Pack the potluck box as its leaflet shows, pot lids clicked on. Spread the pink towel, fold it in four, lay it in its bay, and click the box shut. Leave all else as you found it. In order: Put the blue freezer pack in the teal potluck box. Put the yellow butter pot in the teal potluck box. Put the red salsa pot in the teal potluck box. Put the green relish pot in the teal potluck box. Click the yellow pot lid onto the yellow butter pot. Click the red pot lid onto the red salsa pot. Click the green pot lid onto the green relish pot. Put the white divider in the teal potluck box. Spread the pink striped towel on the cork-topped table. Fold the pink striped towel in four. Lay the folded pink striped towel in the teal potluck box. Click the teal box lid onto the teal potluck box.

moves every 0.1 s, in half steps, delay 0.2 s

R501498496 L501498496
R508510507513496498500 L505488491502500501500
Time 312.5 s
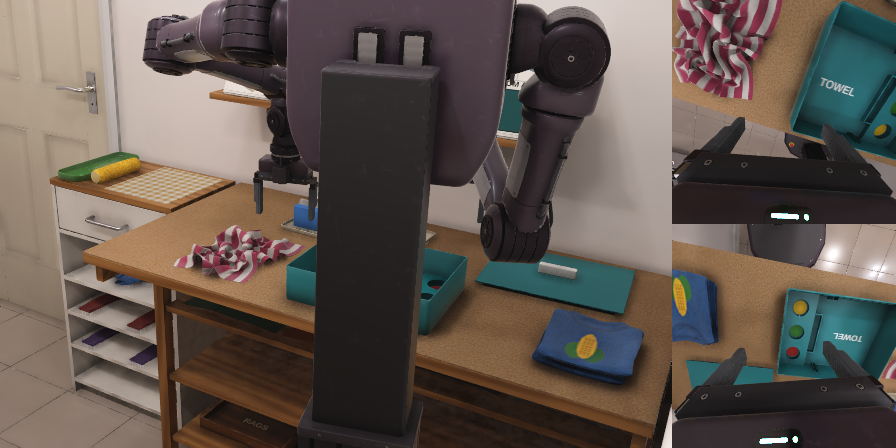C521 R563629609500600500403500525110e575602524 L477643642500600500597500476110e428545596

R518524524533488494500 L514474483506500500500
R527536535549480490500 L526464470509498499500
R531542543559476491500 L536462457509498497500
R533544548562476494500 L536468457509500499500
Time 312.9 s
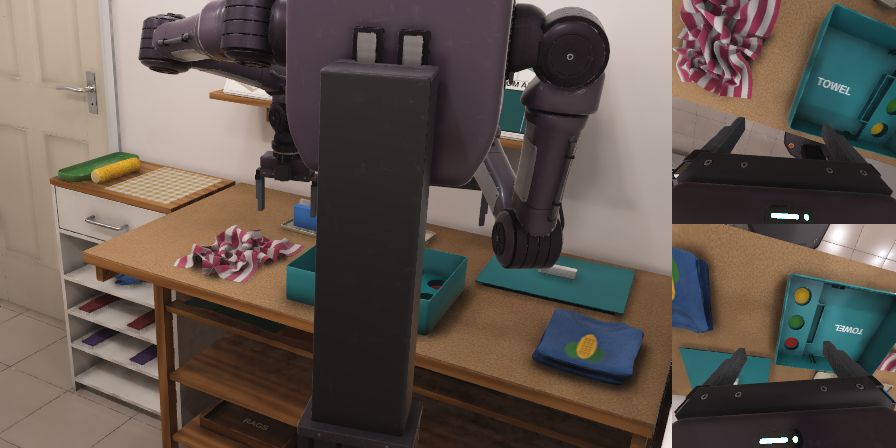C521 R566634615504598521401500516110e583604517 L480639639501600504597500476110e425544594

R534546552564476497500 L527476466506502500500
R544550560555480498500 L516486482
R562550565538490499500 L506496494
R574542565516508501500
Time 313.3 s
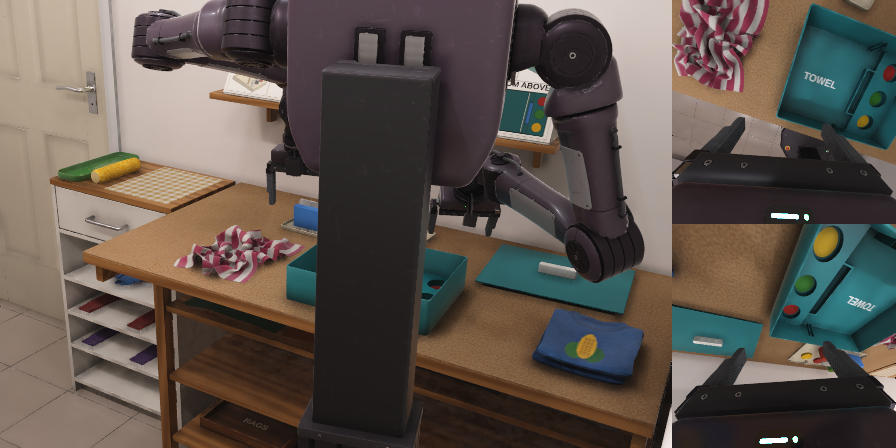C521 R574644627500579561400500499110e609599509 L486633632501600509597501476110e423543593

R583530555499530502500
R576516540491538501500
R556508521491532501500
R535502509496520501500
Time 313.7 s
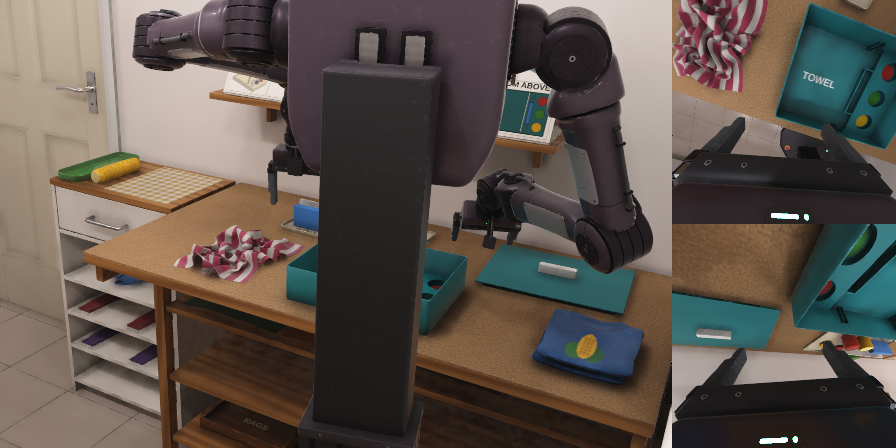C521 R591652639510577563401499516110e608599517 L486634633502600508597500476110e423543593

R515500500498508499500
hold
hold
hold
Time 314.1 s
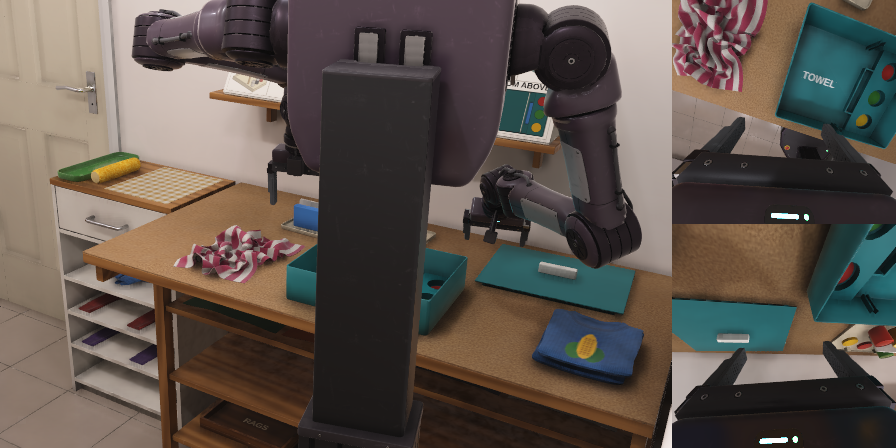C521 R595652641515578560403500525110e607599519 L486633632502600508597500476110e423543593

hold
R501498498
R501496496 L501496496
hold
L501498496
hold
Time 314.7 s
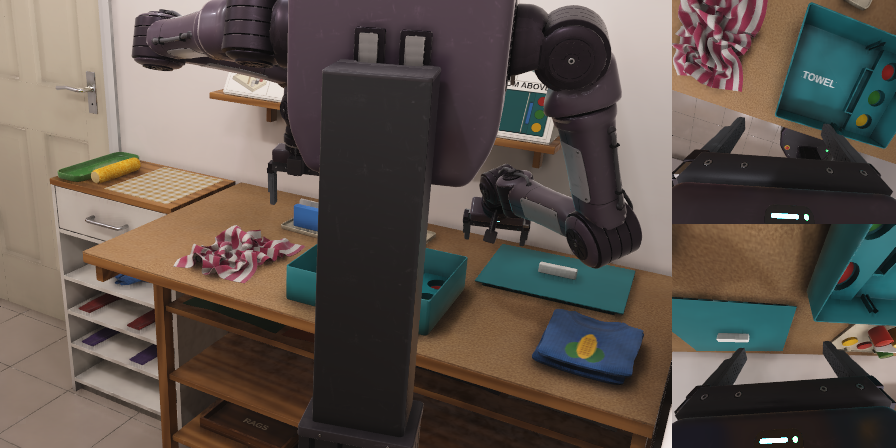C521 R595652640515578560403500525110e607599519 L486633632502600508597500476110e423543593

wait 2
B501503500
B504509500
B506516500
B509521500
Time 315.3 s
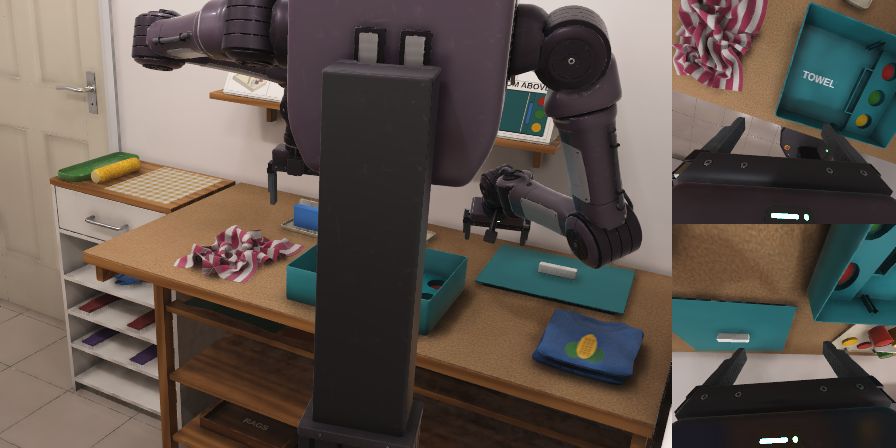C521 R595652641515578560403500525110e606599520 L486633632501600508597501476110e422543594

B511527500
B513532500
B515537500
L499498497 B517541500
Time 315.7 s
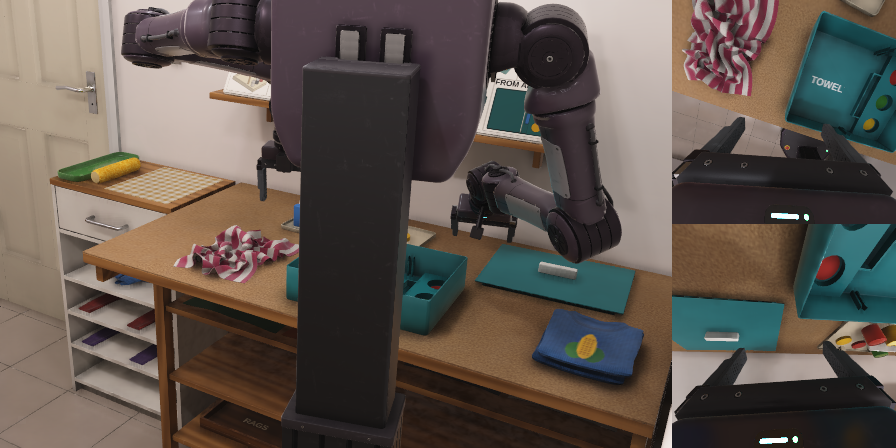C521 R586652648515578560403500525110e595599528 L477633639501600508597501476110e412543601

B518546500
B520550500
B521553500
B523556500
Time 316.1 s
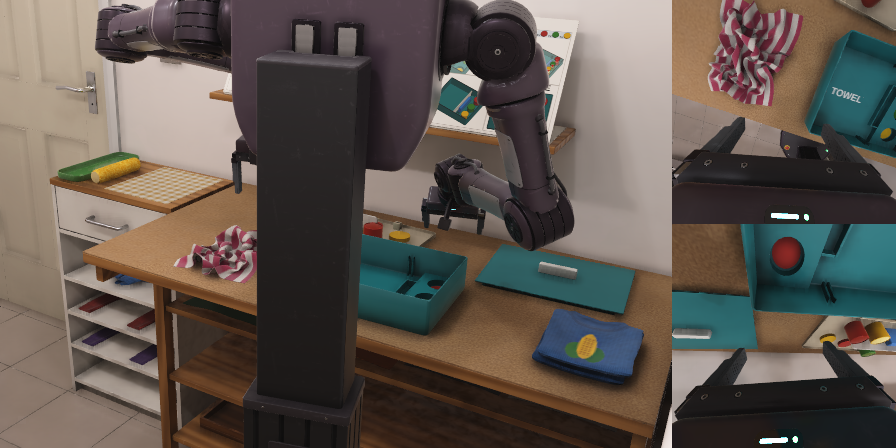C521 R569652660515578560403500525110e578599540 L460633651501600508597501476110e395543614

B524559500
B524561501
B524562501
B525562500
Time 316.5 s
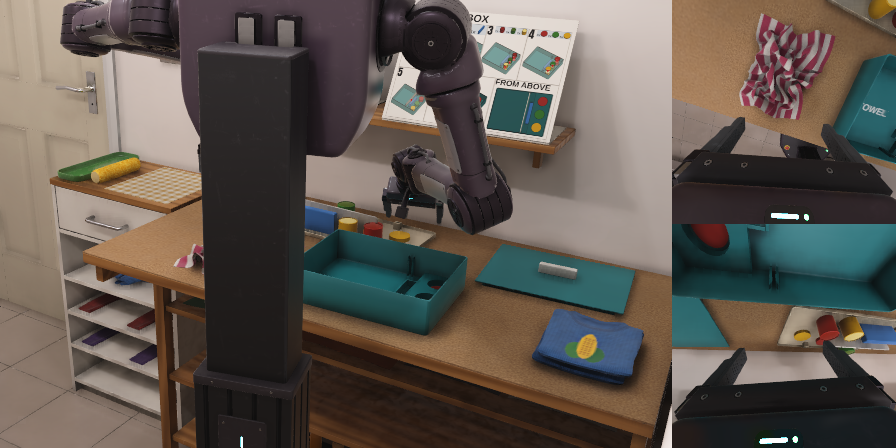C521 R547652676515578560403500525110e556599557 L438633668502600508597500476110e372543630

B526562500
B525562500
B525562500
B524560500
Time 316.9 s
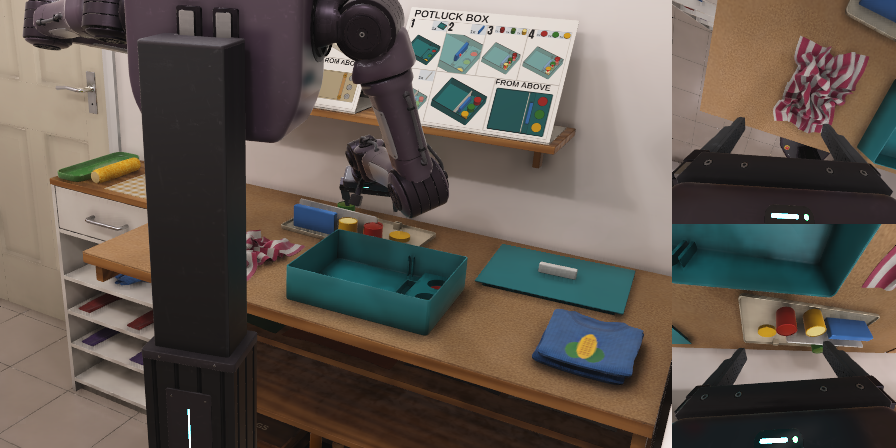C521 R522652693515578560403500524110e532599574 L414633685502600508597500476110e348543648

B523558500
B522555500
B521551500
B520548500
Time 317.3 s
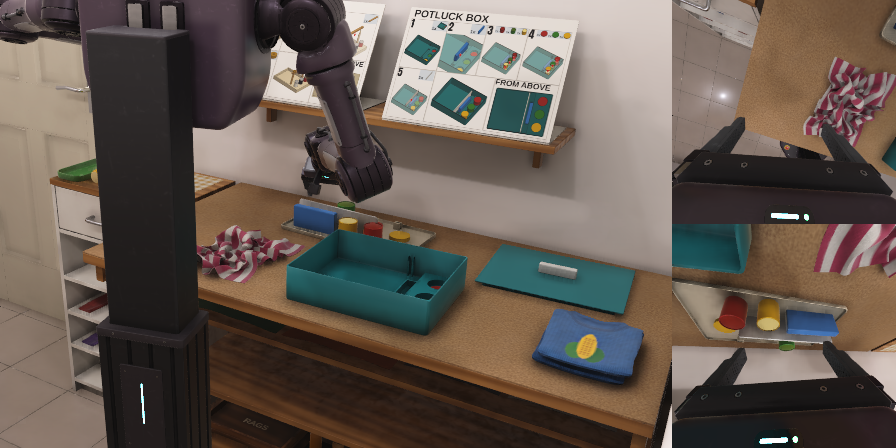C521 R499652710515578560403500524110e509599591 L391633702502600508597500476110e325543664

B518544500
B516539500
B514534500
B512530500
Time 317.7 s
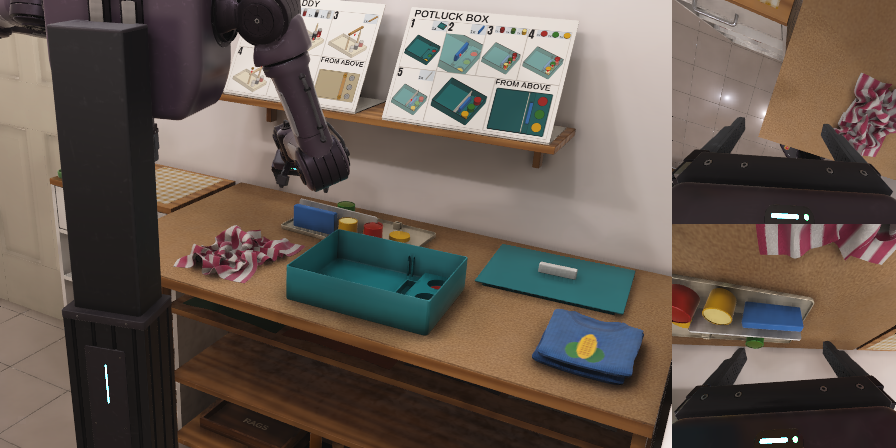C521 R480652725515578560403500524110e492599603 L371633716502600508597500476110e308543677

B509524500
B507518500
B505512500
B503507500
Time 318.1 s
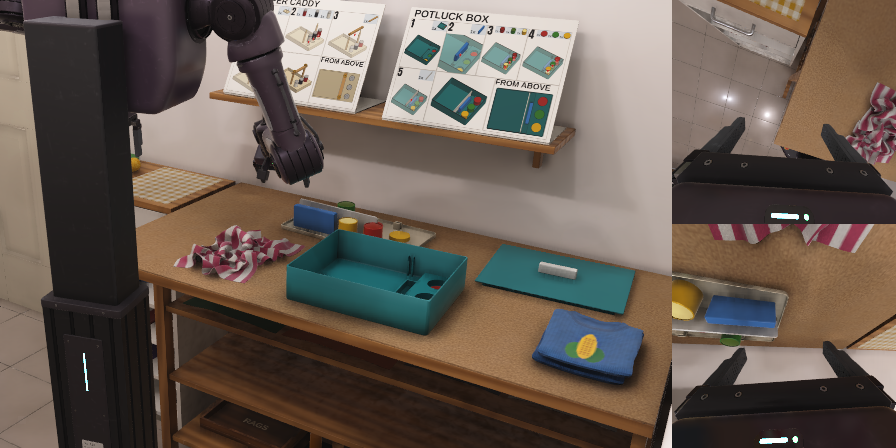C521 R470652732515578560403500524110e482599610 L361633723502600508597500476110e299543684

hold
hold
hold
hold
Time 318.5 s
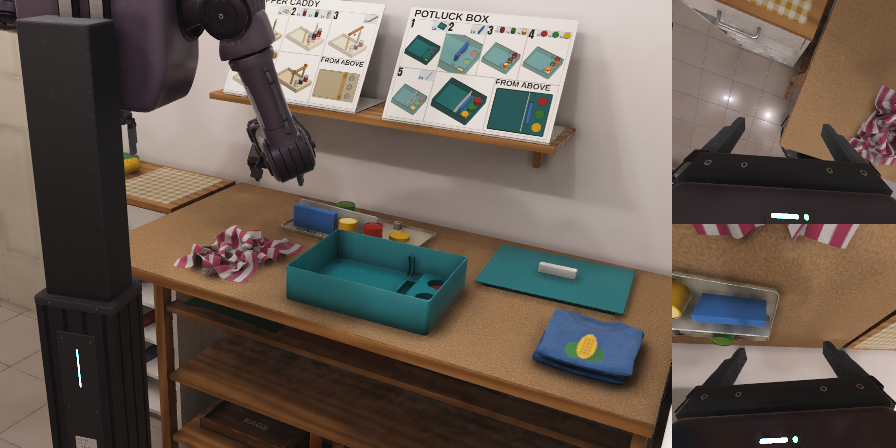C521 R469652733515578560403500524110e481599611 L360633724502600508597500476110e297543685

hold
hold
R495494503501496498500
R481480513503488497500
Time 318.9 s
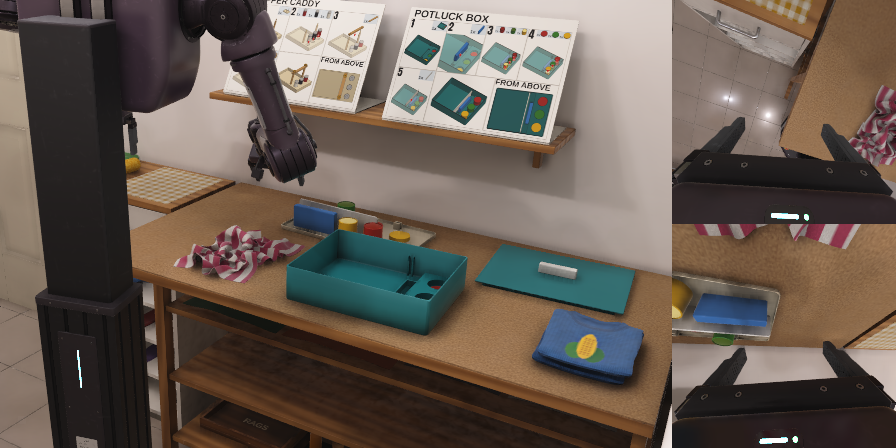C521 R469652733515578560403500524110e481599611 L360633724502600508597500476110e297543685

R463464526506478494500
R440446540510464486500
R418428548514452481500
R399412550518442476500 L501498498
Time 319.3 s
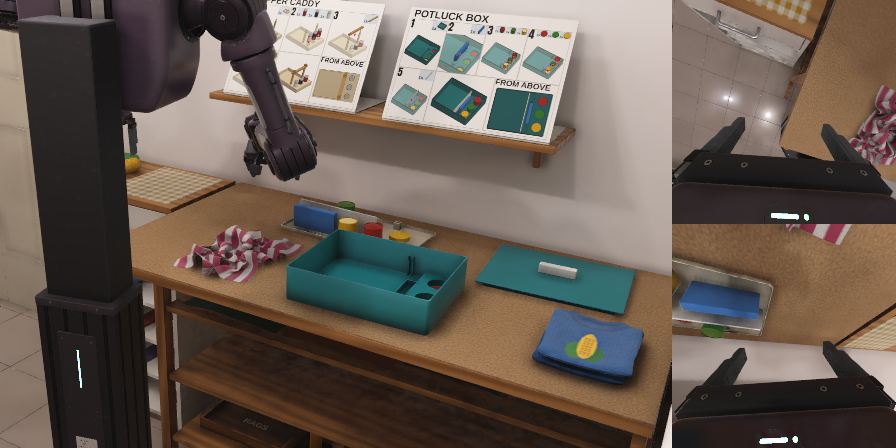C521 R462647737510576564401504512110e482598616 L360633724502600508597500476110e297543685

R381402545520432470500e513476559
R367396532524424463500e517470566
R359394517528418456500e516464570
R354398497529412448500e516458572
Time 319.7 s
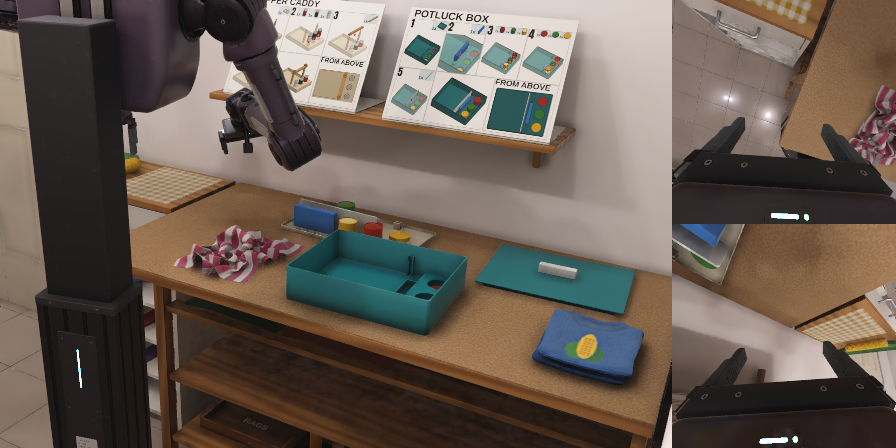C521 R438627748492566575409525468110e485593627 L360633724502600508597500476110e297543685

R355408474530408442500e515450574
R364426452533406439500e516444572
R384448435533408435500e515438567
R407470423532408430500e513432565
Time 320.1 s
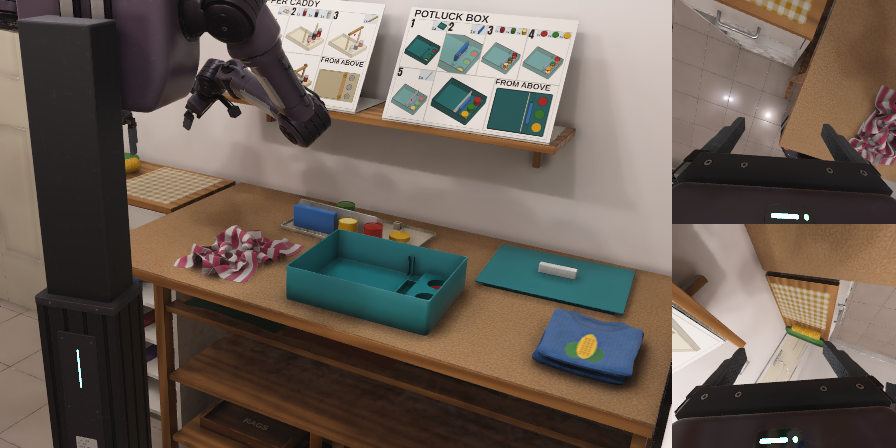C521 R406607746465557574464565433110e488583643 L360633724502600508597500476110e297543685

R432490414533410428500e513426559
R462508413531414428500e513424552
R490522415526418429500e509424547
R515532423522424429500e509424540
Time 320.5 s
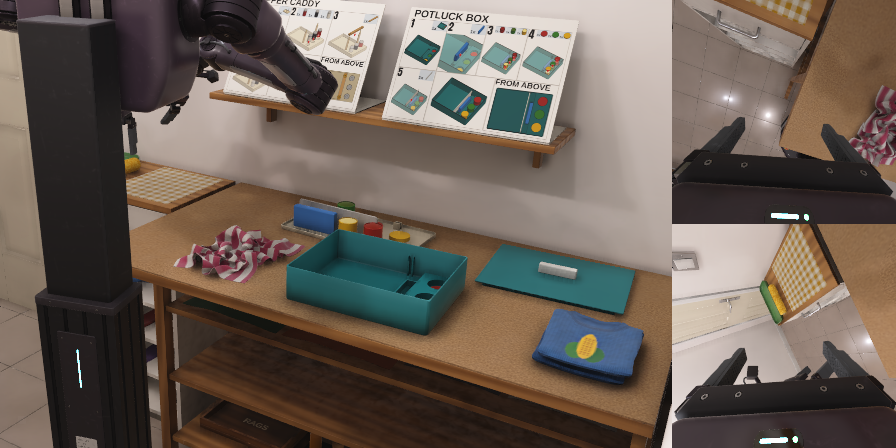C521 R387602727450565557555575463110e492567655 L360633724502600508597500476110e297543685

R537534434518432434500e505426533
R553534443513440439500e507430525
R562530454509448442500e502438521
R564524463507456450500e504446516
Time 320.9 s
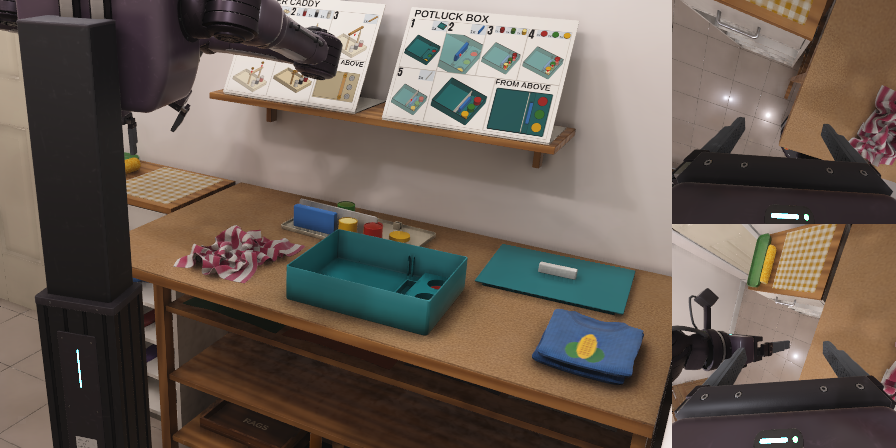C521 R392609714459579545590543507110e494551662 L360633724502600508597500476110e297543685

R559518470504464459500e501452511
R552512480502472467500
R540506485501480475500
R524502491500490485500
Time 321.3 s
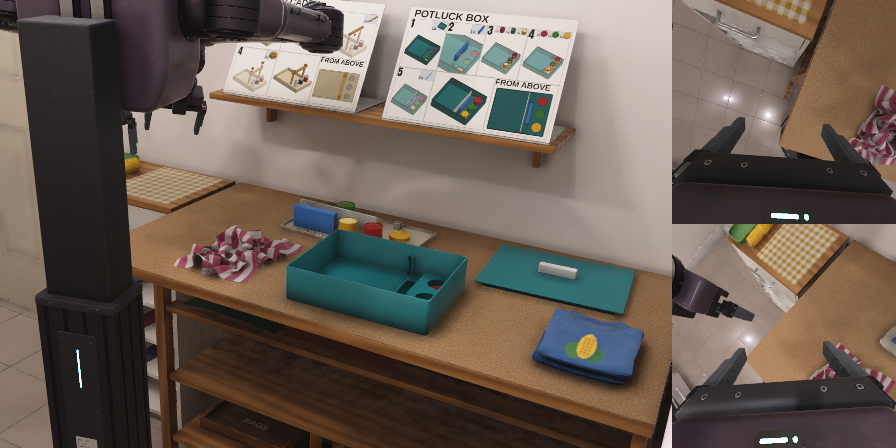C521 R405614707475588540592509538110e495541665 L360633724502600508597500476110e297543685

R510500495500496494500
R503500497
hold
hold
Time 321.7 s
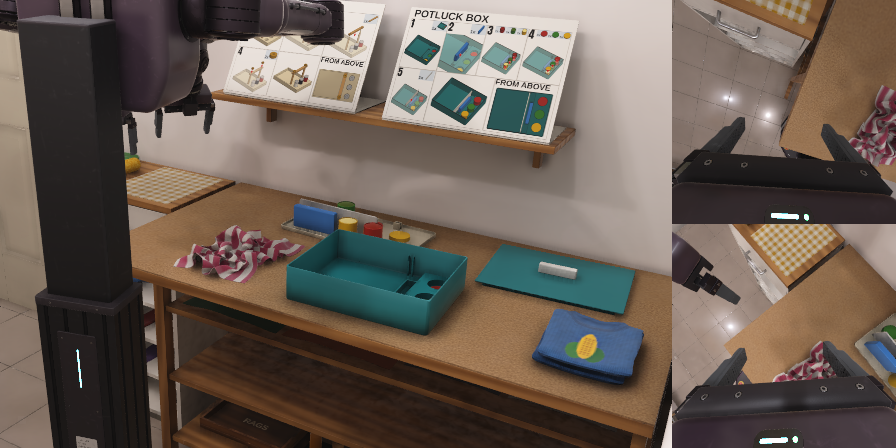C521 R409615706481590538589500545110e495539665 L360633724502600508597500476110e297543685

hold
R501504496e500502500 L501504496e503508503
R501518496e500514500 L501518496e503520503
R501532498e500532500 L501532498e505534504
R501544498e500542500 L503544499e505542504
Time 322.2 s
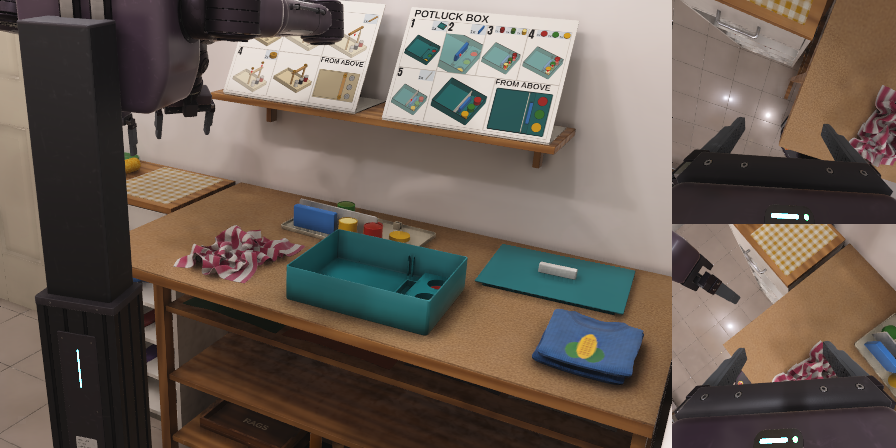C521 R409617705481590538589500545110e494541665 L360635724502600508597500476110e297545685

R501546498e501544498 L503548499e505544504
R503538497e501538498 L501538496e503538503
R503534497e502536501 L501532496e503536503
R501538496e500540500 L501536496e503542503
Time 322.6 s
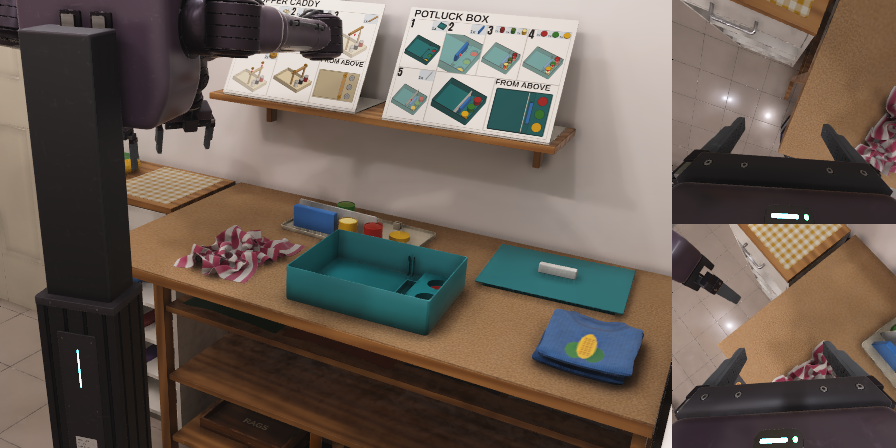C521 R409626706481590538589500545110e494550665 L360645724502600508597500476110e298554685

R501538496e500542500 L501538496e503542503
R501538498e500542500 L501538498e503542503
R501540498e500542500 L501540498e503544503
R501536498e500540500 L501536498e503542503
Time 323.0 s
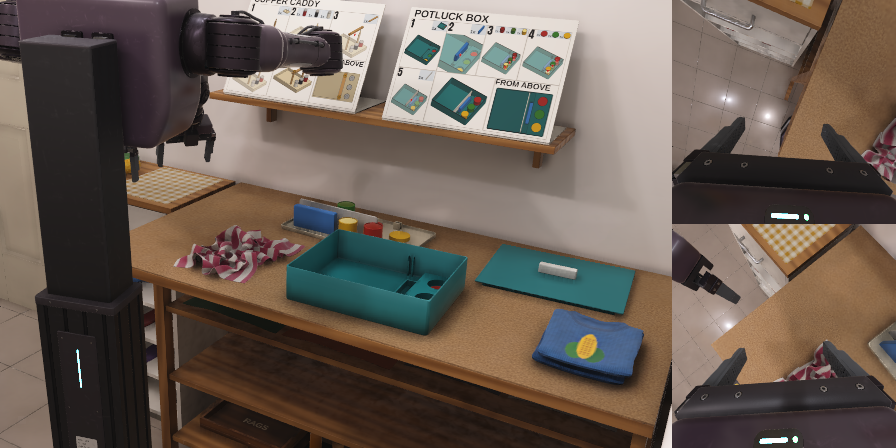C521 R409635706481590538589500545110e494559665 L360654724502600508597500476110e297562685

R501526496e500534500 L501526496e501536503
R501512496e502520501 L501512496e501522503
hold
hold
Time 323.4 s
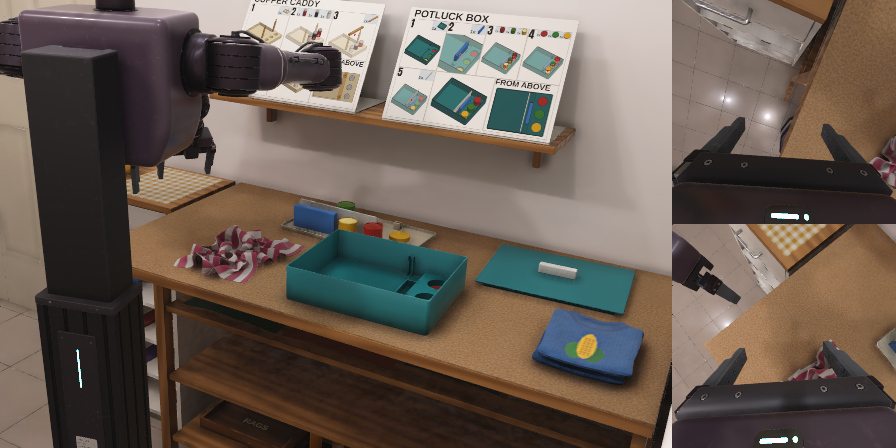C521 R409642706481590538589500545110e494566665 L360660724502600508597500476110e297570685

hold
hold
R519512512503496503500 L503498499
R540524527508492507460
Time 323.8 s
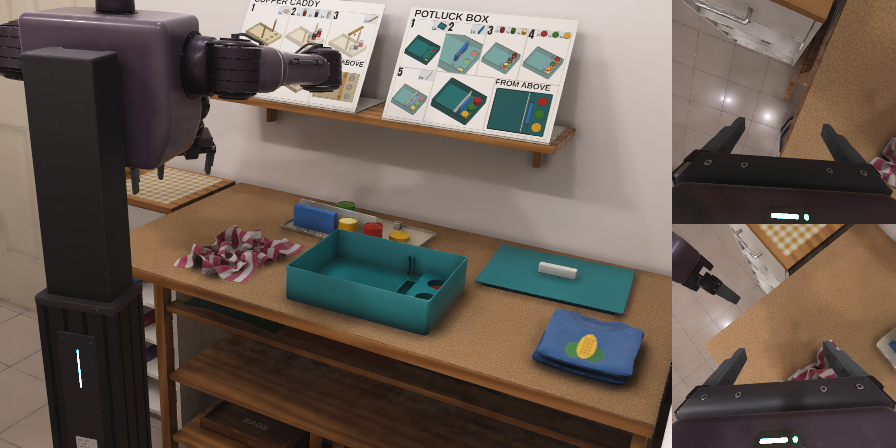C521 R409641706481590538589500545110e494565665 L360660724502600508597500476110e297570685

R562538538514486509460
R576546544516482509460
R587548550515478511500
R592546549515476511500
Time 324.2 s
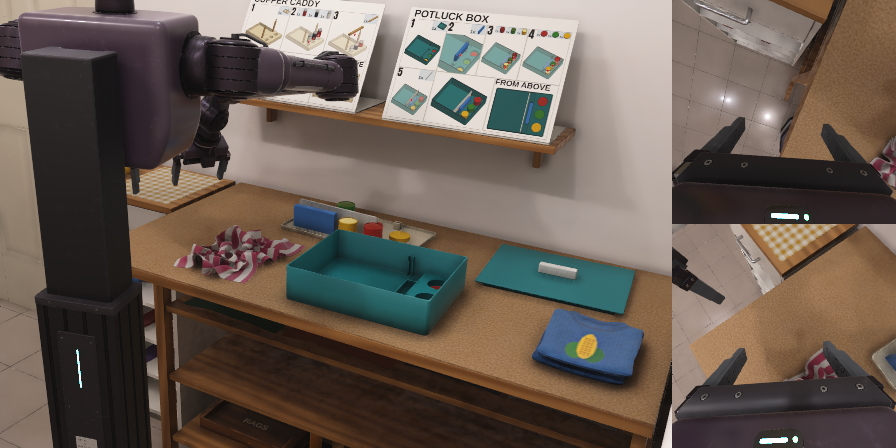C521 R421649714472586543585501553110e507569654 L360660724502600508597500476110e297570685

R595540544514474510460
R599536539512472510460 L499500497
R602530536510472509462
R606528529506474506500e507494490
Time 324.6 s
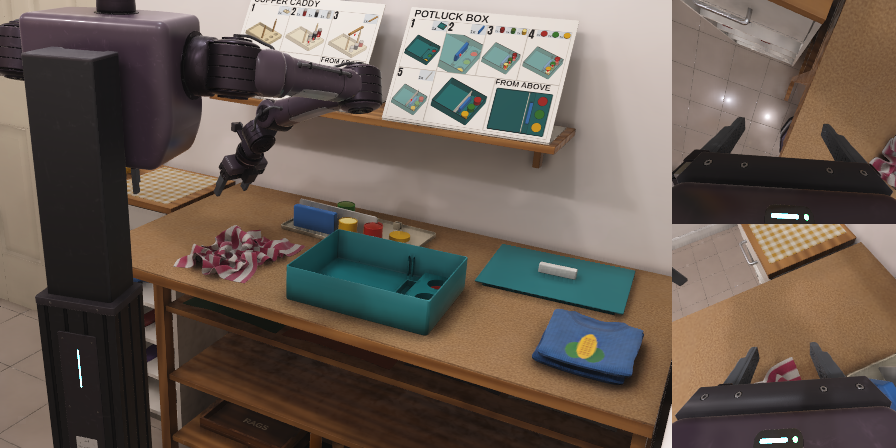C521 R441659725457579544572501569070e517571642 L360660724502600508597500476110e297570685

R610522523505476504500
R609518519503478503500
R605514513501480503500
R598510509500484500500
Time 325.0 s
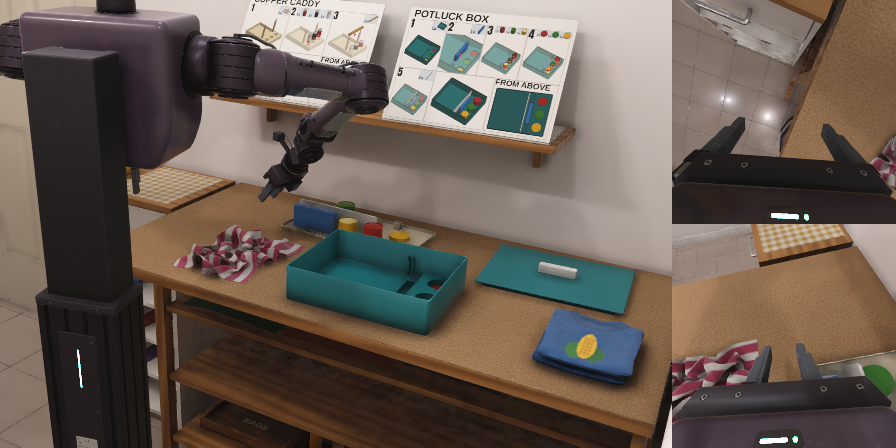C521 R466664731446576538558501581035e518570641 L360660724502600508597500476110e297570685

R576506505499490497500
R552504501499494497500
R532502499500496500500
R519500500500498500500
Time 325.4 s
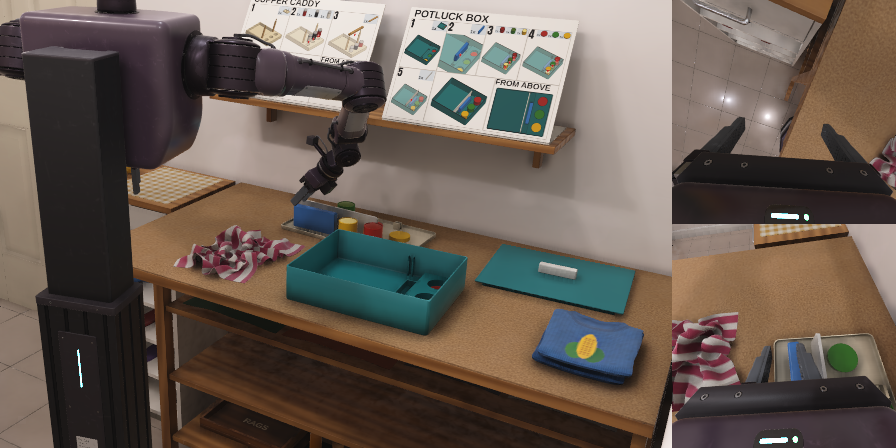C521 R483666733444576532550501586035e516570644 L360660724502600508597500476110e297570685

R511500499
R506500500
hold
R499500496500498500500
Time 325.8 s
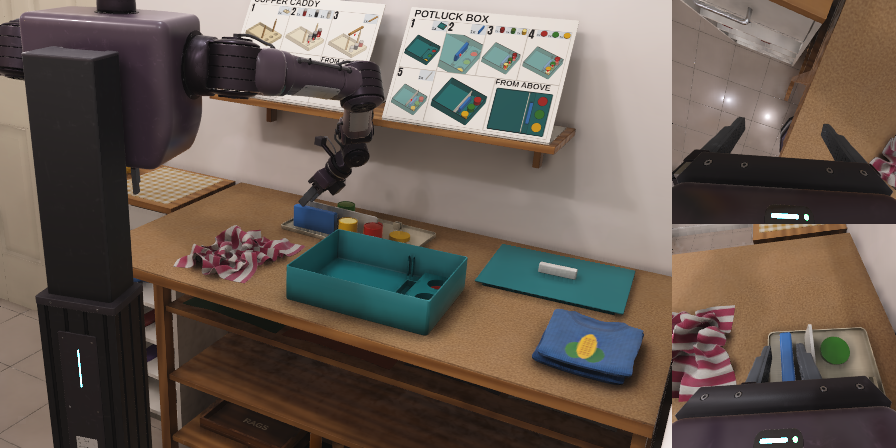C521 R486666733443576532550501587035e515570644 L360660724502600508597500476110e297570685

hold
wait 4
R497496497
hold
hold
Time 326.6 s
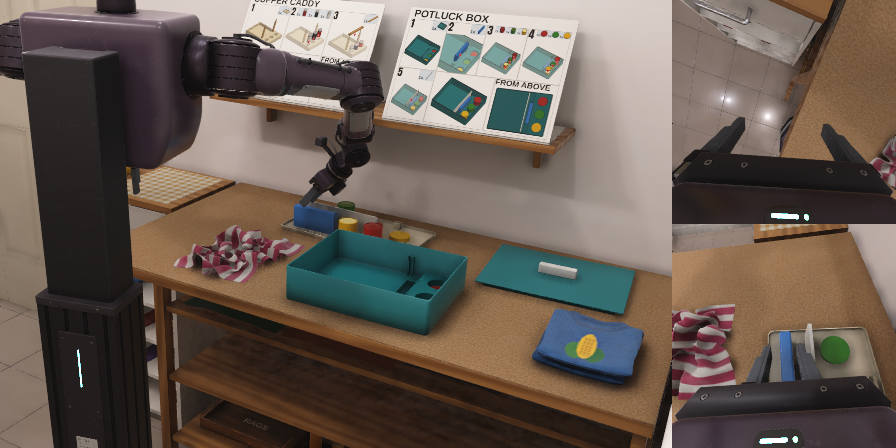C521 R486667733443576531549501587035e515570645 L360660724502600508597500476110e297570685

hold
R494500500502502501500
R489502503503502503500
R491500503501502503500
R492498504
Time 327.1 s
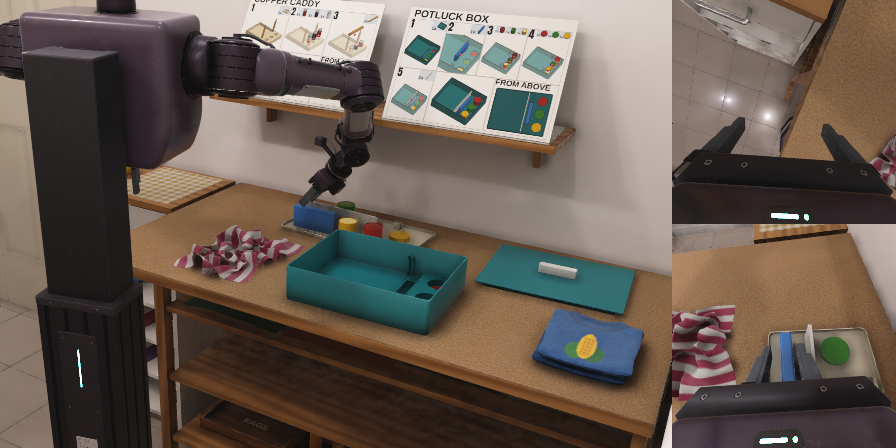C521 R485667733443575532549500587035e515571644 L360660724502600508597500476110e297570685

R494498505
R497498501499498497500
hold
hold
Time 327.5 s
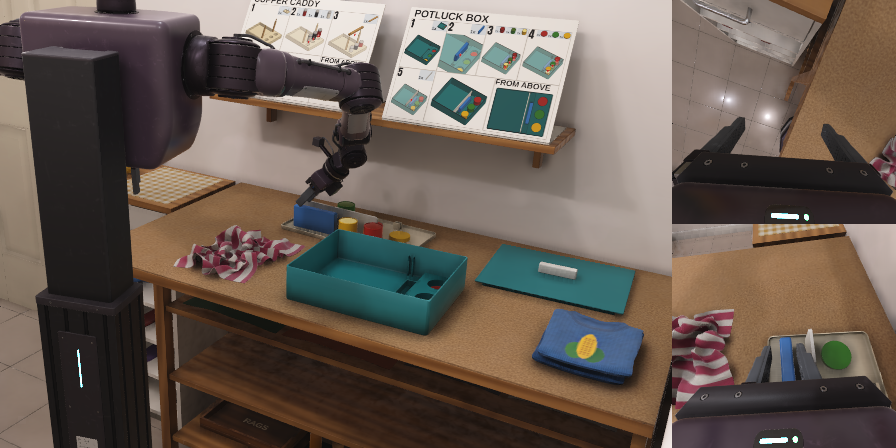C521 R484667734442575532550501587035e514571646 L360660724502600508597500476110e297570685

hold
R501498498
R501502498
R501518498
R503534499
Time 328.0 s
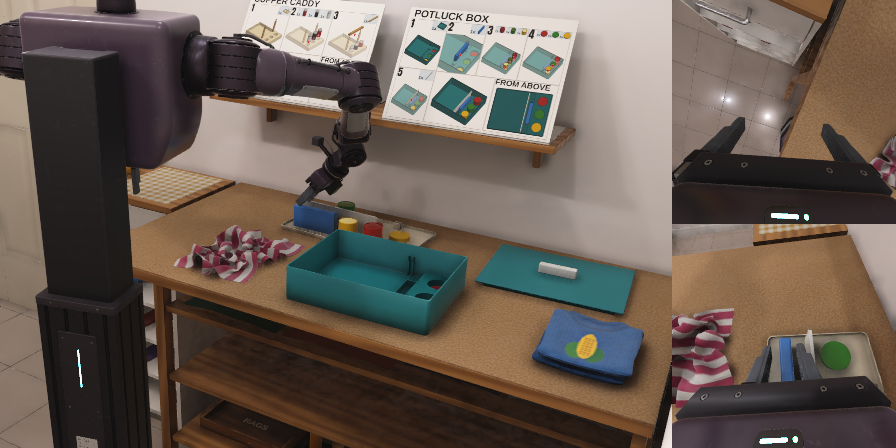C521 R484667735443576532549501587035e514571646 L360660724502600508597500476110e297570685

R501538498
R501534498503500499465
R499518497
hold
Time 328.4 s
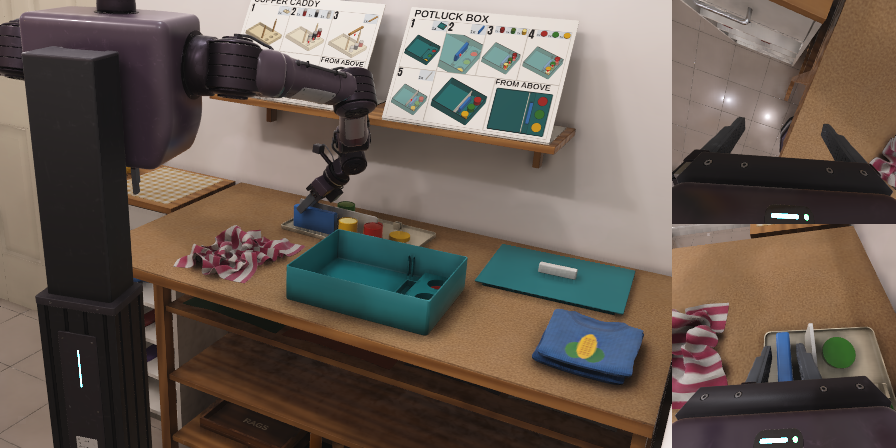C521 R484674735443576532549501587035e511576648 L360660724502600508597500476110e297570685

hold
hold
hold
R499494497
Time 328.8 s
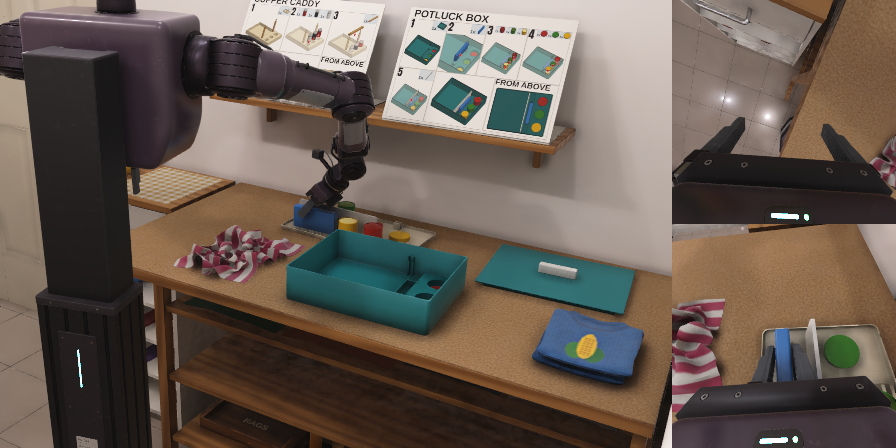C521 R484676735443576532549500587020e511576648 L360660724502600508597500476110e297570685

R499474497500502500500
R498450493500506500500
R494430477500516500500
R490422459500528500500
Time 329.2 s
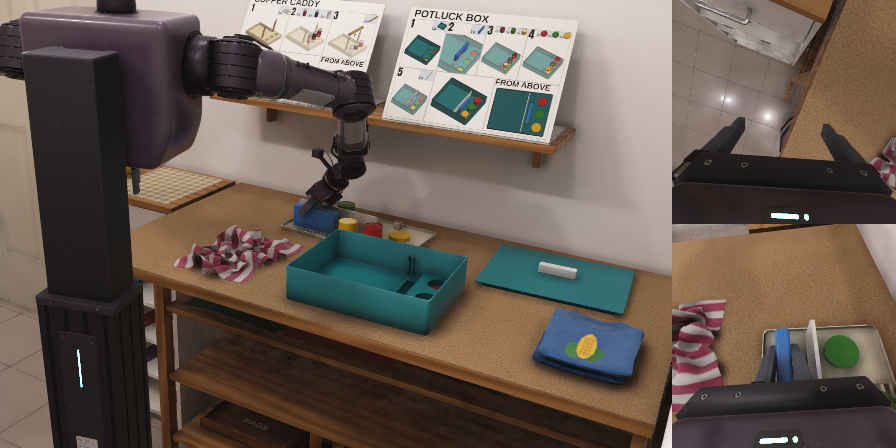C521 R484672735444576533550500586019e514573645 L360660724502600508597500476110e297570685

R490430436500540500500
R493444420499550502500
R503456409499556502500
R516466400499556502500
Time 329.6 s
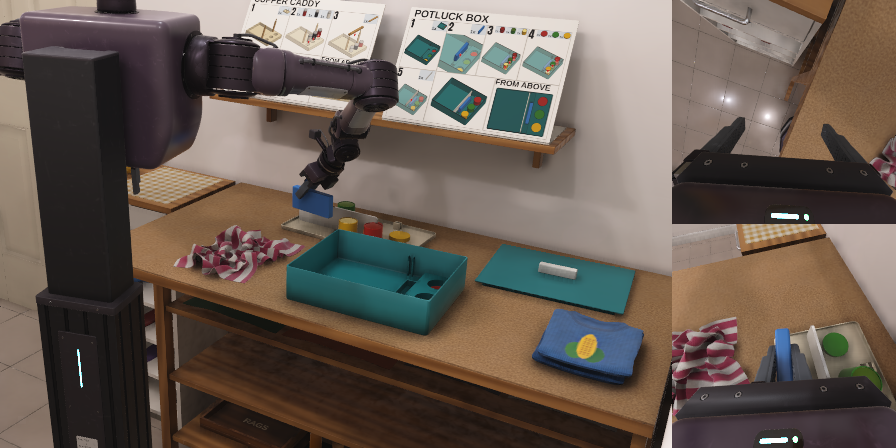C521 R483657724454576546570499571019e527565623 L360660724502600508597500476110e297570685

R532476397502552501500
R544484397502548501500
R556492400500544500500
R561498404500540500500
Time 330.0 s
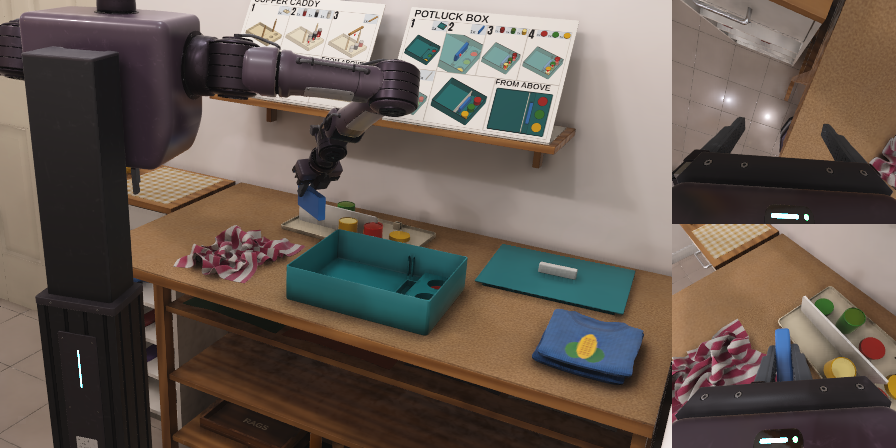C521 R489651703477575561593500536019e530560595 L360660724502600508597500476110e297570685

R567506405500538500500
R571510407500536500500e475476419
R574514410500534500500e470478426
R575518414500532500500e473480446
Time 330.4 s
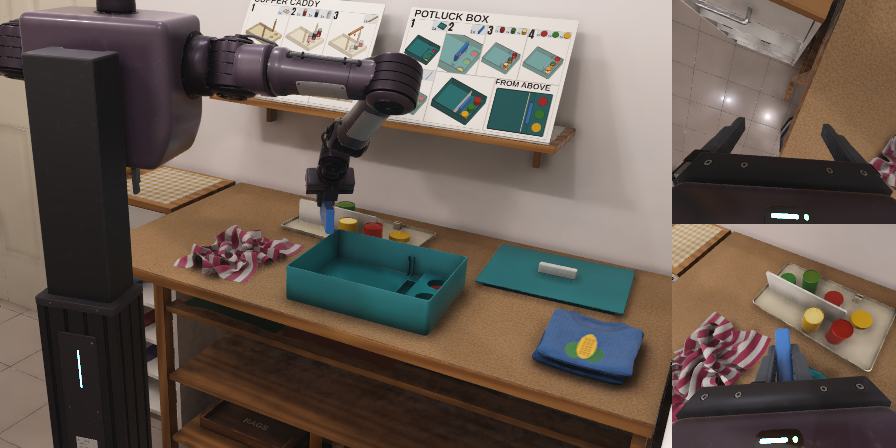C521 R504651682496575566600500506019e525554574 L360660724502600508597501476110e297570685

R577526415498530499500e478478457
R579530420500528500500e481486467
R581532420500526500500
R580534422500526500500
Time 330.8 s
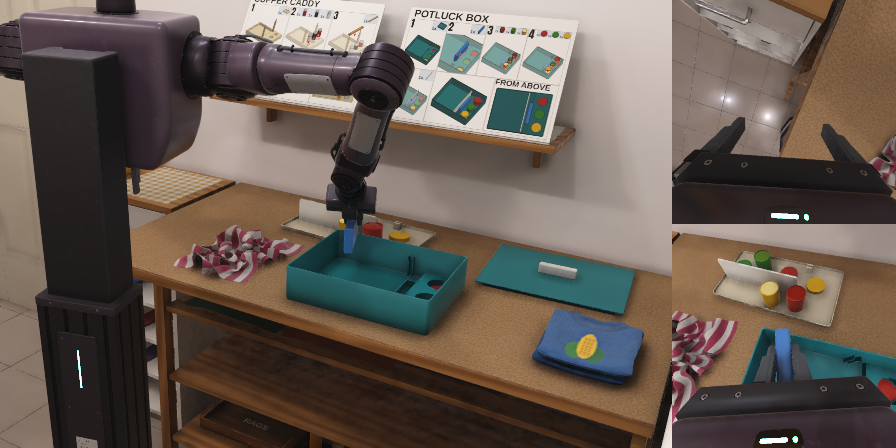C521 R521656663512576564598500482019e519550563 L360660724502600508597501476110e297570685

R577536427500524500500
R573536434498522499500
R557528451498516499500
R538518466500512500500e510498516
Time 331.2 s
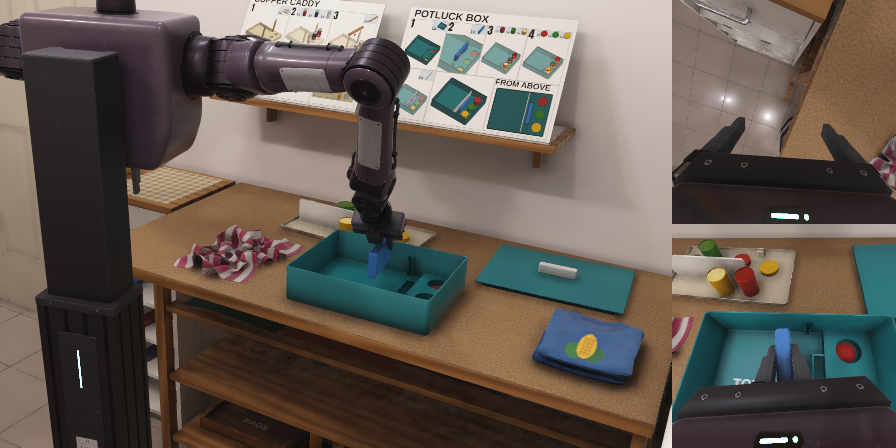C521 R539664647524576561593500463019e519549562 L360660724502600508597501476110e297570685

R522510477500508500500e509500518
R513506485501504498500e507502513
R507502492501502498500e505500510
R504498493500502500500e505496510
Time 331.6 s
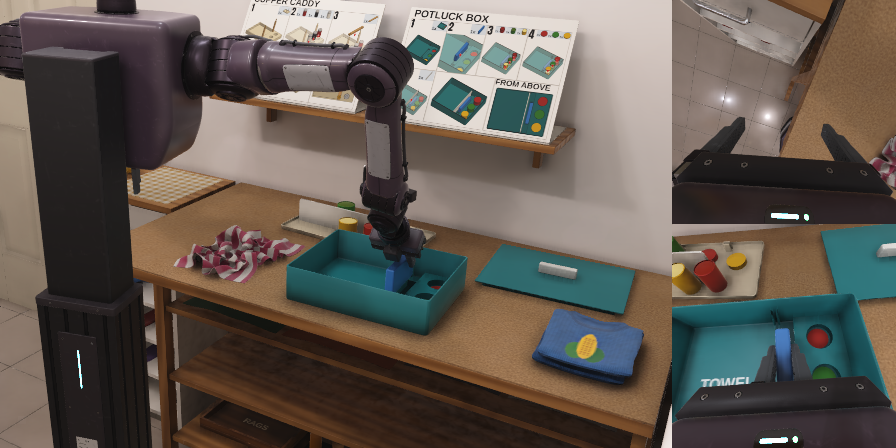C521 R547669640528576559590500456019e520549565 L361660724501600508597501476110e297570685

hold
R499498497
hold
hold
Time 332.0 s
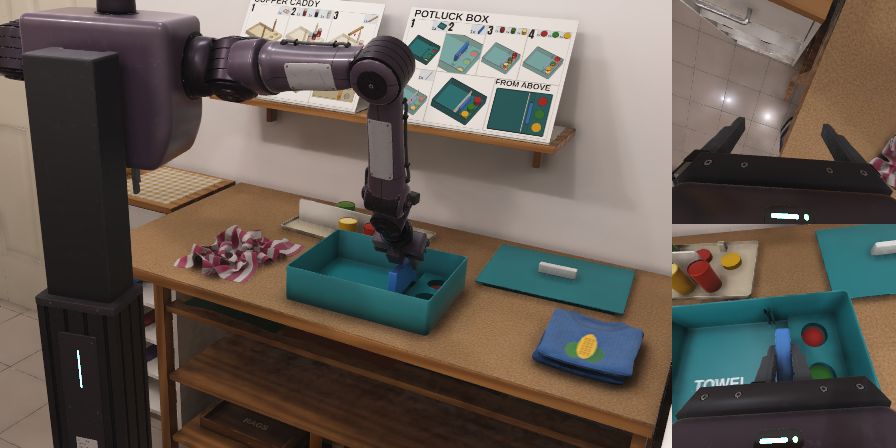C521 R548669639529576559589500455019e521548566 L360660724501600508597501476110e297570685

hold
hold
R496498499
R496498501
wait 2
R497496497505500497500
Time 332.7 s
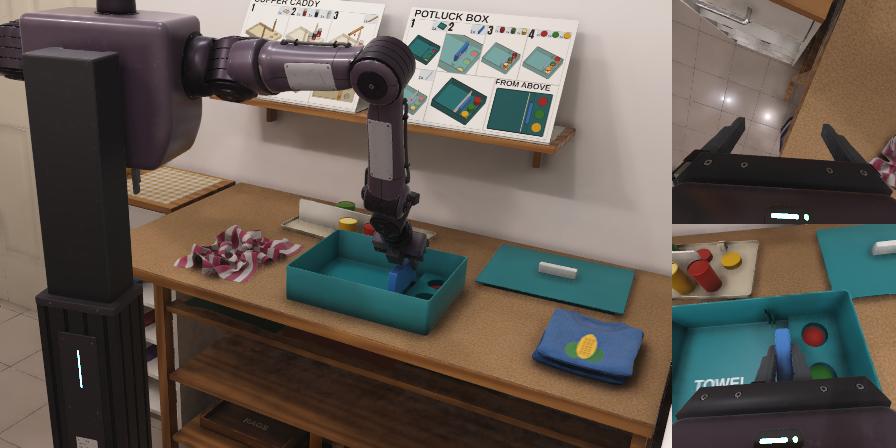C521 R548669640529576559589500455019e521548567 L360660724501600508597501476110e297570685

R495496494510500495500
R495502494508500494500e512506523
R497508497
R495506494
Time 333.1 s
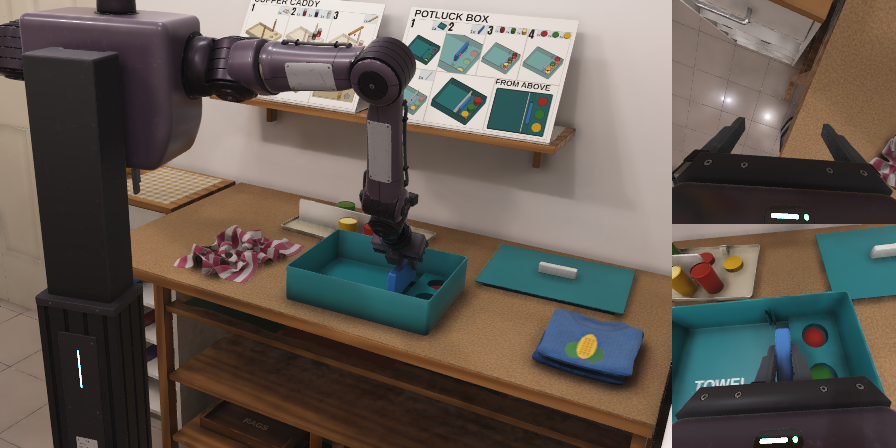C521 R548669639531572562589500455019e522549569 L360660724501600508597501476110e297570685

R496500492e503498505
R495498490e504496508
R495500490500500500500e505500512
R496504492495500503500
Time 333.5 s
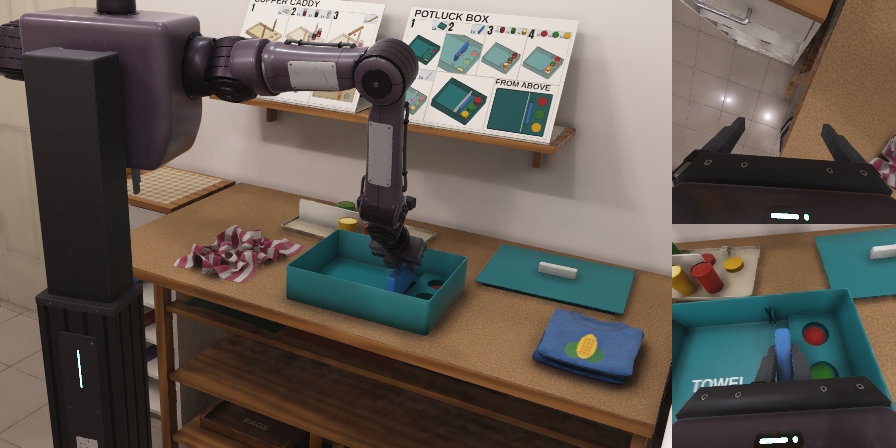C521 R547670638531572562589500455019e523549571 L360660724502600508597501476110e297570685

R495510494492500504500
R497512495492500504500
R497514495493500502500
R497520497
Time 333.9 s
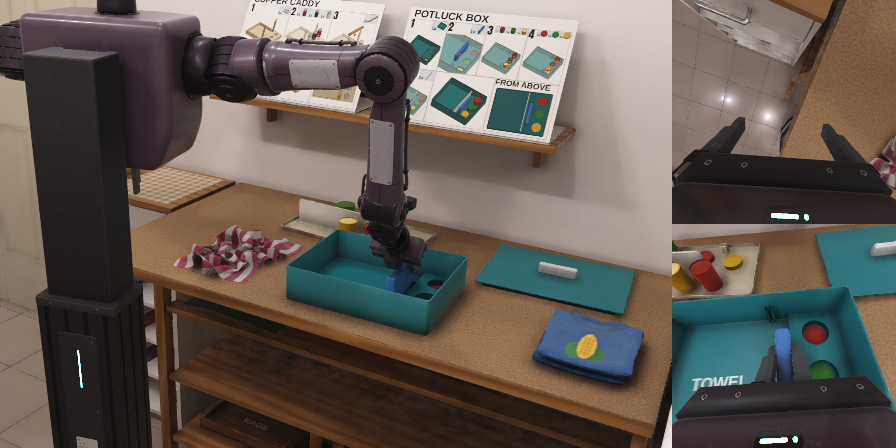C521 R547671638530574560590500455019e523548571 L360660724502600508597501476110e297570685

R497524497
R497526497
hold
hold
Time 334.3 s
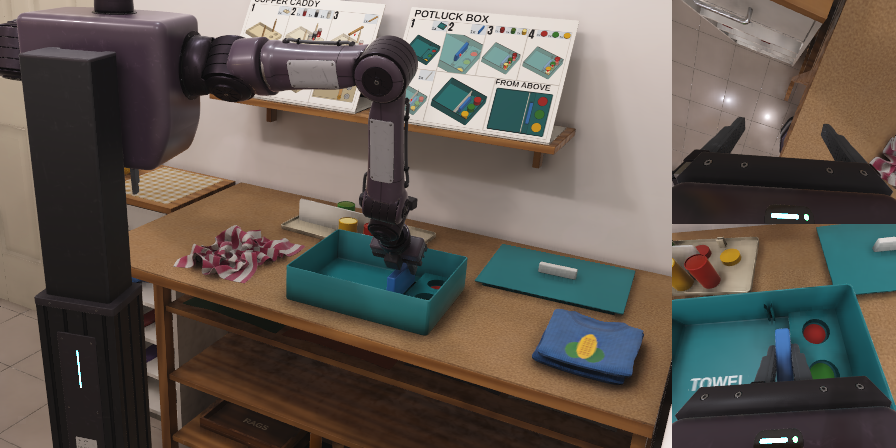C521 R548672639530575559589499455020e524549572 L360660724502600508597500476110e298570685

hold
R497512495
R497498495
R497486495
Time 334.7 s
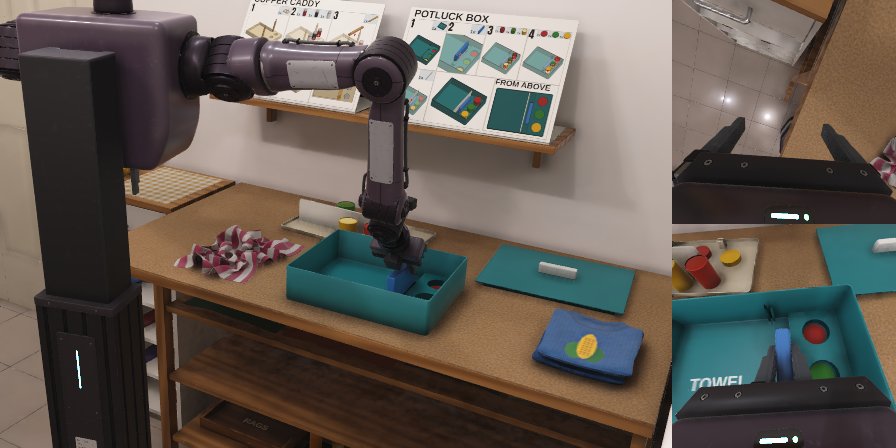C521 R548672639530575559589499455019e524549572 L360660724502600508597500476110e298570685

R497478497
R497478497
R496484499
R498488499
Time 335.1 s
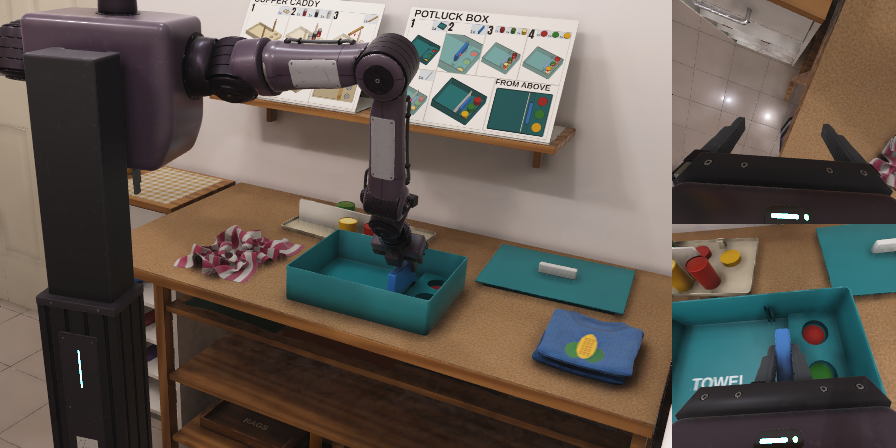C521 R548669639529576558589500455019e522546569 L361660724501600508597501476110e297570685

hold
hold
hold
hold
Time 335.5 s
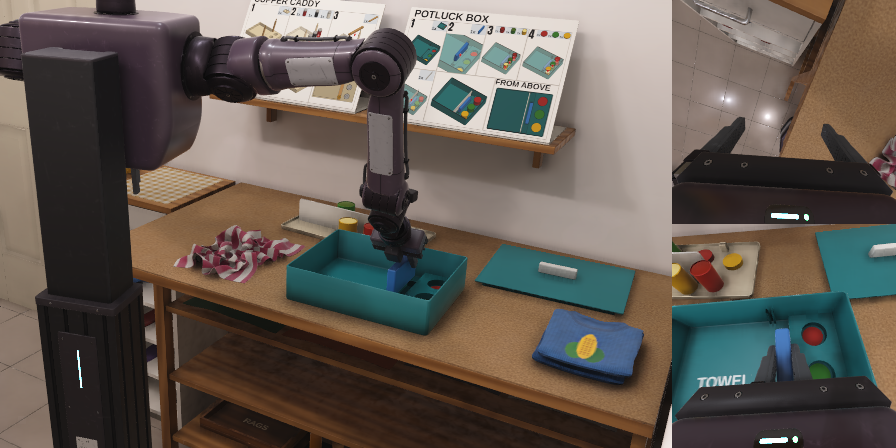C521 R548667639530576558589499455019e522545569 L360660724501600508597501476110e297570685

R499500497495500503500
R500506500492500506500
R502508501
R499510497498500499500
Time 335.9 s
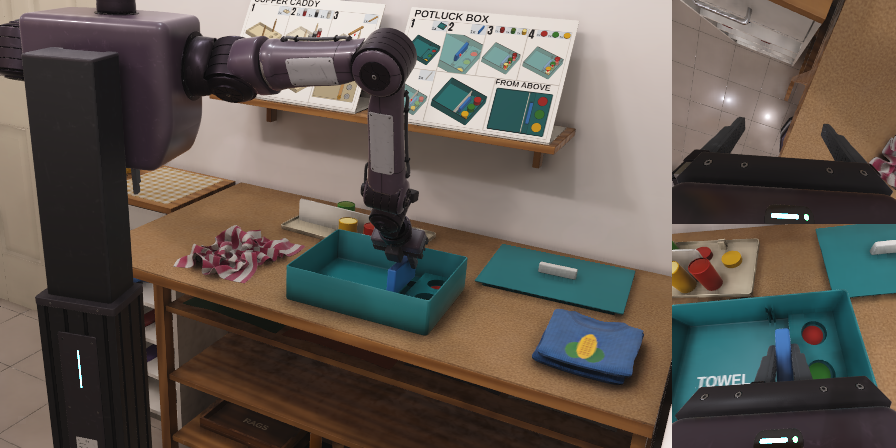C521 R548669639528578556590500455019e522545569 L360660724501600508597501476110e297570685

R495506494
R494500492
R493498489
R495498490
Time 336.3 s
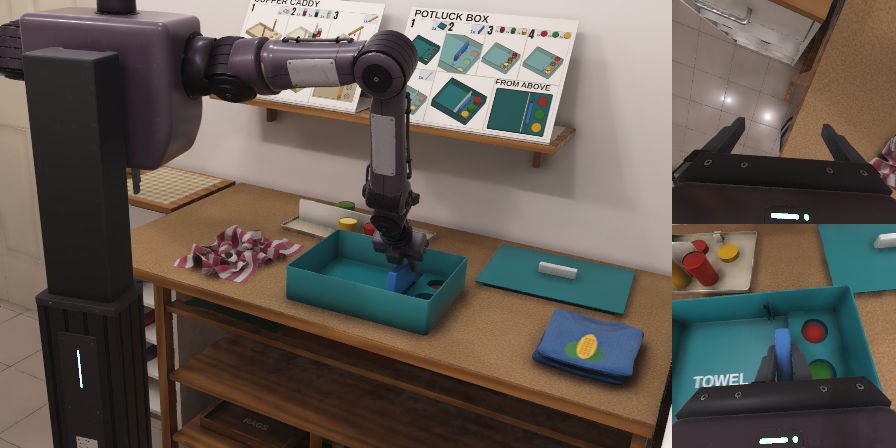C521 R548670638528578556589500455019e522546570 L361660724501600508597501476110e297570685

R497502495495500503500
R500506500492500504500
R499508502492500504500
R499510504495500503500
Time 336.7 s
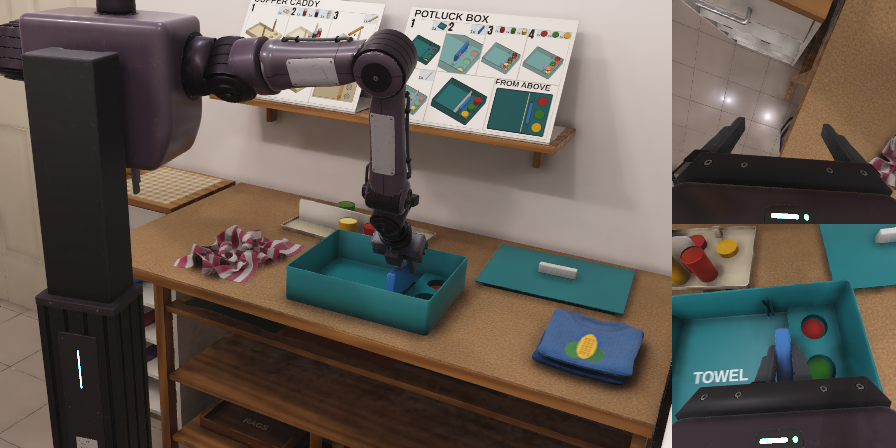C521 R547671637526581553589500455019e522546570 L360660724501600508597501476110e297570685

R499514504
R499516502498500499500
hold
R498500499
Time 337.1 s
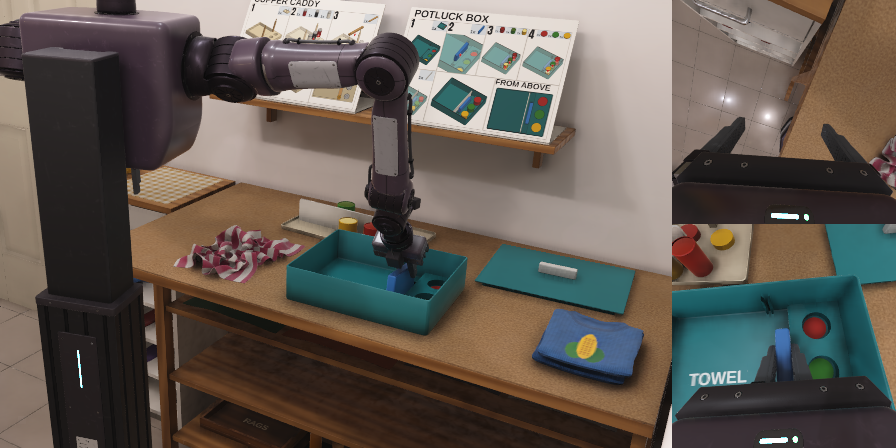C521 R548675638526582551590499455019e524548572 L360660724501600508597501476110e297570685

hold
hold
R499496502
R501494504
R502494507502500501500
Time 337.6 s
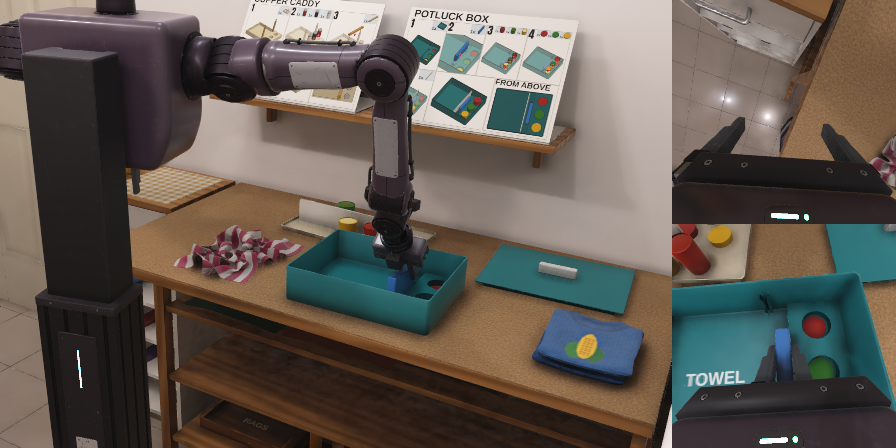C521 R548674638526582551589499455019e524548572 L360660724501600508597501476110e297570685

R501494504504500499500
R496498499510500495500
R494502492516500490500
R497506491513500493500
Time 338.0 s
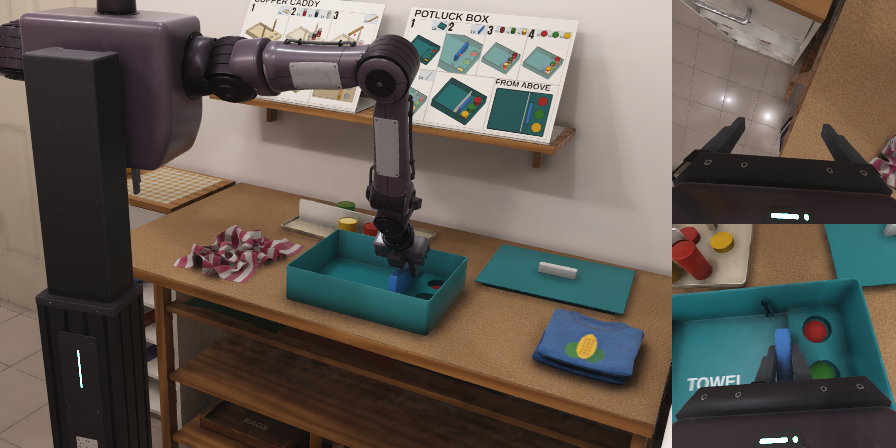C521 R548674639528579555589500455019e524549573 L360660724501600508597501476110e297570685

R498508493505500497500
hold
hold
R497502497497500501510
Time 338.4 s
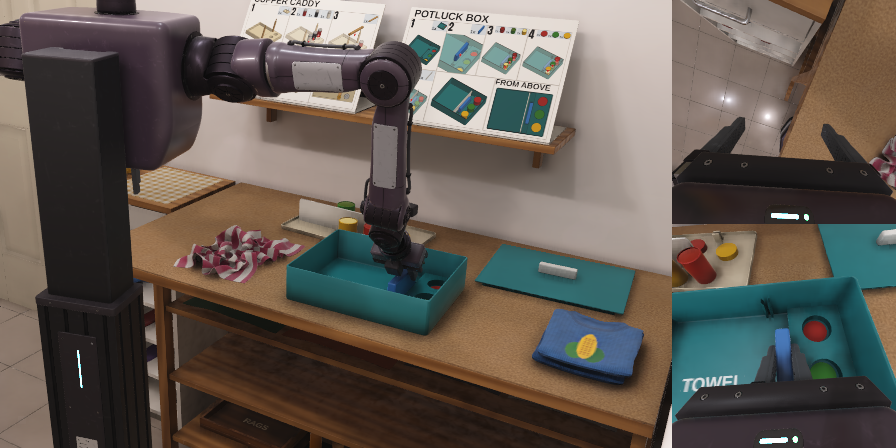C521 R548675639530575559589500455019e525551575 L360660724501600508597501476110e297570685

R497502497497500501509
hold
hold
hold
hold
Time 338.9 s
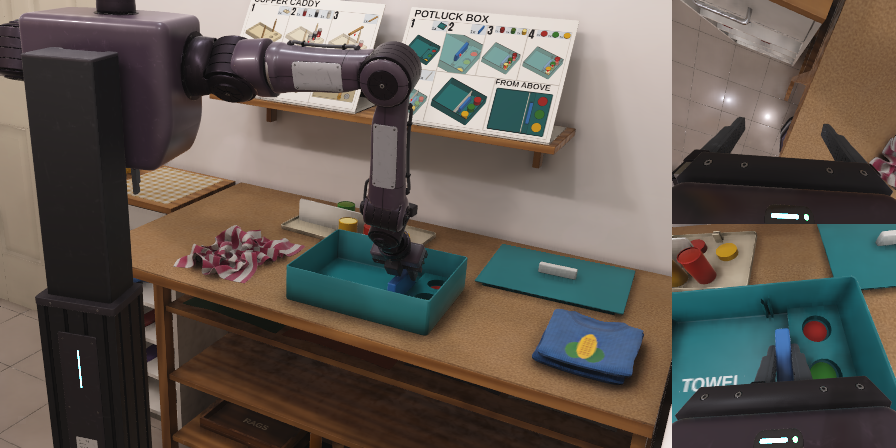C521 R548676638530575559589500455028e525551575 L360660724502600508597501476110e297570685

R498494499
R498472499
R497450501e480468462
R495446509499502502500e477468459
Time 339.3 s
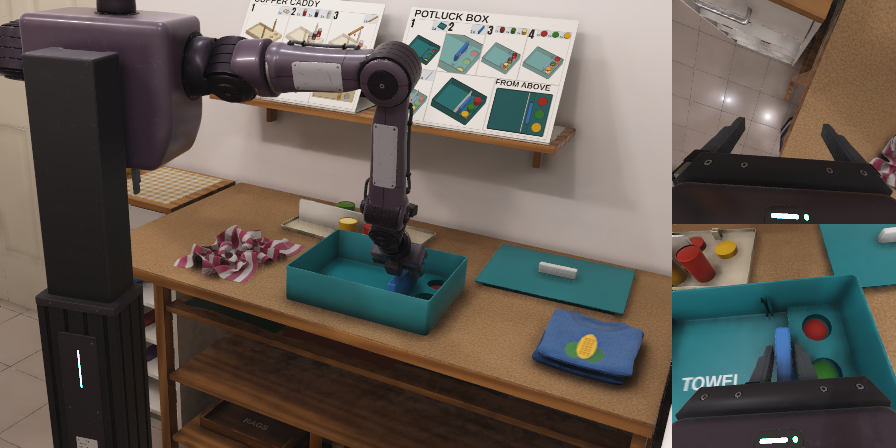C521 R548672638529576558589499455028e524549573 L361660724501600508597501476110e297570685

R490452524497506503540
R485468554494512505500
R480480584490516505500
R475488603487518507500
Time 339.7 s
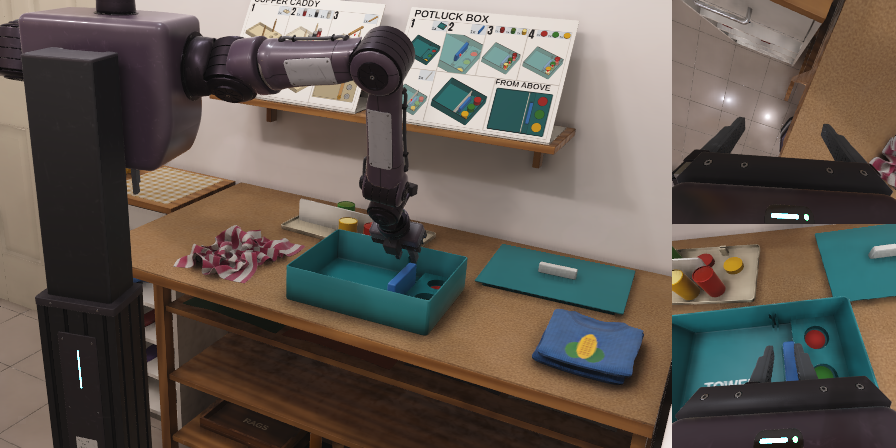C521 R546664645531578555587500451028e521544567 L360660724502600508597501476110e297570685

R471490608487520509500
R465494608487522509500
R463498606487522509500
R459504605489522509500
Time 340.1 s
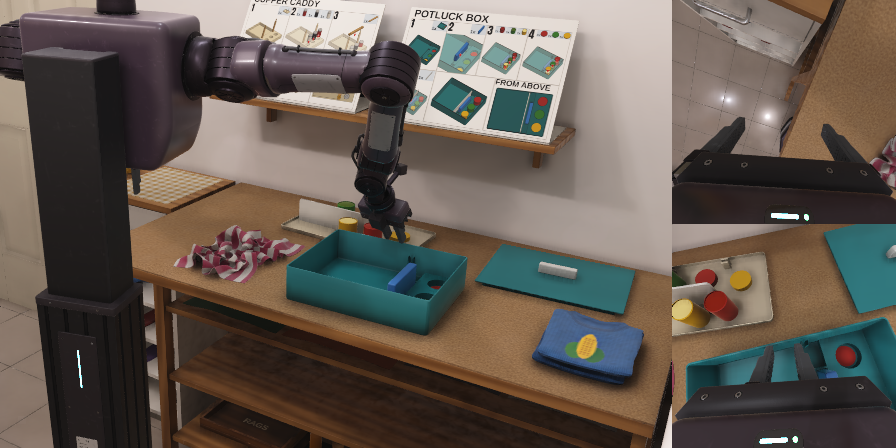C521 R539662671533585541577500437043e527554580 L361660724501600508597501476110e297570685

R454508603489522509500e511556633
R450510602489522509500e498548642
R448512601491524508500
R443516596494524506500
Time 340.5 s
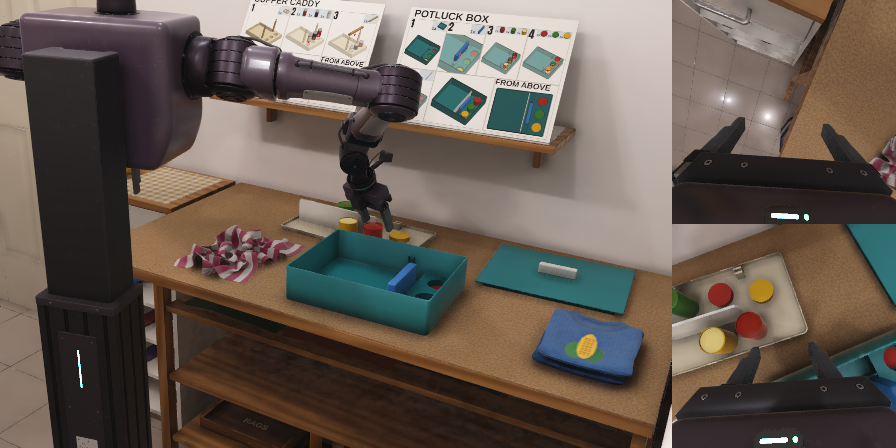C521 R530664692533590530567500426068e529566607 L360660724501600508597501476110e297570685

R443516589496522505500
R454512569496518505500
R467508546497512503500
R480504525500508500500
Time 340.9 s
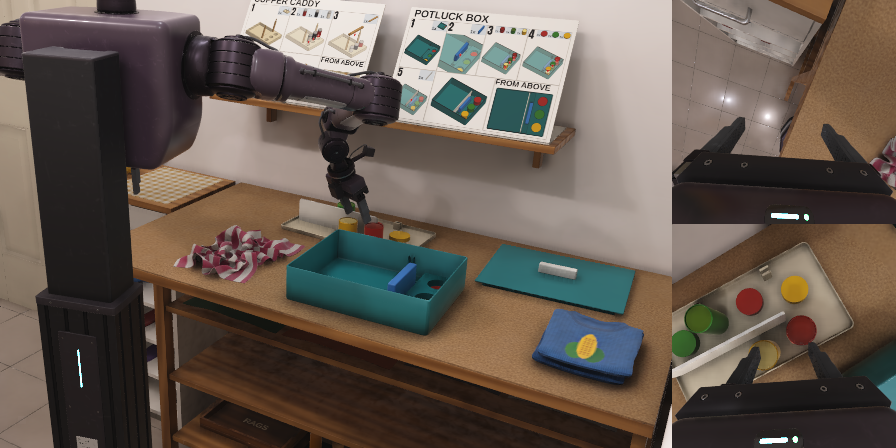C521 R519668712533592521554500416068e521574632 L360660724502600508597500476110e297570685

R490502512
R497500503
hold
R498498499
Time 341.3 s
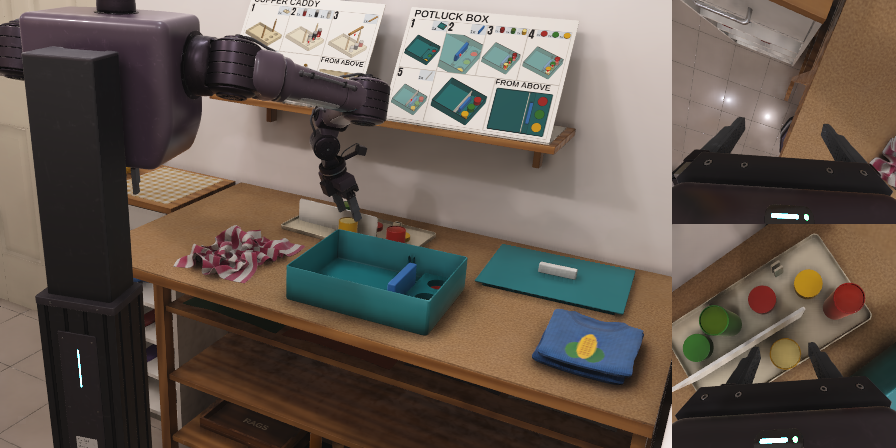C521 R516669716533592519551500414068e518576637 L360660724502600508597500476110e297570685

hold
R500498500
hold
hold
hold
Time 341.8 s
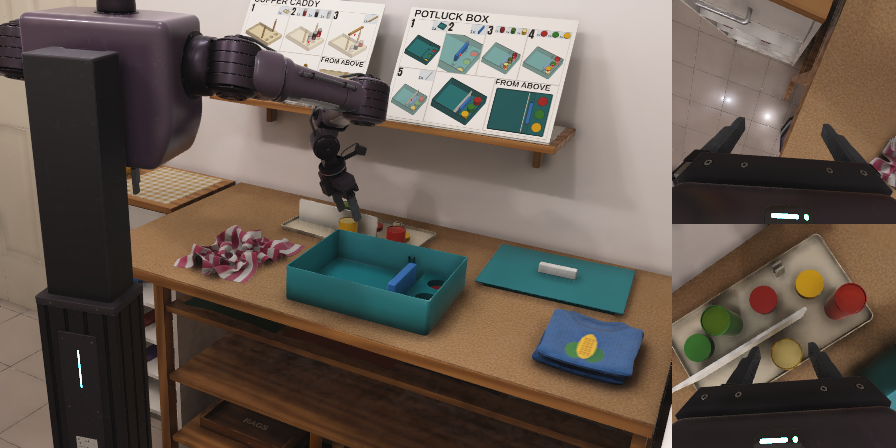C521 R516669716533592520551500414068e518576637 L360660724502600508597500476110e297570685

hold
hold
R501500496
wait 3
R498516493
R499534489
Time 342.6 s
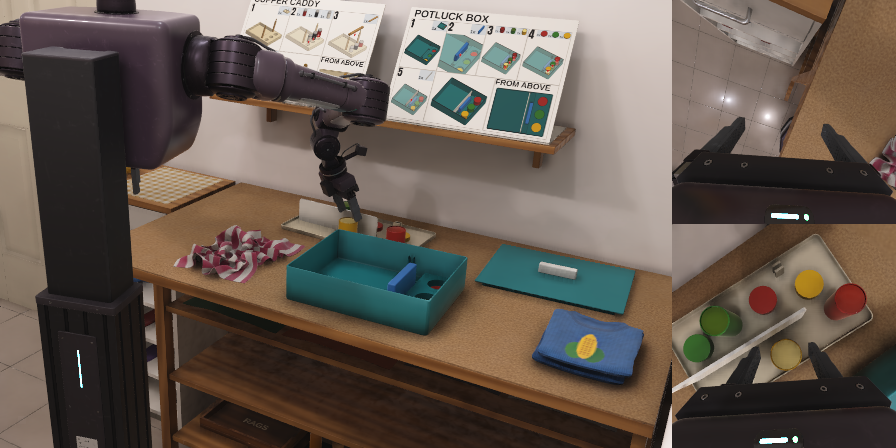C521 R516669716533592520551500414068e518576637 L360660724502600508597500476110e297570685

R499538489
R499530496502502501460
R499518497502502501460
R499506497500500500460
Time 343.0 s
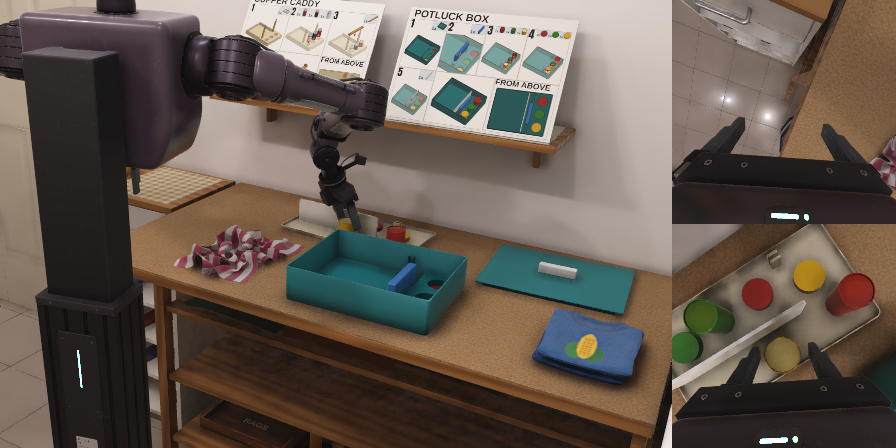C521 R516676715533592520551500414068e517579637 L360660724502600508597500476110e297570685

R499498497
hold
R501496498500500500460
R501498498500500500490
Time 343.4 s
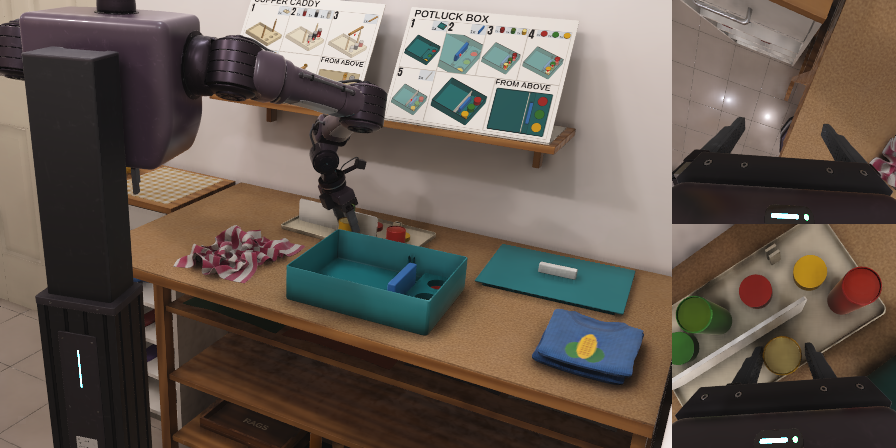C521 R516677714533592520551500414049e517579637 L360660724502600508597500476110e297570685

R501498498500500500490
R499494497500500500490
R502472494
R508448488502502501500
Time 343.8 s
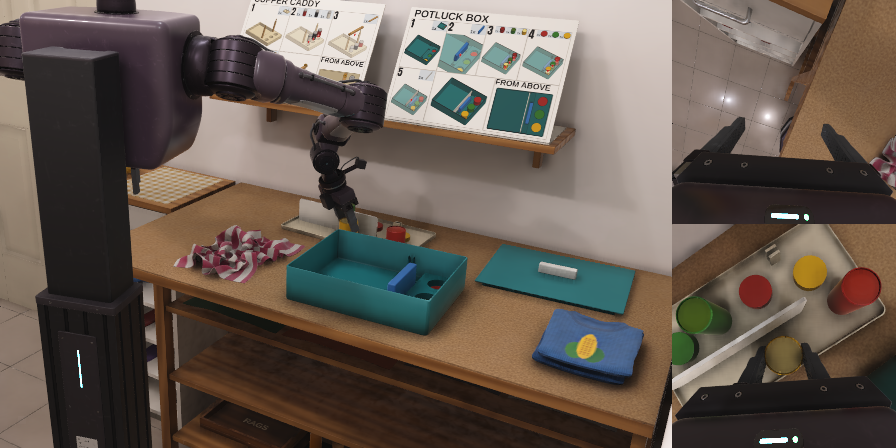C521 R516677714533592519551500414048e517579637 L360660724502600508597500476110e297570685

R521436465500508500500
R537434440500512500500
R552442420500518500500e534464437
R559454405500522500500e530464430
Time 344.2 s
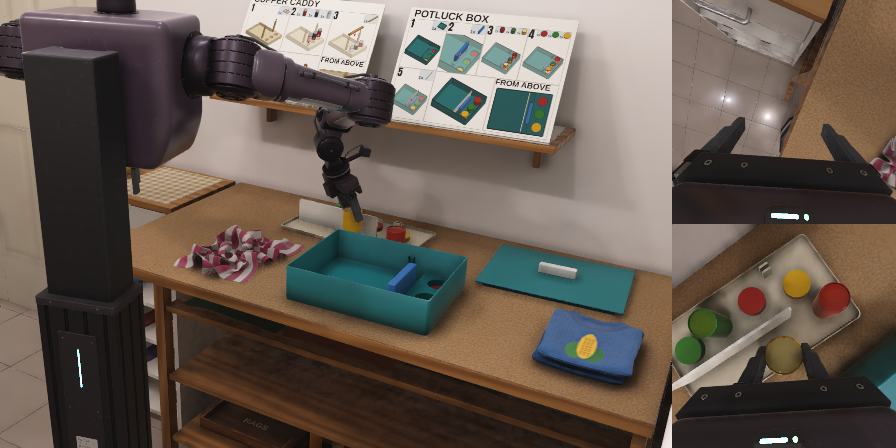C521 R522663705534592518545501411048e523574629 L360660724502600508597500476110e297570685

R563464398500524500500
R562470395497524501500
R558476394497526501500
R556478394500528500500
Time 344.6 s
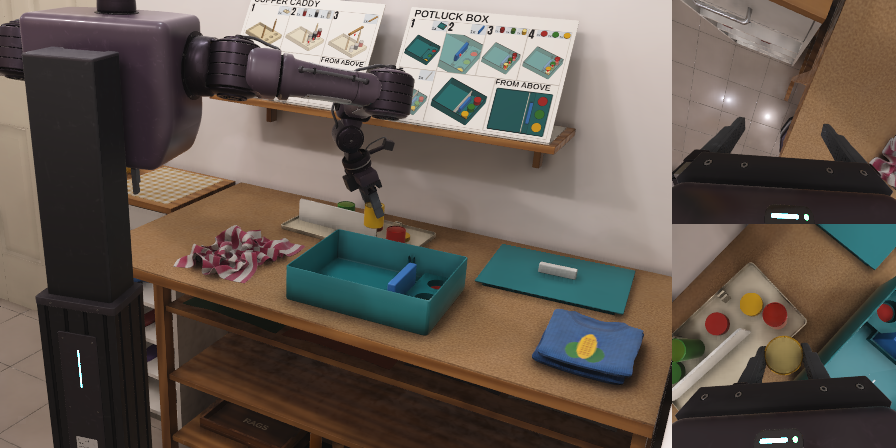C521 R535656686536592512531500405048e529566611 L360660724502600508597501476110e297570685

R553482389500532500500
R552486386500534500500
R545494386498536499500
R538500384498540499500
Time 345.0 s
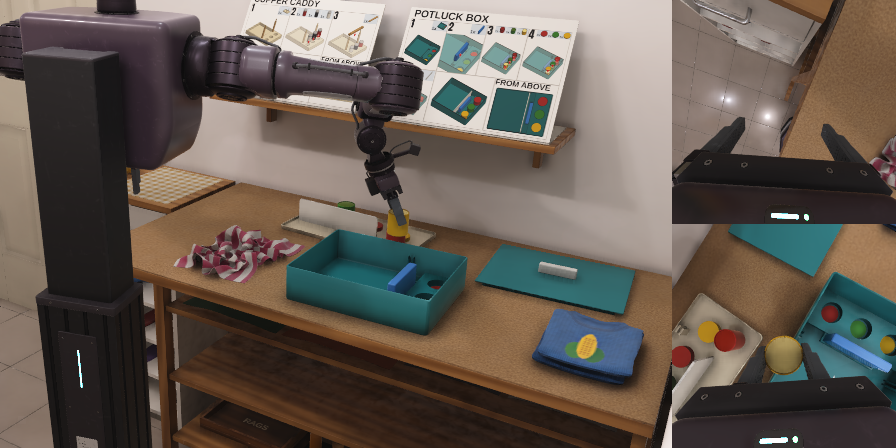C521 R547652662538593503507501400048e530559592 L360660724502600508597501476110e297570685

R530508382500542500500
R520516381500544500500
R505528380498548499500
R494540383498550499500e490490472
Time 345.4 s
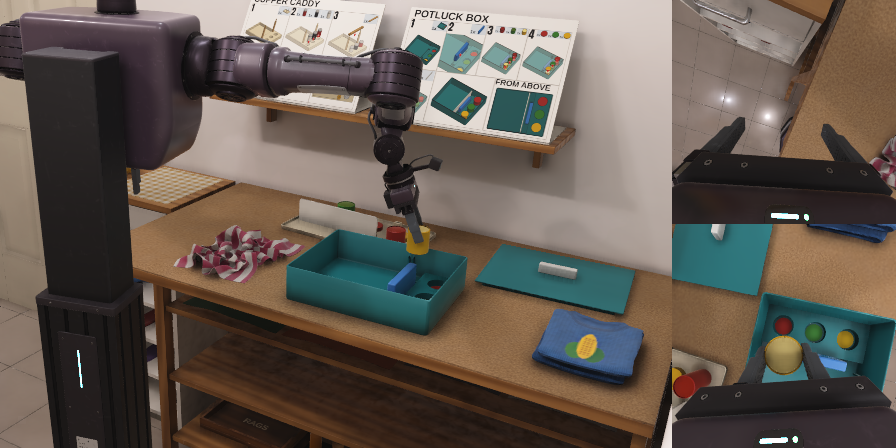C521 R555655636537593491475500403048e527553579 L360660724501600508597501476110e297570685

R483548392500550500500e493496481
R475550404500546500500e495494490
R474542421498536499500e499498497
R481530446500526500500e500500500
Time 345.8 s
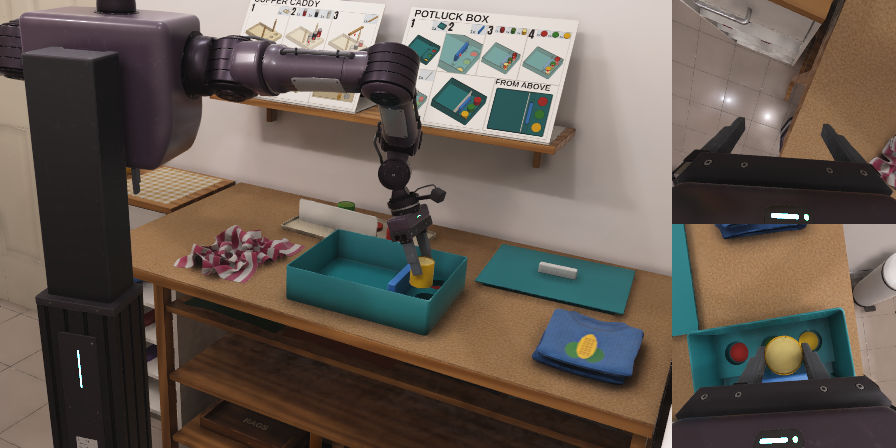C521 R552665613531592477441500419048e525550574 L360660724501600508597501476110e297570685

R488516471500516500500e501504503
R490508484500508500500
R494502492500504500500
R497500495
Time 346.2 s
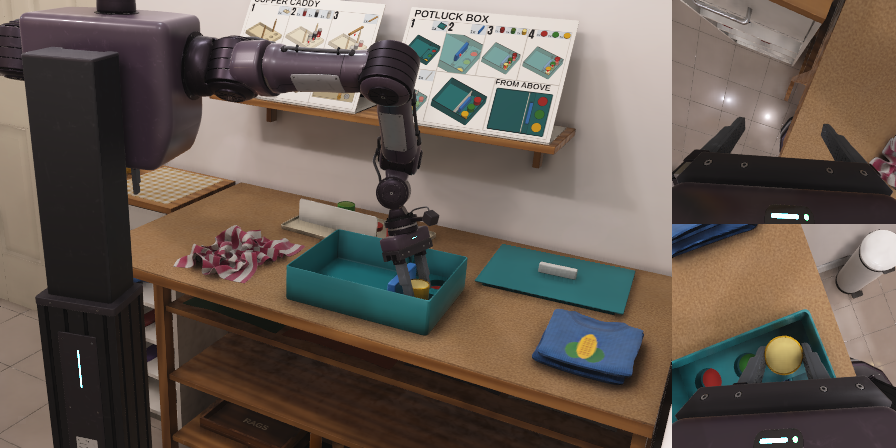C521 R549670605527592473431499428048e524550573 L360660724501600508597501476110e297570685

hold
R496498499
hold
hold
hold
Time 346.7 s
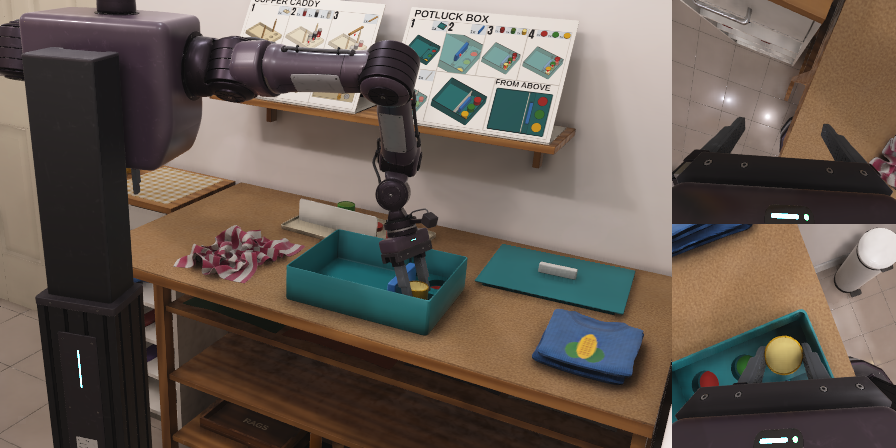C521 R549671604527592473430499428048e524550573 L360660724501600508597501476110e297570685

hold
hold
hold
R496498499
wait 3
R497506501501500498500
R495514503
R495518503501500498500
R498518499
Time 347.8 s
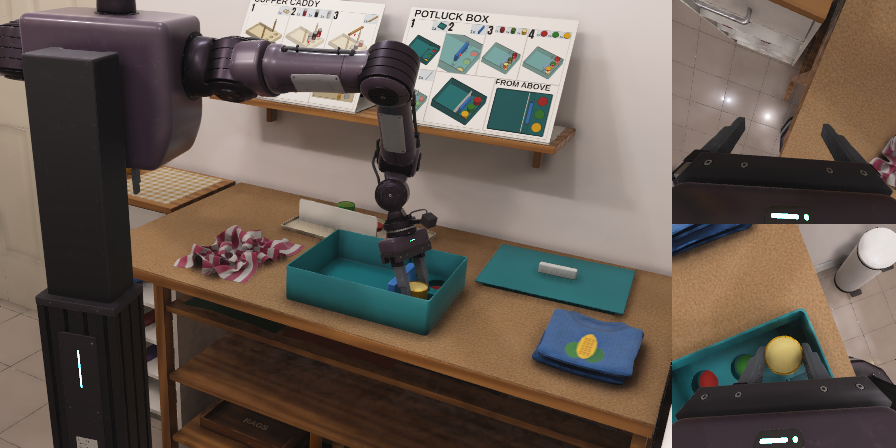C521 R549672605528592473430500428048e525551575 L360660724501600508597501476110e297570685

R498518499
R499516497
hold
R496500499
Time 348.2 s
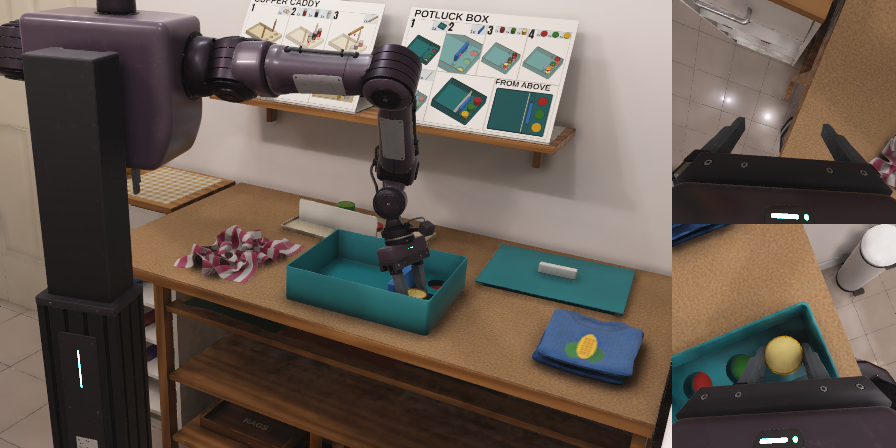C521 R549676605528592473430500428048e526553577 L360660724501600508597501476110e297570685

hold
hold
R498500499500500500510
R498500499500500500509
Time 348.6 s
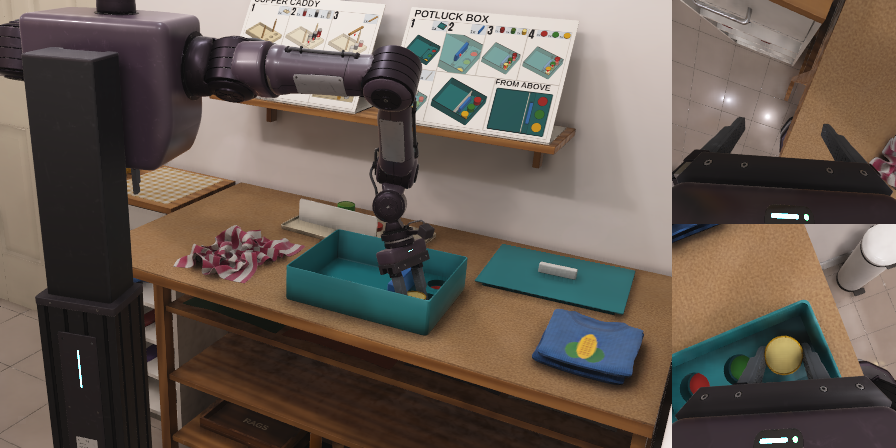C521 R549677605528592473430500428048e526553578 L360660724502600508597501476110e297570685

hold
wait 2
R499500497
R499486497
R498462499
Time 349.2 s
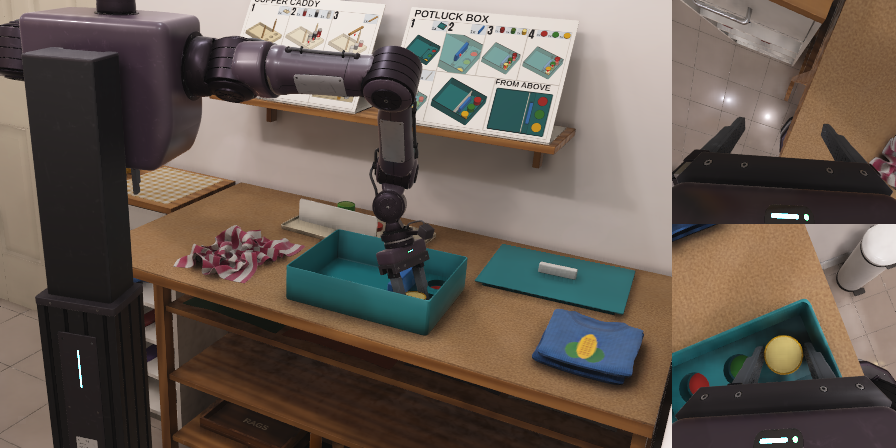C521 R549677605528592473430500428057e526553578 L360660724501600508597501476110e297570685

R498448506500498500500
R498448512499496502500
R503460537501488504500
R507472571503476505500
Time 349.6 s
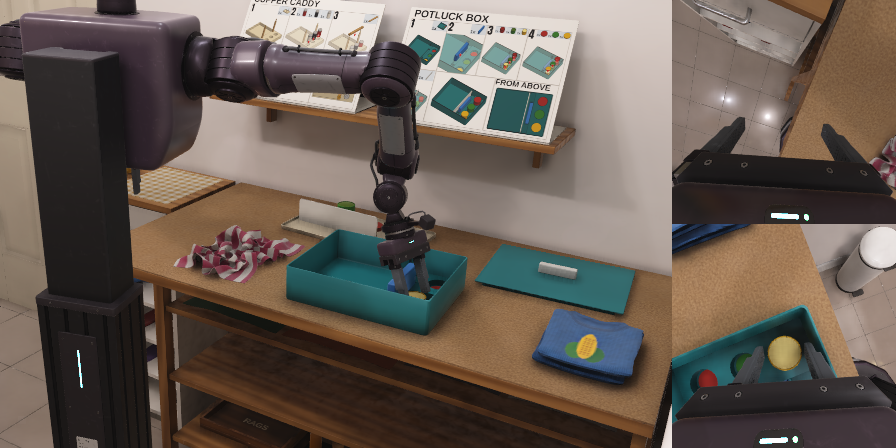C521 R549669606528592473431500428057e524550573 L360660724501600508597501476110e297570685

R510482597503468505511
R510488612503464505500
R508488616505462506500
R506490617505460506500
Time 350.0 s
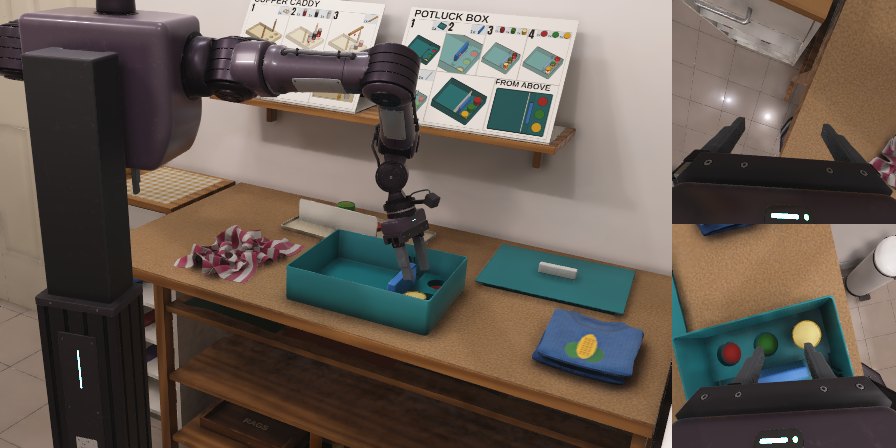C521 R551664623529594480446499416057e527554580 L360660724501600508597501476110e297570685

R504492616503460505500
R501494618503460505500
R500496617503460505500e508526576
R498500616501460504500
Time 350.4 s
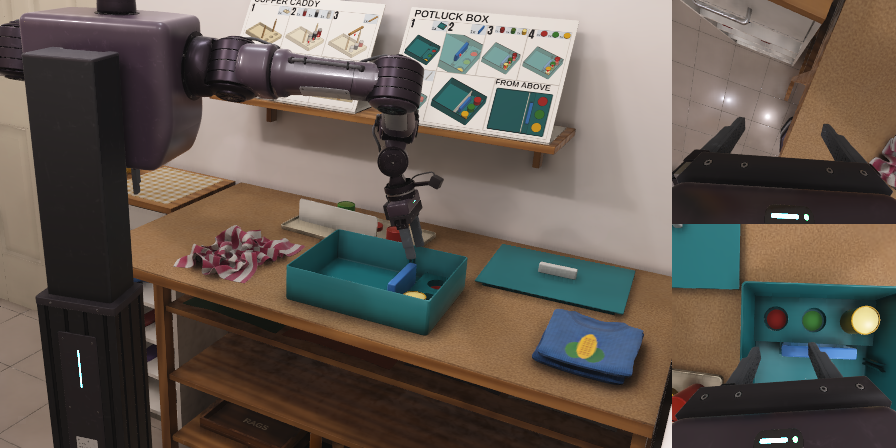C521 R552662653528596493478499403068e530560592 L360660724501600508597501476110e297570685

R493504617501460503500
R486512615501460503500
R485516610502460501500
R483520604502462501500
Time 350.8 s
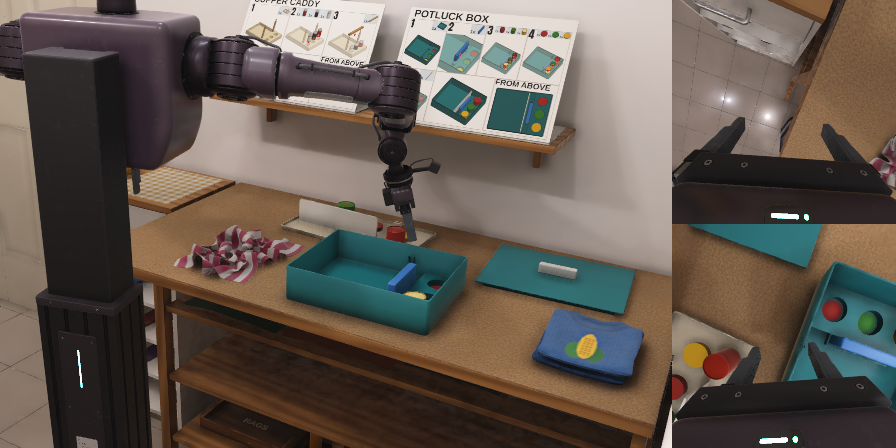C521 R551663676526596500505499400068e529566610 L360660724501600508597501476110e297570685

R482520586502468501500
R485514562500476500500
R489508536501486498500
R493504517503494499500
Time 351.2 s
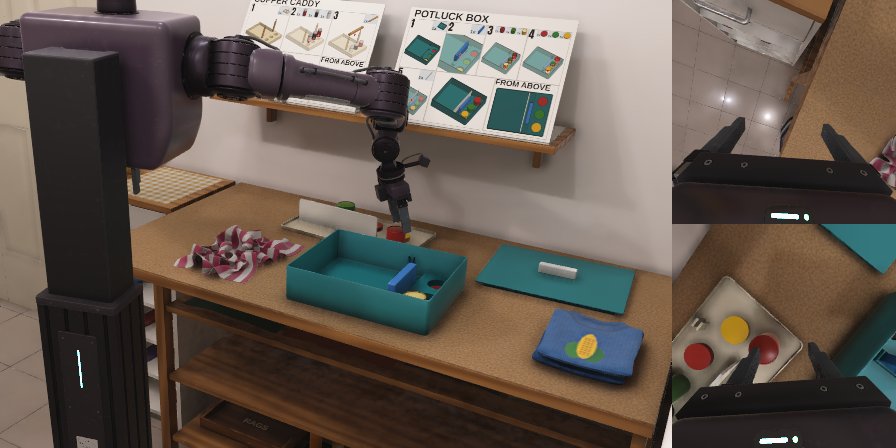C521 R547668697524597507531499405068e525570625 L360660724502600508597501476110e297570685

R496502505502496501500
R499500502
hold
R498498499
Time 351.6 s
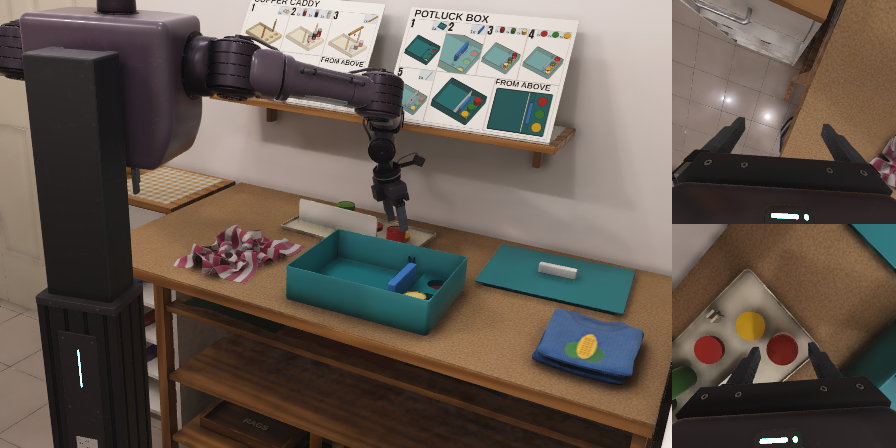C521 R546669701524597509536500407068e524571627 L360660724502600508597501476110e297570685

hold
hold
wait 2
R498516499501500498500
R496534499
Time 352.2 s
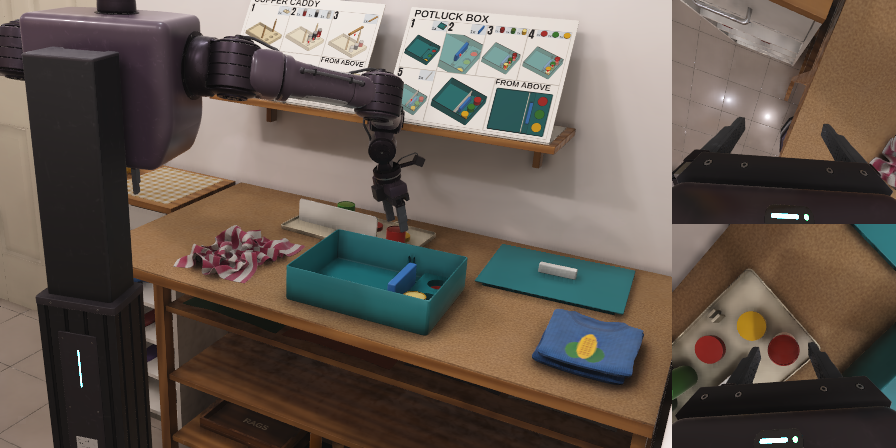C521 R546669701524597509536500407068e524571627 L360660724502600508597501476110e297570685

R496540499
R498532499501500498460
R498516499501500498460
R499504497500500500460
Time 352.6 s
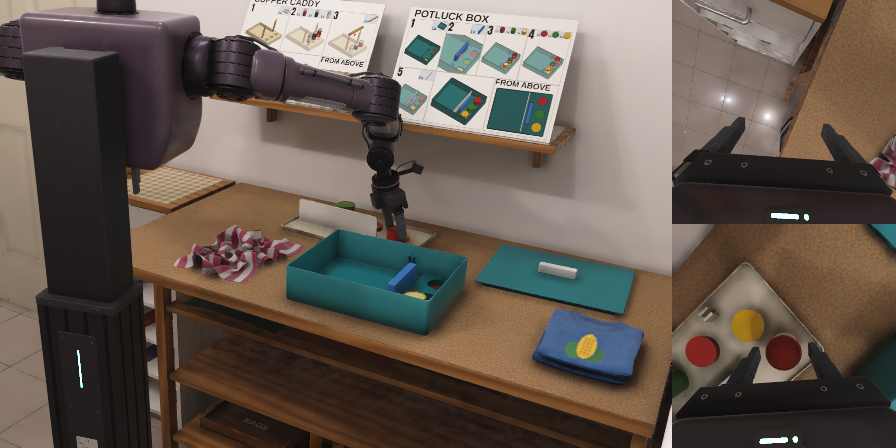C521 R546676702525596509536500407068e523575629 L360660724502600508597501476110e297570685

hold
R497498497500500500460
R499496497500500500460
R499492497500500500490
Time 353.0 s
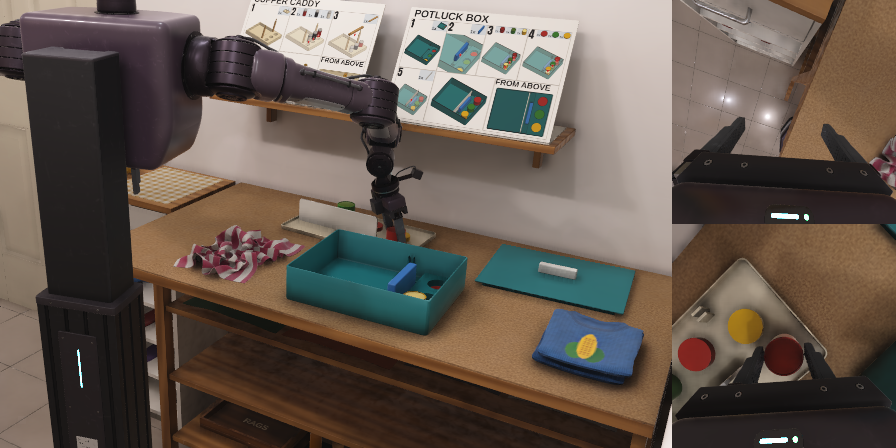C521 R546678702525596509536500407048e522575629 L360660724502600508597501476110e297570685

R499472496500500500490
R500448487500502500490
R507432464500504500500e521466460
R513430439500508500500e525460439
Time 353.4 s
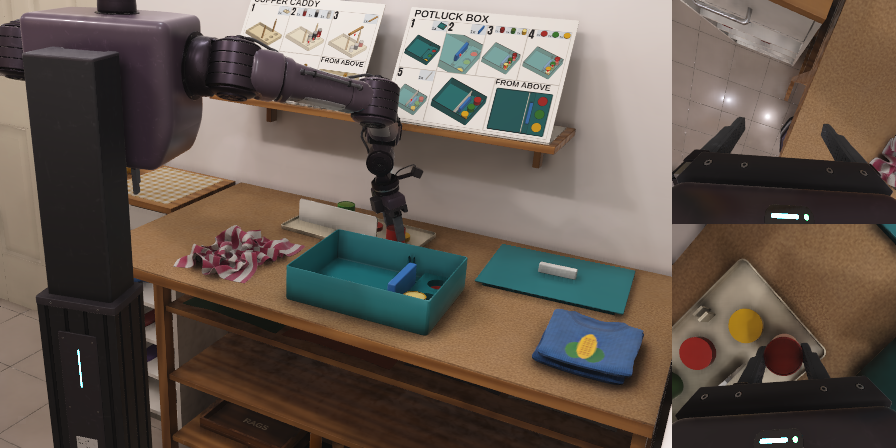C521 R546673701525596509536500407048e524573627 L360660724502600508597501476110e297570685

R516438413500512500500e524464424
R519448397500514500500e519466412
R521456391500516500500
R522464388500516500500
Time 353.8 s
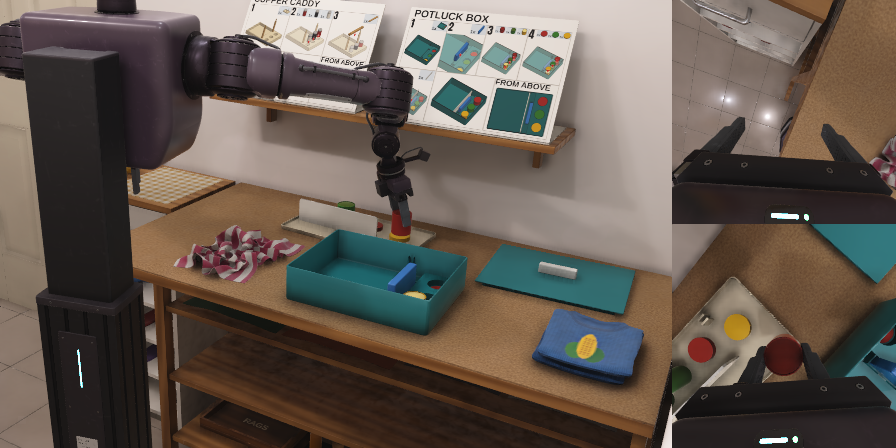C521 R550660686526596508529500404048e529564609 L360660724502600508597500476110e297570685

R524474388500518500500
R526486389499520502500
R528504396499522502500
R530522409500522500500
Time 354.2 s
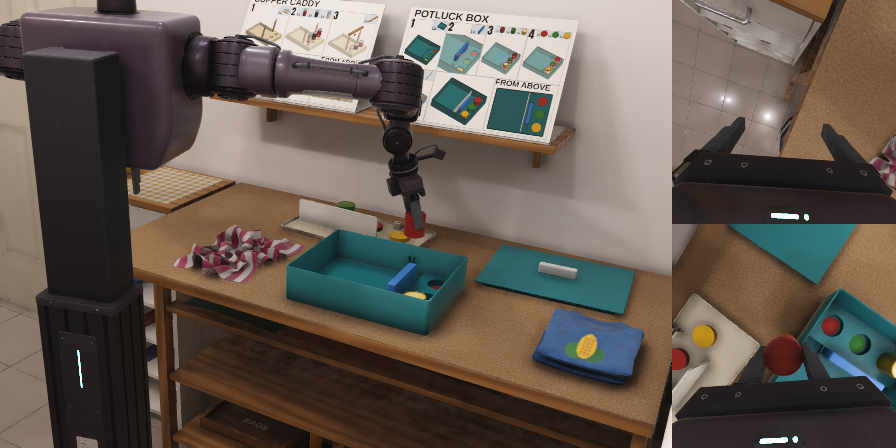C521 R555654662527596505517500401048e529557588 L360660724502600508597501476110e297570685

R532548430500522500500
R532566451498522499500
R524562470499516497500
R515544484501510498500
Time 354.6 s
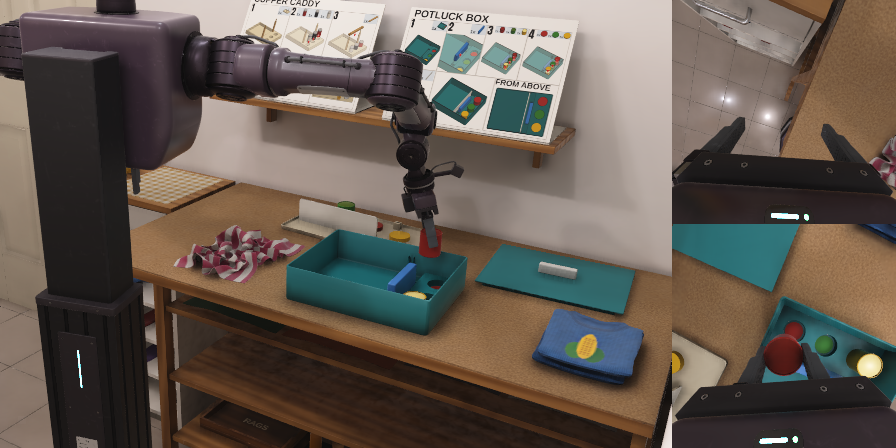C521 R563662644526597500499500400048e528556584 L360660724502600508597501476110e297570685

R509524492500506500500
R501510496500504500500
R499504497
hold
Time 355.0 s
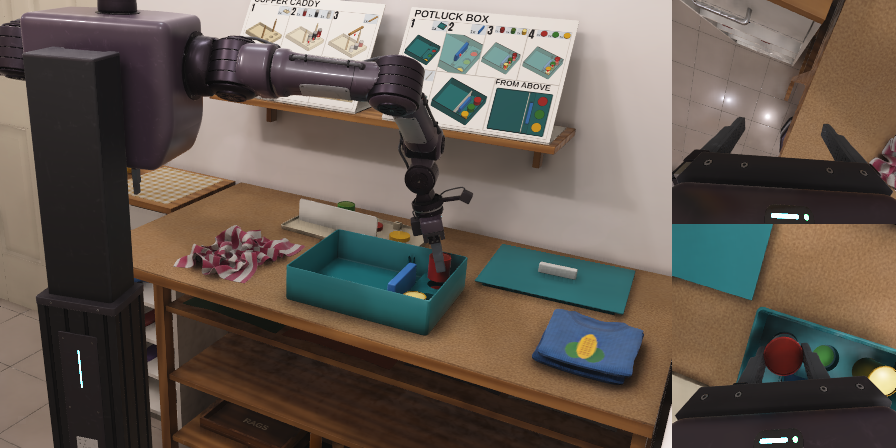C521 R566671641526596497492499400048e529558587 L361660724501600508597501476110e297570685

hold
hold
hold
R500506500501500498500
R501514498
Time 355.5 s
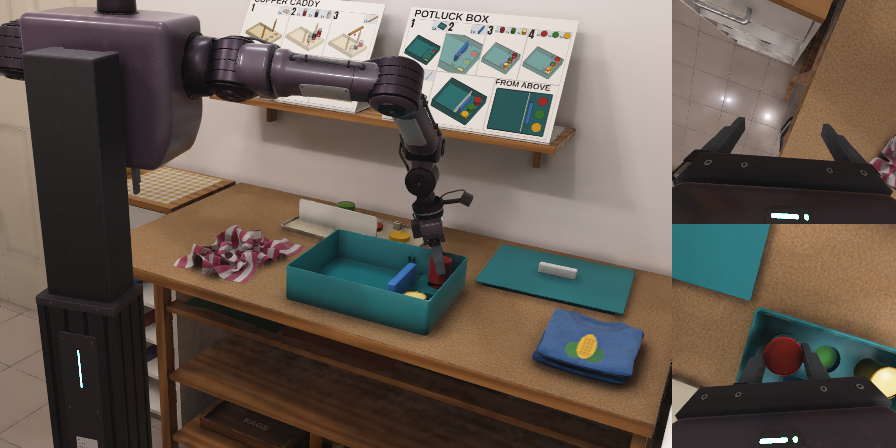C521 R567671641527596497492500400048e529558587 L360660724501600508597501476110e297570685

R501518498501500498500
R500518500
R496518499
R499518497
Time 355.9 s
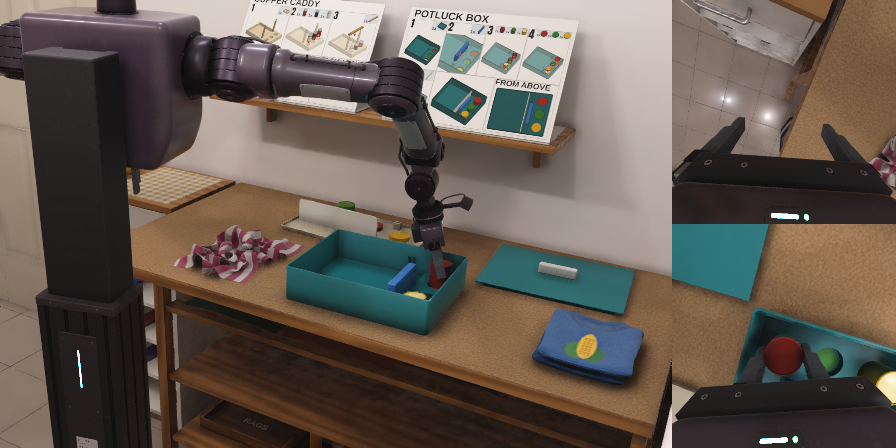C521 R567675641527596498492500400048e529560589 L360660724501600508597501476110e297570685

R499510497
hold
hold
R499502497500500500510
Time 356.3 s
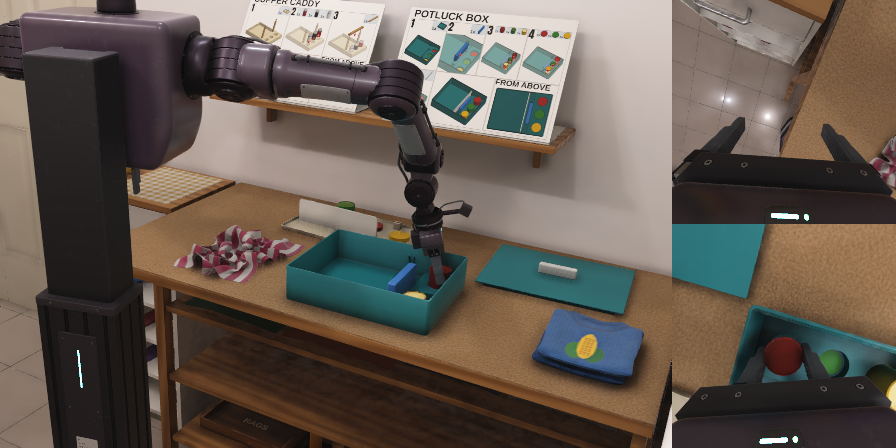C521 R567678641528596498492500400048e529561590 L360660724502600508597500476110e297570685

R499502497500500500509
hold
hold
hold
hold
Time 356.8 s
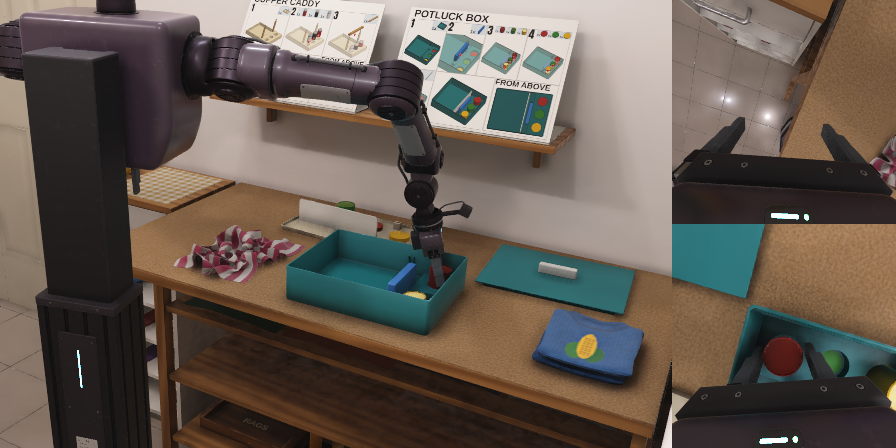C521 R567678641527596498492500400057e529561590 L361660724501600508597501476110e297570685

R496482499
R496456499
R496440505501498498500
R491436514499494497500
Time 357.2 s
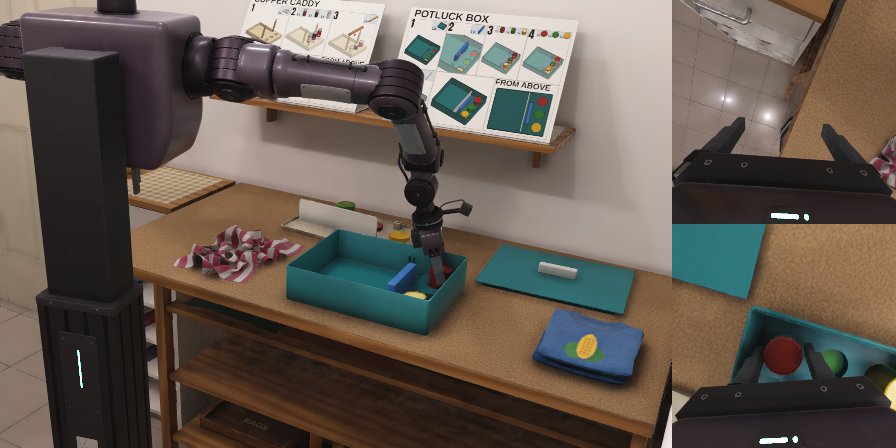C521 R567672641528596498492500400057e529559588 L361660724501600508597501476110e297570685

R482446538497484495500
R470460570499472489500
R458476596500464485511
R454488609501462482500
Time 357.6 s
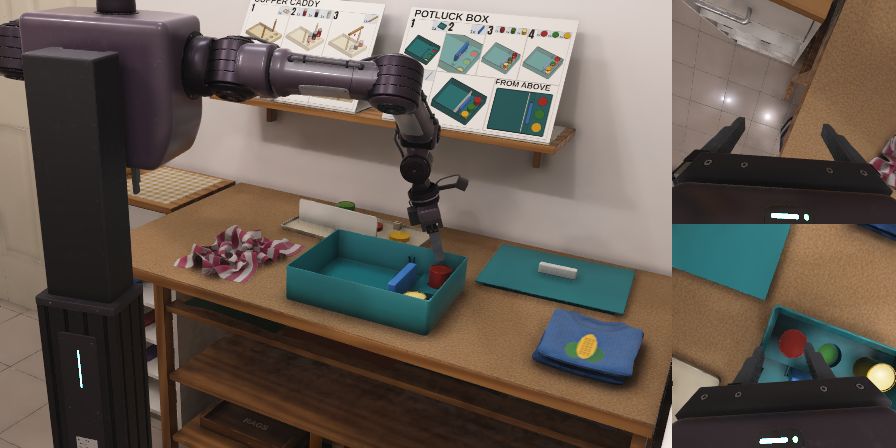C521 R562662653533594502508500400057e529558587 L360660724501600508597501476110e297570685

R451498612503460482500
R449502612505460485500e505520566
R449502612507462485500
R450500614509464484500
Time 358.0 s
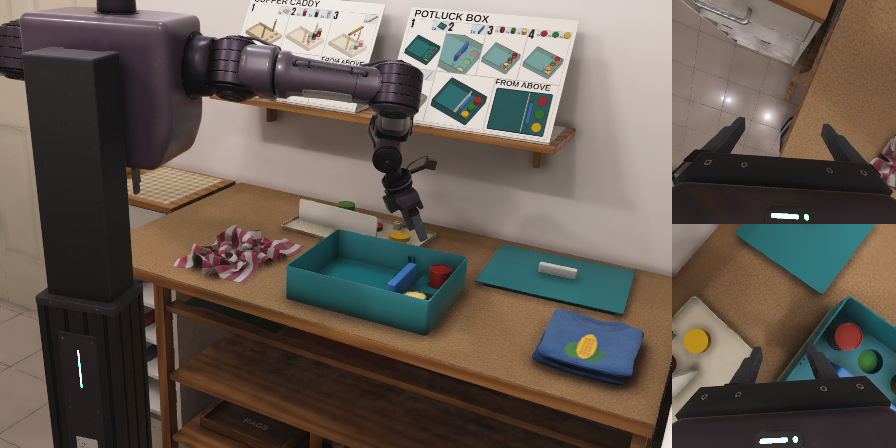C521 R553662675541590514533499406068e530562599 L360660724501600508597501476110e297570685

R446508609509464486500
R445508611509466486500
R445508611510468486500
R444508608510470488500
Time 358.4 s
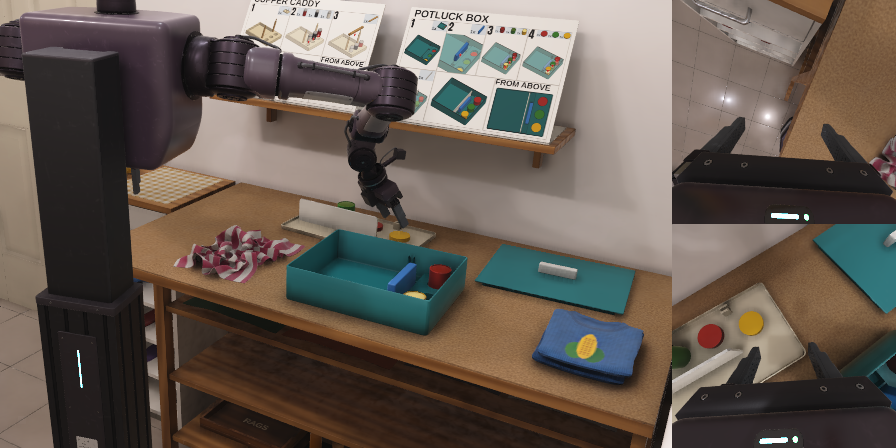C521 R540664703545583533560500420068e528568613 L360660724502600508597501476110e297570685

R442508608510472488500
R440506607511474491500
R440506605513476491500
R441506603513476491500e461518574
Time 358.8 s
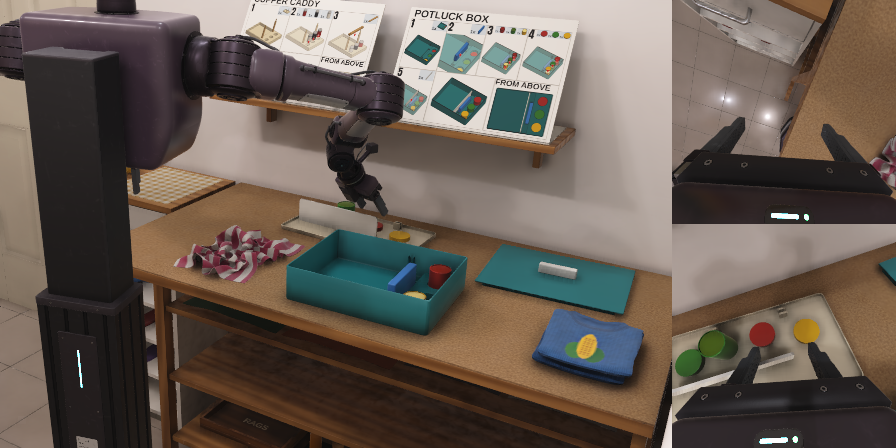C521 R528666725543577547574500432068e523573628 L360660724502600508597501476110e297570685

R448506588511480493500
R459502565508486494500
R473502540506492495500
R487500521504496499500
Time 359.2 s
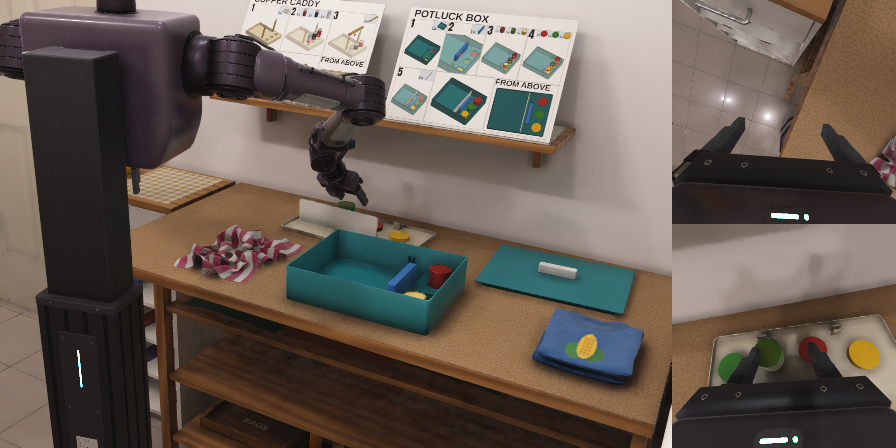C521 R517667744540571558583500444068e516577641 L360660724502600508597500476110e297570685

R496500507502498501500
R497500501
hold
hold
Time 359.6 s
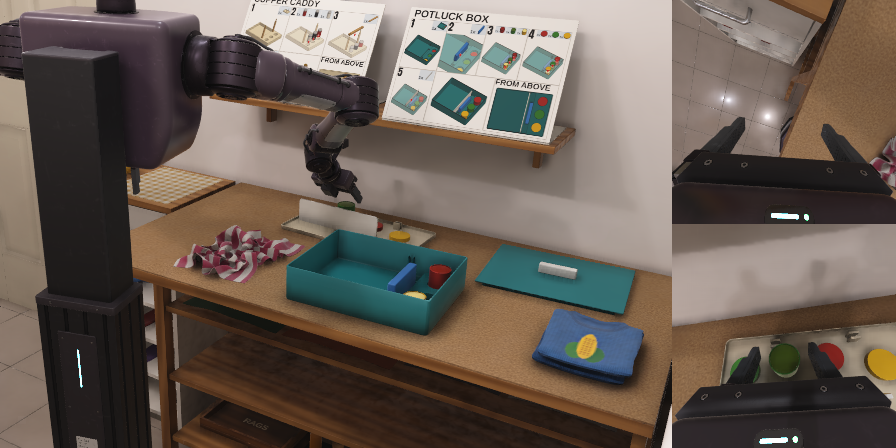C521 R515668748539570560584500446068e514578644 L360660724502600508597500476110e297570685

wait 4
R501498496
hold
hold
hold
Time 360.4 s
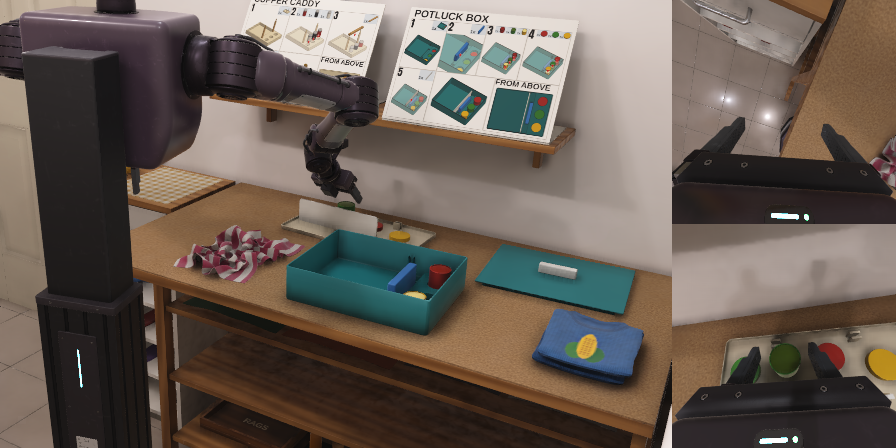C521 R515668748539570560584500446068e514578643 L360660724502600508597500476110e297570685

R501516498503498499500
R501534498
R501538496
R499528497502500501460
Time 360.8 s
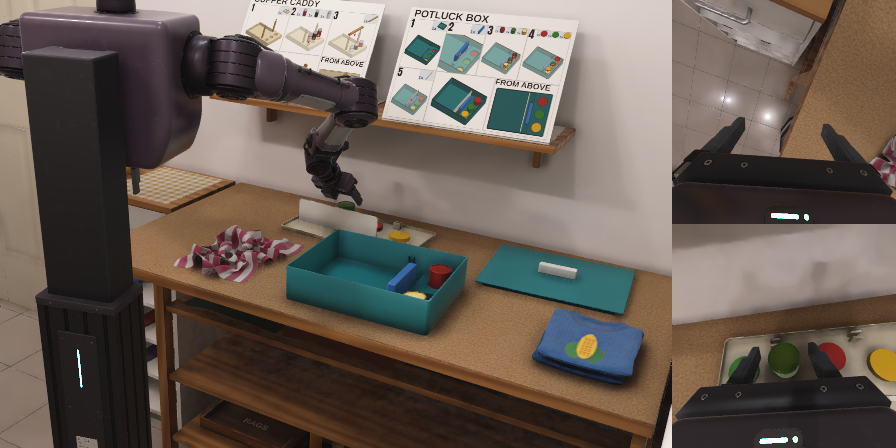C521 R515672747539569561584500446068e513579644 L360660724502600508597500476110e297570685

R499516497502500501460
R499504497500500500460
hold
hold
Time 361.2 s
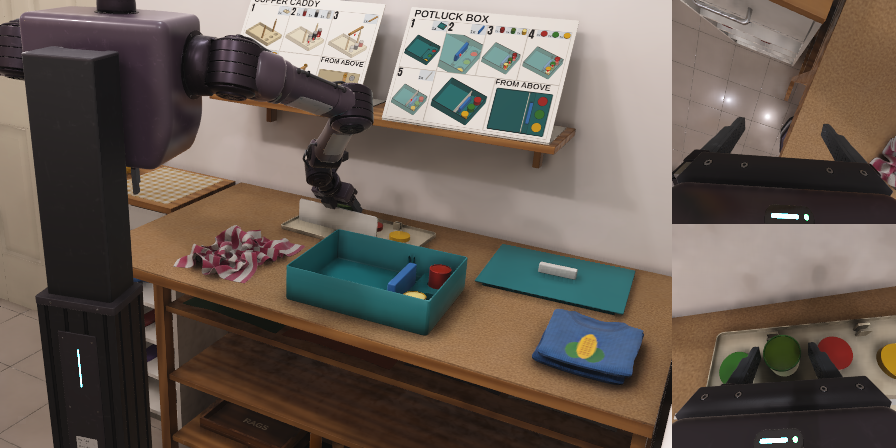C521 R515676747539569561584500446068e511582645 L360660724502600508597500476110e297570685

R499498497500500500460
R501498498500500500460
R501498498500500500490
R501494498500500500490
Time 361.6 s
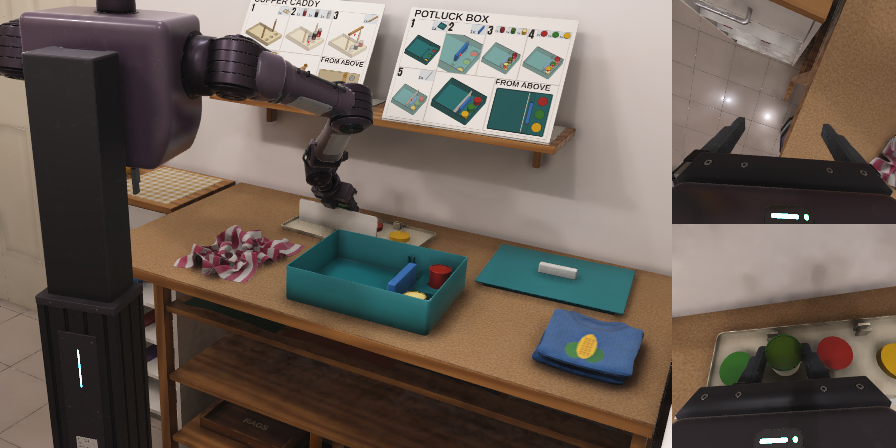C521 R515676747539569561584500446049e511582645 L360660724502600508597500476110e297570685

R501470496500500500490
R505444489500502500500
R518430468500506500500
R532426445502510501500
R548438420500516500500
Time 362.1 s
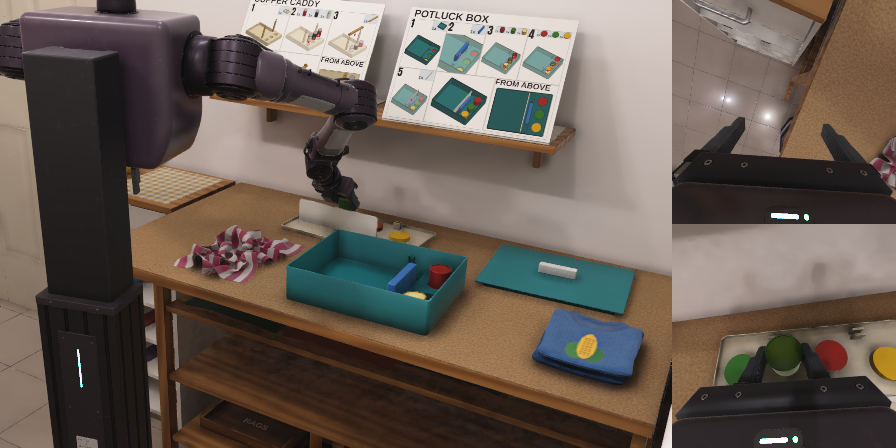C521 R516668746539569561584500445049e516577640 L360660724502600508597500476110e297570685

R557454404500520500500
R560470393501522498500
R561478389501524498500
R556484385500524500500
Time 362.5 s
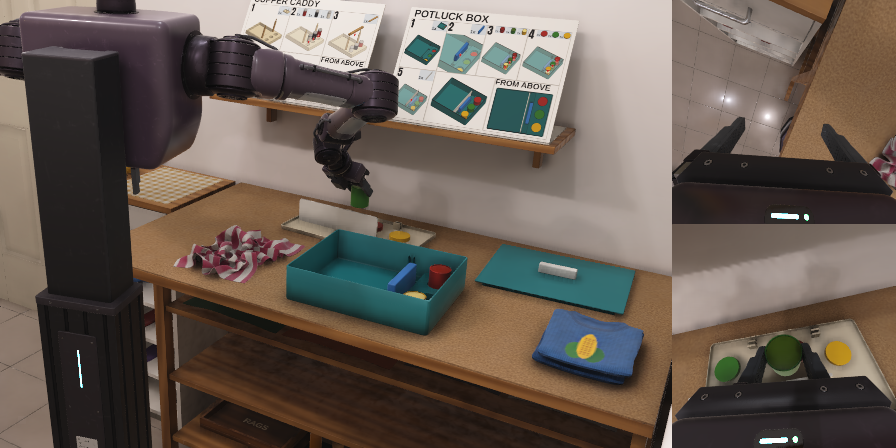C521 R529655725548569555575500434049e526570623 L360660724502600508597500476110e297570685

R553486382500524500500
R550488379500524500500
R545488380500526500500
R540488378498526499500
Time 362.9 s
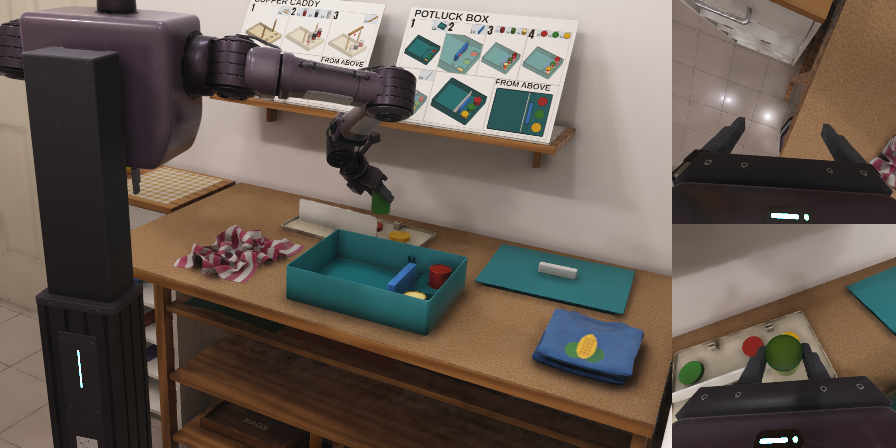C521 R541652700557569545562501422049e530565604 L360660724502600508597500476110e297570685

R536488377498526499500
R534490377500528500500
R532492376500528500500
R530494375500530500500e485474435
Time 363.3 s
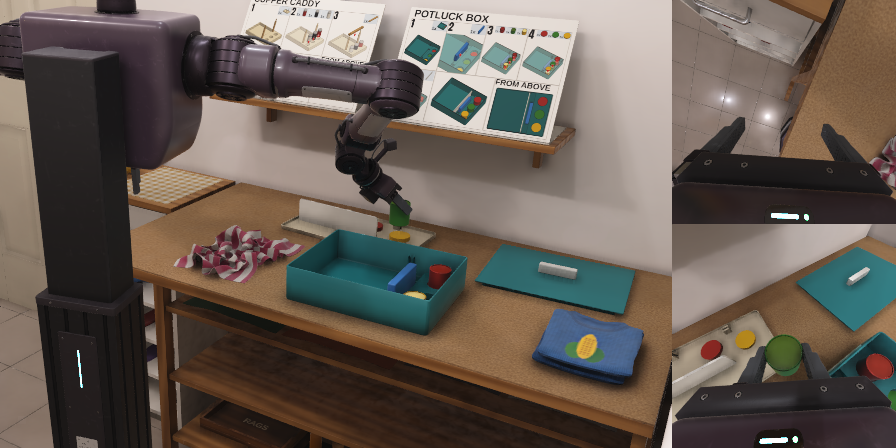C521 R549650677564569535547501412049e529558587 L360660724502600508597501476110e297570685

R528500375500532500500e479480439
R524512375500532500500e482482450
R521528379498532499500e486484471
R517550392498532499500e499498497
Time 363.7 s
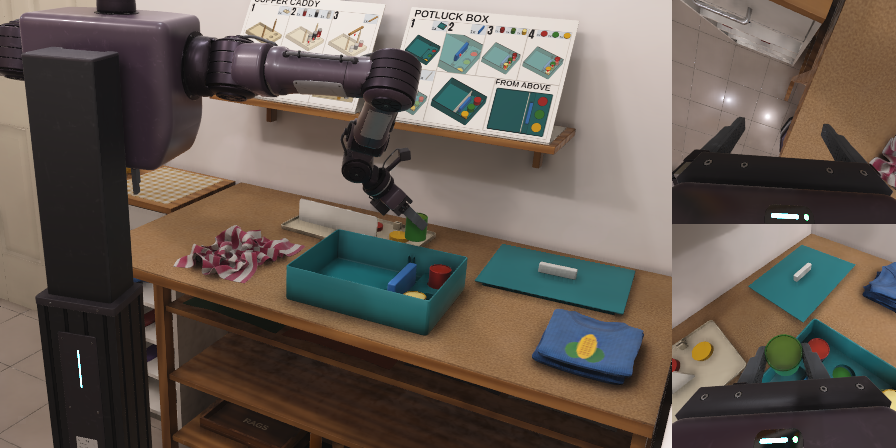C521 R556651646570569517523501403049e524552573 L360660724502600508597501476110e297570685

R511566409500530500500e511510520
R504568434500522500500
R500552458500514500500
R499532477500508500500
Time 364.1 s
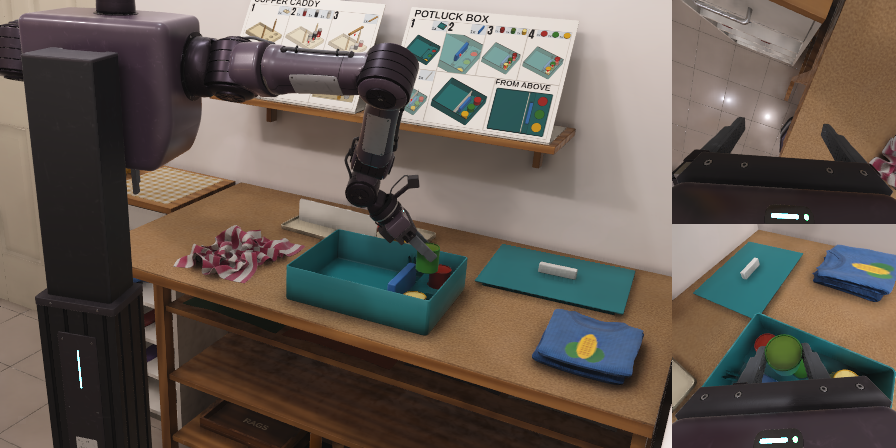C521 R559662628572569502503500400049e525553575 L360660724501600508597501476110e297570685

R498514487500504500500
R496504492500502500500
hold
R499500497
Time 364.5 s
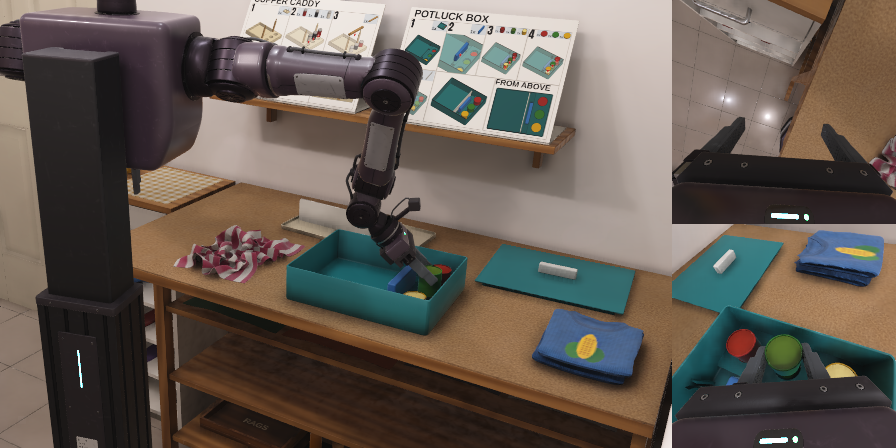C521 R560669623572569498497501400049e526555578 L360660724501600508597501476110e297570685

R498500499
hold
hold
hold
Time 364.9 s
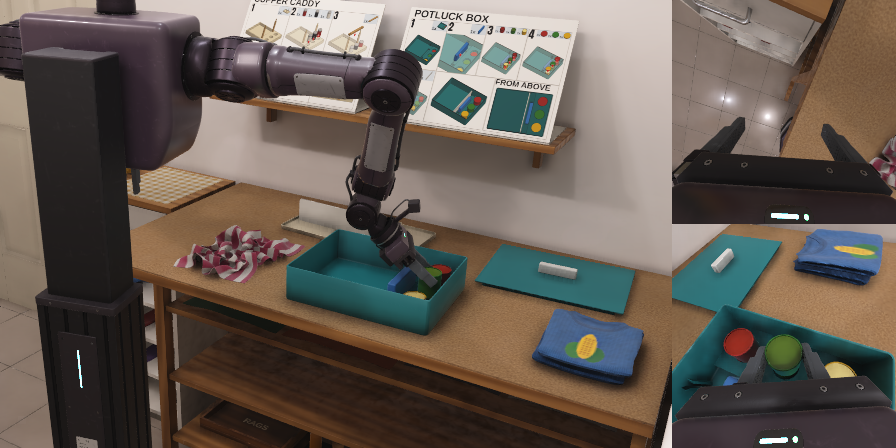C521 R559669623572569498497500400049e526555578 L360660724501600508597501476110e297570685

hold
hold
R496496499
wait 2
R498498499
hold
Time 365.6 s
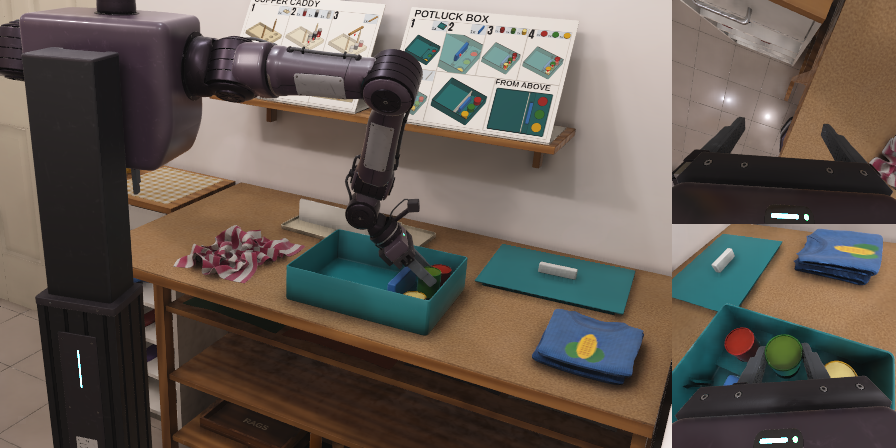C521 R559669623572569498497500400049e526555578 L360660724501600508597501476110e297570685

R496500499
R494506498
R494514498499502502500
R496518499
R498520499500500500500
R496520499
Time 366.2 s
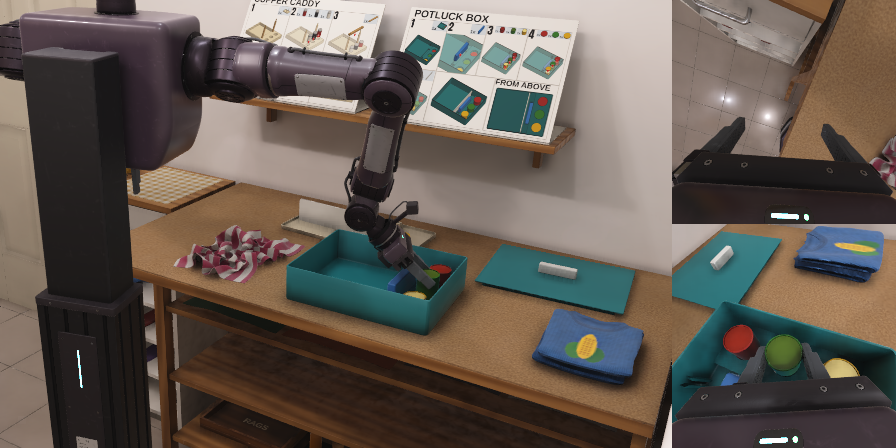C521 R559672623572570498497500400049e527557581 L360660724502600508597501476110e297570685

R499516497
R497508497
hold
hold
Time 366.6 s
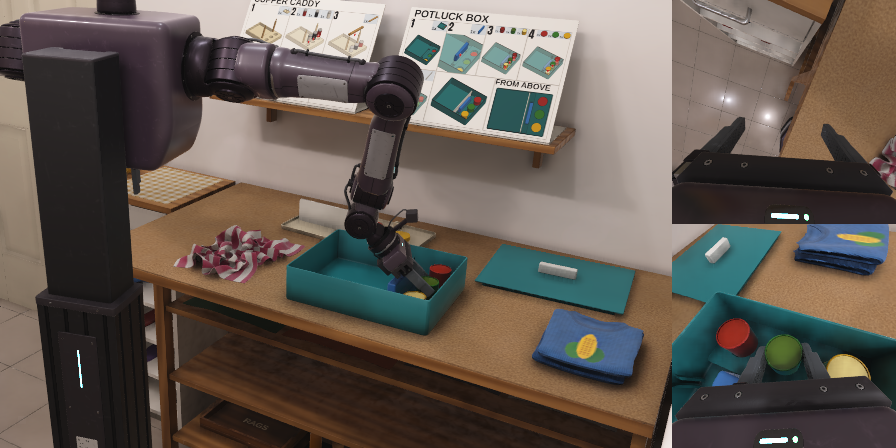C521 R558676624572569498497500400049e528559584 L360660724502600508597501476110e297570685

R499502497499500502510
R499502497499500502508
hold
hold
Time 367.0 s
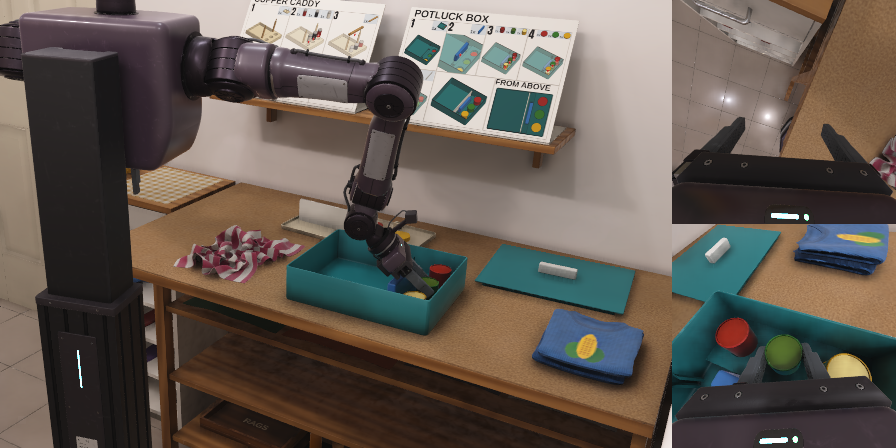C521 R558676623572569498497500400051e528559584 L360660724502600508597500476110e297570685

R499496497
R498474499
R499450502
R500444508500496500500
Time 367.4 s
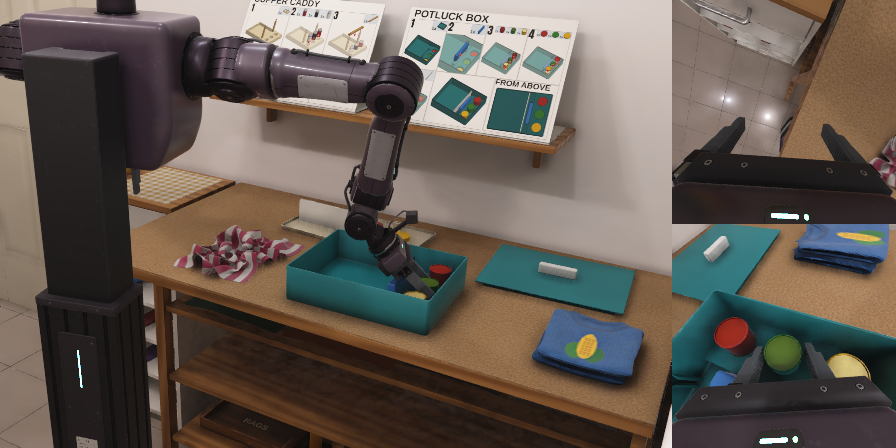C521 R559674623572570498497500400057e528558582 L361660724501600508597501476110e297570685

R499448523499492502500
R503462557500486506500
R506474588500480508516
R509484607499474510500
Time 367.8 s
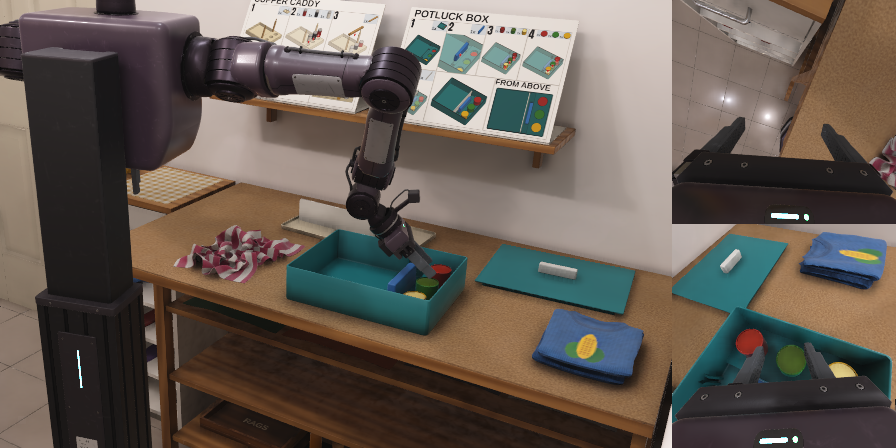C521 R559663633569572503505500400057e526554576 L360660724502600508597501476110e297570685

R506490617498470514500
R503496618498470514500
R501500618498470514500
R497506618495470515500
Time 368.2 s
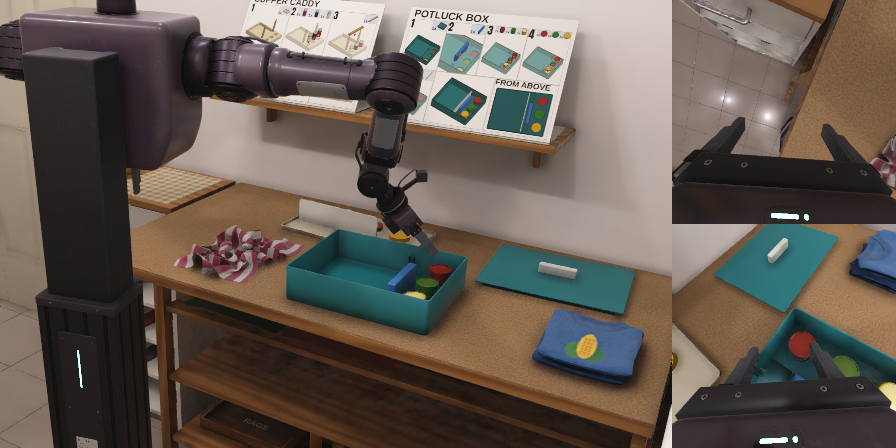C521 R560662655561578515524499403073e528558584 L361660724501600508597501476110e297570685

R493512617495468515500e511520581
R490520614495468515500
R487520615494470513500
R481528609492470512500
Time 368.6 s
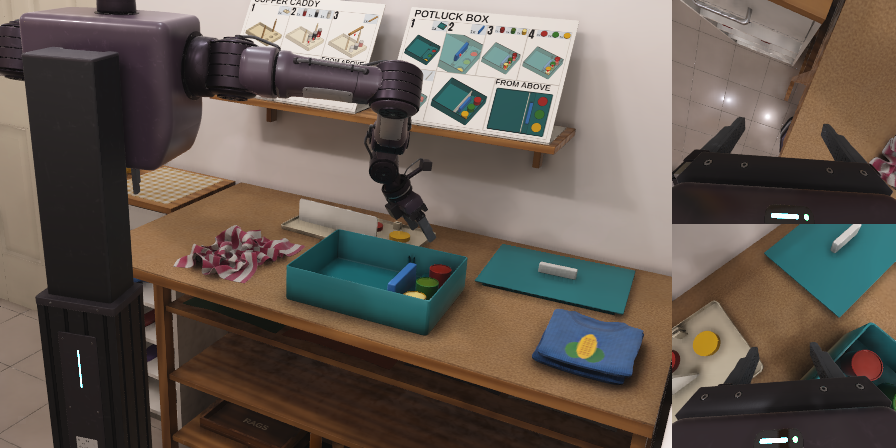C521 R560665682547585524547500412073e530562601 L360660724501600508597501476110e297570685

R479530609495468511500
R475532603496468507500
R473530594496472505500
R478522571497478503500
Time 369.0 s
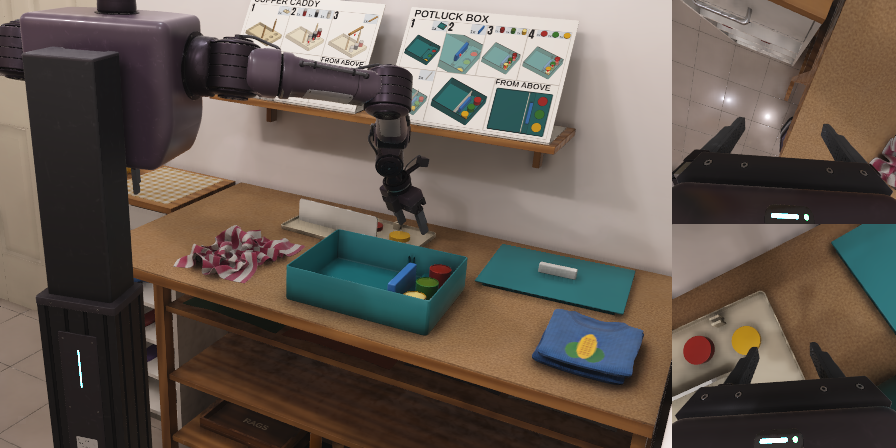C521 R555672706533590529566500425073e526569622 L360660724501600508597501476110e297570685

R485514548499484502500
R490508524500492500500
R495502511500496500500
R497500503
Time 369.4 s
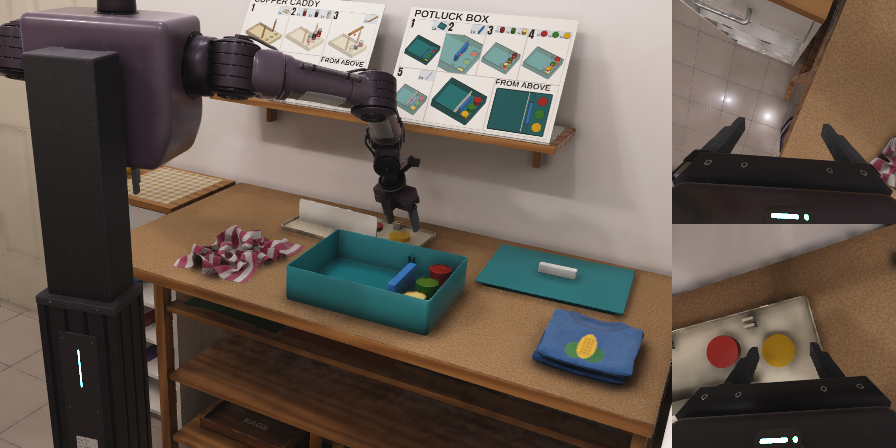C521 R552676719527591531575500434073e521573633 L360660724502600508597500476110e297570685

R497498501
R497498501
hold
hold
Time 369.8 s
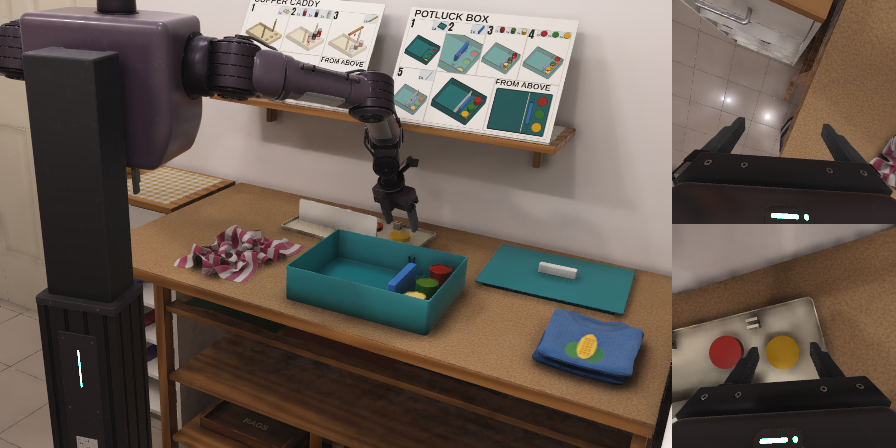C521 R551677719527591531576500435073e521573634 L360660724502600508597501476110e297570685

hold
hold
hold
R499498496
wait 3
R497514501
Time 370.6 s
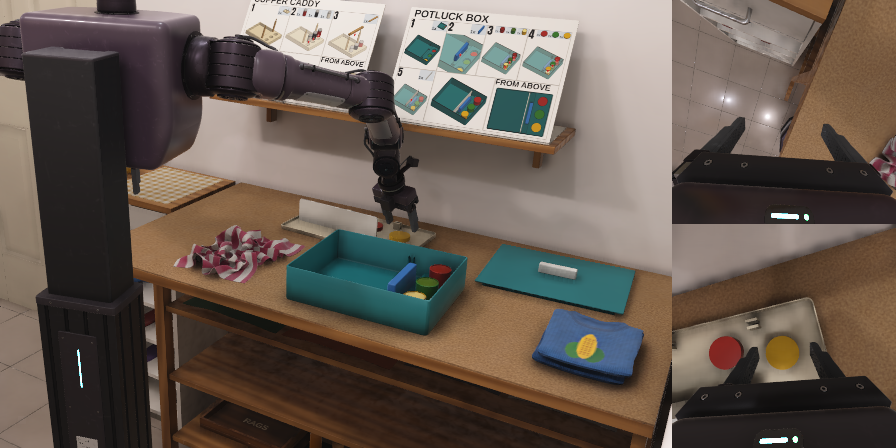C521 R552677719527591531576500435073e521573634 L360660724502600508597501476110e297570685

R497530503501498498500
R496534501
R496528499502500501460
R499516497502500501460
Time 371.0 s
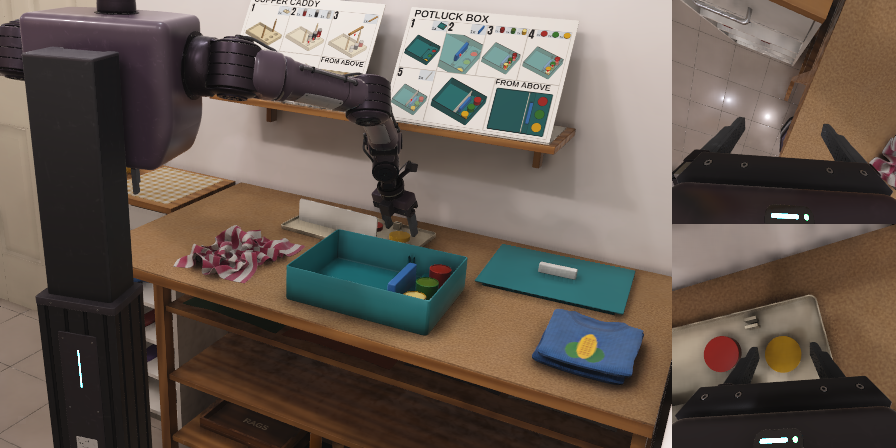C521 R551682720528591532576500435073e519576636 L360660724502600508597501476110e297570685

R499504497500500500460
R499498497500500500460
R499496497500500500460
R499496497501500498490
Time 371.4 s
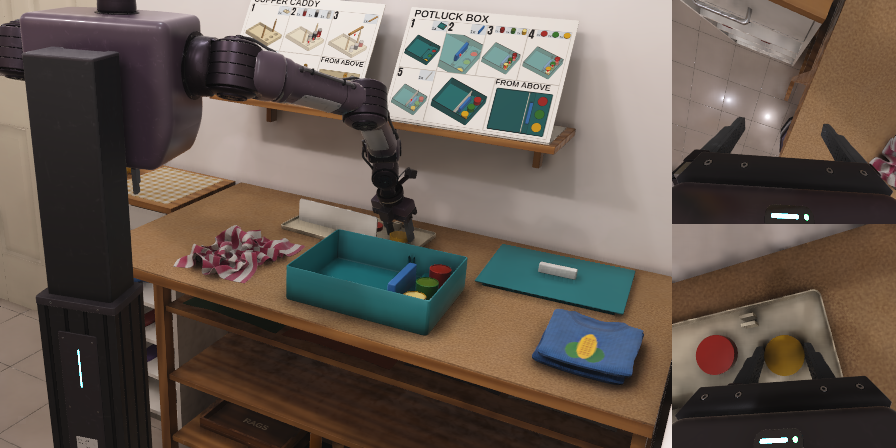C521 R551685720527591532576500435056e518578637 L360660724502600508597501476110e297570685

R499492497501500498490
R500474494500500500490
R500452487
R500438465e529458459
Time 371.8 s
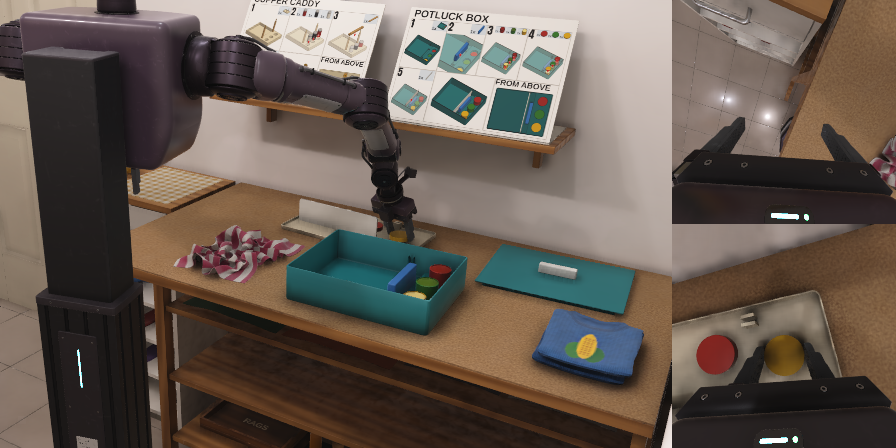C521 R551682720528591532576500435056e519576636 L360660724502600508597501476110e297570685

R500434437e537452434
R502442413
R503456396499502502500
R505464389
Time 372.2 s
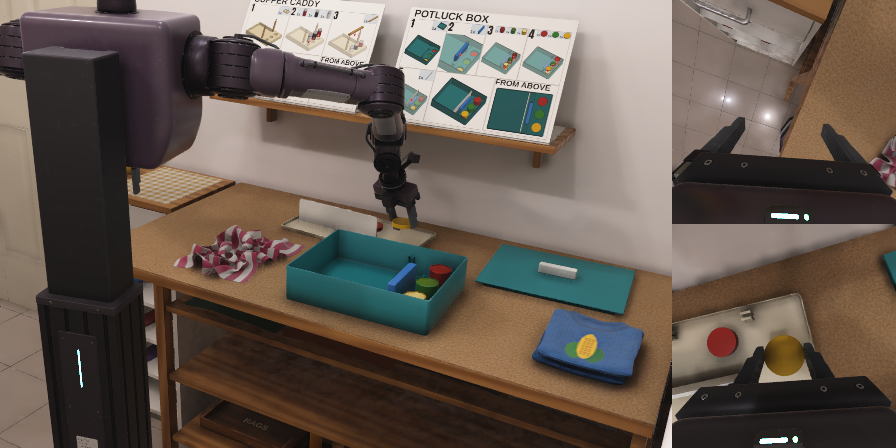C521 R552669708528590532576500435056e527566620 L360660724502600508597500476110e297570685

R504472386500504500500
R500478385500506500500
R500482385498506499500
R500486385498508499500
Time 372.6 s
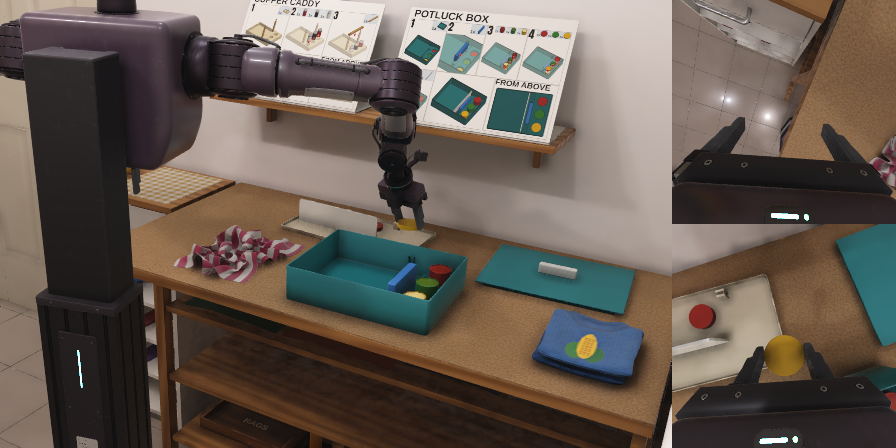C521 R553662683528590532574500433056e530560596 L360660724501600508597501476110e297570685

R498492384500510500500
R497498382500512500500e475478413
R496500384500516500500e468480419
R494504385500518500500e465478429
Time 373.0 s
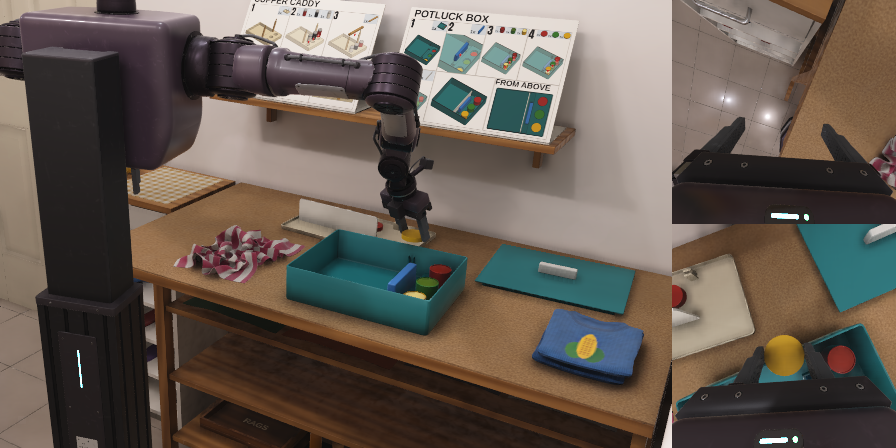C521 R553661657531591529569500427056e525554575 L360660724501600508597501476110e297570685

R492510383500520500500e463474436
R488514381500522500500e458472439
R487514385500524500500e458476445
R487516391500524500500
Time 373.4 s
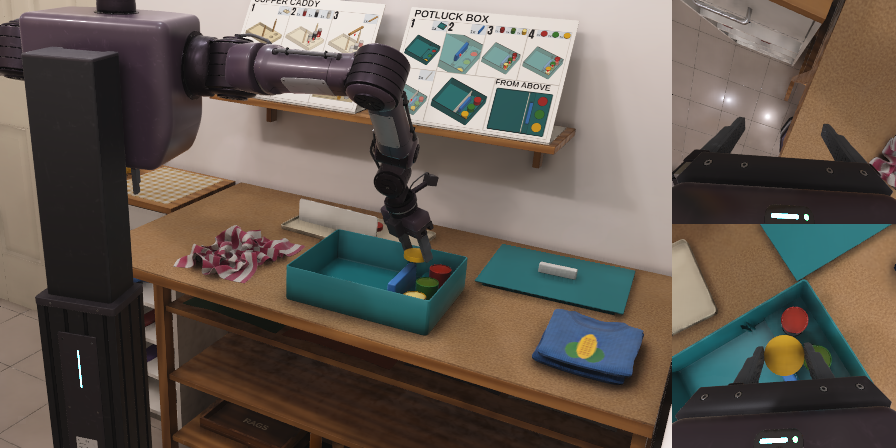C521 R552663628536591523555500416056e516549559 L360660724501600508597501476110e297570685

R487516400500522500500
R489514421500518500500
R493508448500512500500e484494485
R495506469500506500500e489500488
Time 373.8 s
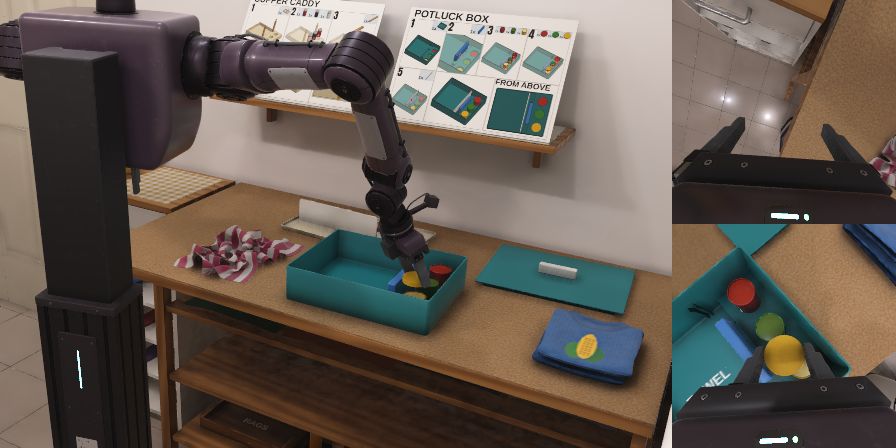C521 R550667609539591518542500409056e510544551 L360660724502600508597501476110e297570685

R496502484500504500500
R498500493
hold
R497498497
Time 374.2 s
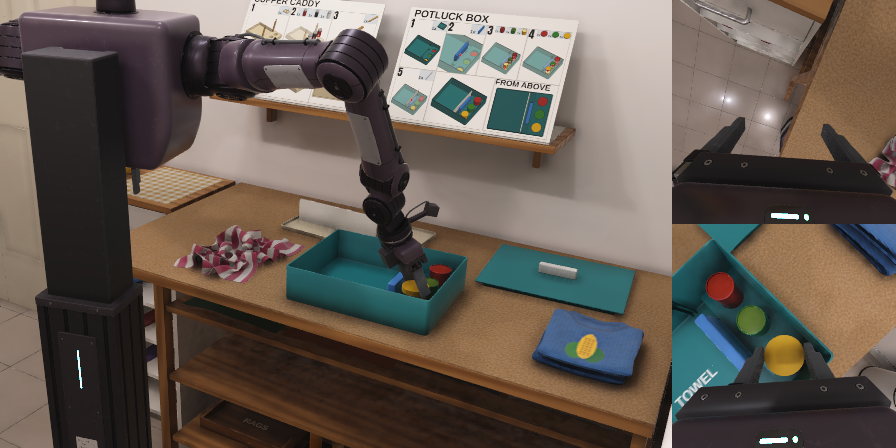C521 R550667606539591517539500408056e508544550 L360660724501600508597501476110e298570685

hold
R499498497
hold
hold
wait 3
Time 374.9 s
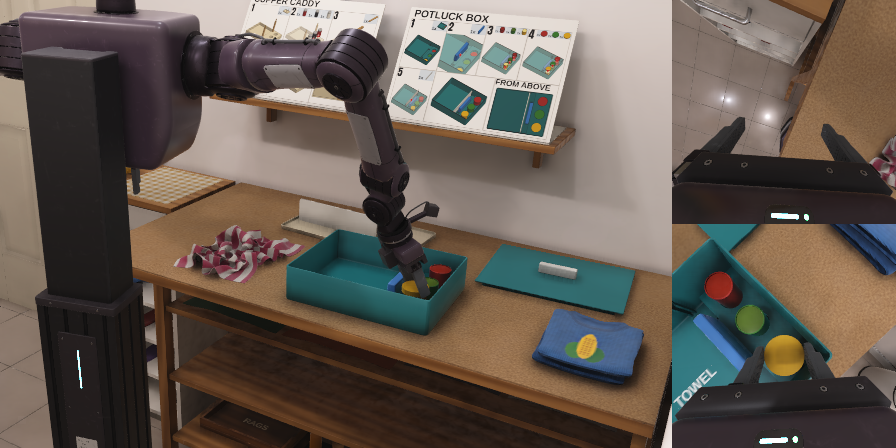C521 R550667606539591517539500408056e508544550 L360660724501600508597501476110e298570685

R498500499
hold
R498498499
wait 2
R497506497
R497514497501500498500
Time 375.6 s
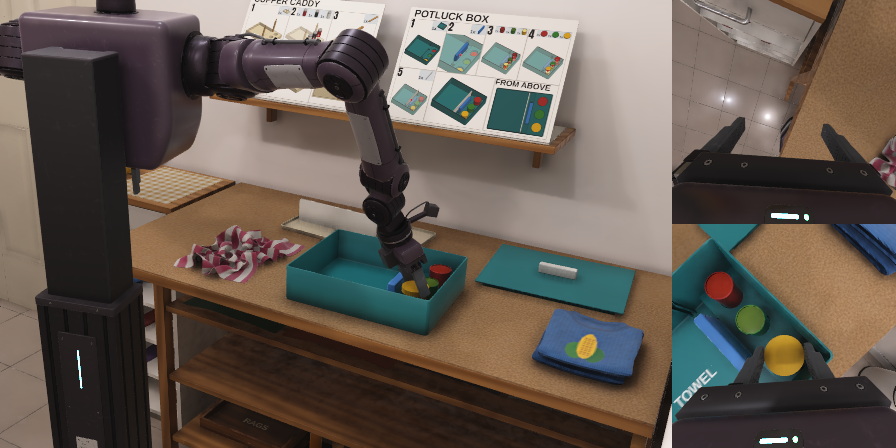C521 R550667606539591517539500408056e508544550 L360660724501600508597501476110e298570685

R499518497
R498516499
R498516499
R499516497
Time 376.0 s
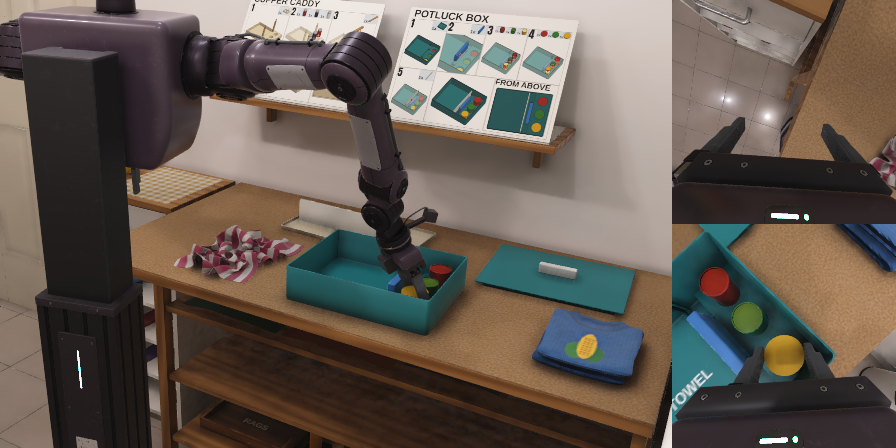C521 R549672606540590517539500408056e510545552 L360660724502600508597501476110e297570685

R497516497
R497520497
hold
R497522497
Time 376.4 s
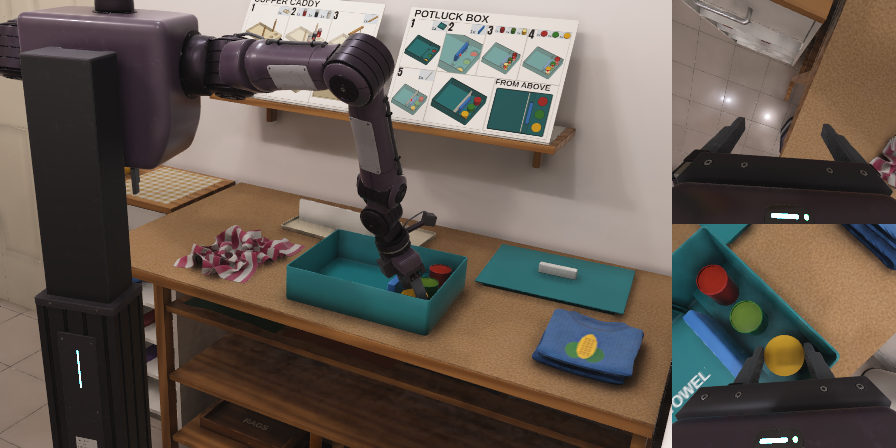C521 R549672606541590517539500408056e512546553 L360660724502600508597500476110e298570685

hold
hold
R497512497
R497504497498500506510e495502494
R497502497499500504507
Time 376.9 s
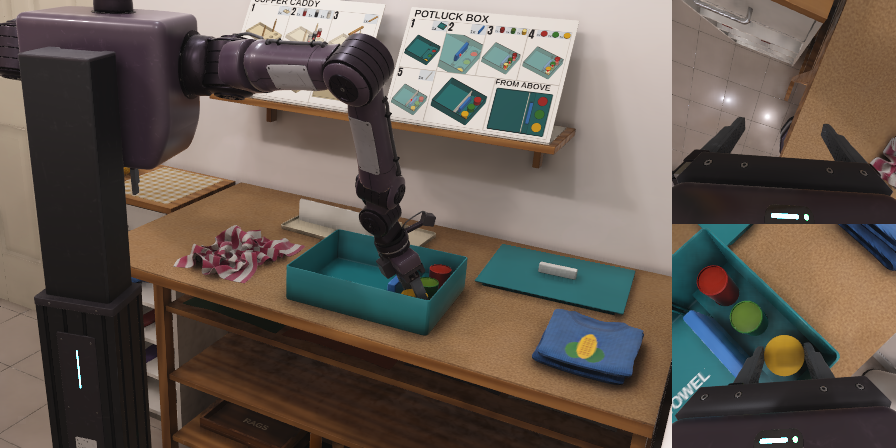C521 R549672606541589517539500408056e511546553 L360660724502600508597500476110e298570685

hold
hold
hold
hold
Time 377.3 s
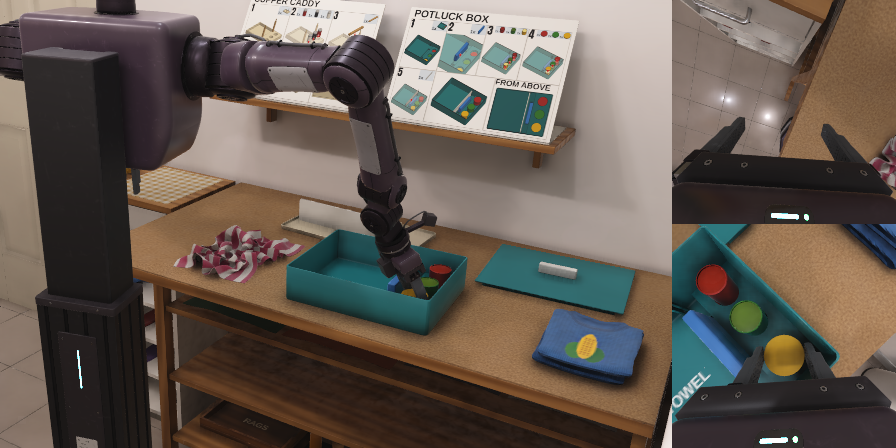C521 R549673606540590517539500408063e511546552 L360660724502600508597501476110e297570685

R500494500
R500476500
R499460504500498500500
R497462529500494500500
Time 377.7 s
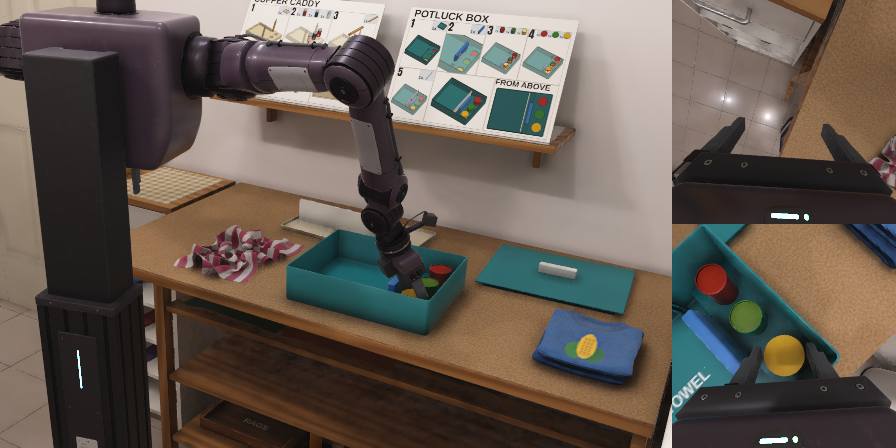C521 R550671606540590517539500408063e510545551 L361660724501600508597501476110e297570685

R501474559501492498510e512510510
R505484592501488498500e531524528
R508488611501484498500e543530545
R507490619501482498500
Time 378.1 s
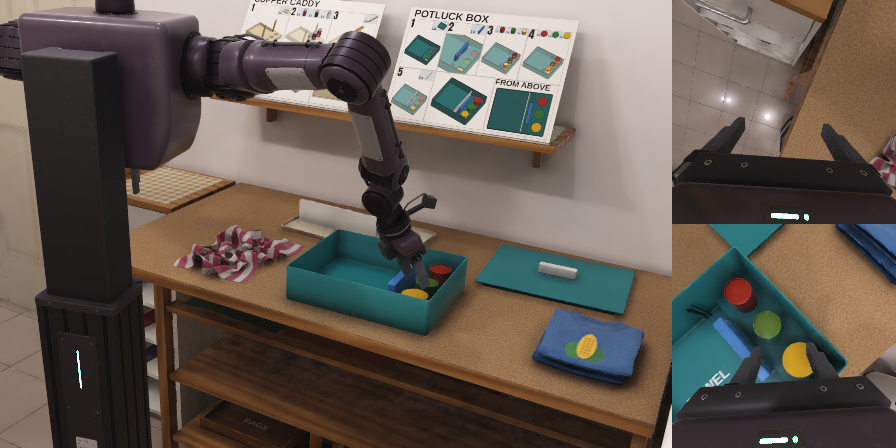C521 R550664622539590520546500411065e512546553 L360660724502600508597501476110e298570685

R505490621501482496500
R503490618503484497500
R499490619503484497500
R497492618503486497500
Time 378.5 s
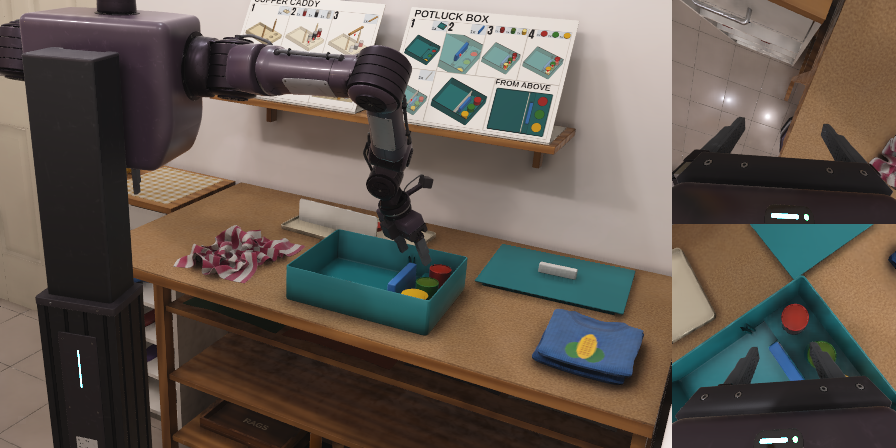C521 R551663649538589527558500418073e522553568 L361660724501600508597501476110e297570685

R496494620503486499500
R495498620501486498500
R492498621501486496500
R488500620503486497500e512520602
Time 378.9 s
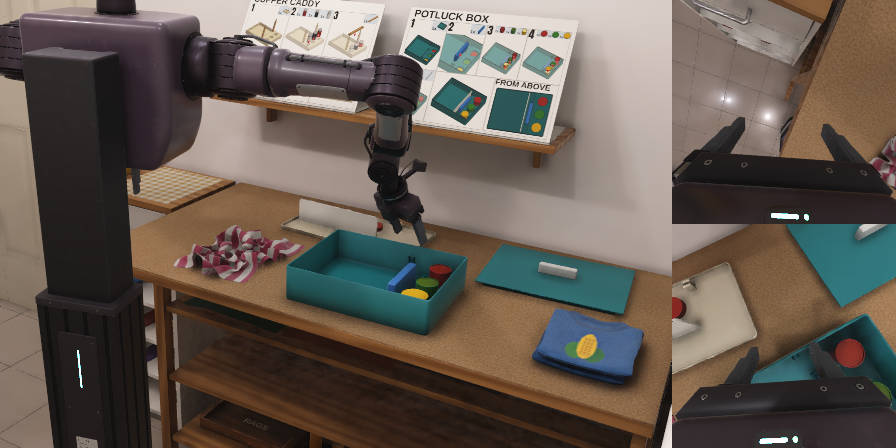C521 R551662676536588532566500425073e529558587 L360660724501600508597501476110e297570685

R484504619503486499500e504514608
R479508617503486499500
R473516613503486499500
R468522610501486498500
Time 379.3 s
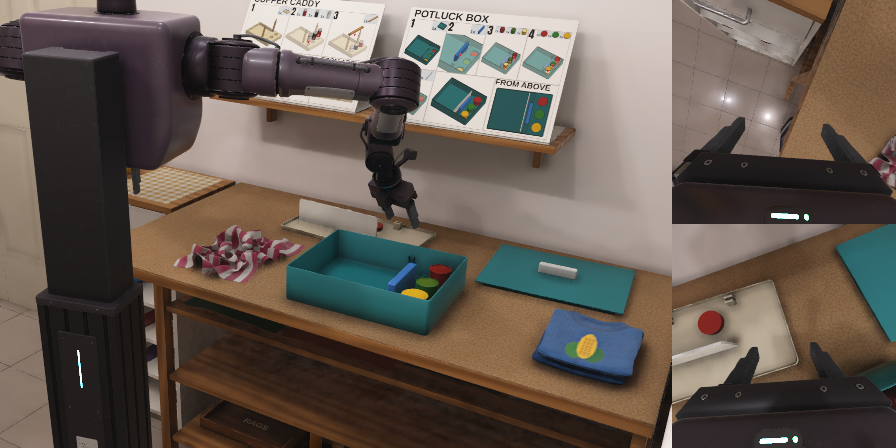C521 R548664699534587536573500432073e530562610 L360660724501600508597501476110e297570685

R465526608501486498500
R458534602503486499500
R458536594503486499500
R465530573503488499500
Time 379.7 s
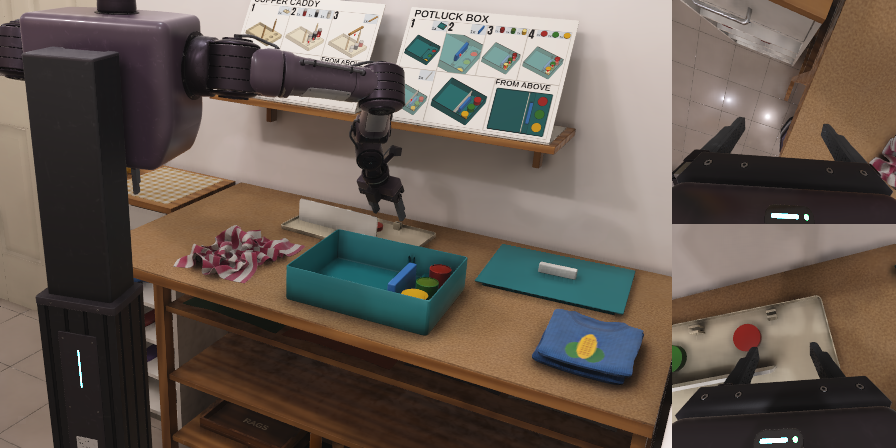C521 R540671724530587540580500440073e523569632 L360660724501600508597501476110e297570685

R474520551503492499500
R484512524
R493504510502498501500
R499500504
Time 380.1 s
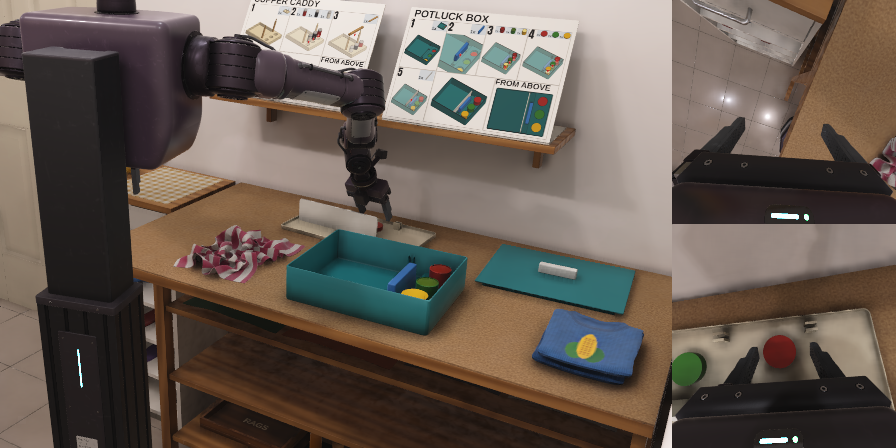C521 R534676736528586542584500445073e516574643 L360660724502600508597500476110e297570685

hold
hold
R499500497
hold
hold
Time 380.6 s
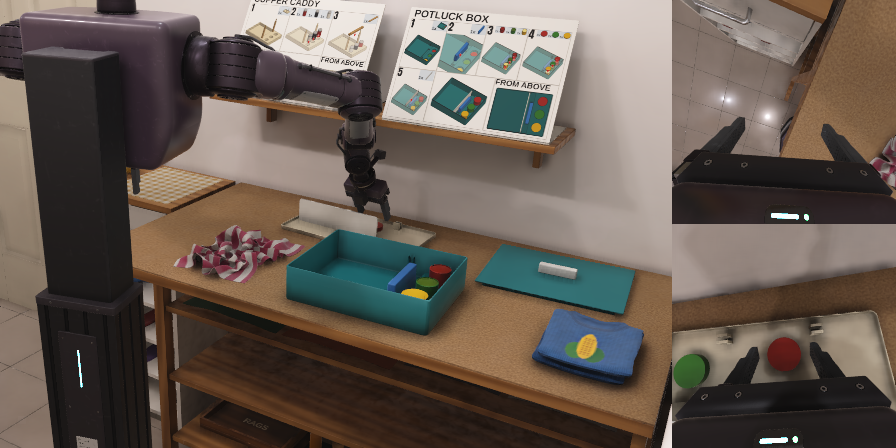C521 R534676737527586543584501446073e515575643 L360660724502600508597500476110e297570685

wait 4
R499496496
hold
hold
hold
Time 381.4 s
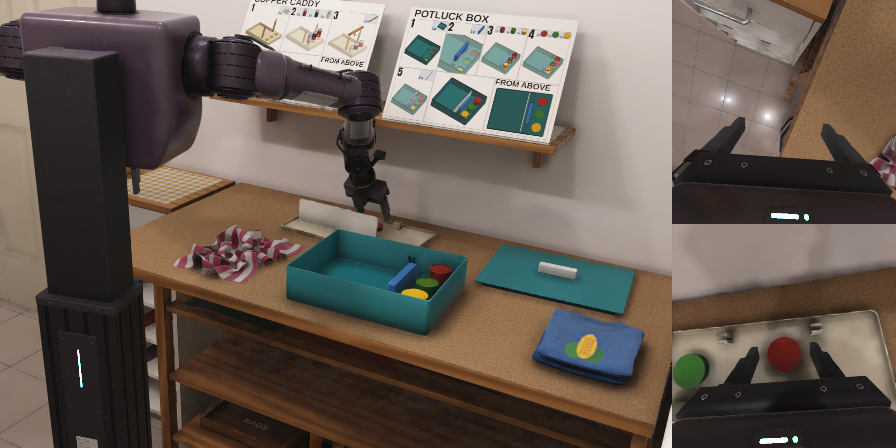C521 R534676737527586543584501446073e515574643 L360660724502600508597500476110e297570685

R498516499501500498500
R497532501499498497500
R496534501
R498526499501500498460
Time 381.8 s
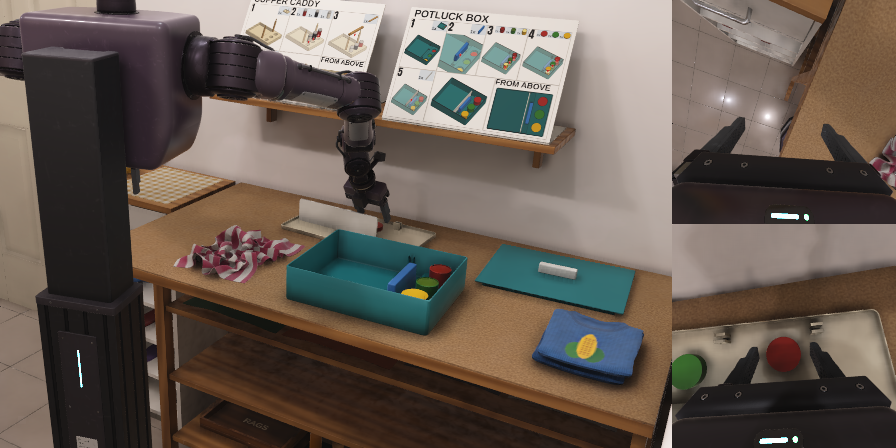C521 R534681737528586543584499446073e513577645 L360660724502600508597500476110e297570685

R499516496502500501460
R501502498502500501460
hold
R497498497500500500460
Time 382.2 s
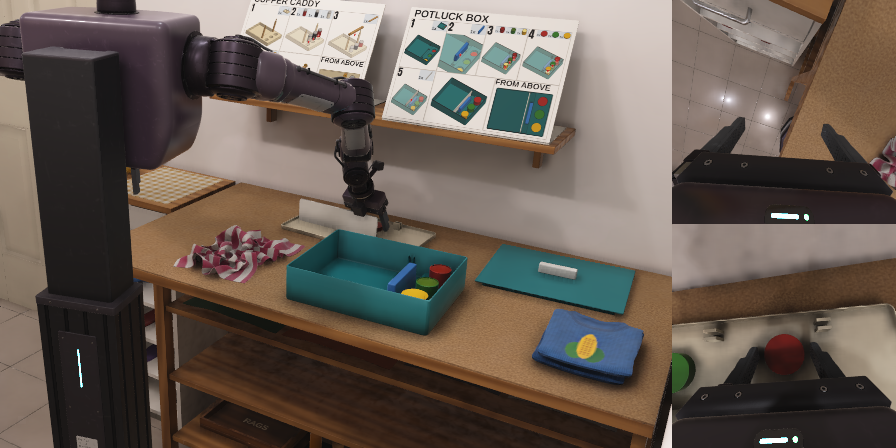C521 R534684737528586543584500446061e512579646 L360660724502600508597500476110e297570685

R499498497500500500490
R499494497500500500490
R499472496500500500490
R503446490500502500500e519466491
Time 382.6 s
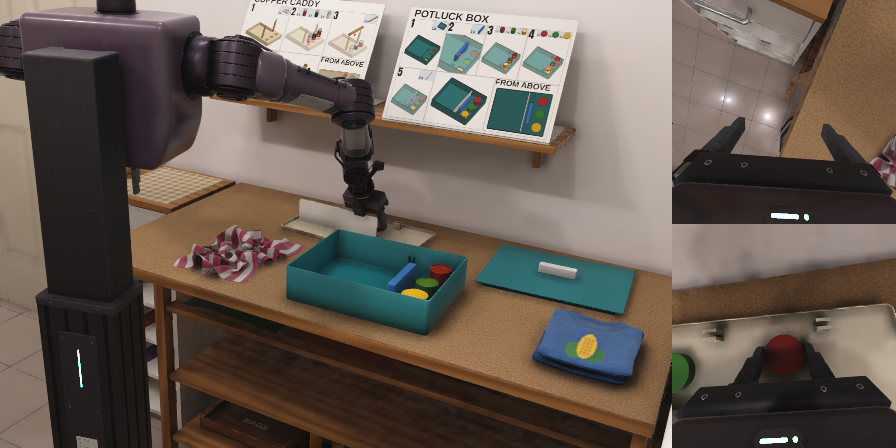C521 R533683737528586543584500446056e512579645 L360660724502600508597500476110e297570685

R513428473500504500500
R519424451500506500500
R529434425500510500500
R538448403500514500500
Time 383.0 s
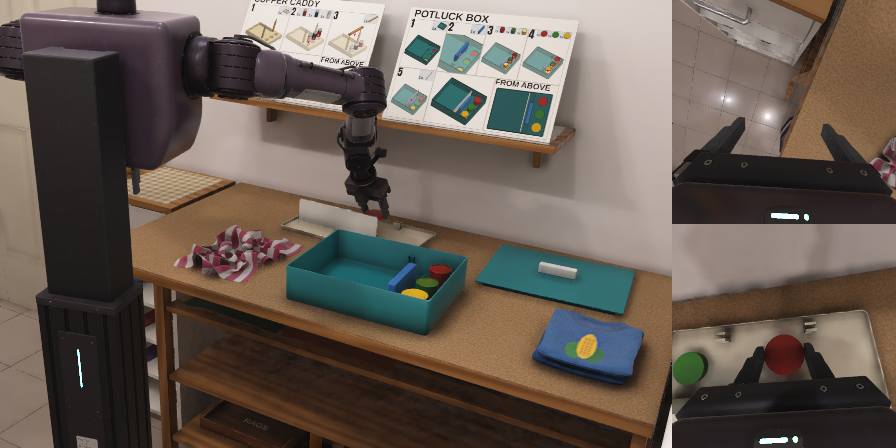C521 R537668730530586543582500443056e520570638 L360660724502600508597500476110e297570685

R540462391500516500500
R537470388500518500500
R533476385498518499500
R530478384498518499500
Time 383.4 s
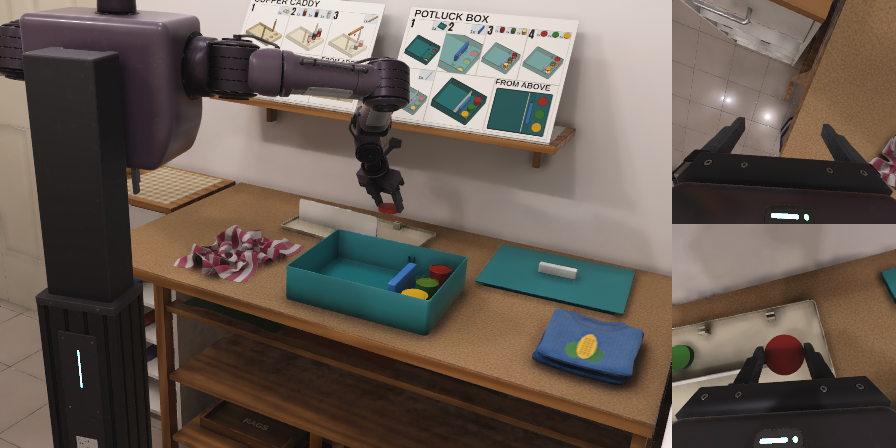C521 R545660706535586538574500433056e529563616 L360660724502600508597501476110e297570685

R528480383500518500500
R526482380500520500500
R524486380500522500500
R526490382500524500500
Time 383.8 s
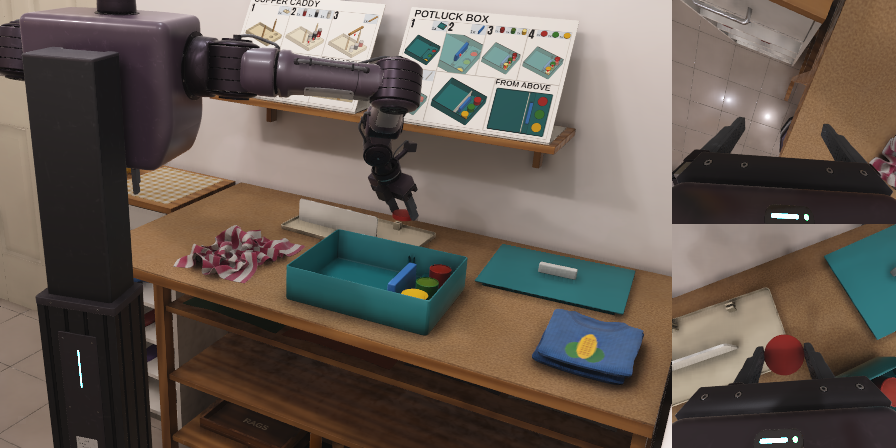C521 R551657684540585534565500424056e530559594 L360660724502600508597501476110e297570685

R530500384500526500500
R533512385500528500500
R541528395500530500500e484494455
R543542409500530500500e494500479
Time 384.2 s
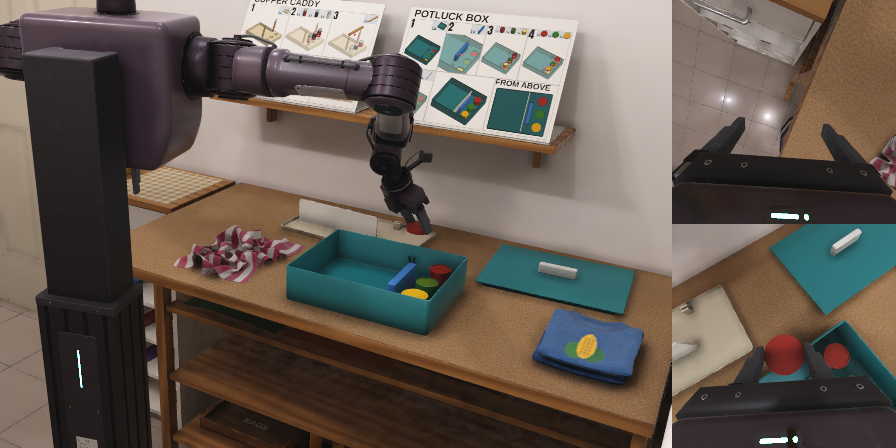C521 R559658655546586524547500412056e526555576 L360660724502600508597501476110e297570685

R535542435500526500500e502504501
R524534455498518499500
R513520477498510499500
R506510487500506500500
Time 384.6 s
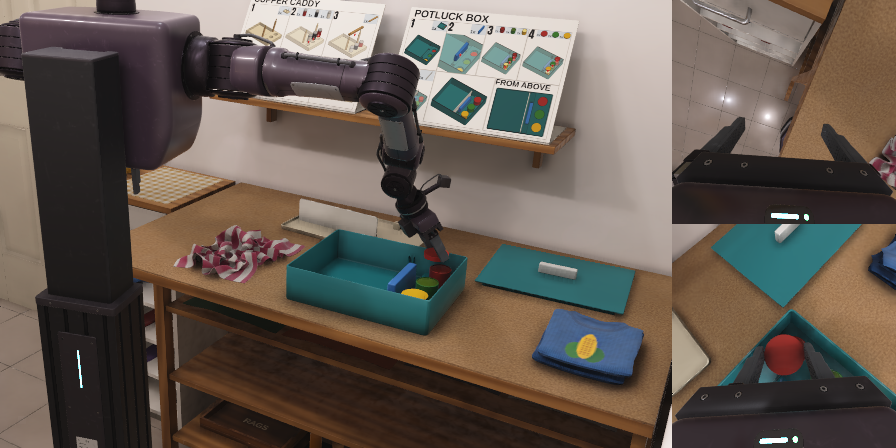C521 R566666643549586516532500405056e525556574 L361660724501600508597501476110e297570685

R500502494
hold
R499498497
hold
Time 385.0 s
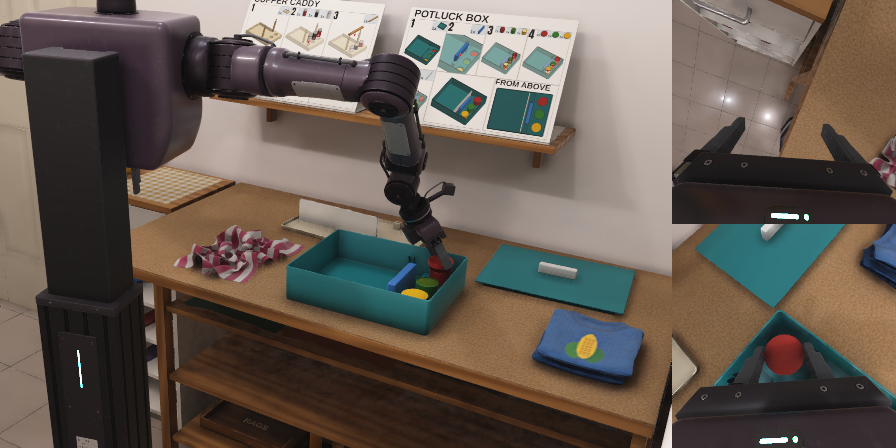C521 R567667641549586515529500404056e525556574 L360660724502600508597501476110e297570685

hold
hold
hold
R496498499
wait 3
R496504501
R496512501
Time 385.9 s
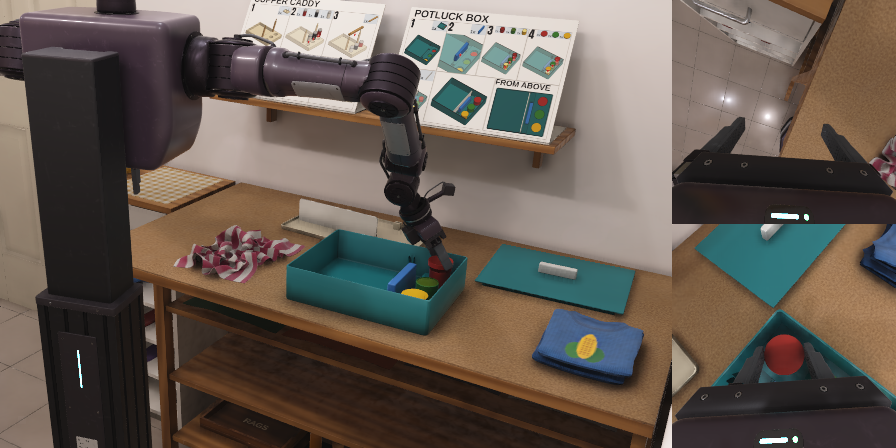C521 R567667642549586515529500404056e525556574 L360660724501600508597501476110e297570685

R498516499
R499516497
R496514499
R496516499
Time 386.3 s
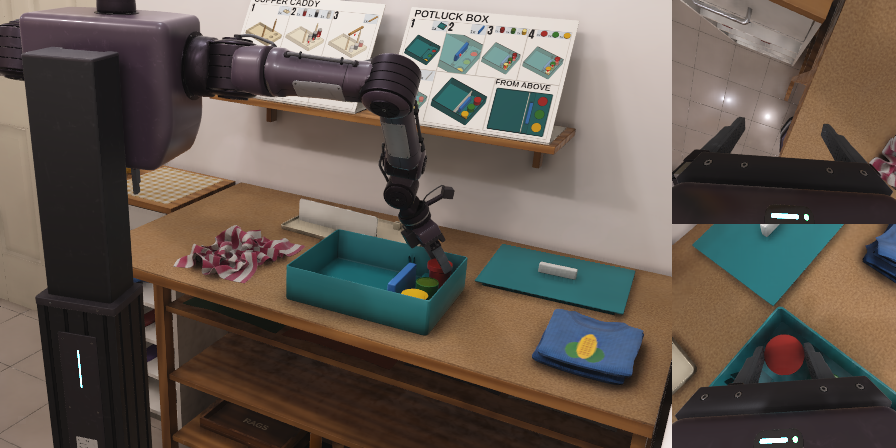C521 R567670642550586515529499404056e526556577 L360660724501600508597501476110e297570685

R497518497
R495522496
hold
R494522498499500504500
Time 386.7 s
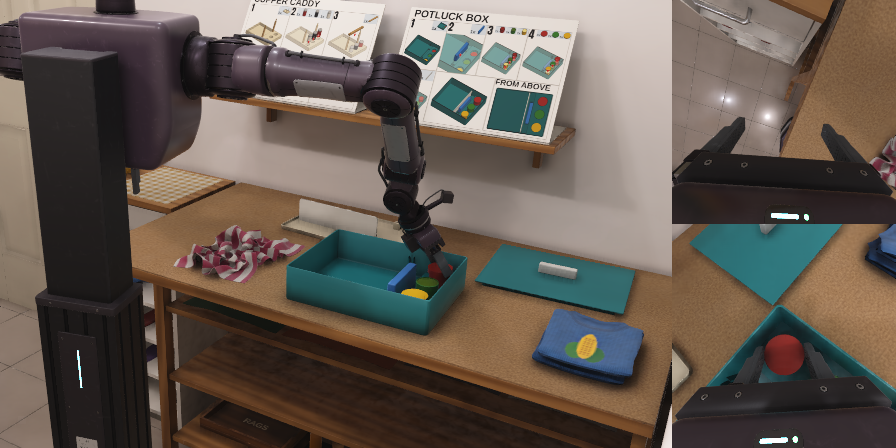C521 R568672642551585515529500404056e527557579 L360660724502600508597500476110e297570685

hold
hold
R495510496
R495502496498498506510
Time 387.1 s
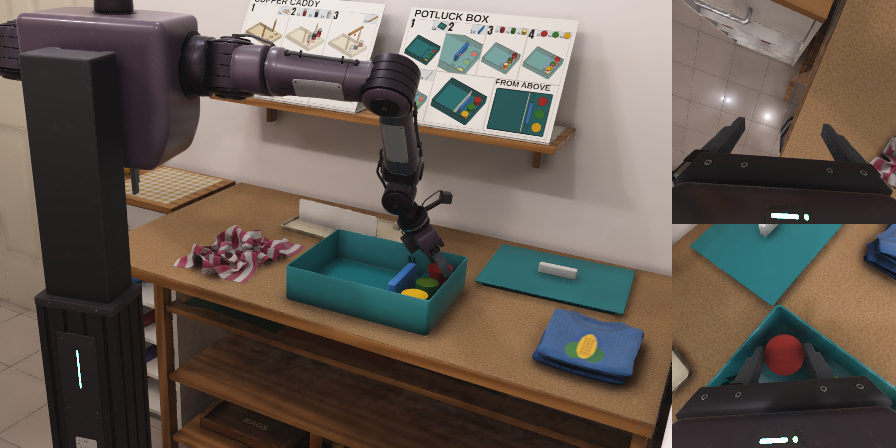C521 R568672642552584515528500404056e527557579 L360660724502600508597500476110e298570685

R494500498499498504507
hold
hold
R497498497499500502500
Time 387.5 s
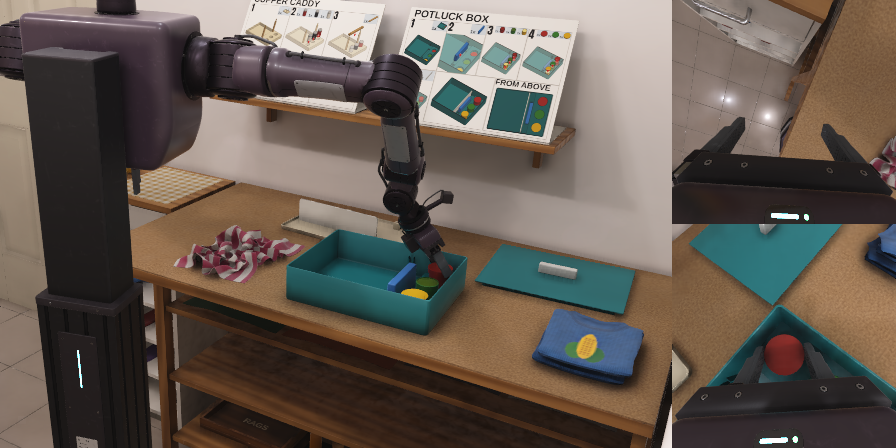C521 R568672642550585515529500404057e526557578 L361660724501600508597501476110e297570685

R497498497
R498494499
R497474501
R496454505
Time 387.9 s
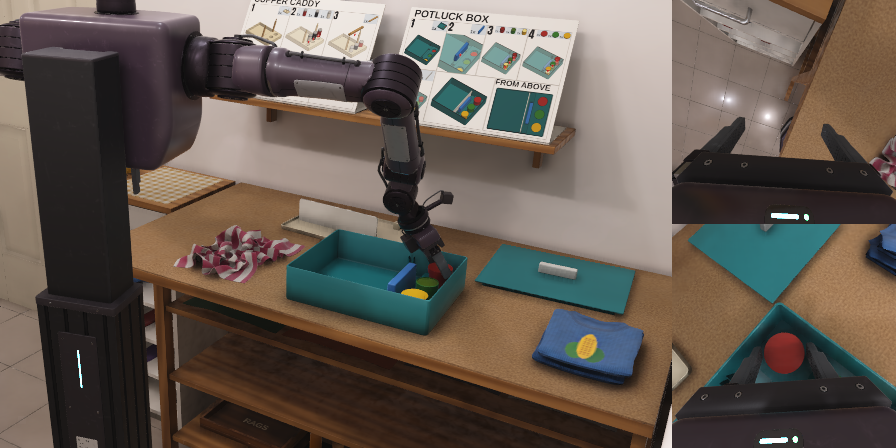C521 R567672642549586515529500404063e526557578 L360660724501600508597501476110e297570685

R488452526499498502500
R478460552499496504503
R468472584499496504500
R461484605498494506500
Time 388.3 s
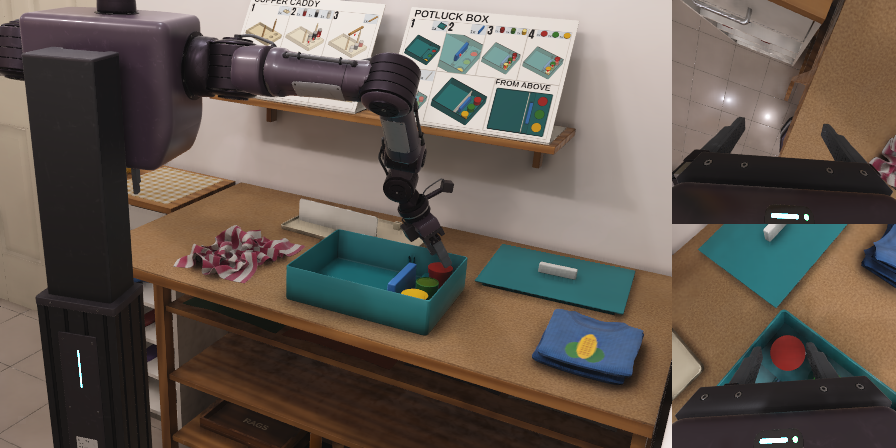C521 R565663648548587515531500405063e526556577 L360660724502600508597501476110e297570685

R456492614498492506500
R453498611496492505500
R449498610499490504500e508510609
R449498610499488504500
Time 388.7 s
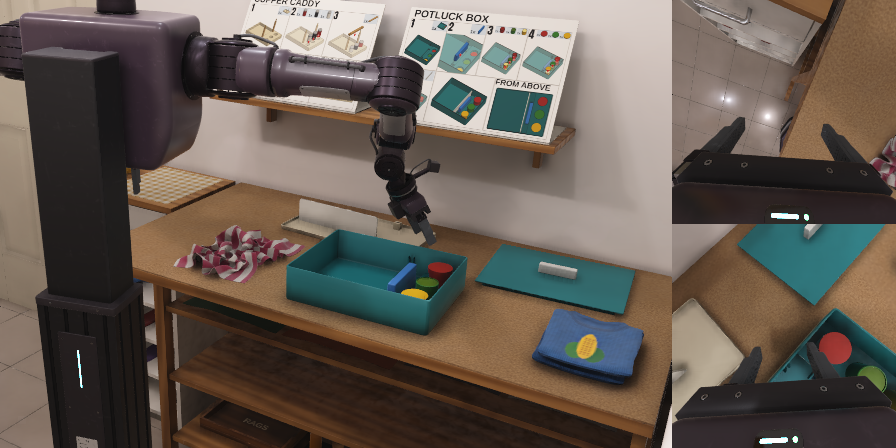C521 R557661669544588516535500406066e530560596 L361660724501600508597501476110e297570685

R449498610499486502500
R444504608499484502500
R442504608500482500500
R440506605501482498500
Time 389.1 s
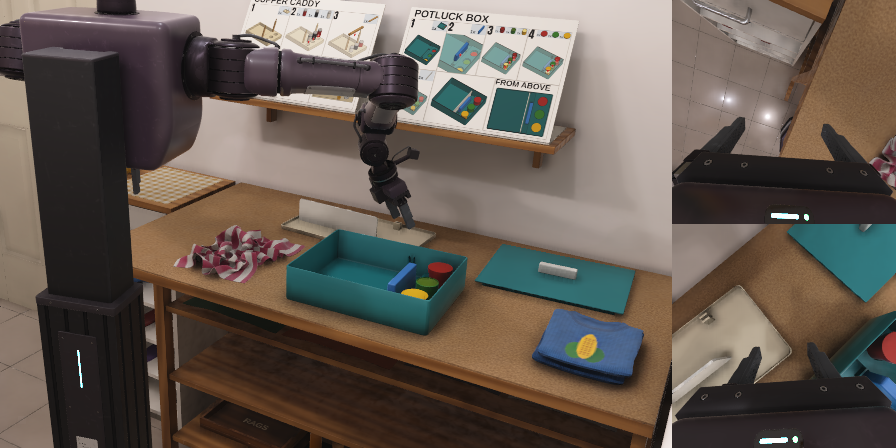C521 R546662694540590519544500410066e528562618 L360660724501600508597501476110e297570685

R437508604503480497500
R433510601503478497500
R429514595503476499500
R425518594503474499500
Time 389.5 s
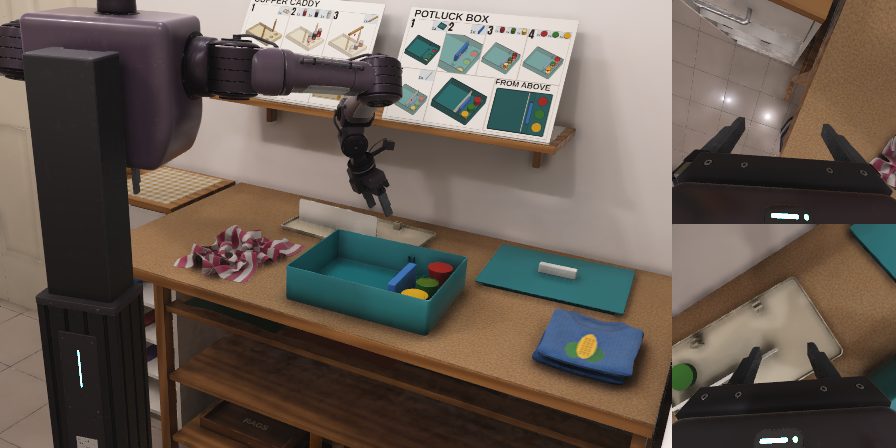C521 R532664717538589525557499418066e521566638 L360660724502600508597501476110e297570685

R422522591503474497500e439522575
R418526588503472497500e431522573
R418528582505472497500e430526564
R420528576504474499500e426528557
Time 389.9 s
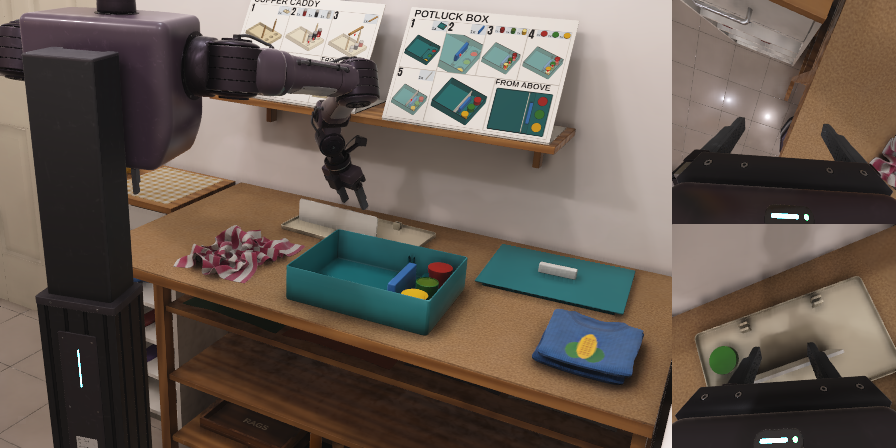C521 R515669738533588533572500430066e508570653 L360660724502600508597501476110e297570685

R436524558503478499500
R453516538503484499500
R473508521502490501500
R487504509
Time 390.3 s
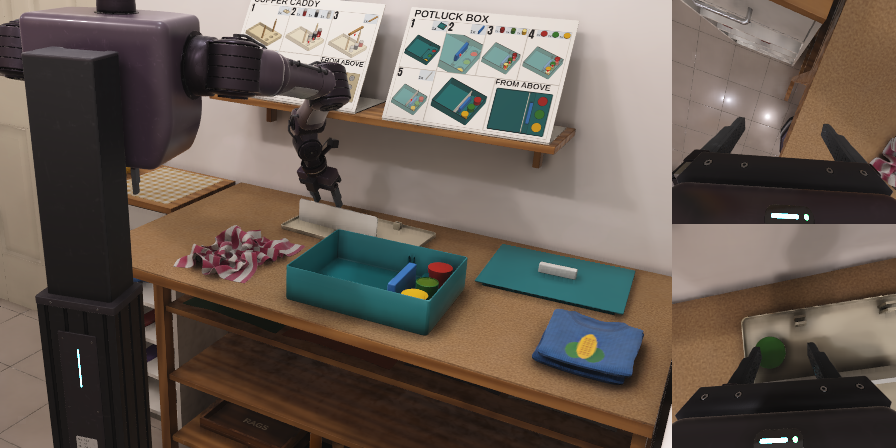C521 R499675754527587540583500444066e495575663 L360660724502600508597500476110e297570685

hold
R500500500
hold
R499498497500498500500
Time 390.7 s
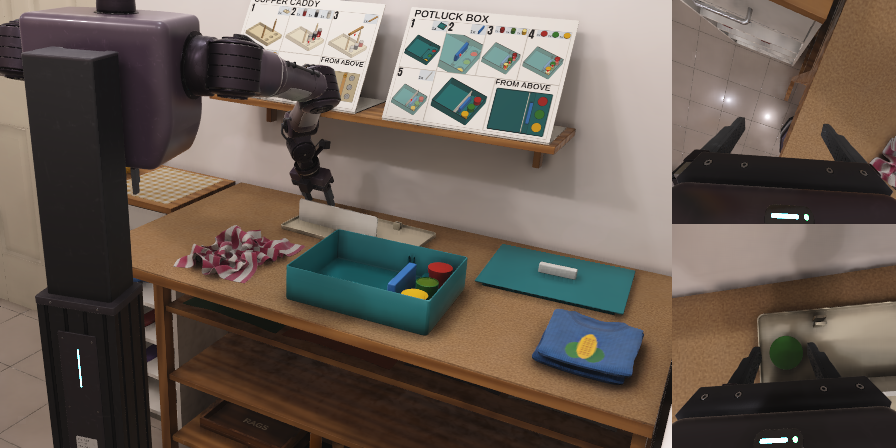C521 R496676756526587542585500447066e492576664 L360660724502600508597500476110e297570685

hold
hold
hold
hold
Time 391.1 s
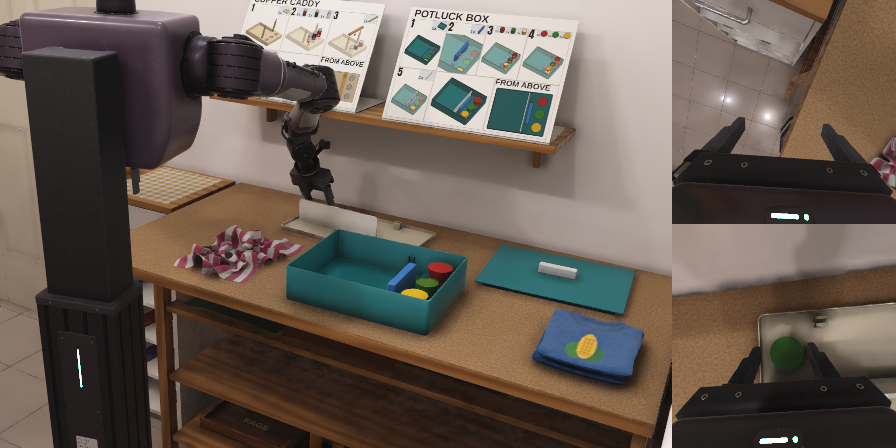C521 R496676756526587542585500448066e492576664 L360660724502600508597500476110e297570685

R501498496
R504498495
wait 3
R504514495503500499500
R508532494
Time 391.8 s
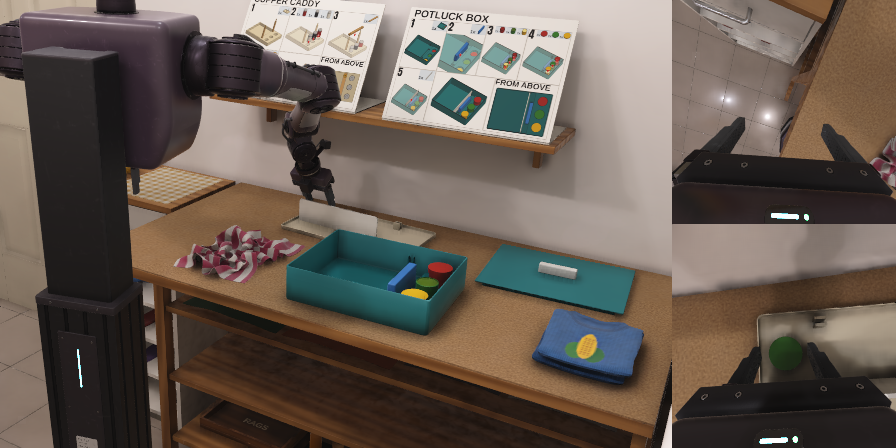C521 R497676756526587542585500448066e493576664 L360660724502600508597500476110e297570685

R506536494503502499500
R501528496501500498460
R501516496500500500460
R499504497500500500460
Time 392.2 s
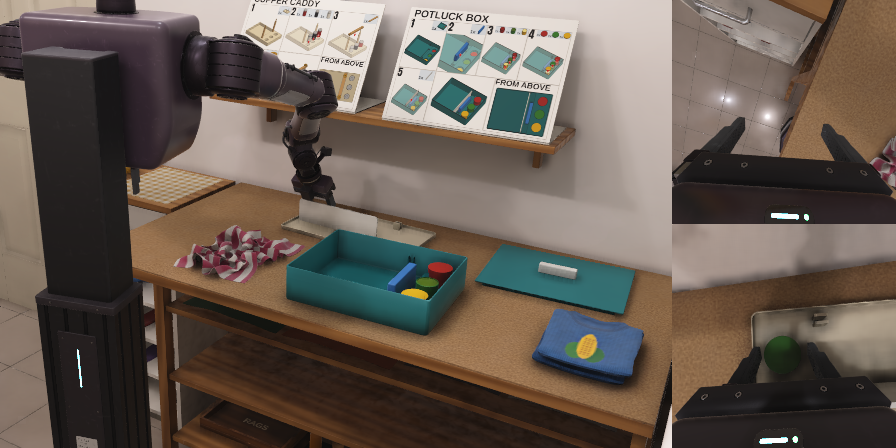C521 R498683756527586543585500447066e490581664 L360660724502600508597500476110e297570685

hold
hold
R502498494500500500460
R502492494500500500490
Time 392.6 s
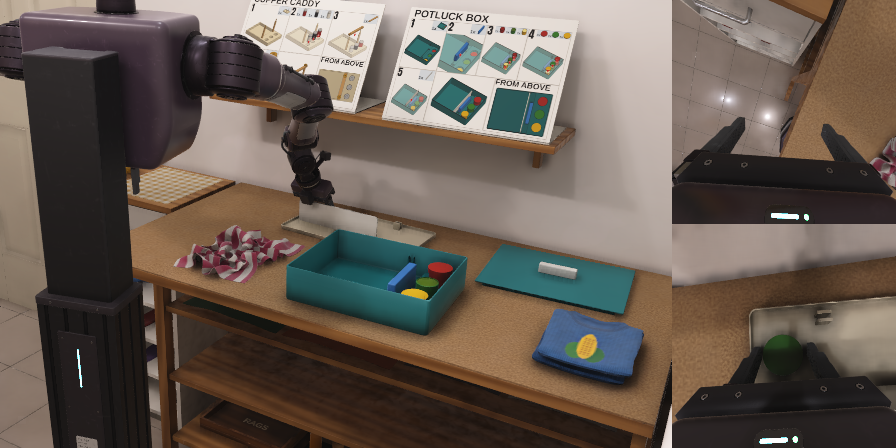C521 R497684756527586543585500447056e489581664 L360660724502600508597500476110e297570685

R502470494500500500490
R504446493502502501490
R513426479
R525422460500504500500
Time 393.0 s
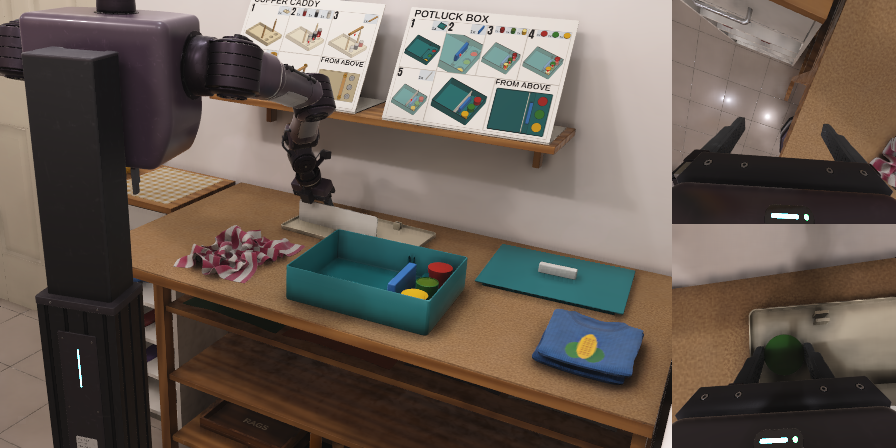C521 R498680756527586543585500447055e494577663 L360660724502600508597500476110e297570685

R543432436498508499500
R556450415497512501500
R564468400499514502500
R564482394500516500500e561478425
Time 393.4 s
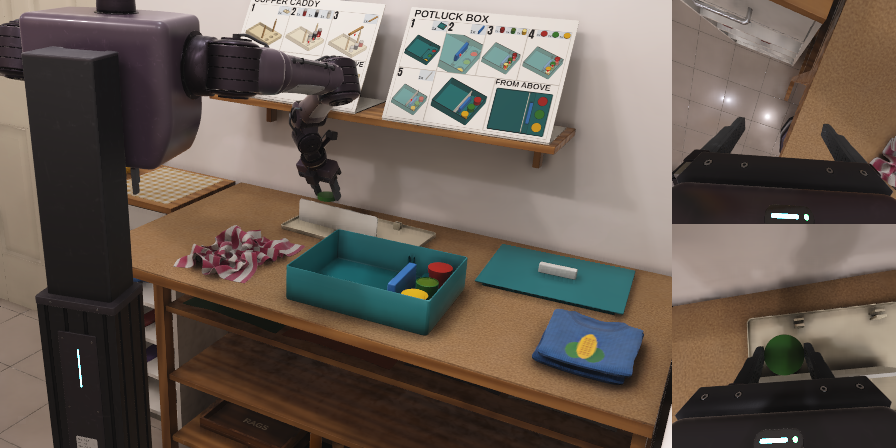C521 R505665745529586542582500443055e510567652 L360660724502600508597500476110e297570685

R563490392500516500500e548480427
R559492390500518500500
R557492390500520500500
R553494389498522499500
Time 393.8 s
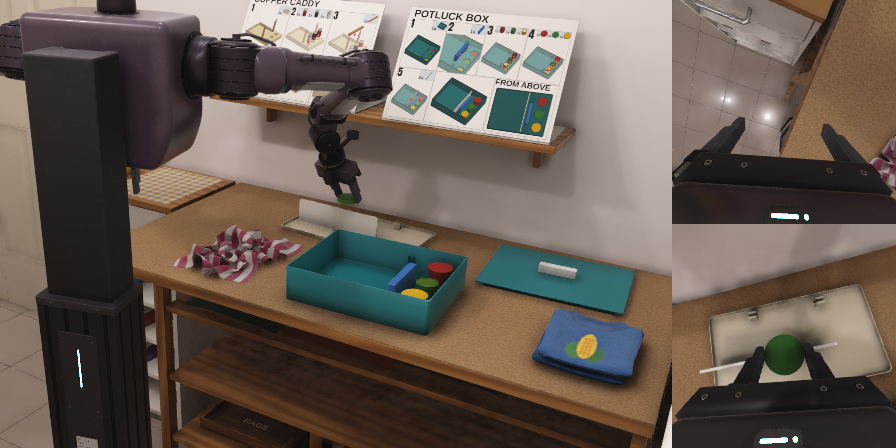C521 R519661723534586538575500434055e523562633 L360660724502600508597500476110e297570685

R552494386498524499500
R550496386500526500500
R547496387500526500500
R546496384500526500500
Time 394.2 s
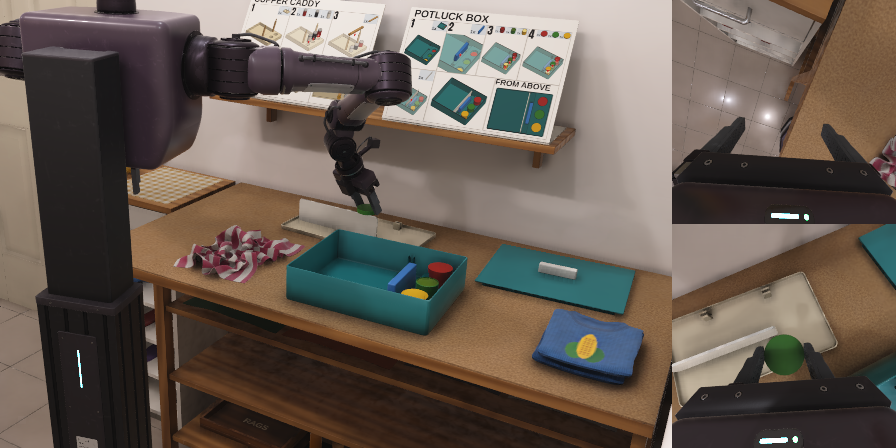C521 R531660698540586532562500422055e529560613 L360660724502600508597500476110e297570685

R546498384500528500500
R544502384500530500500
R540506385500532500500
R540510385500534500500
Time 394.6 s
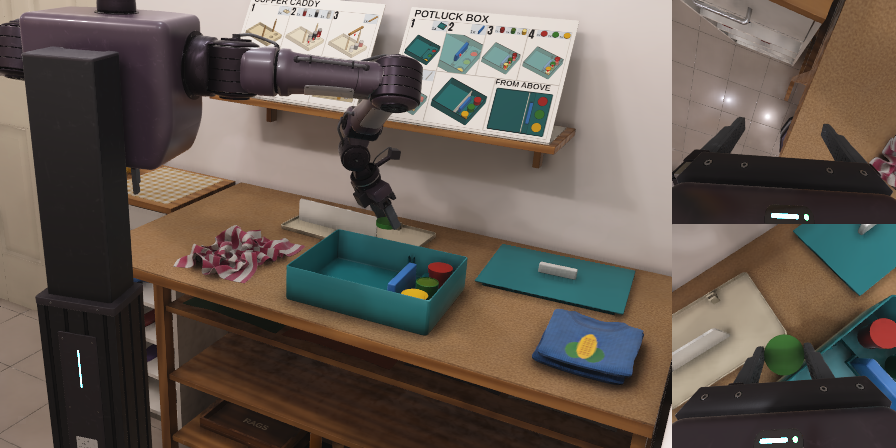C521 R542659673545586523545501411055e530559592 L360660724502600508597501476110e297570685

R538514382498536499500
R537516382498536499500e482498438
R535520385500536500500e482498444
R531520392500534500500
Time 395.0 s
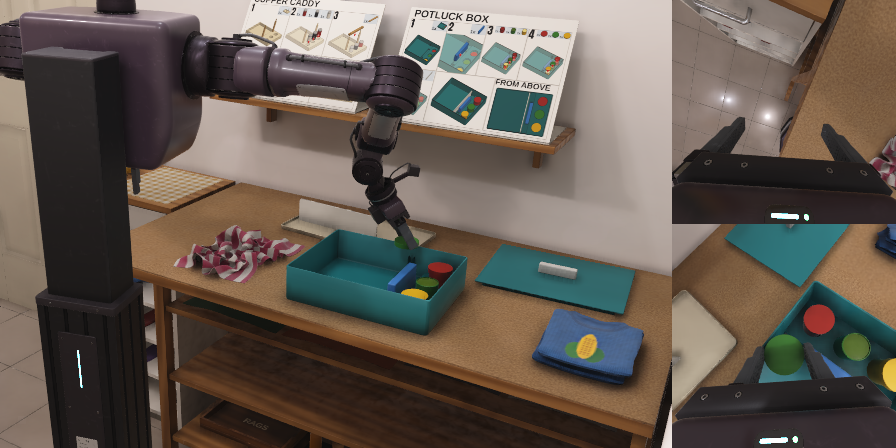C521 R551662648550586510520500402055e526557576 L360660724502600508597501476110e297570685

R523518411500528500500
R516512440500520500500
R509506463500512500500
R501502482500506500500
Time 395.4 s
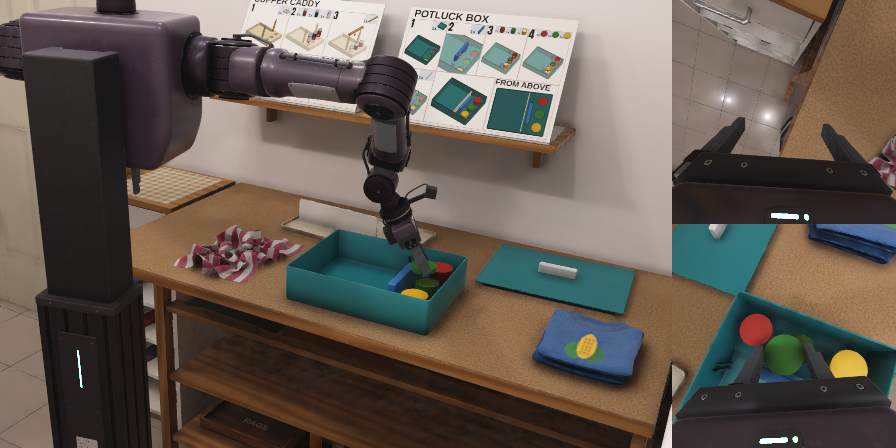C521 R557667627550586499496501400055e523555569 L360660724502600508597501476110e297570685

R499500491
R499498496
R499498496
hold
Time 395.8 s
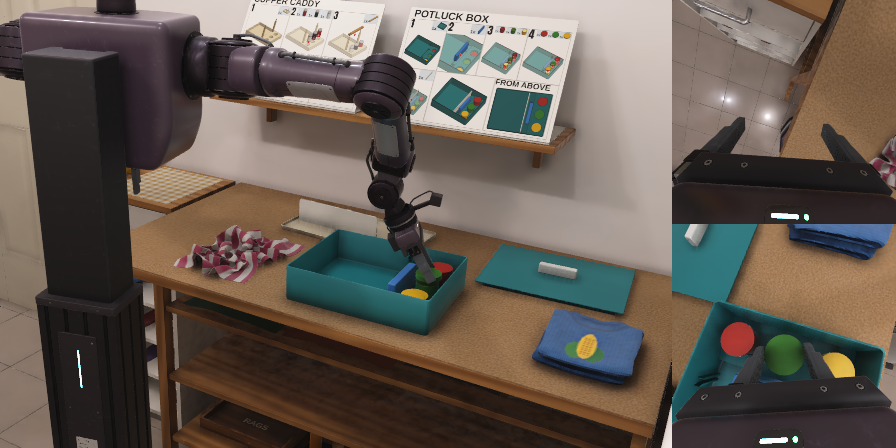C521 R559667623550586496492500400055e522555568 L360660724501600508597501476110e297570685

hold
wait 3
R496498501
R495498503
hold
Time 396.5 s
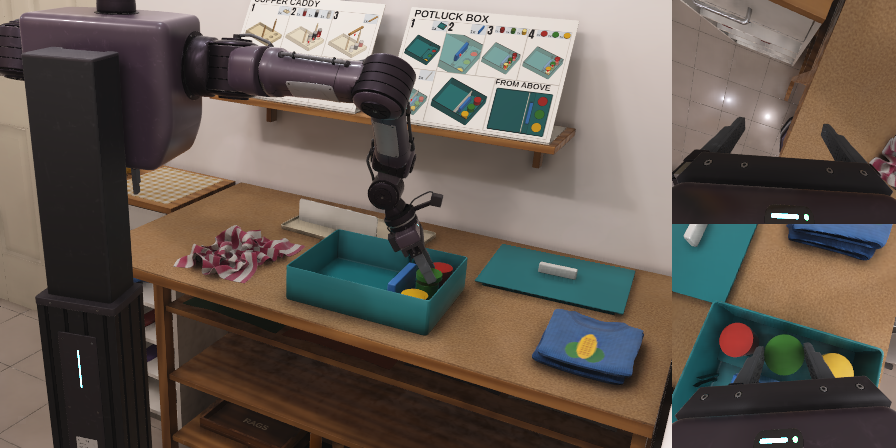C521 R559667623550586496492500400055e522555568 L360660724501600508597501476110e297570685

hold
hold
R498506499
R497514501
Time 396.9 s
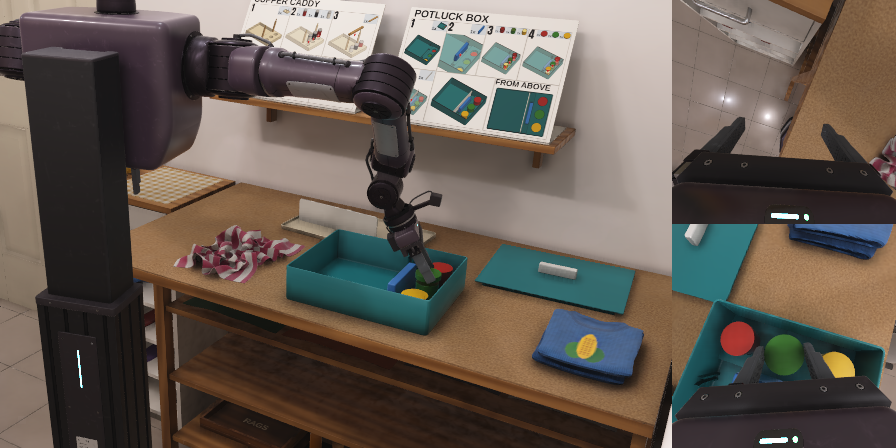C521 R558667623550586496492500400055e522555568 L360660724501600508597501476110e297570685

R496516499
R498516499
R498514499
R498514499500500500500
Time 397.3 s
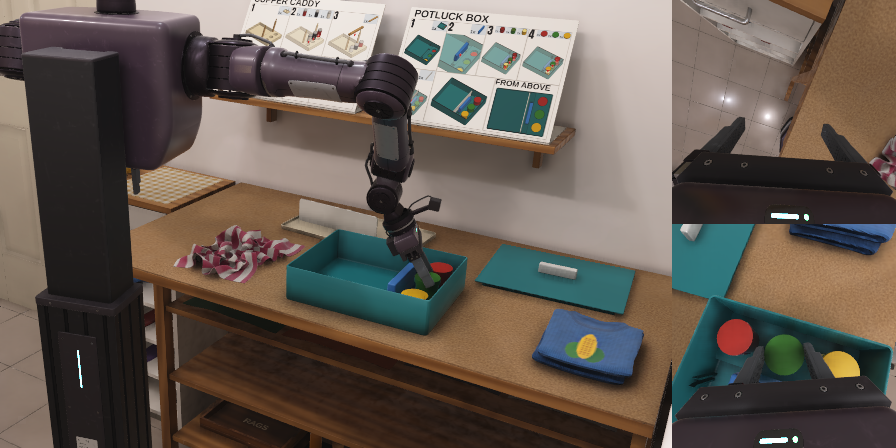C521 R558671624550586496492500400055e524556571 L360660724501600508597501476110e297570685

R498516499
R498520499
R498522499
hold
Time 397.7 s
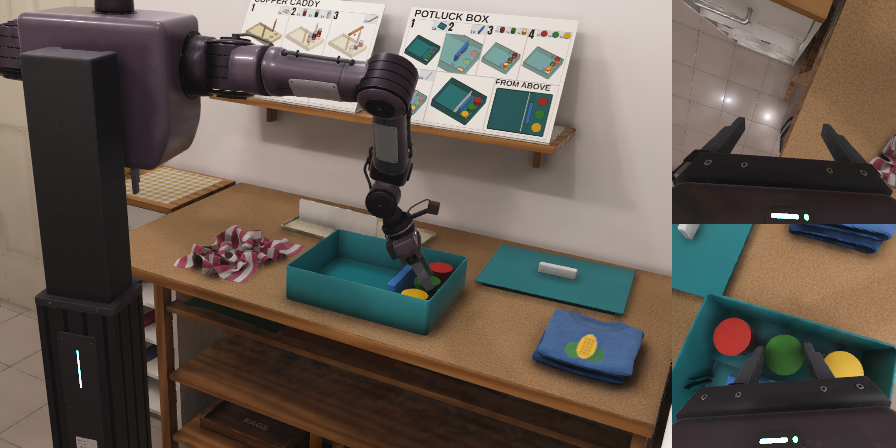C521 R558672624552585496492500400056e525556574 L360660724502600508597500476110e298570685

hold
hold
R498510499
R498502499501500504510
R498502499501500504508
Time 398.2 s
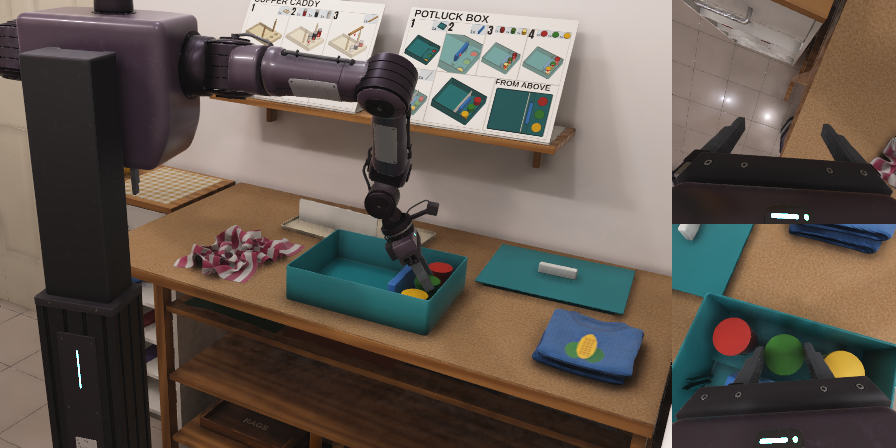C521 R558673624552585496492500400056e525556574 L360660724502600508597500476110e298570685

hold
hold
hold
R499498497
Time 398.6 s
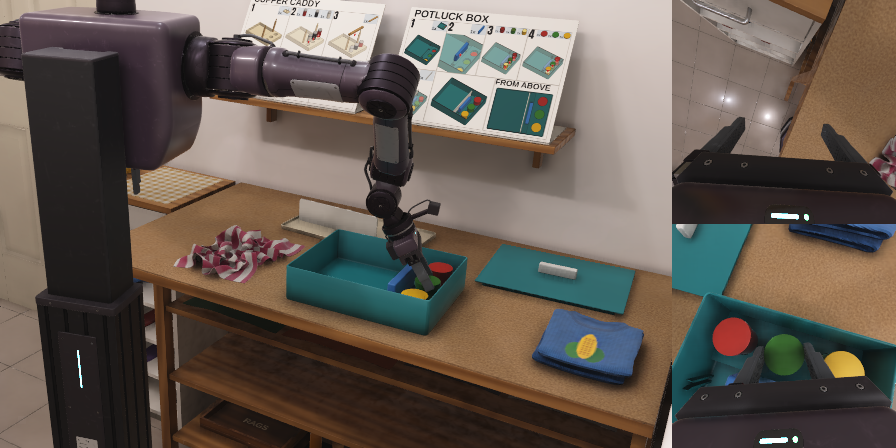C521 R558673624550586496492500400066e525556573 L360660724502600508597501476110e297570685

R499492497
R496474499500498500500
R494458506500494500500
R489458530499478502500
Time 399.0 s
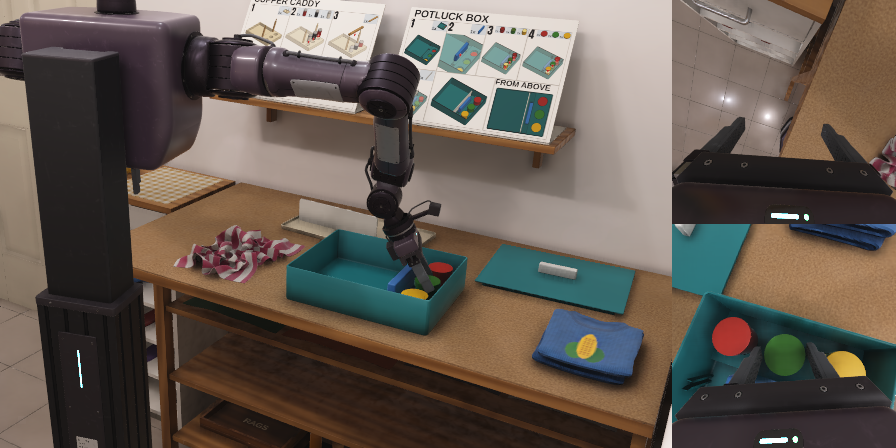C521 R558671624550587496492500400063e524555571 L360660724501600508597501476110e297570685

R480468557499458502500
R473478580499442504500
R467486594499432504460e504504508
R465492600499428504500
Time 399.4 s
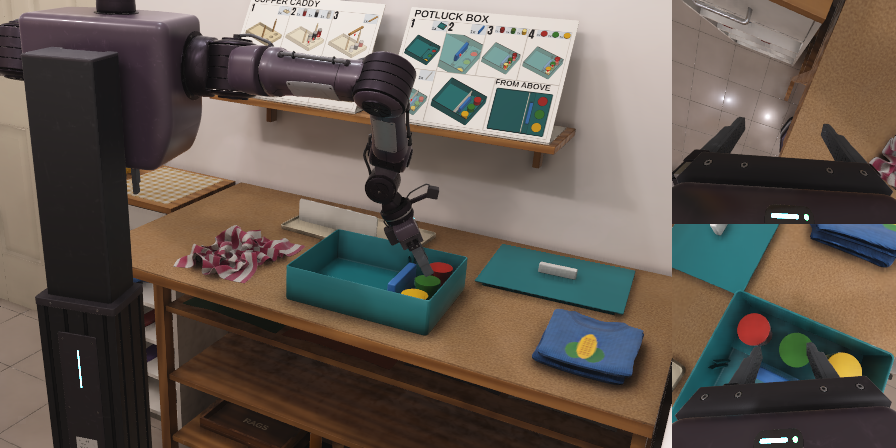C521 R555664633548587507515499401063e522554568 L360660724502600508597501476110e297570685

R464492598501428503500
R462494595501428503500
R460496595502430501500
R460498596503430499500
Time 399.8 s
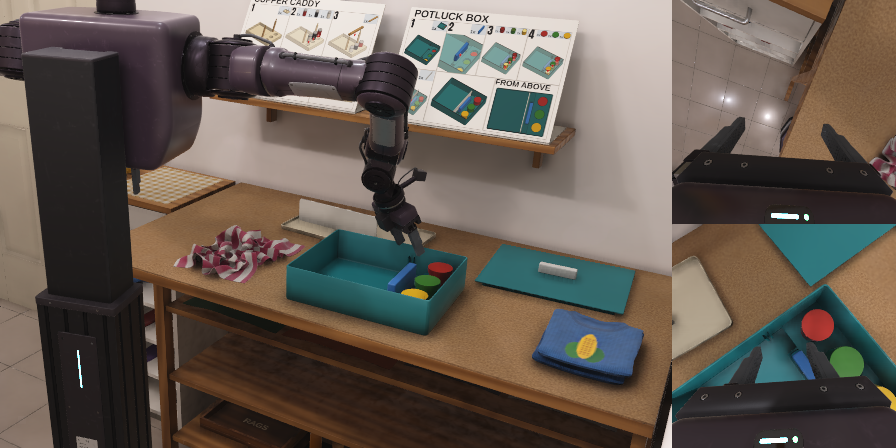C521 R547663655536589530564500423060e525555573 L360660724501600508597501476110e297570685

R458498594503428499500
R456498595506428500500
R454500595509428499500
R454500595511430499500
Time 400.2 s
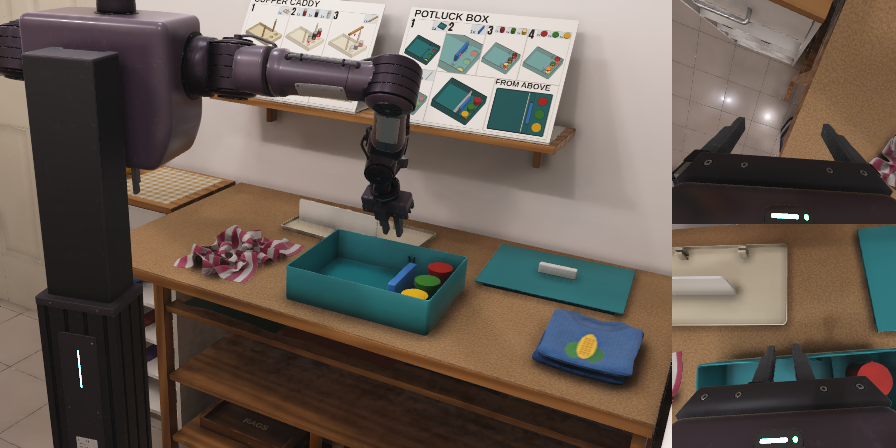C521 R539662676515588545595500468023e528558584 L360660724501600508597501476110e297570685

R452502594513430500500
R448502595516430503500e506518590
R445504596517432505500e499518604
R442502599520434508500
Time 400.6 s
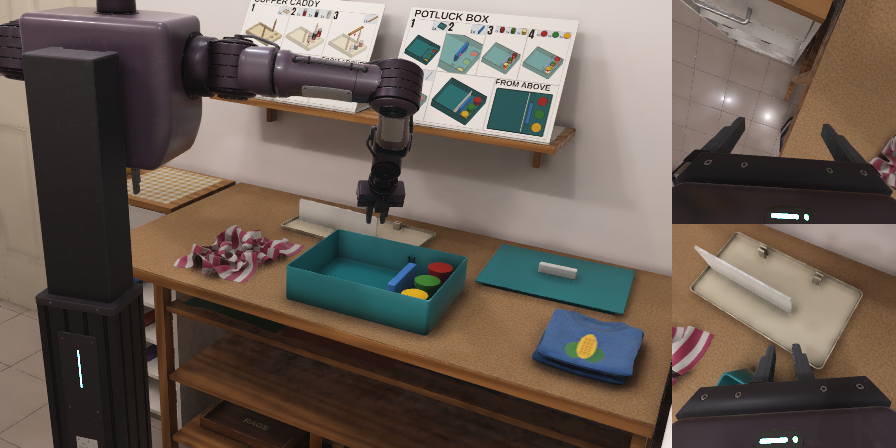C521 R528663698487583554598501522023e530562601 L360660724501600508597501476110e297570685

R435506597521434513500
R431504594520442517500
R434502586519450519500
R443502568516462517500
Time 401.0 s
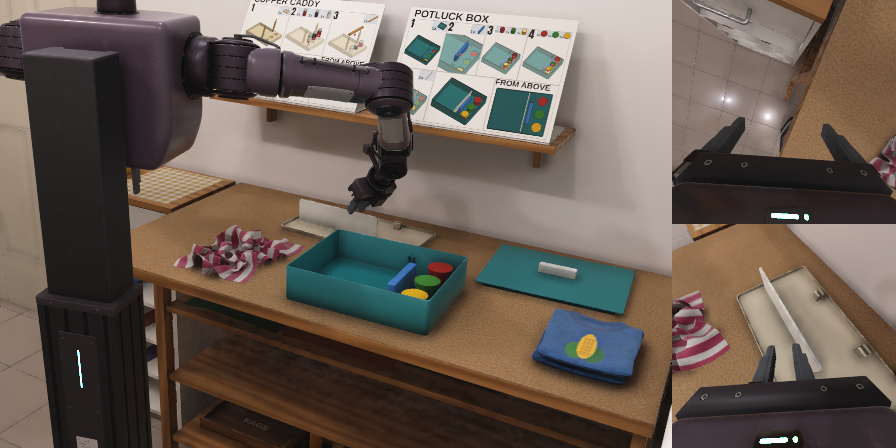C521 R515665720454573551575501567023e525569626 L360660724501600508597501476110e297570685

R456500547512476514500
R473498525508486509500
R486498510505492504500
R494498505
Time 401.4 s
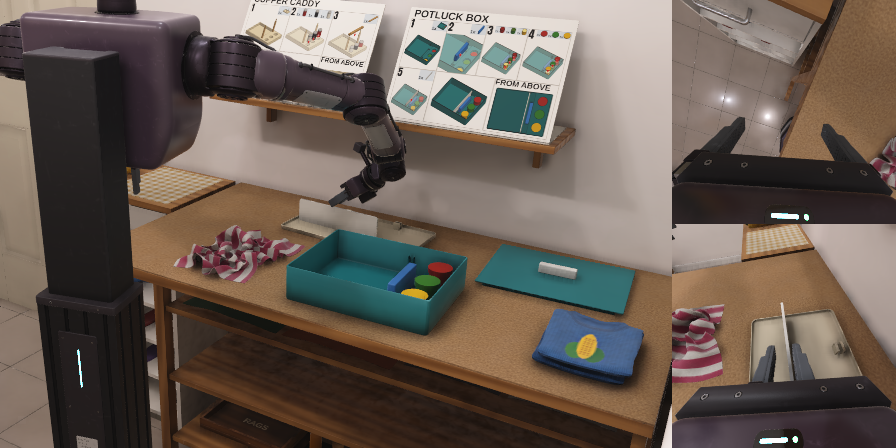C521 R504666734433561543555501584023e515578642 L360660724502600508597500476110e297570685

hold
hold
R499498497499500502500
hold
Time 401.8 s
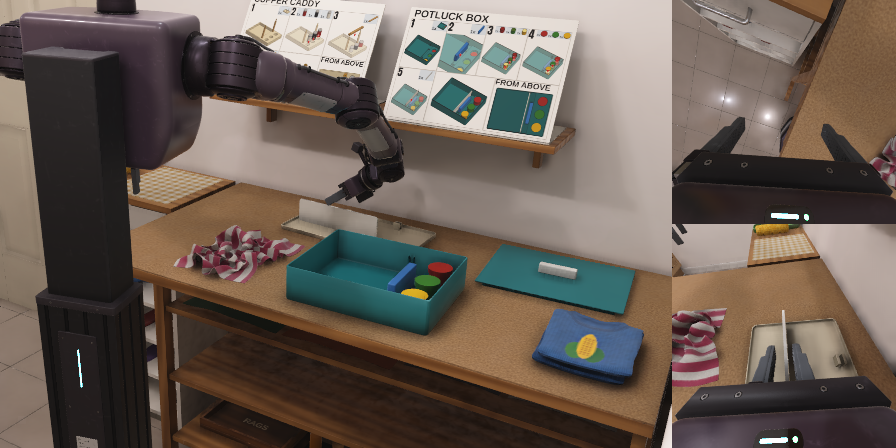C521 R503666735432560542553500585023e513579643 L360660724502600508597501476110e297570685

hold
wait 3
R499496496
hold
R497498495
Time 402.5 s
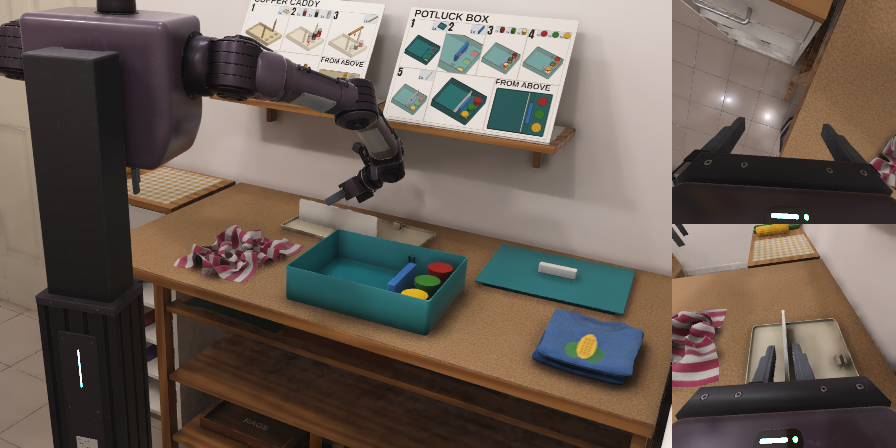C521 R503666735431559542553501585023e513579644 L360660724502600508597500476110e297570685

hold
hold
R498512499501500498500
R497526501
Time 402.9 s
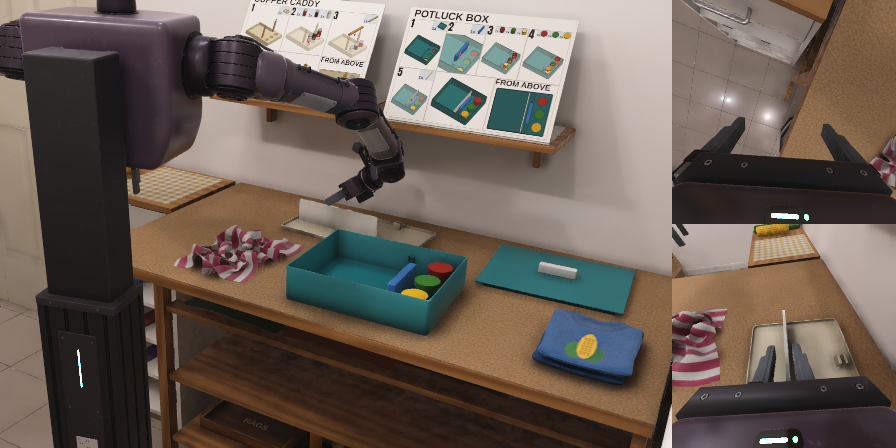C521 R503666735431559542553501585023e513579643 L360660724502600508597500476110e297570685

R496530501
R498524499501502498477
R499512497
hold
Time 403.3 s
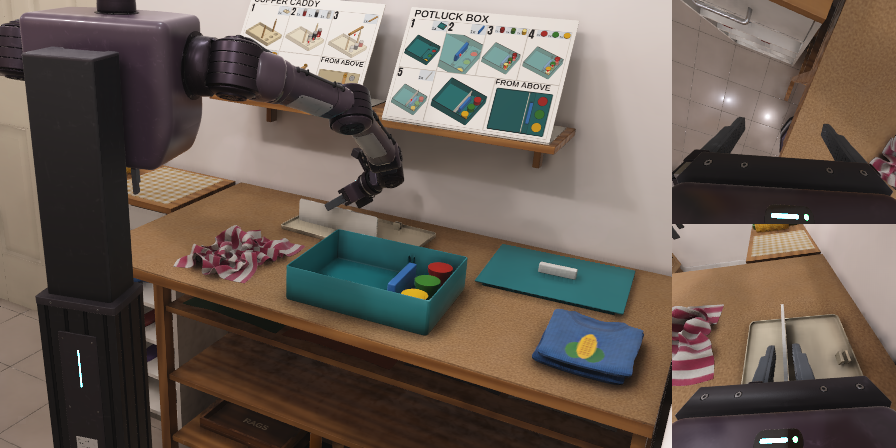C521 R503672735432560542553500585023e509584646 L360660724502600508597500476110e297570685

R499496496502500501500
hold
hold
R499494497
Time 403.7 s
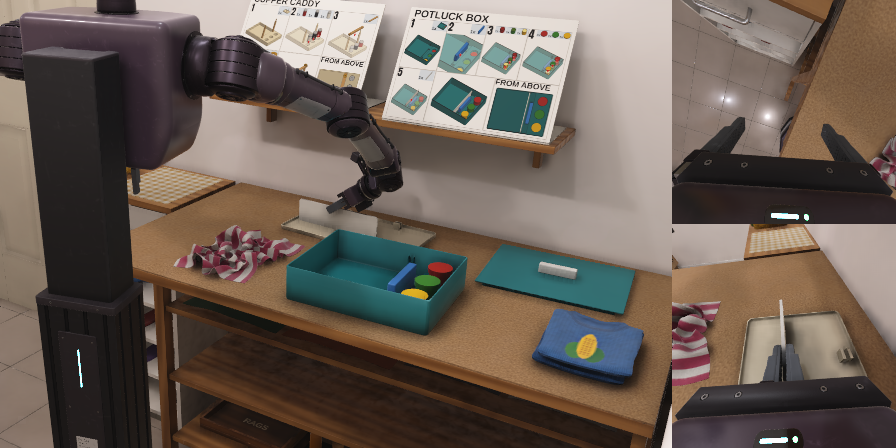C521 R503672735432560543553500585004e509584646 L360660724502600508597500476110e297570685

R499474497
R501452496500502500500
R507444485500516500500
R510444474500532500500e563462417
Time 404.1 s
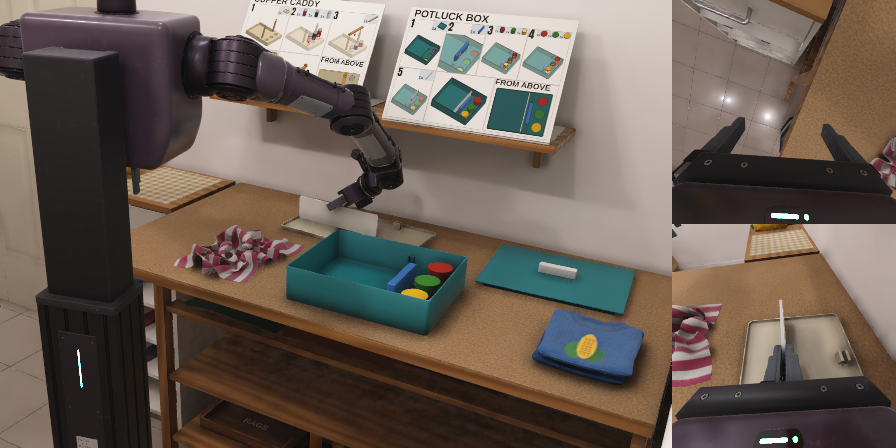C521 R503668735433560543554500584004e513580644 L360660724502600508597500476110e297570685

R517446465500544500500
R523450459500554500500
R525458451502562501500
R528460444502568501500
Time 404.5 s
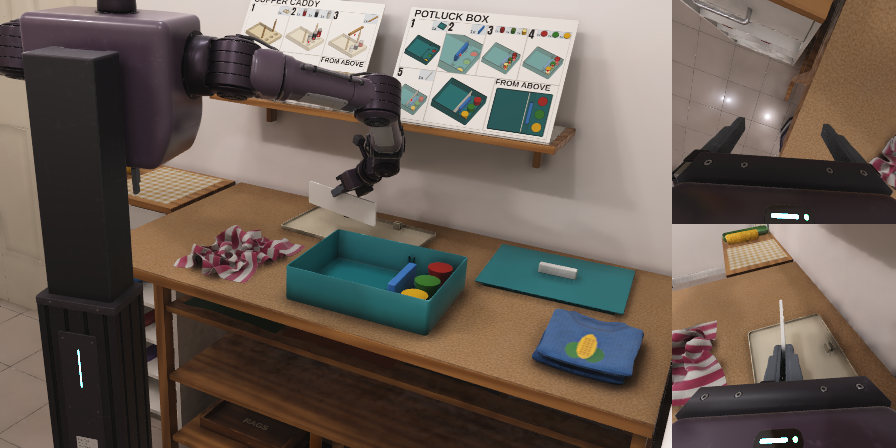C521 R507657729451560563578500562004e526572620 L360660724502600508597501476110e297570685

R531464432502570501500
R534468418502570501500
R536474404502568501500
R537482392500562500500
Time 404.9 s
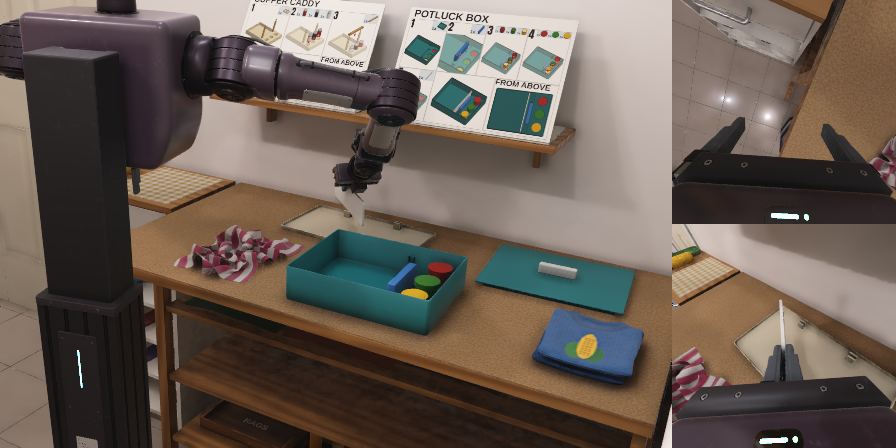C521 R515649714489560580599499514004e530564596 L360660724502600508597501476110e297570685

R537490386500554500500
R536496383500546500500
R535500381500538500500
R535502381500530500500e479464452
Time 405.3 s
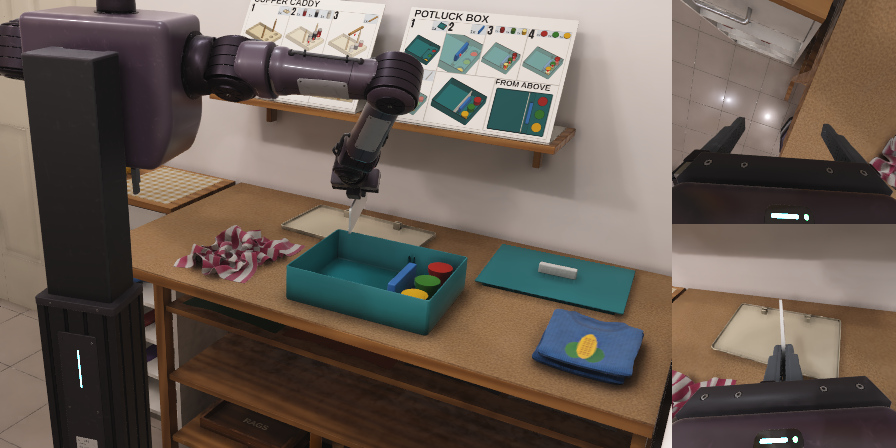C521 R523646689523559577596500472004e527554581 L360660724502600508597500476110e297570685

R534504383501522498500e479464454
R535506385501514498500e478462462
R535510385500508500500
R535512392
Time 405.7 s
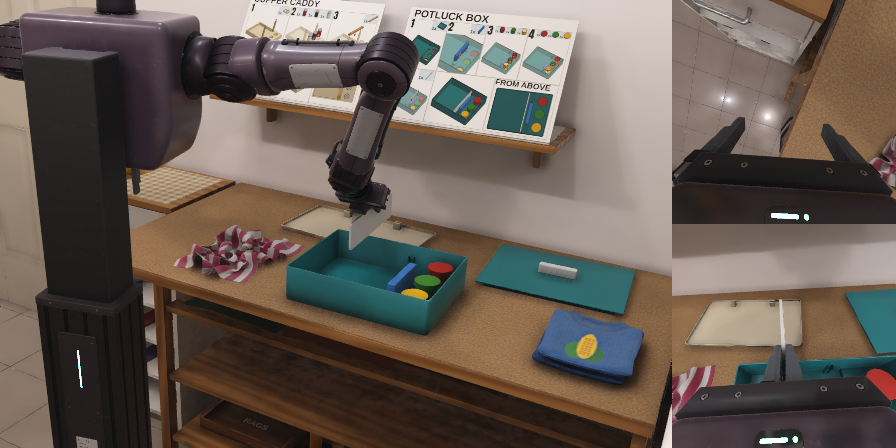C521 R532647663537559572589499455004e522545570 L360660724502600508597501476110e297570685

R532512403
R524510424500498500500
R516506448
R509504471500498500500
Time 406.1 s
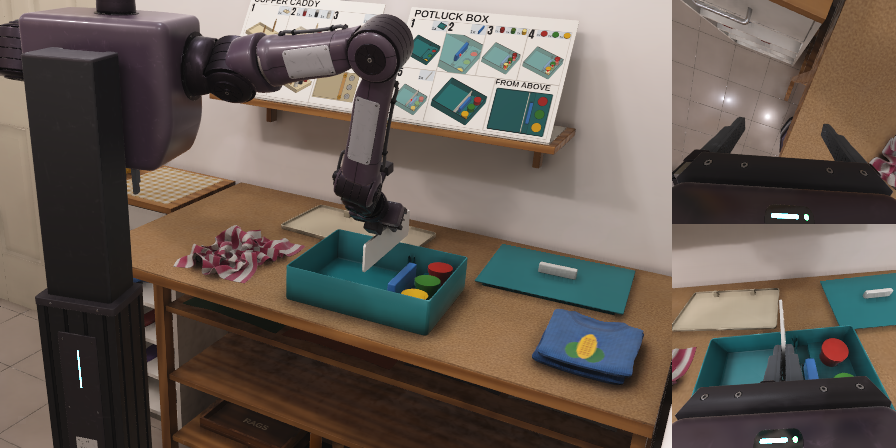C521 R539650641536559572589500455004e519538567 L360660724501600508597501476110e297570685

R502502486
R500500494
hold
hold
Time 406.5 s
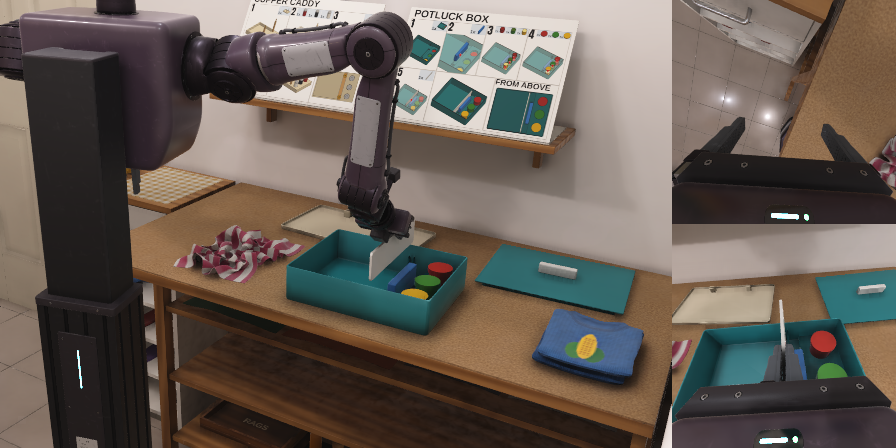C521 R541651639536559572589500455004e519538567 L360660724501600508597501476110e297570685

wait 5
R498498499
hold
hold
R499508497
R499518497498500499500
R499522497
R499526497
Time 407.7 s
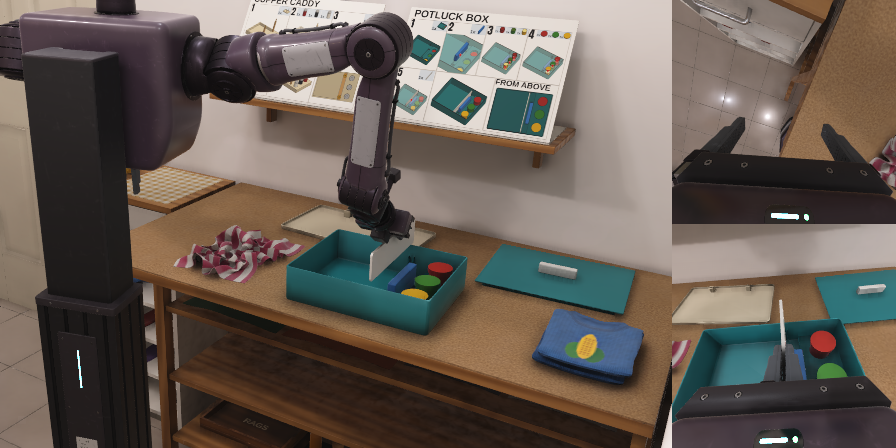C521 R541653639536560572589500455004e520539568 L360660724502600508597501476110e297570685

R499534497
R496542499
R496546499
R499548497
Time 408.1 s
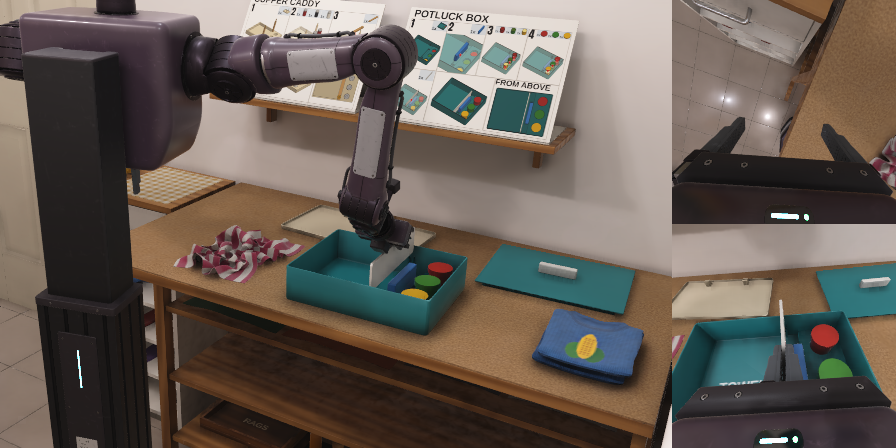C521 R541659639536560572589500455004e524546573 L360660724502600508597501476110e297570685

R497546497
R496540499
R496530499
R496520499
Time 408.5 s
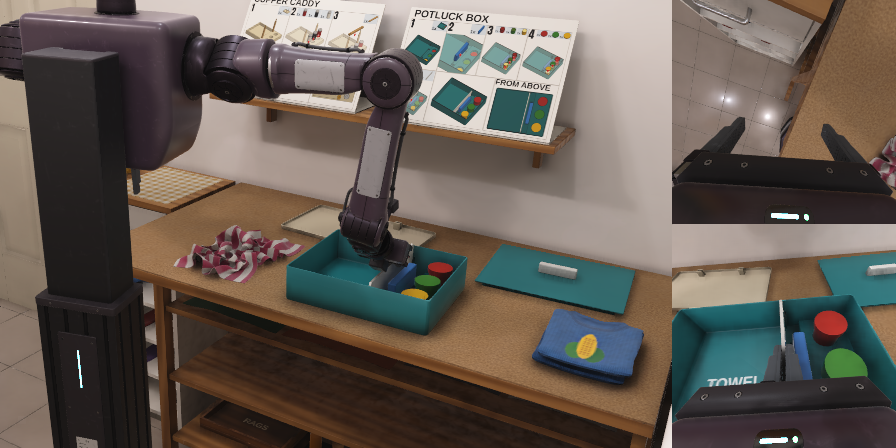C521 R541671639536560571589499455004e527556580 L361660724501600508597501476110e297570685

R497512497
hold
hold
hold
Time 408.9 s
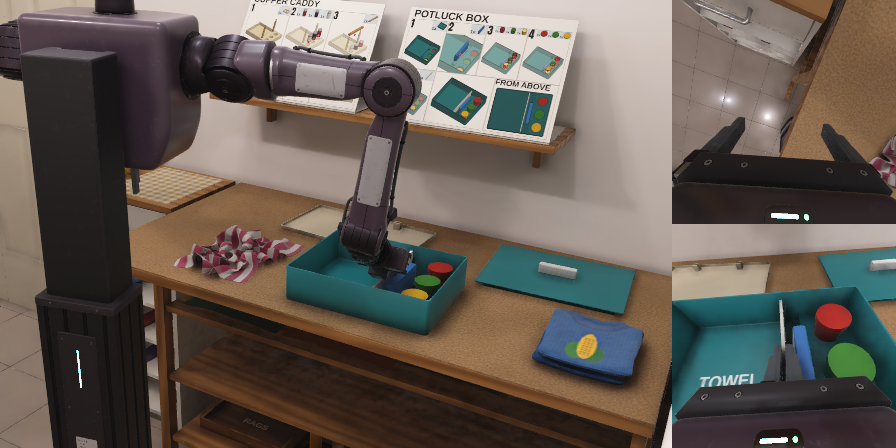C521 R541672639537560571589498455004e527558581 L360660724502600508597500476110e297570685

R497506497 L517502486500524500500
R497502497501498503510 L531506474498548499460
R497502497501498503505 L540508466497560501460
R497498497 L540510464497566501460
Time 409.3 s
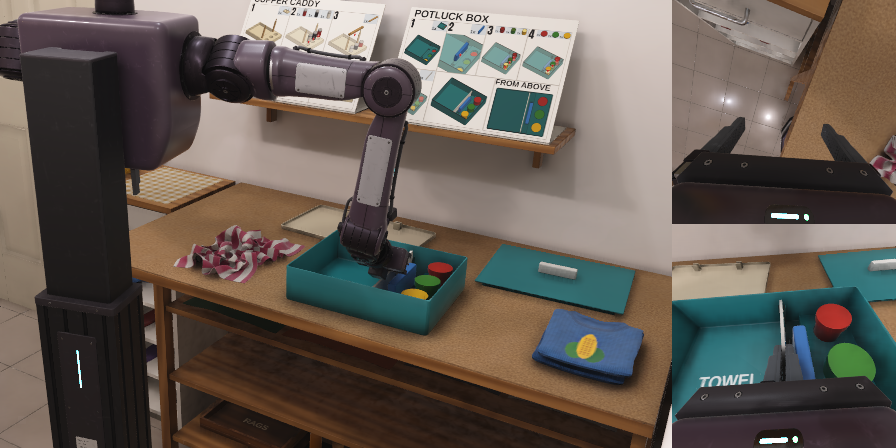C521 R541672639537560571589499455004e527558581 L364661722503600507591500459110e298571686

R496478499 L541510462497570501500
R494456500e493460481 L539510462497570503460e531500522
R486456512499500502500e492458479 L537510461499570504460
R471470527494502505500e492470485 L538510464499568502472
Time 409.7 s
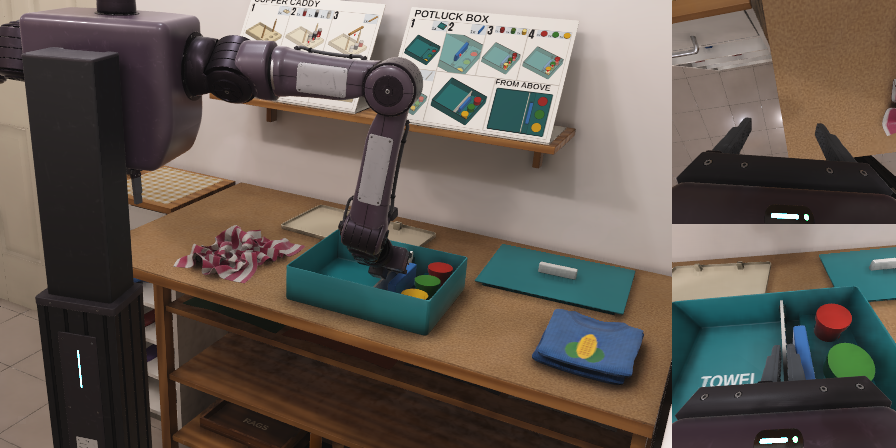C521 R541669639536560572589499455008e527553579 L372663715504600504563500423077e304572689

R451480552490502505500e494480486 L537510461497568501500
R433490567485502508534e499490496 L537510461499568504500
R422492583482500511500e501506503 L537510461501568504500
R416494583477500512500 L537508461499568502500
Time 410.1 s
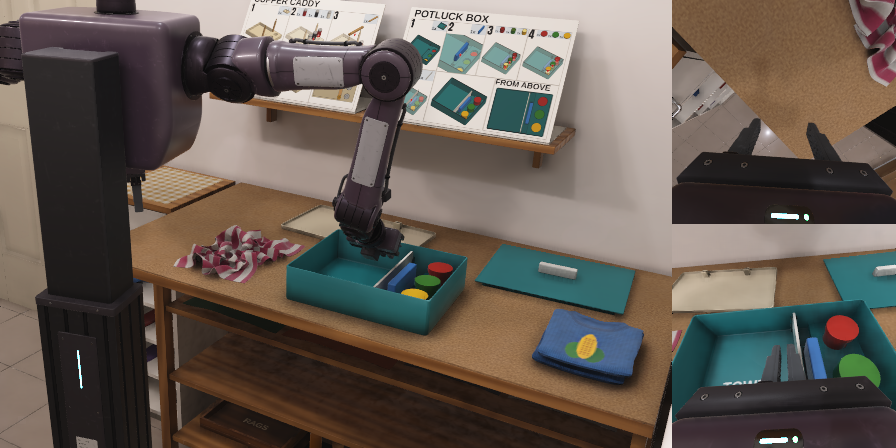C521 R533663647535565568589500454008e525549576 L381665707503600500516500401052e312573694

R414492582477498512500 L535508461499568502500
R414494576475496513500 L535508461502566501500
R418496569472494515500 L533506462502562501500
R424496562471492512500 L530506465500558500500
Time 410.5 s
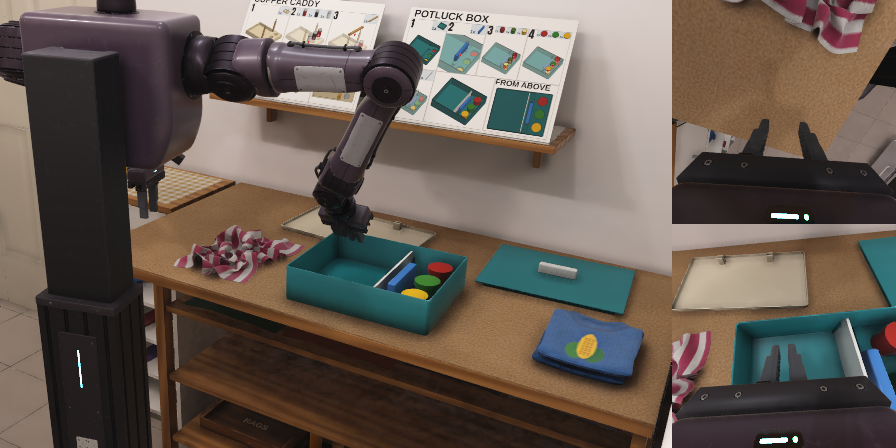C521 R512662668527580554589501455033e527555581 L390668697501600500458500409042e321574698

R425500561469490513500 L528506465500556500500
R419502561466490515500 L528506463500558500500
R412504561464492514500 L531506459500562500500e549498511
R405506563462494515500 L532508458500566500500e553498510
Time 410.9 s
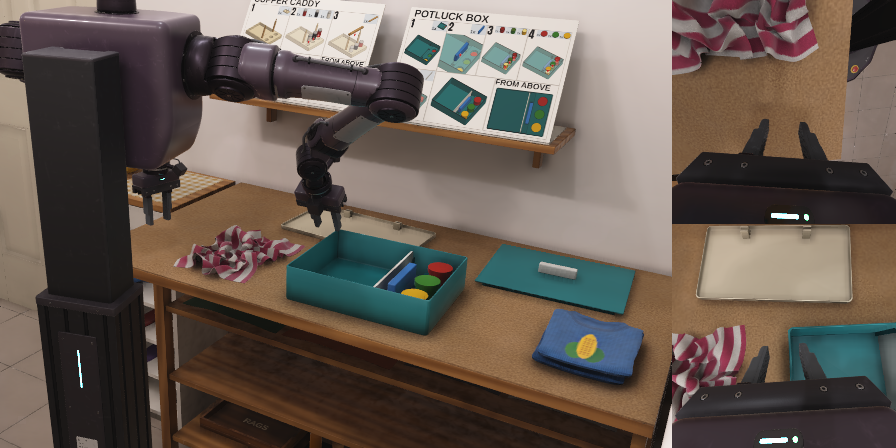C521 R498662680516590539592501461042e529567602 L397669691500600500427500432042e329575700

R401510564462494515500e447544664 L534508456500568500500e555500506
R397514562465498512500e433524655 L535508454500568500500
R396518560472502510500e422498645 L533508454500568500500
R398522561479504508500e413478632 L532508451501568498500
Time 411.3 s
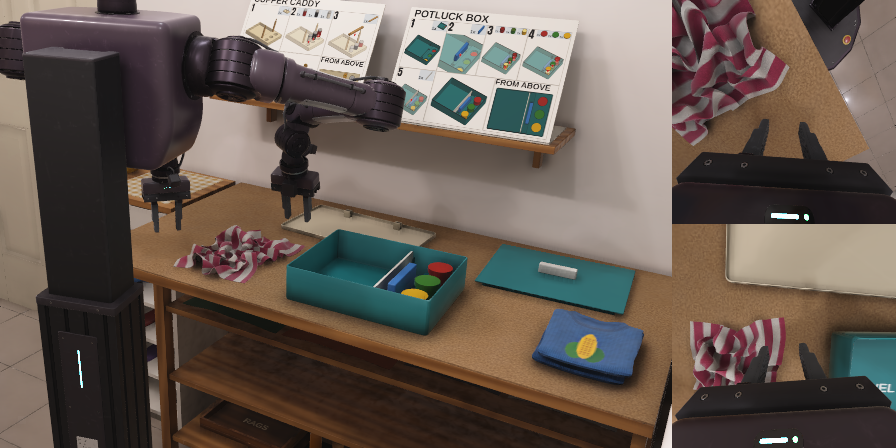C521 R477664695504599514594501465042e519576636 L405671682500600500403500477042e341575702

R403522562486508504500e406492609 L531506453501566498500
R404524560493510502500e403514583 L527504460500558500500
R408526553497510501500 L520504469500544500500
R428522543502508501500 L513502479500528500500
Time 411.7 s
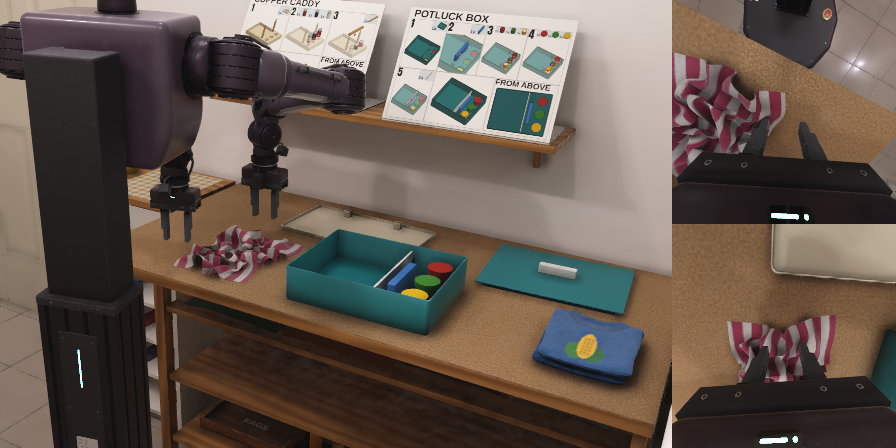C521 R455669709500600499592500460042e499575660 L412673672500600500404500528042e353575702

R451514531503506499500 L505502489500514500500
R472506516503504499500 L502500494
R486502506502502501500 L501500496500502500500
R495502503
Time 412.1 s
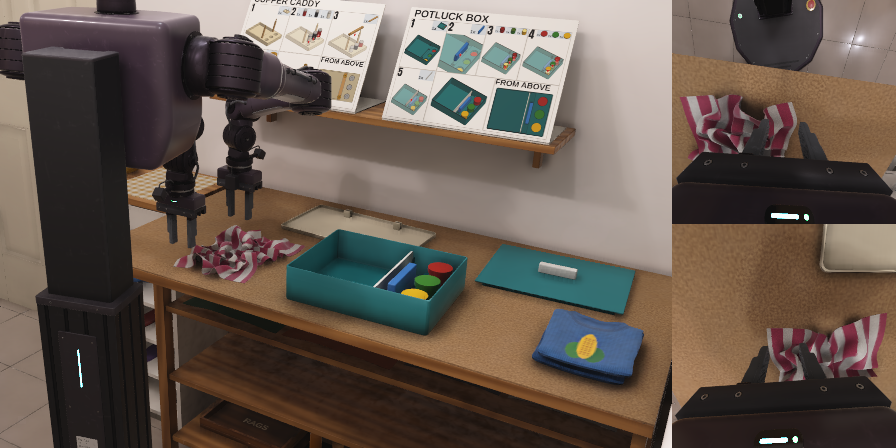C521 R441674718500600499589500455042e486578667 L414674668500600500411500545042e356575701

R498500499
L499498497
R499498497
hold
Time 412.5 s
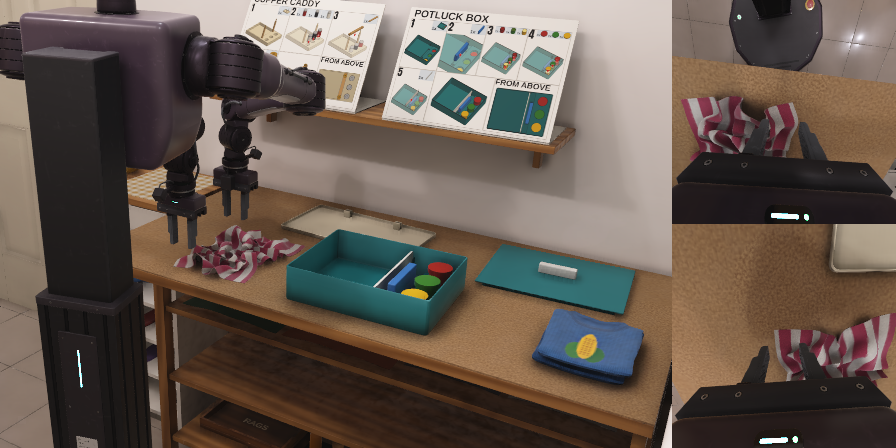C521 R440674719499600499589500454042e485579667 L415674668500600500411500546042e356575701

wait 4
R501498496
L498500499
hold
hold
R499518497501504498500 L494518498500476500500
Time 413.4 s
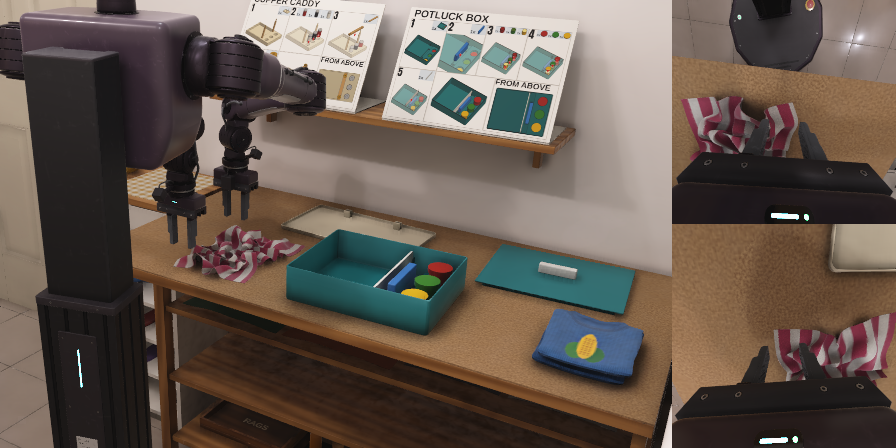C521 R440674718499600500589500454042e486579667 L415674668500600500411500546042e356575701

R499538497501506498500 L492538498501452498500
R496546499500506500500 L490546497501446498500
R498542499502506501500 L492544500500452500500
R499534497 L496536499500470500500
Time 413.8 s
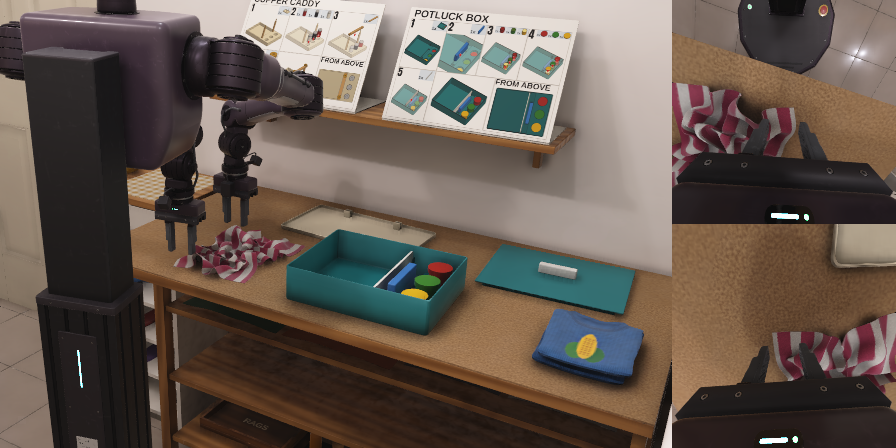C521 R440681718500600499587500451042e483582667 L413681668500600500402500519042e354581699

R501524498501502498460 L499524497500488500460
R501512498500502500460 L499512497500498500460
R499502497500500500460 L499504497500500500460
L498504499500500500465
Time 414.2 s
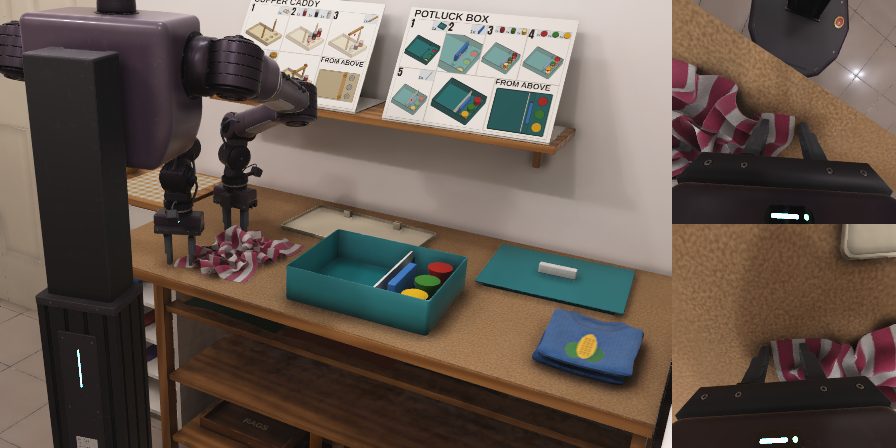C521 R440686719500600500586500449042e481585666 L413686668500600500400500505035e353585698

L496504501
R496502499501500503490
R496502499501500503491
R496504499500500500495
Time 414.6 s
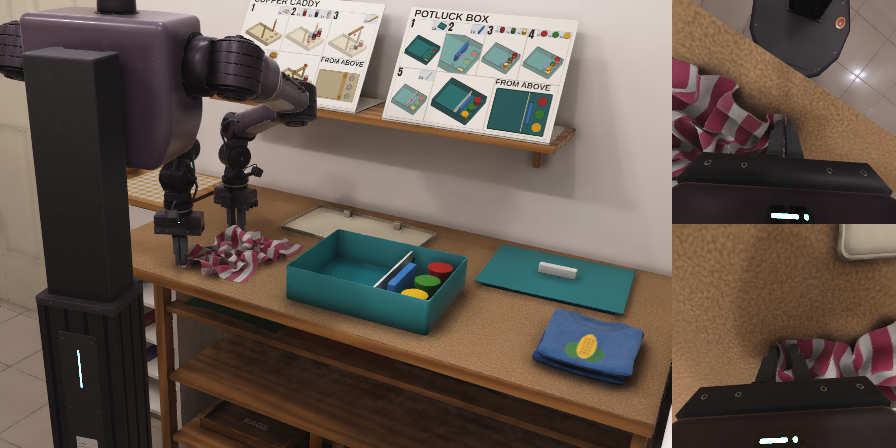C521 R440686718500600500586500449002e481585666 L413686668501600500400501505002e353585698

R499504497500500500500
hold
hold
hold
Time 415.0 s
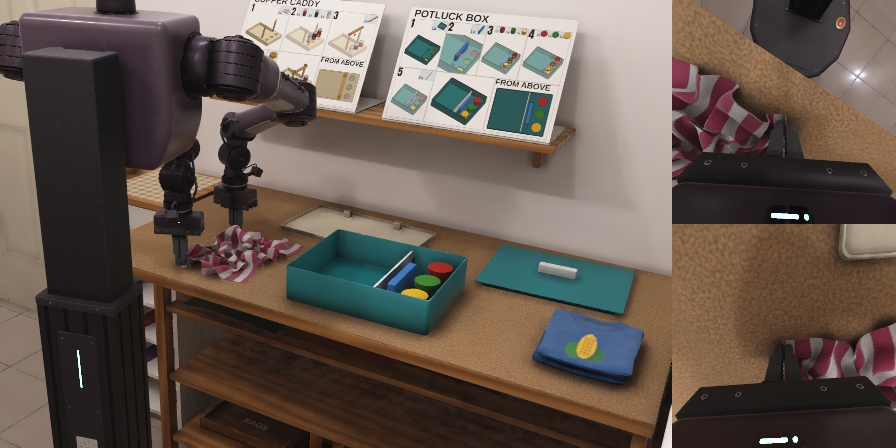C521 R440686718501600500586500449002e481585666 L413686668501600500400501505002e353585698

hold
R500478500508500496500 L497478503509502497500
R504448501517502493500 L500448508517504493500
R517418505524508491500 L500418513524512491500
R530402505526516489500 L497404518528520490500e502434520
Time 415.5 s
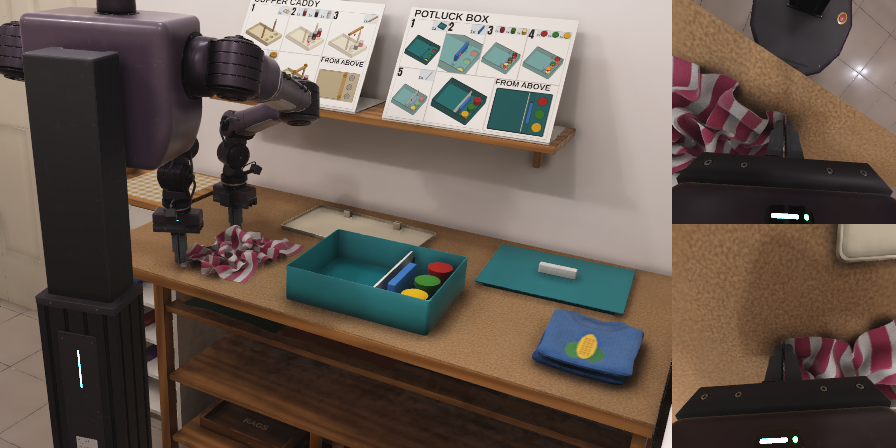C521 R441679719504600508586501448002e485582665 L413679670505600508400504507002e352583699

R541400509526522491500 L493400523530528492500e512408523
R551404511525526493500e547454483 L489402530528536496500e515386519
R557408511526530496500e547440483 L486408540527540500500e503382511
R563410507525534499500e546432479 L482410545528544504500e478404504
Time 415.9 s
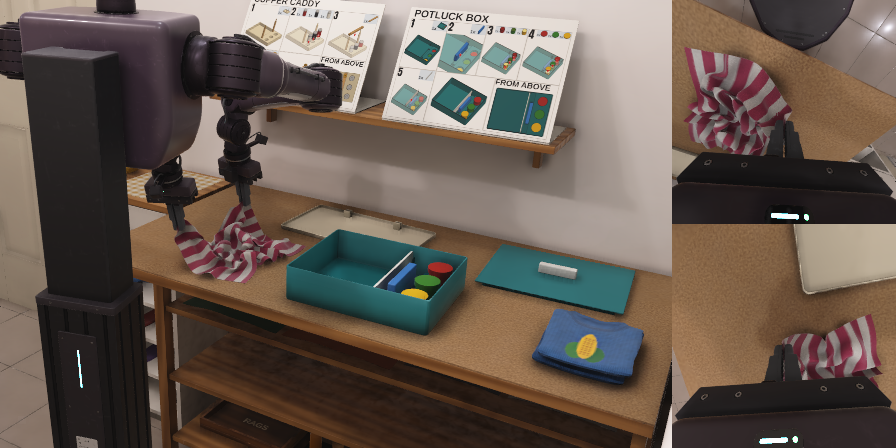C521 R451657722513595527575508435002e497573662 L411657676514595527405505531002e354564704

R566412504525536501500e544434472 L479412548527546508500e454434500
R567414500524538505500e542436465 L480416552526548510500
R569418494520540508500e541436462 L480420559525550514500
R571422488518540510500e536438457 L481422567524552516500
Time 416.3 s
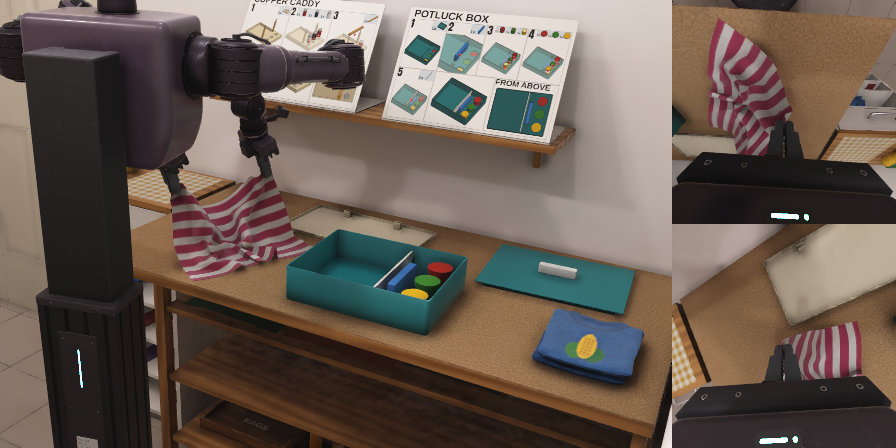C521 R464641723519590539557522421002e508558655 L408640686520590538420493559002e345546704

R570428482517542512500e537442447 L483426574521554519500
R568432475516542515500e537458442 L486432579518554522500
R564440469513542519500e534462437 L489440584515554526500
R561448464511540520500e530474436 L491446589515554526500
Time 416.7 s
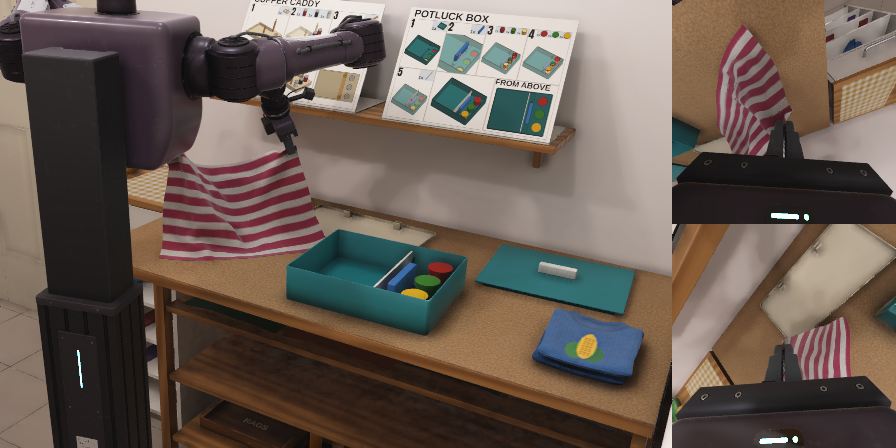C521 R480624719524587544528537411002e518546643 L404624703524587544451472583002e326534698

R556454461511540520500e528486435 L498454594517554526500
R549462456511540520500e523488438 L503462597517554526500
R539472454511540520500e520496441 L512470598515554528500
R531478453509540519500e516502448 L518478598515552526500
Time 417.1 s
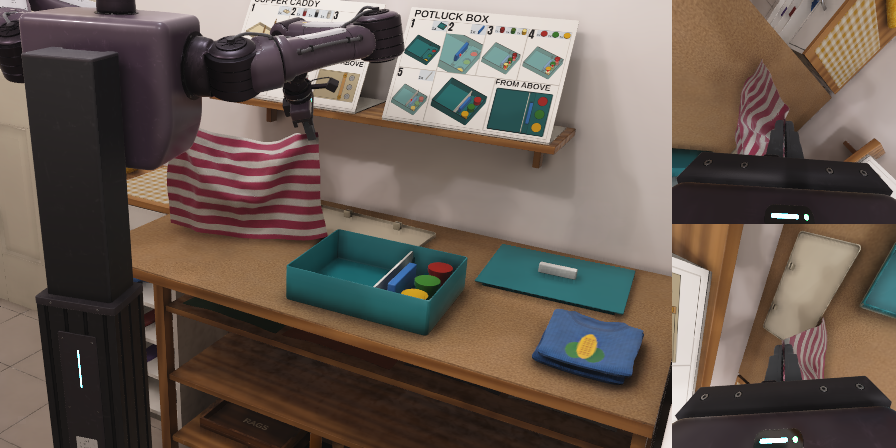C521 R492614711523587544493546412002e524541627 L403614723524587544494456590002e316531694

R520486454509536518500 L526486594516548524500
R509496459508532515500 L527494582514542521500
R501512469505522510500 L520510552508528515500
R496528478503512505500 L506530521504516508500
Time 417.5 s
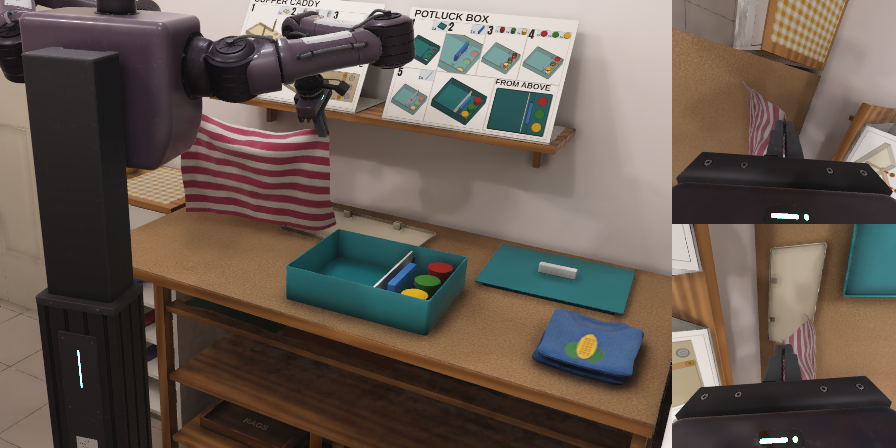C521 R498612701524587544461549422002e528543616 L409611746524587544537450579002e323529696

R486548471496504505500 L490552486498508506500
R474564456490500505500 L476564461492502506500
R467570446487500507500 L469570444487500507500
R463570438487500509500 L465572437485500508500
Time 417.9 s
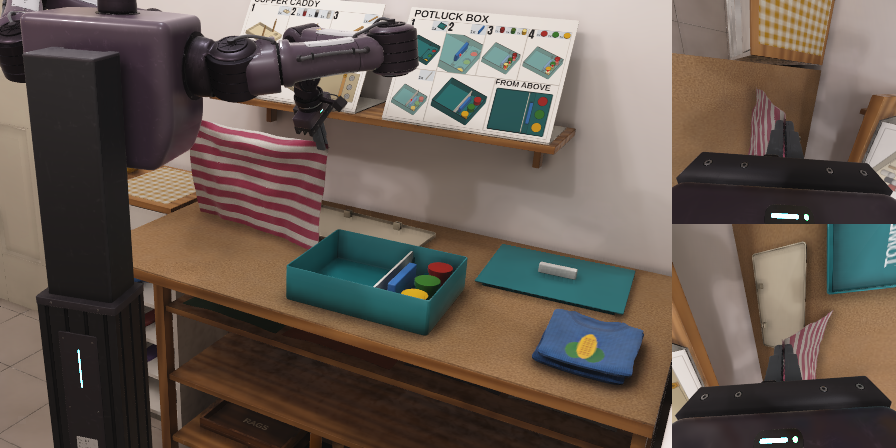C521 R495622695522589540457546422002e529547614 L408621744522589541543454578002e325533698

R463570436485500508500 L463572436485500508500
R463572436484500510500 L463574436485500508500
R463572436484500510500 L463572438484500510500e502524507
R465570437485500508500 L463572438484500510500e504524508
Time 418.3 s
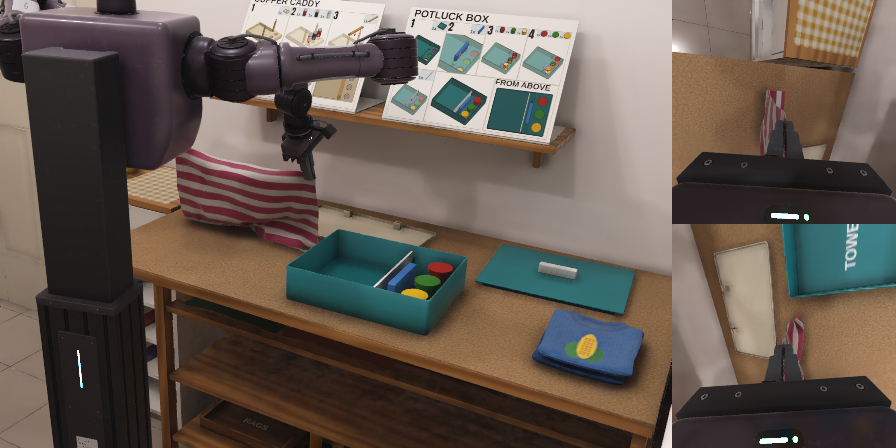C521 R488638681516594530454534418002e529551614 L400638730517594530545465582002e323539699

R465570437485500508500 L463572436484500510500e502530507
R463572436484500510500 L463572436484500510500e502534507
R463570436484500510500 L465570437485500508500e506532506
R463568438485500508500 L465570437485500508500e499546504
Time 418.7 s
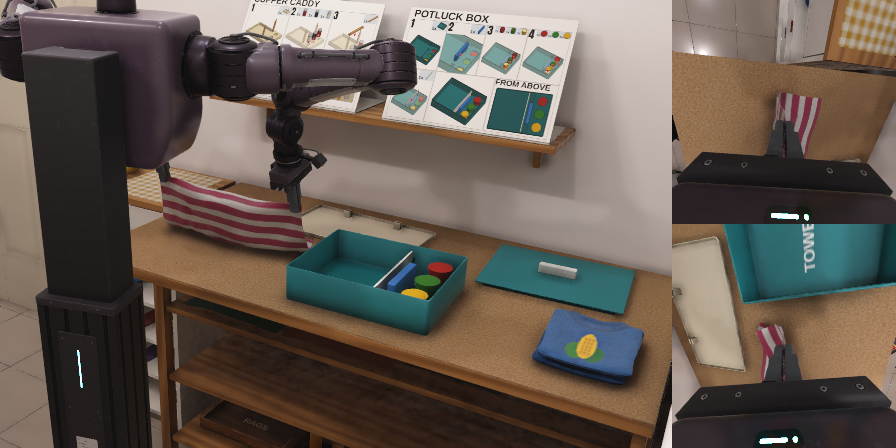C521 R480654668510598519453521415002e529556616 L393654716510598519547479586002e323546700

R463570436485500508500 L463570436485500508500e491560501
R463568436484498510500 L463570438483500507500
R464566439484500510500e494544506 L464568439485500508500
R468562442487500509500e491542508 L468562442487500507500e501550496
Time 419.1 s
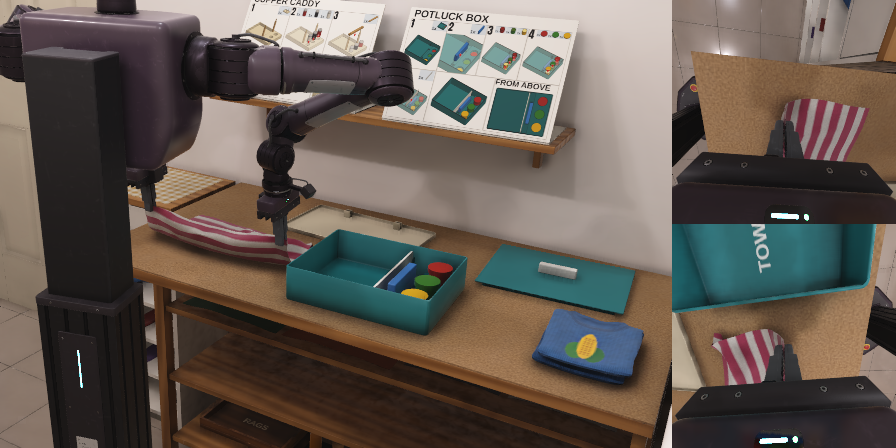C521 R472670654504600507452508413002e528563620 L385670703504600507548492587002e322557701

R472550447492500506500 L472550449492500506500e484554491
R476536457 L474538456495500503500e479546487
R480528464e494526500 L478530464e485532487
R482522471e496526492 L484524472
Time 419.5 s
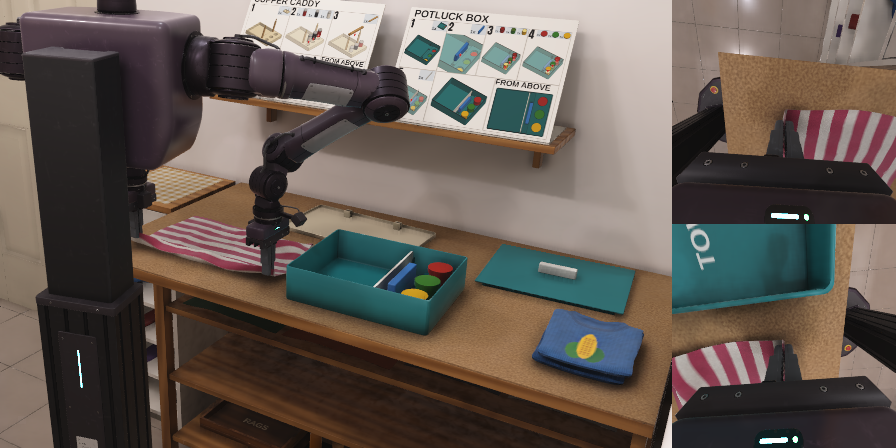C521 R466682643500600500452500412002e526570622 L379682691500600500548500588002e320567699

R490512484e496518492 L491512482
R498504493
R501500498497500501500
hold
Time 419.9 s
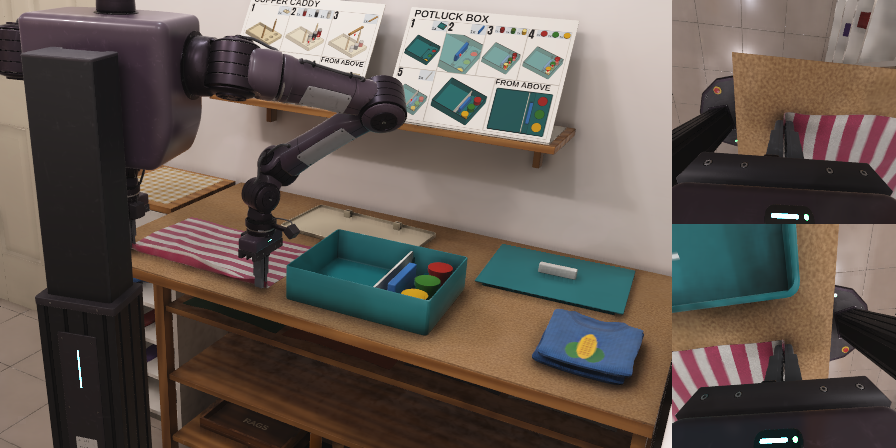C521 R464685639499600500452500412002e526574620 L377685688500600500548499588002e318570698

R498498499
hold
hold
R499498497501500498524 L499500497500500500524
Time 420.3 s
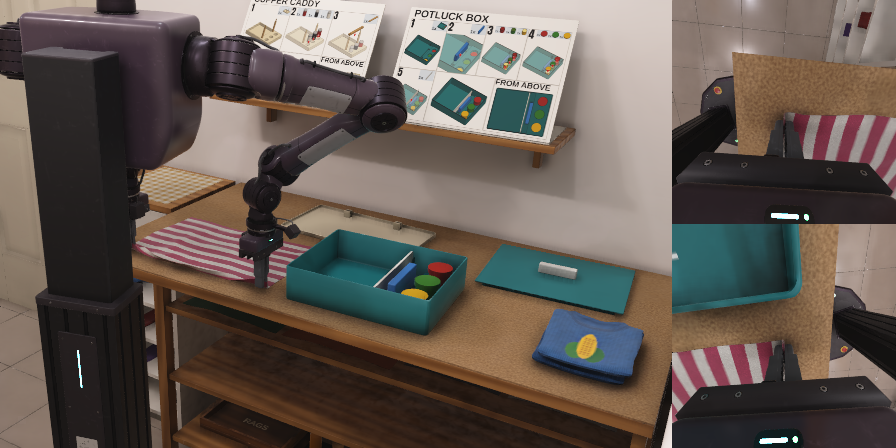C521 R464685639499600499452499412002e526574620 L377685688500600500548500588002e318570698

hold
R499500497500500500500
hold
hold
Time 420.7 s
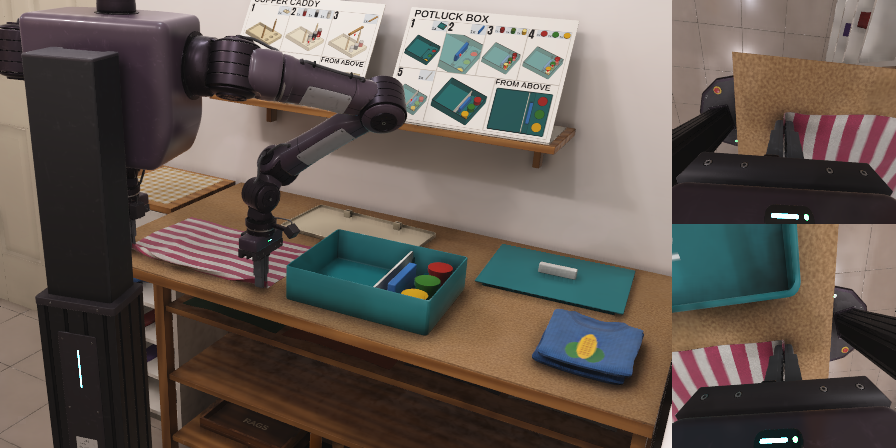C521 R464685639500600500452500412006e526574620 L377685688500600500548500588012e318570698

hold
hold
hold
R495498490 L495498490
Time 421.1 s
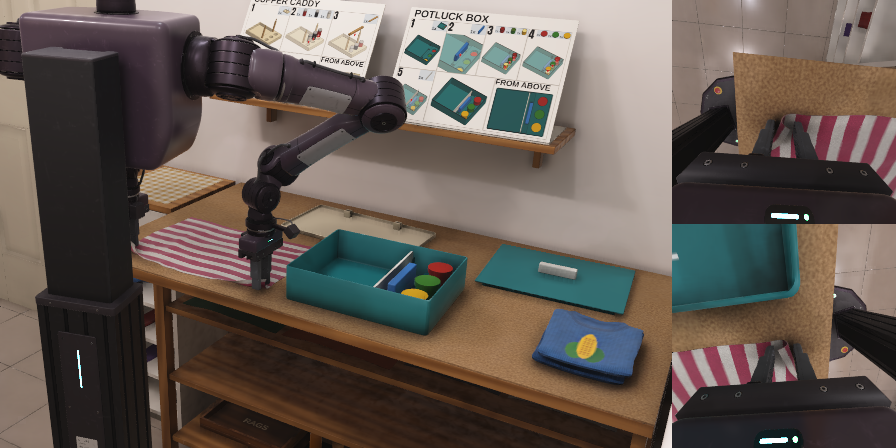C521 R464685639500600500452499412026e526574620 L377685688500600500548500588026e318570698

R485498474 L485498474
R482488469500500500516 L480488469500500500516
R486470479 L486472477
R494458500500496500532 L499458489500496500532
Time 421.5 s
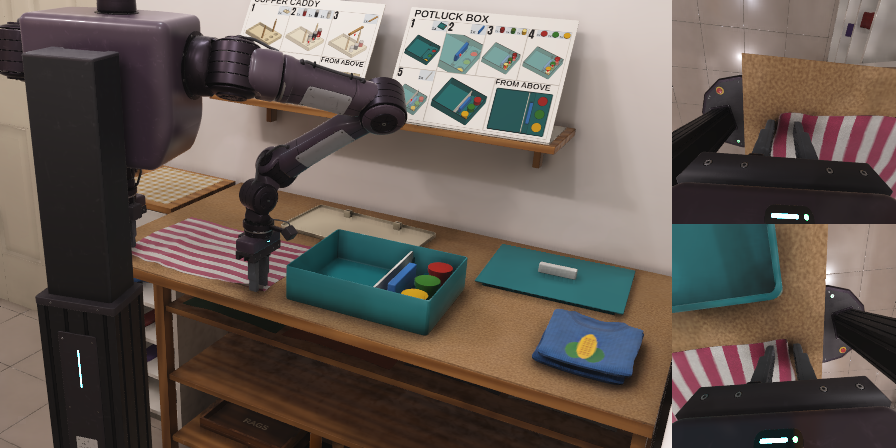C521 R462684635500600499452499412026e526574619 L375684683500600500548500588026e316569697

R499450525500488500500 L514450496500488500500
R499458552500474500500 L528458492500476500500
R493476577500460500500 L543476484500462500500
R491492598500450500500e473492580 L553492479499450502500
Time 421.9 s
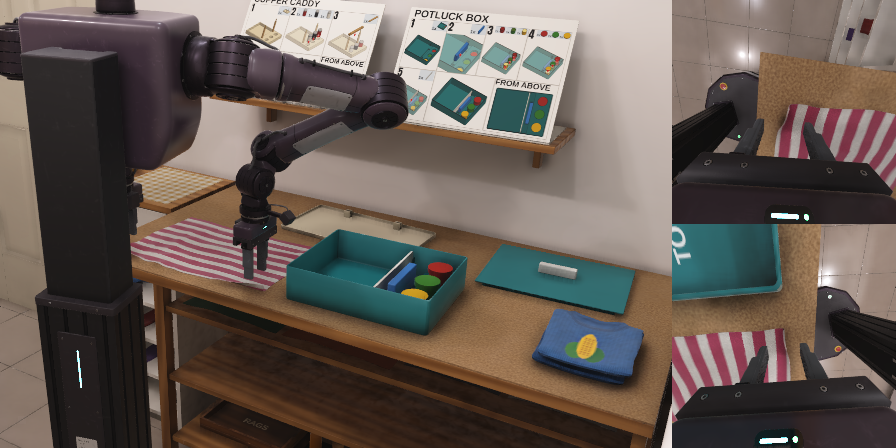C521 R461674640499600500461499408058e526571621 L377674682500600500539499592058e316566697

R489498612500442500500e467490586 L558498474500442500500
R487500615500438500500e462490582 L561500471500438500500
R486500615500438500500e460490576 L561500471500438500500
R486498615502440501500e455490570 L561500471500438500500
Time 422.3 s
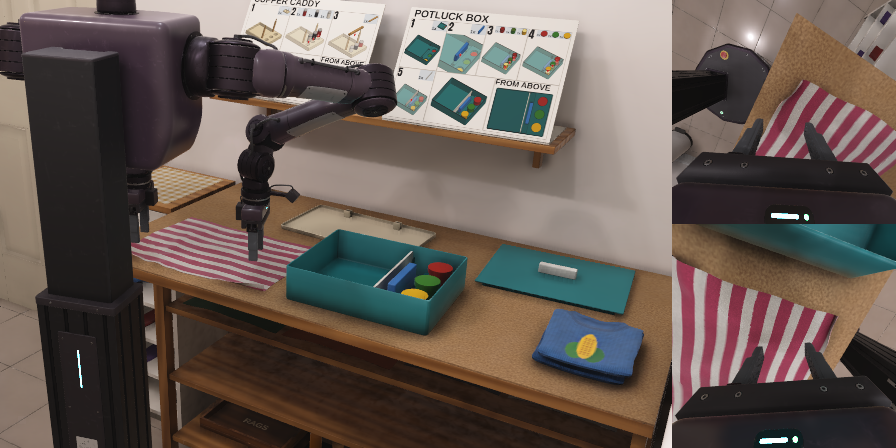C521 R459674664499600499503499400058e519569639 L390674677500600500498500600058e328572701

R487498615502440501500e450490568 L562500469500438500500
R487500617502438501500e444488566 L561500471501438498500e566524497
R487500617502438501500 L561500471503438499500e573508500
R488498614503440499500 L561500473502438501500e576502498
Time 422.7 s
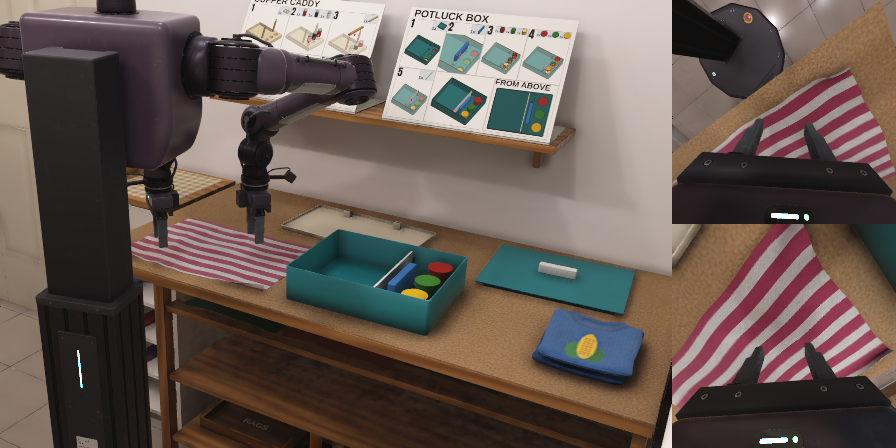C521 R456674690499600499548500412058e508567654 L404674671500600500452500588058e343578701

R489498610503442499500 L559500472500440500500e573496495
R490498595502450501500 L549498475500448500500e559498493
R490498572502462501500 L537498482500462500500e542498494
R493498544500474500500 L523500486501476498500e526496496
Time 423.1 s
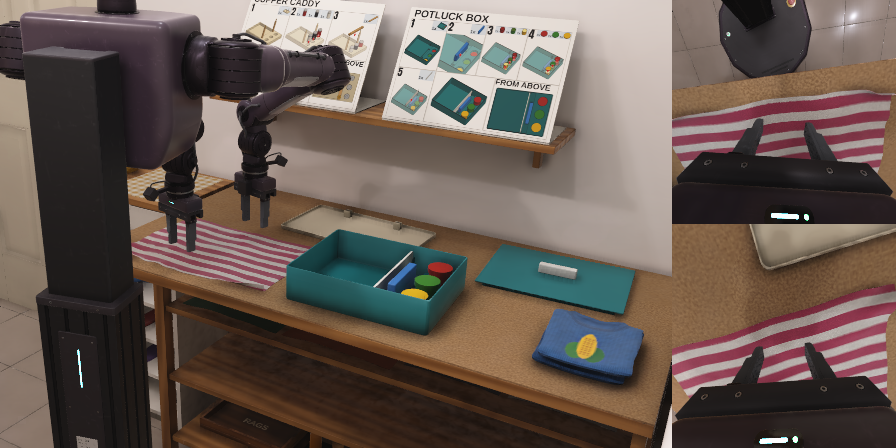C521 R453674714499600499580500440058e494565666 L417674665499600500419499559058e359578700

R495498522501486498500 L511500491501486498500e517488499
R500498508503494499500 L504498495500494500500e510488501
R499500502 L503498499500498500500
hold
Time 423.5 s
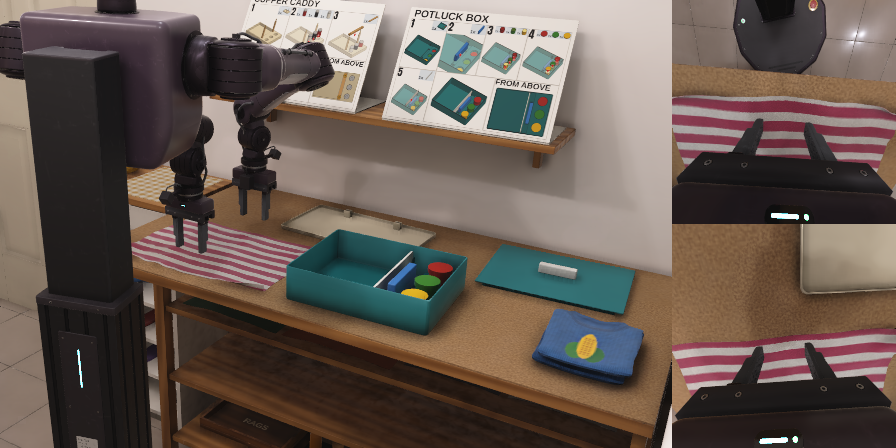C521 R452674721500600500588500452058e488564669 L420674664500600500413500548058e363577699

R498500499500500500500
hold
R499498497
hold
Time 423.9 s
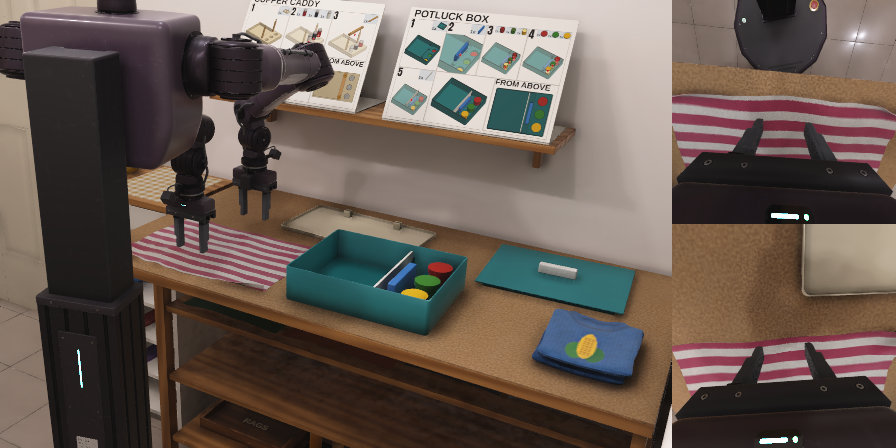C521 R452674721500600500588500452058e487565669 L421674664500600500412500548058e364577699

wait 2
R495516490 L493518489
R490534484 L487538481
R491544482 L486544479
R492540485 L488542479
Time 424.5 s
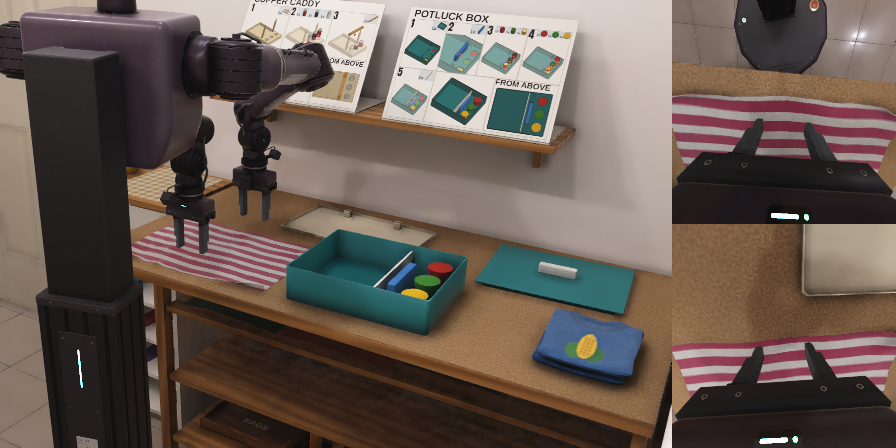C521 R452677720499600499588500452058e487567669 L420677662500600500412500548058e364579698

R493532489 L492534485
R496522492 L497524495
R499512497 L499512497
L498502499
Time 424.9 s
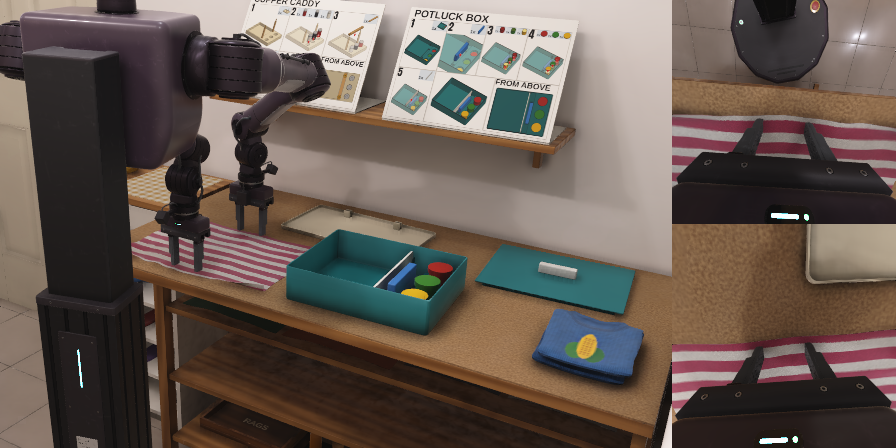C521 R450685718500600500588500452058e485572669 L418685659500600500412500548058e364584697

L498502499
R501500498501500498490 L498502499500500500490
hold
hold
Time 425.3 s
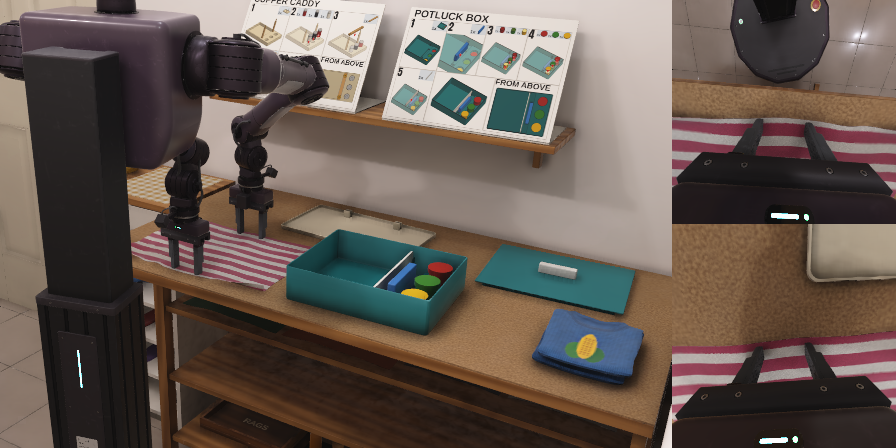C521 R450686717500600500588500452058e485572669 L418686659500600500413500548059e364584697

hold
L498502499500500500497
hold
R498500499500500500500
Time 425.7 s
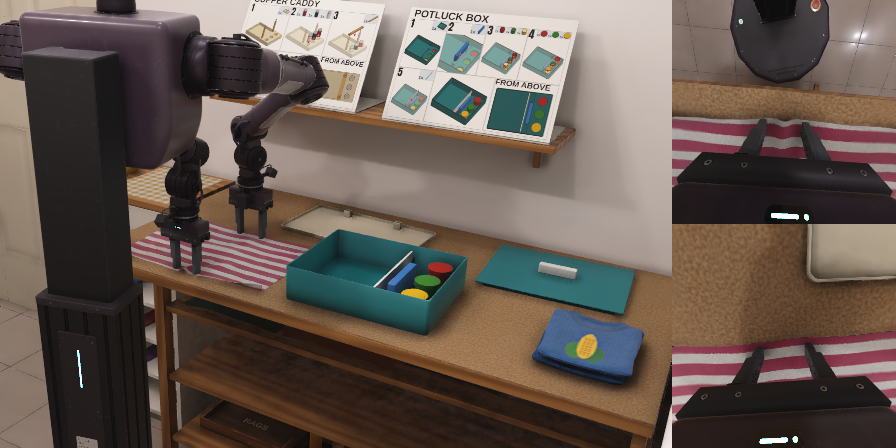C521 R450686717500600500588500452058e485572669 L418686659500600500413500549046e364584697

hold
hold
hold
L498502499500500500503
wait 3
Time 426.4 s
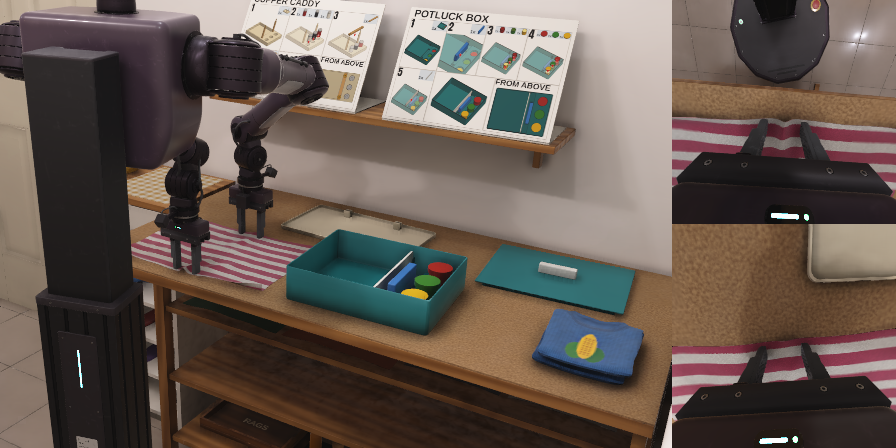C521 R450686718500600500588500452048e485572669 L418686659500600500413500549046e364584697

L498502499500498500497
hold
L498502499500500500500
hold
hold
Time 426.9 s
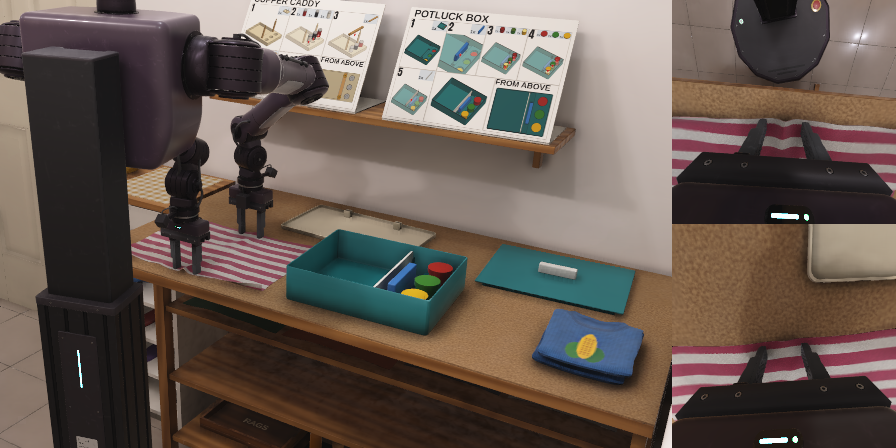C521 R450686718500600500588500452048e485572669 L418686659500600500412500548046e364584697

hold
hold
hold
L498502499500500500503
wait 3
L498502499500500500503
L498502499500500500497
hold
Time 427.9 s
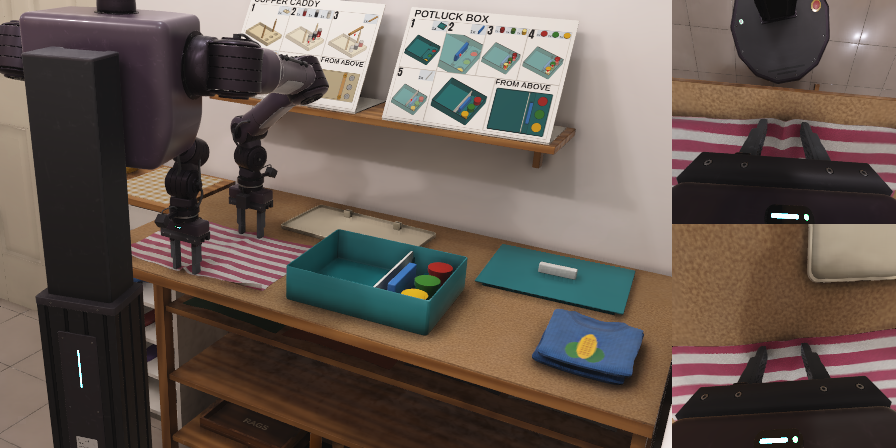C521 R450686718500600500588500452048e485572669 L418686659500600500412500548049e364584697

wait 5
L498502499500500500503
hold
hold
hold
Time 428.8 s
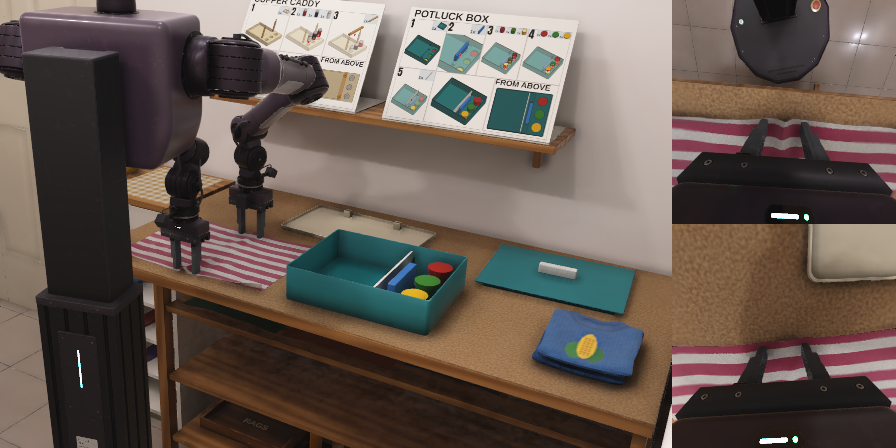C521 R450686718500600500588500452048e485572669 L418686659500600500412500548046e364584697

L498502499500500500497
hold
hold
L498502499500500500496
hold
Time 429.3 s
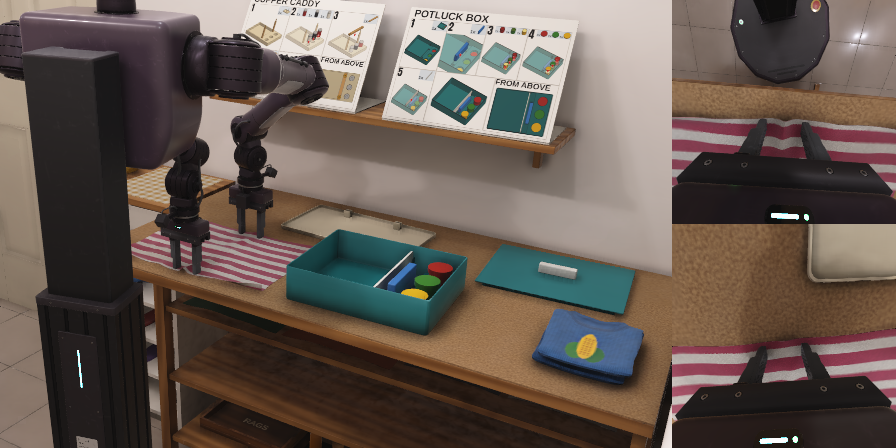C521 R450686718500600500588500452048e485572669 L418686659500600500412500548046e364584697

L499502497500500500503
hold
hold
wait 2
L498502499
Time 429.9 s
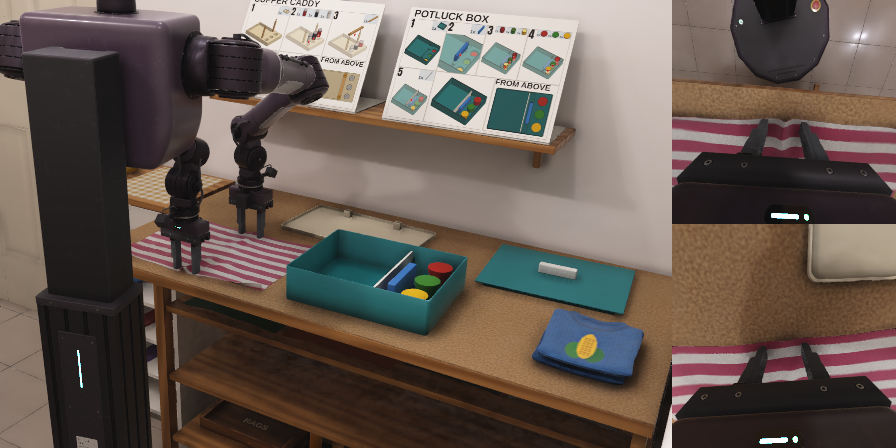C521 R450686718500600500588500452048e485572669 L418686659500600500413500548048e364584697

hold
R501500498500500500490 L498502499500500500490
hold
hold
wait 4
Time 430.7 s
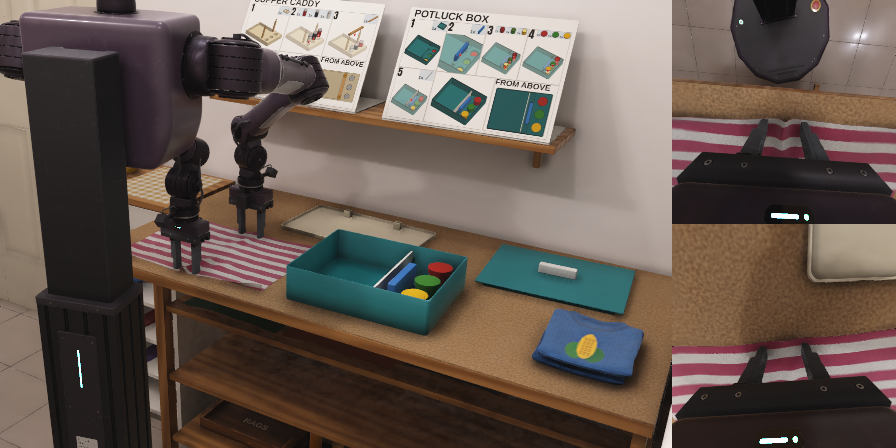C521 R450686718500600500588500452048e485572669 L418686659500600500413500549038e364584697

R499502497
R499502497500500500497
hold
R499500497500500500492 L498502499500498500490
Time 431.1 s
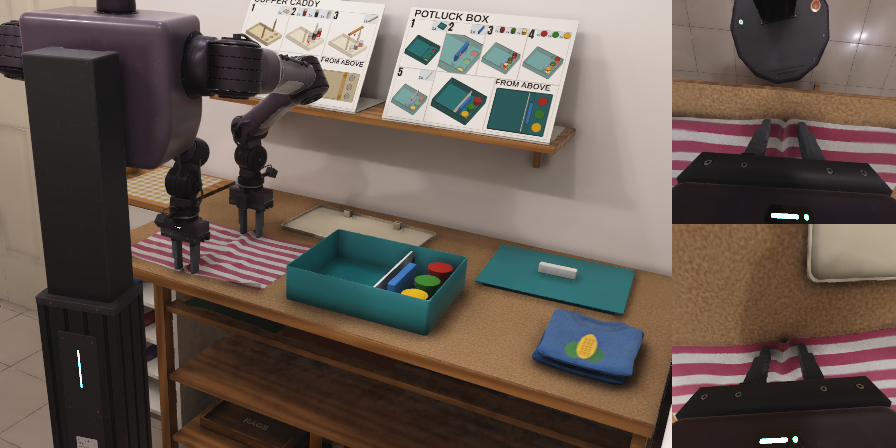C521 R450686718500600500588500452036e485572669 L418686659500600500413500549038e364584697

hold
R499502497 L498504499
hold
hold
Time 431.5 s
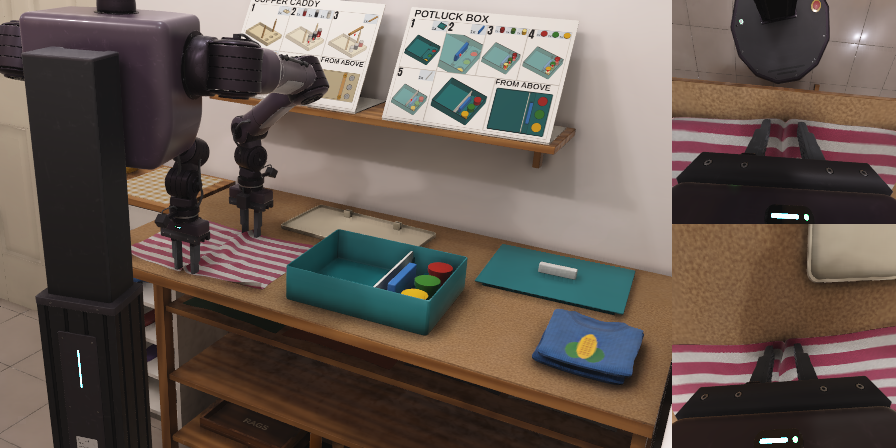C521 R450686718500600500588500452028e485572669 L418686659500600500412500548033e363584697

hold
R499502497500500500490 L499504497500500500490
hold
L498504499500500500497
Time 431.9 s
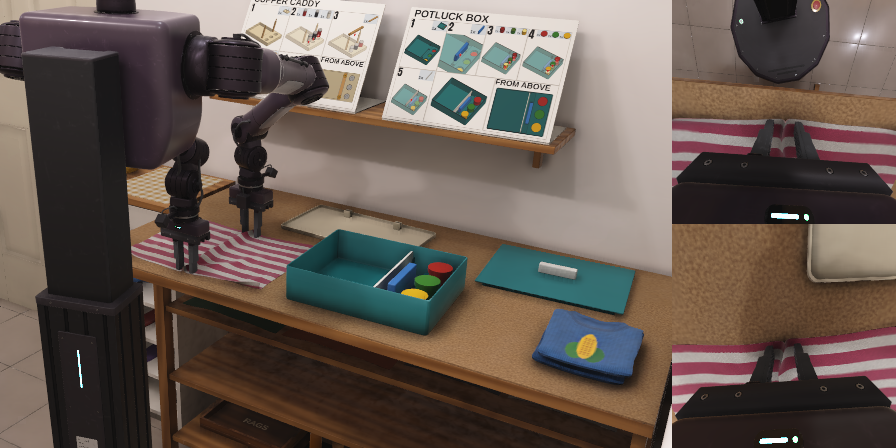C521 R450686718500600500588500452028e485572669 L418686659500600500412500548022e364584697

hold
hold
hold
R499502497500500500491 L498504499500500500492
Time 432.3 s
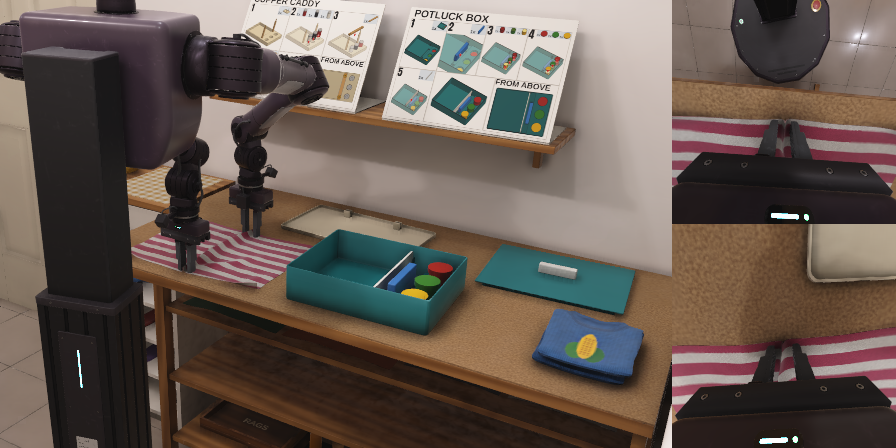C521 R450686718500600500588500452018e485572669 L418686659500600500412500548017e364584697

R499502497500500500491 L498504499500500500492
R499502497500500500495 L498504499500500500495
R499502497500500500495
R499502497500500500495
hold
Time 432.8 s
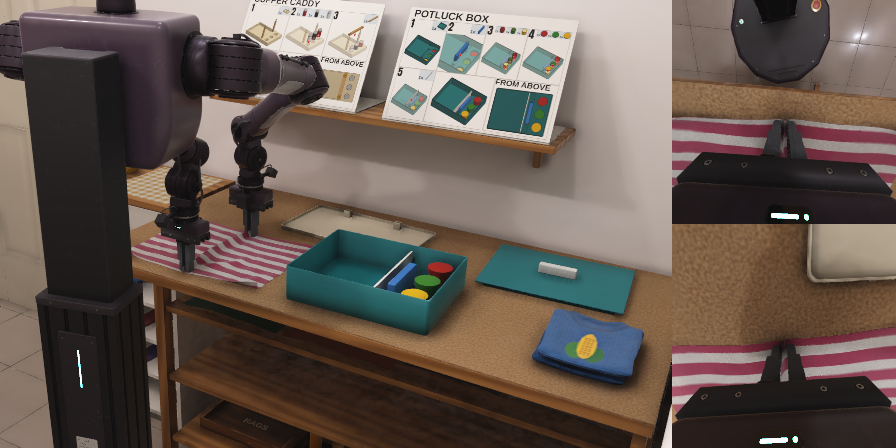C521 R450686718500600500588500452009e485572669 L418686659500600500412500548008e363584697

hold
hold
hold
hold
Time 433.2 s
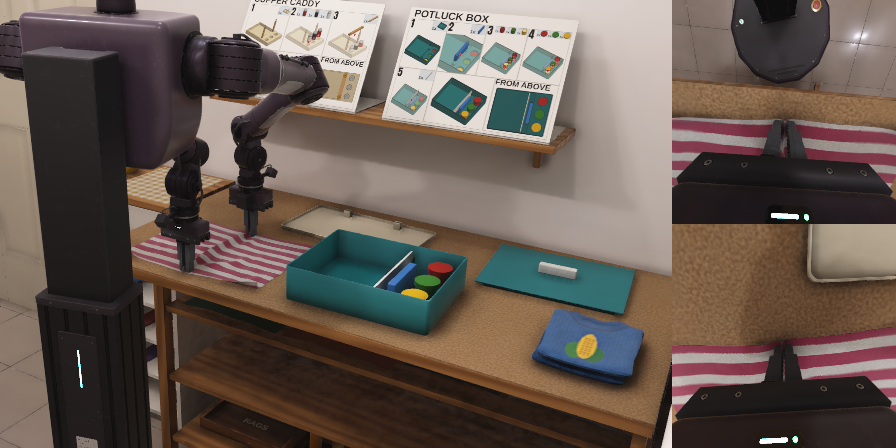C521 R450686718500600500588500452003e485572669 L418686659500600500412500548008e363584697

hold
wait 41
R496480499501500498500 L493482502499500502500
R491456501503500499500 L489456507
R486434506505500497500 L489434509497500501500
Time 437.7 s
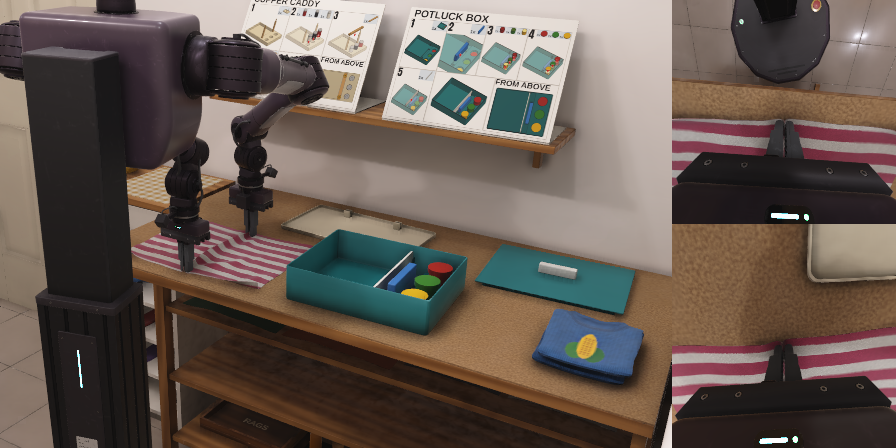C521 R450685718501600500588500452003e485571669 L418685659500600500412500548003e363583697

R483424507506500495500 L486424510497500503500e483452520
R477420512505500497500 L481422513497500503500e487430523
R474422515505500497500 L476424518495500503500e481418521
R466424521505500497500 L468424524e469412518
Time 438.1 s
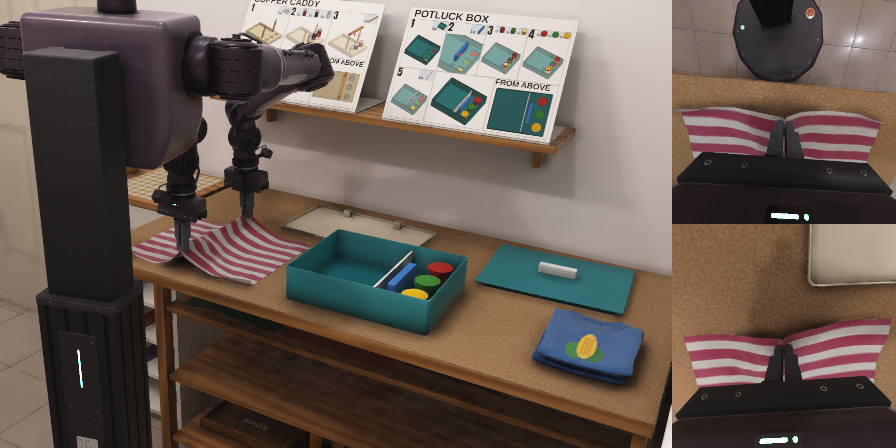C521 R447669720502600505588500452003e488562669 L415669662499600498412500548003e360572701

R458426527505500497500 L460426527497500503500e454420515
R455428530506500495500 L455428530497500503500
R455428532506500495500 L455430532495500503500e434434503
R452428533505500497500e451464516 L452432533e437424495
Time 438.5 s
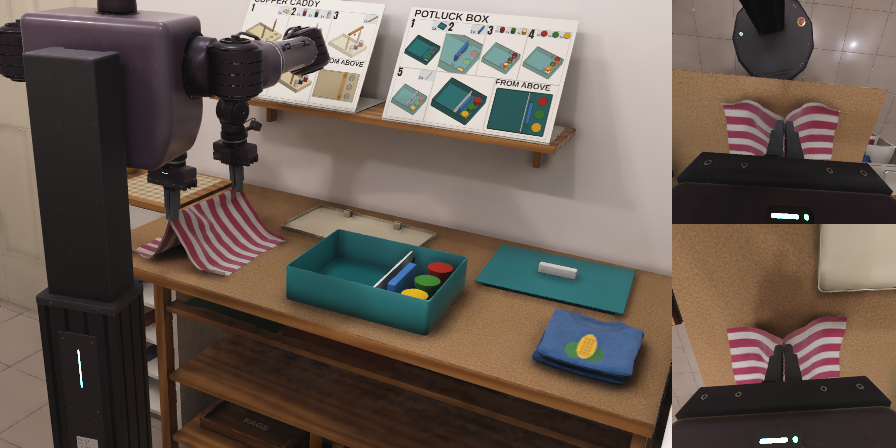C521 R439653726505600509588500452003e483554672 L407653669497600495412500548003e350555704

R453430531505500497500e443454514 L453432531497500503500e441418488
R455432530505500497500e440450511 L455432530497500503500e439424481
R460436529505500497500 L460436529497500501500e436444478
R468446524505500497500 L468448522497500501500
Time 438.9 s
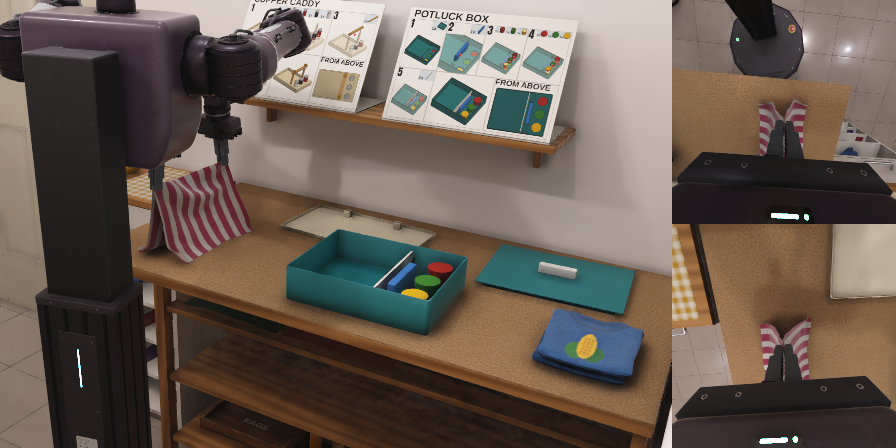C521 R428638733507599512588500452003e472544674 L396638676496600492412500548003e336538702

R477468514e469498505 L479468514
R494504505e486518506 L492504506
R508536496e496524505 L505536497499500502500
R515550492e505528504 L515552492
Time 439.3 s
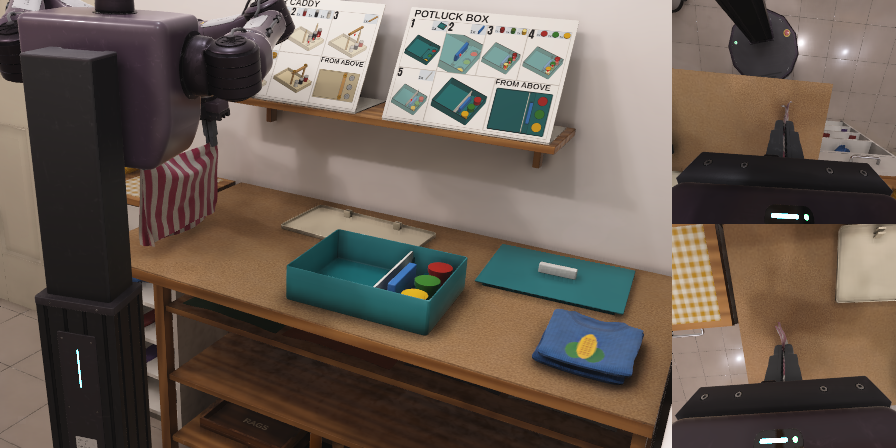C521 R423633737508599514588500452003e466543675 L391633680495599491412500548003e328534699

R521556486 L521554488
R532558478497500501500 L534556479503500499500
R545556470495500503500 L547558470505500497500
R552556466494500505500 L552558466505500497500e567552512
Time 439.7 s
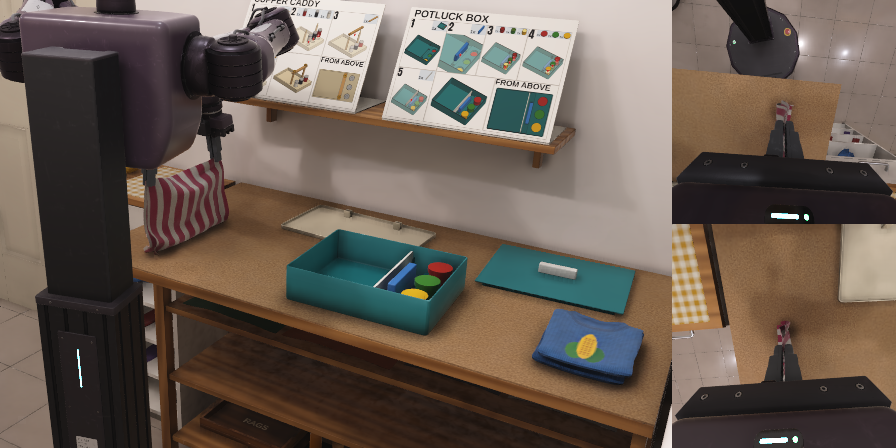C521 R427644735508599513588500452003e470549675 L396644678495599491412500548003e337541702

R556558467494500505500 L554556467505500497500e565554507
R554558468495500503500 L554556468505500497500
R552558468495500503500 L551558470
R550558467494500505500 L549558469503500497500
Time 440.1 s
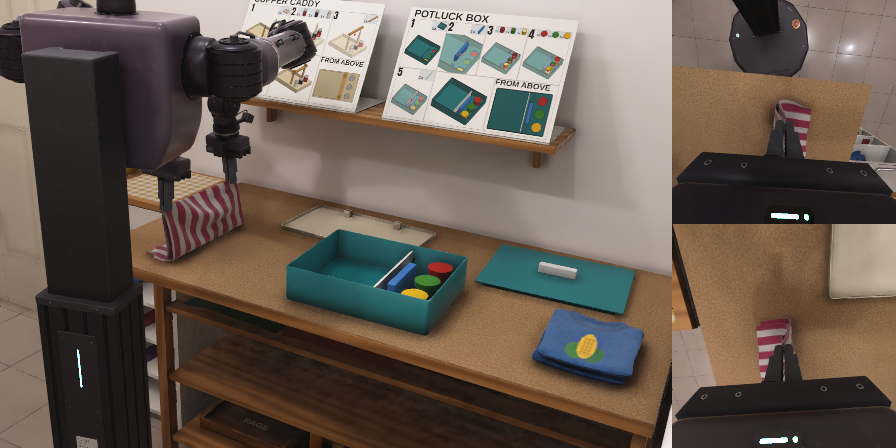C521 R439657729505599509588500452003e480555673 L407657671496600494412500548003e352552704

R552558468494500505500 L551558470505500497500
R551556470495500503500 L551556470505500497500
R551556470495500503500 L552556468503500497500
R550558467495500503500 L549558469503500497500
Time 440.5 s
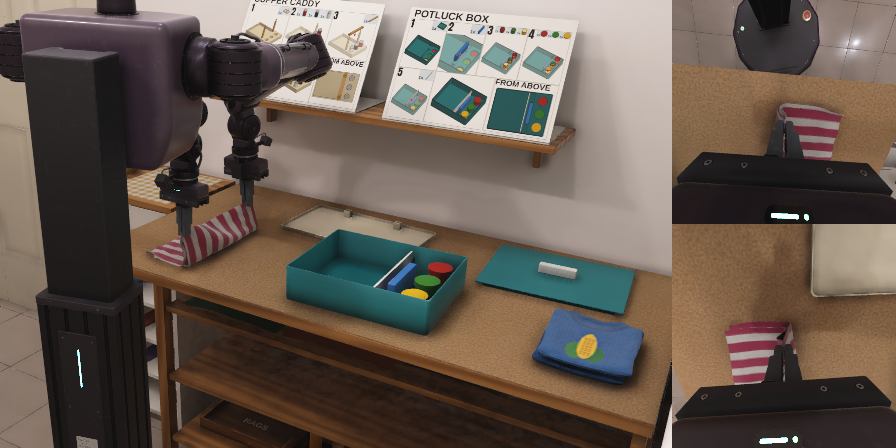C521 R452672721502600504588500452003e488561669 L420671664498600497412499548003e367563701

R547554470495500503500e514524490 L549556471505500497500
R539544476495500503500 L539544476
R529532482497500503500 L529532482503500497500e523532480
R514516488 L514516490e505522491
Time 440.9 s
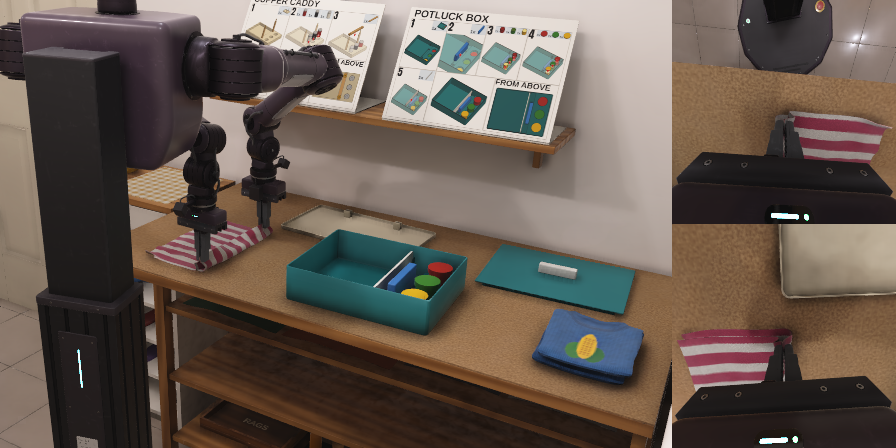C521 R461682716500600500588500452003e493566666 L430682659499600500412499548003e379573694

L501504496
hold
R498500499
hold
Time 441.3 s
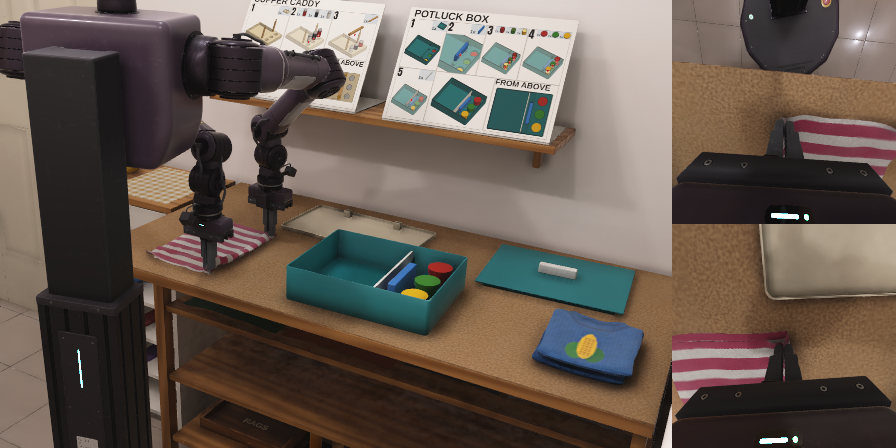C521 R463684715499600500588501452003e494567665 L432684658500600501412500548003e380575693

hold
R499498497500500500523 L497502495498500499523
L497502495
hold
hold
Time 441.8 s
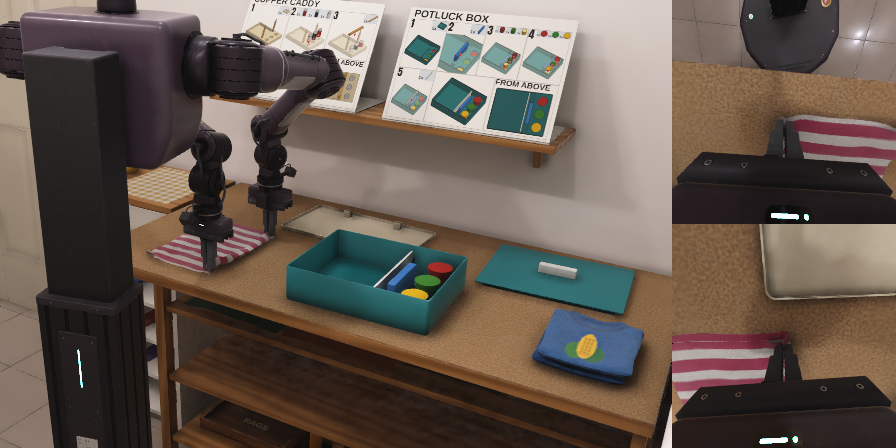C521 R463684715499600500588501452003e494568665 L432684658500600500412500548003e380575693

L498500499
hold
R501496498 L499498497
R514496490 L512498489e504514493
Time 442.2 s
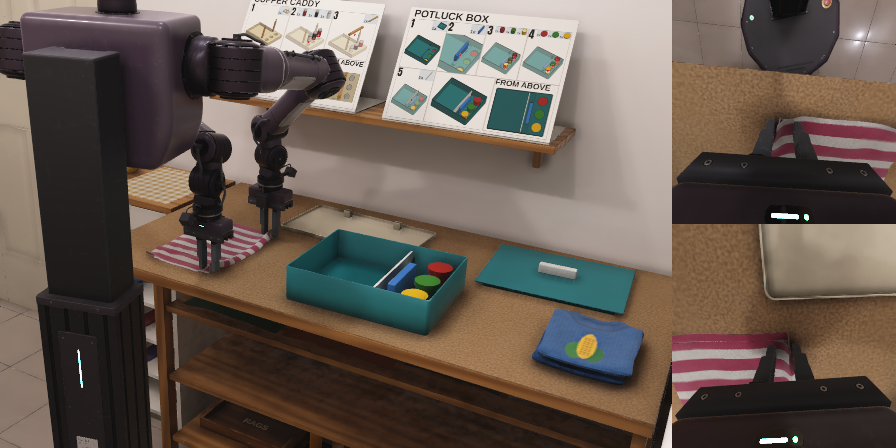C521 R463684715499600500588501452026e494568665 L432684658500600500412500548026e380576693

R526496483500500500524 L526496483500500500525e509528486
R526486483 L526484483
R517472486 L518472489
R504454495501504498500 L503456505500496500500
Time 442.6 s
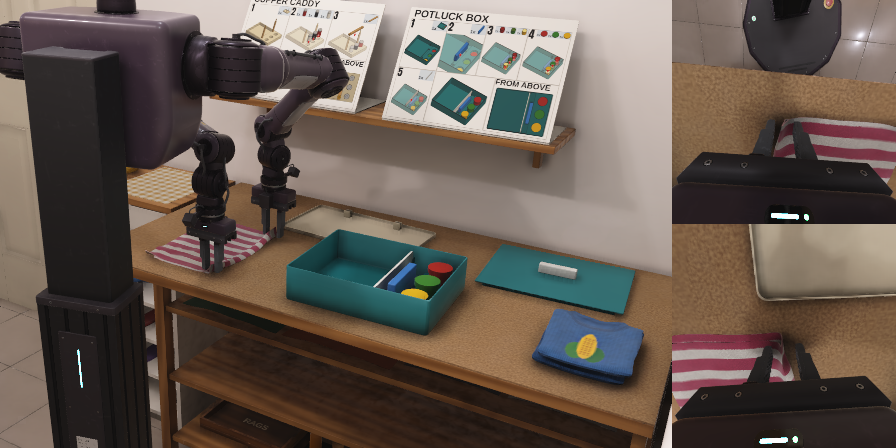C521 R468683712499600500588501452050e498566663 L436683655500600500412500548026e382579691

R494446500499512497500 L490446520500490500500
R489458503498524499500 L486458546500476500500
R491478501500538500500 L487478569500460500500
R493492502500552500500 L486494592500448500500
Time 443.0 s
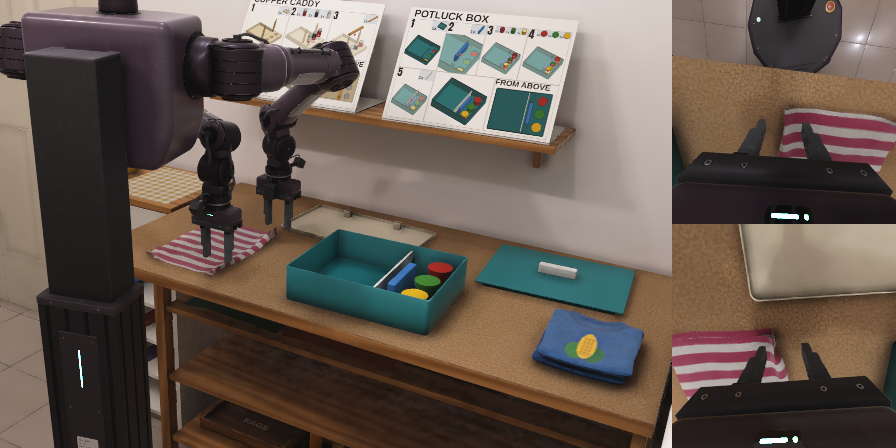C521 R468674712500600500584500446050e501561661 L436674658500600500410500543051e378574695

R494500500500562500500 L486500607500438500500
R492502498500566500500 L482502614500434500500
R492502500500566500500e496516501 L482502614500436500500
R492502500498564499500 L482502614502436501500
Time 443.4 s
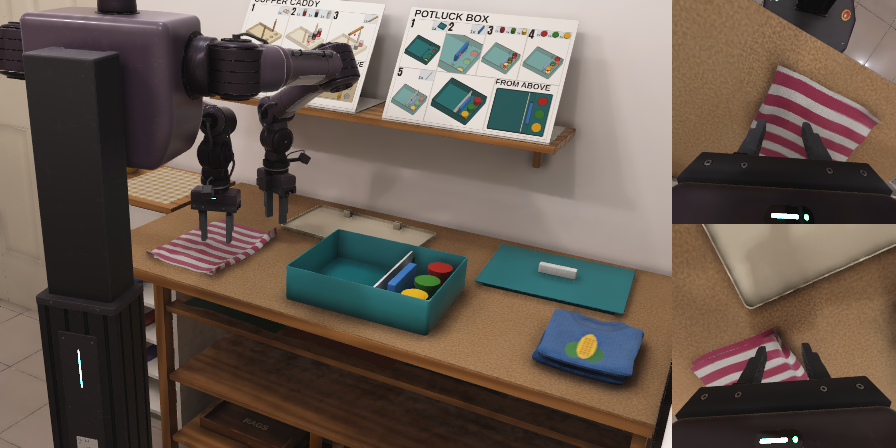C521 R467673713499600500555500417050e502565660 L433673680500600500400500502051e367574699

R492500500500564500500 L484502612503434499500
R492502498500566500500 L482502614501434498500
R494502500500566500500 L482500614500436500500
R494502500499562497500 L483500608500438500500
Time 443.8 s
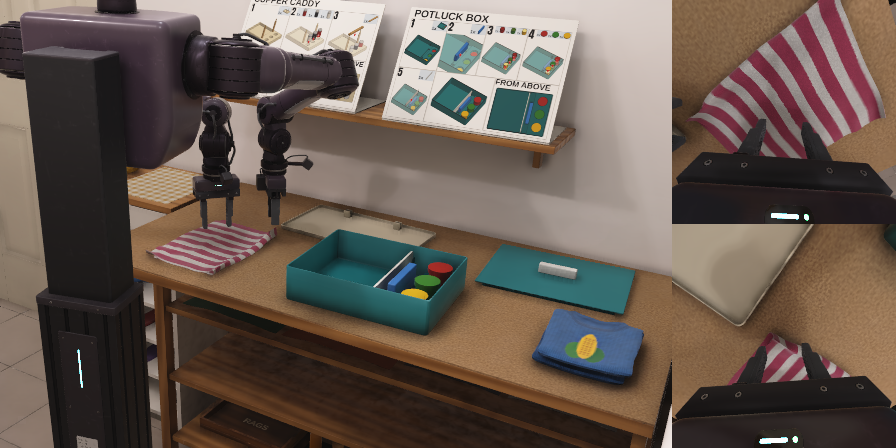C521 R465674713499600500508500400050e502568659 L430673705500600500412500453051e362575700

R492500500500558500500 L486502598502444501500
R492500498500544500500 L487500577502456501500
R497500497500530500500 L491498550503470499500
R497498497500518500500 L496498528503482499500
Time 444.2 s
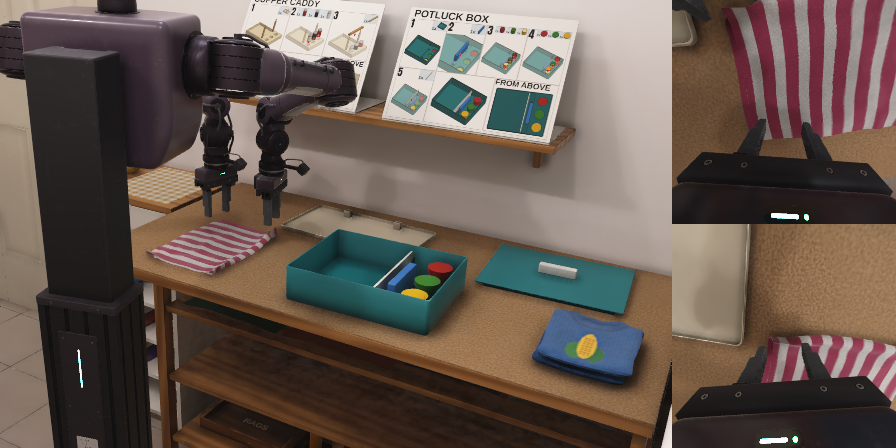C521 R464674714499600500463499407050e502572658 L426674729500600500441499419051e366576699

R497498497500510500500 L496498513500492500500
L496498505500496500500
hold
R498498499
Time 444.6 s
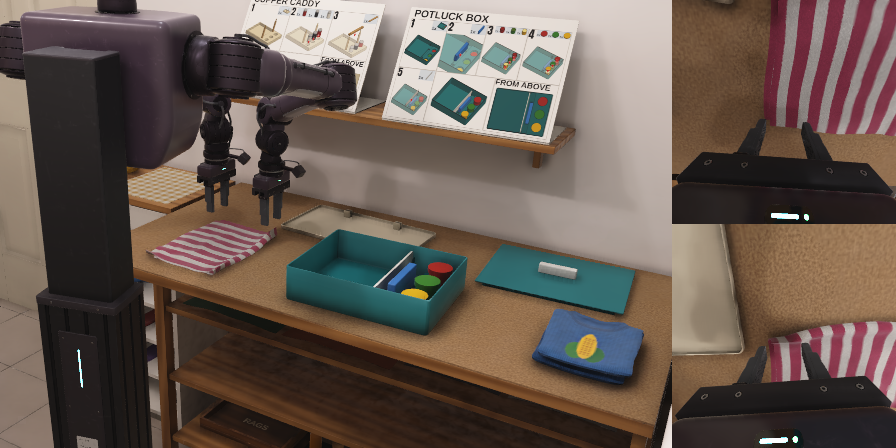C521 R464674713499600500452499412050e502573658 L426674735500600500451500413051e368576698

L497498497
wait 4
L495498496
hold
hold
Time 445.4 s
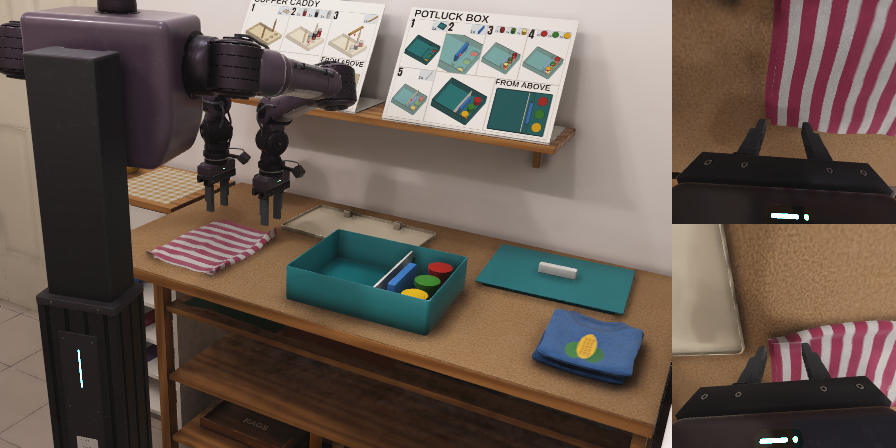C521 R464674713499600500452499412050e502573658 L426674735500600500452500412051e368576698

hold
R492518504501500498500e481506513 L501518504500498500500
R488538511e466516523 L503538509
R485544514 L503546509500498500500
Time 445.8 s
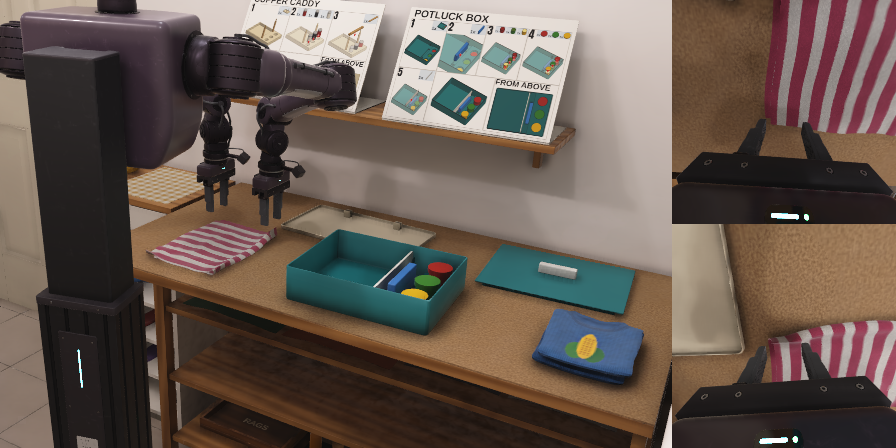C521 R464675714499600500452499412050e500573659 L425674735500600500452500412051e369577697

R488540513 L503542511
R492530506503498499500 L501532504
R496522499 L499520497e539512470
R499510497 Le519506485
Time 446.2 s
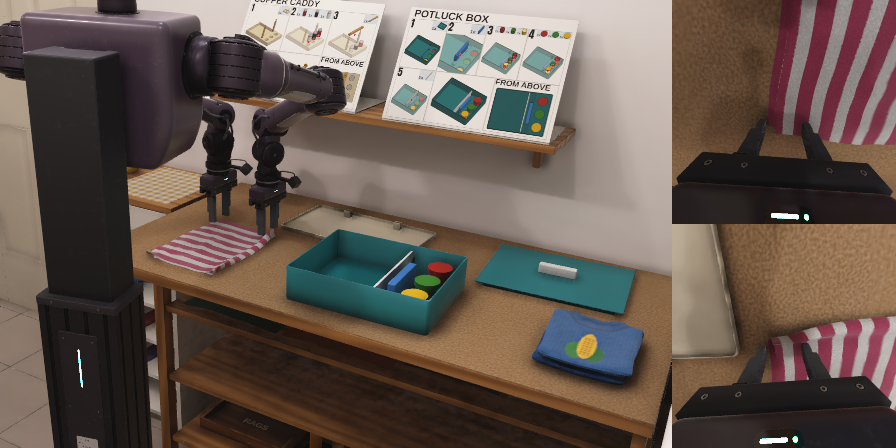C521 R461684717500600500452500412050e494578662 L427685738500600499453499412051e381583690

R496502499500500500500
R498504499 L495504494
R498502499500500500460 L495504494500498500460
R499502497500500500460 L495502494501498498460
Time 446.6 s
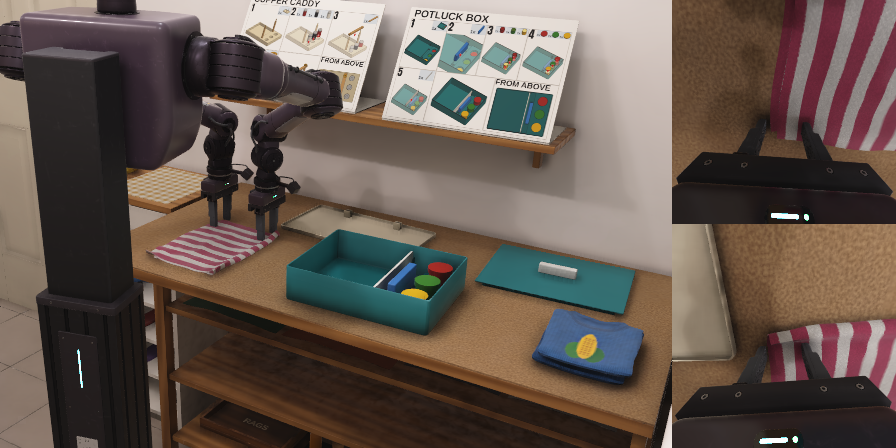C521 R461686717500600500453500412050e494579662 L427686739500600500453500412051e383583689

R499502497500500500460 L495502494503500499460
hold
R498502499503500499490 L496504499503500499490
R500502500503500499490 L496504499500500500490
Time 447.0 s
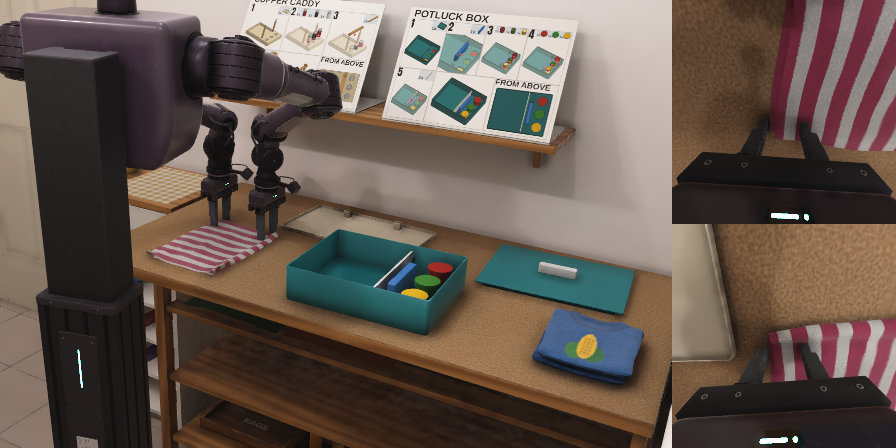C521 R461686716500600499453499412033e494579662 L427686738500600500453500412031e382583690

R502502501500500500494 L498504499500500500494
R502502501500500500494 L499504497503500499494
R502502501501502498492 L495504494503500499493
R497502497501500498490
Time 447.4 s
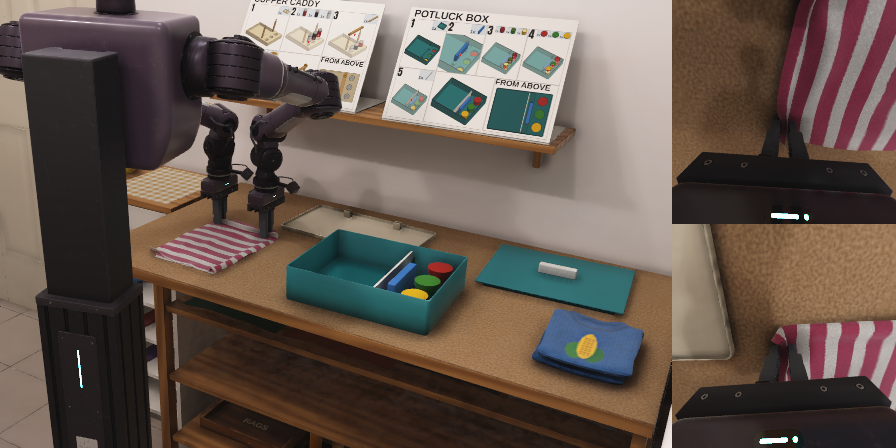C521 R461686717500600500453500412029e494579662 L427686738500600500453500412004e383583689

R499502497500500500490
R501502498500500500494
R500502500500500500494
R499502497500500500490
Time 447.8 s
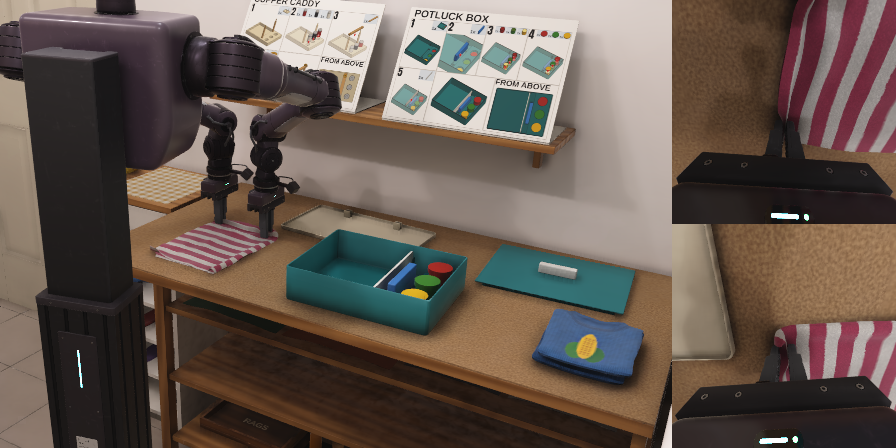C521 R461686717500600500453500412016e494579662 L427686738500600500453500412004e382583690

R499502497501500498492
R500502500501500498495
R500502500500500500495
R501502498500500500494
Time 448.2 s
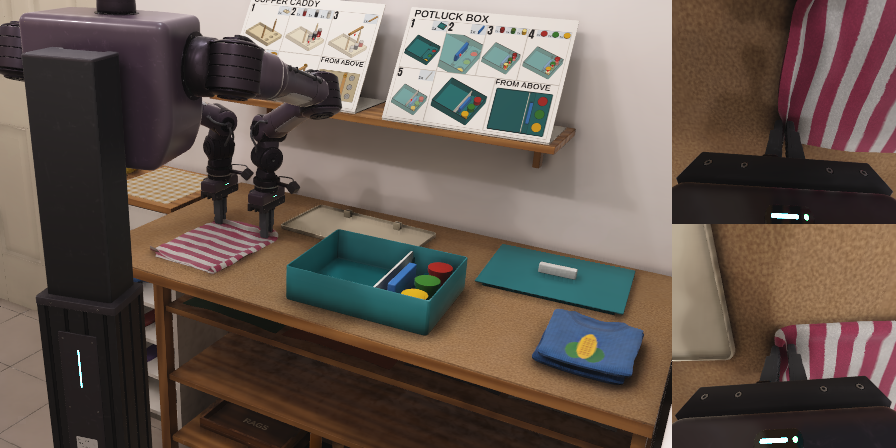C521 R461686717500600500453500412012e493579662 L427686738500600500453500412004e382583690

R501502498502500501494
R500502500503502499495
R500502500501502498494
R500502500500500500494
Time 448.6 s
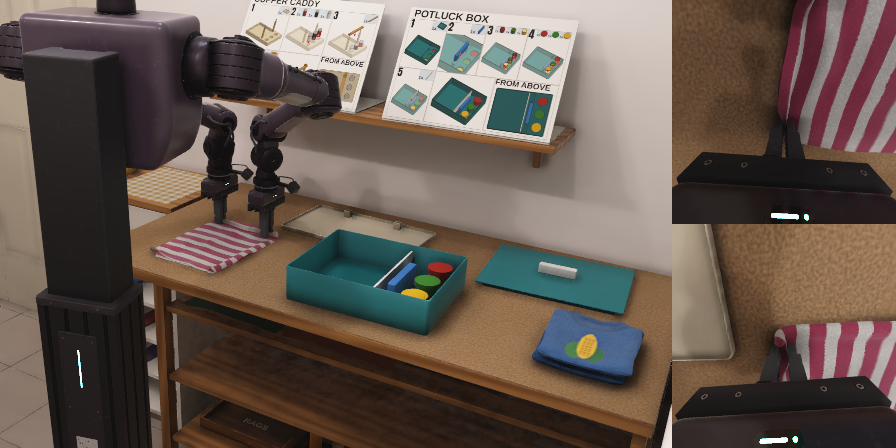C521 R461686717500600500453500412011e494579662 L427686738500600500453500412004e382583690

hold
hold
hold
hold
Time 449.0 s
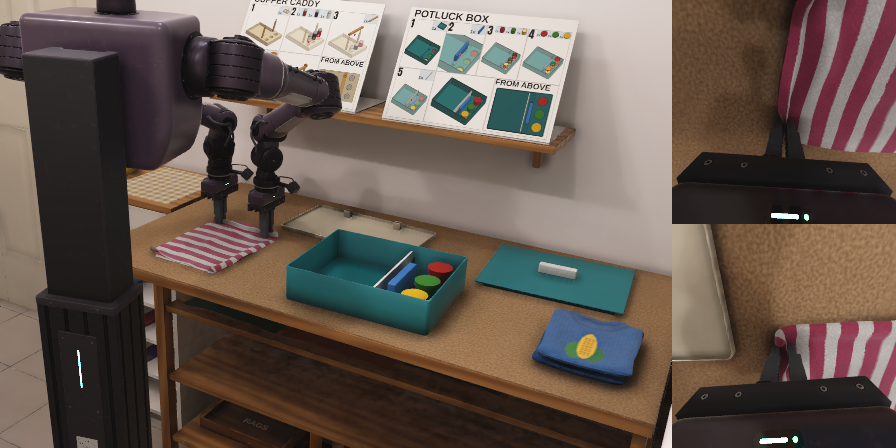C521 R461686717500600500453500412011e494579662 L427686738500600500453500412004e382583690

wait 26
R496480492 L489484488499498502500
R492458485501500498500 L486460479
R486438477 L482438471501500498500
R480430464 L476428461501502498500
R475430452500502500500e524470491 L469428451500504500500
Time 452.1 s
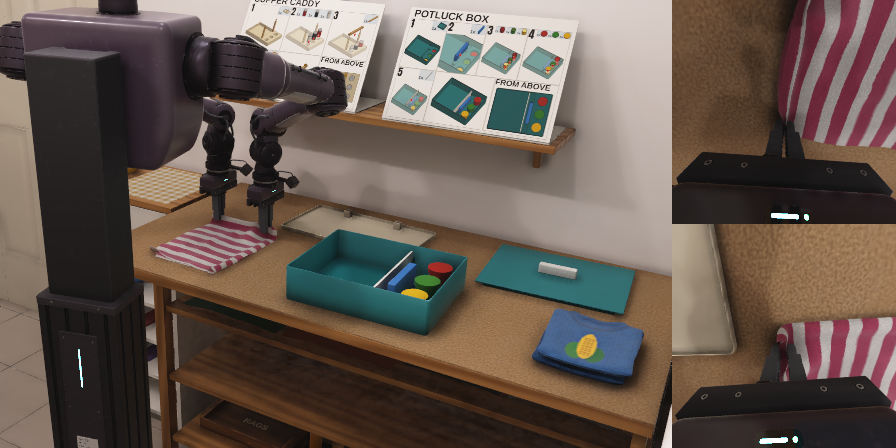C521 R459679714500600500453500412011e498575660 L425679735500600500454500411004e369578697

R469438444500504500500e523474488 L468438442
R468450436498506499500e518482489 L465450437500504500500e439476515
R463462430498506499500e513480493 L460462431498506499500e443462514
R460476427500506500500e507478498 L457476424497506501500e451460510
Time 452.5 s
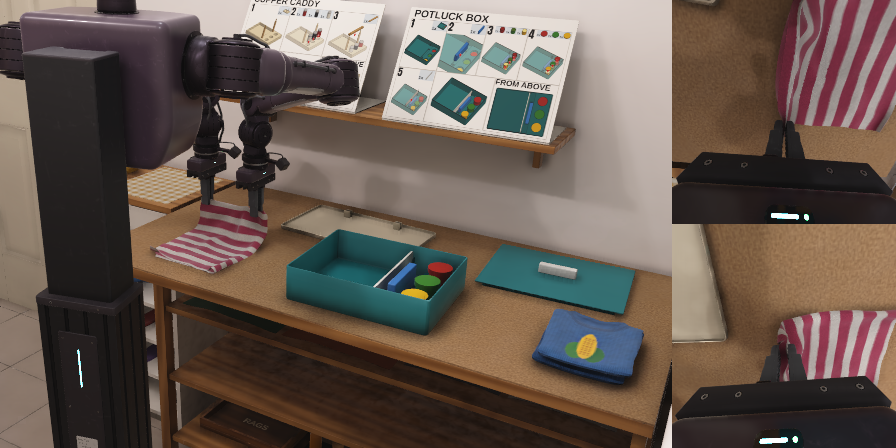C521 R453665702501600501450501413011e504569657 L419665723500600501451501413004e352572702

R459492422e501480503 L456492419497504501500
R458508420497502501500e494492506 L456510419497504501500
R457522422497502501500e489512507 L457524424
R461536429e485526508 L461538429500502500500
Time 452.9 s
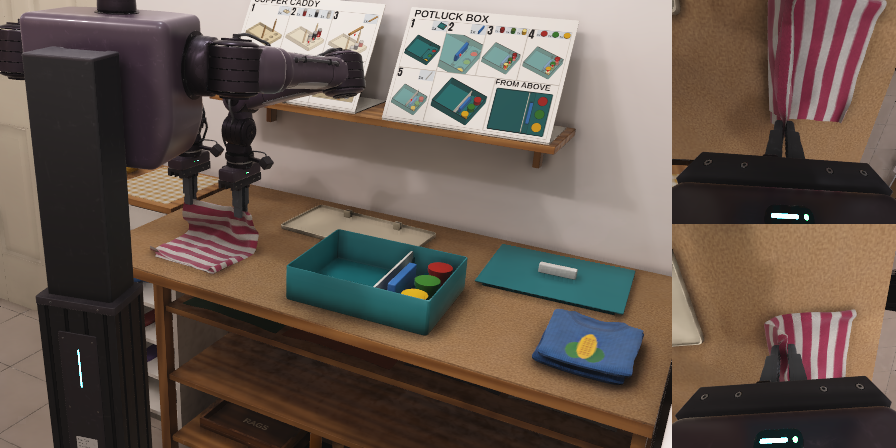C521 R443663684500600500448500415011e505565657 L409664704500600500448500415004e341568703

R465544437500500500500 L466544435
R470544447 L473544446
R479538460 L478542462
R484536470 L486540471
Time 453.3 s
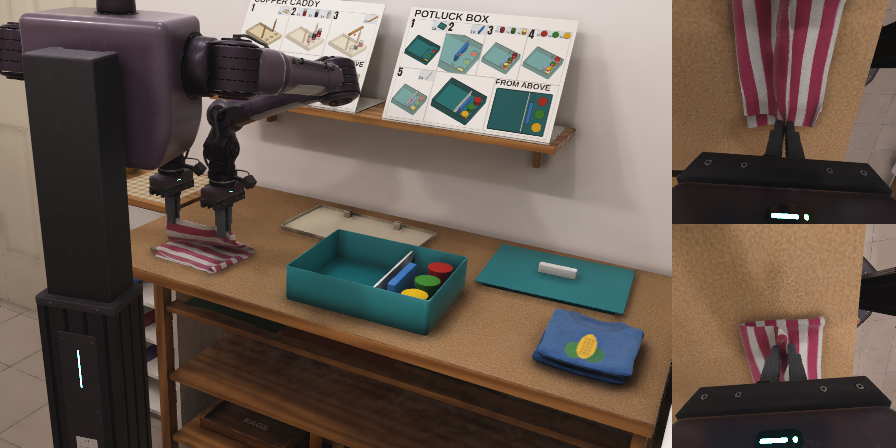C521 R437672672501600500447500415011e502572658 L402672692500600500447500415004e336574702

R488536477 L487540475
R491534481e494532492 L489538480
R493528483 L492532485e497524491
R495516490 L497516491
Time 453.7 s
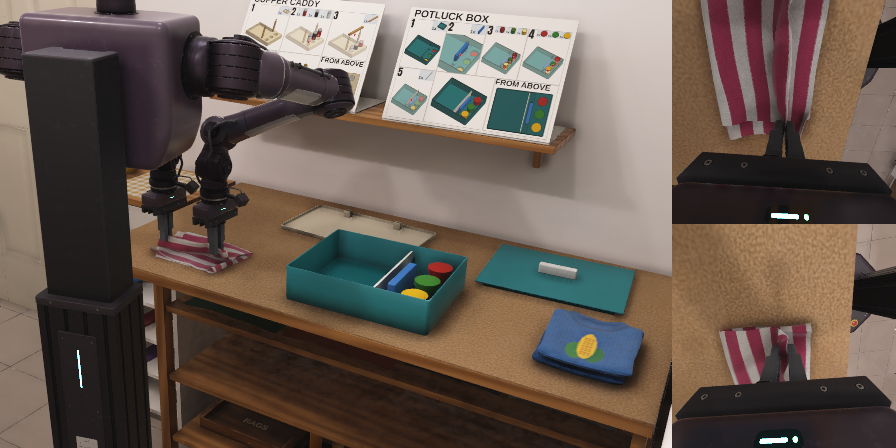C521 R434680667500600500447500415011e500579658 L400681687500600500447500415004e335579700

L497504497
hold
L498502499
hold
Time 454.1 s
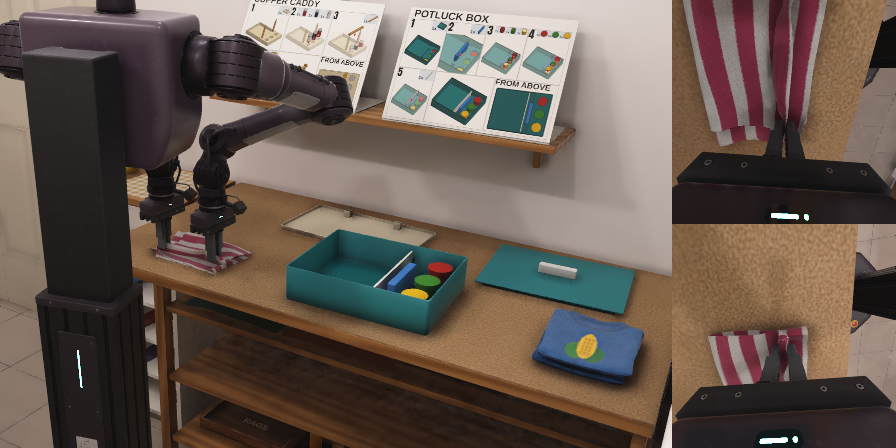C521 R434682666500600500447500415011e499580657 L399683686500600500447500415004e334581699

hold
R499498496500500500517 L501500498500500500524
R497498491499500502500 L501498496
R490498478 L493496483
R481494465 L483494467
R478486462 L478486462
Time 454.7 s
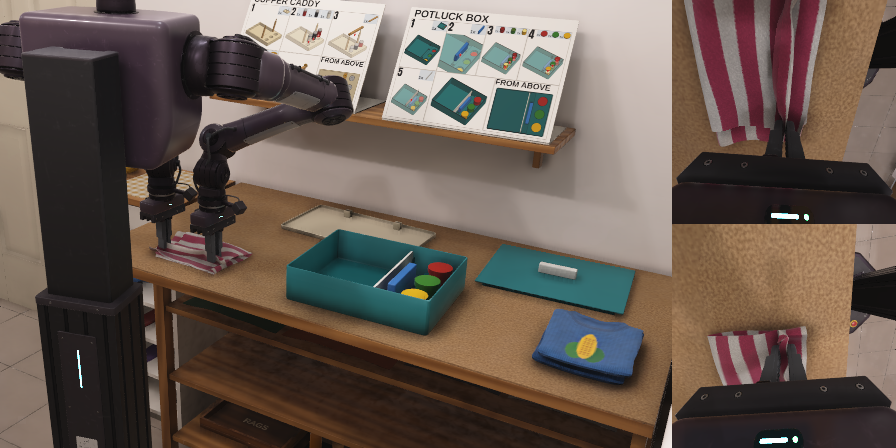C521 R433682665500600500447499415019e500581657 L399683686500600500447500415004e334581699

R481478467 L481474467
R489462482500494500500 L484454483
R497450495500486500536 L486438498
R503460505500478500500 L482446509
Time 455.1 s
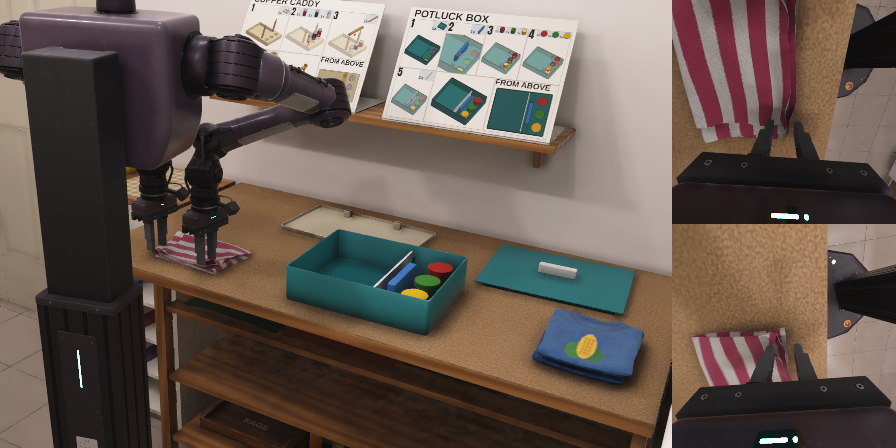C521 R429677657499600500449499414028e498581658 L395677679500600500447500415028e330579699

R506480508500468500500 L476464516
R505494510500464500500e500482506 L472476516
R505500510500464500500e500482506 L472482516
R505502510500464500500 L471484518
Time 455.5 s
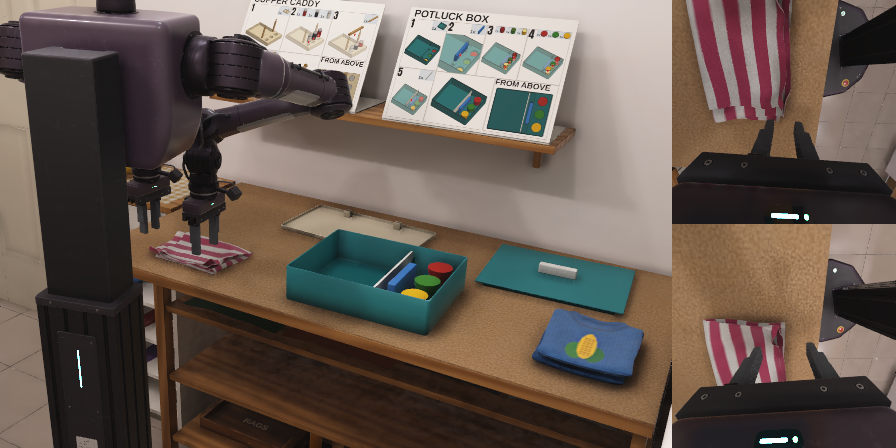C521 R430671659499600500466499406064e499576659 L391668681500600500447500415028e323574699

R507502511500464500500 L471484518
R508502509500464500500 L472486516
R506502508500464500500 L474486517
R505500510502464501500 L474484517
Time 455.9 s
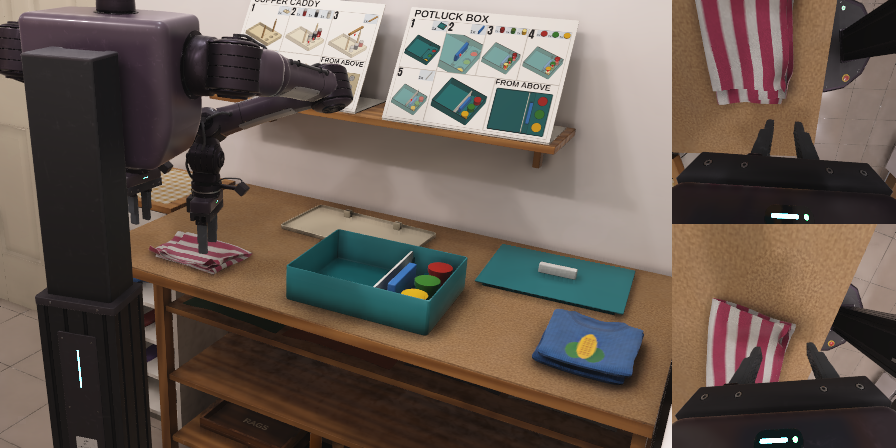C521 R431672662499600499493499400064e499574660 L384665685500600500447500415028e316570696

R505500512502466501500 L472484516
R507502511500466500500 L472486516e474480490
R506502508500464500500 L471486518
R505502510500464500500 L471484518
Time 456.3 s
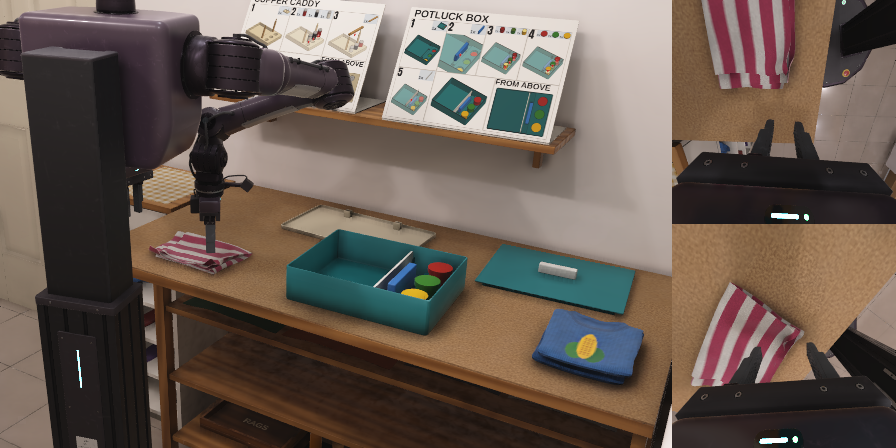C521 R432672664499600500520500402064e500572660 L378662689500600500447500415028e309567694

R505502510500464500500e493484508 L474484517
R505502510500464500500 L474484517
R507500511502464501500 L472484516
R507500511502464501500 L474484517
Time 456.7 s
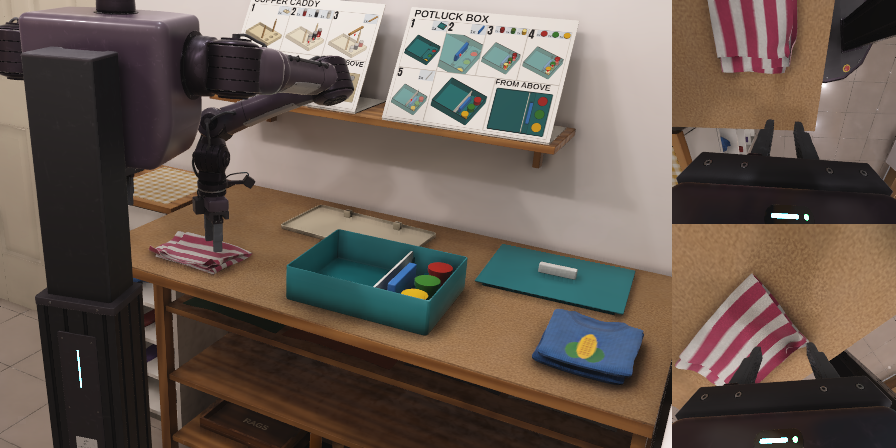C521 R434673667500600499550499413064e499569662 L371658694500600500447500415028e303564690

R506502508500464500500 L474486517
R506502508500464500500 L474486517
R507502511500466500500 L474484517
R507502511500466500500 L474484517
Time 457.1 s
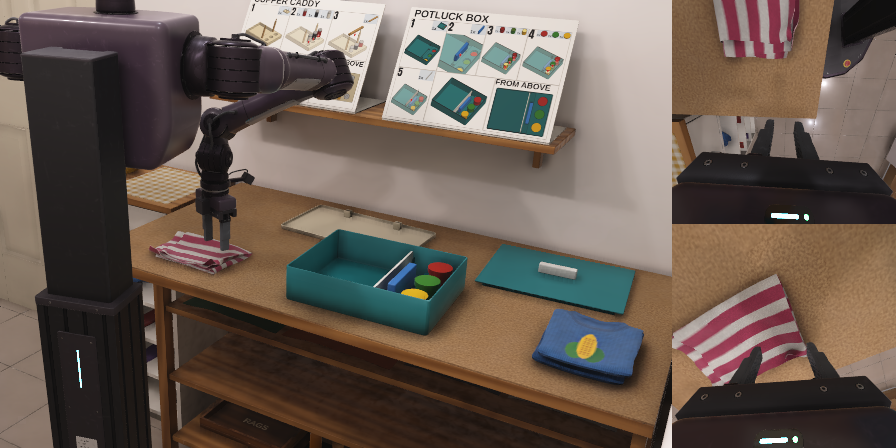C521 R435673669500600499569500428064e499567662 L366656698500600500447500415028e297562686

R506500508500468500500 L474486515
R505500506502476501500 L482490511
R503500503502486501500 L490492505
R504500501500494500500 L495494503
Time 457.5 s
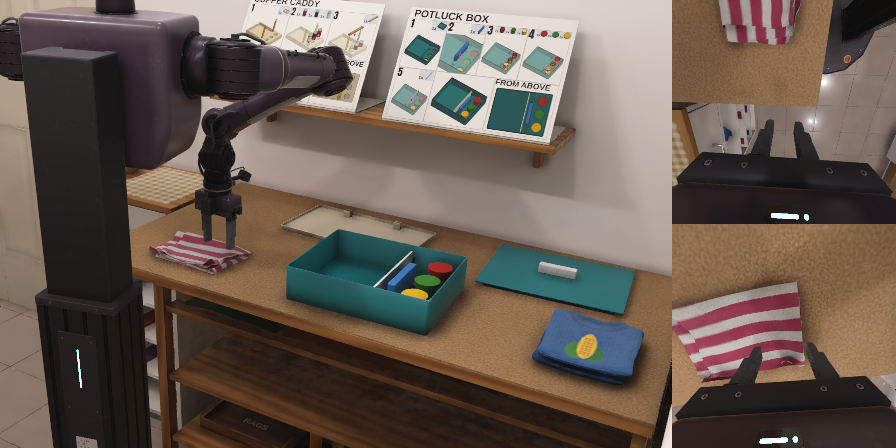C521 R436674672500600499585500447064e498565663 L360653702500600500447500415028e293560683

R503500499500496500500
hold
hold
hold
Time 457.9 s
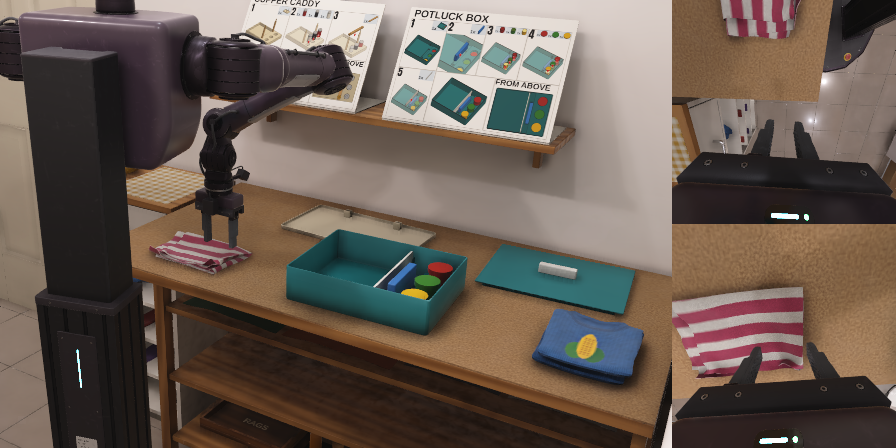C521 R436674672500600500588500452064e498565663 L359652703500600500447500415028e293560682

hold
hold
L505500497
hold
R503500499
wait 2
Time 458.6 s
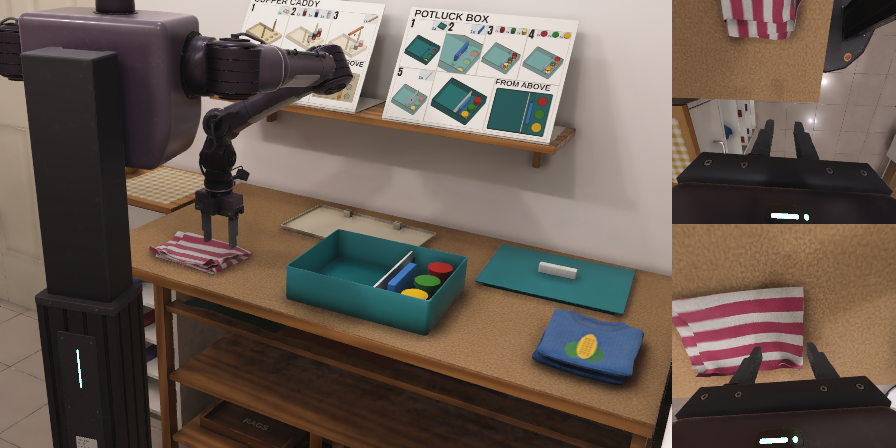C521 R436674673500600500588500452064e498565663 L360652703500600500447500415028e293560683

R508518496500502500500
R511540497500504500500e496520499
R513546498502504501500e496520499
R511540497502504501500
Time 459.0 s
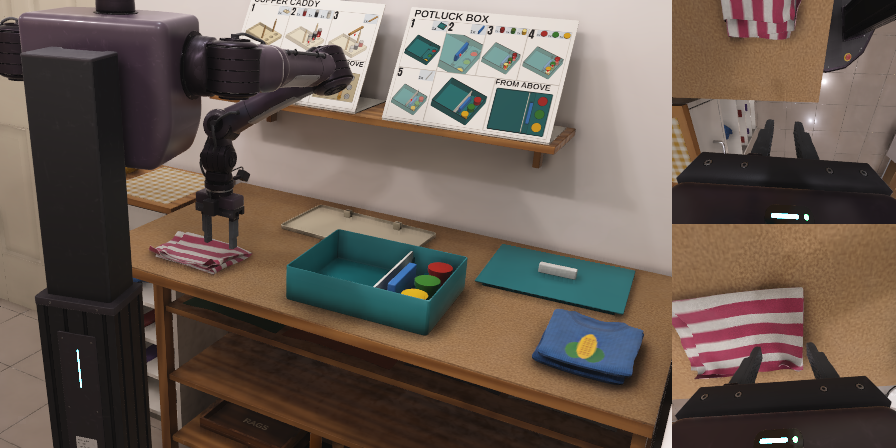C521 R437677672500600499587500451064e498567662 L359652703500600500447500415028e293560683

R508532496
R503524499
R501512498
L501498498
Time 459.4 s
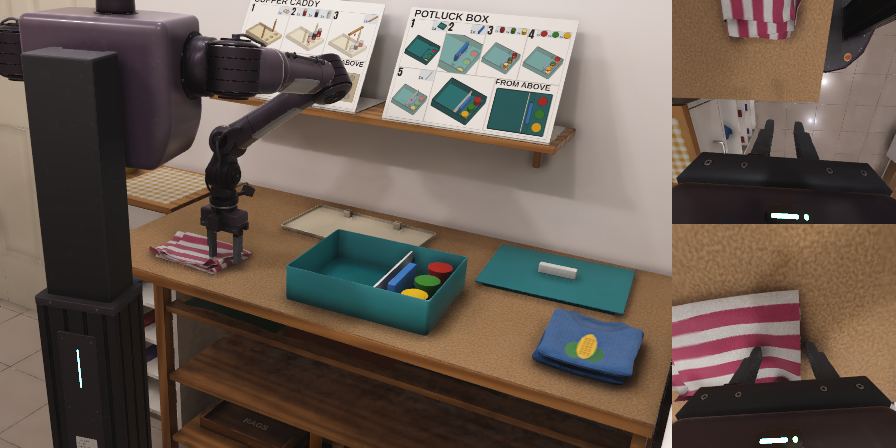C521 R439686672500600500586500449064e498571662 L360652703500600500447500415028e293560683

R501504498500500500487
hold
hold
hold
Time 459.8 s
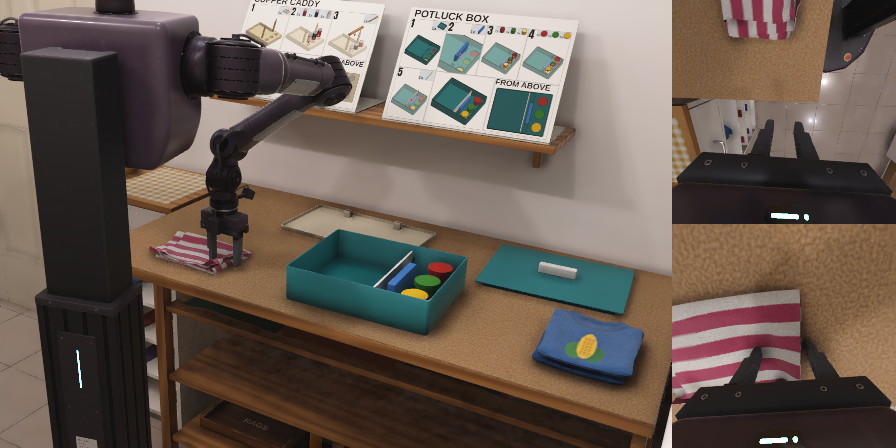C521 R439686672499600501586502449058e498571662 L360652703500600500447500415028e293560683

R504504495499500497497
hold
R506504494499500497490
R506506494499500497490
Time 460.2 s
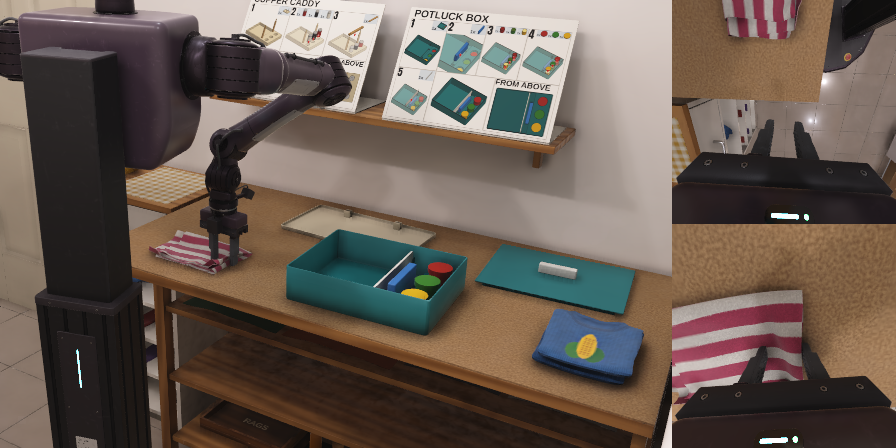C521 R438686673499600501586501449048e498571662 L359652703500600500447500415028e293560683

R506506494499500497497
hold
hold
hold
hold
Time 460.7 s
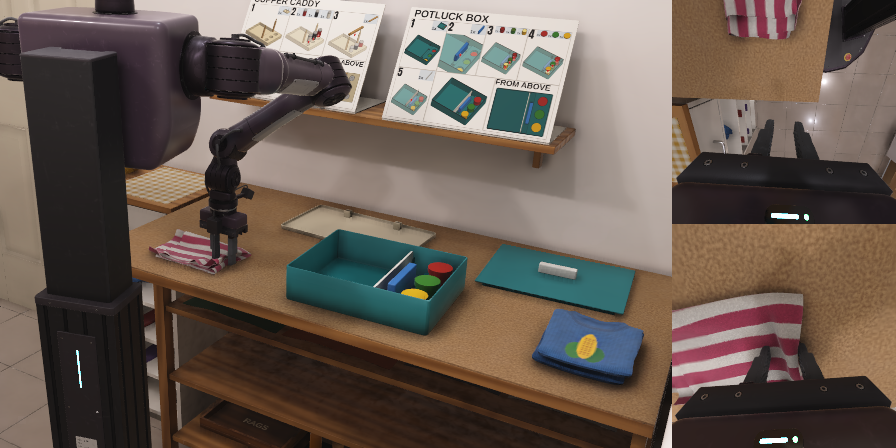C521 R438686673499600501586502449038e498571662 L359652703500600500447500415028e293560683

hold
R506506494497500497490
R506506494497500497490
R506506494499500497490
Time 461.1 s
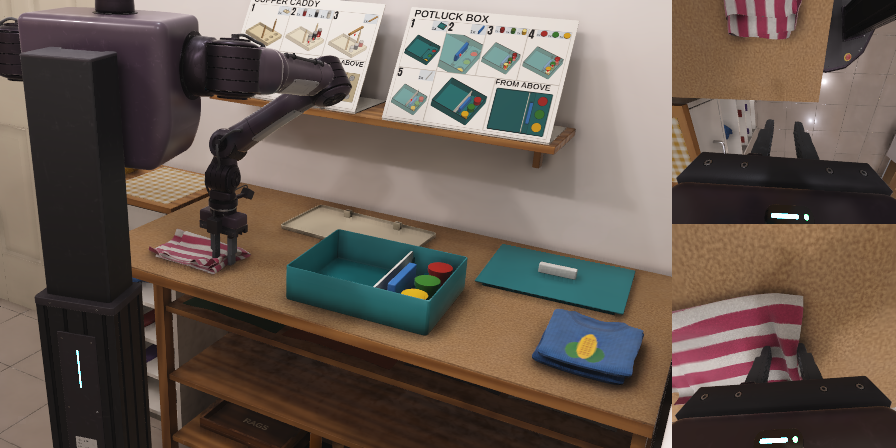C521 R438686673499600501586501449027e498571662 L359652703500600500447500415028e293560683

R506506494498500499490
R506506494498500499491
R506506494499500497491
R504506493499500497494
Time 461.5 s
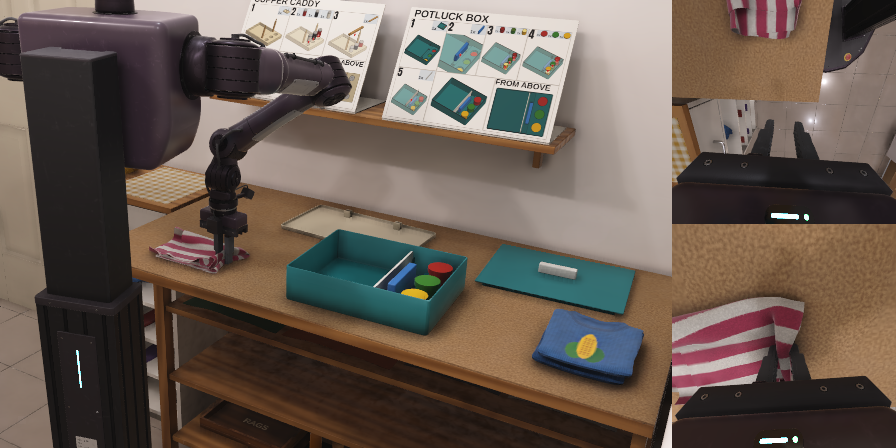C521 R438686673499600501586501449012e498571662 L359652703500600500447500415028e293560683

R504506493499500497494
R504508495498500499495
R504506495498500499495
hold
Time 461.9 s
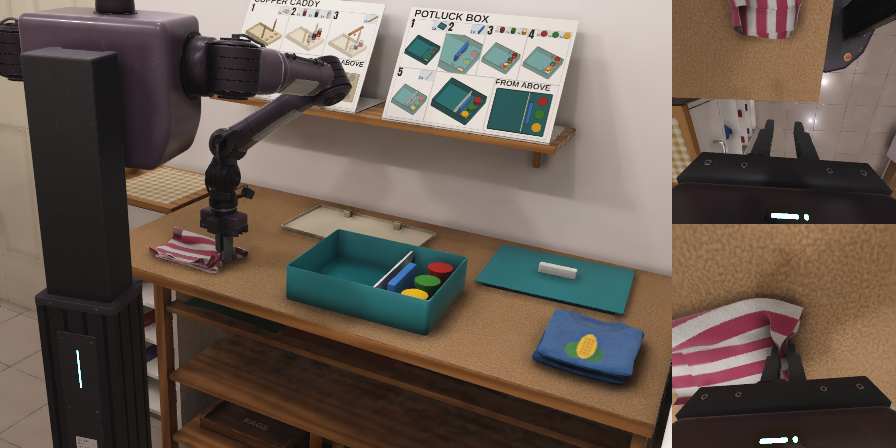C521 R439686673499600500586501449009e498571662 L359652703500600500447500415028e293560683

hold
hold
hold
R496484501
R492458504
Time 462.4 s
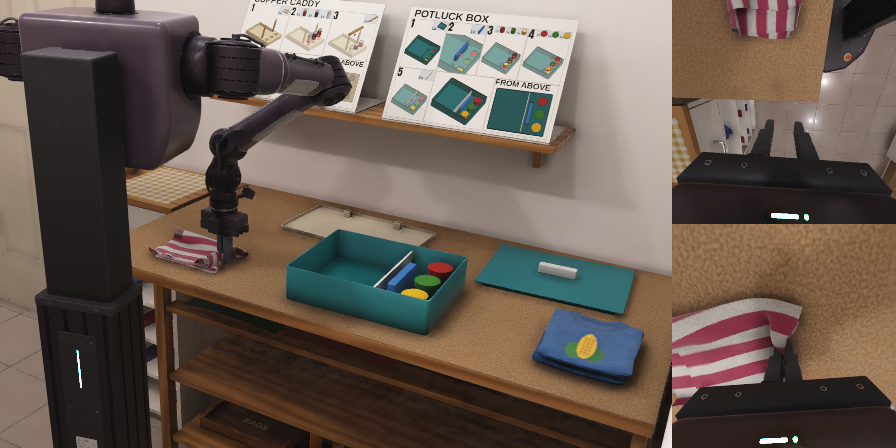C521 R439686672500600500586500449003e498571662 L359652703500600500447500415028e293560683

R489436509
R486424510
R488418511501494498500
R493418510501488498500e500446506
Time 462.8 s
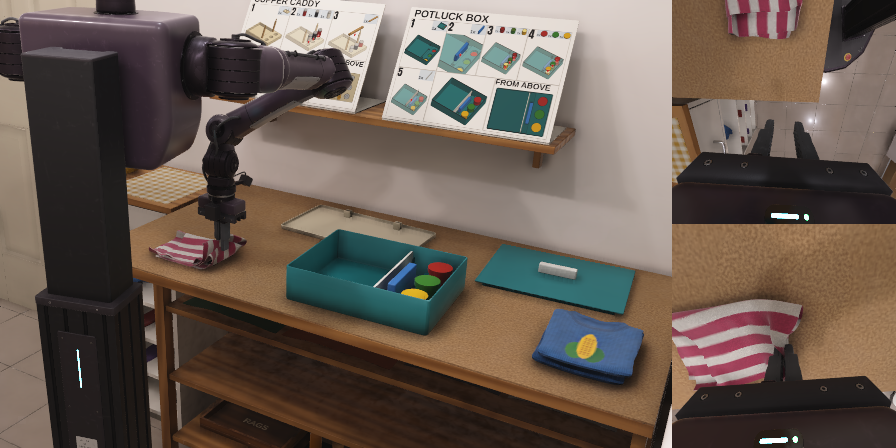C521 R436673675500600500586500449003e498564663 L360652703500600500447500415028e293560683

R499416510498478499500e504440499 Le505502504
R508410509498468499500e511436491
R515406507500456500500e516434482
R520404504500448500500e523434474
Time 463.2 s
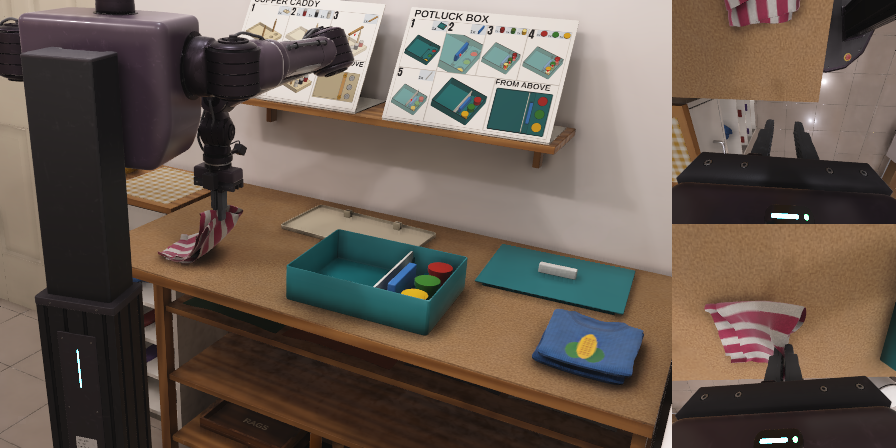C521 R436654677500600500593500464003e500552662 L359652703500600500447500415028e293560683

R524404503498442499500e522436469
R526406504498438499500e518424464
R528412504500436500500e511418457
R530418505500436500500e514434454
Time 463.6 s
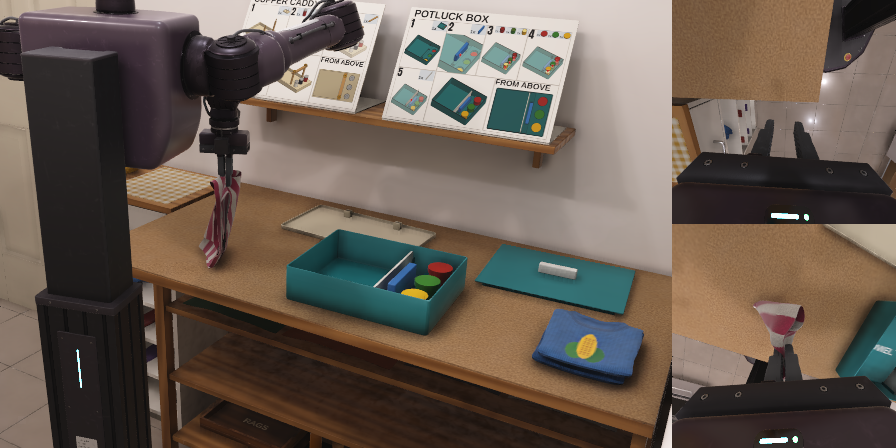C521 R441633679500600500600500507003e504536655 L360652703500600500447500415028e293560682

R534430504498434499500e515456457
R538442505498434499500
R542454507498434499500
R541466509500436500500e507464463
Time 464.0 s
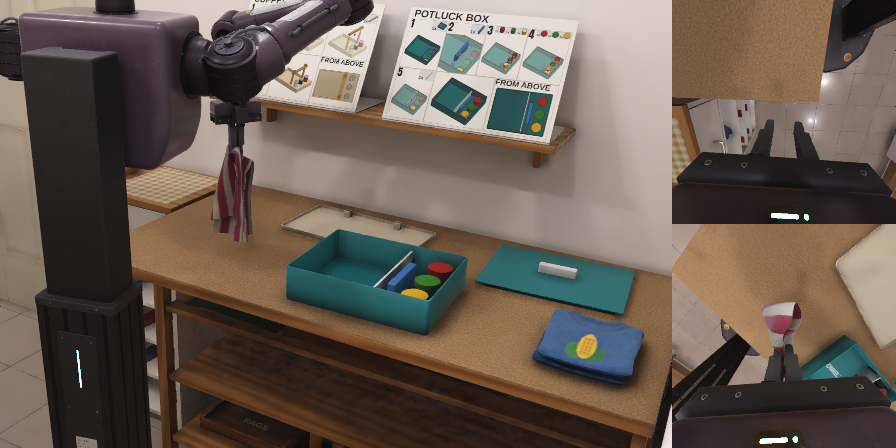C521 R448618681501600500584500554003e508524645 L359652703500600500447500415028e293560682

R536476507500444500500e502466467
R528484504500458500500e503484478
R516492501500476500500
hold
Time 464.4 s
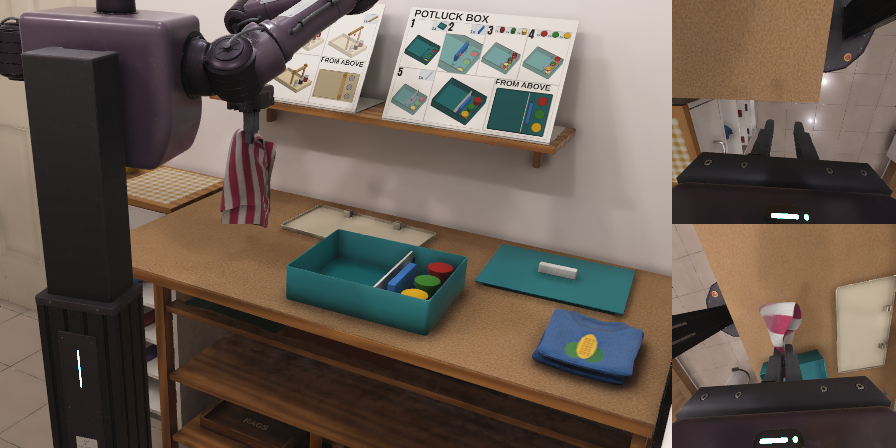C521 R456612683500600500554500584003e510519637 L360652703500600500447500415028e293560682

hold
hold
hold
B498496501
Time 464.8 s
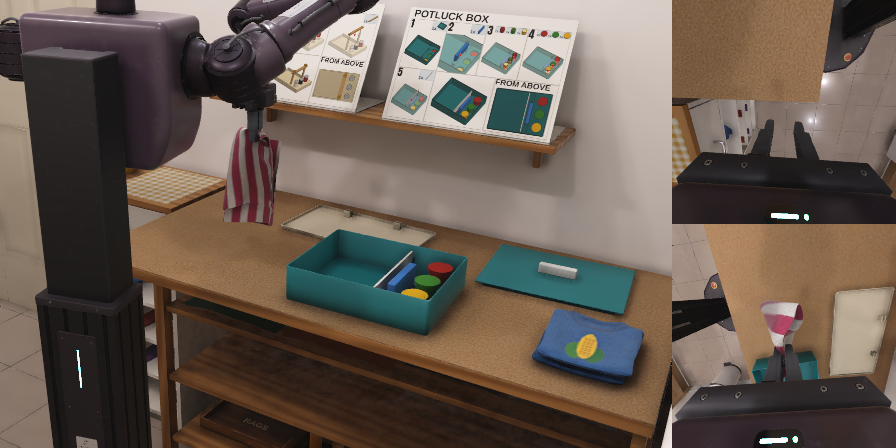C521 R457612683500600500552500585003e510519637 L360652703500600500447500415028e293560682

B494488502
B489477504
B485467506
B481459507
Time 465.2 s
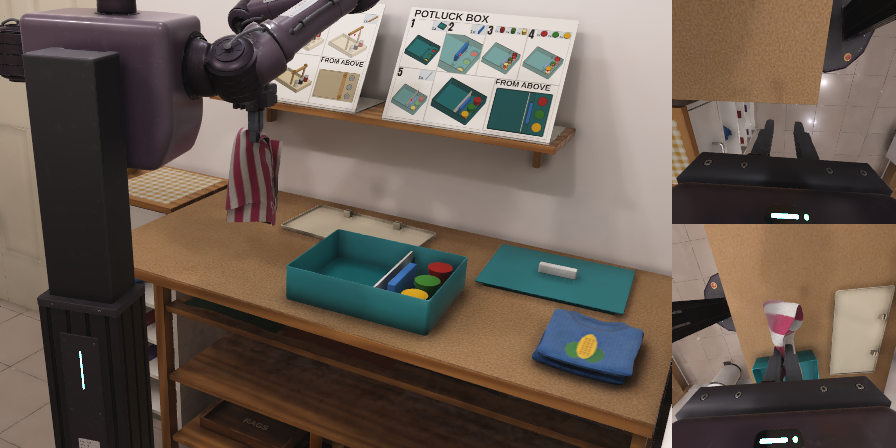C521 R459612680501600500552500585003e515519634 L362653700501600499448500415028e297560678

B478452508
B475447509
B474443510
B473441510
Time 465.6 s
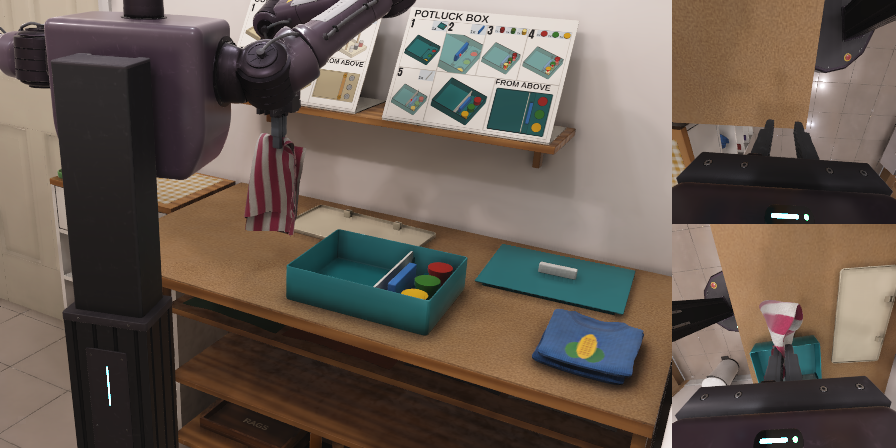C521 R479612665500600500550500587003e532519622 L381652682500600500450500413028e313560662

B473441511
B473443510
B475446509
B478451509
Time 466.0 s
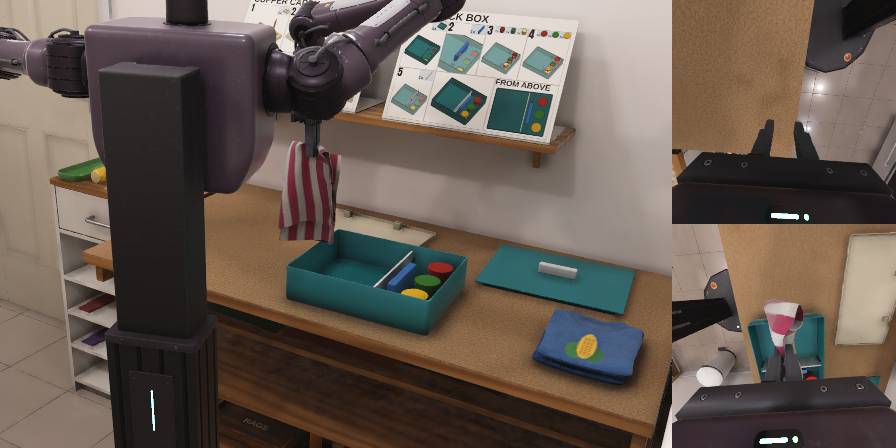C521 R496612652500600500547500588003e553519609 L398652666500600500453500412028e333560641

B481458508
B484466506
B488475504
B493485503
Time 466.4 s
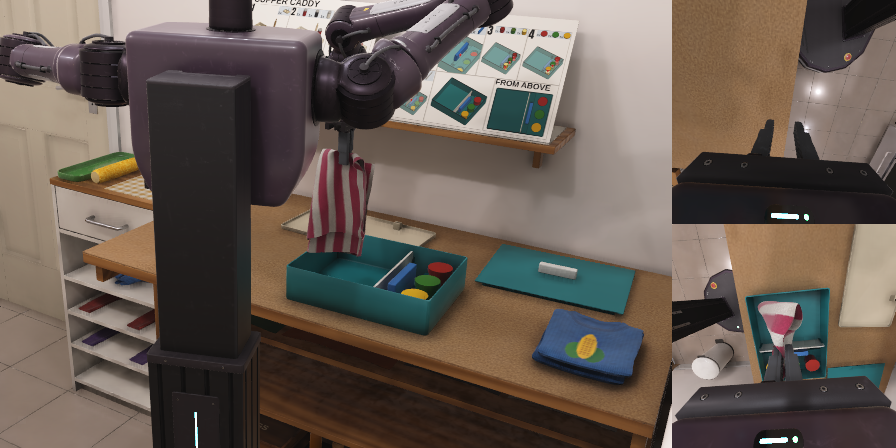C521 R512612641500600500545500589003e569519600 L414652652500600500455500411028e349560627

B497494501
hold
hold
hold
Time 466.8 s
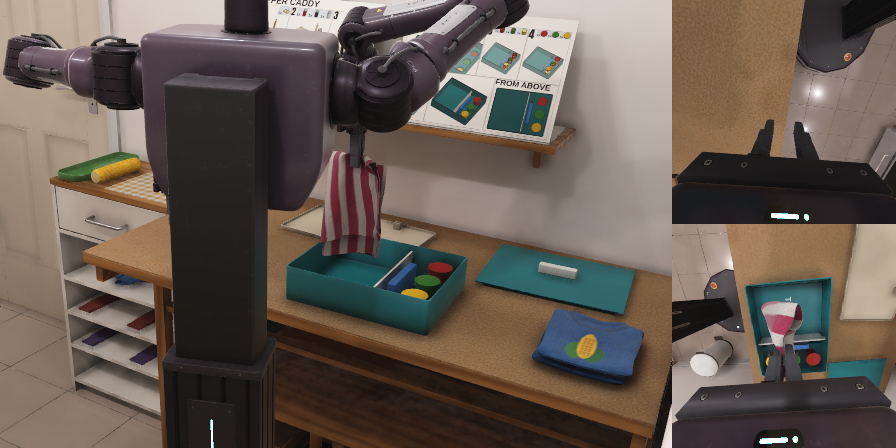C521 R515612639500600500545500589003e572519598 L416652650500600500455500411028e352560623

hold
hold
hold
hold
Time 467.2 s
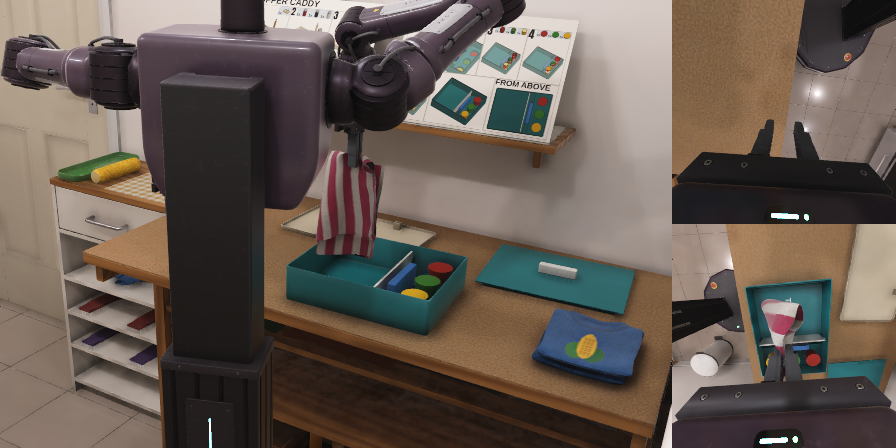C521 R514612639500600500545500590003e572519598 L416652650500600500455500411028e352560623

hold
hold
hold
hold
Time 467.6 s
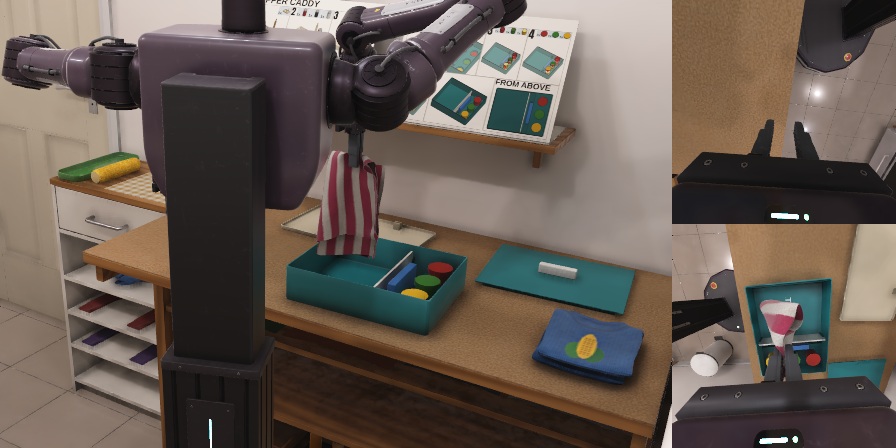C521 R514612639500600500545500589003e572519598 L416652650500600500455500411028e352560623

hold
hold
hold
R497520497
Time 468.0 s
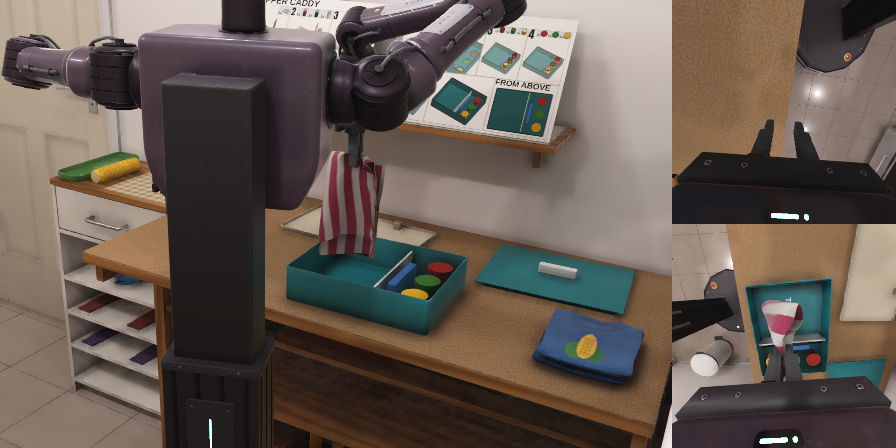C521 R515612639500600500545500590003e572519598 L416652650500600500455500411028e352560623

R493542496
R490556497
R489558496
R486556490
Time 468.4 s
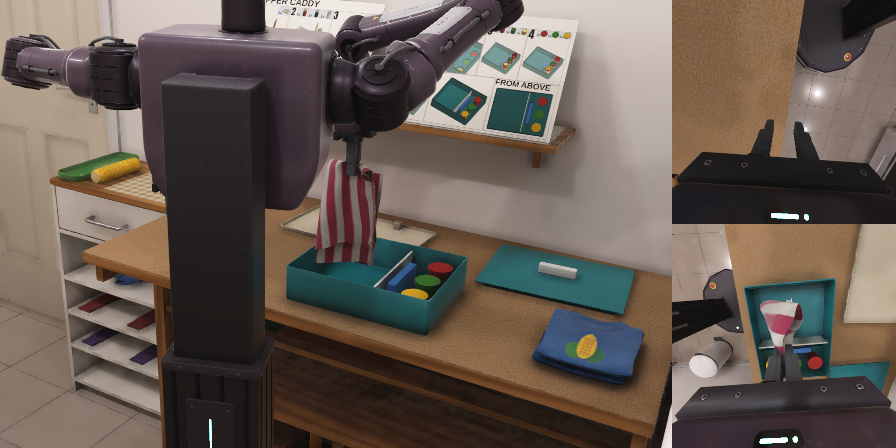C521 R513620638501600500545500589003e571522602 L416652650500600500455500411028e352560623

R487550481
R487544475
R488538471e493514517
R487536469
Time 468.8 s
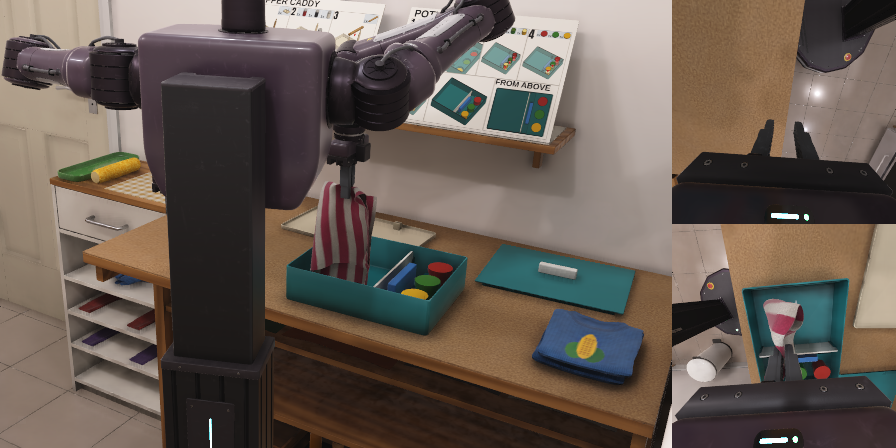C521 R510631635501600500545500589003e569527607 L416652650500600500455500411028e352560623

R488538471
R493542483
R501546498
R510548516
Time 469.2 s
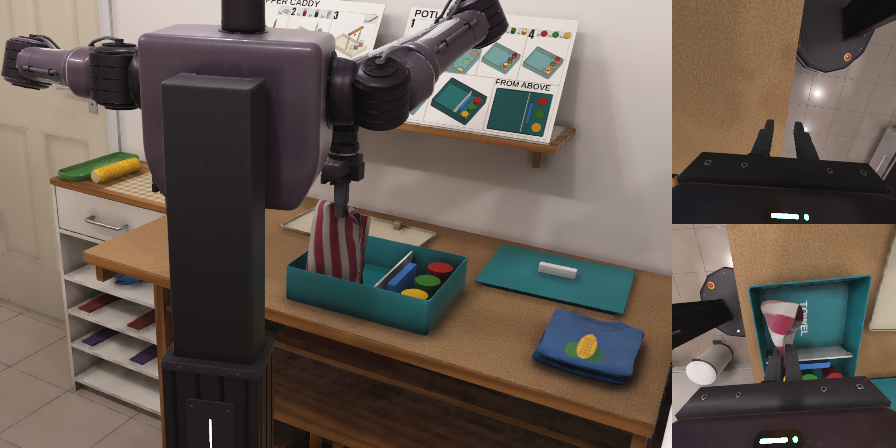C521 R508640630501600500545500589003e567531611 L416652650500600500455500411028e352560623

R516550528e509550511
R519550533e512558508
R521550534e511556505
R521550534e504548508
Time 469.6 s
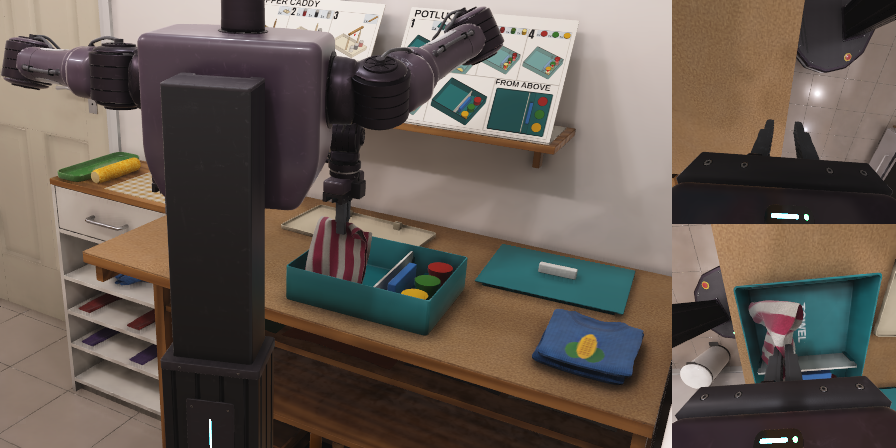C521 R510651636500600500545500589003e568541614 L416652650500600500455500411028e352560623

R519550533
R519550535e498546506
R519552535e496548507
R519550535e490536512
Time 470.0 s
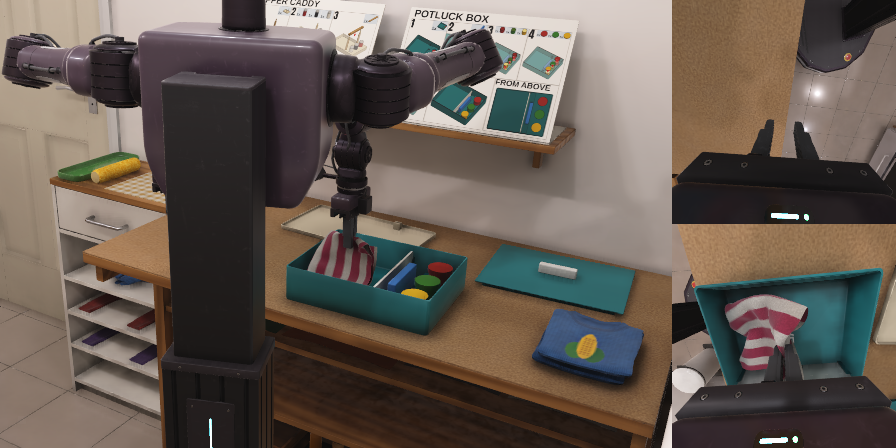C521 R514663644500600500545500589003e568551616 L416652650500600500455500411028e352560623

R519550535502498501500
R519552533
R519548535e487546507
R516542528e494544500
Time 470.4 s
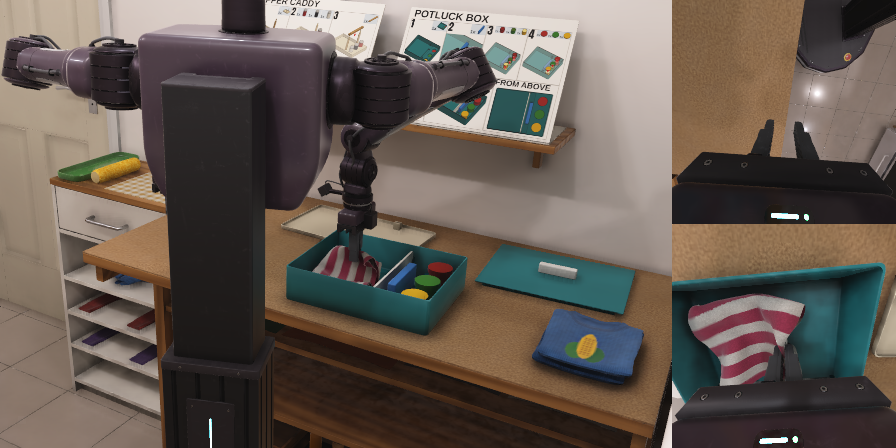C521 R518675652500600500544500590003e566559618 L416652650500600500455500411028e352560623

R513532519
R507516511
hold
R501498498
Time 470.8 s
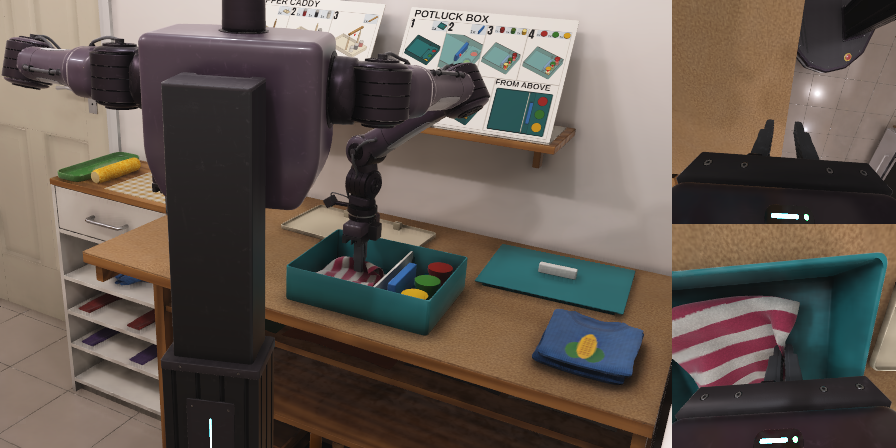C521 R521682658500600500544500590003e564565618 L416652650500600500455500411028e352560623

hold
hold
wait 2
R509500513
R515500528
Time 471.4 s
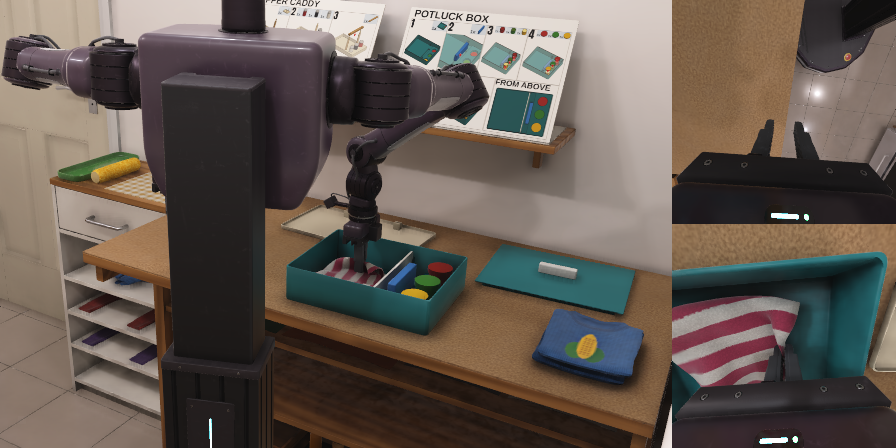C521 R521682657500600500544500590003e564565618 L416652650500600500455500411028e352560623

R517500533
R518500531500500500500
R512500521
R507500511
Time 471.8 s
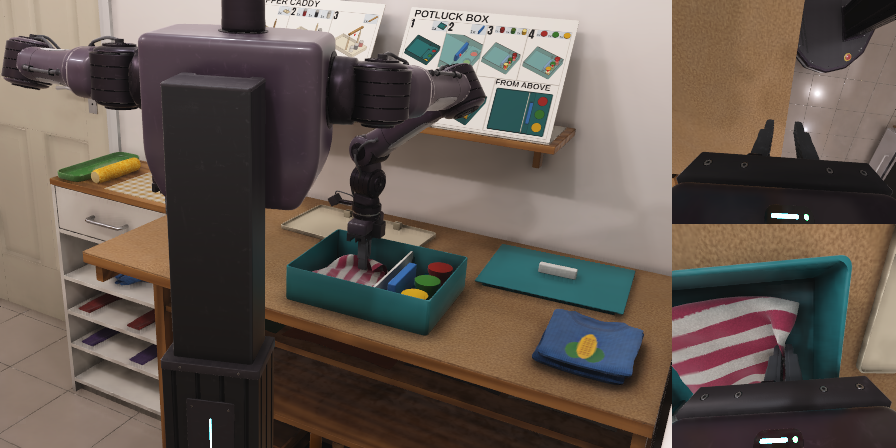C521 R524682664500600500544500590003e562566620 L416652650500600500455500411028e352560623

R505500506
hold
hold
hold
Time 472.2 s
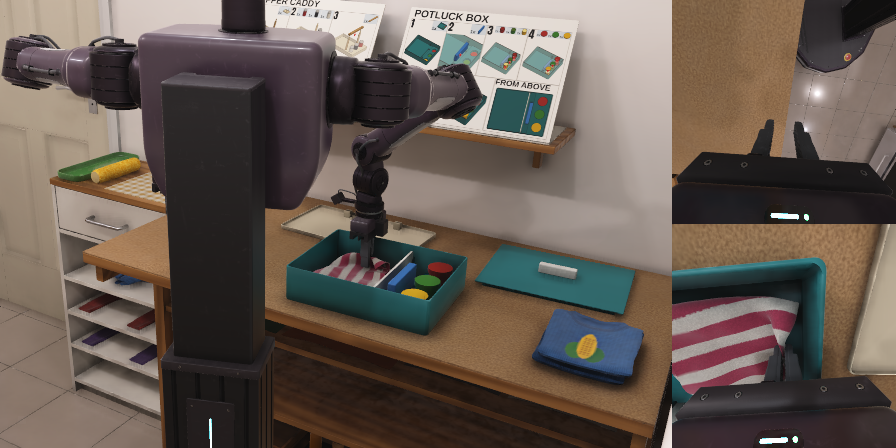C521 R525683666500600500544500590003e561566620 L416652650500600500455500411028e352560623

hold
R495498488
R492496479500500500525
R493498481
R499500489
hold
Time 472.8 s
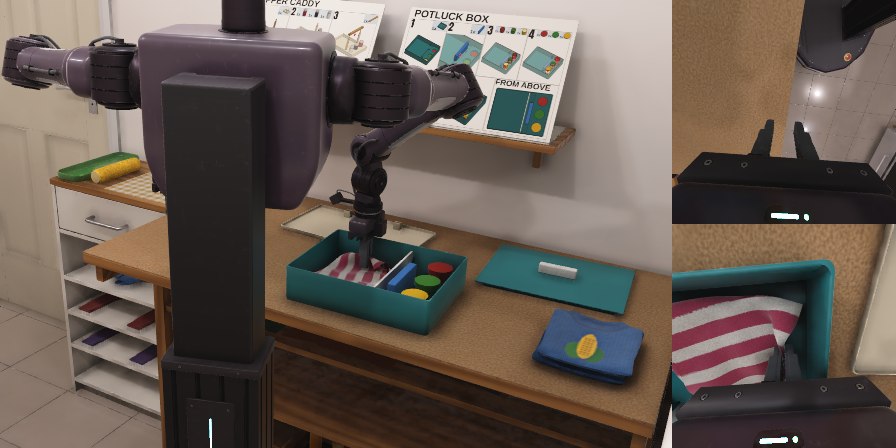C521 R524682664500600500544500590003e562566620 L416652650500600500455500411028e352560623

hold
hold
hold
hold
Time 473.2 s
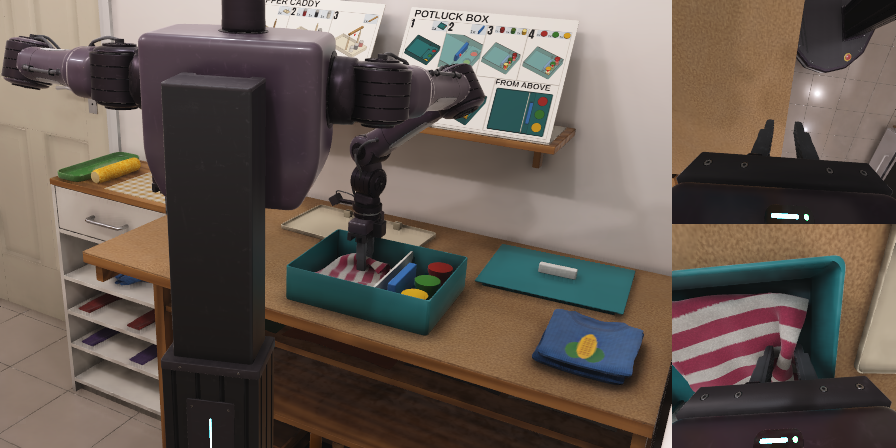C521 R524682663500600500544500590028e562566620 L416652650500600500455500411028e352560623

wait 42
R501496498
R503480503
R506460508
R505438506
R501422498
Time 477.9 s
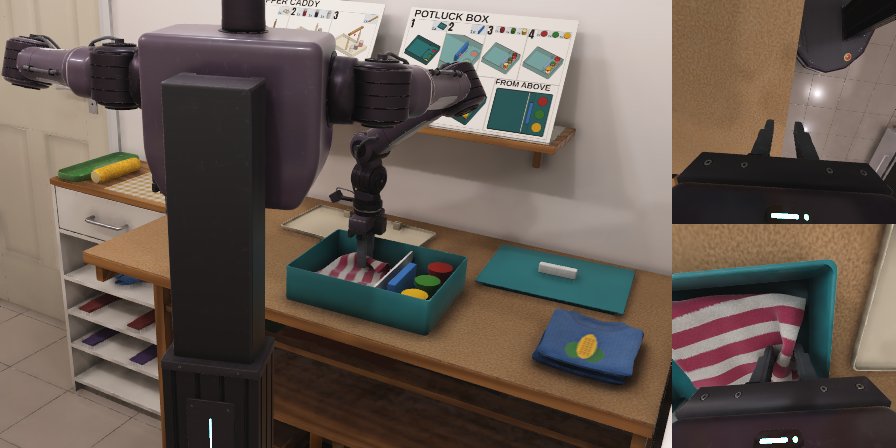C521 R524678665500600500544500590028e563563619 L416652650500600500455500411028e352560623

R501422496
R505434497500502500500
R525458501501510503500
R550482507501520504540
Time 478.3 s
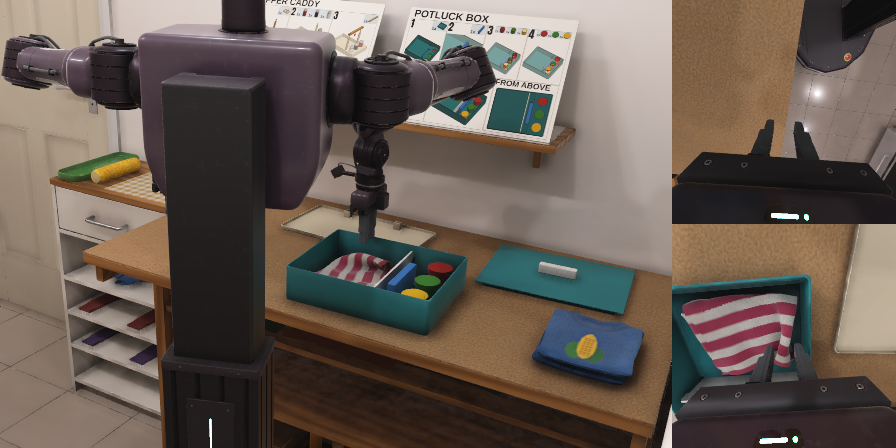C521 R525662665500600500545500590028e568555617 L416652650500600500455500411028e352560623

R580498512503530505540
R602502517505538506540
R612506516506542508540
R615508514508544509540e535506461
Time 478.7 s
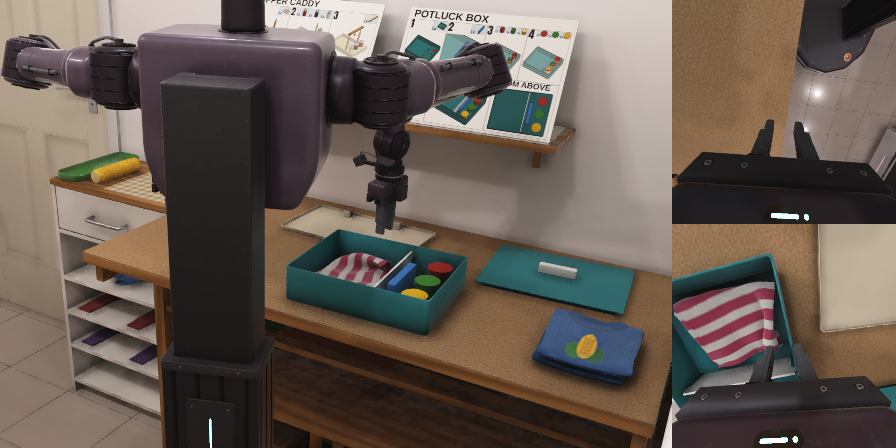C521 R541660668497600503563500578040e576555609 L416652650500600500455500411028e352560623

R617508513508546507540
R617508513511546505540
R615512508511544505527
R616514504511544504500
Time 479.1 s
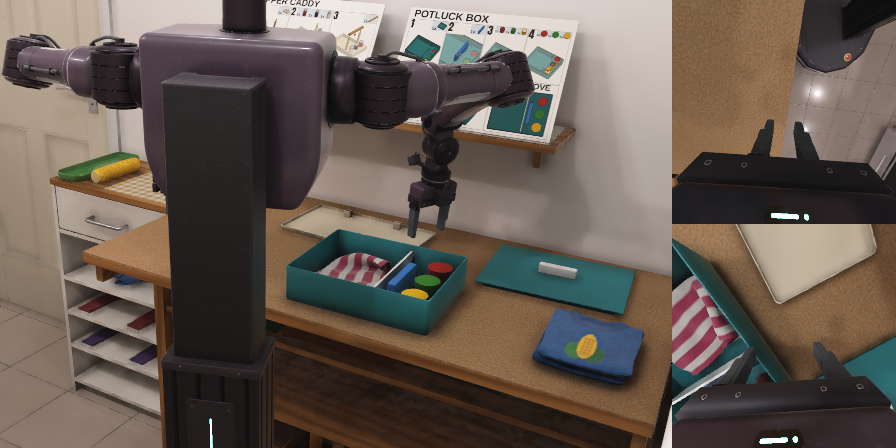C521 R567662672493599511586500552097e583557599 L416652650500600500455500411028e352560623

R616514502511544504500
R618514499514544502500
R619514495515546500500
R617514492515546500500
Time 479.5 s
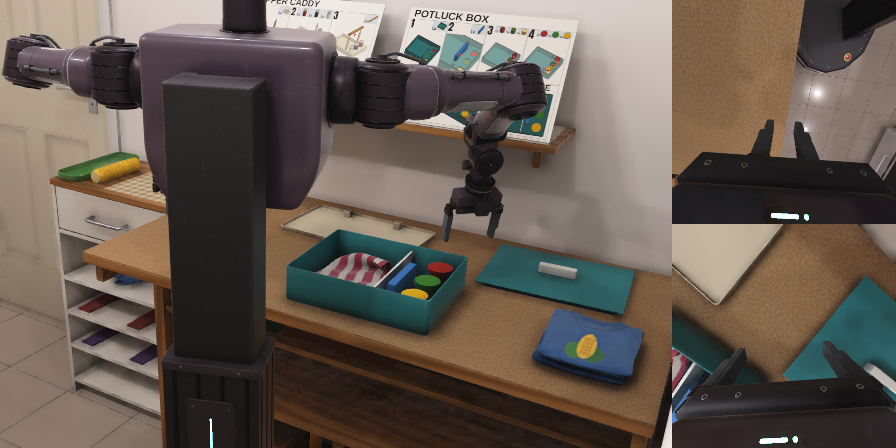C521 R596667673496597523599500516110e587561592 L416652650500600500455500411028e352560623

R617512488517546499500
R618510484518546497500
R614510483516544496500
R606508482516542496500
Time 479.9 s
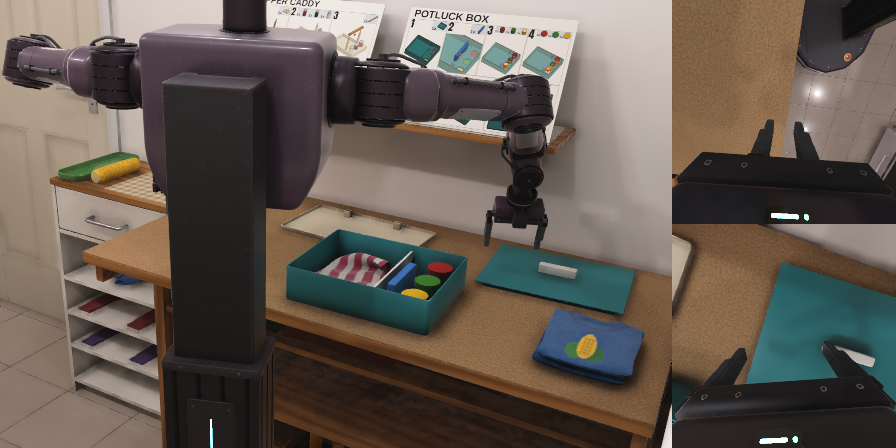C521 R620669671505594533599500484110e589566588 L416652650500600500455500411028e352560623

R582504484512534495500
R559502487510524495500
R531500495506514495500
R514500494503506497500
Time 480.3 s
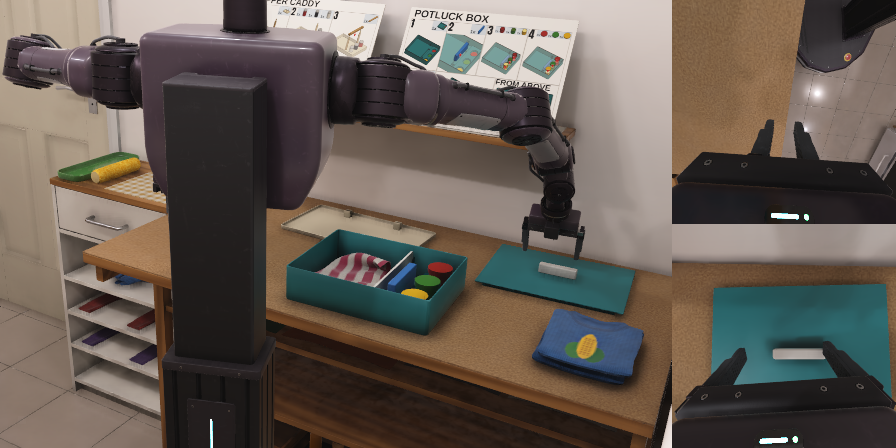C521 R639671668516591539592501460110e588570587 L417652650500600500455500411028e352560623

R503496499503502499500
R501496496
hold
hold
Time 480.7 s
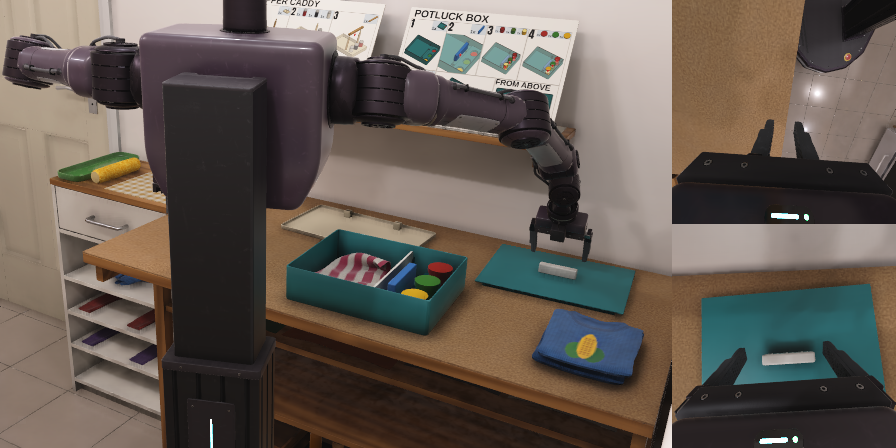C521 R642671668519590539590500457110e588571587 L416652650500600500455500411028e352560623

R496498499
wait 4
R494496498
R492494498
hold
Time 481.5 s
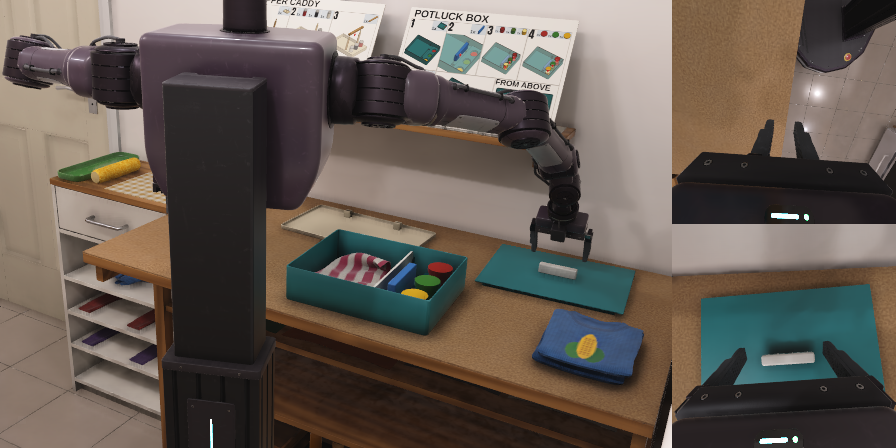C521 R642671668519590539590500457110e588571587 L416652650500600500455500411028e352560623

hold
hold
R498512493500502500500
R500526487
R500534487
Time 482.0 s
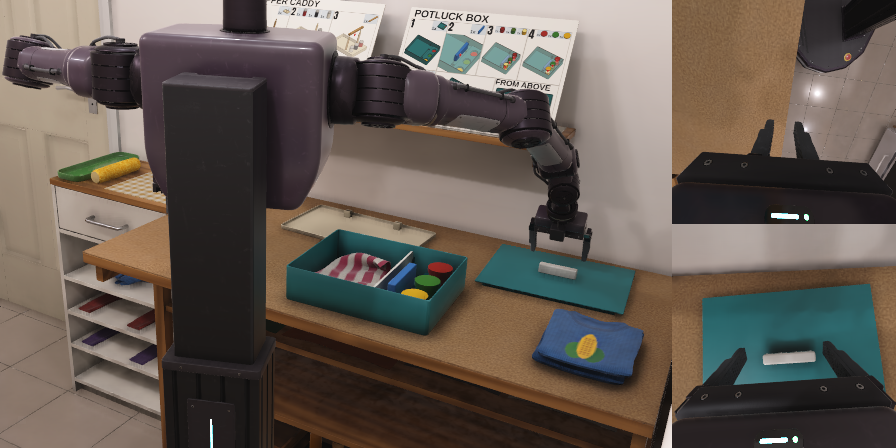C521 R641671668519590539590500457110e588571587 L416652650500600500455500411028e352560623

R499534491
R498530493
R497522495501500498460
R497510495501502498460
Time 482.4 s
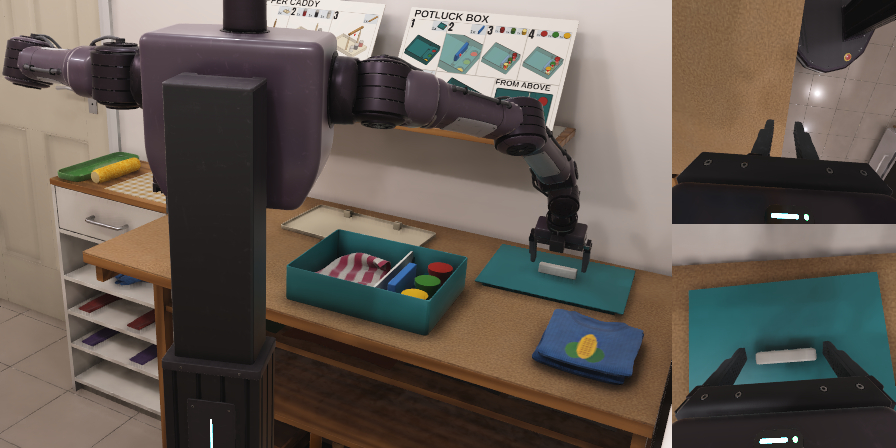C521 R642680666519590539590500456110e586577589 L416652650500600500455500411028e352560623

R496500499500500500460
hold
R497498497
R497498497500500500460
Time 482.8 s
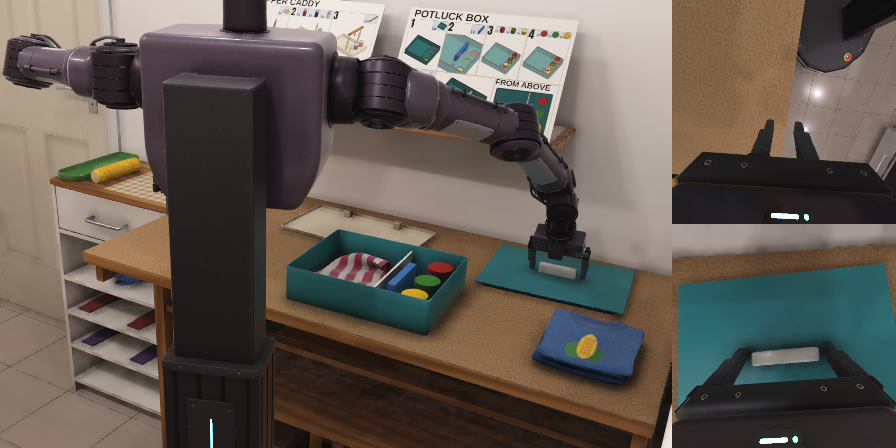C521 R642682666519590539590500456109e585578590 L416652650500600500455500411028e352560623

R497496497500500500460
R497498497500500500490
R497492497500500500490
R497472497500502500490
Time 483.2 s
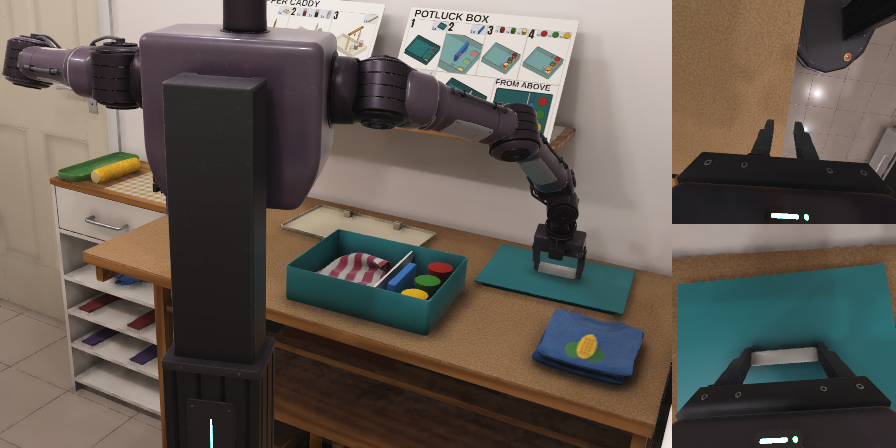C521 R642682666519590539590500456090e585578590 L416652650500600500455500411028e352560623

R495446496
R483420488502508501500e533438454
R468408475500514500500
R447414463500522500500
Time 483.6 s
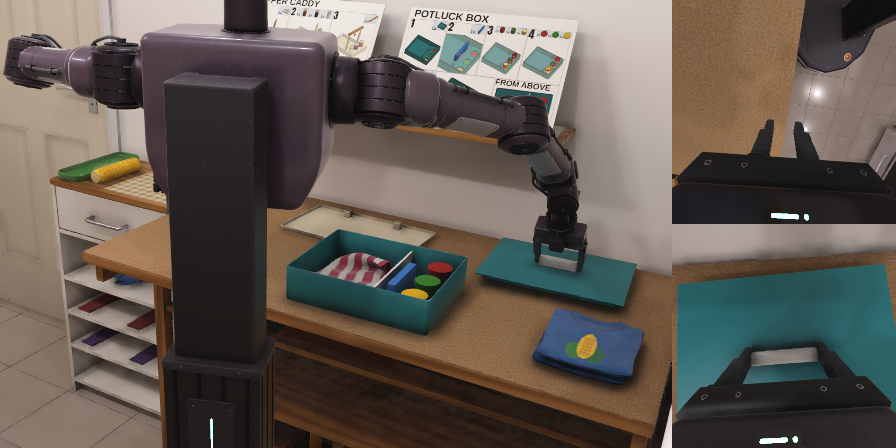C521 R640673665521590538588500453090e590570583 L417652650500600500455500411028e352560623

R426430456502526501500
R410452453502522501500
R401466455499518502500
R393478459499510502500
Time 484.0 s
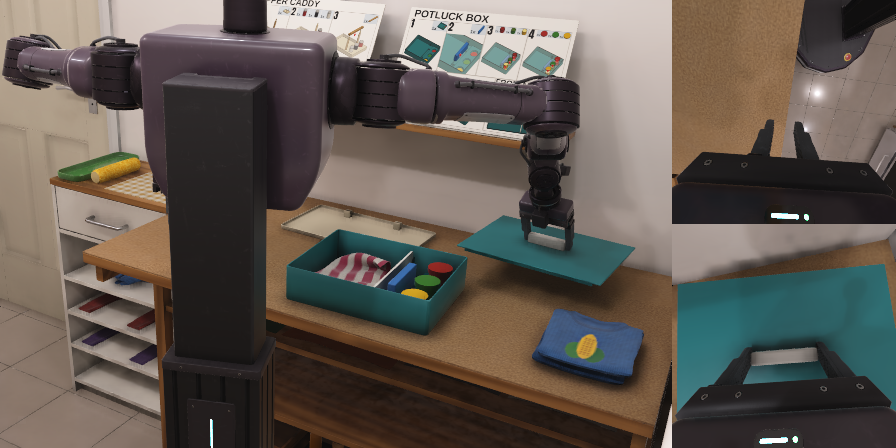C521 R626658655528590534579500438090e595561565 L416652650500600500455500411028e352560623

R390488464500504500500
R388496463500498500500
R387496467500494500500
R386498469499490502500
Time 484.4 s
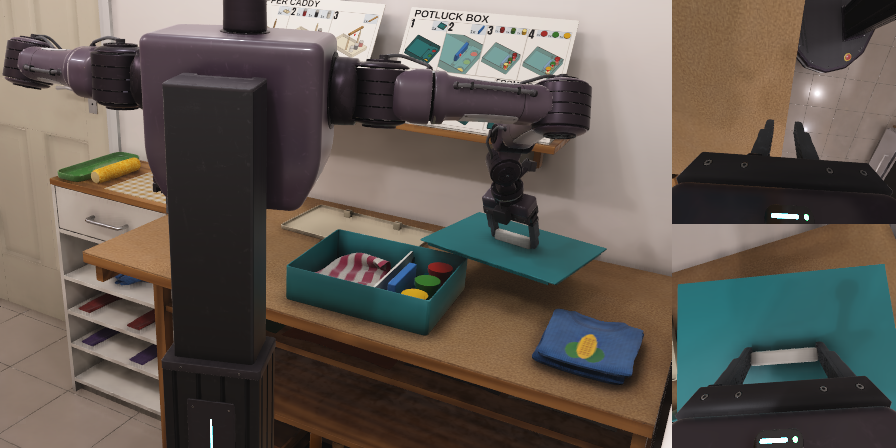C521 R603655647529590533576500435090e596559557 L416652650500600500455500411028e352560623

R385500471499486502500
R387500472500484500500
R385500471500482500500
R391500473500482500500
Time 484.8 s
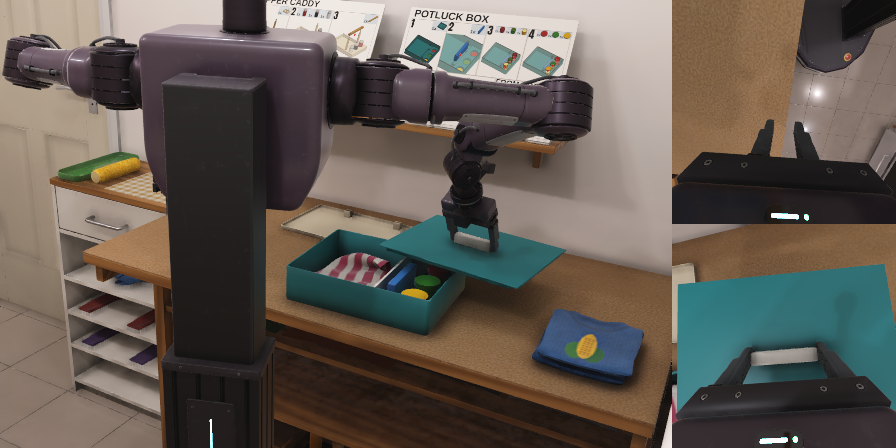C521 R575656640525590536582499443090e596560557 L416652650500600500455500411028e352560624

R401500474500482500500e500504534
R424500481499486502500
R449498489499490502500
R472500489500494500500
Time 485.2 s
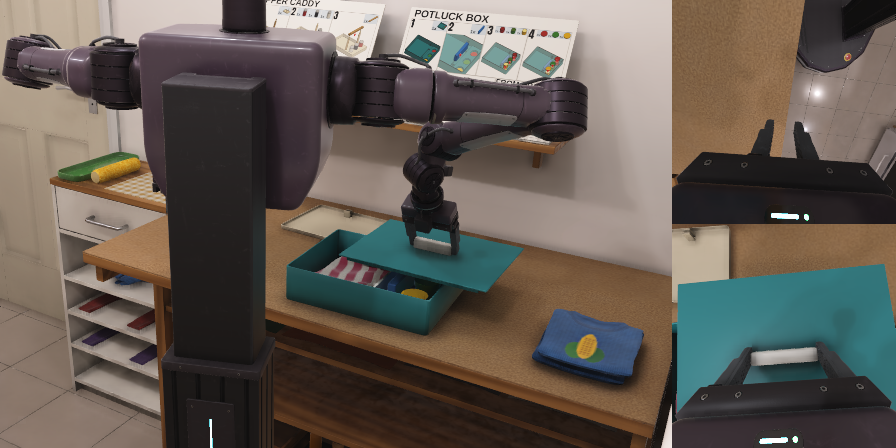C521 R557656635521590538588500453090e595561562 L416652650500600500455500411028e352560624

R485498493
R493496496500498500500
R497496497
hold
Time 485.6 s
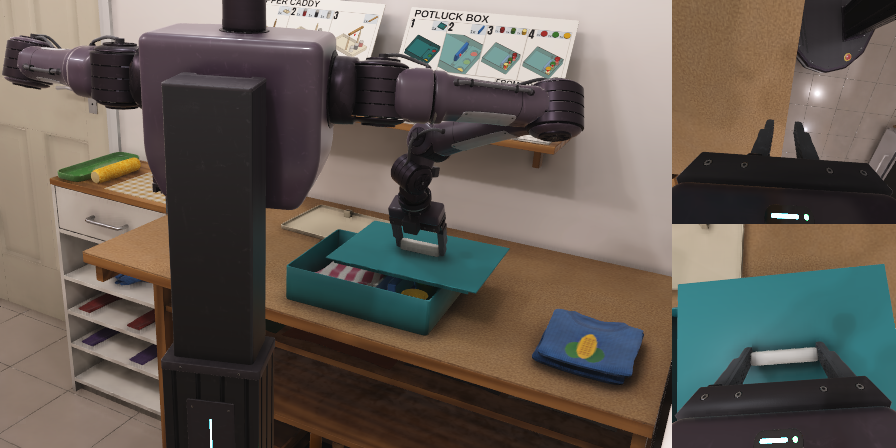C521 R553656634520590539589500455090e595562564 L416652650500600500455500411028e352560624

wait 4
R501498498
hold
R501498498
hold
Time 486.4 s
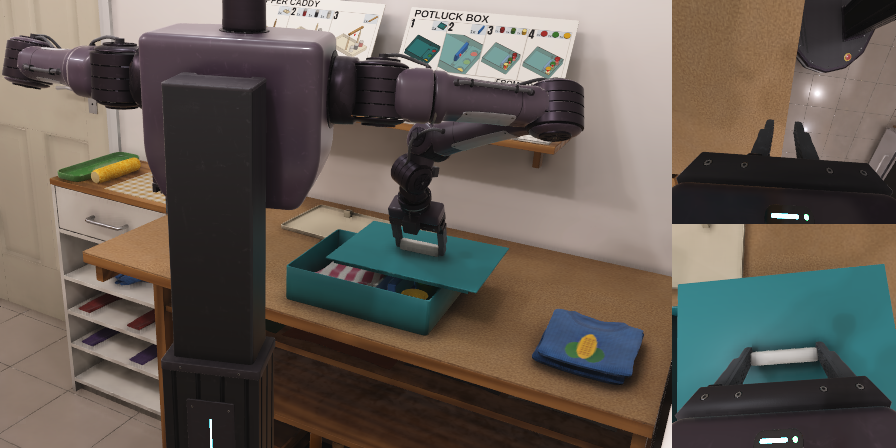C521 R553657634520590539590500456090e595562564 L416652650500600500455500411028e352560624

hold
R481498500
R460500507503500499500
R448502511
R444504512501500498500
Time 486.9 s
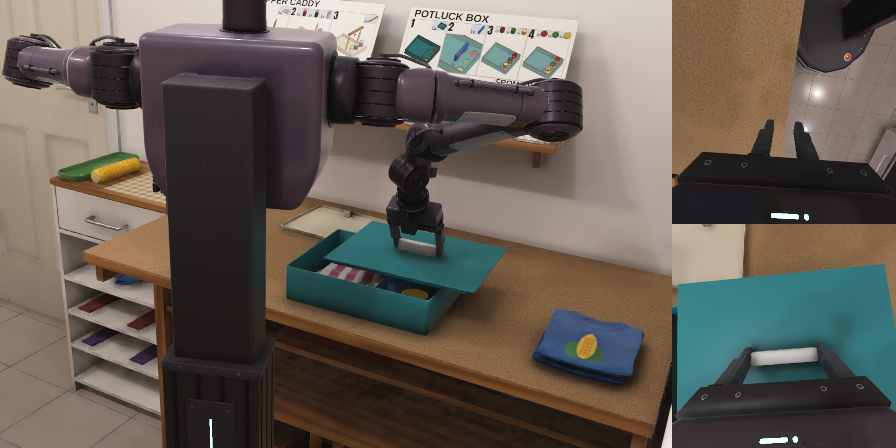C521 R549657635520590539589500455090e594563569 L416652650500600500455500411028e352560624

R442504511501500498500e473518588
R445502510501498496500e472518585
R455502509e473518567
R467506505e475514547
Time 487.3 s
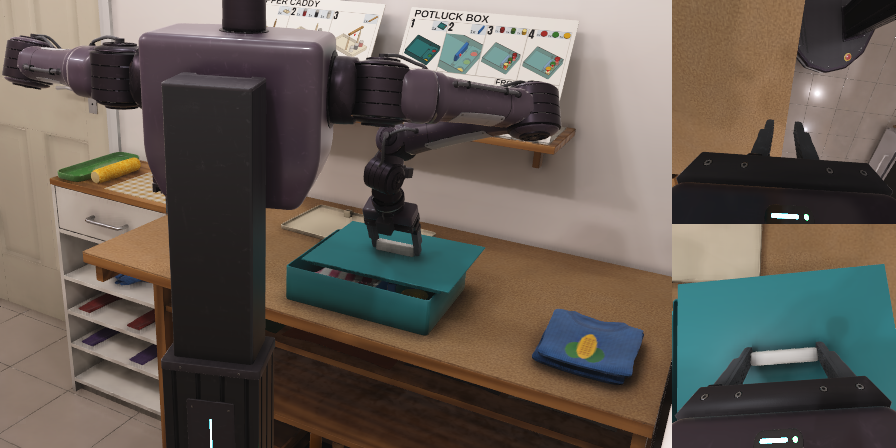C521 R537658638522589540590498456090e589567587 L416652650500600500455500411028e352560624

R483508501502500501500
R494510498
R495506494
R492500493
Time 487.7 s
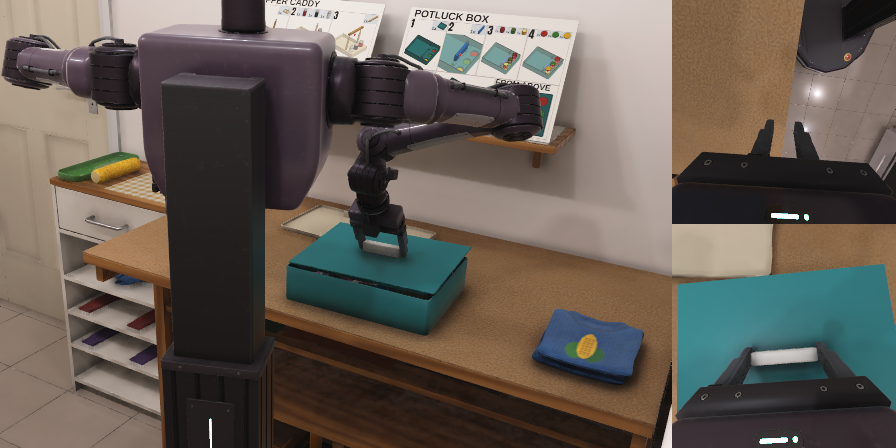C521 R533661639522589541590498456090e586570592 L416652650500600500455500411028e352560623

R489496495
R491496495
R495500496
R499504497499500502500
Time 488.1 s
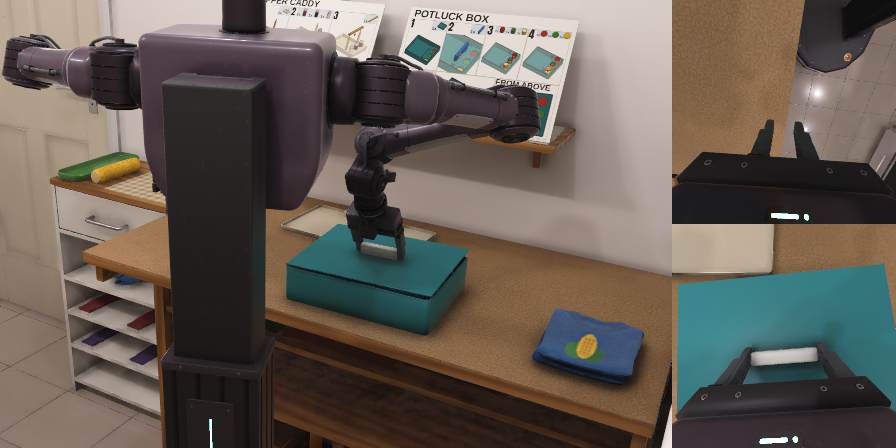C521 R531661638522589540589498455090e585571594 L416652650500600500455500411028e352560623

R501506498497500503500
R503508499497498503500
R503512499
R501514496500500500500
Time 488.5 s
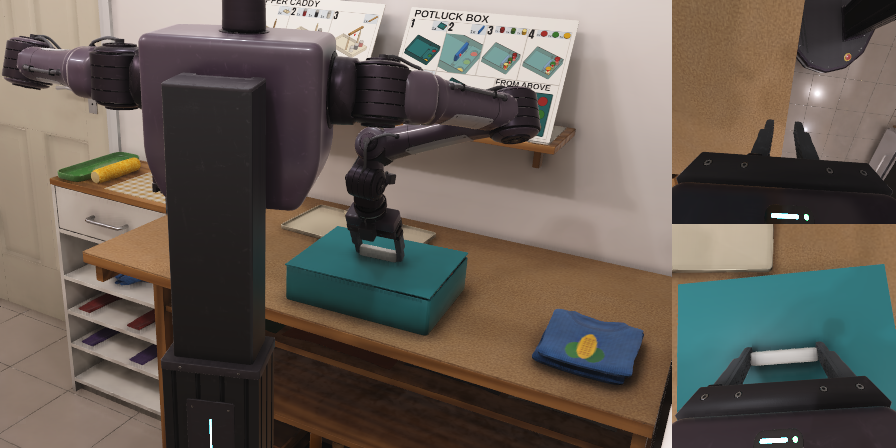C521 R531663638520590539590500456090e585571593 L416652650500600500455500411028e352560623

R501522496
R503530497
R503530497
hold
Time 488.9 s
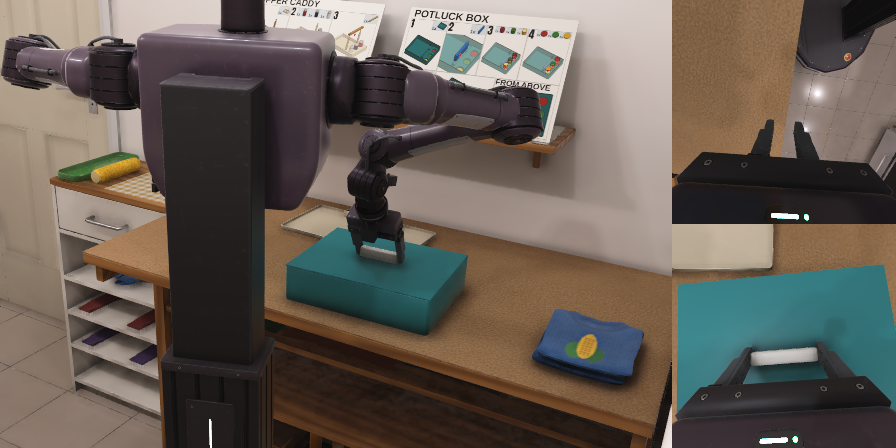C521 R531663638520589540590500456090e586571592 L416652649500600500455500411028e352560624

hold
hold
R501516496
R501504496497500501514
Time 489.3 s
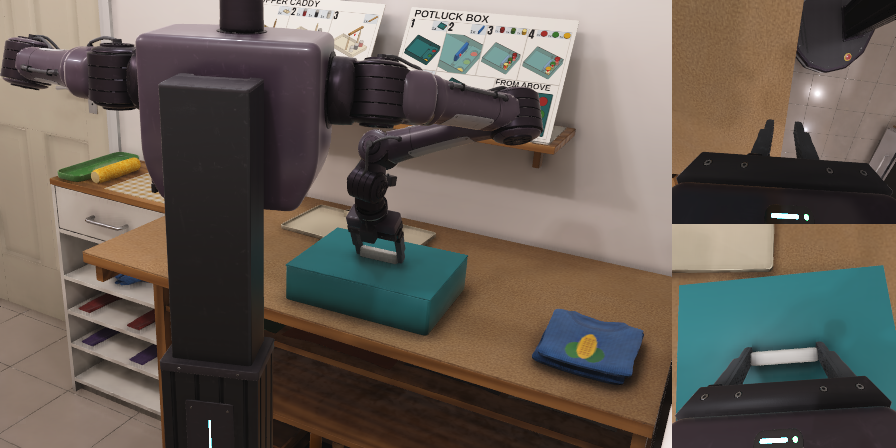C521 R531663638520589540590500456090e586571592 L416652650500600500455500411028e352560624

R501502496
hold
hold
hold
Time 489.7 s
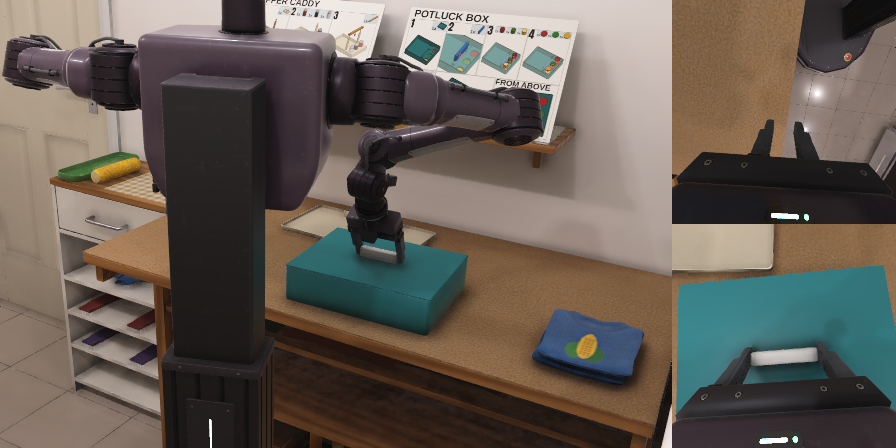C521 R532664638520589540590500456098e586571592 L416652650500600500455500411028e352560624

hold
R501494498
R501474498
R501452498
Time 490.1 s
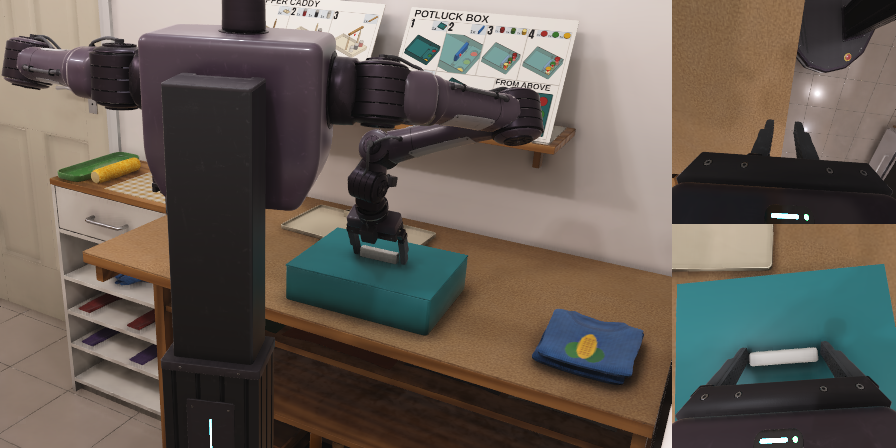C521 R532663638519590539590500456104e586571592 L416652650500600500455500411028e352560623

R511444499
R527446500497498501500
R554444500496496501500
R579442503497496501500
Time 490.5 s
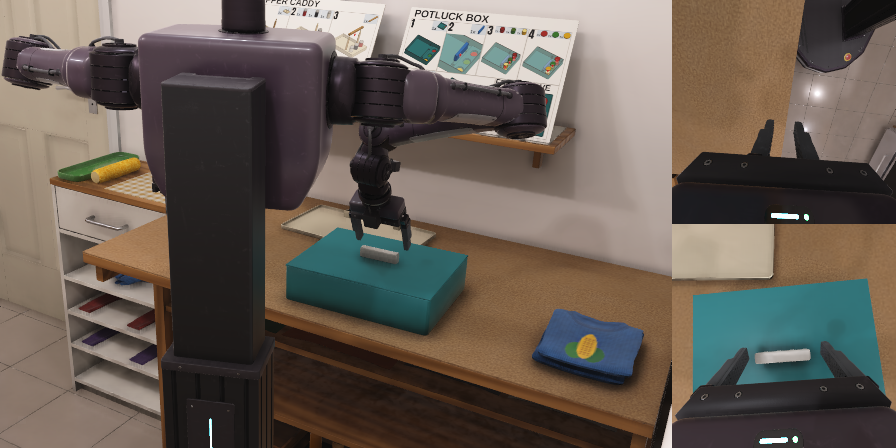C521 R534652638519590539590500456104e589566588 L416652650500600500455500411028e352560623

R589442504500500500500
R587444504
R566456504503504499500
R542472505
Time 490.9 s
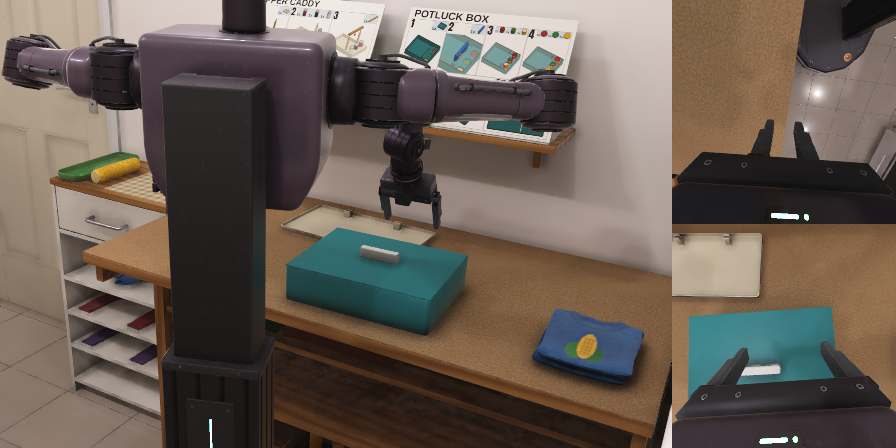C521 R555638640518590539590500457104e595559567 L416652650500600500455500411028e352560623

R520486504503502499500
hold
R501500498
hold
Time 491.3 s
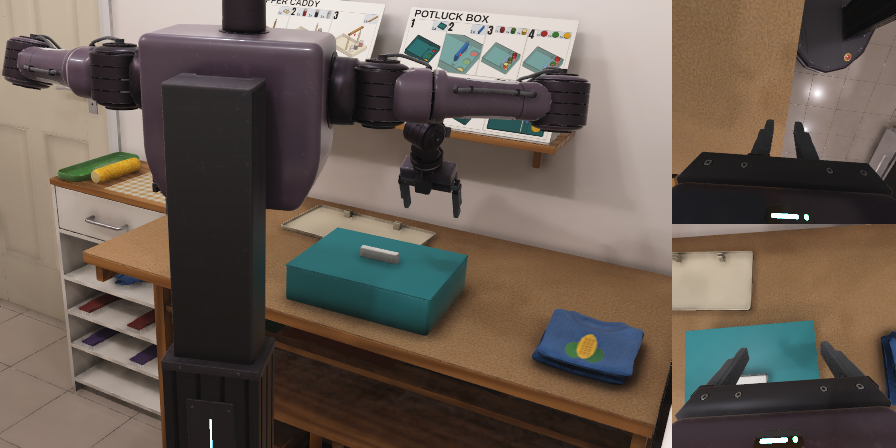C521 R559636641519590540590500456104e596558561 L416652650500600500455500411028e352560624

hold
R499498497
hold
hold
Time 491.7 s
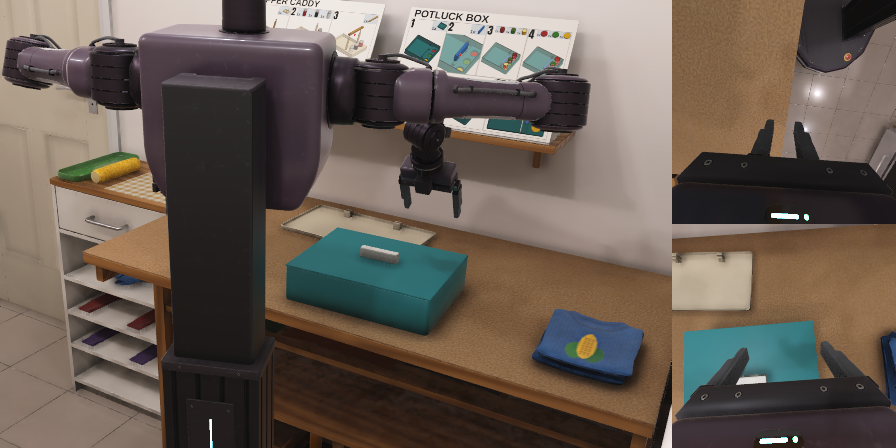C521 R559636641519590539590500456104e596558561 L416652650500600500455500411028e352560624

hold
hold
hold
hold
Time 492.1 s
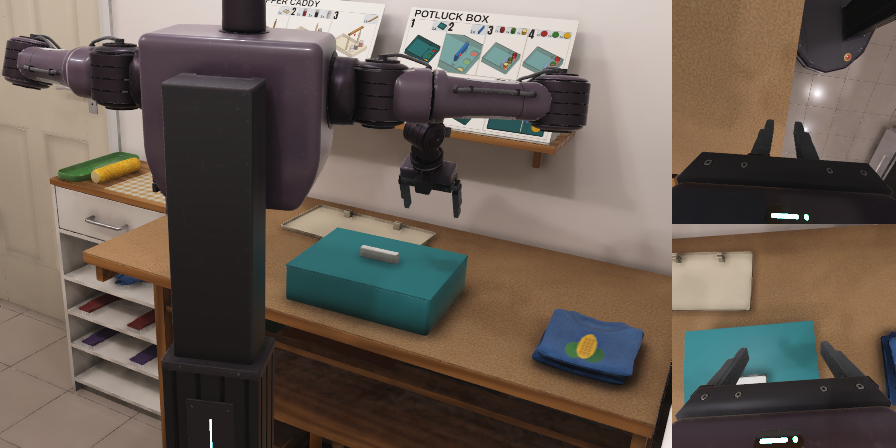C521 R559636641519590540590500456104e596558561 L416652650500600500455500411028e352560624

done
